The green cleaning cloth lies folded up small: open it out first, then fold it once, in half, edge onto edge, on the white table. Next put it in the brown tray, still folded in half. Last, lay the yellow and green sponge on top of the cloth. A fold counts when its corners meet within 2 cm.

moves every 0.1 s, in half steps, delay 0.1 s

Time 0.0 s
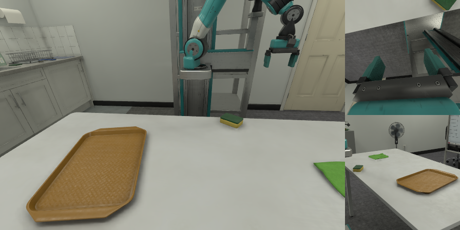C527 R621535434500600500401500517094e566435459

hold
R500506500
R500520500e500518500
R500536500e500536500
R500546500e500546500
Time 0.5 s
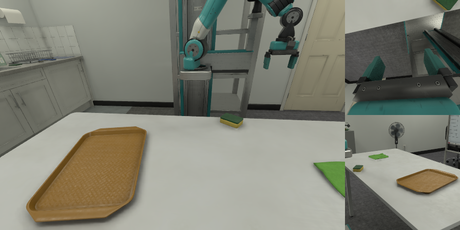C527 R621539434500600500401500517094e566439459

R500550500e502546498
R500546500e502544500
R500534500e495540503
Re493524503
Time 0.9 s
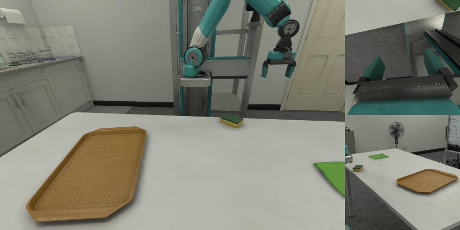C527 R621549434500600500401500517094e567448459

hold
hold
hold
hold
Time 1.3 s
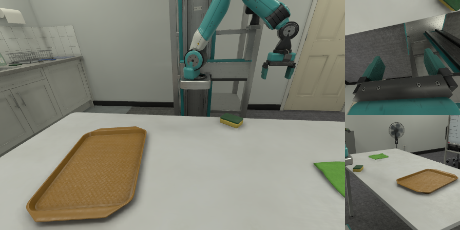C527 R621549434500600500401500517094e566449459

R500514457494490499494
R500528412488478497488
R499538387486474497500
R499536389486472497494
R498534391486472497500
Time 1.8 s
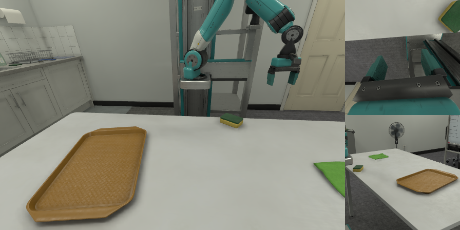C527 R621555417502600493400503502076e571454450

R500532391486474497495
R501534387486474497500
R501534387486474497494
R499534387484472496500
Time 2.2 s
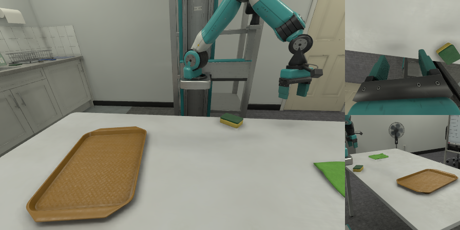C527 R621561394506599485402504483065e574461438

R501534389484472496494
R500534391484472496500
R501534387484472496494
R500532391486474497500
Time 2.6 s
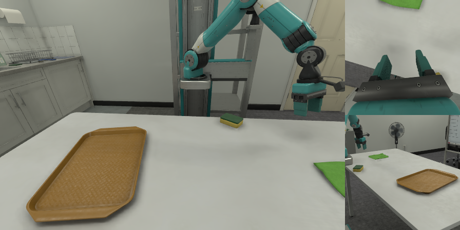C527 R621569371512596476407503463053e576471425

R502534392486474497495
R503534396487474495500
R507534407489478495500
R512534429492486498500
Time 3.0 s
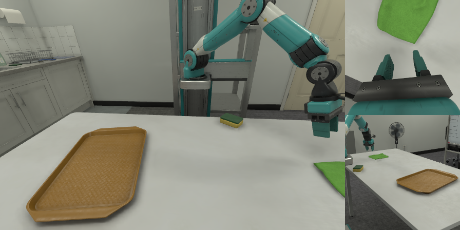C527 R622576349520594471416501446048e575484413

R517532453
R512520476
R504508491
hold
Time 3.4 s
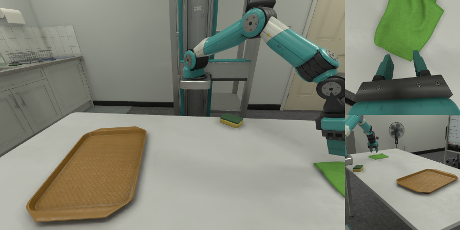C527 R624581340521593470418500443048e576492409

hold
R515516479
R530534460
R534546452
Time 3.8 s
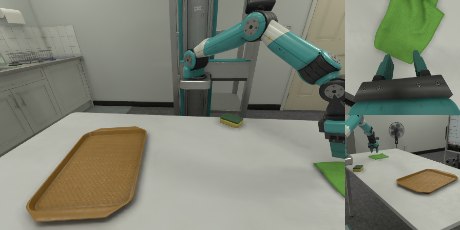C527 R627585336521593470418500443048e578499407

R531540456
R525538465
R516532477
R509520488
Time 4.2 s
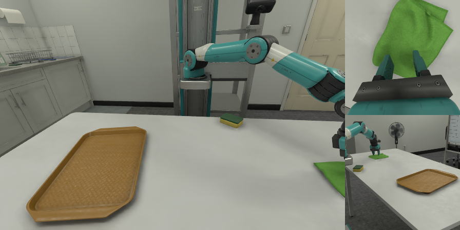C527 R632592329521593470418500443048e580516403

R503508497
hold
hold
R500500500
R500504500
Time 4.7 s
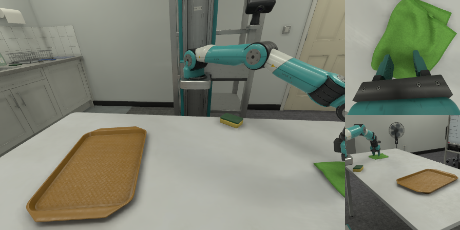C527 R633593329521593470418500443048e581518403

R500508500
R500510500
R500508500
R500508500
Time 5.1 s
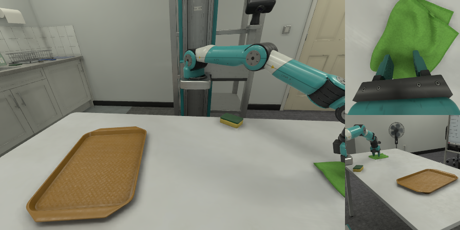C527 R633595329521593470418500443048e581519403

R500510500
R500510500
R500510500
R500500500
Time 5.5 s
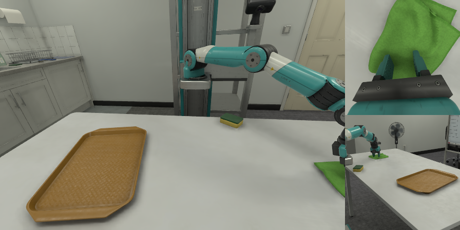C527 R633597328521593469418500443048e581520403

hold
hold
hold
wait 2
R471502510500512500500
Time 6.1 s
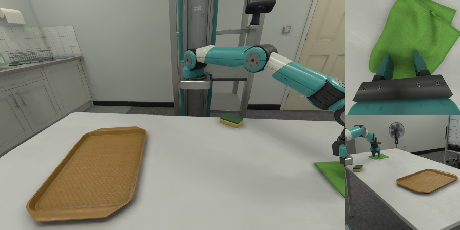C527 R633596328521593470418500443048e581520403

R442502522500522500500
R421500529500528500500
R419502531500530500500
R419502531500532500500
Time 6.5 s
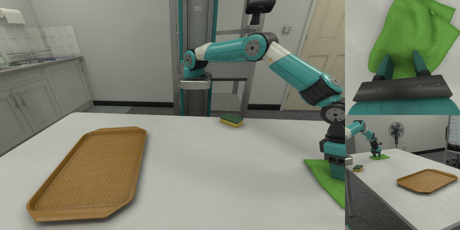C527 R621596333517593466410500456048e577504404

R419502531500532500500
R419502531502530500500
R419502531502530502500
R419502531500530502500
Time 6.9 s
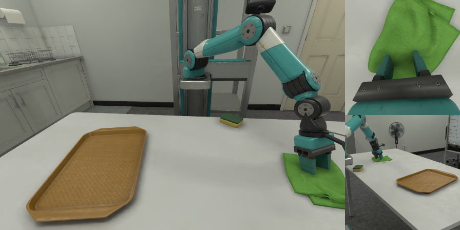C527 R604596339509593464403501477048e572493405

R417502530500532500500
R420502529502530500500
R420502529502530500500
R417502530500532500500
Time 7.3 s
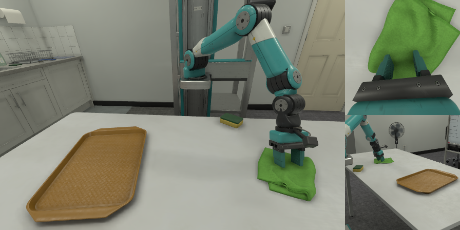C527 R587596345501593463400500499048e567487406

R419502531500532500500
R420502529500530502500
R420502529502530502500
R417502530502532500500
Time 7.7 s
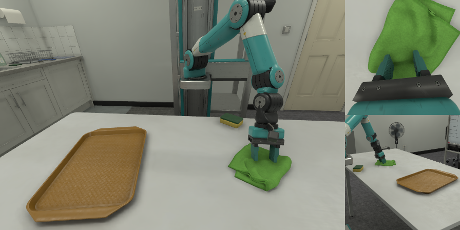C527 R570596352492593463402500521048e561482406

R420502529500530500500
R418502528500530500500
R420502529500530500500
R418502528500532500500
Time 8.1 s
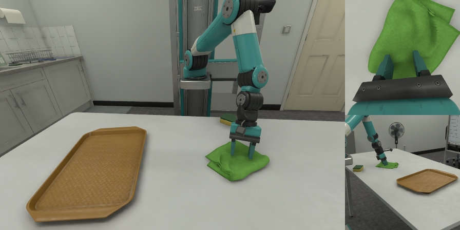C527 R552596358485593466409501542048e554479406

R417502530500532502500
R417502530502532502500
R420502529502530500500
R420502527500530500500
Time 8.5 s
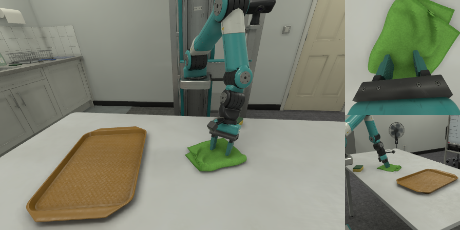C527 R535596364477593471422500562048e545477405

R424502526500528500500
R451502517500518500500
hold
hold
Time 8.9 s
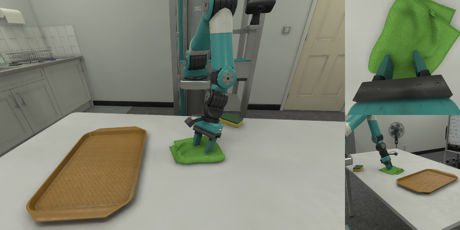C527 R523596369473593474432501574048e539476405

hold
R498464498
R498432502500502500495
R493438511499512494500
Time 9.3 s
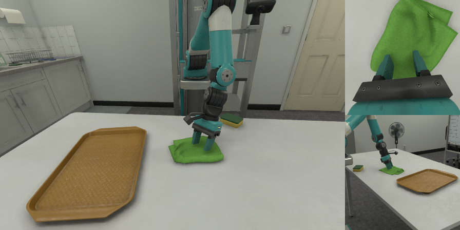C527 R522589369473593475433501574047e539471409

R488470518499520485494
R482492523498526481500
R482498527499528479497
R482502527499528479500
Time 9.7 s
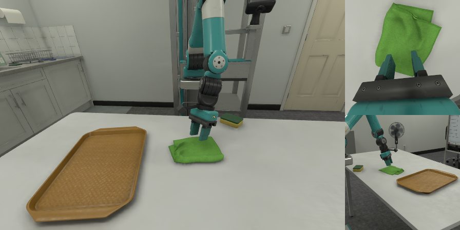C527 R519586374480595478447509584038e532466413

R479502528499528479496
R479502528498528481500
R479502528498528481496
R482502527499526479500
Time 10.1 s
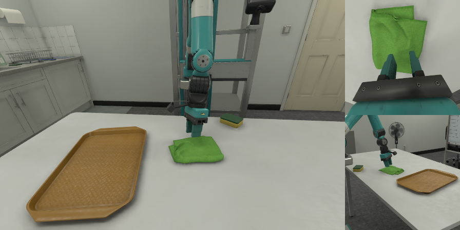C527 R515586380489597480467516593030e525464415

R479502528499528479497
R482502527499528479500
R484506523498524481500
R488516516499516487500
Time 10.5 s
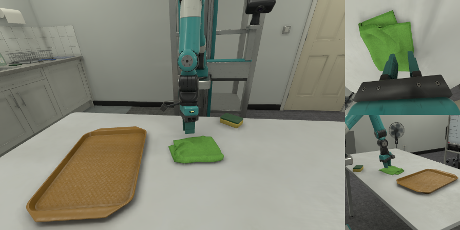C527 R511587385500598479488520597027e516463417

R494526509499508494500
R499520504
hold
hold
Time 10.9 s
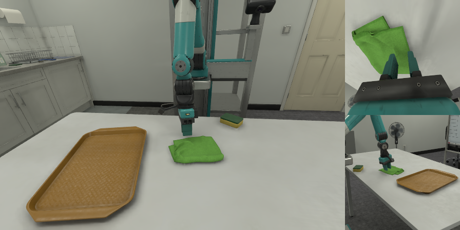C527 R510590386502598479492521597027e513466415

R499514506
R500528508
R501530506
R499522504
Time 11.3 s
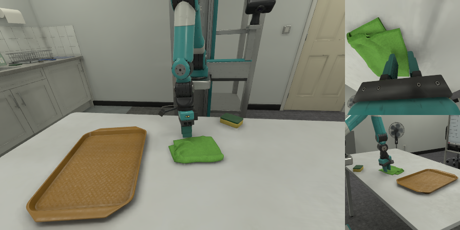C527 R510595387502598479492521598027e512469412

R500512502
R500504500
hold
hold
R500500500
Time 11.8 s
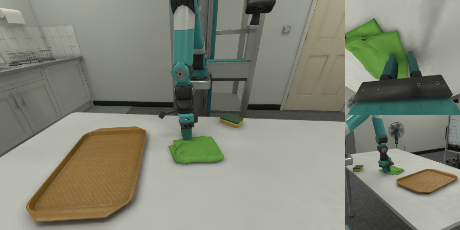C527 R510596388502598479492521597027e512470411

R500504500
R500508500
R500508500
R500508500
R500510500
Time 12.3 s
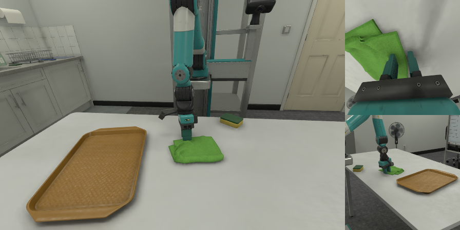C527 R510598388502598479492521597027e511472410

R500510500
R500500500
hold
hold
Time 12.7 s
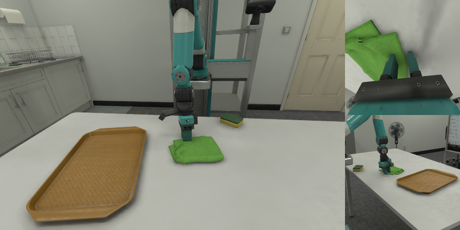C527 R510598388502598479492521597027e511472410

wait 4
R500502500
R500502500500500500497
R500502500500500500496
hold
R500502500500500500497
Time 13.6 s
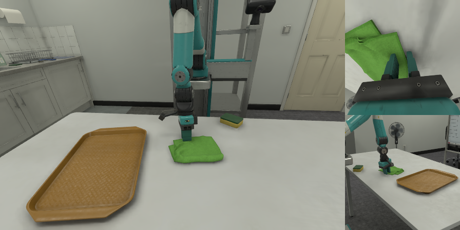C527 R510598388502598479492521597023e511472410

hold
R500502500500500500497
hold
R502500500500500500497
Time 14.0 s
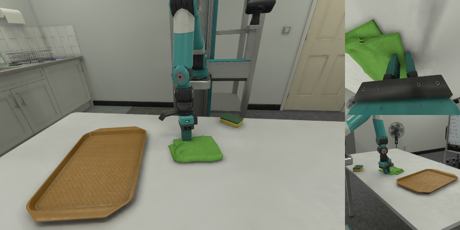C527 R510599388502598479492521597017e511473410

hold
R500502500500500500497
hold
R500502500500500500497
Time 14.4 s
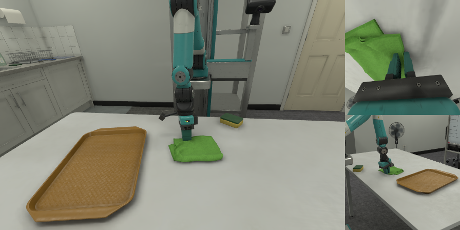C527 R510599387502598479492521597011e511473409

hold
R500500500502500500497
hold
hold
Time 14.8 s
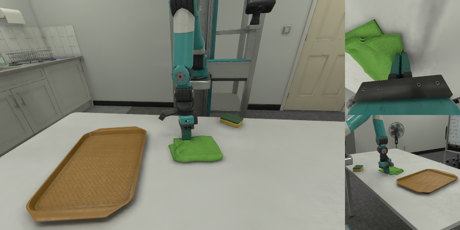C527 R510598388502598480492521598003e511472410

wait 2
R502468490502498498500
R504436481504496499500
R506420466506494499500
R506432454506494501500
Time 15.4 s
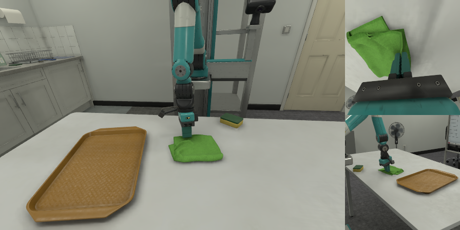C527 R511590385502598482490519598002e515465416

R509438443506494501500
R511448435506496501500
R511460427506496501500
R512468423506496501500
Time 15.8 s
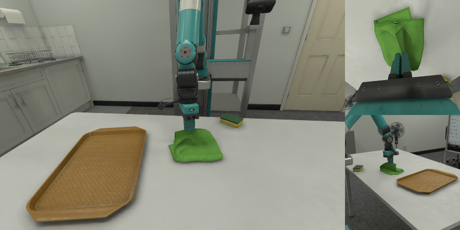C527 R513577372502599486487514598002e519462419

R512480421506496501500
R513486417504496501500
R513498415504496501500
R513506417504496501500
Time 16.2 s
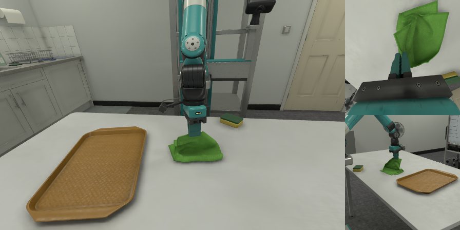C527 R515573355502599490484510598002e522468412

R513516417504494501500
R512524421504494501500
R511534425506496501500
R513544427506496501500
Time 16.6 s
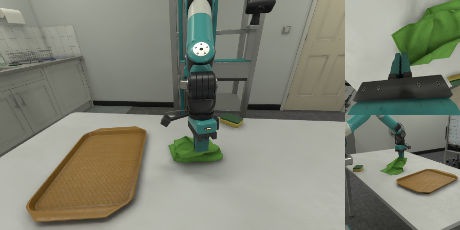C527 R518577338501600494480506598002e523481401

R510554437504494501500
R509566445504494501500
R505576460506494501500
R504576472506496501500
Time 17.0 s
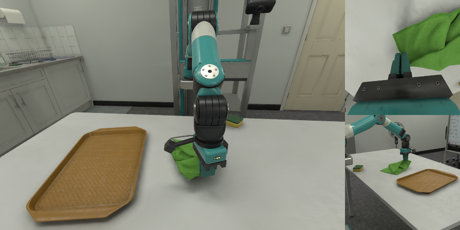C527 R520589326501600498477502597002e525500392

R501552486
R501518496500498502500
hold
hold
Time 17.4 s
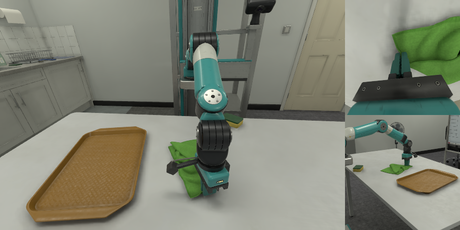C527 R521598323500600500475500597002e525507390

R500500500500500500522
hold
R500500500
hold
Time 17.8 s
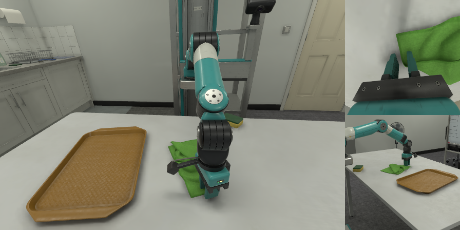C527 R521598323500600500475500597024e525507390

hold
R501498488
R501494476
R502482474
R501462480
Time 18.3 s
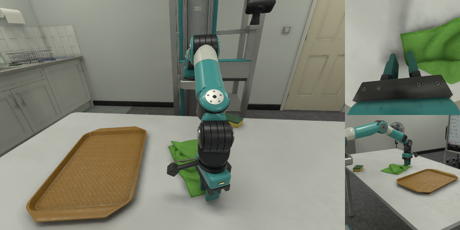C527 R521597320500600500475500597024e525511389

R500442490
R500432498
R500448500
R500478500
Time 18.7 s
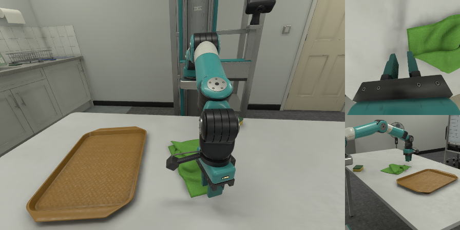C527 R521585318500600500475500597024e526505390

hold
hold
R483502537496498499500
R468504577495494497500
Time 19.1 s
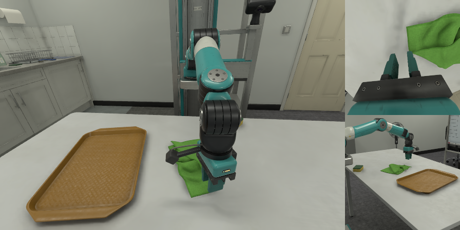C527 R521584318500600500474500597024e525502391

R457500599495492497500
R459502597495492497500
R460500595494492499500
R459502597494492499500
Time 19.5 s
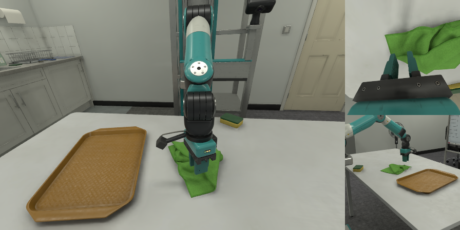C527 R512584338502600495469505595024e519483401

R462504594494492499500
R460502593495492497500
R460502595497492497500
R460502595497494497500
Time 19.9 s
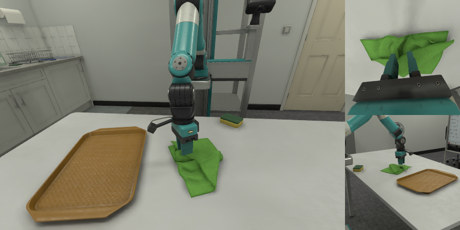C527 R504585358504600491464510593024e512472410

R463504590494492499500
R464506586494492499500
R474516558
R487524530
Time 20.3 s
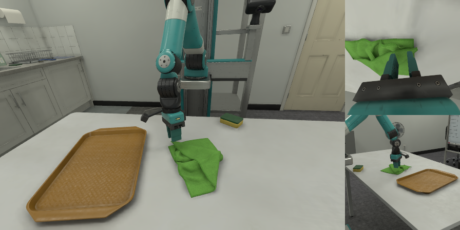C527 R496586376505599487459514590024e505468416

R495522511
R499508504
hold
hold
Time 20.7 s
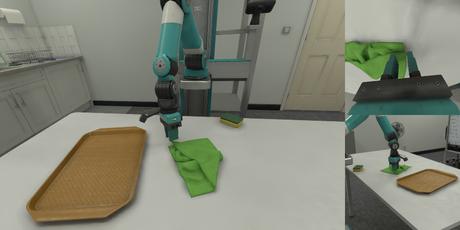C527 R495589378505599487459514590024e504469415

R499516504
R498530510
R498534510
R501526504
R500516502
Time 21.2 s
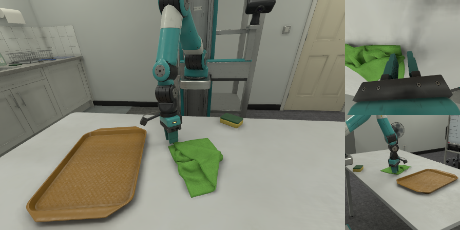C527 R494595380506599488459514590024e502473412

R500504500
hold
hold
R500502500
R500506500
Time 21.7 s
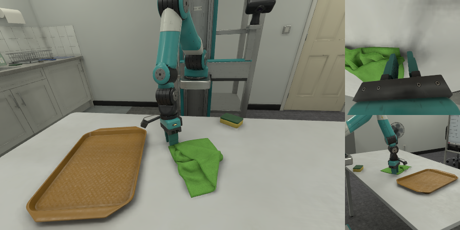C527 R495596380505599487459514590024e502474412

R500508500
R500510500
R500510500
R500510500
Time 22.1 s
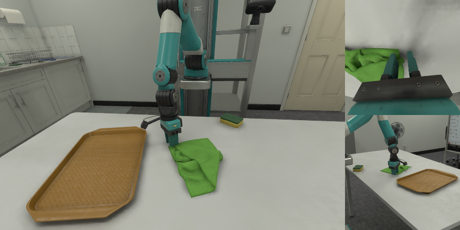C527 R495598380505599488459514590024e501475411

R500508500
R500500500
hold
hold
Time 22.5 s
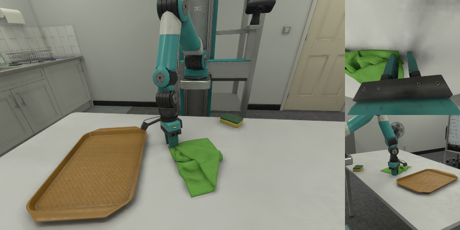C527 R494598380506599487459514590024e501476411

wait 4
R500502500
R500502500500500500497
hold
R500502502500500500497
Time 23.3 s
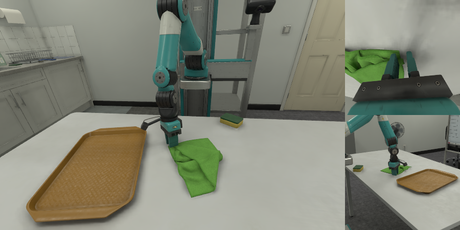C527 R494599380506599487459514590021e501476411

hold
R500502502500500500497
R500502500
R500502500500500500497
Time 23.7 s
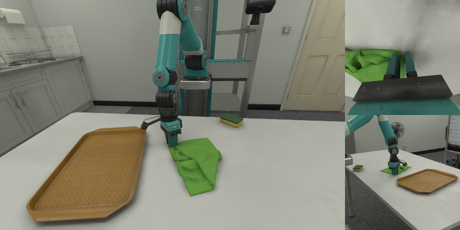C527 R494599380506599487459514590016e501476411

hold
R500502502502500500497
hold
R500504500500500500497
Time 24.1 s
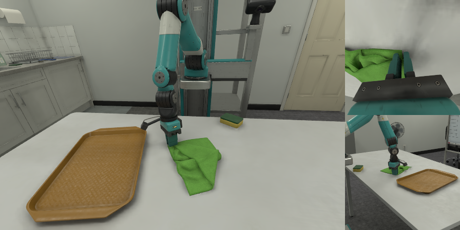C527 R494598380506599487459514590010e501476411

hold
hold
hold
R506486501
R512470503
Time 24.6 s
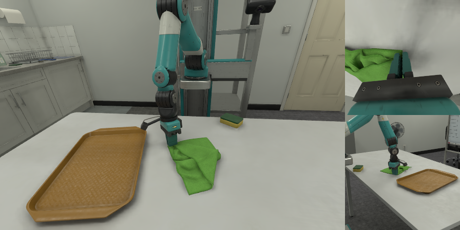C527 R495598380506599487459514590005e501475411

R518460502
R518466502
R514476501
hold
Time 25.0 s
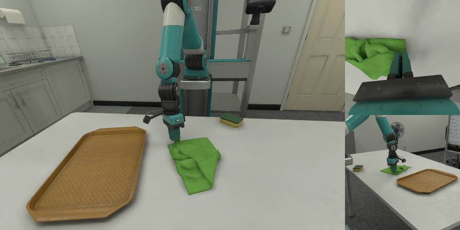C527 R498591380506599487459514590005e505469415

hold
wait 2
R526474502507486504500
R551450503513474507500
R565438503514468509500
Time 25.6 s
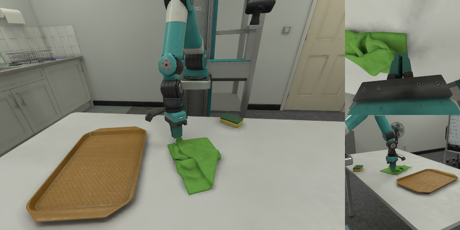C527 R503585381504600492451509586005e511465417

R564444500512468509500
R571446496511468507500
R572454490507470504500
R578460483503470503497
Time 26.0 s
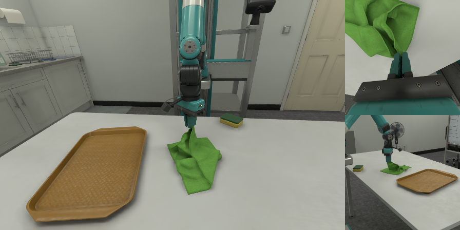C527 R518574380500600500432500574005e523459421

R579468479500470500500
R582472476500468500500
R580474473500468500500
R579484469498470500500
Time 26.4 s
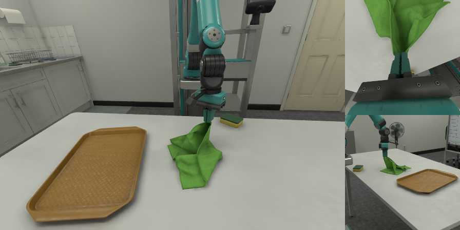C527 R534568375499600500417499556002e533457423

R578494465496468499509
R575504458494466499500
R572512455492468498509
R573518451492468498500
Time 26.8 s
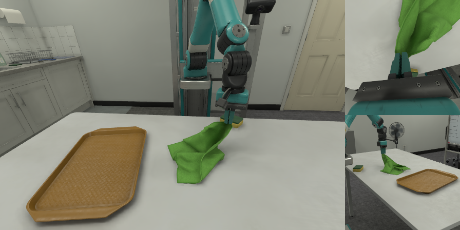C527 R550568367500600496407501536003e541460420

R571518451492468498500
R567522448492468498500
R564528445490468500500
R556536443488472499500
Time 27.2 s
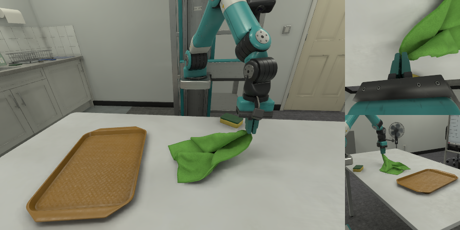C527 R564573356502600491401503513003e548468413

R553542438484474498500
R547546439482476496500
R545548437482476496500
R541552438482478498500
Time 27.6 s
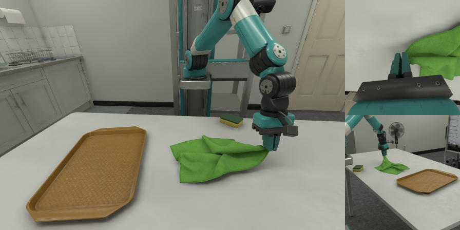C527 R575582343506598481400505494003e554479406

R539556439482480498500
R531560444480484497500
R526560449482486498500
R516540467488492499500
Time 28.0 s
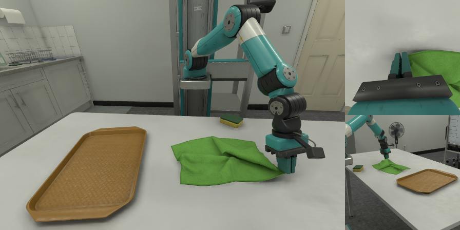C527 R583595331510595470402505481003e558493399

hold
hold
hold
hold
hold
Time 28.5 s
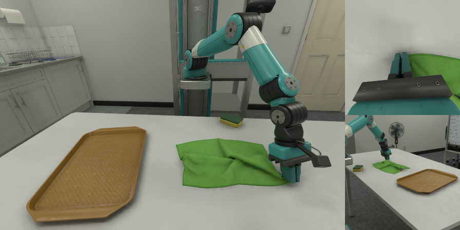C527 R583596330511594468402504479003e559495398

hold
R500500500500500500521
hold
hold
hold
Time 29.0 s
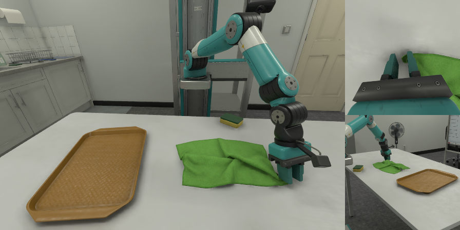C527 R583596329511594468402504479024e559495398

R508494502
R522480501
R526452502
R514418501
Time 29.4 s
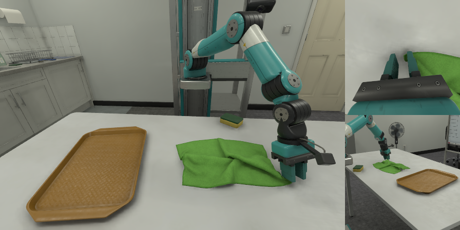C527 R587592330511594468402504480024e560493400

R504420501
R500458500
hold
hold
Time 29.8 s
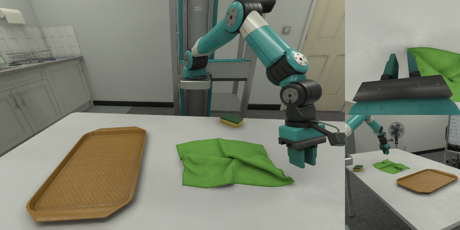C527 R587581330511594468402504480024e559486403

hold
R457494492
R410488488500498500500
R384490488504494501500
R388498495507490504500
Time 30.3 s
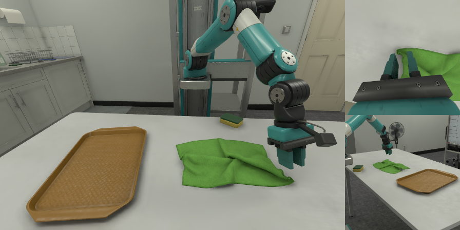C527 R572580328511594469403504478024e550483402

R389504499511486507500
R388508503513482507503
R386512505514480509500
R390512506514480509500
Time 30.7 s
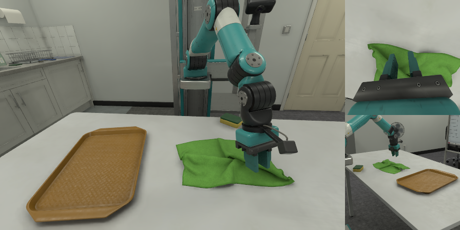C527 R549581328509597479406502466027e537484399

R388512505514482509500
R386512505514482509500
R390512506514480509500
R390512504514480509503
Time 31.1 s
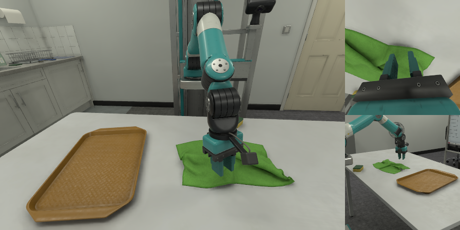C527 R525584329505599490412500453027e526488397

R390512504514482509500
R397514503513482507500
R427522504509488506500
R460530503505494503500
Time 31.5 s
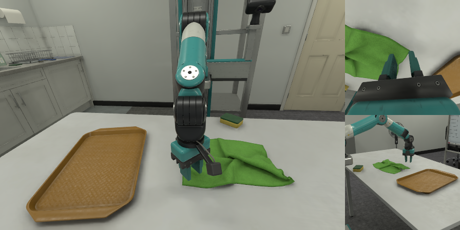C527 R505587330501600499418500443030e516495395

R487522501
hold
hold
hold
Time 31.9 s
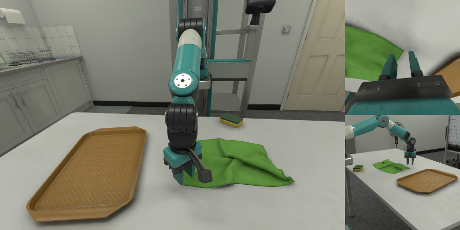C527 R503590330500600500418500442030e515497394

hold
R502514502
R501528504
R501532506
R502524502
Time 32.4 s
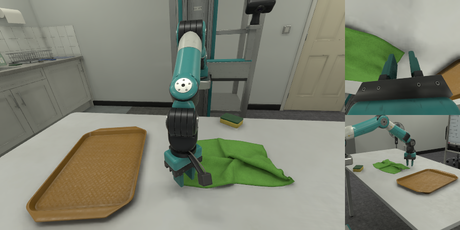C527 R503594331500600500418500442030e515499393

R500514500
hold
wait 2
R500502500
R500506500
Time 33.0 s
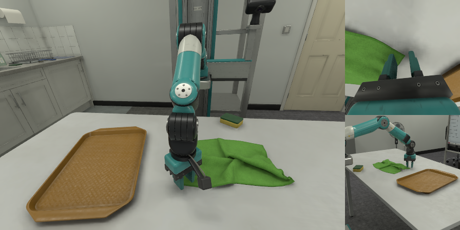C527 R503596331500600500418500442030e515501393

R500508500
R500508500
R500508500
R500510500
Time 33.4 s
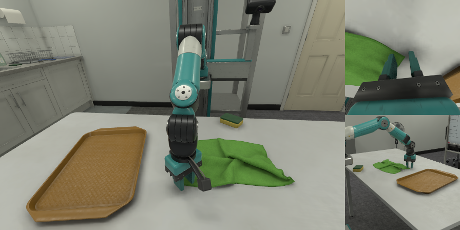C527 R503598331500600500418500442030e515502392

R500510500
R500510500
R500500500
hold
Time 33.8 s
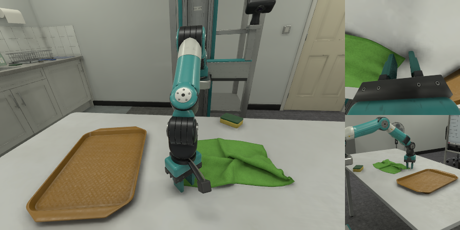C527 R503599331500600500418500442030e515503392

hold
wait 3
R500502500
R500502500500500500497
hold
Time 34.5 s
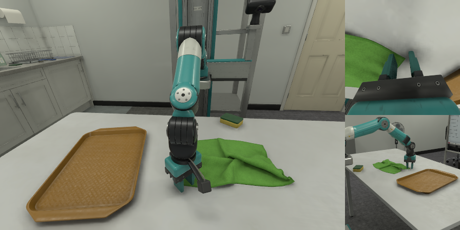C527 R503599331500600500418500442028e515503392

R500502500500500502497
hold
R500502500500500500497
hold
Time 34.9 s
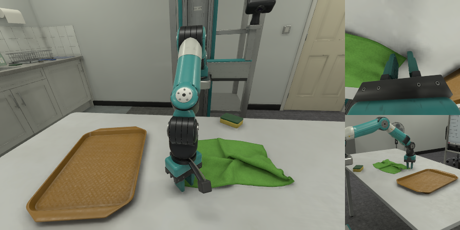C527 R503599331500600500418500442022e515503392

R500502502500500500497
hold
R500502500500500500497
hold
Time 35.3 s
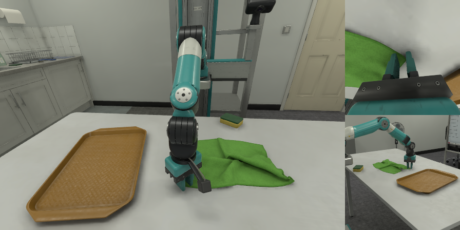C527 R504599331500600500418500442016e515502392

R500502500500500500497
hold
R500502500500500500497
hold
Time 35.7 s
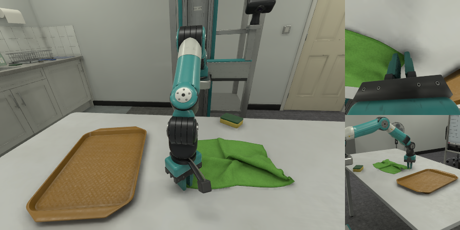C527 R504599331500600500418500442010e515503392

R500502500500500502497
hold
R500502500500500500497
hold
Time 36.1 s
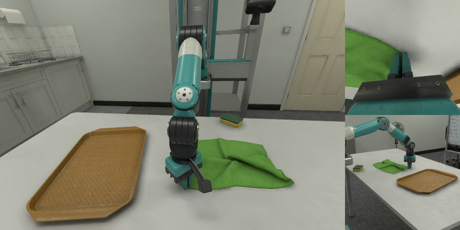C527 R504599331500600500418500442002e515502392

hold
hold
R505468505
R513432507500500500509
R517412506
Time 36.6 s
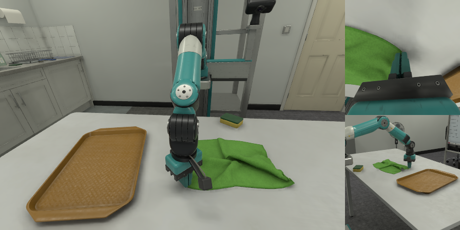C527 R505592332500600500418500442003e516497394

R521416505
R523414505
R526416502
R519430498
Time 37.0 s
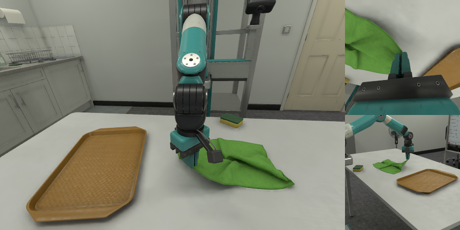C527 R509575332500600500418500442003e519485399

R510452492
R490486481
R472526471
R462556469
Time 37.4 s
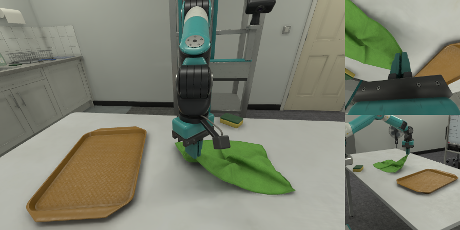C527 R508571329500600500418500442003e519487398

R465568474
R468578478
R473580482
R479584485
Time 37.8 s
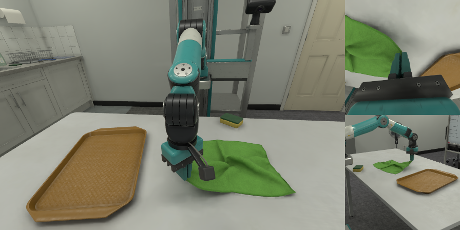C527 R501586324500600500418501442003e515502392

R484580490
R491550494
hold
R500500500
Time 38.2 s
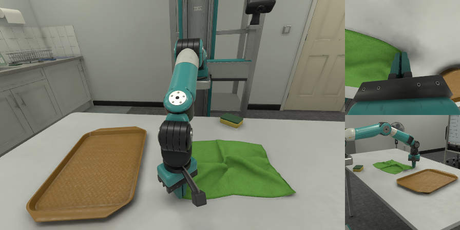C527 R499597322500600500418500442003e513512390

hold
R500500500500500500519
hold
hold
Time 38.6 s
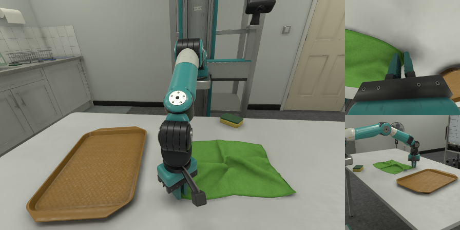C527 R499597322500600500418500442022e513512390

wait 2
R490498491
R479494483
R479478483
R488458489
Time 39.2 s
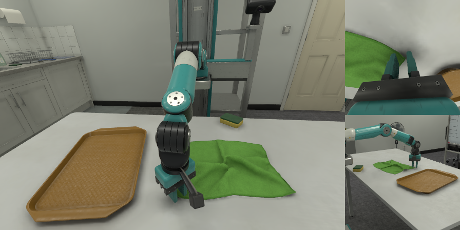C527 R496597320500600500418500442022e512515390

R493438494
R498434500
R500456500
R500484500
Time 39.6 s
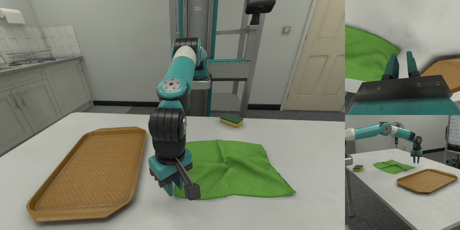C527 R495584319500600500418500442022e512509391

R500500500
hold
R502502500500498500508
R511514507500494500500
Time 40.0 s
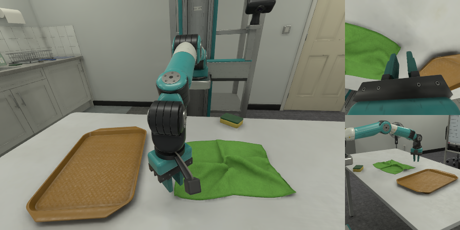C527 R495584319500600500418500442024e512509391

R518528512500490500500
R514532509
R505526503
R502516500
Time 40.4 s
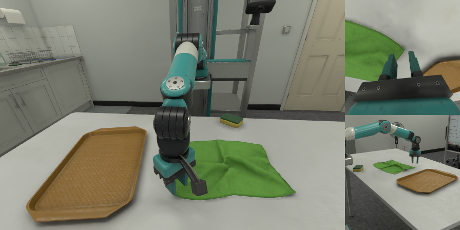C527 R498589321500600500421500438030e513509391

R500506500
hold
hold
R499514504
R499528506
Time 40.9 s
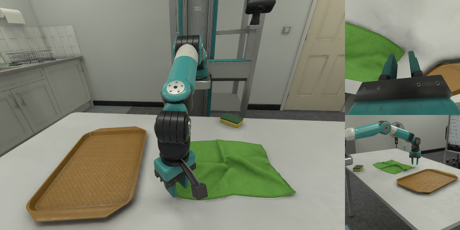C527 R498590321500600500421500438030e513510391

R499532504
R500524502
R500514500
hold
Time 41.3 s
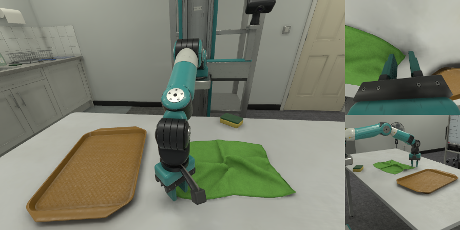C527 R498596322500600500421500438030e512512390

R500500500
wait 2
R500502500
R500506500
R500510500
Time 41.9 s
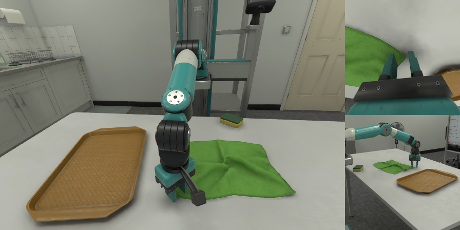C527 R498597322500600500421500438030e512513390

R500510500
R500510500
R500510500
R500510500
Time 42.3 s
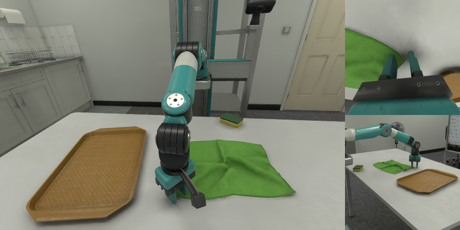C527 R498599322500600500421500438030e512515390

R500500500
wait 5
R500502500
R500502500500498500497
R500502500500498500496
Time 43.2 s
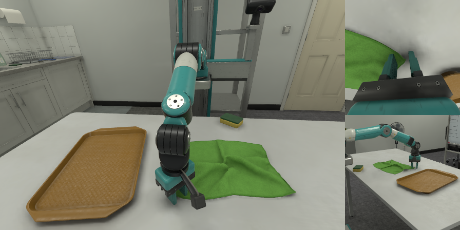C527 R498599322500600500421500438030e512515390

hold
R500502500500500502497
hold
R500502500500502500497
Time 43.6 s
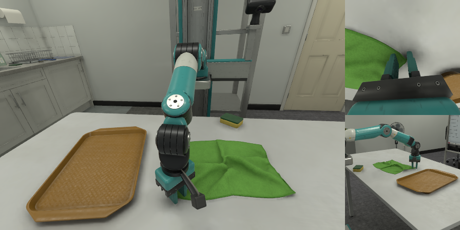C527 R498599322500600500422500438023e513514390

hold
R500502500500500500497
hold
R500502500500500500497
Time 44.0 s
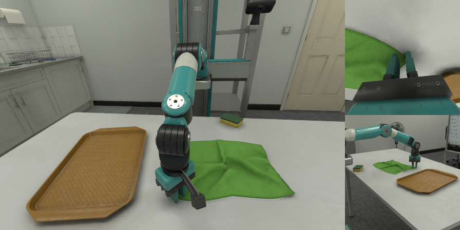C527 R498599322500600500422500438017e512515390

hold
R498502500500500500497
hold
R500502500500500500497
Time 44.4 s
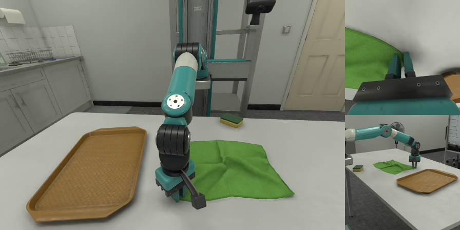C527 R498599322500600500422500438011e512515390

hold
R500502500500500502497
hold
R500502500500500500500
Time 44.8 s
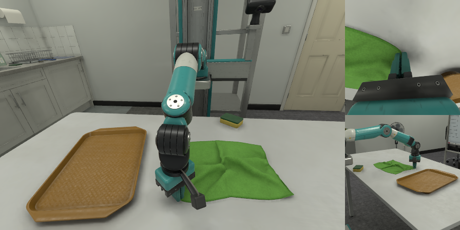C527 R498599322500600500422500438003e513515390

hold
hold
R505466505500512500500
R512430509498522502500
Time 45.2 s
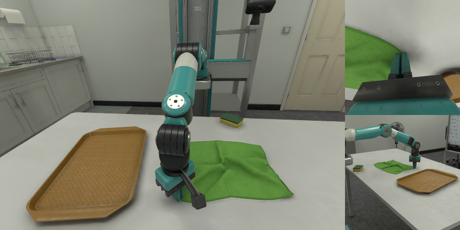C527 R498599322500600500421500438003e513512390

R520408511498528502500
R528414511498530500500
R539418511498530500500
R547420511498530500500
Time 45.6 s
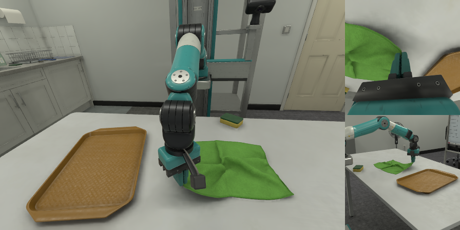C527 R502581324500600498410499456003e516495395

R554428508498528500500
R562434508498528500500
R570442508498530500500
R574448507498530498500
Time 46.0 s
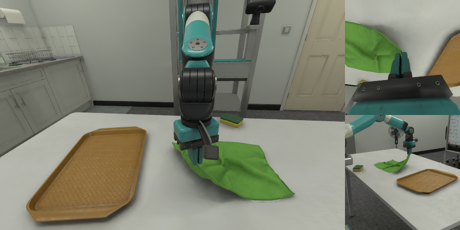C527 R514566326499600496403498476002e524484399

R579458504498530498500
R585466503498530498500
R588478502498530498500
R590486500498530498500
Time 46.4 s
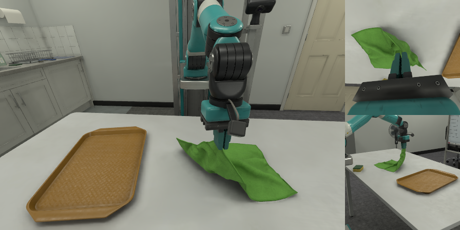C527 R531558327500600495400500498002e532479402

R591498498500530498500
R591508496501530496500
R589522496501530496500
R585530495500532498500
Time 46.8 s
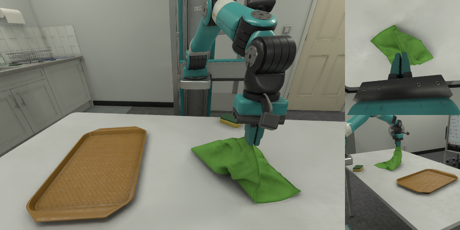C527 R550558327501600495402501519002e542481401

R582542492500532498500
R574550490498532498500
R564562488499532496500
R558570489501532496500
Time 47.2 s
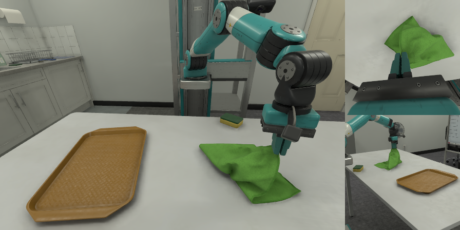C527 R567567325501600495409503541002e550491398

R546576488500532498500
R538580488500532498500
R526584485500532498500
R516584485500530498500
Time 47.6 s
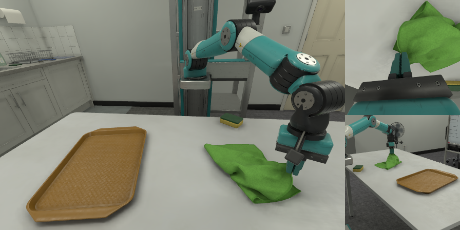C527 R576583322501600496421504561002e555506393

R508556492498520498500
hold
hold
hold
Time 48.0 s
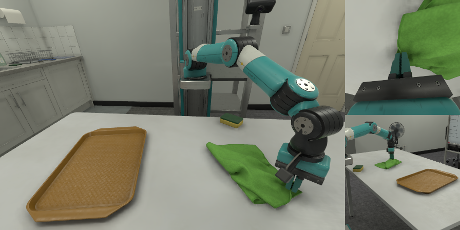C527 R577593321502600495429505570002e556512392

hold
hold
R509504498
R517510496
R522512495
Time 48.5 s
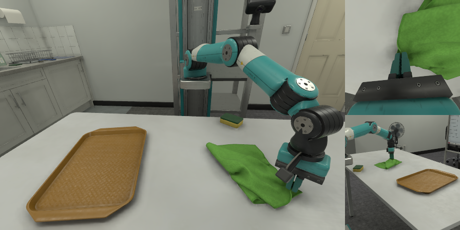C527 R579593321502600495429505570002e557514392

R520510494
R513506495
hold
hold
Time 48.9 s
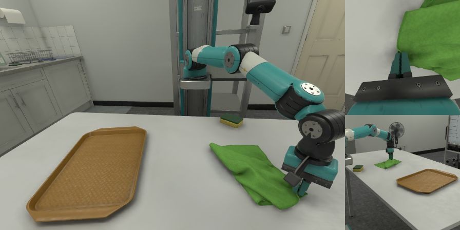C527 R582595320502600495429505570002e558519392

hold
hold
hold
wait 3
R502508498498500500500
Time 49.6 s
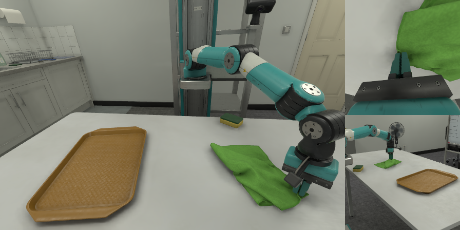C527 R582595320502600495429505570002e558518392

R504516499
R504514499498500500500
hold
R500500500
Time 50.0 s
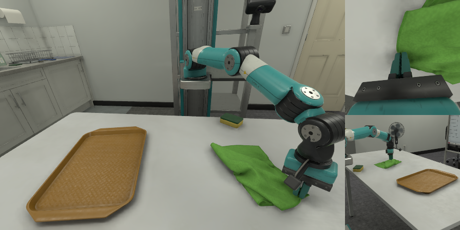C527 R583597319502600494429506570002e558520392

hold
R500500500500500500520
hold
hold
hold
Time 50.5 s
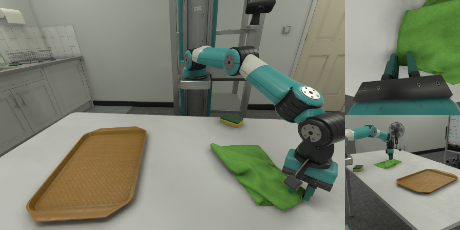C527 R583597319502600494429506570022e558520392

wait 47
R508498492490500498500
R521496480481500494500
R521476482483500494500
R508454492
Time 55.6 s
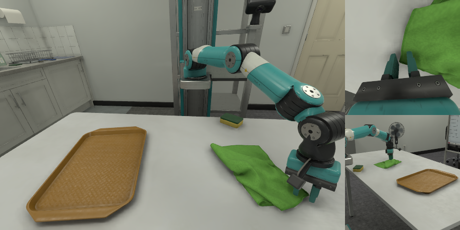C527 R585596317505599485429514569022e559516392

R490438510506500501500
R473442527519500506500
R476460523517500506500
R487484511
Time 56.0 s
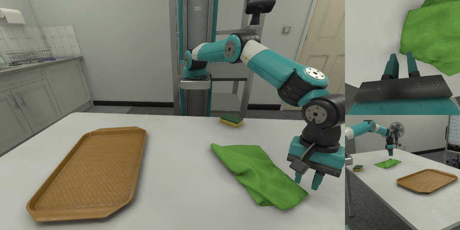C527 R582584320503600492429508570022e558508394

hold
hold
R475494529
R450486558
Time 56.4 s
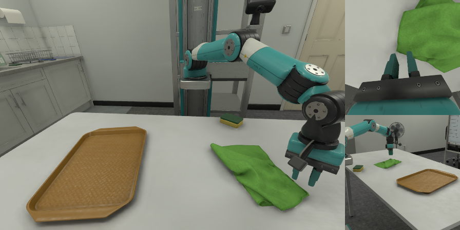C527 R580584322502600493429506570022e557505394

R439482568500492500500
R445494561502478500500
R449498552503468503500
R452500547503464503500
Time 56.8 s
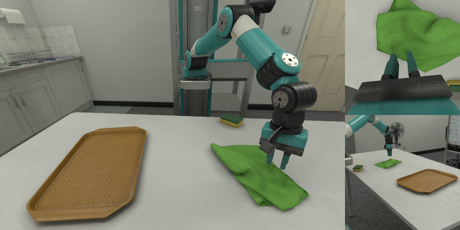C527 R568582335502600494420506560022e550487399

R453502543502464502500
R451502542502464502503
R453502543503464503500
R453502543503464503500
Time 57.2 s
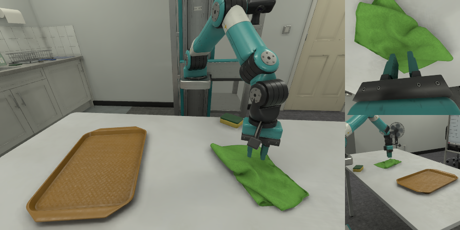C527 R558583344502600496407503537025e545480402

R455504545502464500500
R453502545502462500500
R453502543502462502500
R451502542502464502500
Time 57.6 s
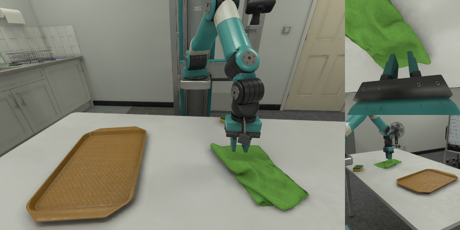C527 R548583353502600497401502510025e540475405

R453504543503464503500
R453504543503464503503
R453502545502462502500
R456504541502464502500
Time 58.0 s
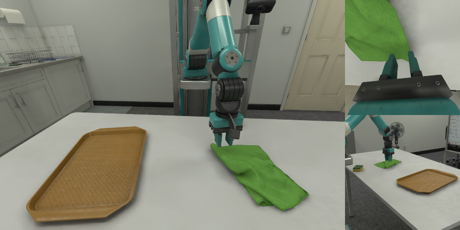C527 R538584362501600499401501483028e535471408

R466512531502474502500
R479524520502484500500
R491522510
hold
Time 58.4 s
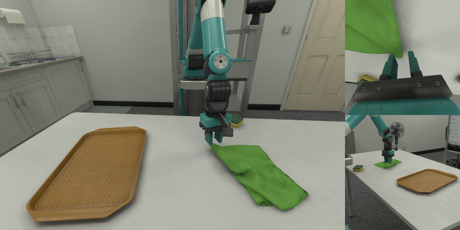C527 R533588367500600500405500470028e532471408

hold
hold
R518502492500484500500
R534504487500470500500
R542504485500462500500
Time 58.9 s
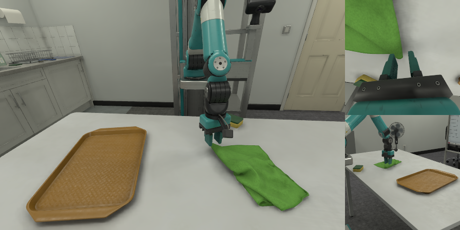C527 R535588366500600500407500463028e534472407

R542504485500462500500
R545504484500462500500
R544504486500462500500
R542504485498462500500
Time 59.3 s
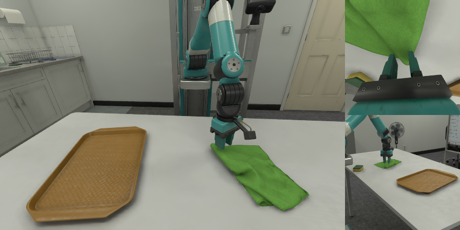C527 R544589363500600501421500439028e540475406

R540508485498464500500
R529520488500472500500
R518530494500484500500
R507522497
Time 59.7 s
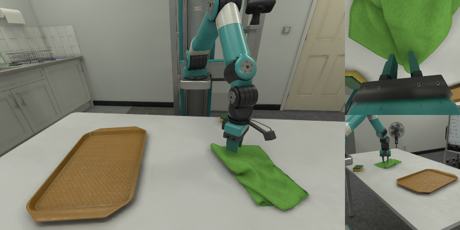C527 R551592360500600500436500423028e544479403

hold
R500500500500500500500
hold
R500500500
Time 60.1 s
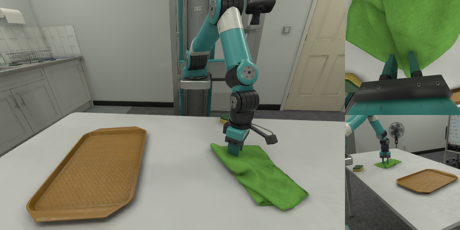C527 R552594360500600500438500422028e544479403

R498508500
R500514500
R500512500
hold
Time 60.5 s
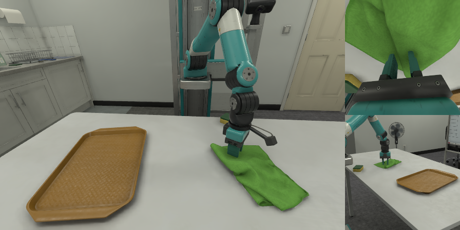C527 R552596360500600500438500422028e545481402

hold
hold
R500502500
R500506500
R500508500
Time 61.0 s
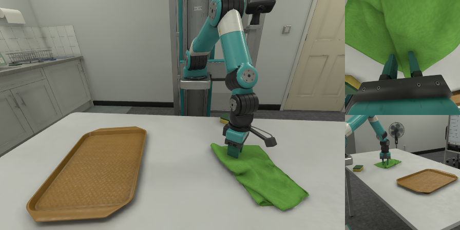C527 R552597360500600500438500422028e545481402

R500510500
R500510500
R500510500
R500500500
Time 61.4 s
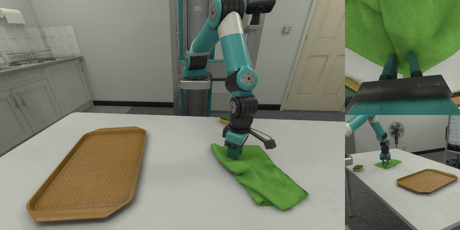C527 R552598360500600500438500422028e545482401

hold
hold
hold
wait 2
R498500500500500500497
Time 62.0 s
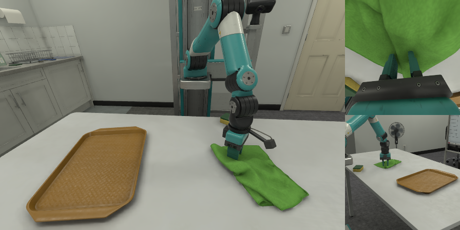C527 R552598360500600500438500422028e545482401

R497500497
R495500495500500500497
R495502493
R495502493500500500497
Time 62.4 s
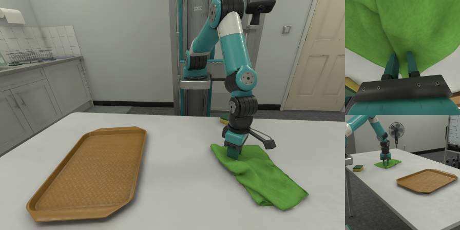C527 R551598359500600500438500422022e544482401

R495502495
R497500497500500500497
hold
R500500500500500500497
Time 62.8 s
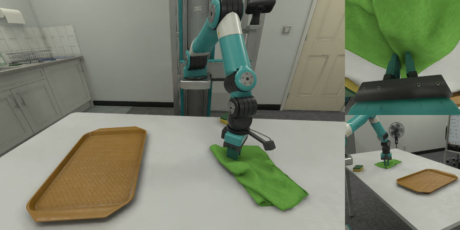C527 R551598358500600500438500422016e544483401

hold
R500502500500500500497
R500500500
R502488500500500500497
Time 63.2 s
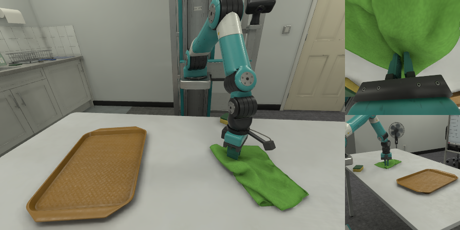C527 R550598358500600500438499422011e544483401

R502476502
R503470503500500500497
R503472503
R502482502
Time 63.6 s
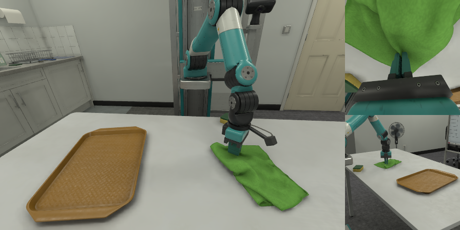C527 R551593359500600500437499422004e544479403

hold
hold
R500500500500500500509
hold
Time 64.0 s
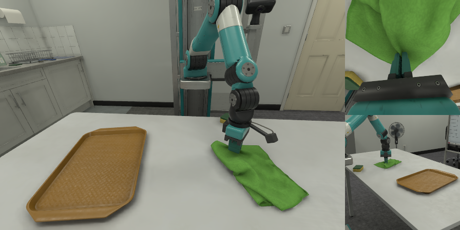C527 R551592359500600500438500422004e543478404

hold
R489486485
R476474472
R467484464
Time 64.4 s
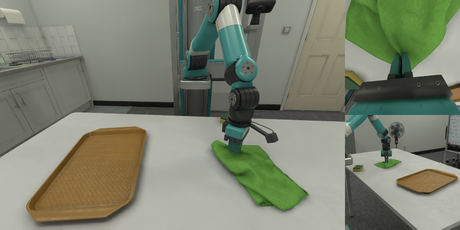C527 R549589356500600500438500422004e542478404

R468506462
R471528465
R476536470500500500500
R488528483
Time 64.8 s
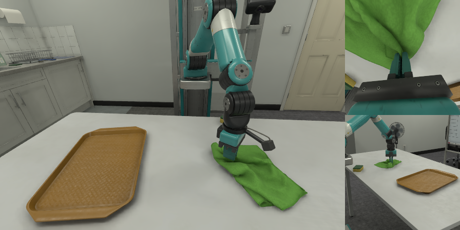C527 R543593349500600500438500422004e538484399

hold
hold
hold
R500500500500500500520
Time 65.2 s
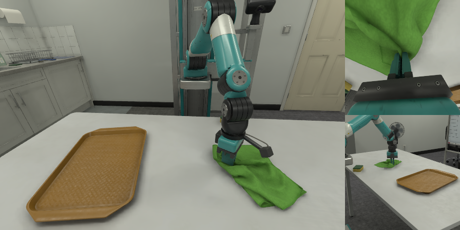C527 R542594348500600500438500422004e538485398

hold
hold
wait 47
R498496500
R494476492
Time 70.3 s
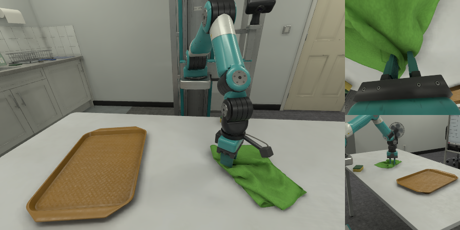C527 R542594348500600500438500422024e538485398

R492458490500498500500
R509458506500490500500
R531472528500480500504
R547486544500472500500
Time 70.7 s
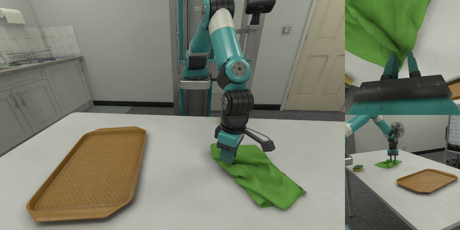C527 R543587348500600500441500419024e539480402

R552500551500470500500
R545512547500476500500
R527518533500488500500
R512514519
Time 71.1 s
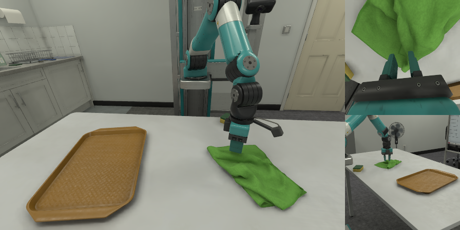C527 R552588358500600500457500410028e544476405

R505506507
hold
hold
R490512508500488500500
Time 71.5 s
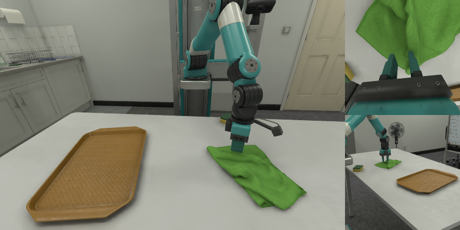C527 R553589359500600500458500409028e545476405

R482522516500480500500
R482528516500482500500
R487526511500488500500
R493524505
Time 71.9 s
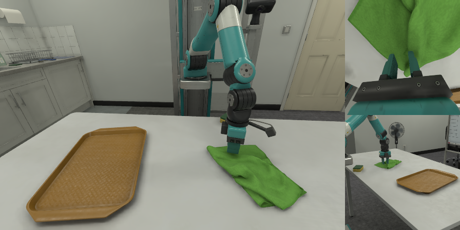C527 R550594362500600500469500405028e543478403

R497520497
R496514491
R495506487
hold
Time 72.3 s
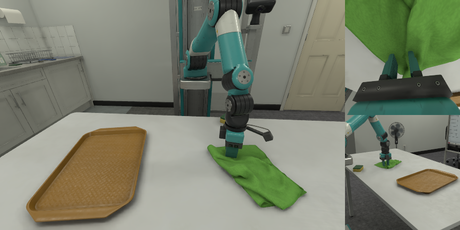C527 R549597361500600500469500405028e543481401

R499500496
hold
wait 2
R500504500
R500506500
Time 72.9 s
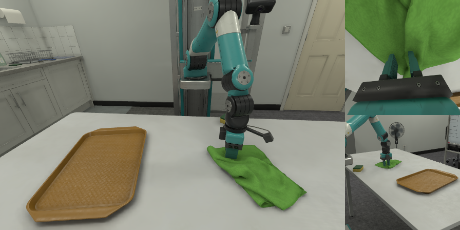C527 R549597360500600500469500405028e543482401

R500510500
R500500500
hold
hold
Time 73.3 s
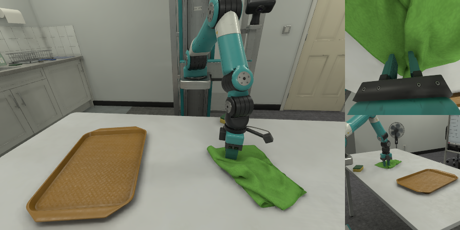C527 R549598360500600500469499405028e543482401

hold
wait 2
R500500500500500500497
hold
R500500500500500500497
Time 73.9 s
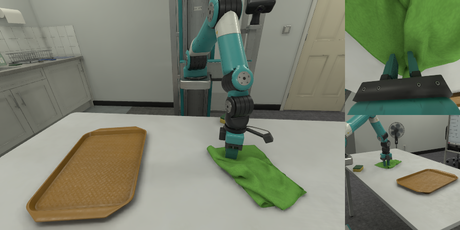C527 R549598360500600500469499405025e543482401

hold
R502502500500500500497
hold
R500500500502500498497
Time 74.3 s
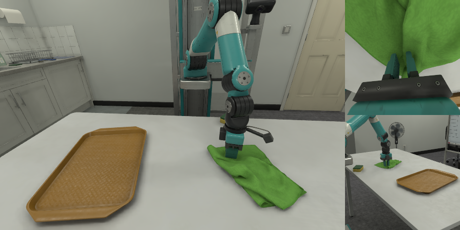C527 R549598360500600499469499405020e543482401

hold
R500502500500500500497
hold
hold
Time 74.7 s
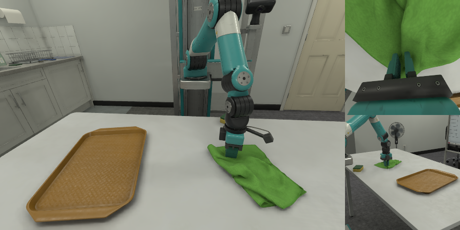C527 R549598360500600500469500405014e543482401

R500500500500500500497
hold
R500500500500500500497
hold
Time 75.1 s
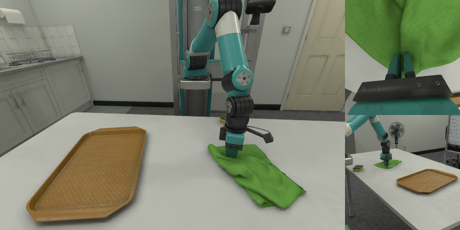C527 R549598360500600500469500405006e543482401

R500500500500500500497
hold
R500502500500500500506
hold
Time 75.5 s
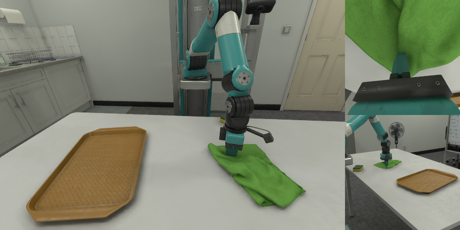C527 R549598360500600500469500405000e543482401

hold
R500500500
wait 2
R498488500500500500508
R498474498500500500526
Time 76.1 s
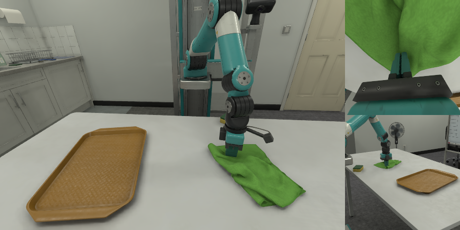C527 R549597360500600500469500405010e543481401

R497464493
R498466491
R497476493
hold
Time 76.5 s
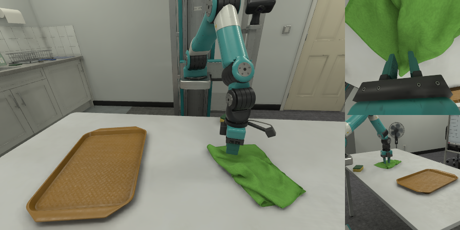C527 R548590359500600500469500405028e542477404

hold
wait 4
R502510500
R503520503500504500500
R503526505
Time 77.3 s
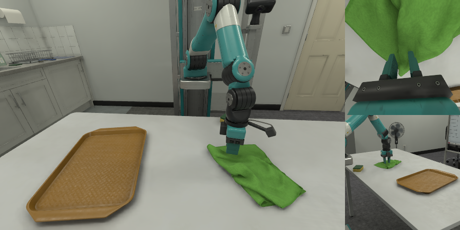C527 R549592359500600500468500405028e542479403

R501526504500504500500
hold
R500506500500502500500
hold
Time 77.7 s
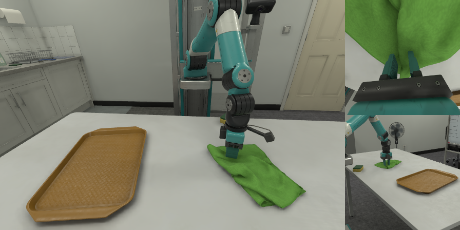C527 R549596359500600500466500406028e542481402

hold
hold
R500502500
R500506500
R500508500
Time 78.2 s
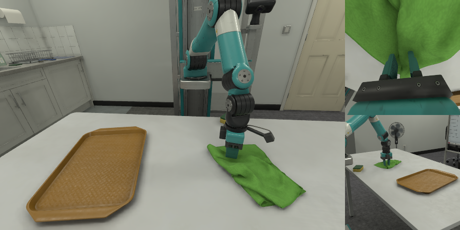C527 R549597359500600500466500406028e542481401

R500510500
R500510500
R500510500
R500498500
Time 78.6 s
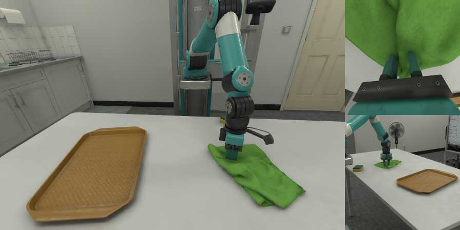C527 R549598359500600500466500406028e543482401

hold
hold
hold
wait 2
R500500500500500500497
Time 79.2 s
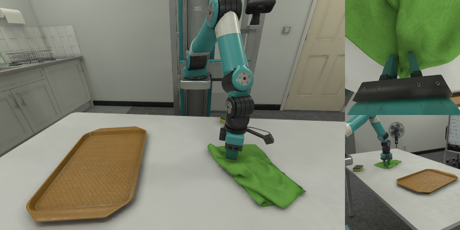C527 R549598359500600500466500406028e543482401

R500500498
R499502496500500500497
R499502496
R497500495500500500497
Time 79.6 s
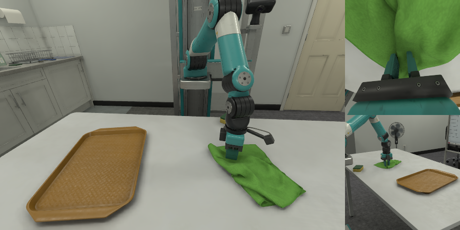C527 R549598358500600500466500406022e542482401

R497500493
R499502496500500500497
hold
R500500500500500500497
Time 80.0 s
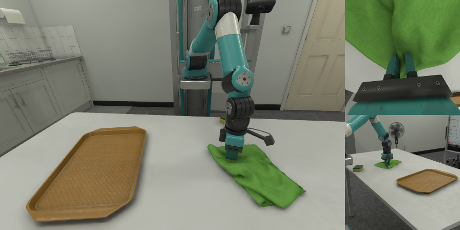C527 R548598358500600500466500406016e542483400

hold
R500500500500500500497
hold
R500500500502500500497
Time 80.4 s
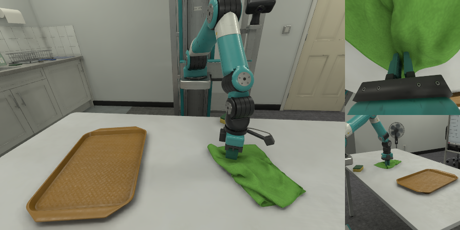C527 R548598358500600500466499406010e542483400

hold
R500502500
hold
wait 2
R503476503
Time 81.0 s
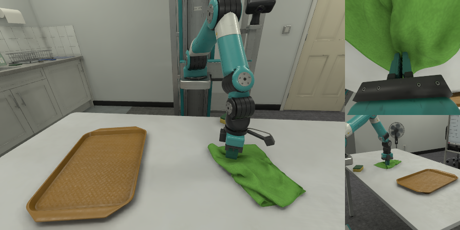C527 R548598358499600500466500406005e542483400

R509452506
R513438507498504500497
R515444507500508500500
R520442511500512500500
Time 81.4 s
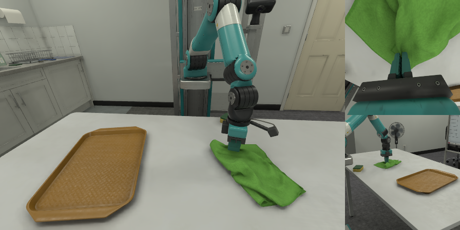C527 R551587359500600500464500407004e543475406

R526446512500516500500
R527452515500522500500
R527456515500526500509
R529464517502528500500
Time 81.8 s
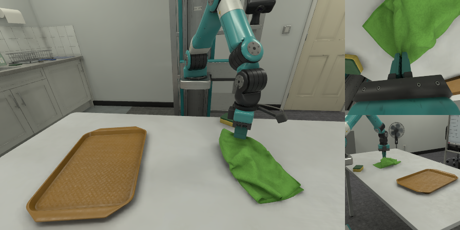C527 R556576362500600500450499413005e545468412

R529472519500528500500
R518486512500518498500
R505494503500508498500
R500500500
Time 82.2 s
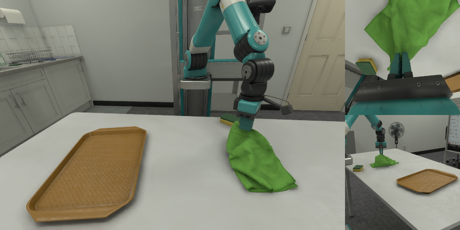C527 R560573364500600500439500421005e546465415

hold
hold
hold
hold
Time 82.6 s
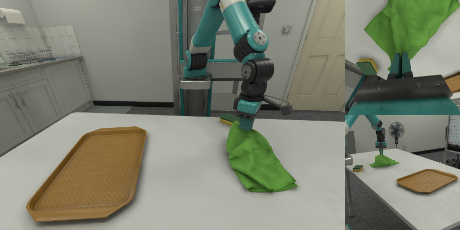C527 R560573364500600500439500421005e546465415

hold
R491520496500506500500
R481540494500512500500
R470548489500512500500
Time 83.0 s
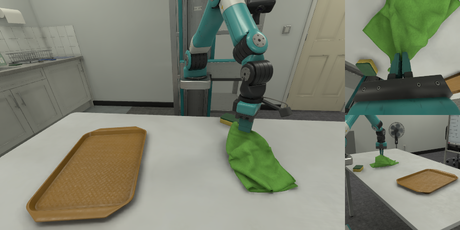C527 R558577364500600500436500423005e546467413

R464542488500512500500
R458540486500512500500
R458538486500512502500
R456538486500512502500
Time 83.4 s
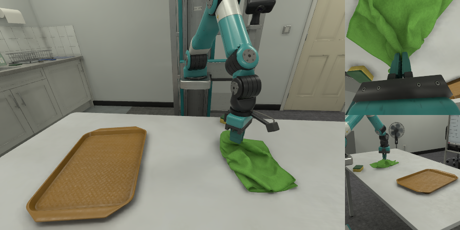C527 R550585361500600500429500429005e542473407

R458540486500512500500
R460540487500510500500
R464540488500508500500
R477524493498506500500
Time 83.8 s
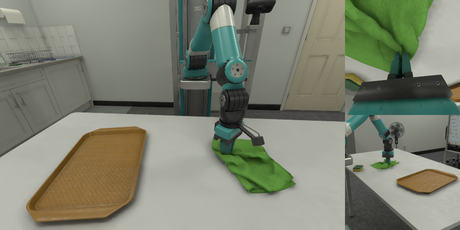C527 R542593358500600501425500434004e538479402

hold
hold
R500500500
hold
R500500500500500500518
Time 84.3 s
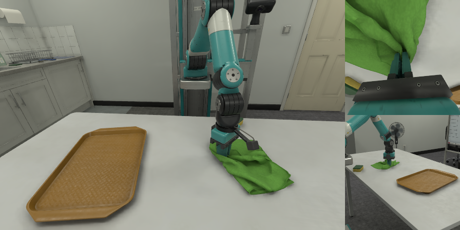C527 R541595358500600500424500435004e537480401

hold
hold
hold
hold
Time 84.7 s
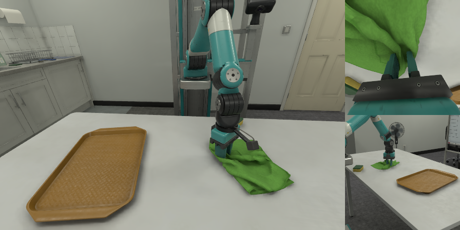C527 R541595358500600500424500435022e537480401

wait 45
R500498500
R497478497
R492454492
R497450497500492500500
R509466506500480500503
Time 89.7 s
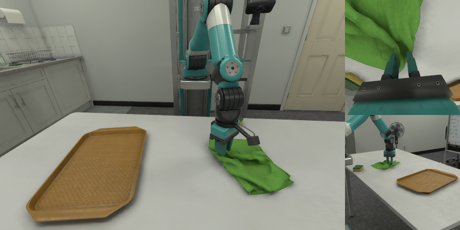C527 R540588357500600500425500434022e536476404

R519484515502472500500
R521496517500468500504
R522502519500468500500
R522502519500468500500
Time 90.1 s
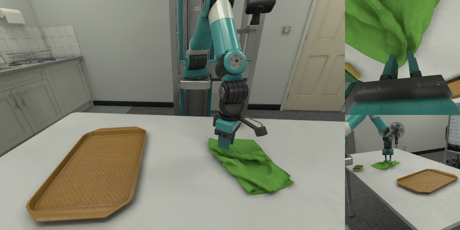C527 R544586360500600500441500419026e538473407

R523504518500466500500
R523504518500466500503
R520504519500468500500
R520506521500466500500
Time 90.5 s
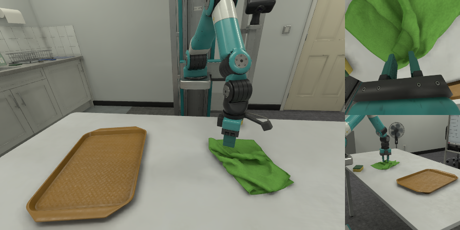C527 R548587364500600500462500407029e542472408

R514512520500468500500
R508518518500468500500
R503516513500478500500
R501508506500490500500
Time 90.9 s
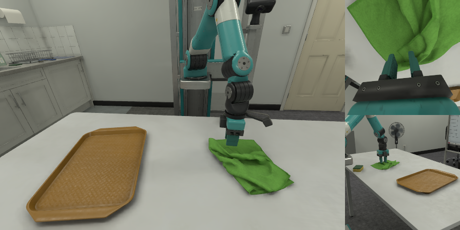C527 R550590368500600500483500402029e543473408

hold
hold
R499512504500506500500
R499524506500512500500
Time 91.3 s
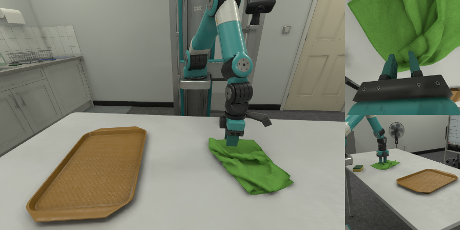C527 R550591368500600500482500402029e543473407

R498530508500516500500
R498528508500514500500
R499518506500508500500
hold
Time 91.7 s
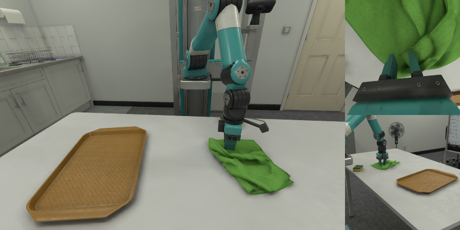C527 R550596370500600500473500404029e544477405

R500500500
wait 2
R500504500
R500508500
R500510500
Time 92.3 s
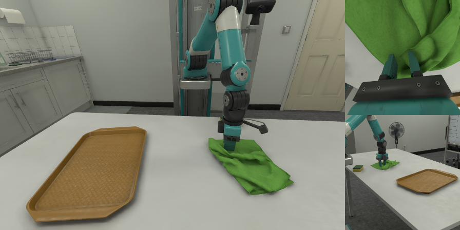C527 R550597370500600500473500404029e544477404

R500508500
R500508500
R500510500
R500510500
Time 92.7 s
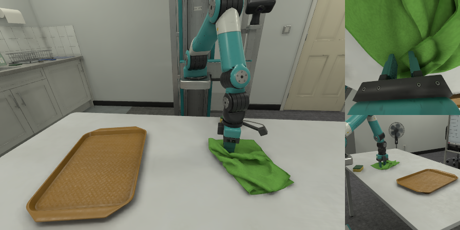C527 R550599370500600500473500404029e544479403

R500500500
hold
hold
hold
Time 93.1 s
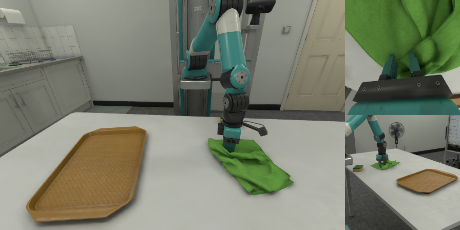C527 R550599370500600500473500404029e544479403

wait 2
R500500500500500500497
hold
R500500500500500500497
hold
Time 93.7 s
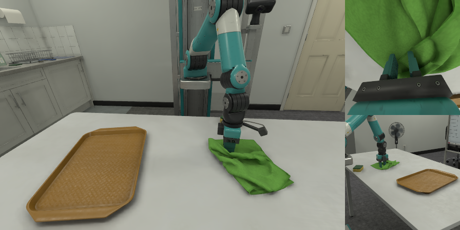C527 R550599370500600500473500404024e544479403

R500500500500500500497
hold
R500502500500500500497
hold
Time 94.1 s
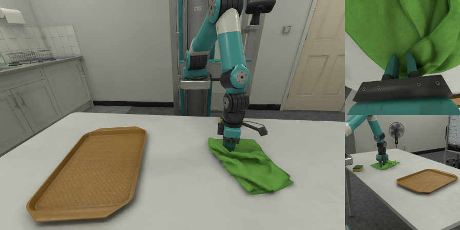C527 R550599370500600500473500404018e544479403

hold
R500500502500500500497
hold
R500500500500500500497
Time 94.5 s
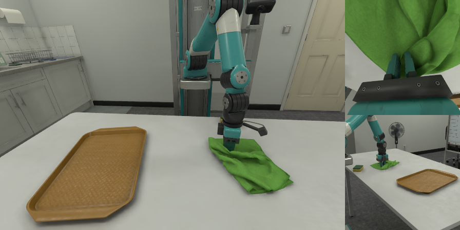C527 R550599370500600500473500404015e544478403

hold
hold
R500502500500500500497
hold
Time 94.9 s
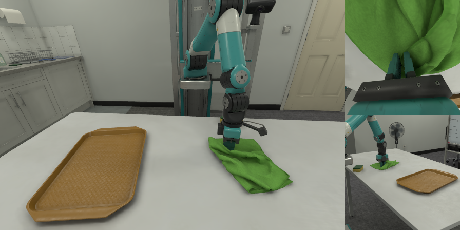C527 R550599370500600500473499404008e544479403

R500500500502500500497
hold
hold
hold
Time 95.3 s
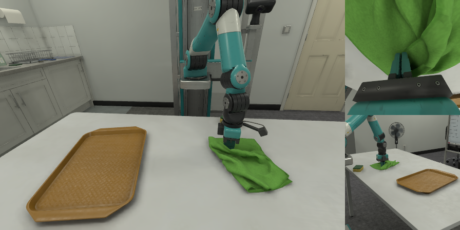C527 R550599370499600500473500404003e544479403

R508472502500504500500
R514444503500506500500
R518428502498510500500
R514430501500514500500
R516428500500520500500
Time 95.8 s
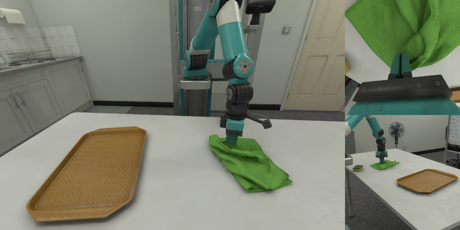C527 R552588370500600500468500405003e545470411

R517428498500524500500
R517432496500524500500
R515432497500526500500
R517430498500528500500
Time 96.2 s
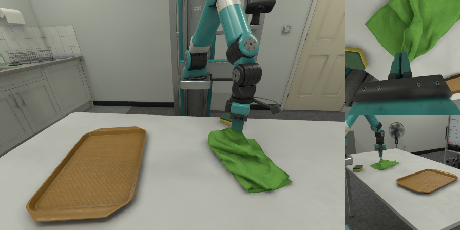C527 R556573370499600500453499412003e545462419

R519434498500528498500
R513460499502518498500
R504484501502508500500
hold
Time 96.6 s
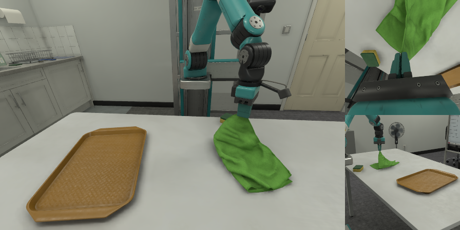C527 R559562370500600500439500421003e544458424

hold
hold
hold
hold
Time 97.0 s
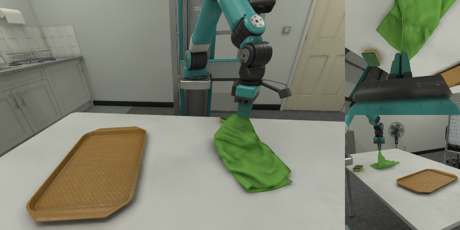C527 R559562370500600500439500421003e544458424

hold
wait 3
R520520511500508500500
R543540520500518500500
R551550526500520500500
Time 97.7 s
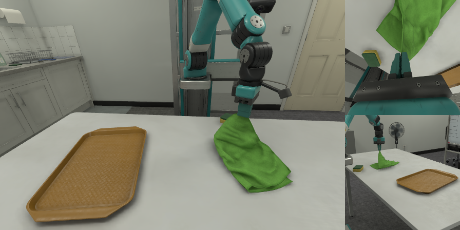C527 R561565371500600500436500423003e547459422

R548552525498520500500
R544556522497518503500
R538558521497516505500
R534560520495514505500
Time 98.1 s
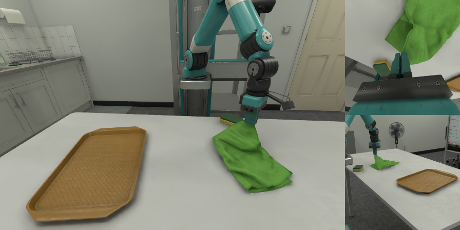C527 R571576376498600499426498433003e555465419

R532564520495512505500
R531566517495510505500
R527564515495506505500
R515538507
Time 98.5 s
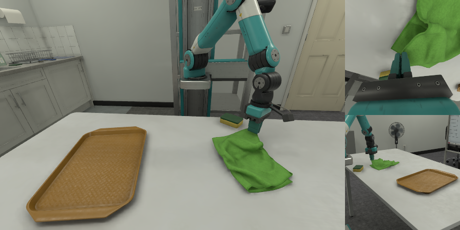C527 R578590380494600496421493439003e565473415

R505514503
hold
hold
hold
R504508501
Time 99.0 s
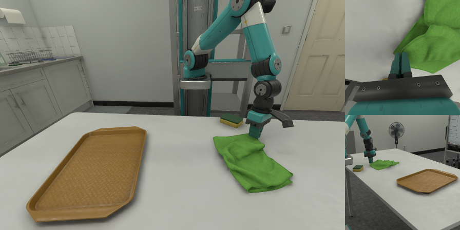C527 R579593380493600495421492439003e566474415

R509518504
R509522504
R503518503
R500512500
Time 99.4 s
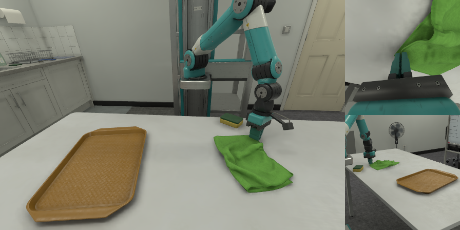C527 R580597381493600495421492439003e568477414

hold
hold
hold
R500500500500500502519
hold
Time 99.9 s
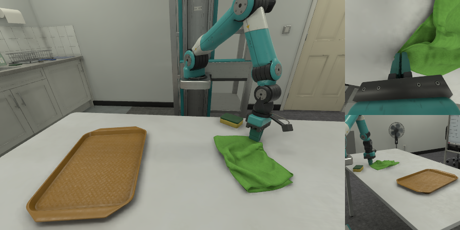C527 R580597381493600495421491439009e568477413

hold
hold
R509498506
R521496517
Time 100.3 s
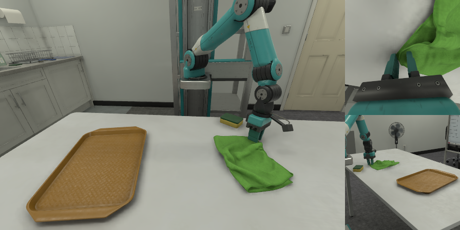C527 R581597381493600495421491439022e568477414

R526480520
R517452514
R501436496503500495500
R479442475509500488500
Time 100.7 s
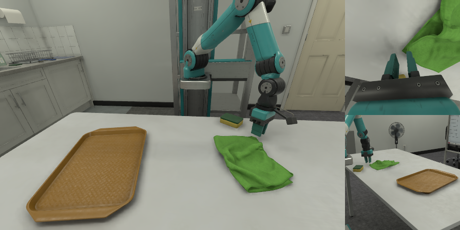C527 R584589384494600495421492439022e568471419

R472462469511500486500
R482482481
hold
R500500500
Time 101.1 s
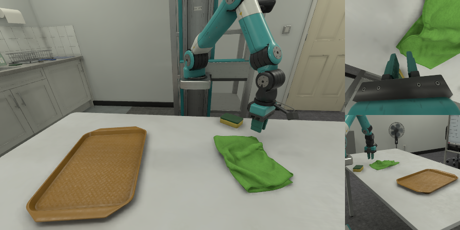C527 R581584380500600500421500439022e561469417

hold
R503500488500508500500
R505502468500524500500
R507504450500534500503
R509504445500536500500
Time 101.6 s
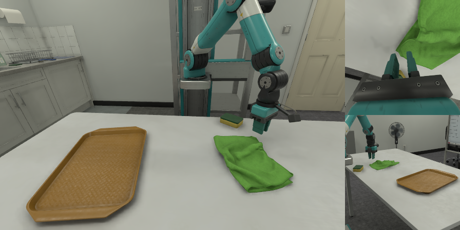C527 R582584374500600500413500451023e561471415

R508502446500536500500
R508502446500536500500
R508502446500536500500
R509502445500536500500
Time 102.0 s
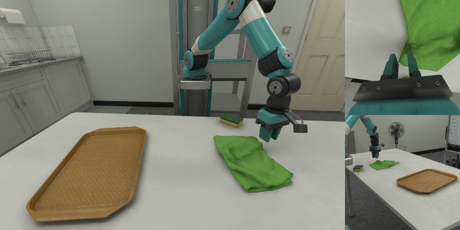C527 R583585363500600501403500475025e561477410

R508502446498536500500
R508502446498536502500
R508502446500536502500
R506502446500536500500
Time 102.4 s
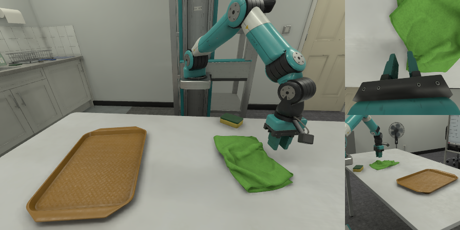C527 R585585351499600500400499502025e562484405

R507502444500536500503
R508502446500536500500
R508504446500536500500
R508504448498536500500
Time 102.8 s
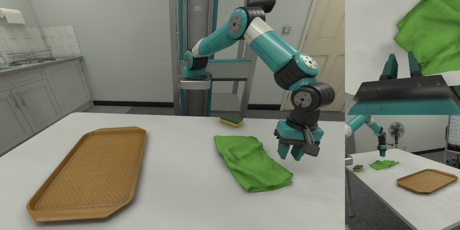C527 R587586340500600501404499528028e562494400

R505512458498530500500
R504522474498518500500
R501524488
hold
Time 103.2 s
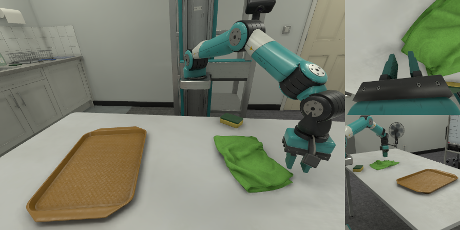C527 R588589334500600500409500542028e562502397

R500502498500500500500
hold
hold
R500514502500490500500
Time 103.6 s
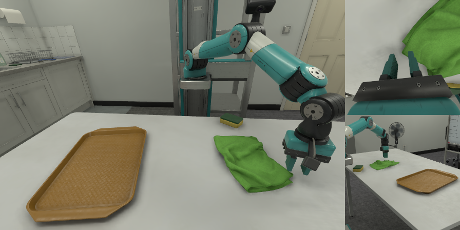C527 R588590333500600500409500542028e562502397

R499526504500480500496
R497532503500476500500
R497528503500478500500
R498518502500486500500
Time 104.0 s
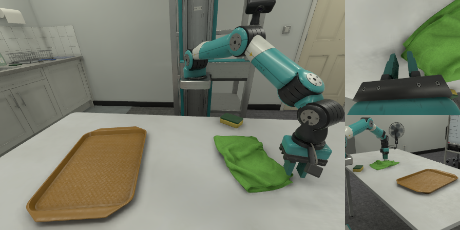C527 R587595334500600500404500528024e563505396

hold
R500500500
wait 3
R500502500
R500506500
R500508500
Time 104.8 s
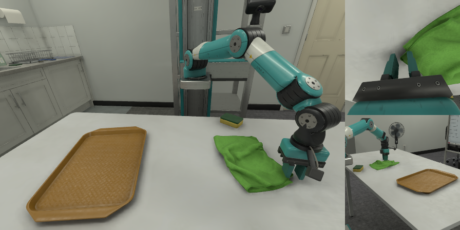C527 R587597334500600500403500526024e563506396

R500510500
R500508500
R500508500
R500508500
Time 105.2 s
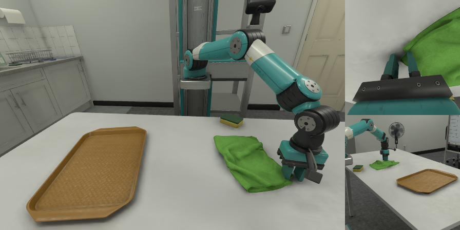C527 R587598334500600500403500526024e563508396

R500510500
R500500500
hold
hold
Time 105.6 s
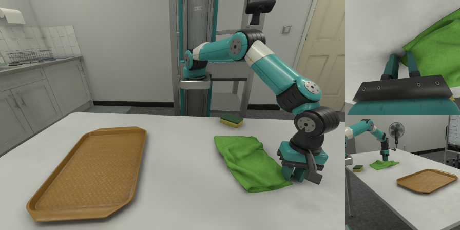C527 R587599334499600500403499526024e563508396

hold
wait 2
R500500500500500500497
R500500500500500500496
hold
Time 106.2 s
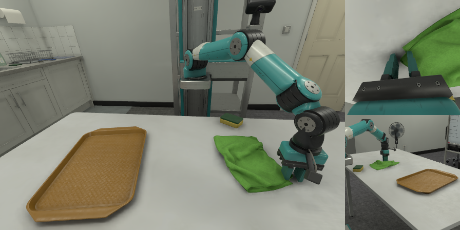C527 R587599334499600500403499526020e563508396

hold
R500500500500500500497
hold
R500500500500500500497
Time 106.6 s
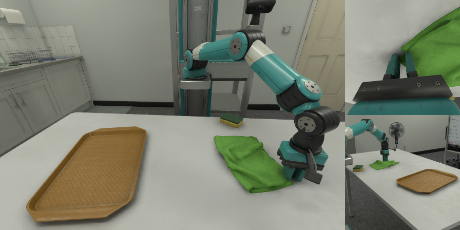C527 R587599334499600500403499526017e563508396

hold
R500502500500500500497
hold
hold
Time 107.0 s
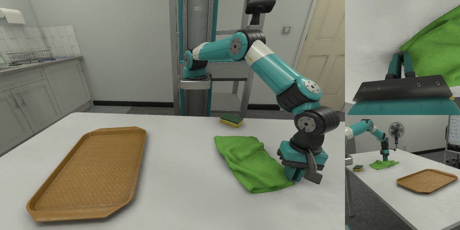C527 R587599334499600500403499526011e563508395

R502500500
R502500500500500498497
R500500500500500498509
R498500500500500500497
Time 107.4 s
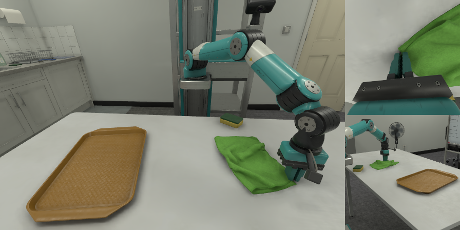C527 R587599334500600500403500526009e563508395

R500500500500500500497
hold
hold
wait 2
R496484501
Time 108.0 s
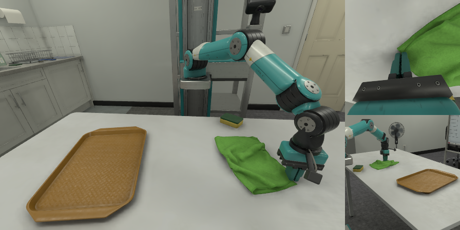C527 R587599334500600500403500526002e563508395

R492468500
R488458499500504500500
R484460498500508500500
R481462496500512500500
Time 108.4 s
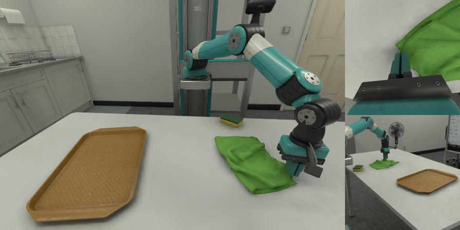C527 R585591334500600500404500528002e561502397

R479466493500516500500
R486480497
hold
hold
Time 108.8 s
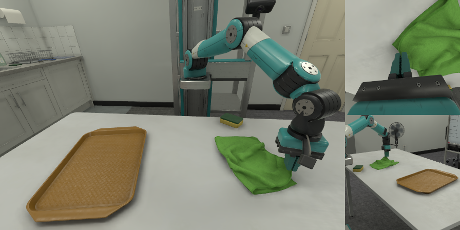C527 R582587333500600500406500535002e559498397

R500500500
R500500498500502500500
R503506488500508500500
R507514479500514500500
R508520475500516500500
R507526479500516500500
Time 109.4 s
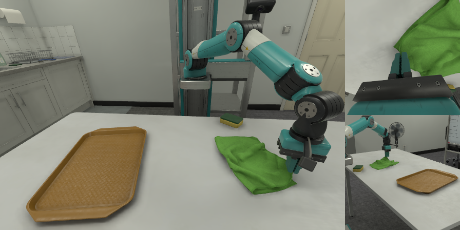C527 R583588330500600500409500541002e559504395

R506530485500512500500
R505530489500510500500
R504518493
hold
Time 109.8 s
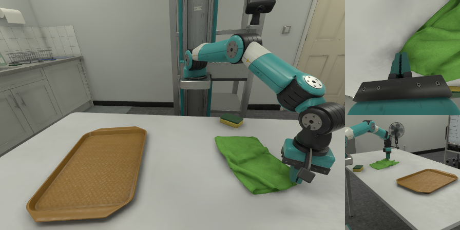C527 R584594327500600501413500549002e560512393

hold
R500500500
R500502500
R500512500
R502518500
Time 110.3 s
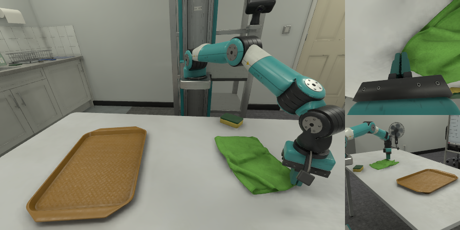C527 R584595327500600501413500549002e560513393

R502516500
hold
hold
hold
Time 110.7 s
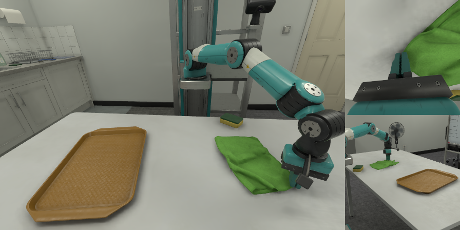C527 R584597327500600501413500549002e560514393

R500500500500502500518
hold
hold
hold
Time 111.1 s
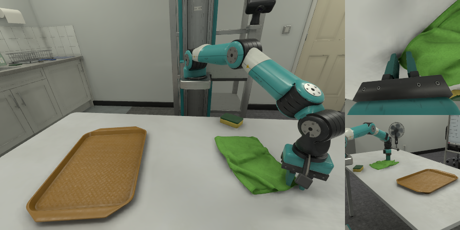C527 R584597327500600501413500550020e560514393

R502496498
R512484492
R519468490
R503448503
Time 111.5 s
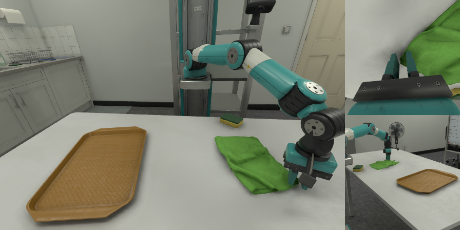C527 R587594326500600501413500550020e561515393

R486434517
R483452519
R492482508
hold
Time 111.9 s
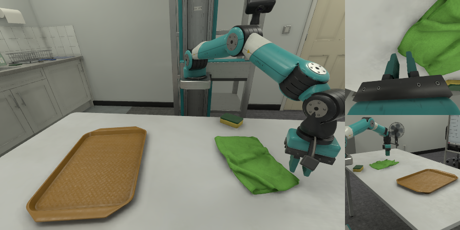C527 R584585329500600500413500550020e560504395

hold
R507502543500506500512
R513502585500512500523
R519496607500514502500
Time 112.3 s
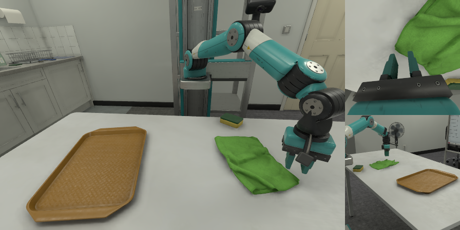C527 R586585337500600500415500553043e561495399

R517500606500514502512
R519498607500514500500
R516502602500516500511
R516504600502516500500
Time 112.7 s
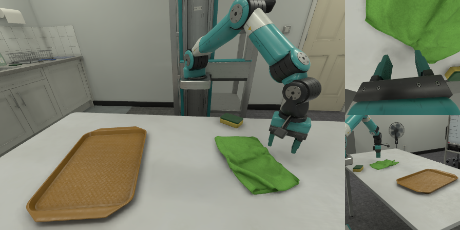C527 R589585359500600499421500562066e564481409

R513506595502514500500
R510512582500514500500
R505518575500514500500
R503522566502514500500
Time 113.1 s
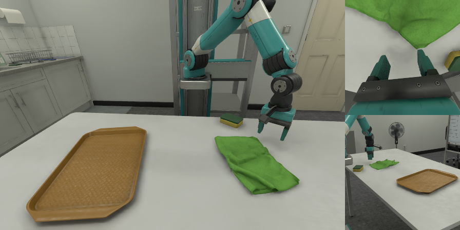C527 R591588377500600499429500570066e567474416

R503520558502512500500
R502514537
R501506513500502500500
hold
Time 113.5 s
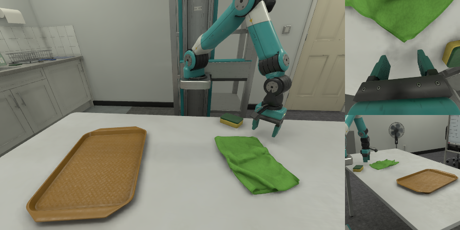C527 R591591385499600500433500574066e570474418

hold
R490496500500514500493
R482494500500530500487
R478490499500536500500
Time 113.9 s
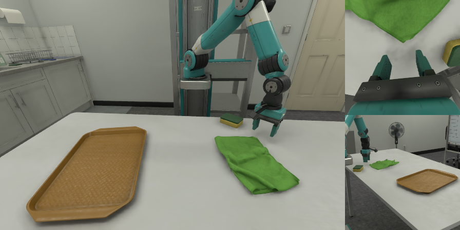C527 R589590385499600500440500580053e568473418

R480492499500536500494
R480492499500536500500
R480494499500534500494
R478494499500534500500
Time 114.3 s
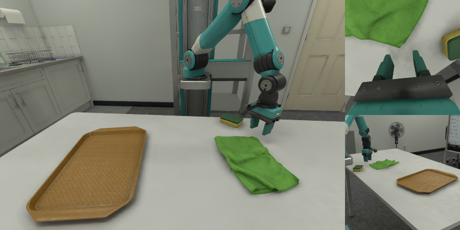C527 R585589385500600500463500593041e565471418

R478498499500536500495
R478500499500536500500
R477504501500536500495
R475506500500536500500
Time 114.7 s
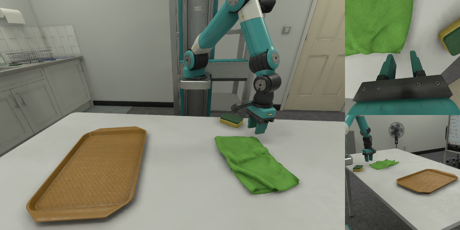C527 R580589385500600500488500599031e563470417

R475508500500534500495
R475508500500536500500
R479508501500532500500
R485506501500520500500
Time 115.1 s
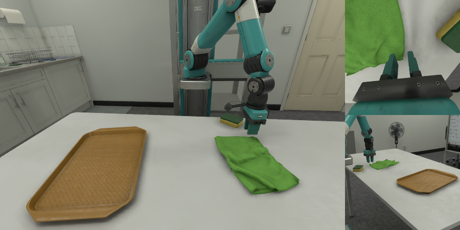C527 R575590385500600500513500599026e560470415

hold
hold
hold
R501476469
R500456436500498500503
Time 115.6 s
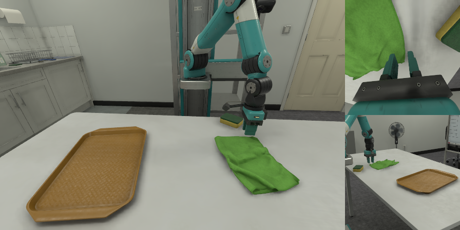C527 R575589383500600500516500599026e559470415

R497462413502490500500
R496486409504480501500
R495502405504474501500
R496504403504474501505
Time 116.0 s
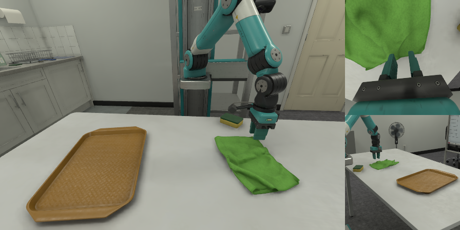C527 R574584364500600502504498600029e556475410

R496506403504474501500
R496506401504474499503
R496508403504474499500
R496508401504472501500
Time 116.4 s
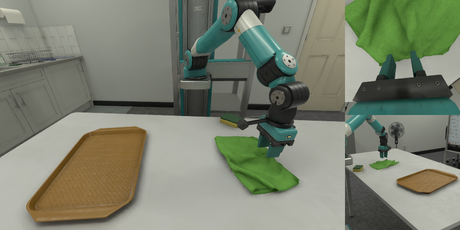C527 R573586343499600506485494599037e555489400

R497508407504474501500
R497510413504476501500
R496518444502484500500
R499526469500492500503
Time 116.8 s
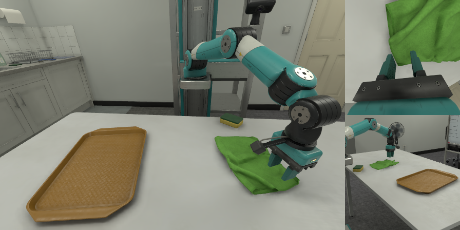C527 R573588327497600509469490595037e555510392

R500518490
R501508496
hold
hold
hold
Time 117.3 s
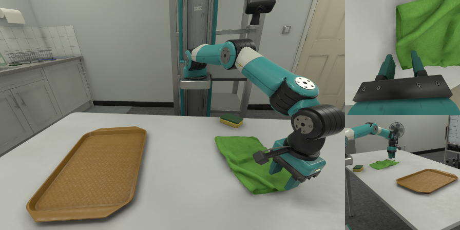C527 R573591325497600509468491594040e555514391

hold
R500514500
R500526500
R500530500
R500520500
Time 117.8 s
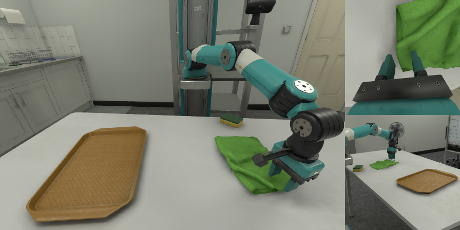C527 R573594325497600509469491594040e555517391

R500514500
hold
hold
hold
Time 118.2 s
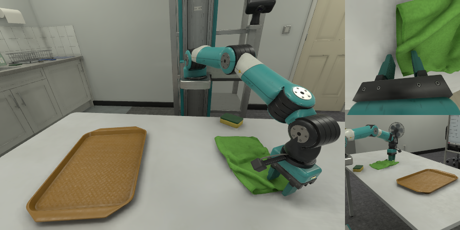C527 R573597325497600509469491594040e555518391

R500500500
R500504500
R500508500
R500510500
R500510500
R500510500
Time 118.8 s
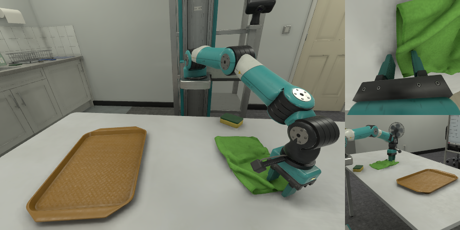C527 R573598325497600509469491594040e555520391

R500510500
R500510500
R500500500
hold
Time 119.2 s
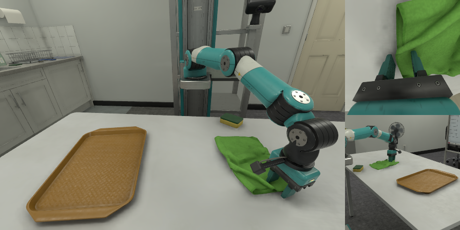C527 R573599325497600508469491595040e555520391

hold
hold
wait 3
R500502500500500500497
hold
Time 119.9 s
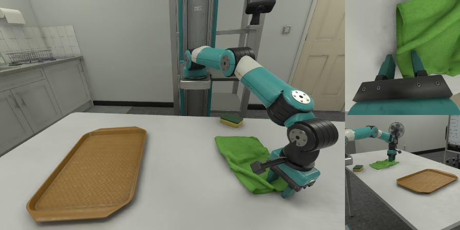C527 R573599325497600509469491594038e555520391

R500502500500500500497
hold
R500502500500500500497
hold
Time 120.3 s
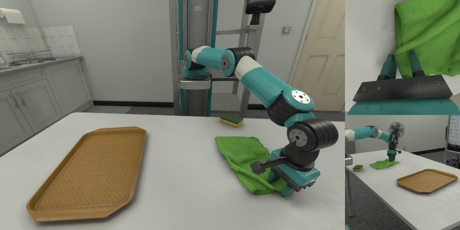C527 R573599325497600508469491594031e555520391

R500502500500500500497
hold
R500502500500500500497
hold
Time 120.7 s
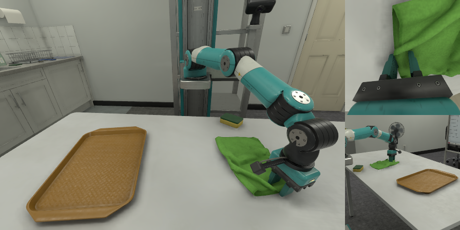C527 R573599325497600509469491594026e555521391

R500502500500500500497
hold
R500502500500500500497
hold
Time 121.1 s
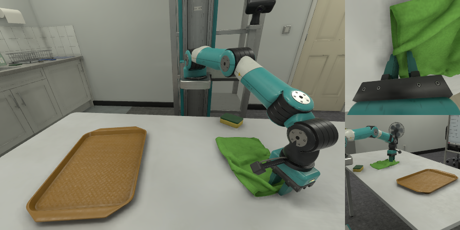C527 R573599325497600509469491594020e555521391

R500502500498500500497
hold
R500502500500500500497
hold
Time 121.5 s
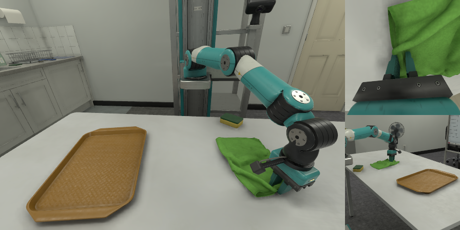C527 R573599325497600508469491595014e555520391

R500502500500500500497
hold
R502502500500500500497
hold
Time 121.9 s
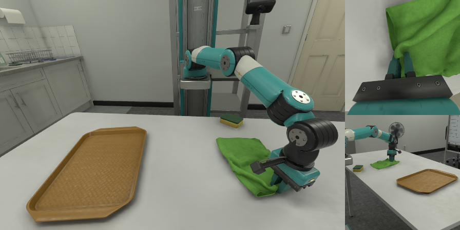C527 R573599325497600508469491595008e555520391

hold
hold
R500486502496500499500
R499468506494500499500
R498454508493500496497
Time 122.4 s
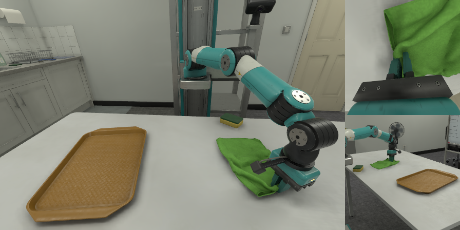C527 R573597325497600507469493595008e555515391

R499458506495500497500
R497472503496500499500
hold
hold
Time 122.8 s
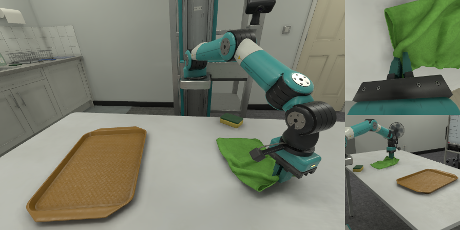C527 R572590327499600503468496595006e554507393

hold
hold
hold
R497460512496500499500
R492420525493500496500
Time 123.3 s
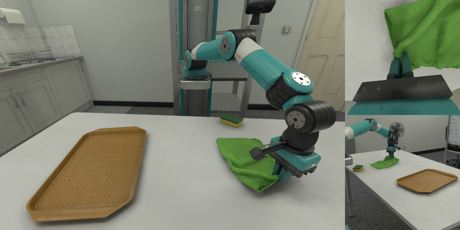C527 R572588327499600503468497595006e554503394

R490398537
R486408542
R486404544
R486406544
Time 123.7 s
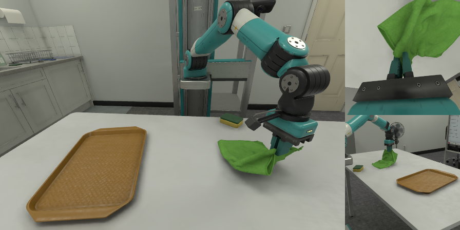C527 R570567336500600500468500595006e551482403

R486406542
R489404540
R487402538
R488400536
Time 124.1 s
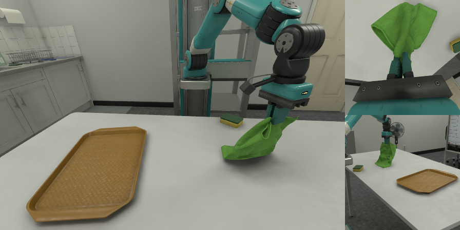C527 R567547344500600500468500595006e548467414

R486406534
R484408533
R469424526498502502500
R451440517495506503500
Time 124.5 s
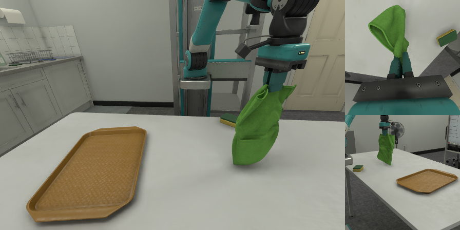C527 R563529351500600499469501595006e544458424

R424460507493508503500
R408476497491510502500
R399488493489512504500
R399488493487512503500
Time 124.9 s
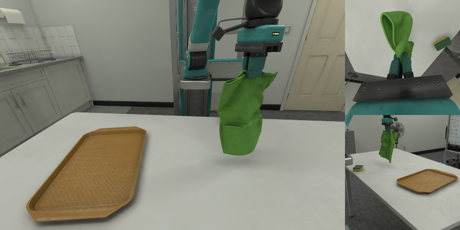C527 R545523351498600493476507597006e537453429

R397490493487510503500
R395490492489510504500
R396490490489512504500
R393490492487512503500
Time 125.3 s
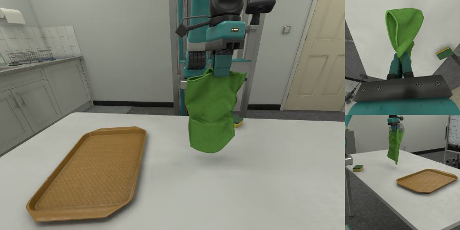C527 R523521349495599485483514598006e529451432

R396490490487512503500
R396492488489512504500
R399496485488510506500
R397498483488510506509
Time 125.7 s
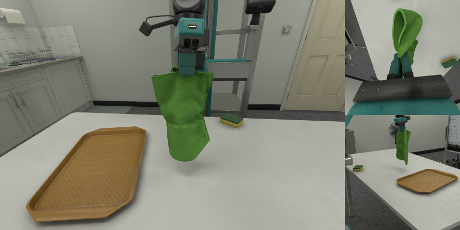C527 R502519347492597477491523597006e522452432

R396500480488510506500
R396502478488508506500
R396502478488508506500
R399504477488510506500
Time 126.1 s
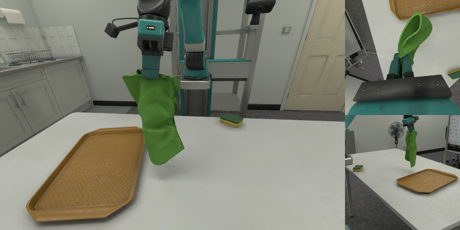C527 R480519342487594470496530595007e514455428

R396504478487510505500
R398502479487508505500
R396500478488508506500
R397502476488510506500
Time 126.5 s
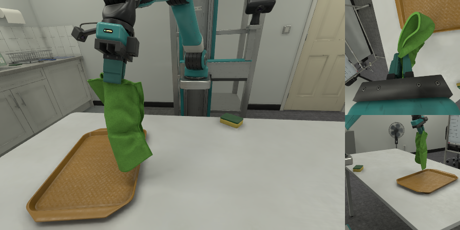C527 R458520337481591463501538593007e503462424

R399504477488510506500
R397508476488510506500
R404520470491506504500
R421534470
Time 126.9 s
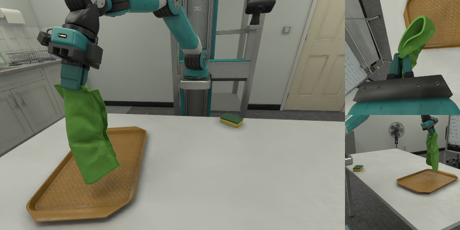C527 R437522332476587458505545589007e492473418

R434558477498502500500
R455570492499500496500
R478580517499498494500
R496584542500498492500
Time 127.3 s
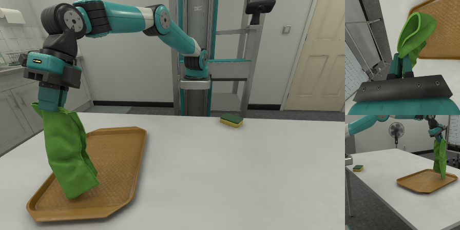C527 R427536330478588457506545589007e484485414

R507580559500498492500
R510580566500498490500
R509576568500498492500
R510578572500498492500
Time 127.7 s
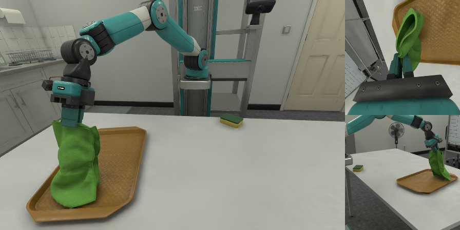C527 R428553344484589457508545589007e482479421

R511574570502498492500
R510574574502498490500
R510574574504498491500
R509570576502498492500
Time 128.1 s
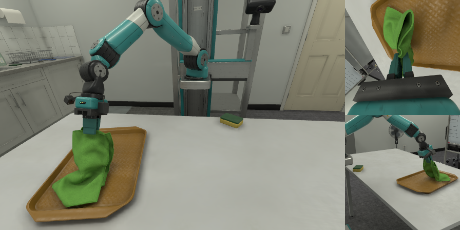C527 R430569359490590458509543590007e478478426

R509568578501498494500
R508568580501500494500
R510568580501500494500
R510566580
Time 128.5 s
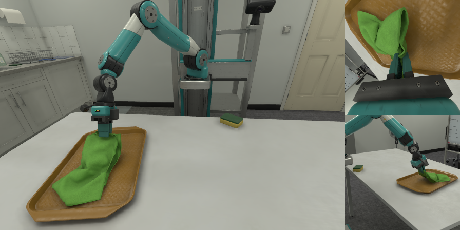C527 R432583375494591458510542590007e472480431

R509564578
R508564572
R506542545
R502514517
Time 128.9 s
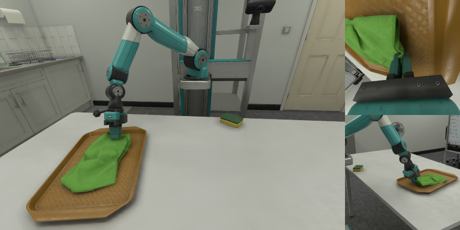C527 R434595389495591458511542590007e466483436

hold
hold
hold
hold
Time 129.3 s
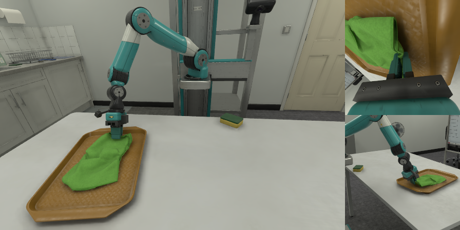C527 R434595389495591458510542590007e466483436

R500500500500500500517
hold
hold
hold
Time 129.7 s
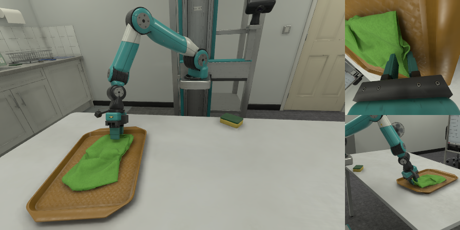C527 R434595389495591458510542590024e466483436

hold
R501500504511500498500
R502500511524500495500
R503500513532500495500
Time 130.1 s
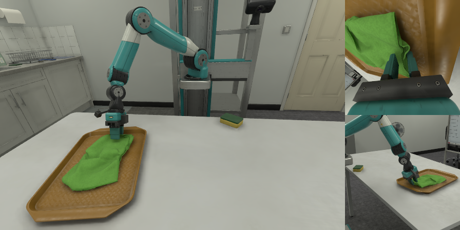C527 R434595390496594466511534593024e467483434

R501498515536500496500
R502476511530500497500
R503446507519500498516
R515438497514492501500
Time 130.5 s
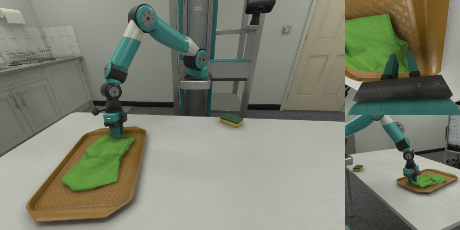C527 R434590393498599485512515598039e472479431

R532456487516480500518
R544474477519474498500
R547478476518472500500
R537486482515478499500
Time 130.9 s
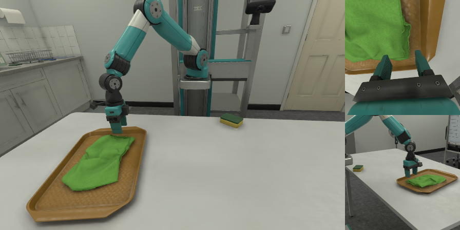C527 R442583389500600497495503600057e480475427

R516494491
hold
hold
R500502502500514500496
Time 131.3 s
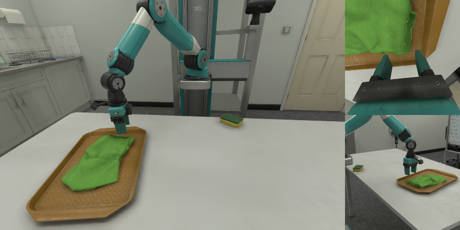C527 R444582388500600500491500600057e482475425

R502506502500528500492
R502508502500534500500
R503508503500534500496
R503506503500534500500
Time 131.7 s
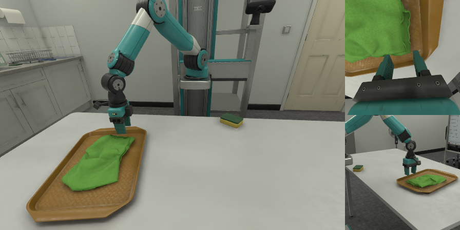C527 R445583388500600500513500599045e481475425

R503506503500534500496
R502506500500534500500
R502508500500534500495
R504508501500534500500
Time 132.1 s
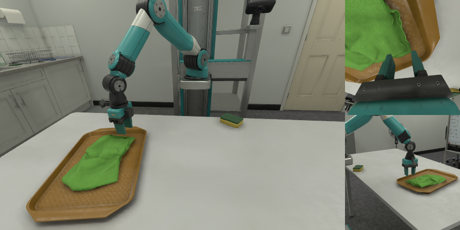C527 R445585389500600500536500593036e481476425

R503508503500534500496
R503506503500534500500
R503506503500534500496
R503508503500534500500
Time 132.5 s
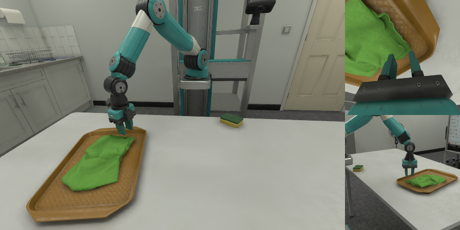C527 R446586389500600500558500581028e481476425

R502510502500534500500
R502516500500526500500
R502524500500518500500
R502536500
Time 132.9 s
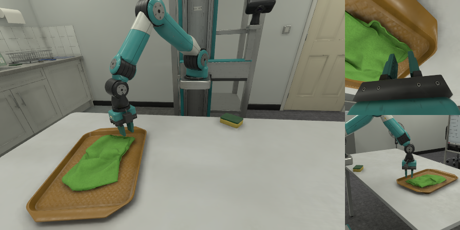C527 R446590389500600500573500568028e480478424

R500540500
R500526500
R500510500
R500500500
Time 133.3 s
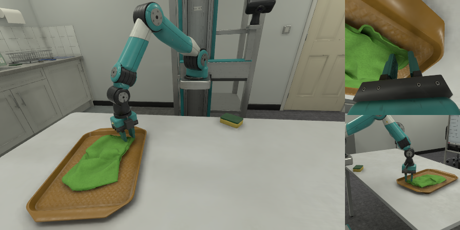C527 R446595389500600500574500568028e478482422

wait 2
R500502500
R500506500
R500510500
R500510500
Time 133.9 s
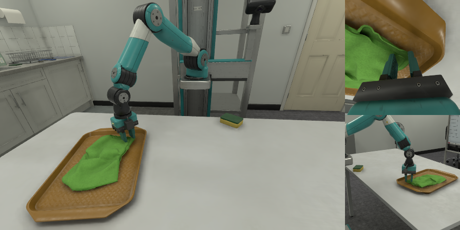C527 R446596389500600500574500568028e478483421

R500510500
R500510500500500500497
R500510500
R500500500
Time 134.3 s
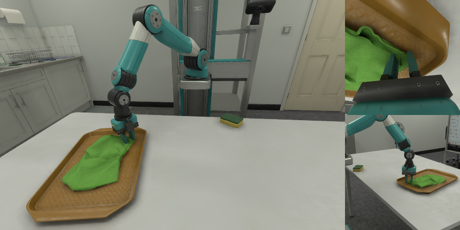C527 R446598389500600500574500568025e477484421

hold
hold
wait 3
R502500500500500500497
R502500500500500500509
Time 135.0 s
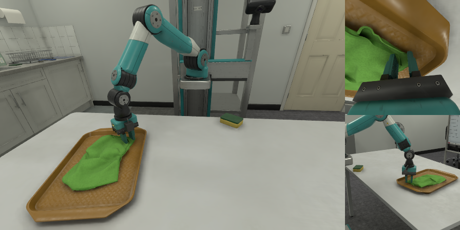C527 R446598389500600500574500568025e477484421

hold
R500500500500500500497
hold
R500500500500500500497
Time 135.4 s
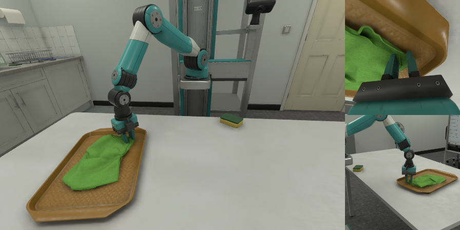C527 R446598389500600500574500568021e478484421

hold
hold
R500502502500500500497
hold
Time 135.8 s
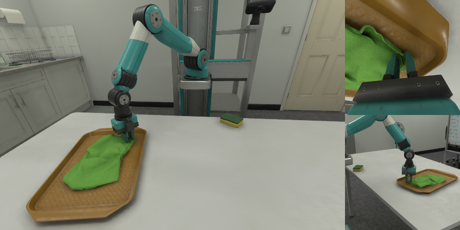C527 R446598389500600500574500568015e477484421

R500500500500500500497
hold
hold
R500502500500502500497
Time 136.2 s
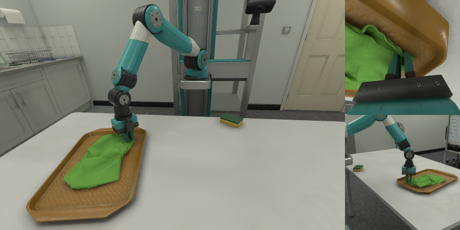C527 R446598389500600500574500568012e477483421

hold
R500500500500500500497
hold
hold
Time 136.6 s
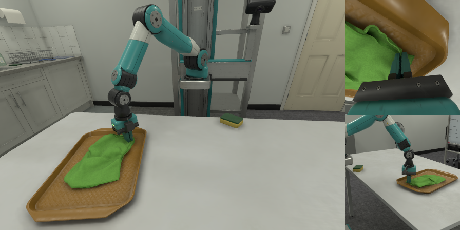C527 R446598389500600500574500567003e478483421

hold
R500470500
R502440498
R507430497
R511450498
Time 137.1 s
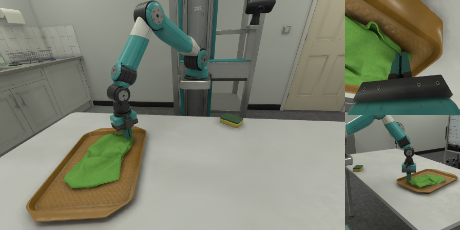C527 R446590389500600500574501567003e481477424

R513494505
R514536509
R510538509
hold
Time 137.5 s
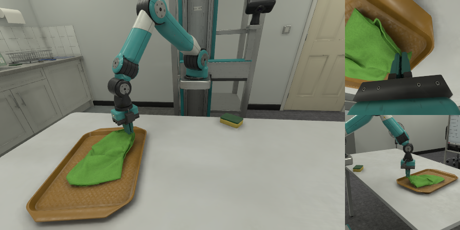C527 R449590390500600500574500567003e481477423

hold
hold
R504512501
R510524502
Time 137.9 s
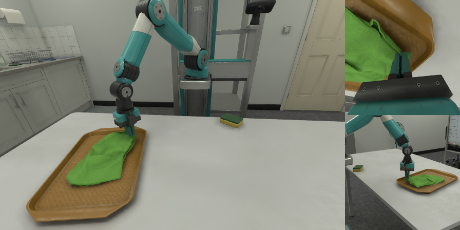C527 R449592391500600500574500567003e481478423

R512528503
R508522502
R504514501
R502504500
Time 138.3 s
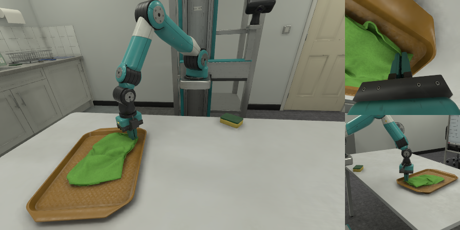C527 R451596391500600500574500567003e480480421

hold
hold
R500500500500500500519
hold
hold
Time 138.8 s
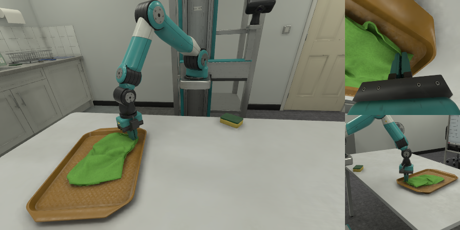C527 R451596391500600500574500567015e480480421

hold
R502498502
R508484510
R512470517500498500505
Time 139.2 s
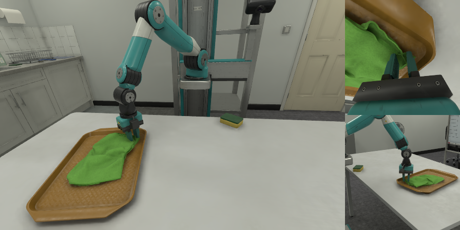C527 R452595392500600500574500567022e481479422

R504460509500490500500
R492460498500482500506
R486468489500474500500
R483478486500470500507
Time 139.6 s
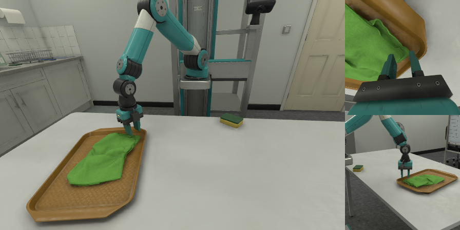C527 R451587392500600500565501576032e483474425

R481484483502468500500
R481484483500466500506
R481486483500466500500
R481486485500466500506
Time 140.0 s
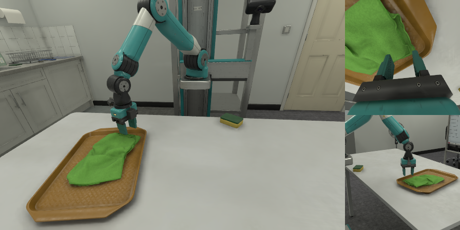C527 R447584389500600500545500589045e482474425

R481486483500466500500
R483486486500468500500
R488490491500480500500
hold
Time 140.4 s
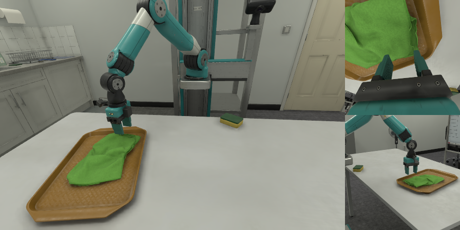C527 R444581386500600500525500597051e482475425

hold
hold
R507506506500514500495
R512510511500528500489
R515514514500536500500
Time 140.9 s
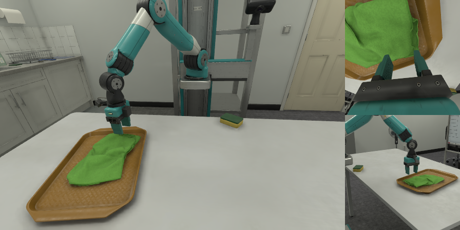C527 R445582387500600500531500595040e482475425

R515512514500536500494
R515512514500536500500
R513512513500536500494
R513514513500536500500
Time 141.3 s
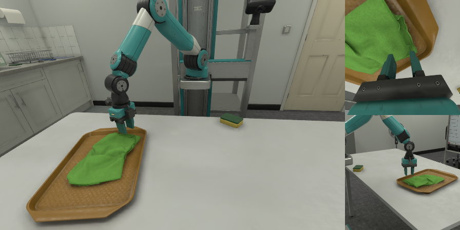C527 R448585389500600500555500583028e482475425

R514516511500534500500
R512520509500526500500
R510528509500520500500
R505538505500510500500
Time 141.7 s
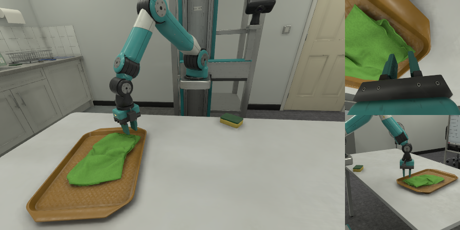C527 R450589392500600500572500570028e482476424

R502542502500504500497
R500528500
hold
hold
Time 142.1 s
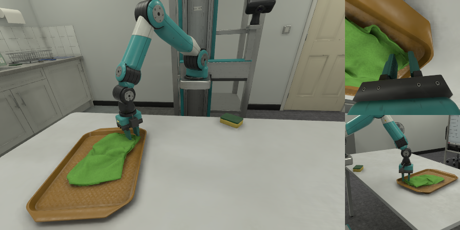C527 R451595392500600500574500567028e480480422

hold
R500500500
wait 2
R500502500
R500506500
R500508500
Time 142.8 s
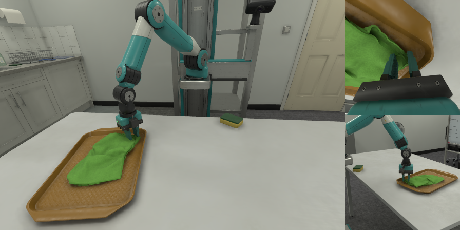C527 R450596392500600500574500567025e480480422

R500508500
R500510500
R500510500
R500510500
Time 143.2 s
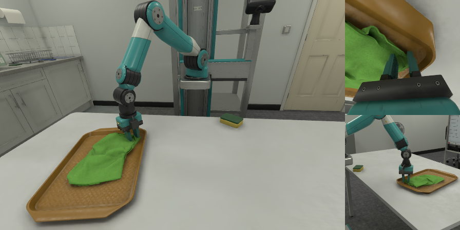C527 R450598392500600500574500567025e479481421

R500500500
hold
hold
hold
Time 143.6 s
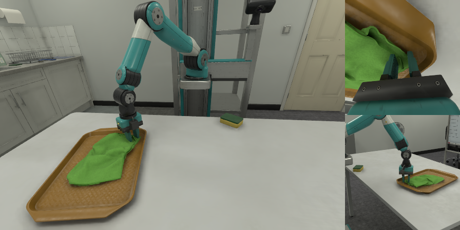C527 R450598392500600500574500567025e479481421

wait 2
R502500500500500500497
hold
R500500500500500500497
hold
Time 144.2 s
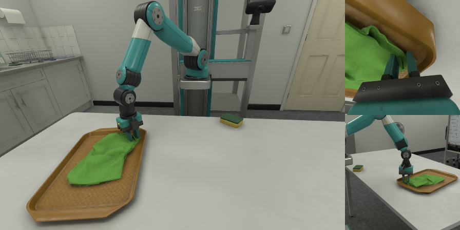C527 R450598392500600500574500567020e479481421

hold
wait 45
R500500500500500500497
R500500500500500500509
R502500500500500500497
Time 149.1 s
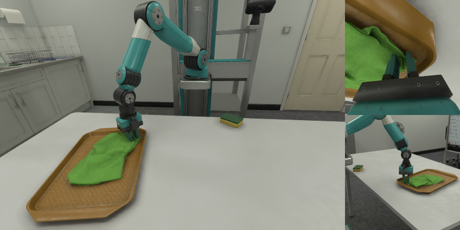C527 R450598392500600500574500567017e479481421

hold
R500502500
R500502500500500500497
R500500500
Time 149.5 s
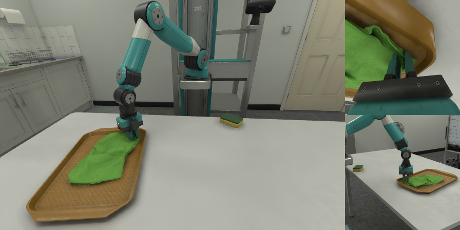C527 R450598392500600500574501567011e479481421

hold
R500500500500500498497
hold
R500502500500500500497
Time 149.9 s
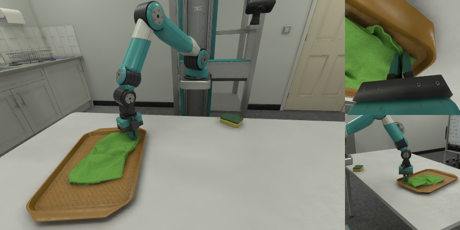C527 R450598392500600500574500567007e479481422

hold
hold
hold
R494468501
R488436499
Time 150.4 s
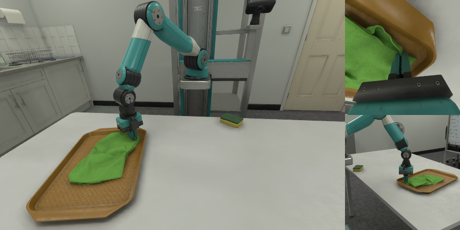C527 R450597392500600500574500567002e479480422

R480420499
R473424500
R469426501
R467426501
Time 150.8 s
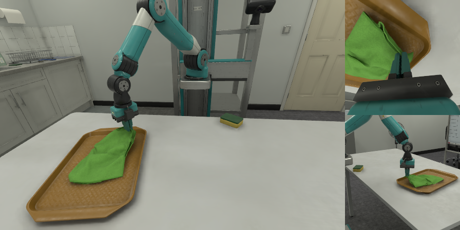C527 R446581392500600500574500567002e482471428

R465428500
R463430502
R471446502
R484466500
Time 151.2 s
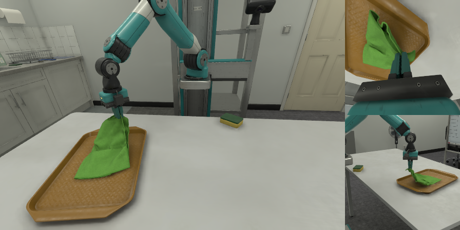C527 R439567392500600500574500567002e484467433

R511502498
R535534498
R548556497
R546562498
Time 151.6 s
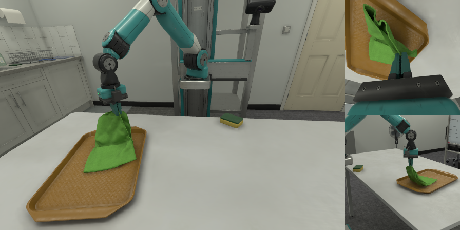C527 R442569392500600500574500567002e485467431

R545570500
R541570501
R539572501
R533566501
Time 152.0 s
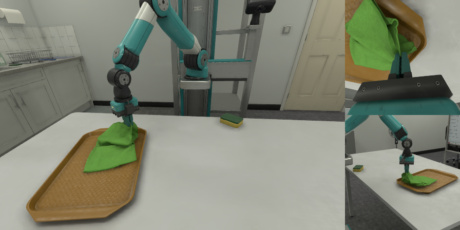C527 R451583392500600500574500567002e484472426

R522544503
hold
hold
hold
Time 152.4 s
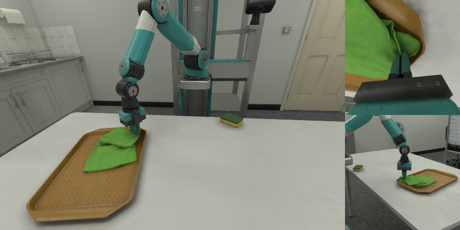C527 R455591392500600500574500567002e483475423

hold
R503492515
R507488530
R508496539
R508510537
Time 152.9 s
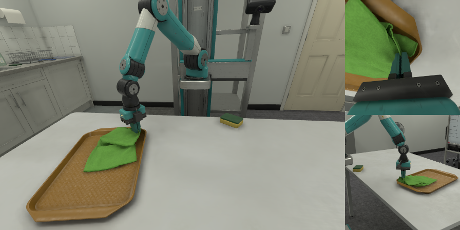C527 R455589396500600500574500567002e483472426

R505510524
hold
hold
hold
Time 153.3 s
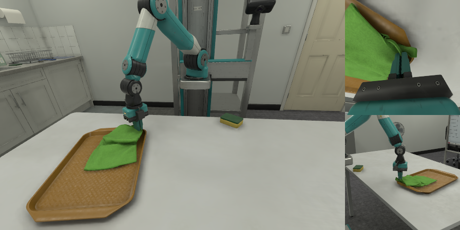C527 R456591400500600500574500567002e483472427

hold
R500500500500500500520
hold
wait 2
R500484500
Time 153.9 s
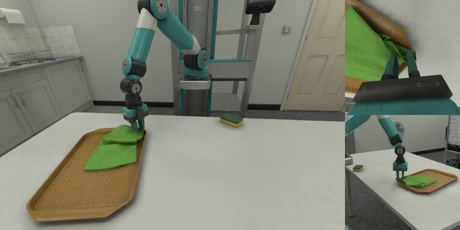C527 R456591400500600500574500567022e483472427

R500456500500496500500
R497444495500488500505
R492460488500478500500
R486478478500470500505
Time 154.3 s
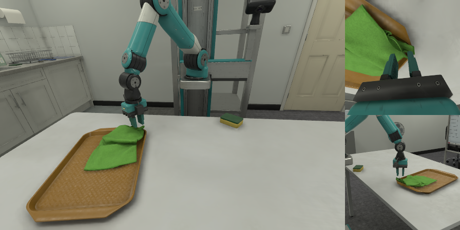C527 R456583400500600500570500571027e486467430

R485484476500466500500
R483484476500466500505
R485484476500468500500
R485484476500468500505
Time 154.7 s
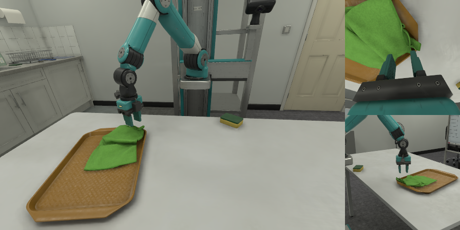C527 R452579395500600500551500586037e486468429

R483484476500466500500
R483484476500466500505
R485484476500466500500
R485484476500466500504
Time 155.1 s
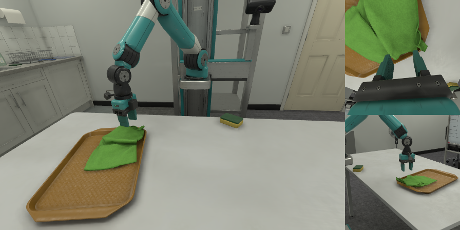C527 R449576390500600500529500596047e486469428

R483484476500466500500
R486486480500474500500
R494494490500488500500
hold
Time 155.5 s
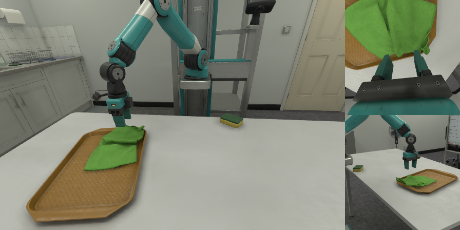C527 R446573385500600500508500600051e486470427

hold
hold
R494506488499486504500
R489512477496472507503
R486516470496466509500
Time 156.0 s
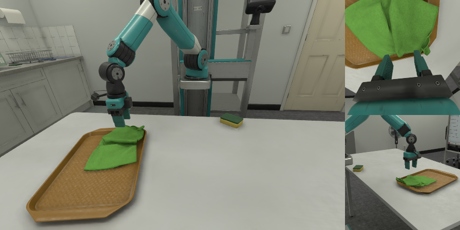C527 R445574384499600500501501600051e485471425

R486516472496466509500
R488516471496464507500
R488514471496464507500
R486516470496464509500
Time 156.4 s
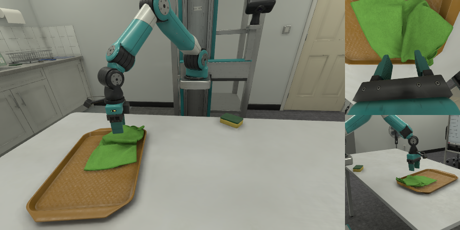C527 R443577378493600496476503597054e484475422

R486516470496466509500
R486516470496466509500
R488514471496466509503
R488514471496466509500
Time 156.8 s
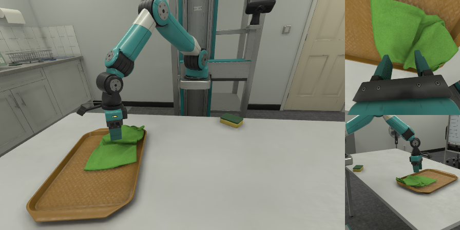C527 R440580371489599491452503588057e483479419

R488516471496466509500
R486516470496464507500
R488516471496464507500
R489520475496470507500
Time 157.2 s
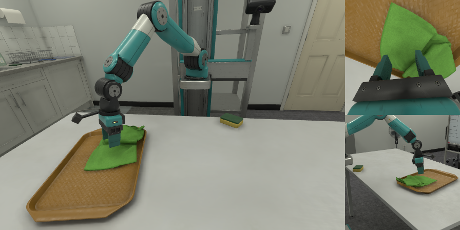C527 R437583365486598485431502573057e482484417

R494530482497478505500
R494540488499488504500
R499544496500496502500
R500530498
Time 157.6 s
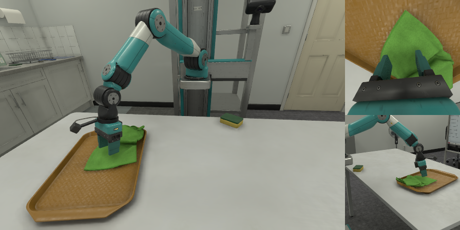C527 R436591362485597482422500563057e480490414

hold
hold
hold
R500502500
R500506500
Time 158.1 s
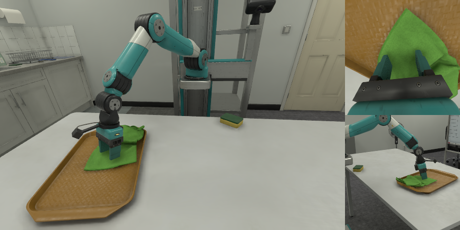C527 R436593362485597481422500563057e480491414

R500508500
R500508500
R500508500
R500510500
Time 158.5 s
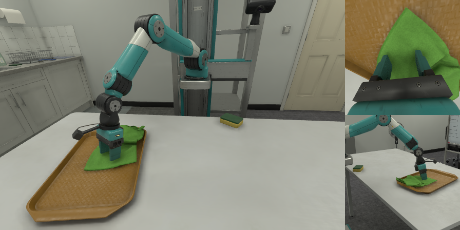C527 R436595362485597481422500563057e479492414

R500510500
R502510502
R502510502
R500510500
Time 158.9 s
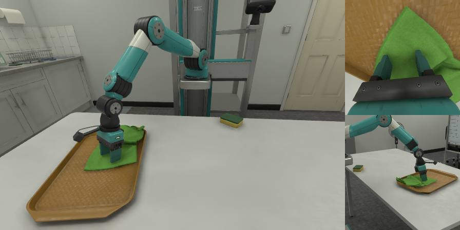C527 R436597362485597481422500563057e479493413

R500510500
R500500500
hold
hold
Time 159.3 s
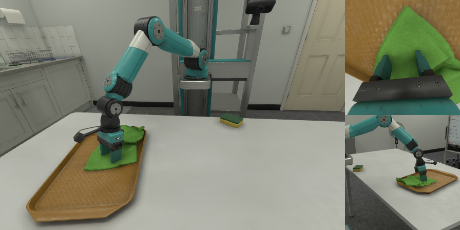C527 R436597362485597481422500563057e479493413

hold
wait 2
R495502478
R487502456
R482502443
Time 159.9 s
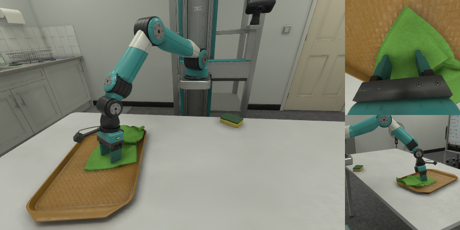C527 R435597359485597481422500563057e479496412

R480502442
R481502440
R481502440
R481502440
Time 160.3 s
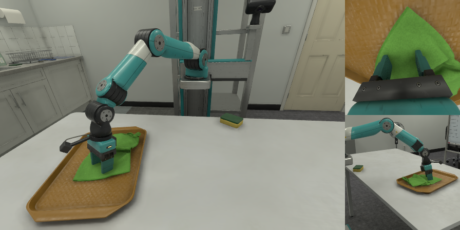C527 R431597347485597482422500563057e479507407

R482502443
R490502463
hold
R498502498
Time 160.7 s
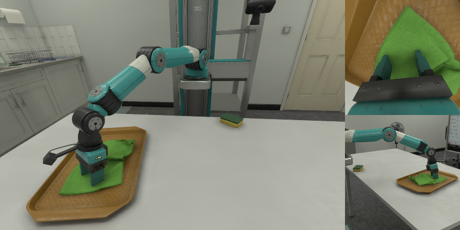C527 R429597338485597482422500563057e479518405

hold
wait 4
R508464510
R520430521500500500495
R533426524500510498500
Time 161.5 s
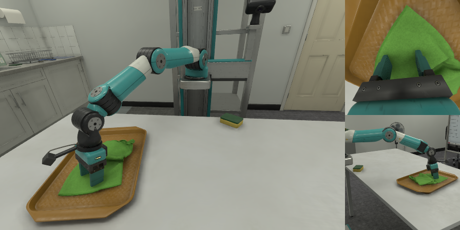C527 R430593339485597481422500563054e480508406

R547462521504524493500
R557480519504532491500
R561488518506534491493
R564492517506534491500
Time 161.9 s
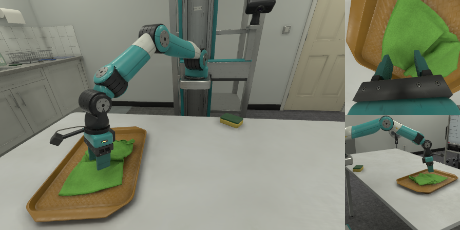C527 R440584344486598485434502575046e486496407

R564494517504532491496
R563494519504534491500
R563494519506534491496
R562494516506534491500
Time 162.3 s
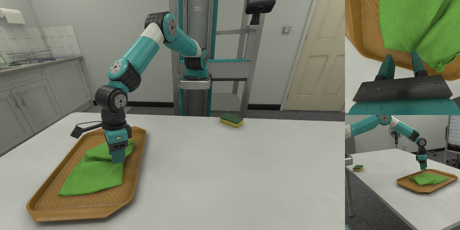C527 R453583347490599492455503589037e492489406

R564494517504534491495
R564494517504534491500
R564494517504532491496
R566494517505534489500
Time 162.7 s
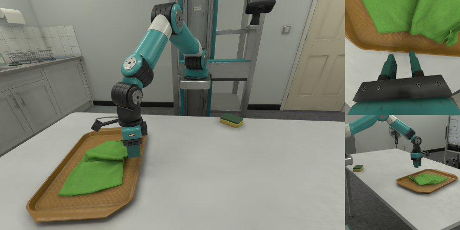C527 R466582351495600497478502598028e498483407

R560494516504530491500
R537498510503520495500
R514498503
R500500500
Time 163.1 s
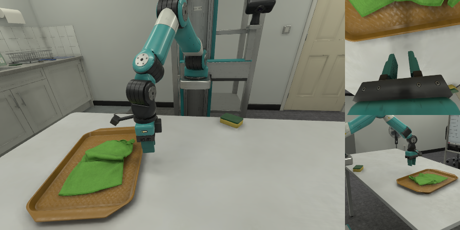C527 R476581354499600500496500600028e501480408

hold
R495500505500500498511
R467494527500504498500
R437490553500510500514
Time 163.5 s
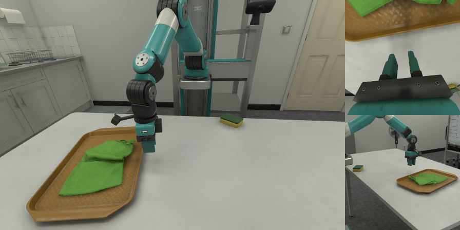C527 R475581354500600500497500600039e499479409

R421488566500514500500
R421490566500514500509
R425494561500512500500
R432498554500512500505
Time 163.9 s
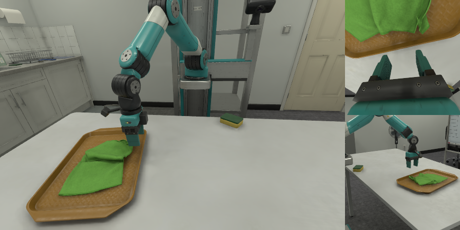C527 R459579367500600500506500600060e490476417

R438506547502510500500
R445512543502510500506
R446516539500510500500
R451514536500510502500
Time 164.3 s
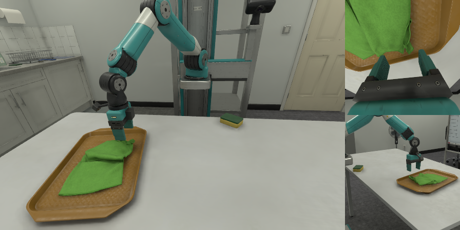C527 R447580377500600500513500599071e483478421

R470510522
R490504510
R498500502500500500500
hold
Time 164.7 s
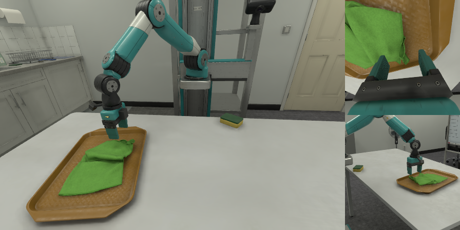C527 R441582381500600500517500599071e481479422

R500504498500500500475
R500520492
R499536487
R498544489
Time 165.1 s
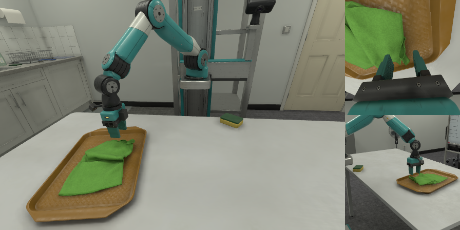C527 R441585380500600500517500599046e480482421

R499542496
R500540498
R500536500
R500524500
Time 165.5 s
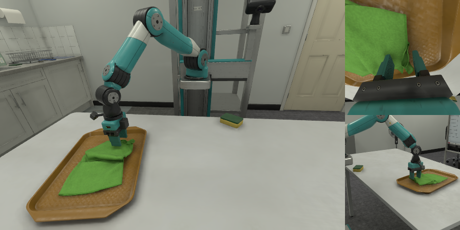C527 R441593379500600500517500599046e478487418

hold
R500500500
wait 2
R500504500
R500508500
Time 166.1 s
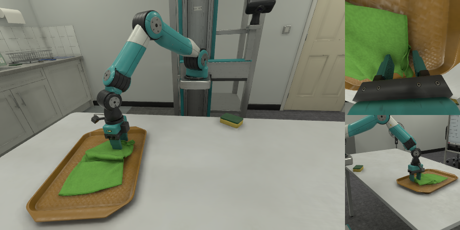C527 R441595379500600500517500599046e477488418

R500510500
R500508500
R500508500
R500508500
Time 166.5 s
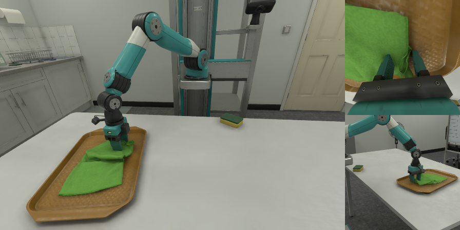C527 R441597379500600500517500599046e477490417

R500510500
R500500500
hold
hold
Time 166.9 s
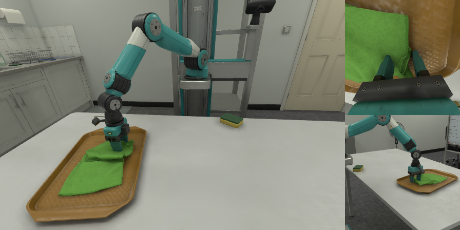C527 R441597379500600500517500599046e477490417

hold
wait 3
R502502502500500500497
hold
hold
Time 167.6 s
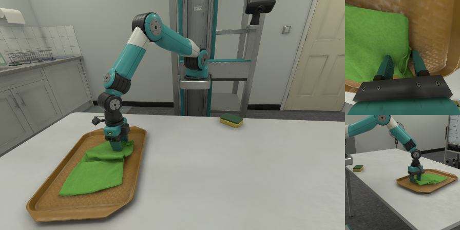C527 R441598379500600500517500599043e477490417

R500502500500500500497
hold
R500502500500500498497
hold
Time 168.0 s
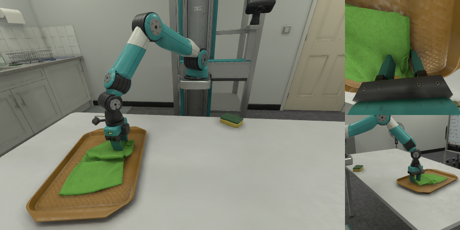C527 R441598379500600500517501599037e477490417

R500502500502500500497
hold
R502502500500500500497
hold
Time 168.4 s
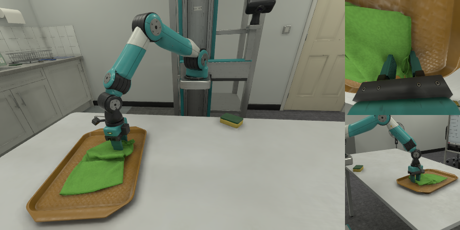C527 R441598379499600500517500599031e477490417

R500502500500500500497
R500502500
R500502500500500498497
hold
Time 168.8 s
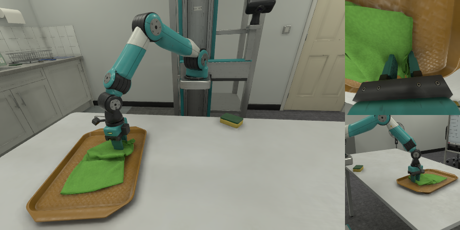C527 R441598379499600500517500599025e477490417

R500502502500500500497
hold
R502502500500500500497
hold
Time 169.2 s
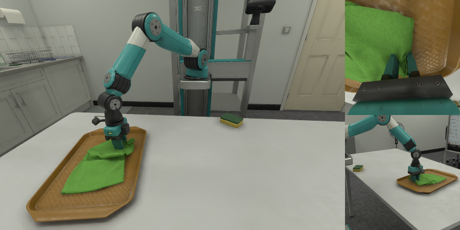C527 R441598379500600500517501599020e477490417

R500502500502500500497
hold
R500502500500500498497
hold
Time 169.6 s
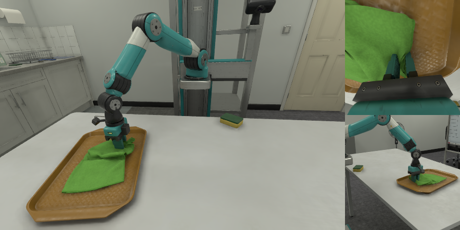C527 R441598379499600500517500599014e477490417

R500502502500500500497
hold
R502502500500500500497
hold
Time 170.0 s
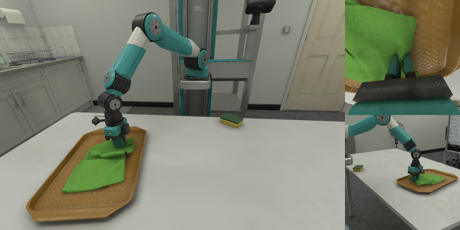C527 R441598379500600500517500599009e477490417

hold
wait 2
R499466496
R496430491
R493408486
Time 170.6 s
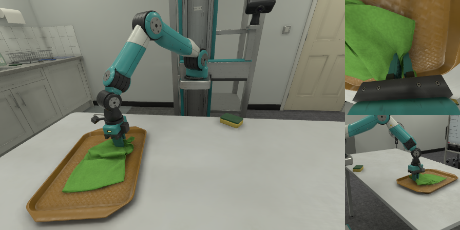C527 R440591378500600500517500599009e478486419

R491410488500500500497
R490410490500496500500
R490412491500494500500
R487412493500492500500
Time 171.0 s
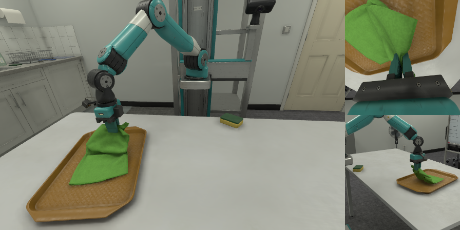C527 R438572376500600500514500599007e482477423

R485414494500492500500
R485414501502490498500
R487414505502490500500
R485412513500490500500
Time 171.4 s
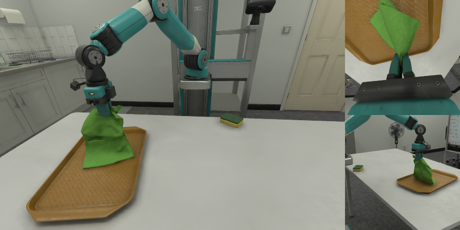C527 R435554376500600500508500600007e485471427

R485416519500490500500
R484420527500490500500
R484428535500490500500
R481442549500490500500
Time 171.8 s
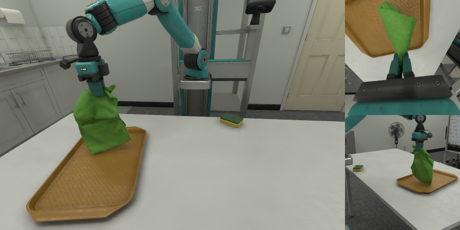C527 R432537381500600500501500600007e487465433

R478454561500490500500
R475468572500490500500
R475478574500490500500
R485488548
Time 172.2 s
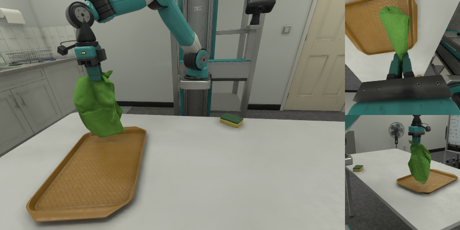C527 R427529395500600499493501600007e487460441

R494496519
hold
R500500500
hold
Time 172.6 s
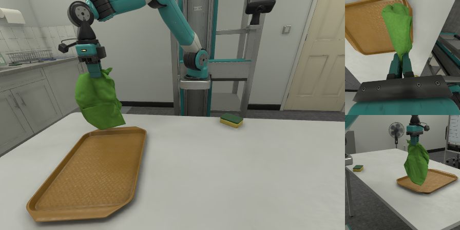C527 R426529398500600500493500600007e487459443

hold
hold
hold
hold
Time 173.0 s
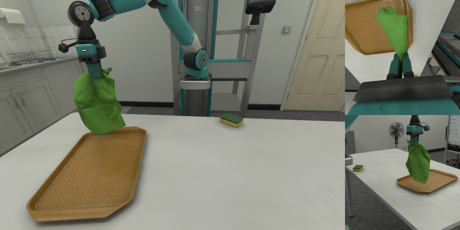C527 R426529398500600500493500600007e487459443

hold
hold
hold
hold
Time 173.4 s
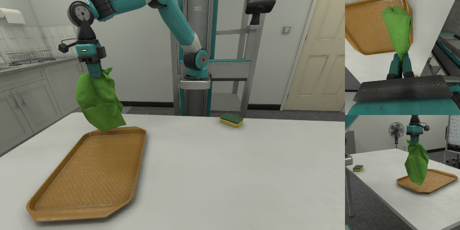C527 R426529398500600500493500600007e487459443

hold
hold
hold
hold
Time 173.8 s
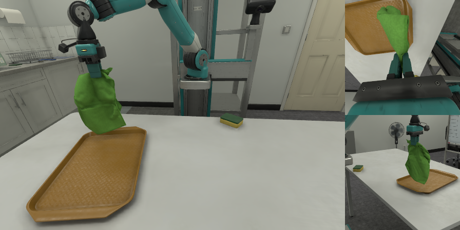C527 R426529398500600500493500600007e487459443

hold
hold
hold
hold
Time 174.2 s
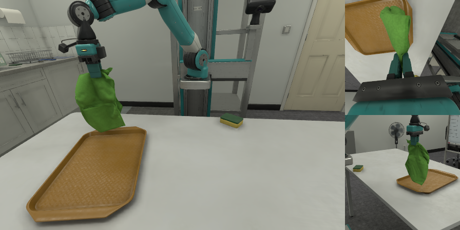C527 R426529398500600500493500600007e487459443

hold
hold
hold
hold
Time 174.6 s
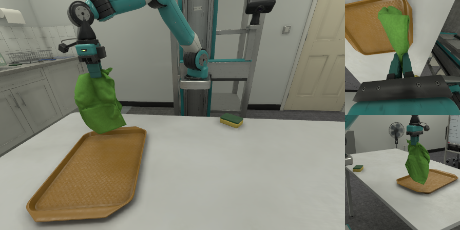C527 R426529398500600500493500600007e487459443

hold
hold
hold
hold
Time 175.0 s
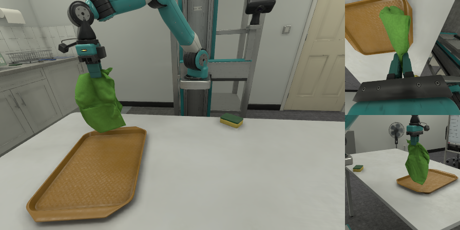C527 R426529398500600500493500600007e487459443

hold
hold
hold
hold
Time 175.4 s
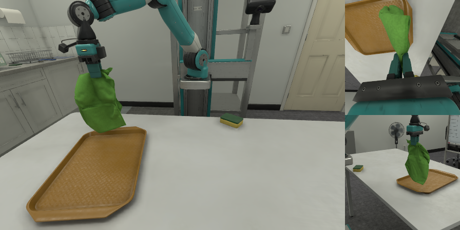C527 R426529398500600500493500600007e487459443

hold
hold
hold
hold
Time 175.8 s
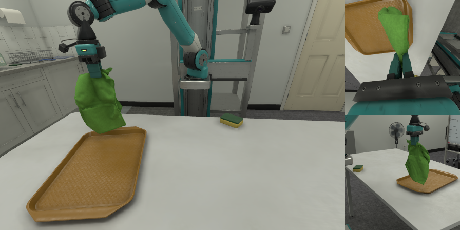C527 R426529398500600500493500600007e487459443

R504532499
R510562494500502500500
R511570468
R513554442500502500500
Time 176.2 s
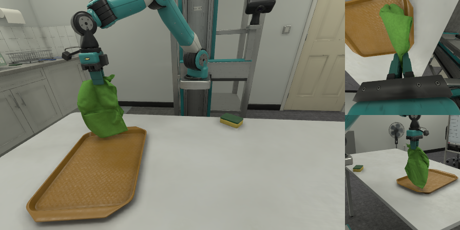C527 R428538395500600500494500600007e486461440

R513554427500500502500
R510554430497500503500
R510558430495500505500
R510562430493500505500
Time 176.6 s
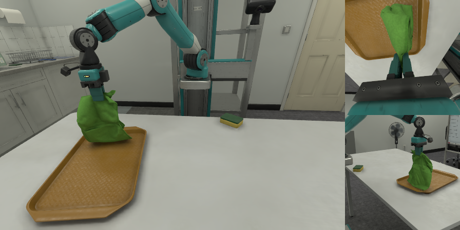C527 R430550380498600498494501600007e483469430

R509562432492500506500
R507564434492500506500
R507562436492500506500
R507564436490500506500
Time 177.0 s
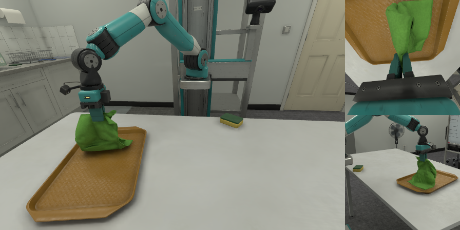C527 R432563366494600494494506600007e482479421

R507566436490500506500
R507566436490498506500
R507562436490498506500
R507564434490500506500
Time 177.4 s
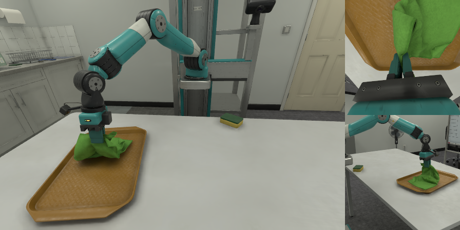C527 R433577353490599487493512599007e481491413

R505564435490500506500
R505566435488500506500
R502566437488500508500
R503562443488500506500
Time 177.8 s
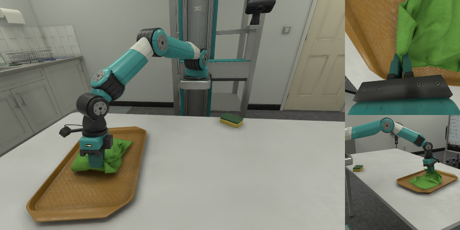C527 R434591339486597481493519598007e481506405

R502540466
R501514486
hold
R500502500
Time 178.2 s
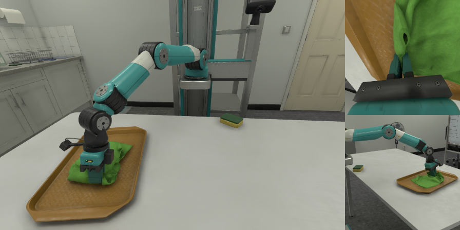C527 R435596335485596478493522597007e482513403

hold
R500502502500500502500
hold
R500500500500500500521
hold
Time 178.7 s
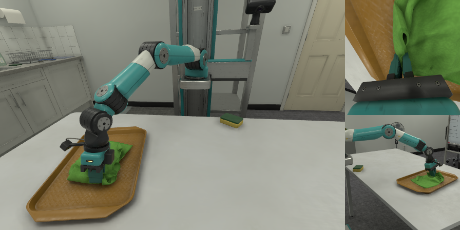C527 R435596335484596477493522597007e482513403

hold
hold
hold
hold
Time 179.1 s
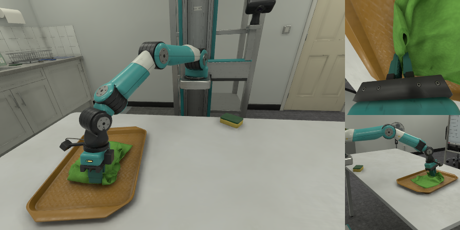C527 R434596335484596478493522597027e482513403

hold
R500500484
R502498464
R503478460
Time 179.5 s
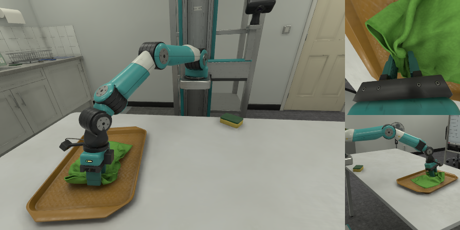C527 R434596332484596477493522597028e482518402

R502450472
R519432498505500497500
R543436528510498492500
R564442554515498487500
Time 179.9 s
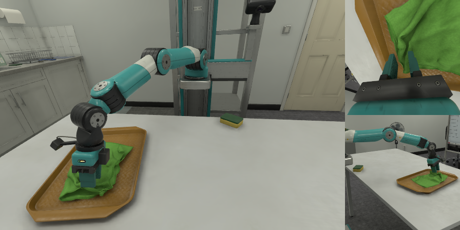C527 R437586329486597480493519598028e485510402

R575454566520500484500
R560470553517500488500
R529486525
hold
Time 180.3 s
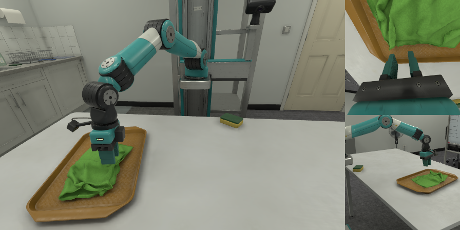C527 R450578340494599490494509599028e489494405

hold
R497504493500486502504
R495510485499472506507
R494514480500466508500
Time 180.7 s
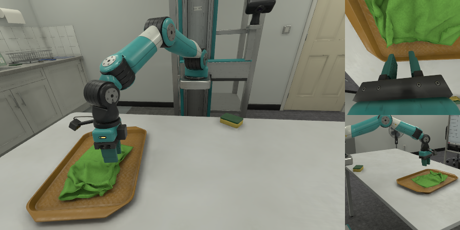C527 R450578339494599490487509599035e489496405

R494514480500464508503
R494514480498464508500
R495514478498464510503
R495512478498466510500
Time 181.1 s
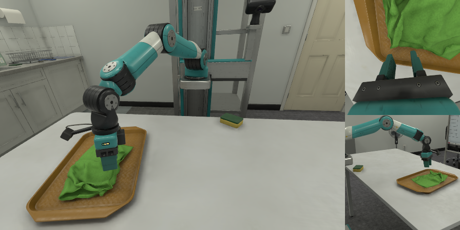C527 R448581335491599488462508592041e489501402

R495512478500466508503
R494512480500466508500
R496514481498464508503
R496512481498464508500
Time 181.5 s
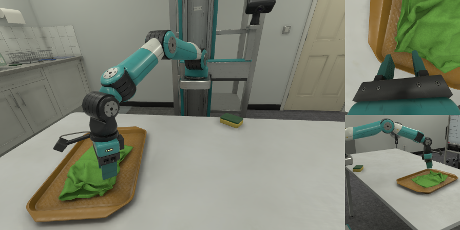C527 R447584331488598485439505579047e489506401

R494512480498468508500
R497508487499480506500
hold
hold
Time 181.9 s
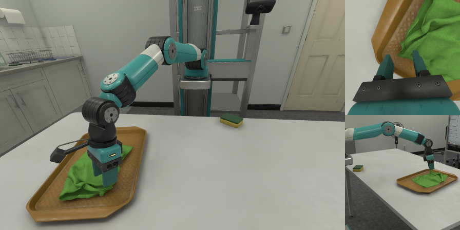C527 R447586327487597482425503566047e489509400

hold
R508496502499512504500
R518494504498524510500
R523492507497530514500
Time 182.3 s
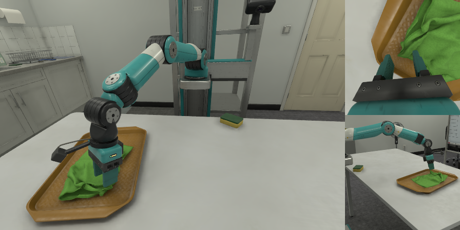C527 R448585328483597482431501572047e492506399

R521494509497532514500
R521494507497532512500
R521496505497530512500
R521496505495530513500
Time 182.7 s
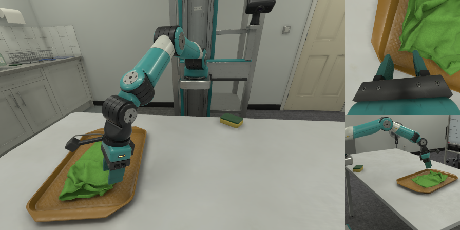C527 R452584329470594485449497586047e499501398

R519498506495530513500
R519502506494530515500
R519504504494528515500
R519506504494528517500
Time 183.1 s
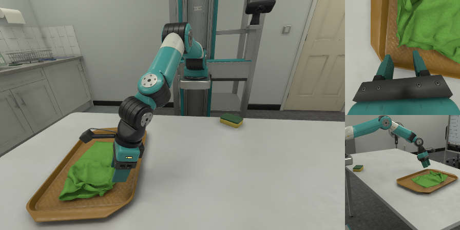C527 R457584330458590489468497595047e505500396

R515506506494528517500
R517508506494528517500
R516506504493526515500
R512504503496516509500
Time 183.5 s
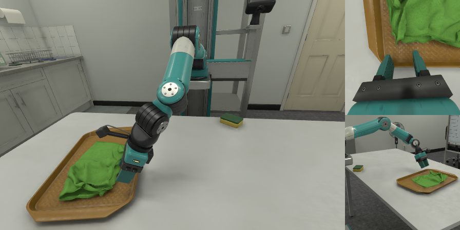C527 R460586332446584494488500599047e512503393

hold
hold
hold
R486496515501502486507
R472492533500504471513
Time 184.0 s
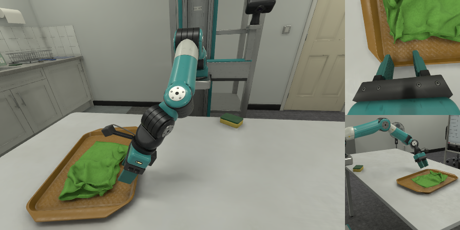C527 R460586332445583495490500600049e511503393

R462488542500504465500
R464490541502504464506
R464492539502504464500
R462496539502504464500
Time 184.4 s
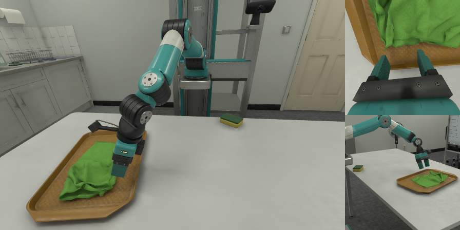C527 R453584340467594497494501600066e499496400

R458506540502506464500
R457520537502506466500
R462530532501506469500
R469536526501504476500
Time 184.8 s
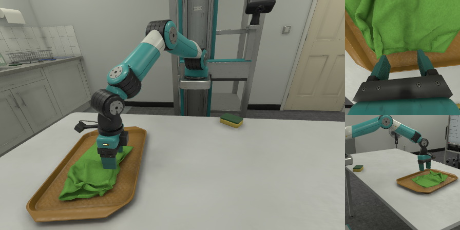C527 R445586348491600500498500600066e485500405

R482544514501502486500
R492544506
R498528502
R500510500
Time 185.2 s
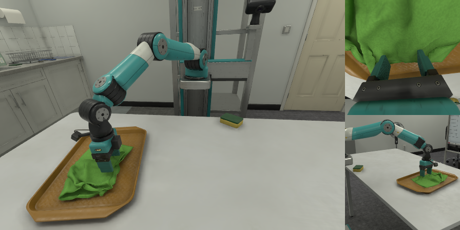C527 R441595350500600500499500600066e481507406

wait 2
R500500500
hold
R500504500
R500508500
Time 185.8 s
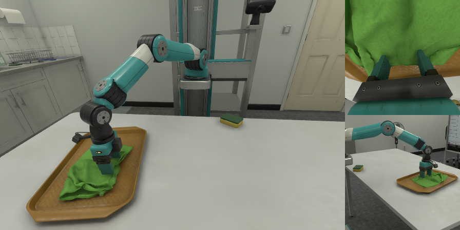C527 R441595350500600500499500600066e481507405

R500510500
R500508500
R500510500
R500510500
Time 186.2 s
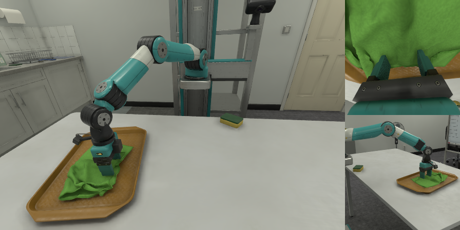C527 R441597350500600500499500600066e481509405

R500510500
R500500500
hold
hold
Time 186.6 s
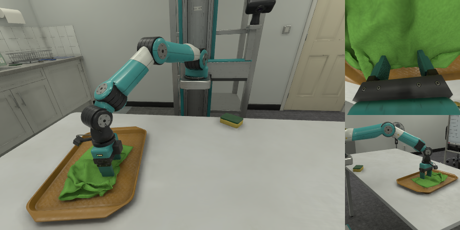C527 R441598350500600500499500600066e481509405

hold
hold
hold
R500502510500500500507
R499502520500500500514
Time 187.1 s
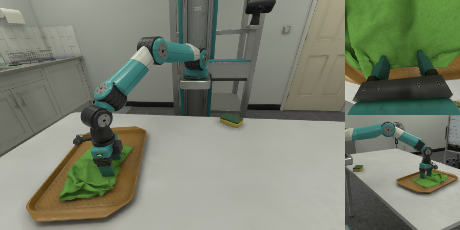C527 R441598351500600500499500600073e481508405

R499502524
R499502522500500500508
R499502522
R500502525500500500507
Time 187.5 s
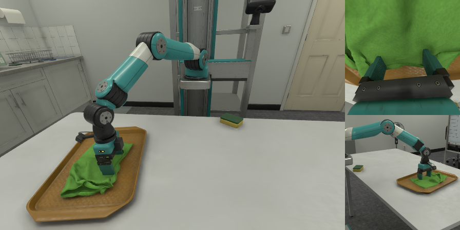C527 R441598356500600500499500600087e480504407

R499502524
R499502522
hold
R501502506
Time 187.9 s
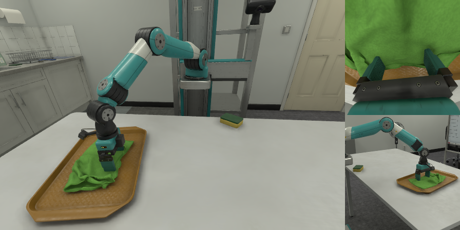C527 R441598360500600500499500600094e479501409

hold
hold
hold
R500468498
R502438492500500500490
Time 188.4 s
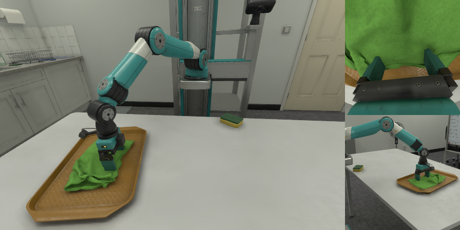C527 R441596360500600500499500600094e480500409

R505434470499494504490
R508460446498486508477
R513476425497482514500
R515486417496480516469
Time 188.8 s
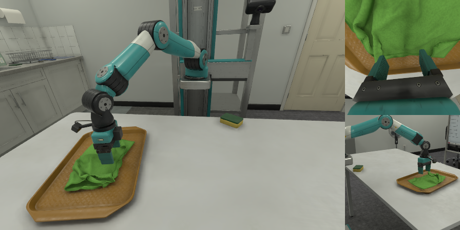C527 R442586350494600498491501600061e484498407

R516492413496480516500
R513494417497480514500
R508496446498488510500
R503500478
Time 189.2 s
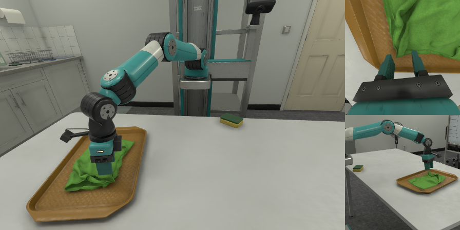C527 R445585335486599495479501598043e490508400

hold
hold
R501500504498516500497
R503500507497532497500
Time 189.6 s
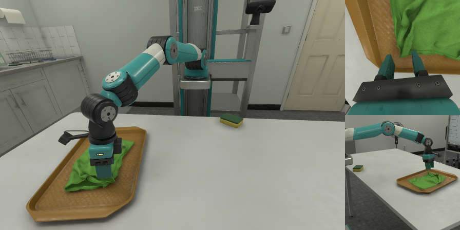C527 R445585335485599495483502598043e490508399

R502500509495540497500
R502500509497542497500
R502500509497540497500
R503502507497540497496
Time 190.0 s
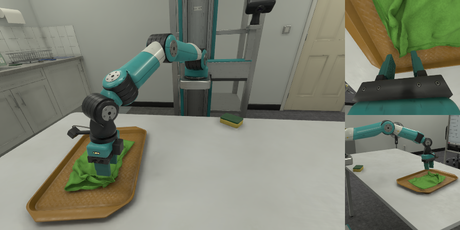C527 R446585336486599496512505599040e490507400

R501500506496540499500
R503502507496542499500
R502500509497540497500
R502502509497540497496
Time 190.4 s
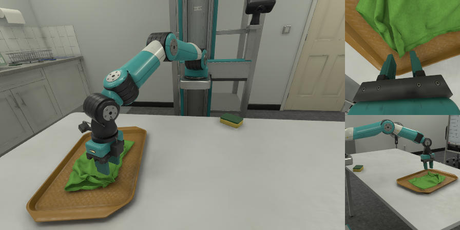C527 R446585338487599498541508591036e490506400

R503500507497540497500
R503502507497540497500
R502502509495540497500
R503502507495540497497
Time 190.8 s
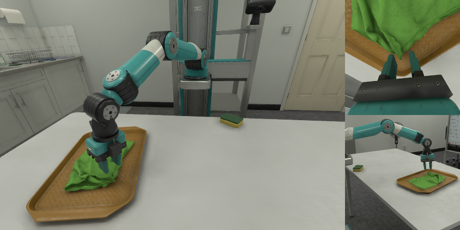C527 R446586339488599498566509575032e490505401

R503500507496540499500
R503500507496540499500
R503500507497540497500
R501500506497540497496
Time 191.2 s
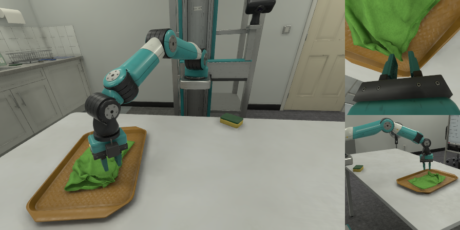C527 R447585341489599499585510552029e489503401

R503502507497540497500
R505502507497540497500
R503504507497540497500
R503508507497538497500
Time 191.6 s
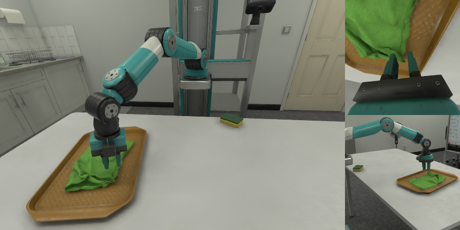C527 R447586342491600499596509525025e489502402

R501520504496524499500
R502532502
R500524500
hold
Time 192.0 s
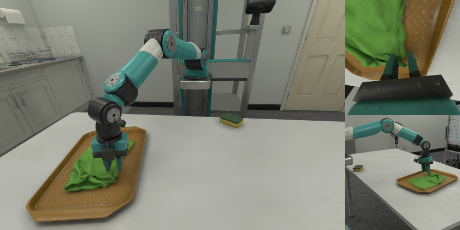C527 R448591343491600499599509514025e488504402

R500498500500500500500
hold
R500502500500502500500
R503518503500514500500
R507530506500524500500
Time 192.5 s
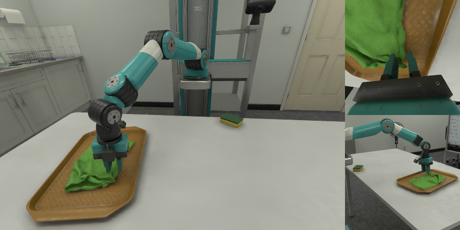C527 R447591343491600499599509513025e488505401

R507526506500518500500
hold
R500500500500502500500
hold
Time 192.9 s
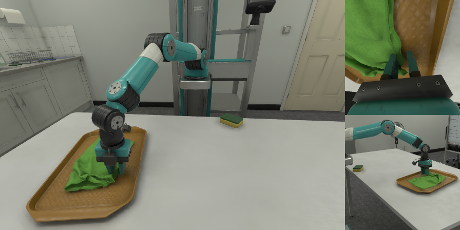C527 R448596344491600500600509503025e488506401

R500500500
hold
R500504500
R500508500
R500510500
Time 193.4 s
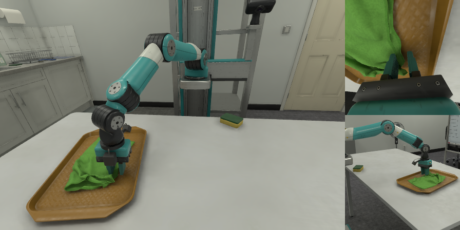C527 R448596344491600500600509502025e488507401

R500508500
R500508500
R500510500
R500510500
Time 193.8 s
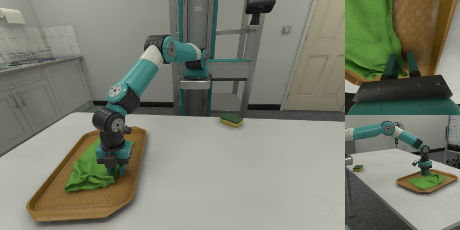C527 R448598343491600500600509502025e488509401

R500510500
R500500500
hold
hold
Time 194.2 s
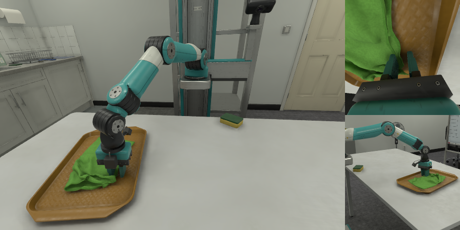C527 R448598343491600500600509502025e488509401

hold
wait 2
R502500500500500500497
hold
R502500500500500500497
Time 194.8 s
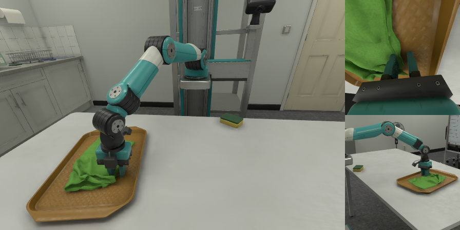C527 R448598343491600500600509502022e488508401

hold
R500502500500500500497
hold
R500502500500500500497
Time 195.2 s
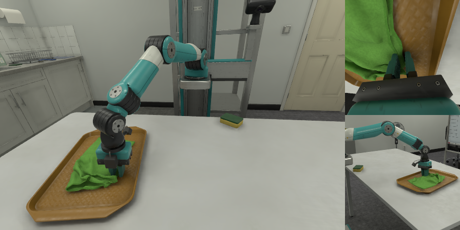C527 R448598343491600500600509502016e488508401

hold
R500500500500500498497
hold
R500502500500500500497
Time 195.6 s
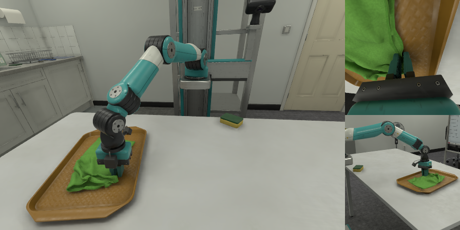C527 R448598343491600500600509502010e488509401

hold
R500502500500500500497
hold
hold
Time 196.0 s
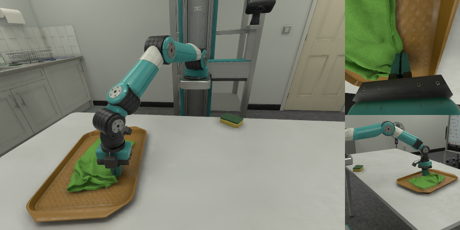C527 R448598343491600500600509502002e488509401

hold
R497484503
R492468506500500500509
R486460509500504498500
R483466511501510496500
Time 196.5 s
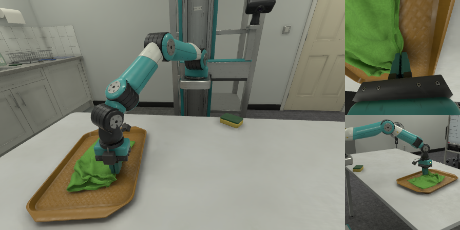C527 R447593345492600500600508501002e488505402

R478468514499516494500
R478470514498518491500
R484480509499512494500
hold
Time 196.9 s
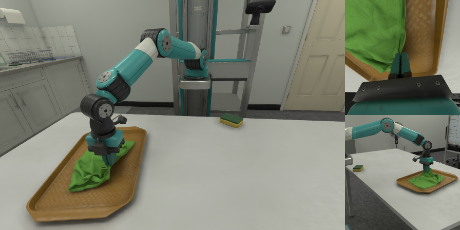C527 R443587347496600500599504491002e484503405

hold
hold
R483490511500508498500
R466482521499514496500
R455482525499516494500
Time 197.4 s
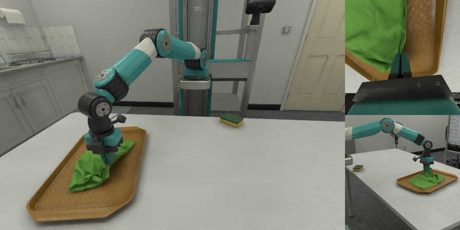C527 R441586348497600500599503487002e482503406

R457494525501516496500
R455506527500516498500
R459512526500514500500
R474510517500510500500
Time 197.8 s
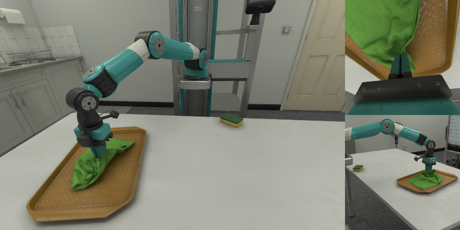C527 R431585354500600500597500476002e477506409

hold
hold
hold
hold
hold
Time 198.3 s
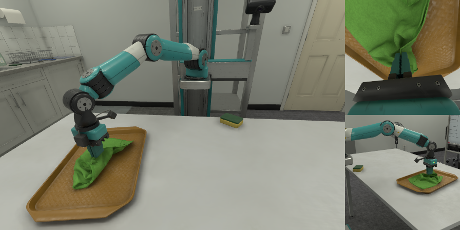C527 R429586355500600500596500473002e476506410

hold
R484514507
R471526512
R468536513
R477532509
R486522507
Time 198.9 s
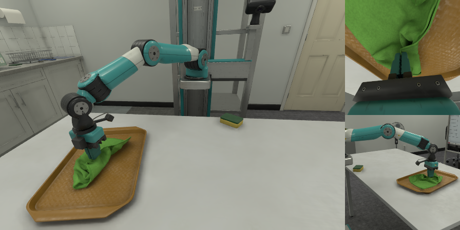C527 R424592357500600500596500473002e472514411

hold
hold
hold
hold
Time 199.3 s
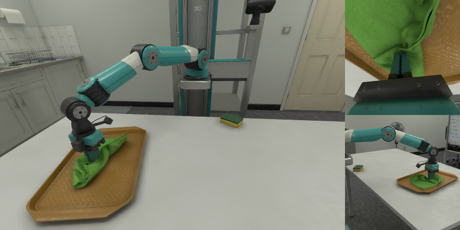C527 R423594358500600500596500473002e472515411

hold
hold
R500500500500500500518
hold
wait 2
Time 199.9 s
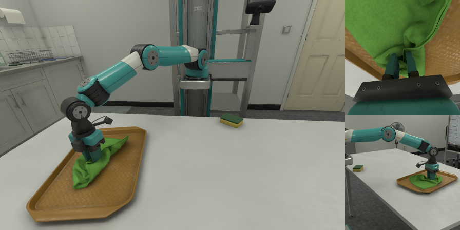C527 R423594358500600500596500473020e472515411

hold
hold
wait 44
R498496500
R489478504
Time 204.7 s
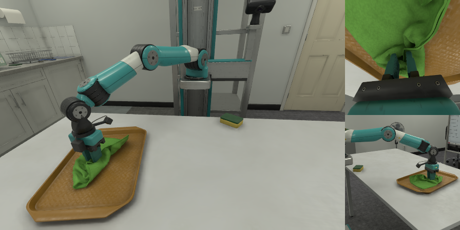C527 R423594358500600500596500473020e472515411

R482458506500498500503
R487448503500492500503
R501454494500482500506
R511468488500472500500
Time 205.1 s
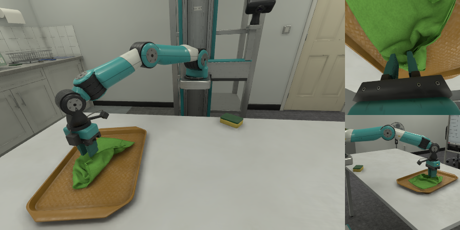C527 R420585358500600500597500477026e472511412

R515484487500466500505
R514494485500462500500
R514492485500462500504
R514494485500462500500
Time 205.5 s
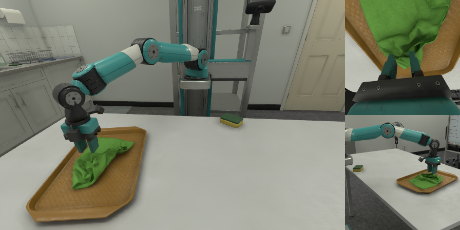C527 R423582355500600500600500502035e474510411

R516492485500462500504
R514494485500464500500
R513494487500466500500
R510498490500478500500
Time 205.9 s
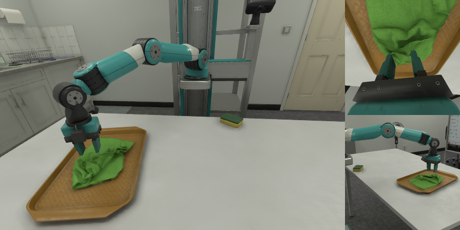C527 R426580352500600500596500528039e475510409

hold
R500500500
hold
R500500500500498500500
R504500499500484500500
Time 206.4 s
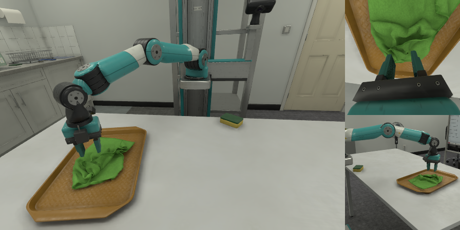C527 R427580351500600500594500535039e476510409

R509498498500470500500
R511496496500462500500
R512498494500460500500
R512500494500460500500
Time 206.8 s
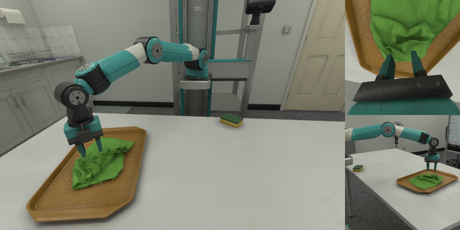C527 R429580351500600500584500554039e477508408

R512500494500460500500
R512498494500462500500
R513498495500462500500
R513496497500462500500
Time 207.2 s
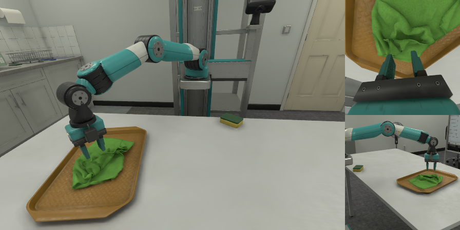C527 R431580349499600500566500575039e478507408

R511498496500462500500
R512498494500460500500
R512500494500462498500
R511498496500462500500
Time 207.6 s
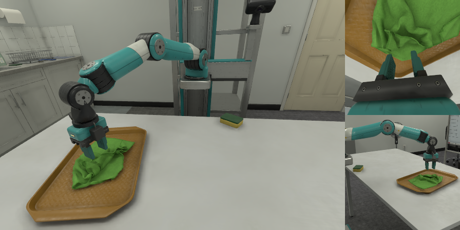C527 R434579348500600500541500591039e479505407

R511500496500462500500
R513500495500460500500
R512502494500462500500
R513500495500462500500
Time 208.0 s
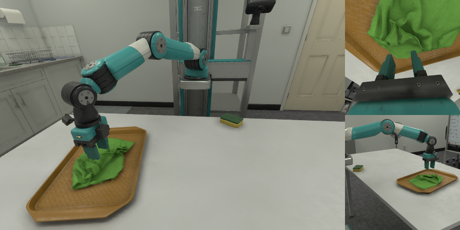C527 R436579348500600500515500599039e481504407

R513500497500460500497
R513500497500460500500
R512502494500462500500
R513504495500462500500
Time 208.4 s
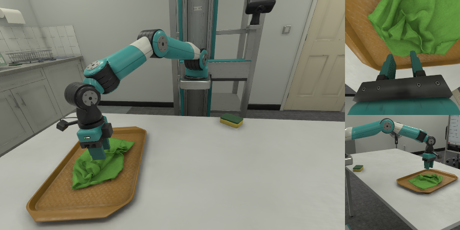C527 R439580347500600500486500599036e482503406

R513504495500462500500
R513504495500462500500
R513504495500462500500
R513504497500462500500
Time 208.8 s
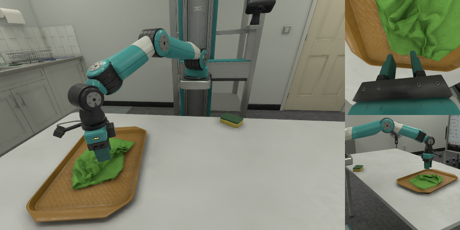C527 R441581345500600500459500591036e483503405

R513504497500462500497
R512504494500462500500
R513504495500462500500
R513506495500460500500
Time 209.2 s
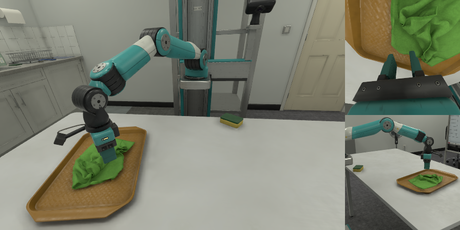C527 R444581345500600500435500576033e485502405

R513506495500462500500
R513508495500462500500
R513512497500462500500
R511516496500460500500
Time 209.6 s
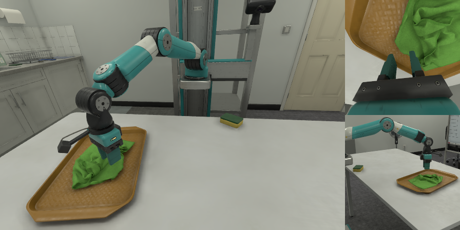C527 R447583344500600500417500555033e486502404

R509518496500464500500
R507512495500476500500
hold
hold
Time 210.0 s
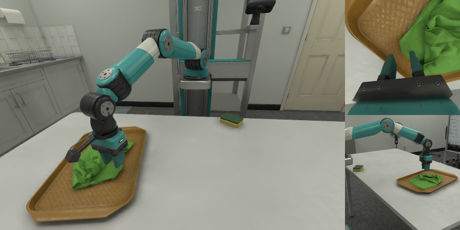C527 R449586343500600500407500536033e486503403

hold
R501520496505500513488
R504540493511498525500
R506548491510496521500
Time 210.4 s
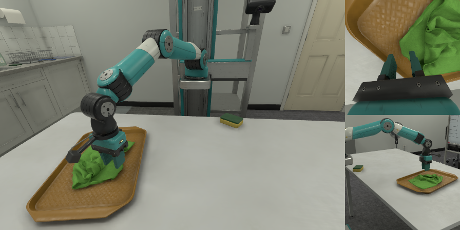C527 R449589342494600502407493536021e490506400

R503540497
R500524498
R502510498500500502500
R500500500
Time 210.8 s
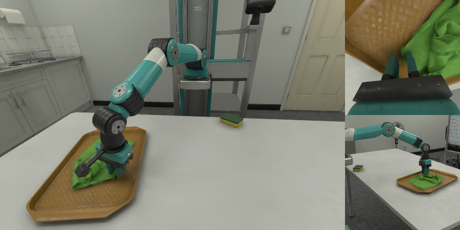C527 R449595341487599505407486535021e491511398

hold
hold
hold
R500502500
R500506500
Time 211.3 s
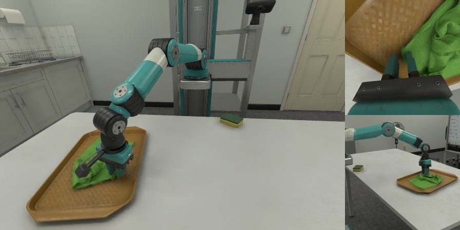C527 R449596341487599505407486535021e491511398

R500510500
R500510500
R500510500
R500508500
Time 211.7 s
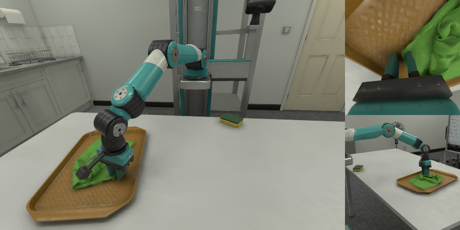C527 R449598341487599505407486535021e491512398

R502510500
R502508500
R500500500
hold
hold
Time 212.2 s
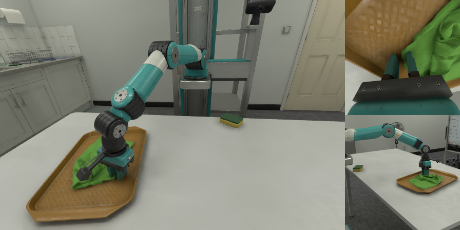C527 R449598341487599505407486535021e491513398

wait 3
R502500500500500500497
hold
R500500500500500500497
hold
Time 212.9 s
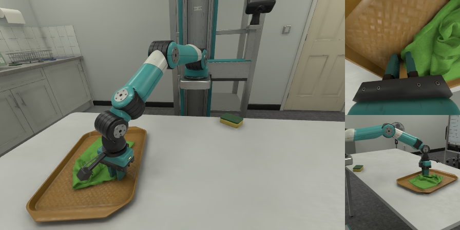C527 R449598341487599505407486535015e491512398

R500500500500500500497
hold
R500500500500500500497
hold
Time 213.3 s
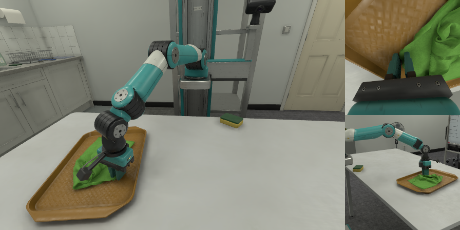C527 R449598341487599505407486535009e491512398

R500500500500500500497
hold
hold
hold
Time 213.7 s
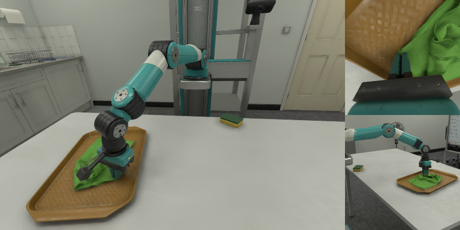C527 R449598341487599505407486535003e491512398

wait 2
R498494502494500492500
R498486502485500484500
R495482503480500479500
R496484501480500479500
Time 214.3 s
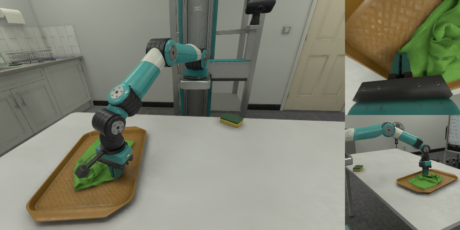C527 R449596342494600498407495535003e487508401

R493486503482500479500
R496490501482498479500
R496492501481498477500
R496494501483500478500
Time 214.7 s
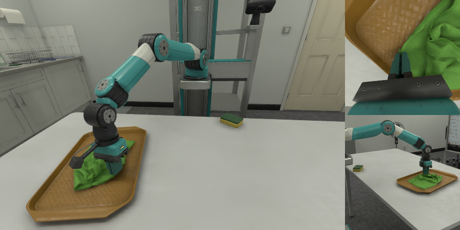C527 R448594342509599485407513534003e479507407

R493494503482500479500
R493496503482500479500
R493496503481500477500
R495496503482498479500
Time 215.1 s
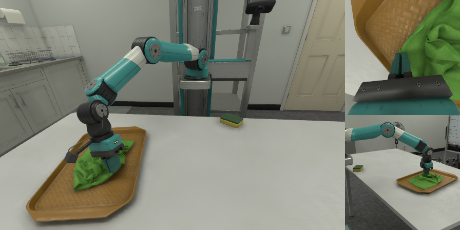C527 R447593342523593473410531531003e472512412

R497496503489498487500
hold
hold
R507506497
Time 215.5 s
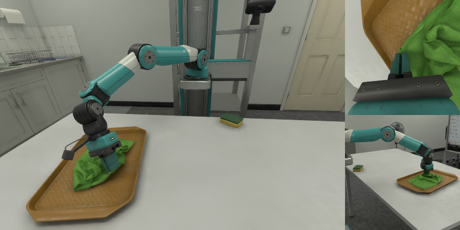C527 R446592342531589467413540528003e469515414

R511512496
R507514497504500501500
R493512503505500503500
R487512505511500507500
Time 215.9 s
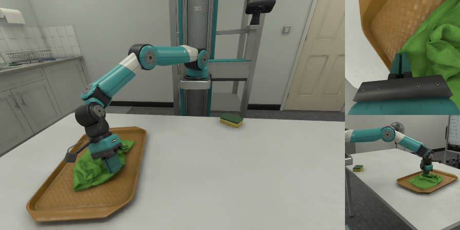C527 R447594342530590469413539529003e470516413

R484510507514500511500
R487508505515500514500
R489504504517500516500
R491504504519500517500
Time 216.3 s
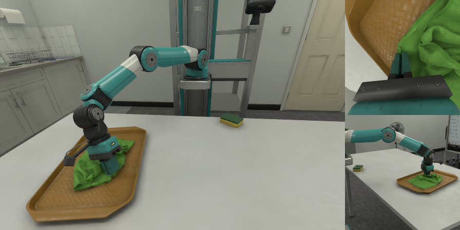C527 R444596343523595477410529532003e472516411

R491502504520500519500
R491502502520500519500
R494502501518500519500
R493502503518500521500
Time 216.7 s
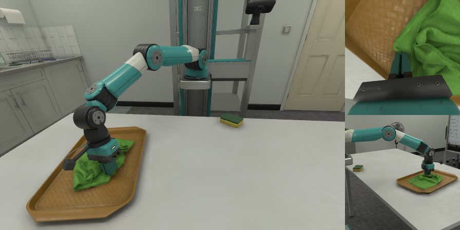C527 R443597344510599491407513535003e478515406

R493500503516500518500
R496500501511500513500
hold
hold
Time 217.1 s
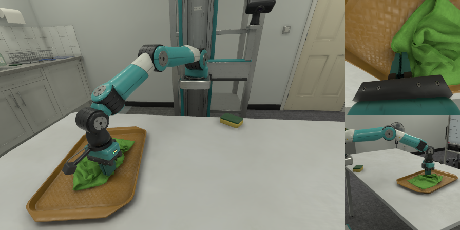C527 R441597344500600500406500535003e482515403

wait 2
R500502500
R500504500
R500506500
R500506500
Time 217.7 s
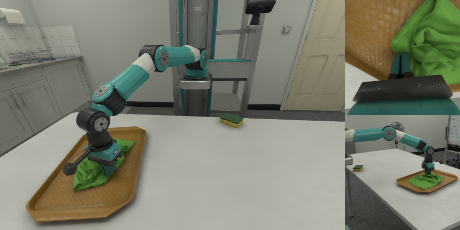C527 R441598344500600500406499535003e482516403

R500500500
hold
hold
hold
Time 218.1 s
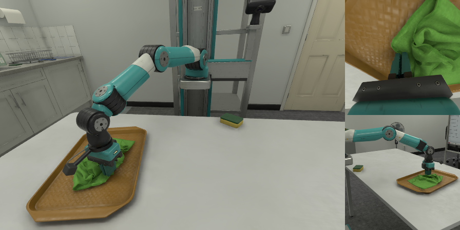C527 R441597344500600500406500535003e482516403

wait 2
R502500500500500500497
R502502500
R502504500500500500510
R504504499
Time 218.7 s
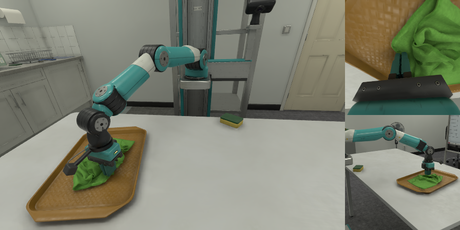C527 R442598344500600500406500535009e482515403

R509502496500500500513
R512502494
R511504496500500500510
R511504496
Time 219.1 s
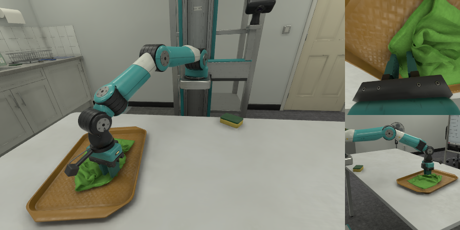C527 R443598344500600500406500535031e483515402

R511504496
hold
R504504499
hold
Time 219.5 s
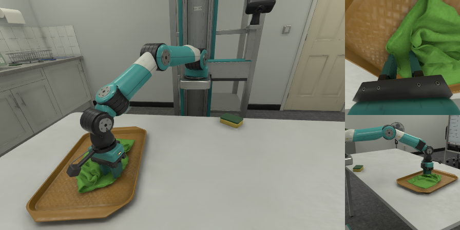C527 R445598343500600500407500535031e483514402

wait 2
R510504492
R518504486
R522504483
R522504483
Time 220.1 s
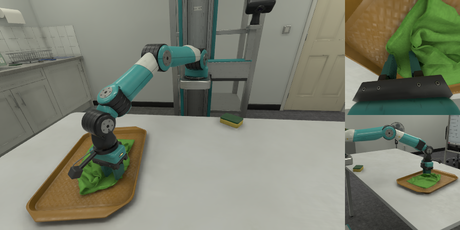C527 R447598341500600500406500535031e485515401

R522504483
R522504483
hold
hold
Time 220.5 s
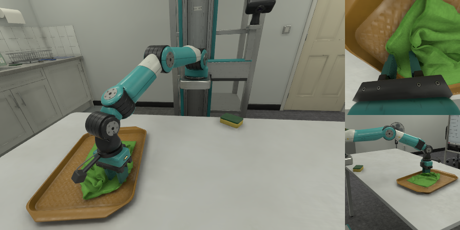C527 R451598338500600500406500535031e487516399

hold
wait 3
R502504500498500491500
R502504500495500487500
R500504502496500489500
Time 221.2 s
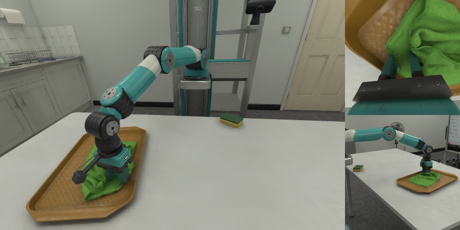C527 R451598338505600498407505535032e485517401

R500504500499500496507
R496504501500500500500
R493504503502500502507
R493504503502500502500
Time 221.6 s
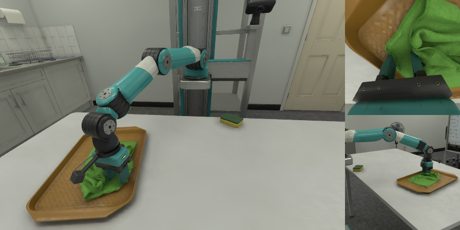C527 R451598338506600498407506535045e484518401

R493504503502500502507
R491504504502500502500
R493504505502500502500
R495504503
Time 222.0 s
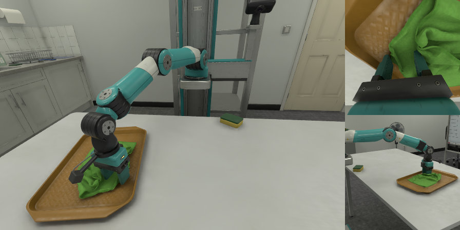C527 R449598338503600499406504535052e484518401

hold
R500502500500500500500
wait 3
R500466508500502500500
R503434515500506500503
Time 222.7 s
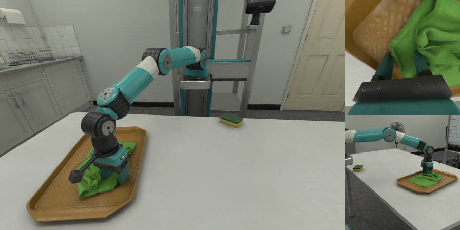C527 R449598339503600499406503535052e485516401

R502432517500518500503
R505468515502530500500
R504482517502538500500
R504484517500540500500
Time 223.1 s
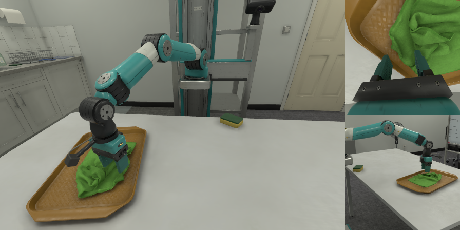C527 R450587342502600499413503549055e486504403

R504488519500538500500
R504488517502538500504
R504486517502538500500
R505486515502538500500
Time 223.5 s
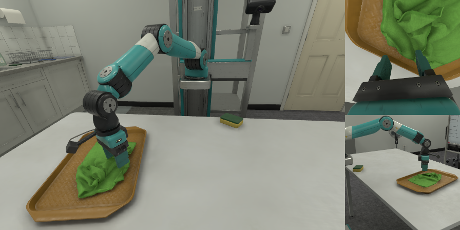C527 R450584346502600499430502572059e486498405

R504486517502538500500
R504488517502538500504
R504486519500538502500
R504488517500538502500
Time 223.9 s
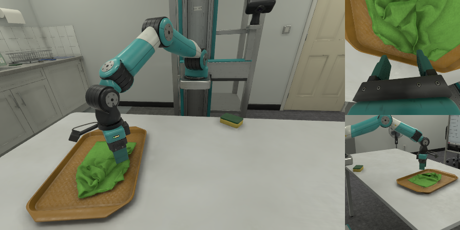C527 R451582349501600499453501588063e487492407

R504488517502538500500
R504488517502538500503
R504486517502538500500
R504486517502536500500
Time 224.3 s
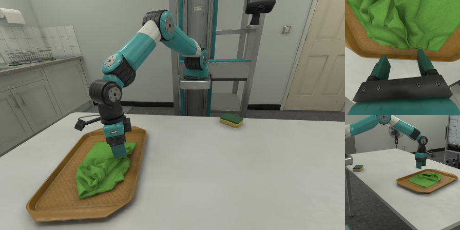C527 R452579353500600500479500598066e488488409

R502492511500524500500
hold
R500500500500500500500
hold
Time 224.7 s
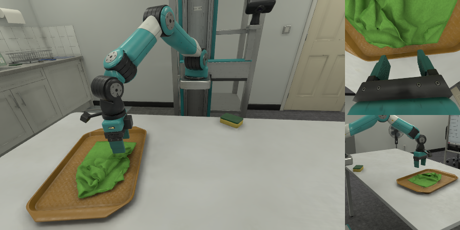C527 R452578355500600500493500600066e489486410

R500506502502498500486
R494534515504494501500
R490562526504490501493
R490568524504492499500
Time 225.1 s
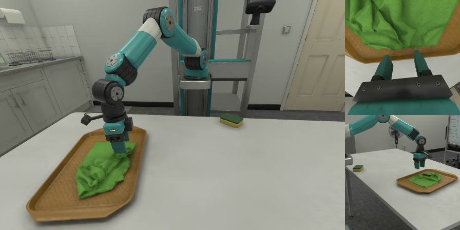C527 R451584358499600502489498599051e487489409

R495556513
R497546505
R498536502
R500524500
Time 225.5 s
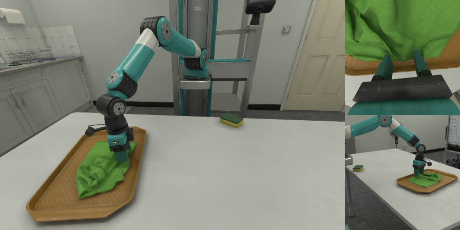C527 R450595360500600503487497599051e485495408

hold
hold
hold
R500502500
R500506500
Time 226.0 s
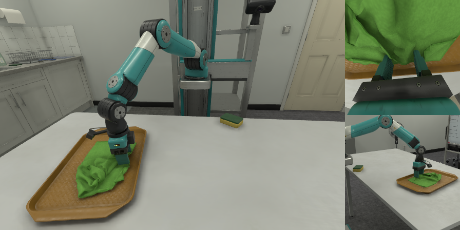C527 R451596360500600503487497599051e485496407

R500508500
R500508500
R500510500
R500510500
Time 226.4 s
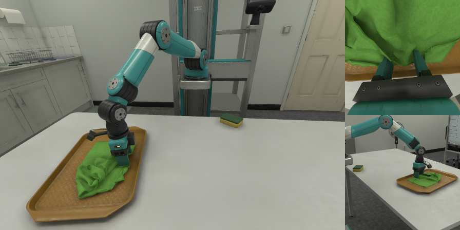C527 R450598360500600503487497599051e484497407

R500510500
R500500500
hold
hold
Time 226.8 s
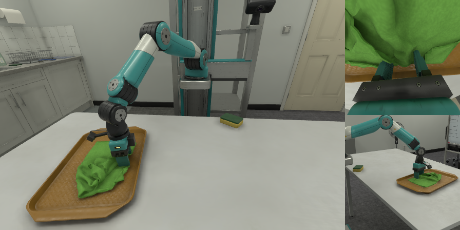C527 R450598360500600503487497599051e484497407

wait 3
R500502502
R500502502500500500508
R499502504
R499502504500500500516
R499502506
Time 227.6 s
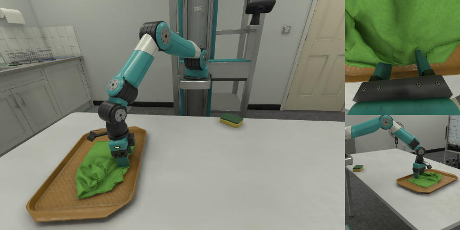C527 R450598360500600503487497599067e484497407

R501502504500500500509
R501502506
R501502504498500500508
R499502506
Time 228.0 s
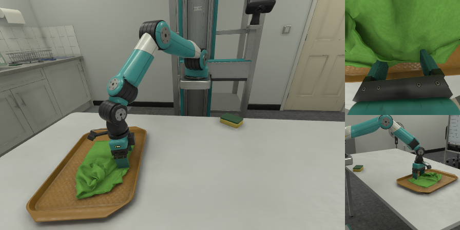C527 R450598361500600502487498599084e484496408

R499502504500500500509
R501502504
R501502504
hold
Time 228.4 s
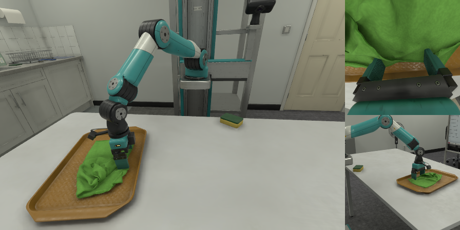C527 R450598362500600502487498599094e484496408

hold
hold
R489502502500504500500
R479502503500508500500
R474502506500510500500
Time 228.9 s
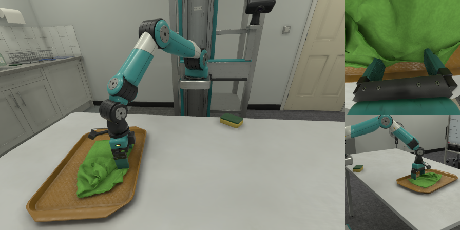C527 R449598362500600502489498599093e483496409

R476502505500508500500
R483502502
R494502501500502500500
hold
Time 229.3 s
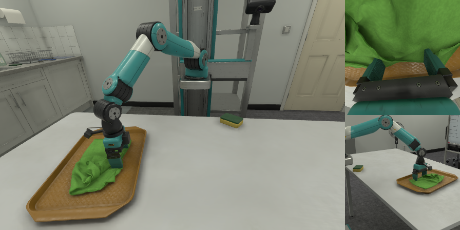C527 R445598363500600502494498600094e481498409

hold
R500464500
R498430500500498500490
R488426491500490500490
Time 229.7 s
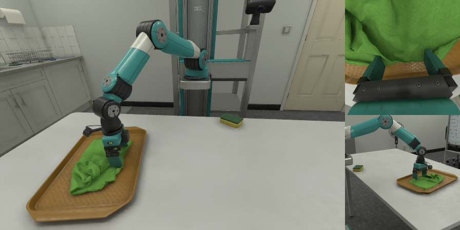C527 R445591363500600501494499600087e482493411

R479452483500480500491
R472472477500474500500
R467480476500470500491
R463486473500468500500
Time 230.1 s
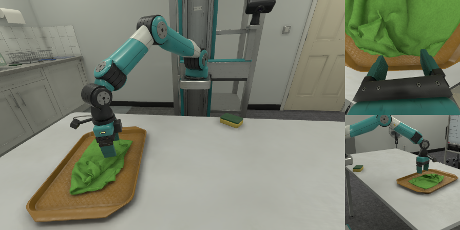C527 R439583359500600502477498597069e481494411

R463484473498468500491
R465484472498468500500
R465486472498468500491
R465488472498468500500
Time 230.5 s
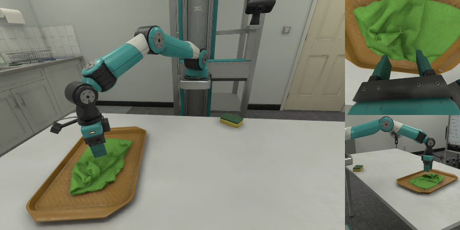C527 R432580353500600501454500589051e478503409

R467486476500470500500
R479492485500480502500
hold
hold
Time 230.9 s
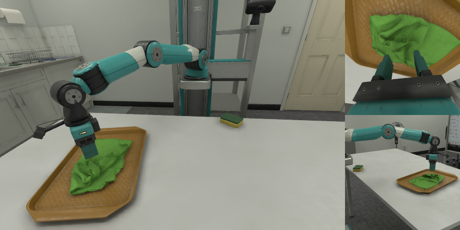C527 R427578349500600500442500581051e476512408

hold
R496502499498516500500
R492506500496532501503
R489508502493538503500
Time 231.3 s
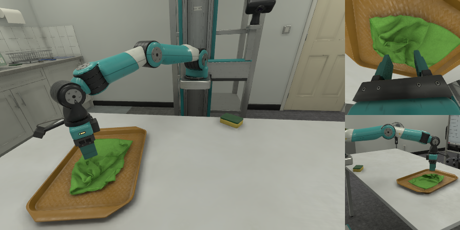C527 R426579349499600499451501587051e475512409

R491506502493536503500
R489508502493538503500
R490508500493538503505
R490506500493538503500
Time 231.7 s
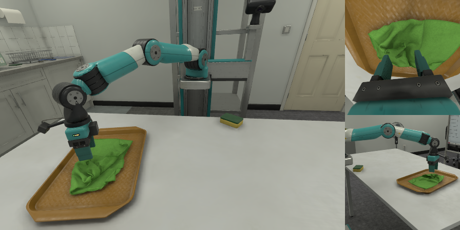C527 R424581349496600494477505597056e475510410

R489508502494536501500
R489508502493536503500
R489508502493538503500
R489506502493538503500
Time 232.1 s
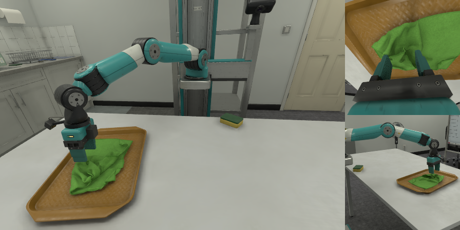C527 R422582350493599491504509600056e474509410

R489508502494534501503
R494504501496522501500
hold
hold
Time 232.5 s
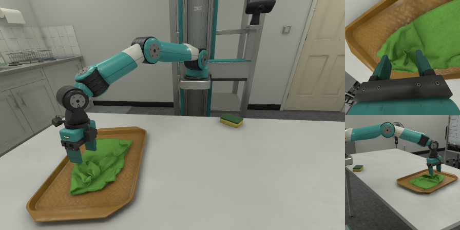C527 R421583350491599489520512597059e474509411

hold
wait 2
R502502500502484502493
R502502498503468503488
R502502498505460503500
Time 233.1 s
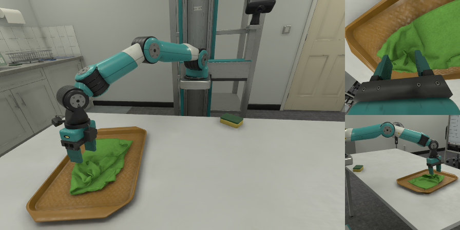C527 R421584350490599489512512599047e474509411

R502502498505460505494
R504502499503462505500
R504502499503462505495
R502504498505460505500
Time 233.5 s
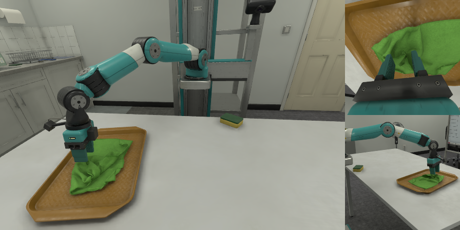C527 R421584350490599490484509598036e475508410

R504504499505460503494
R504506499503462503500
R502508498503464505500
R502516498503468505500
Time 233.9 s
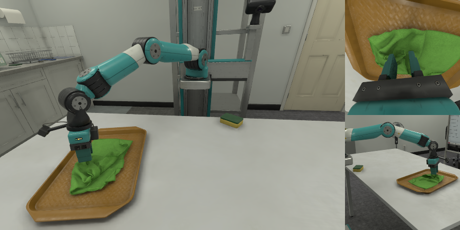C527 R422585349490599490457505590030e475509410

R502524498503474503500
R500532500502478500500
R500532500502482500500
R500522500502490502500
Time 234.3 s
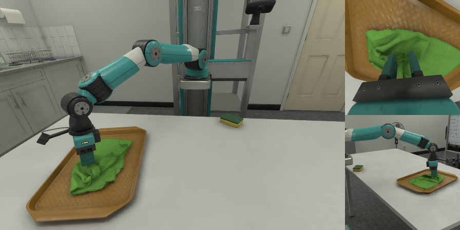C527 R422591349491599490440502580030e474513409

R500508498500496502500
hold
R500500502
hold
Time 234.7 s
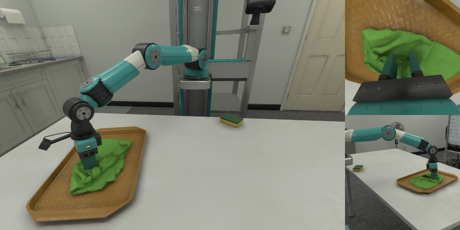C527 R422592349490599490438502578030e474514409

hold
R500502500500500500497
R500506500
R500506500500500500497
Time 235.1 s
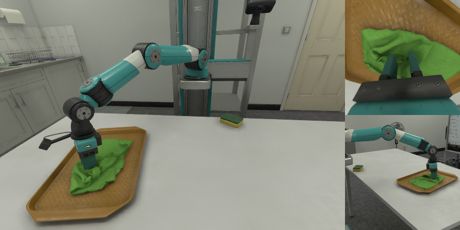C527 R422593349490599490438502578027e474514409

hold
R500498500500500500497
hold
R500498500500500500497
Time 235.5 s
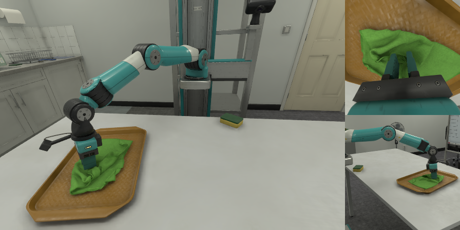C527 R422593349490599490438502578021e474514409

hold
R500500500500500500497
hold
hold
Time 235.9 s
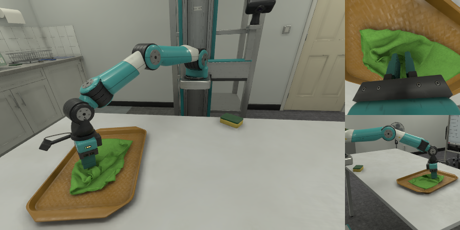C527 R422593349490599490438502578015e474514409

R502500500500500500497
hold
R500500500500500500497
hold
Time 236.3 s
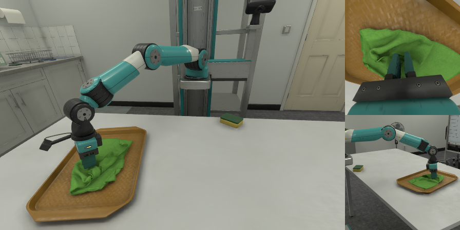C527 R422593349490599490438502578009e474514409

R500500500
hold
R500500500500500500497
hold
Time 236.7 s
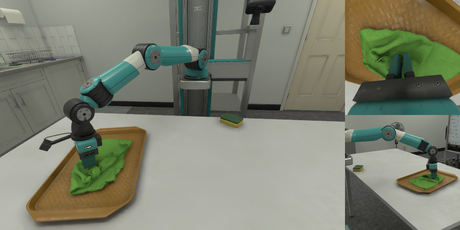C527 R422593349490599490438502578002e474514409

R500500500500500500497
hold
hold
R500498500500500500509
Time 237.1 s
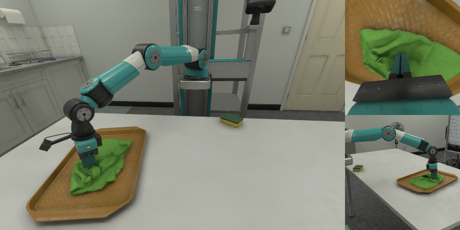C527 R422593349490599490438502578001e474514409

hold
hold
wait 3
R507470497
R513440495498500498500
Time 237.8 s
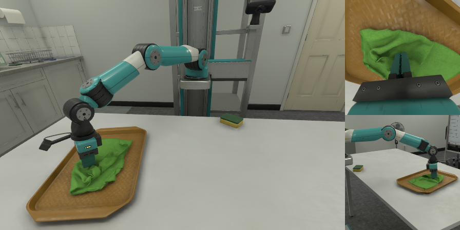C527 R422593349490599490438502578002e475513409

R523424489498502498500
R529436488501504496500
R539448484501504496500
R543462483503504497500
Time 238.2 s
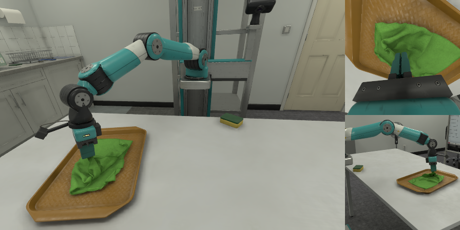C527 R427579347492599490439503579002e478502409

R550488477502506498500
R553514473502506498500
R551536475503506497500
R547548476
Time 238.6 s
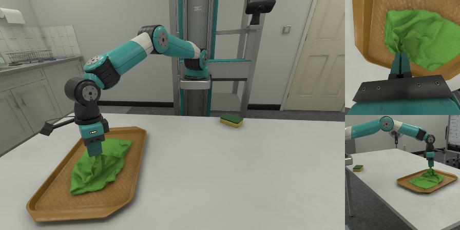C527 R438578342493599492442503582002e484501406

R542558477500504498500
R535558481500504498500
R521538488
R507514495
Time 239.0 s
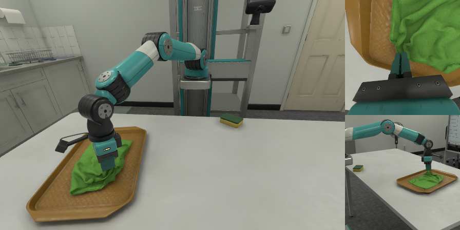C527 R446589338494600493445503583002e486508402

hold
hold
R503514497
R504530491
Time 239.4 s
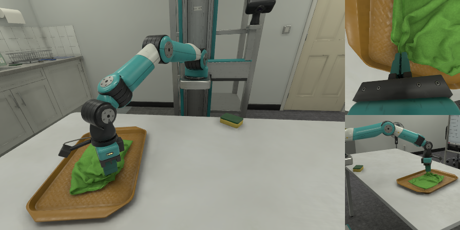C527 R446591337494600493445503583002e486509402

R504536491
R502528492
R501514496500500500500
hold
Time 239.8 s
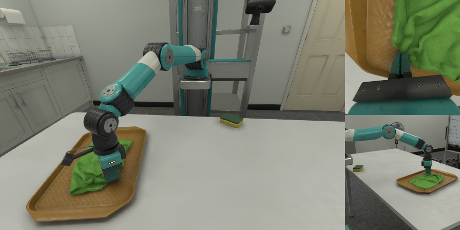C527 R447597336495600493445503583002e486515400

hold
R500502500
R500502500500500500518
hold
hold
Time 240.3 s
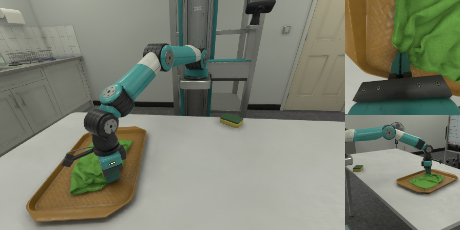C527 R447596336494600493445503583017e486515400

hold
R500498500
R505478495
R510456492500502500500
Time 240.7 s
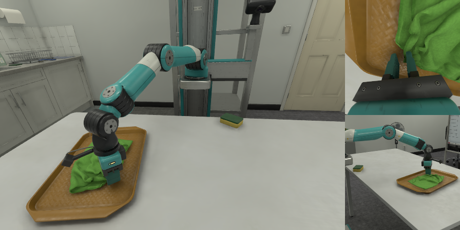C527 R447595336495600493445503583020e487514400

R511448498500510498500
R508460510503518497500
R507472516505526495500
R508480518505530495503
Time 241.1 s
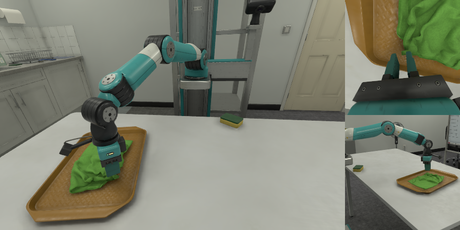C527 R449586337496600495455502589020e488507401

R508484520503532495500
R509484523503532497500
R509484523505532495500
R508486520505530495500
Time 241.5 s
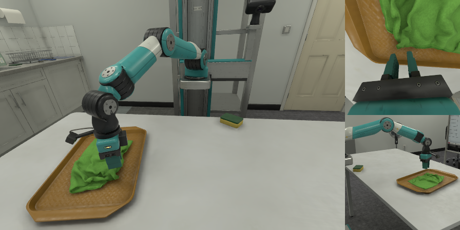C527 R451583341498600499477501597023e488501403

R504490511503520497500
hold
hold
hold
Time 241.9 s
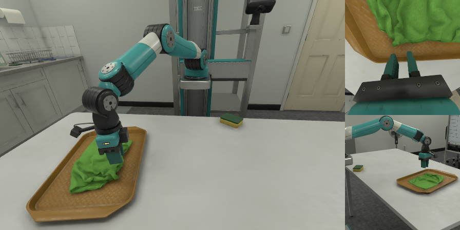C527 R451582343500600500486500599023e488500404

R496504536500508500503
R494506570500518500500
R490504590500524500500
R492506580500522500500
R495502550500514500500
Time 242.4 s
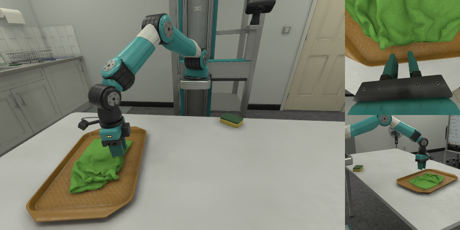C527 R450583356500600500498500600026e486488411

R499500520
hold
hold
R495502511500514500500
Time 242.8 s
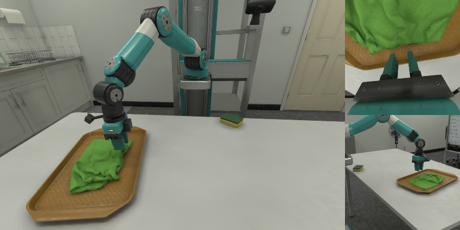C527 R450583361500600500503500600026e486487412

R491504522500528500500
R489506528500536500500
R489506528500536500500
R489506530500536500500
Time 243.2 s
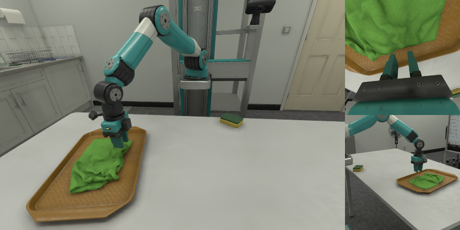C527 R447584366500600500525500597026e484485414

R489504530500534500500
R489504528500536500500
R489504528500534500500
R487506528500534500500
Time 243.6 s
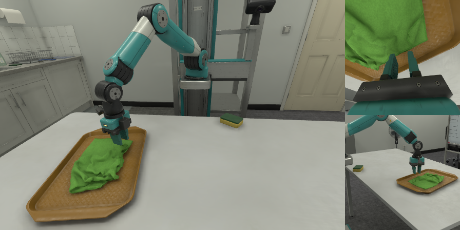C527 R445585372500600500549500587026e482483417

R489506528500534500500
R490508526500536500500
R490510526500532500500
R494522519502520500500
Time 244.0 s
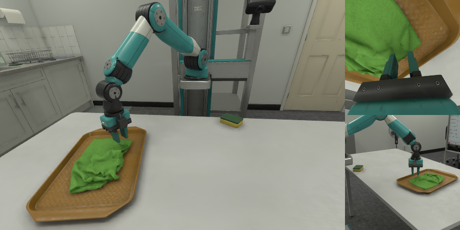C527 R443587378500600500569500572026e480483419

R498530508502508500500
R500522502
hold
R500500500
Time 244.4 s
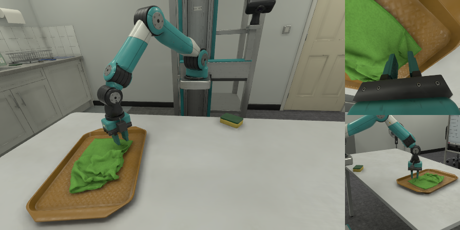C527 R442591379500600500572500570026e479485418

hold
R500502500500500500497
R496506501
R491514504
R489518504
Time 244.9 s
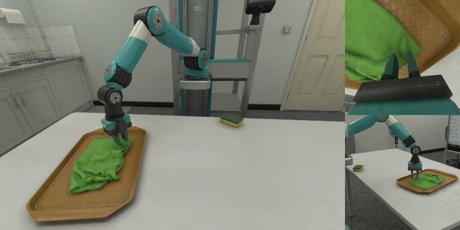C527 R442592379500600500571500570023e478486418

R489516504
R493510503
R498504502500500500497
hold
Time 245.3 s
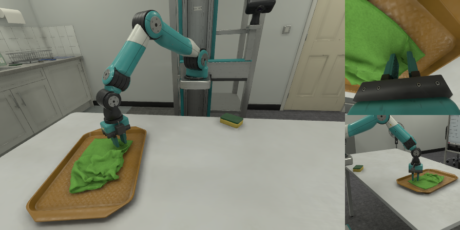C527 R440595380500600500572500570022e477488418

hold
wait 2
R500502500
R500506500
R500508500
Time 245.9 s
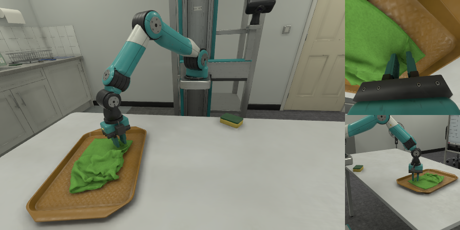C527 R440596380500600500572500570020e477489418

R500508500
R500510500
R500510500
R500510500
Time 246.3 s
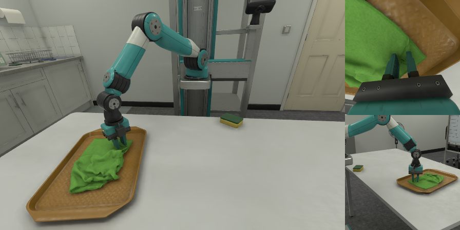C527 R440598380500600500572500570020e476490417

R502510500
R500498500
hold
hold
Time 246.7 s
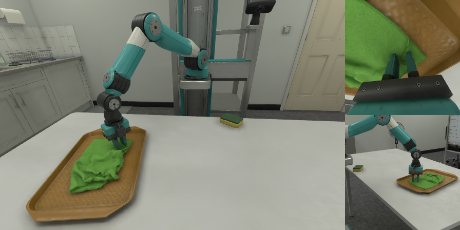C527 R440597380500600500572500570020e476490418

hold
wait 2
R502500500500500500497
R502500500500500500496
hold
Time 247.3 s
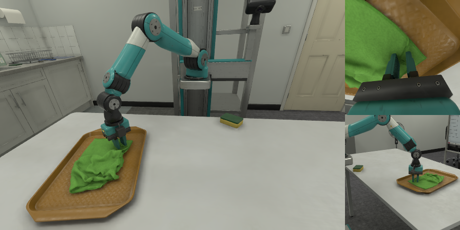C527 R440597380500600500572500570016e476490418

R500502500500500500497
hold
hold
R500500500500500500497
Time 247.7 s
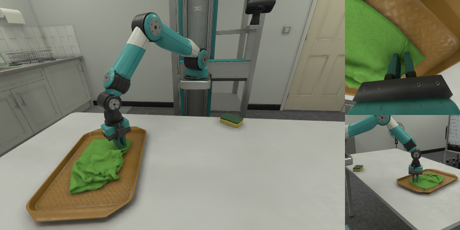C527 R440598380500600500572500570013e476490417

hold
R500500500498500500497
hold
R500500500500500500505
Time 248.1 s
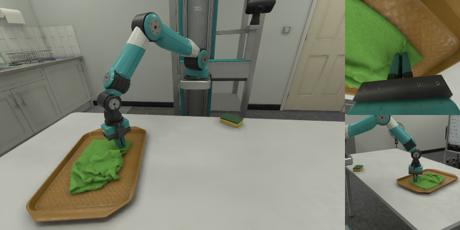C527 R440597380500600500572500570005e476490418

hold
hold
R500502500500500500497
hold
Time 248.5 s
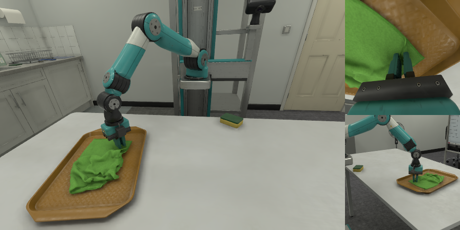C527 R440598380500600500571500570004e476490418

hold
R500500500500500500497
hold
hold
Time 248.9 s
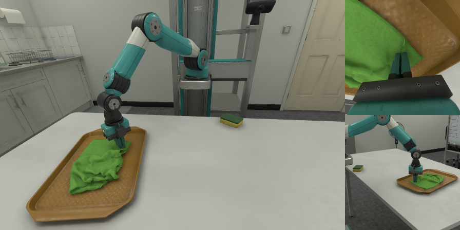C527 R440597380500600500572500570002e476490418

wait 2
R505488505492500508509
R512478511484500515500
R517476514479500522500
R517488514478500524500
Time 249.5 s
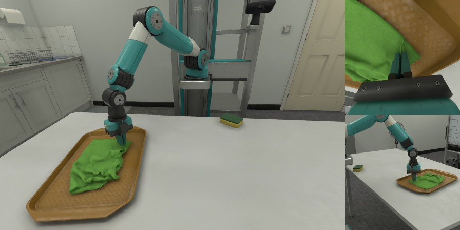C527 R442594382491599491571513569003e479482420

R518500512478500526500
R518510512478500524500
R511508507484500515500
hold
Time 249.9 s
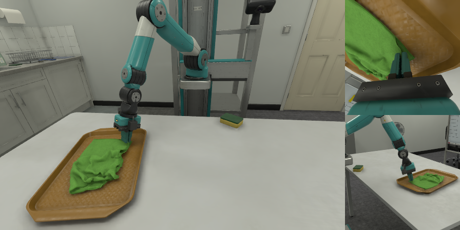C527 R445595384476594476567534566003e482479421

hold
hold
R506506501500500500490
R510512502
hold
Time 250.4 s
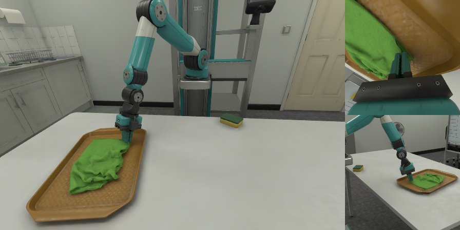C527 R446596384475594476567534566002e482479421

R502502500500500500516
hold
hold
hold
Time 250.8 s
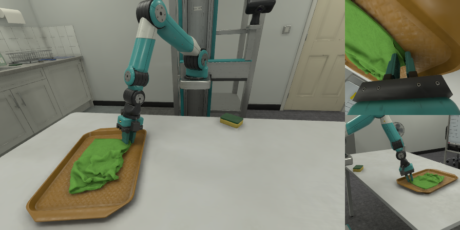C527 R446597384475594476567534566018e482479421

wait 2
R503486503
R506470508500500500524
R506458508
R507458506
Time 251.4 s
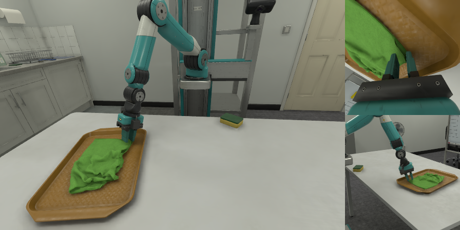C527 R447593385475594476567535566041e484475423

R503470503
hold
hold
hold
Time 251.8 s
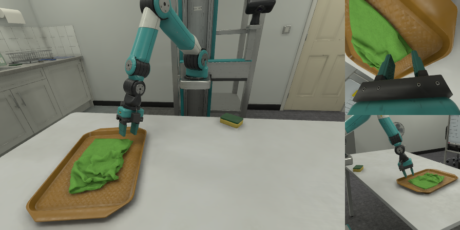C527 R448588386475594476567534566042e485472425

R507500504504486499505
R514498509508470500510
R516498512508464500500
R516498512508464500504
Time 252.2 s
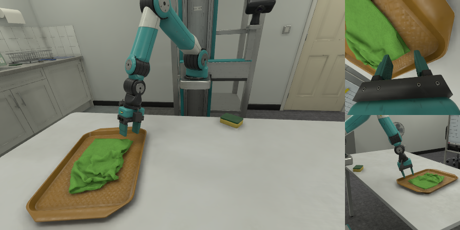C527 R450587387479595476555531577052e485471426

R516498512511464498500
R516496512511464498505
R515498514511462498500
R517498514508464500505
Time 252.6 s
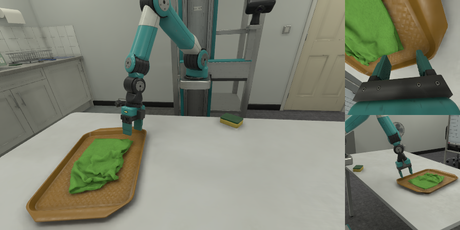C527 R453587390486597479533525591061e485470427

R516498512508464500500
R516496512510464500504
R516498512511464498500
R516498512511464498505
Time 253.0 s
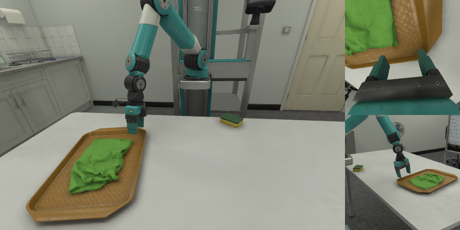C527 R457586392492598483508518598070e486469428

R515498514509464498500
R516498512508464500505
R515498514510464500500
R516498512510466500505
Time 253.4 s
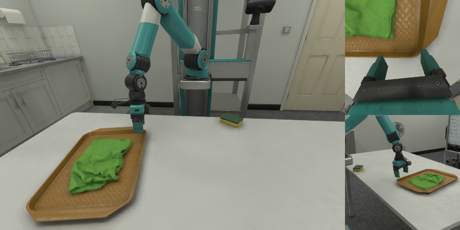C527 R460586395496599488482511598080e487468429

R515496514509466498500
R515498514509464498504
R515498514510464500500
R516498512510464500505
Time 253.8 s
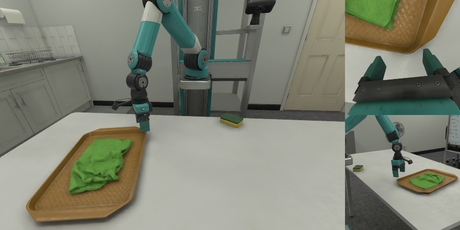C527 R463586398499600494457505590089e488467428

R515496514511464498500
R513498513509466498500
R508498508506478499500
hold
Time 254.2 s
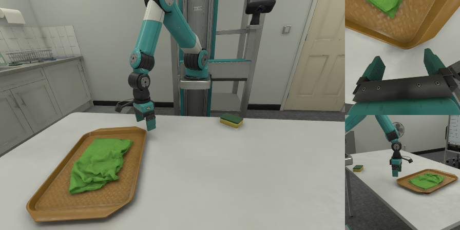C527 R466585400500600500438500578094e490466428

hold
hold
R495500495500486502494
R488502489500470502489
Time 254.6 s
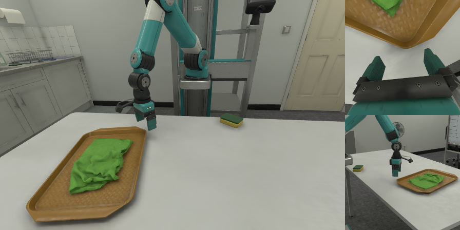C527 R465585400500600500435500576088e490466428

R485502486500462502500
R484500488499460504494
R486500489501462504500
R486500489501462504495
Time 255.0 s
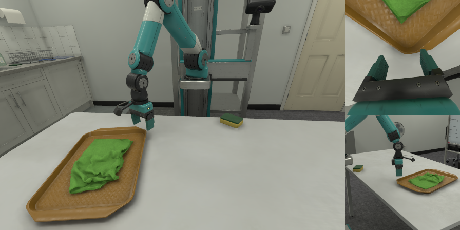C527 R462585398497600500417498555077e489468427

R485502486500462502500
R484500488500462502494
R485500486502462502500
R487500487501462504494
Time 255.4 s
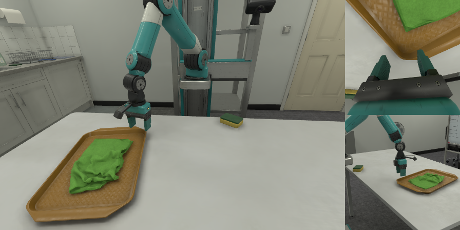C527 R459585395496600500405496530066e488469426

R486502489499462504500
R486500489499462504495
R486500489502462502500
R487500487502462502494
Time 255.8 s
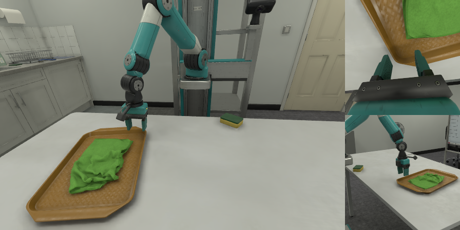C527 R456586392494600498400494503055e488470425

R485500486500462502500
R486500489499462504494
R484500488499462504500
R486500489502462502495
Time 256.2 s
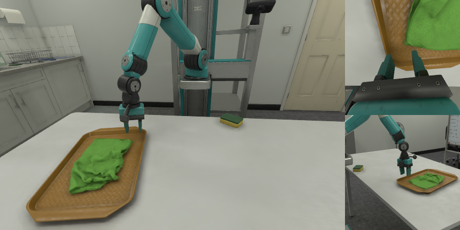C527 R453586389492600496404492475043e487472424

R486502489502462502500
R487502487499462504495
R486504489499464504500
R488510489500470502500
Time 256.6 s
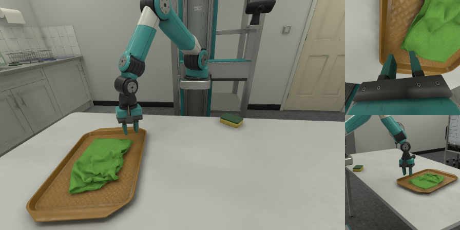C527 R450586387491599495414490449033e485473423

R493526494500482502500
R498536498500492500500
R500526500
hold
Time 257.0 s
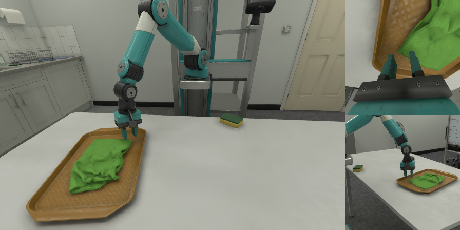C527 R449592386492599494419490442033e483477421

R500500500
hold
R500502498
R501514496
R499524496
R498520498
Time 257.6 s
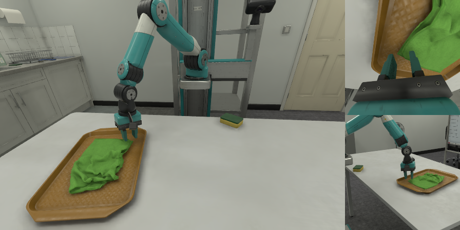C527 R449594386492599494419490442033e482480420

R500506498
hold
hold
hold
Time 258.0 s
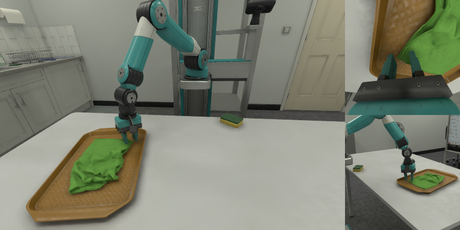C527 R449595385492599494419490442033e482480420

R500504502
R500508500
R500510500
R500508500
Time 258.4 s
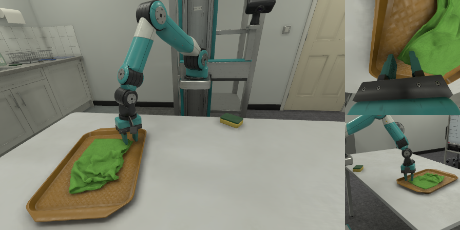C527 R449597385492599494419490442033e481481419

R500508500
R500510500
R500510500
R500500500
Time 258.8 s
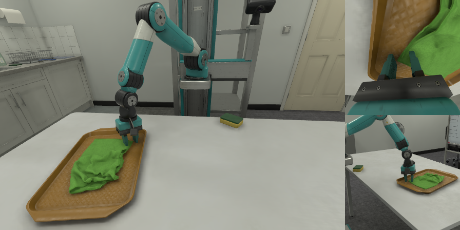C527 R449598385492599494419490442033e481482419

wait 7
R500502500500500500497
hold
R500502500500500500497
hold
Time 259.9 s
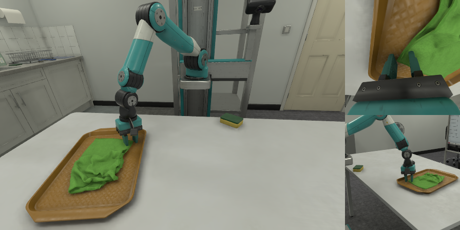C527 R449598385492599494419490442027e481482419

R500502500500500500497
hold
R500502500500500500497
hold
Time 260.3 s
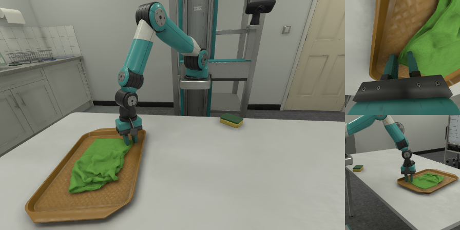C527 R449598385492599494419490442022e481482419

hold
hold
R500502500500500500497
R500502500500500500496
hold
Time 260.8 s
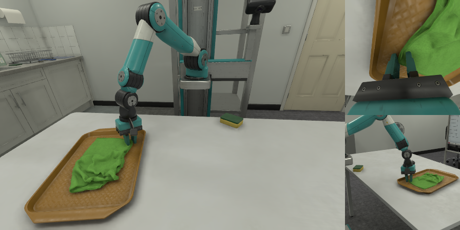C527 R449598385491599494419489442018e481482419

R502502500500500500497
hold
R502502500500500500497
hold
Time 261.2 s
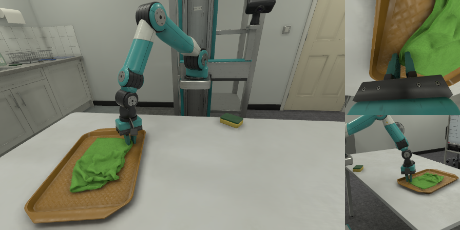C527 R449598385491599494419489443012e481482419

R500502502
R500502502500500498497
hold
R502502500502500500497
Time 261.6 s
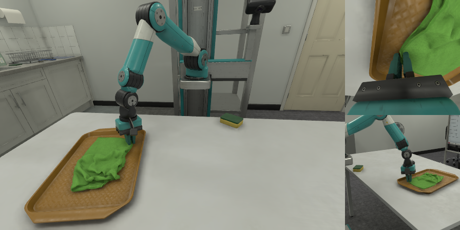C527 R449598385492599494419489443008e481482419

hold
hold
hold
R500498500
R500492500500500500532
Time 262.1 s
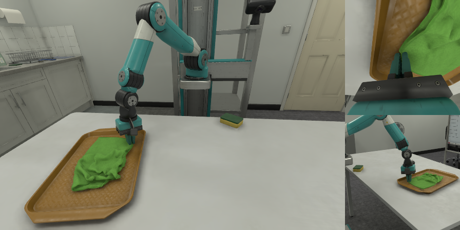C527 R449598385491599494419489442004e481482419

hold
R500496502
hold
R500496500500500500504
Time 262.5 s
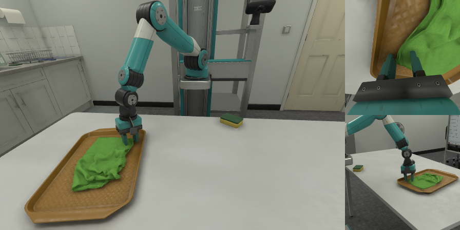C527 R449597385491599494419489442036e482481419

R500490500
R500480500
R500472500
R500468500
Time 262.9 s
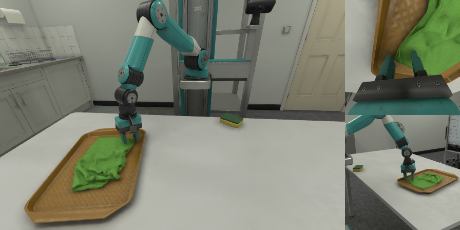C527 R449594385491599494419489442040e483479420

R500478500
hold
hold
R507498495501512496510
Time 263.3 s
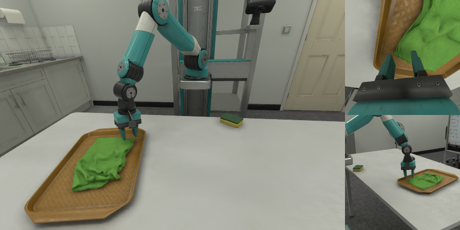C527 R449591385491599494419489442040e483477421

R513496489501524494520
R515496487504530493500
R515496487504530493510
R515496487501530494500
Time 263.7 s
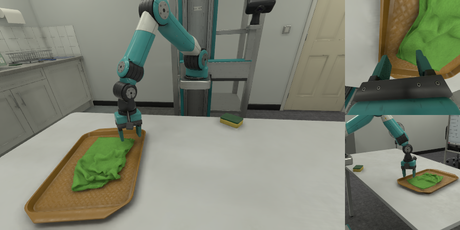C527 R451590383494600497410494457069e485477420

R515496487501530494510
R515498487504530493500
R515498487504528493500
R510498492
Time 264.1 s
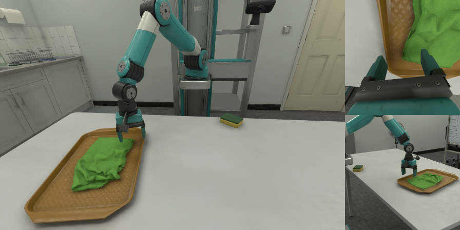C527 R455589381499600500403499477080e486478418

R502498498500506498500
R500500500
R500500500500500500500
R500500502500496502487
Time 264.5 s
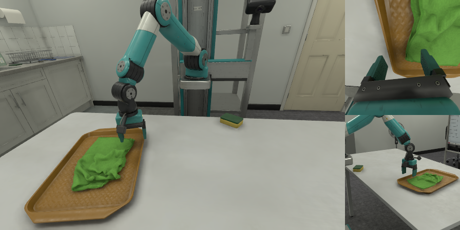C527 R455589380500600500402500483080e486478418

R496502509499484504500
R492502517497472505476
R491504522497464505500
R491502522496464507487
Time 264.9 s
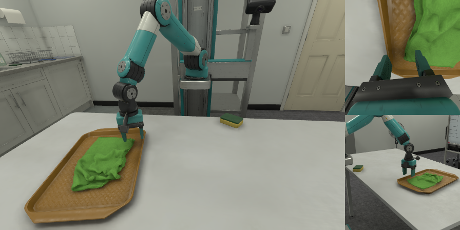C527 R454589382497600499405497469055e485477420

R491504522496464507500
R491502521496464507490
R494508519499466506500
R494512517499472506500
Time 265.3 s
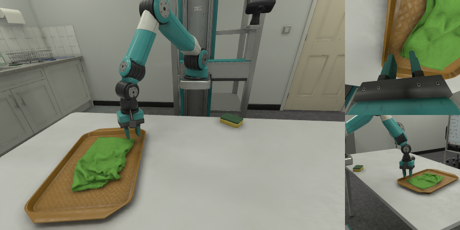C527 R452590387493600495417492445032e484475422

R496522509497484503500
R499528506
R502520502
R500506500
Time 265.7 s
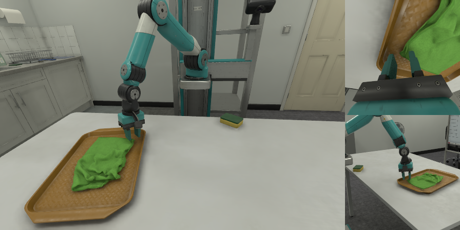C527 R452595389492599493423489437032e482478421

hold
hold
hold
R500504500
R500508500
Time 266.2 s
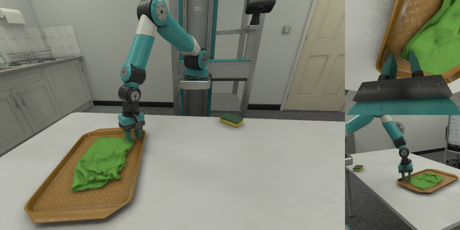C527 R452595389492599493423489437032e482478421

R500510500
R500508500
R500508500
R500508500
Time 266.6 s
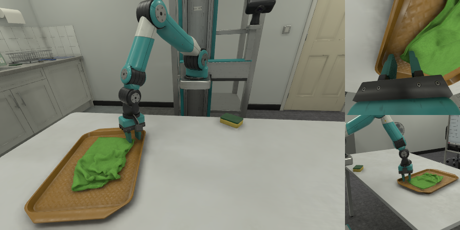C527 R452597389492599493423489437032e482480420

R500510500
R500510500
R500500500
hold
hold
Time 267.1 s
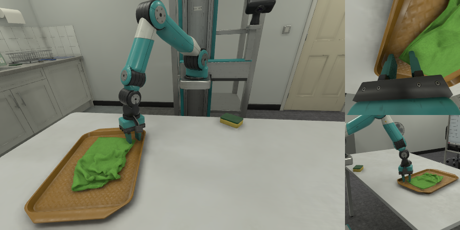C527 R452598389492599493423489437032e481480420

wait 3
R500500500500500500490
hold
hold
R502500500500500500490
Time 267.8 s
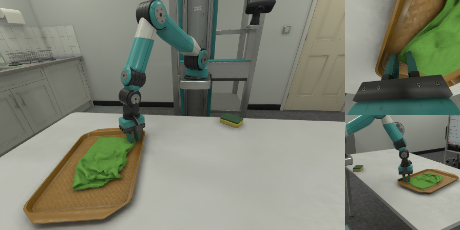C527 R452598389492599493423489437022e481480420

hold
hold
hold
R500500500500500500494
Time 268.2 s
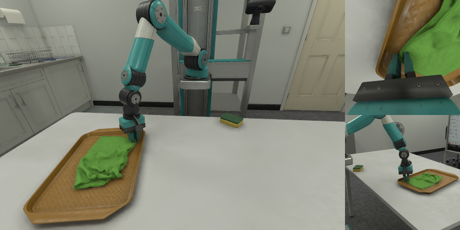C527 R452598389492599493423489437012e481480420

R500500500500500500494
R500502500
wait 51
R500496500
R500492500500500500536
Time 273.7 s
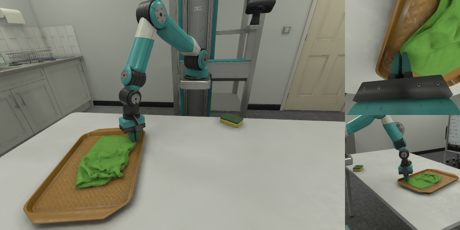C527 R452598389492599493423489437004e482480420

hold
hold
hold
R500496500500500500515
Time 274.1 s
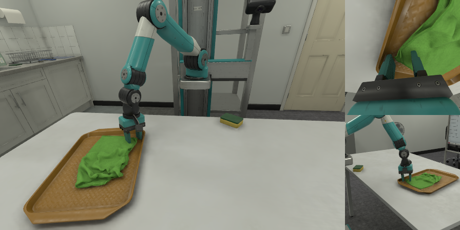C527 R452597389492599493423489437040e482479420

R500488500
R500476500500500500511
R500468500
R500466500
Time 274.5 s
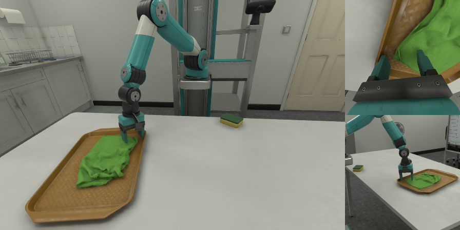C527 R452594389492599493423489437066e483476422

R500476498
hold
hold
hold
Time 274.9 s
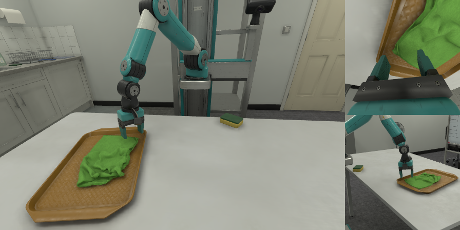C527 R452590389492599493423489437066e484474423

R507508504500500502461
R513516505500500502460
R514524503500500502469
R506526501
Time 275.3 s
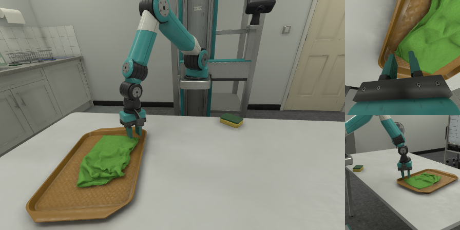C527 R454593389491599493423488437020e484476422

R502518500
hold
R500500500
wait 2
R500502500
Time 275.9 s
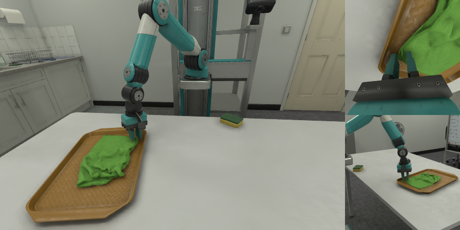C527 R454595389490599493423488437020e484477421

R500506500
R500510500
R500510500
R500510500
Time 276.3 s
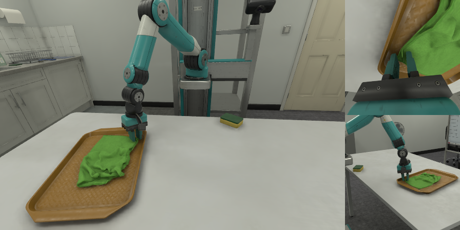C527 R454597389490599493423488437020e483478420

R500510500
R500510500
R500508500
R500500500
hold
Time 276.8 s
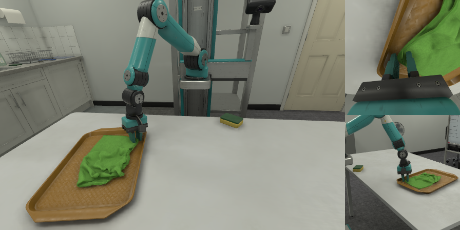C527 R454598389490599493423488437020e483479420

hold
hold
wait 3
R500502500498500500490
R500502500498500502490
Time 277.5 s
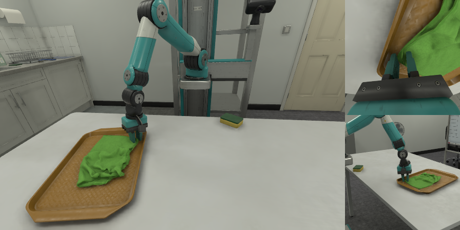C527 R454598389490599493423488437016e483479420

R502502502497500505497
R502502500497500505500
R500502500495500505495
R500502500495500505500
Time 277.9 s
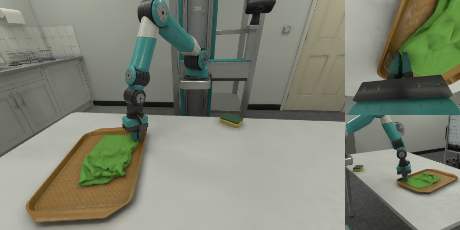C527 R454598389488599490423484438003e483479420

hold
R500502500500500502500
hold
hold
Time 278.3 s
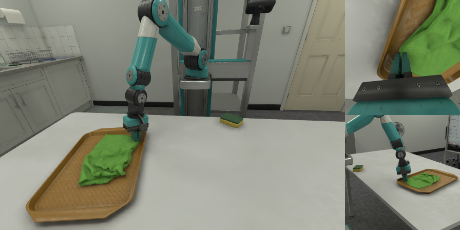C527 R454598389485598488424481438003e483478420

hold
R502496500
R502490500500500500527
R500490500
hold
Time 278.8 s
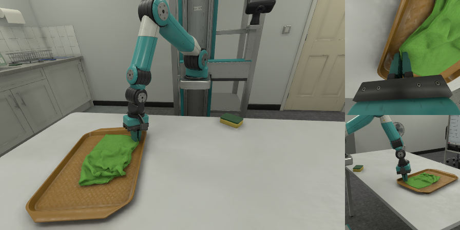C527 R454597389485598488424481438027e484477420

hold
R500498500500500500515
R500484500
R500470502500500500515
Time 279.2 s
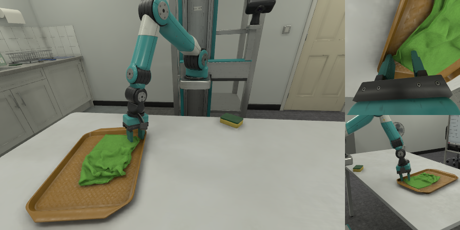C527 R454596389486598488424481438045e484476421

R491466510
R483470521500500500506
R477480528
R479490528
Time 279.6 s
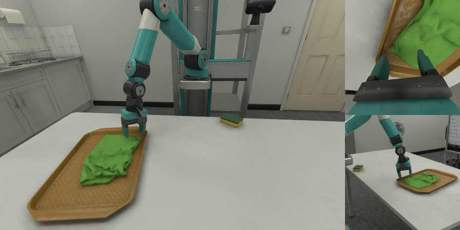C527 R452590392485598488424481438066e484472426

R486498517
hold
R500500500
hold
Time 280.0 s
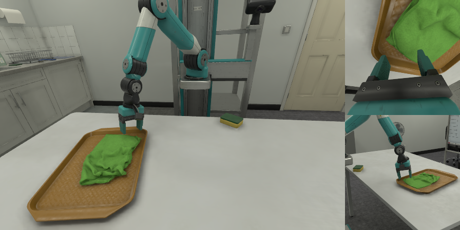C527 R449589395486598488424481438066e483472427

R502500500500502500503
R506500501500514498500
R512500501499528496504
R514498501499536496500
R516498502501538496500
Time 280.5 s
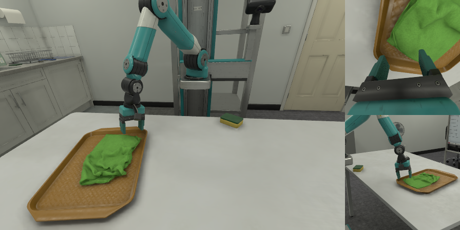C527 R451589395486598490416483449071e484471427

R516500502501538496500
R516500502499538494505
R516498502499538494500
R516498502499538494500
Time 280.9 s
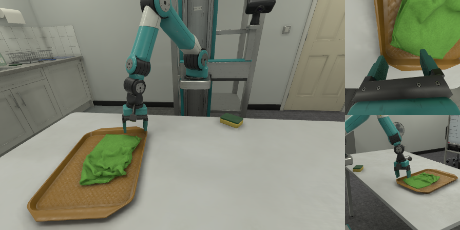C527 R454589396487599493405486474076e486471426

R516500502499538496500
R516500502499538496505
R516500502501538494500
R516498502501536494500
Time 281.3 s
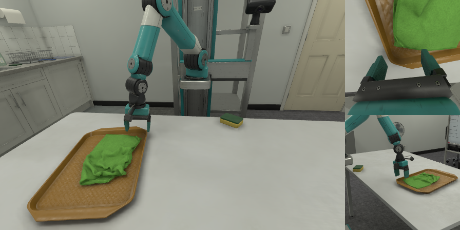C527 R458589396489599496401489501081e488470425

R516498502499538494500
R516498502499538496505
R516500502499538494500
R518500500499536494500
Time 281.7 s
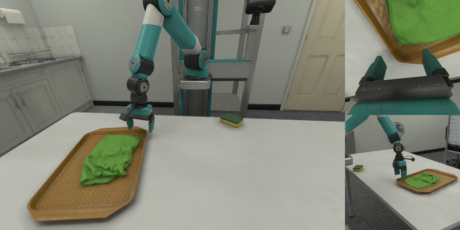C527 R461589396492600499404493529086e489470424

R516500502499536494500
R516500502501538496505
R516500502501538496500
R516500502499536494500
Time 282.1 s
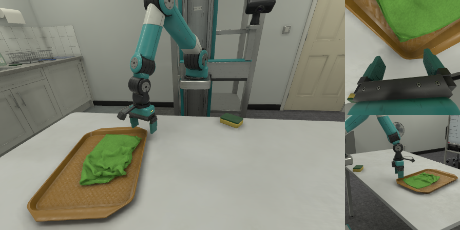C527 R464589397496600500416496554091e490469424

R516498502499536494500
R516498502499536494500
R510500500500522498500
R502500500
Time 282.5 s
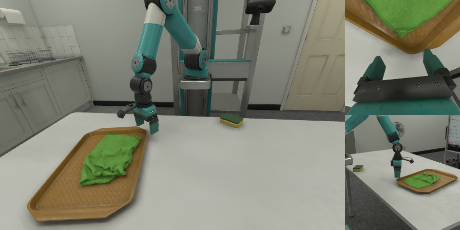C527 R468588397500600500432500573091e490469424

R500500500500500500500
hold
R498500500500496500497
R489500495500484500500
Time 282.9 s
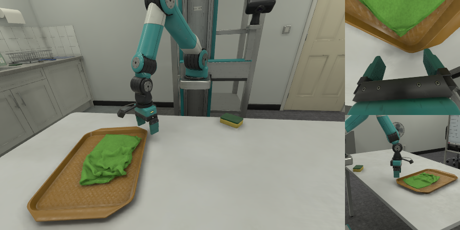C527 R468588397500600500433500574091e490469424

R478500491500470500500
R470500489500462500500
R470500489500460500488
R470500489500460500500
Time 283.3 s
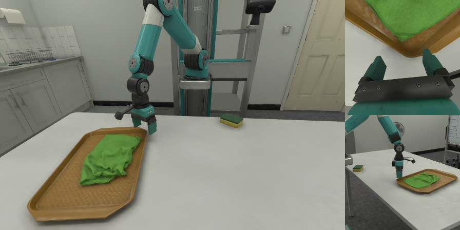C527 R463588395500600500418500558078e487471424

R470500489500460500494
R470500489500462500500
R470500489500462500494
R470498487498460500500
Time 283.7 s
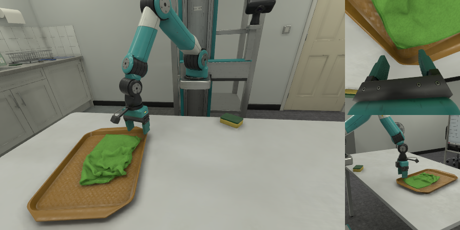C527 R457589393500600500405500532065e485473424

R470500489500460500494
R472500489500462500500
R470500489500462500494
R470498489500462502500
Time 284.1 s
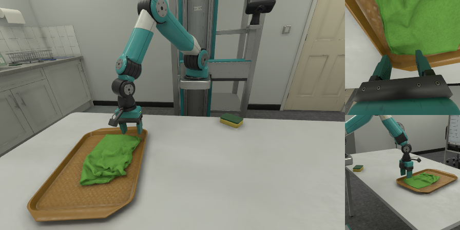C527 R450588390500600500400500504053e482476424

R470500489500460502494
R472500489500460500500
R470500489500460500494
R470500487500460500500
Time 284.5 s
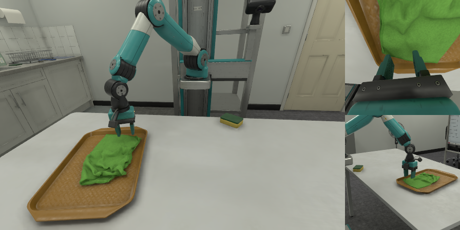C527 R444588388500600500403500475041e479479423

R470500489500462500494
R470500489500462500500
R472502489498462500497
R478510491498468500500
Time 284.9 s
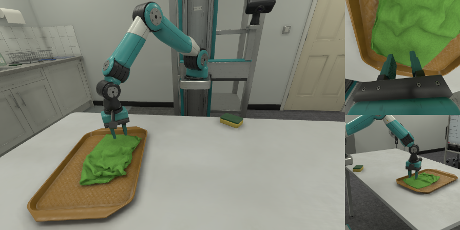C527 R438588385500600500414500448031e476483423

R483520494500476500500
R491532496
R496536499500496502500
R498526500
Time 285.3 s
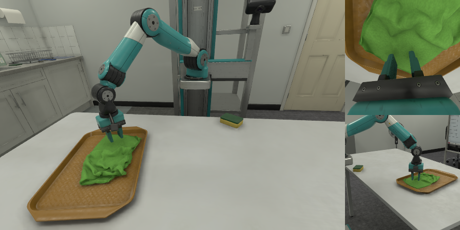C527 R435593384500600500423501437031e474488421

R500510500
hold
hold
R500502500
R500506500
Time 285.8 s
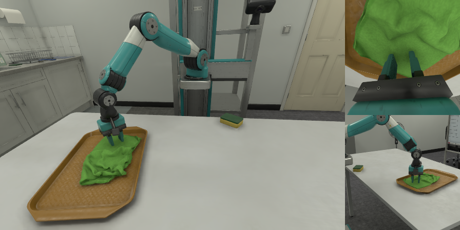C527 R435596384500600500423500437031e474489421

R500508500
R500508500
R500510500
R500510500
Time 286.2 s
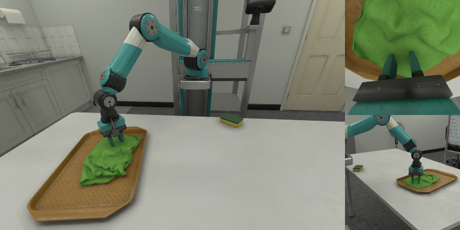C527 R434597384500600500423500437031e473490420

R500510500
R500500500
hold
hold
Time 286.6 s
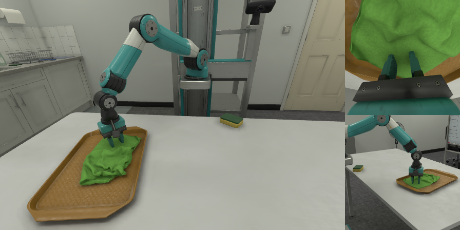C527 R434598384500600500423500437031e473490420

hold
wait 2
R491500494
R480502487
R471502483
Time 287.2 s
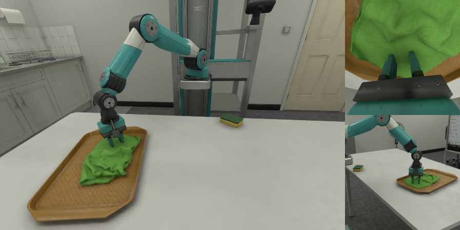C527 R433598383500600500423500437031e472492420

R470500481
R468502480
R471502481
R482502488
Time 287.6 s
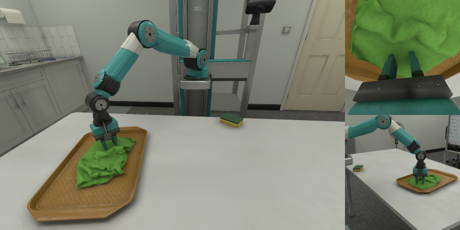C527 R427598380500600500423500437031e470497419

hold
hold
hold
R506472501
R518446504
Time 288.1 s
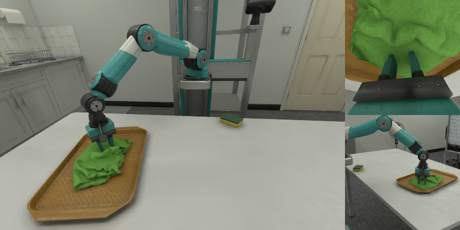C527 R426598378500600500423500437031e470497419

R545452510497500505500
R570480516494500507500
R584496519492500508500
R580500516492500508500
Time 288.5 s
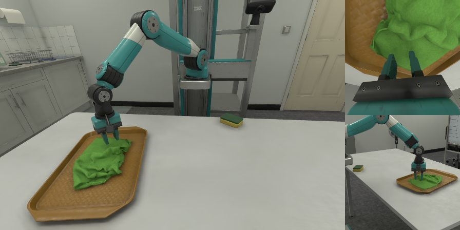C527 R436590381496600497423495437031e478483421

R564508515
R545516510497500503500
R523514505
hold
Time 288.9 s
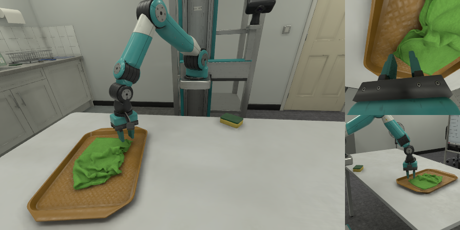C527 R448592384492599493423490437031e483479420

hold
hold
R500500500500500500525
hold
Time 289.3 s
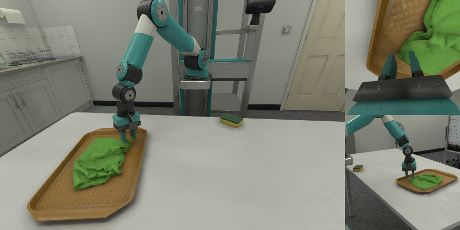C527 R448592384492599493423490437044e483479420

hold
hold
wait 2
R498508500500500500465
R498516502
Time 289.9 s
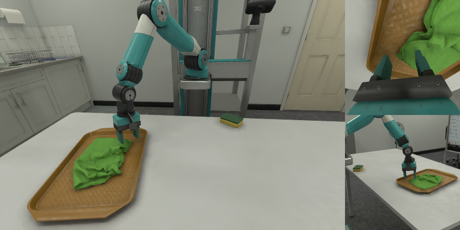C527 R448593384492599493423489437050e482479420

R503518505
R509514506
R512512509
R510510509
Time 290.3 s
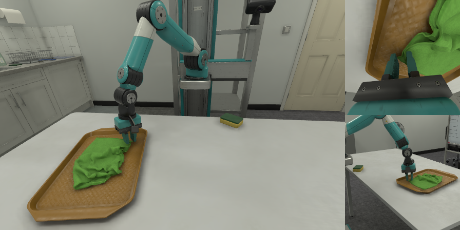C527 R450596385492599493423490437021e482481419

R507504506
hold
hold
R500500500
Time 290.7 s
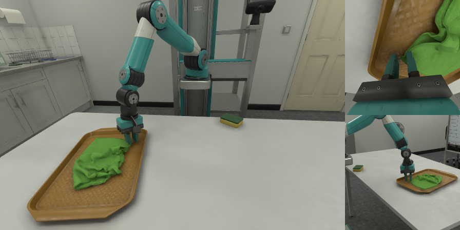C527 R450597386492599493423489437021e482481419

hold
R500502500
R502504500
R502506500
hold
R500504500
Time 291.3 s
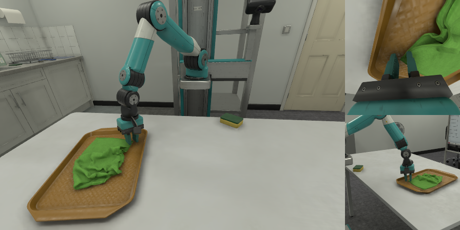C527 R451598386492599493423490437021e482481419

R498504500
hold
hold
hold
R502500500500500500493
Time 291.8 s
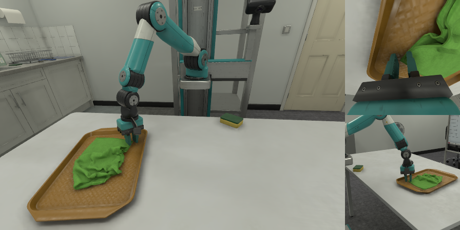C527 R450598386492599493423489437021e481482419

hold
hold
hold
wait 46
R500500500500500500493
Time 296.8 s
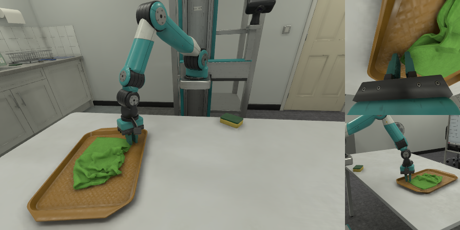C527 R451598386492599493423489437015e482482419

hold
hold
R500502500500500500503
R500502500500500500495
hold
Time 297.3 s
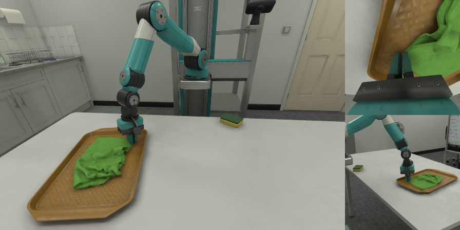C527 R451598386492599493423489437005e482482419

hold
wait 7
R500494500
R500490500500500500527
R500490500
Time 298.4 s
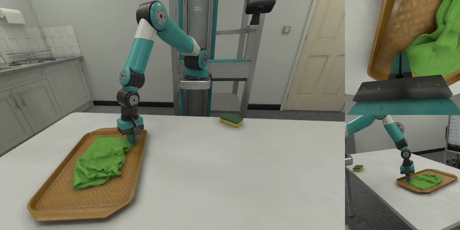C527 R451597386492599493423489437003e482481419

hold
hold
R500498502500500500521
R497488503
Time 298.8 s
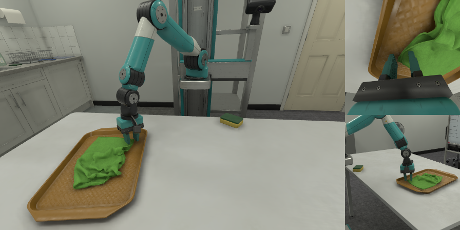C527 R451596386492599493423489437040e482480420

R497478505500500500512
R494474509
R491478512
R491486510
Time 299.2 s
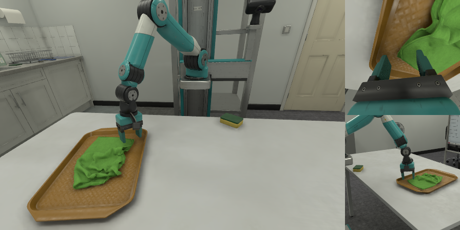C527 R449592387492599493423489437062e483477422

hold
hold
R500500500
R500500500500502500500
R504500501500516498500
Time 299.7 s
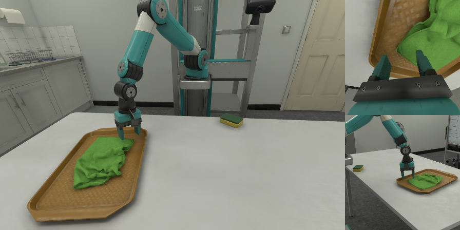C527 R449591388492599493423489437062e482476423

R506498501500530498503
R508498502500536498500
R508498502498538498504
R509498504498538498500
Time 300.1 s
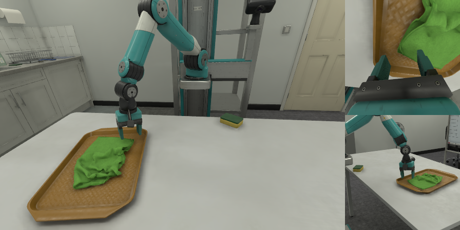C527 R450591388492600495410491458067e483476422

R507498504498538498500
R508498502500538498500
R508500502500538498503
R510498502500536498500
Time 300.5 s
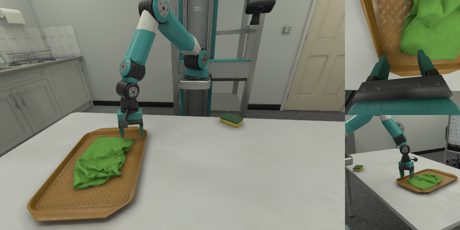C527 R452590389492600497402492484070e484475422

R507498504498536498500
R508498502498538498500
R508498502498538498503
R510498502500538498500
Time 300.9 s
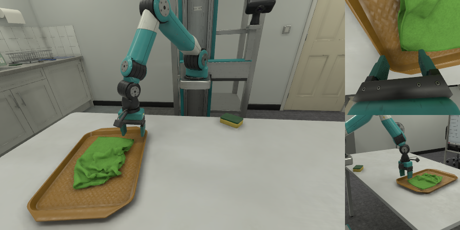C527 R453590389493600498401493511073e485475422

R509498504500538498500
R508498502499536496500
R508498502499536496503
R508500502500538498500
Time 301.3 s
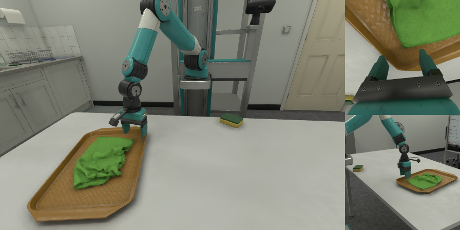C527 R455590390495600499408496538076e486474422

R508500502500538498500
R508498502498538498500
R507498504498536498503
R510498502500536498500
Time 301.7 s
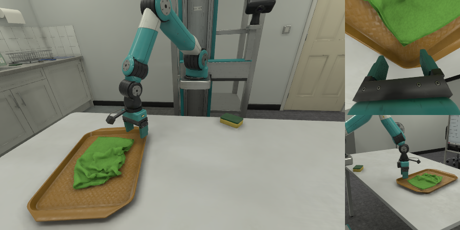C527 R457590391496600500422497562079e486474422

R510498502500538498500
R510498502498538498500
R507498504498538498504
R508498502500536498500
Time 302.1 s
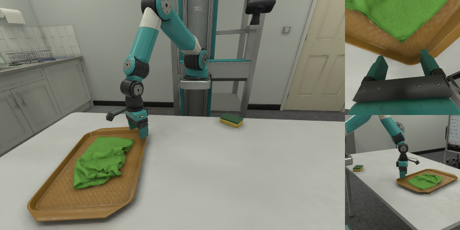C527 R459589391498600500442499581083e487473422

R508498502500538498500
R510498502498538498500
R508498502498534498500
R506500501500522498500
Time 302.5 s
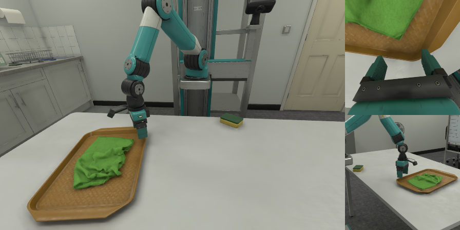C527 R460589391500600500465500594083e487472423

R502500500
hold
hold
R474496471500514500494
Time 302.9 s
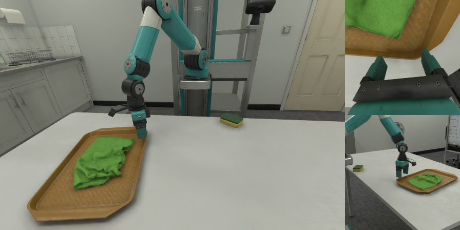C527 R461589391500600501469499595083e487473423

R450494441500530500487
R438494428500536500500
R438494428500536500493
R438494430500536500500
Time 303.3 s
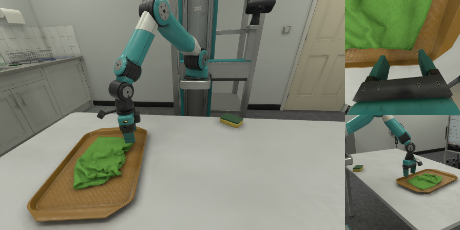C527 R449587378500600501492499600063e483480418

R443498436500534502500
R459512454498524502500
R481528477498512500500
R492522492
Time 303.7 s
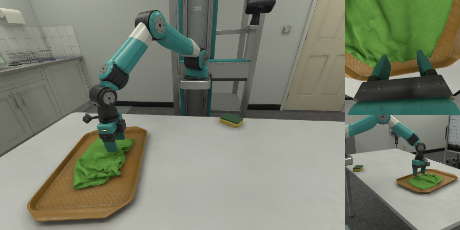C527 R441590368501600500510500600063e479490414

R498510498
hold
hold
R504516499
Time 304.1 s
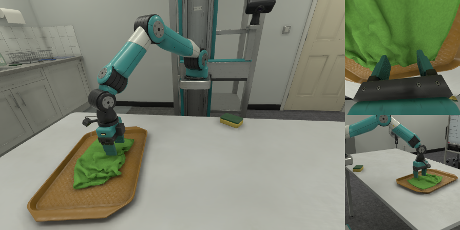C527 R440591368501600500510500599063e479492414

R505532497
R505530497
hold
hold
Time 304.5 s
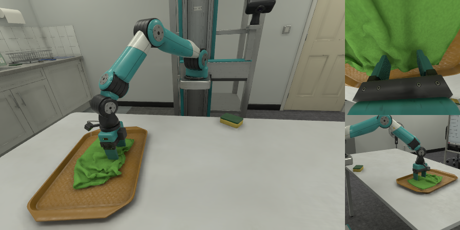C527 R441596367500600500510500599063e479495413

hold
R500502500
R500506500
R500508500
R500508500
R500510500500500500497
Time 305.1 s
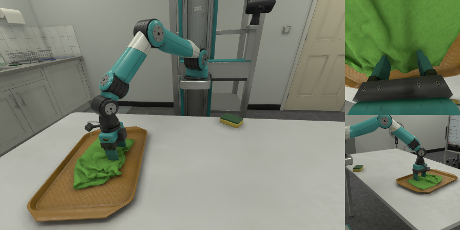C527 R441597367500600500510500599063e478496412

R500510500500500500496
R500508500
R500500500500500500503
hold
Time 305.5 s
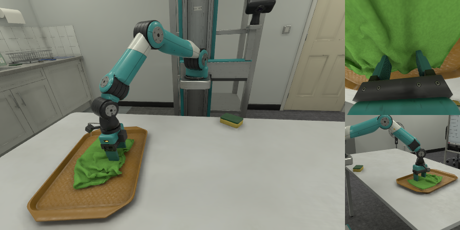C527 R441598367500600500510500600059e478496412

hold
hold
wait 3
R500502500500500500507
R500502498
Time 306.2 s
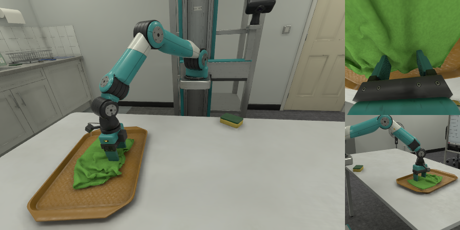C527 R441598367500600500510500599069e478496412

R499502494500500500507
R500502492
R500502492500500500507
R500502492
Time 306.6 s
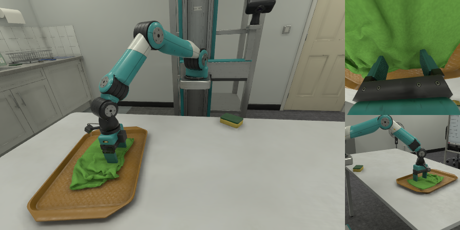C527 R441598366500600500510500599083e478497412

R500502492500500500507
R500502490
R500502492
R499502494
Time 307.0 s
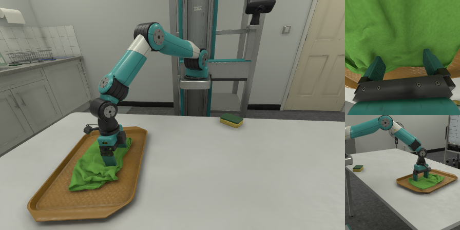C527 R441598364500600500510500600090e479498411

hold
hold
hold
R500480500
R502456498500500500490
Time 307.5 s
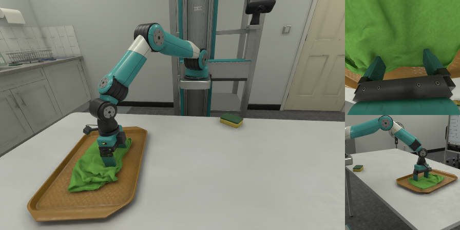C527 R441597364500600500510500600090e479497411

R510442492500500500490
R522444485502500500460
R537440474500500500460
R544444469500500500460
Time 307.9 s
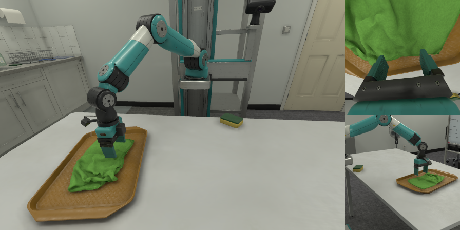C527 R445585361500600500510500600055e483489412

R532466479500500500474
R512488491
hold
hold
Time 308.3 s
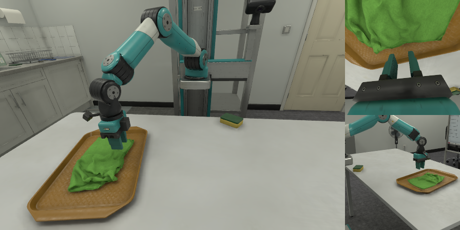C527 R449580358500600500510500600029e486487411

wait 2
R543500518500508500507
R586498536500516500515
R607496543500520500500
R605498543500522500507
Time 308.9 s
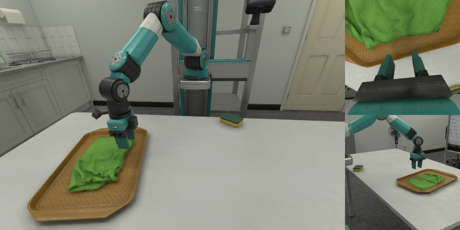C527 R460580363500600500517500599044e493478413

R609498543500522500500
R607498545502520500508
R607498545502520498500
R605498543500520498507
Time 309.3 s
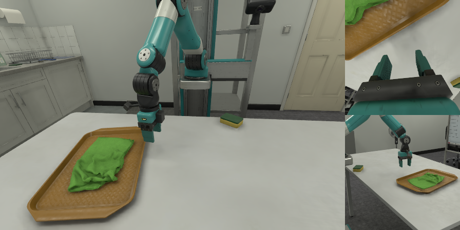C527 R483580372499600500532500595059e505468416

R603498542500522500500
R605498543500522500508
R607498545500520500500
R605498545500520498507
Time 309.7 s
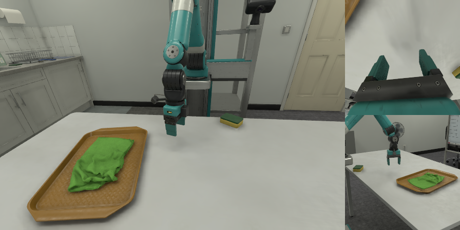C527 R505579381500600500546500589074e517461419

R607498545502520498500
R607498543502520498508
R605500543500520500500
R605500545500520500506
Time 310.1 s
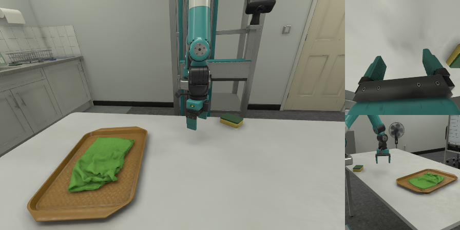C527 R527579391500600500559500581089e530457422

R604498548500520500500
R599498551500516500500
R595500561500510498500
R589500568
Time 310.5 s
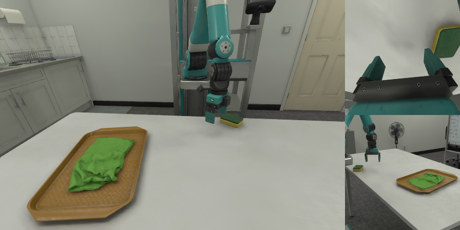C527 R548579401499600500569501573094e544455427

R588500573
R582504570
R563516556
R539528534
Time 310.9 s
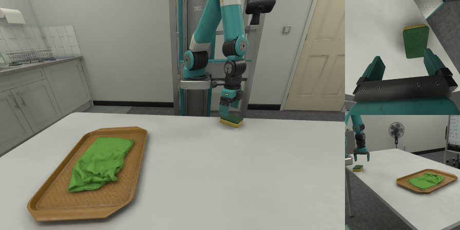C527 R566580416500600500569500572094e557455434

R519522517
R505508505
hold
hold
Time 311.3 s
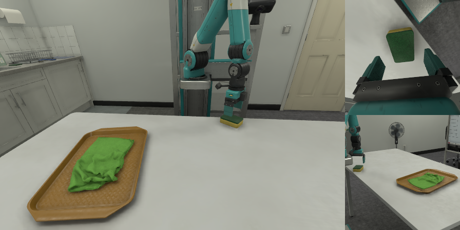C527 R569583419500600500569500572094e560457432

R502530498500502500500
R505560497500506500491
R505570497
R500558500
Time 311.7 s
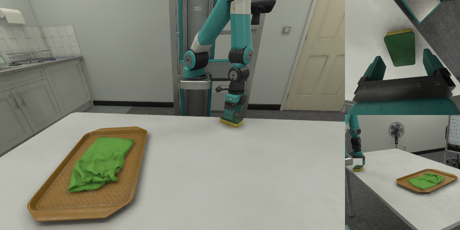C527 R570591419500600500571500570085e566465424

R500534500
R500514500
hold
R500500500500500500465
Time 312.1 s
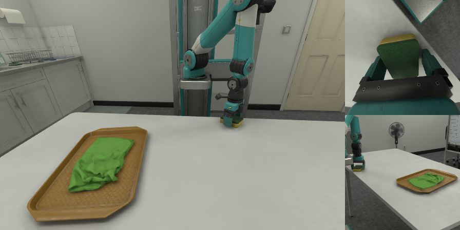C527 R570597419500600500571500570085e568470421

hold
hold
hold
hold
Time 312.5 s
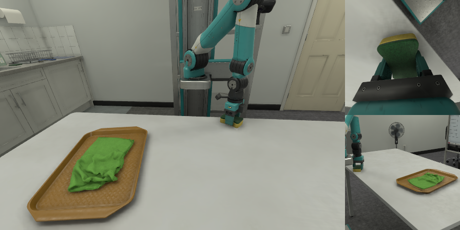C527 R570597419500600500571500570052e568469421

hold
R491460494500500500497
R481422485500498500500
R455422471500492500500
R434454458500488500500
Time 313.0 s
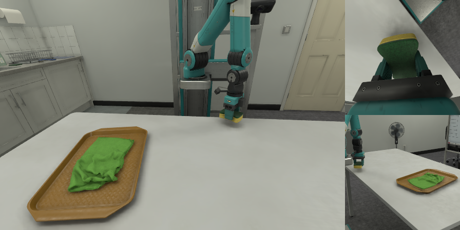C527 R566586415500600500569500572051e558459427

R415470450500484500500
R412478447500482500500
R408482444500482502500
R406482444500484502500
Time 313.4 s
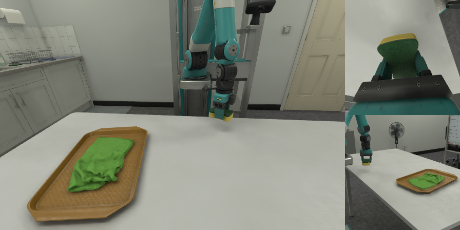C527 R547581404500600500560500580051e542456426

R405482449500484500500
R402486455500482500500
R397492464500482500500
R394498470500484502500
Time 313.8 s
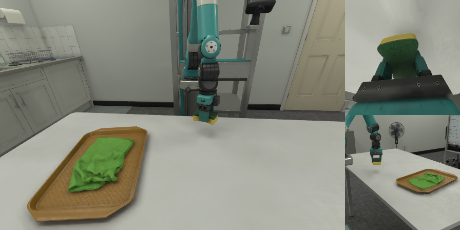C527 R527578395501600500550499587051e528456425

R393500475500486502500
R392500477500486500500
R392500479500484500500
R394500480500484502500
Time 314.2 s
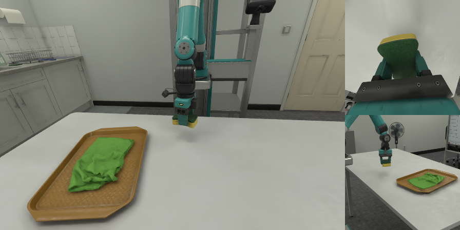C527 R504578390501600501540499592051e515458424

R392500479500486502500
R394500480500486500500
R392502479500486500500
R392500477498484502500
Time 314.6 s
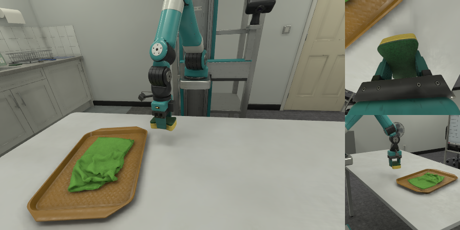C527 R482578386501600501530499595051e502463423

R394500478498484502500
R390500479500486500500
R392502479500486500500
R392500479500484502500
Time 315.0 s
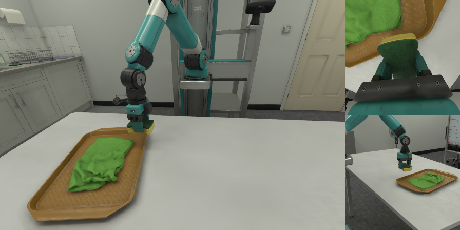C527 R459578381501600500520500598051e491470422

R392500479500484502500
R394502478500486500500
R404514480500488500500
R420524484500490502500
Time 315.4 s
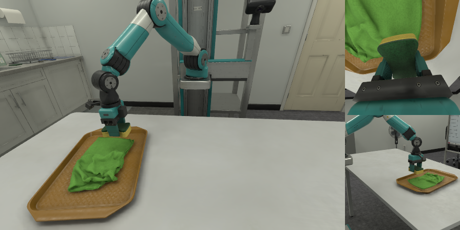C527 R437579376501600500509500600051e480481421

R439542488500494502500
R457554492
R474554496
R484548498
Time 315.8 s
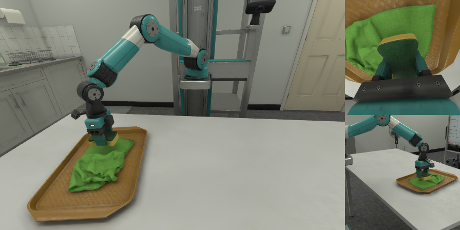C527 R427589375500600501506499600051e473494419

R494540499
R498532500
R500518498
hold
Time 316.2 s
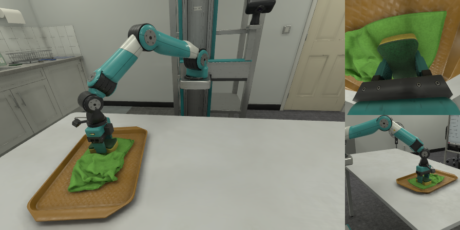C527 R426596374500600500506500600051e471499417

R500500500
hold
R500500500500500500529
hold
hold
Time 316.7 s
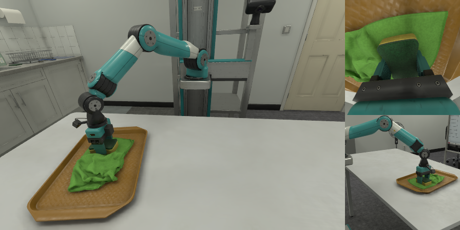C527 R426596374500600500506500600077e471499417

hold
R500494500
R500472500
R502448500
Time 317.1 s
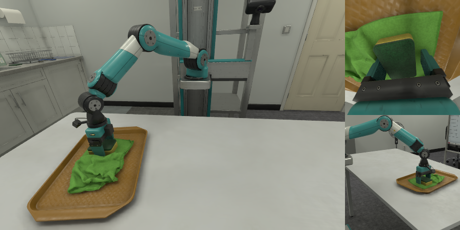C527 R426594374500600500506500600080e472497418

R509438496
R523444491500500500505
R547456482
R567470474500500500505
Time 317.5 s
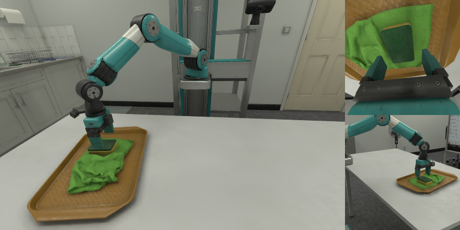C527 R431582373500600500506500600085e476488419

R581476467
R586478466500500498504
R588478467
R581480469
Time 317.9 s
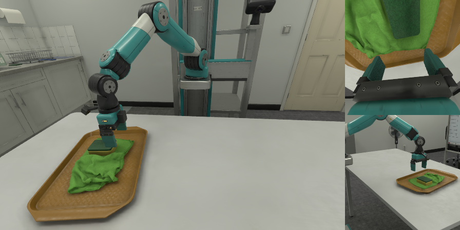C527 R449578366500600500506500600094e486481416

R550486481500500500500
hold
hold
R500500500
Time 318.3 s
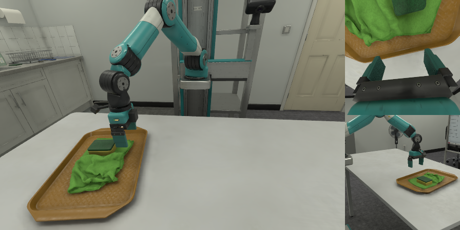C527 R455576363500600500506500600094e490479415

R505498503
R534486514
R564474527
R579468532
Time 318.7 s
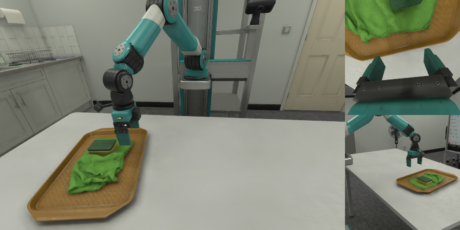C527 R462573366500600500506500600094e494473417

R580468535
R582468535
R582466535
R579468532
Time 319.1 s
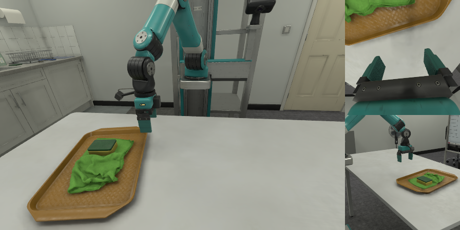C527 R479566374500600500506500600094e504462423

R581468533
R583468533
R576470534
R548480521
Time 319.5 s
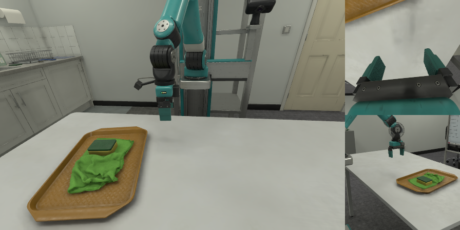C527 R495560381500600500506500600094e514454431

R519492508
hold
hold
hold
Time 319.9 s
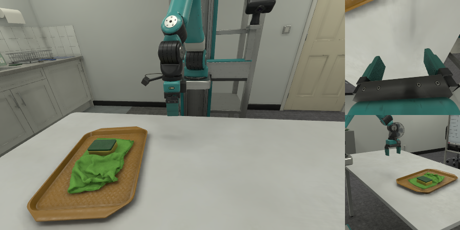C527 R498559382500600500506500600094e516452433

hold
hold
hold
hold
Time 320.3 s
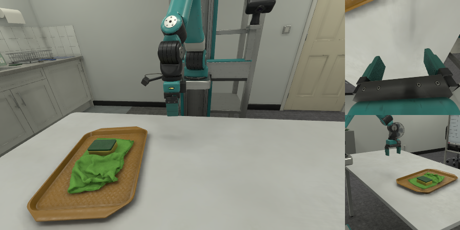C527 R498559382500600500506500600094e516453432

hold
hold
hold
hold
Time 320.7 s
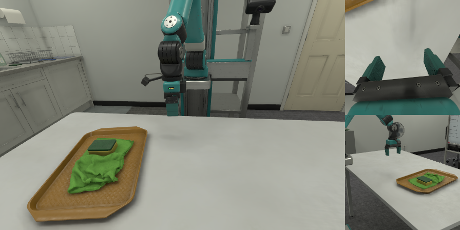C527 R498559382500600500506500600094e516453432

done
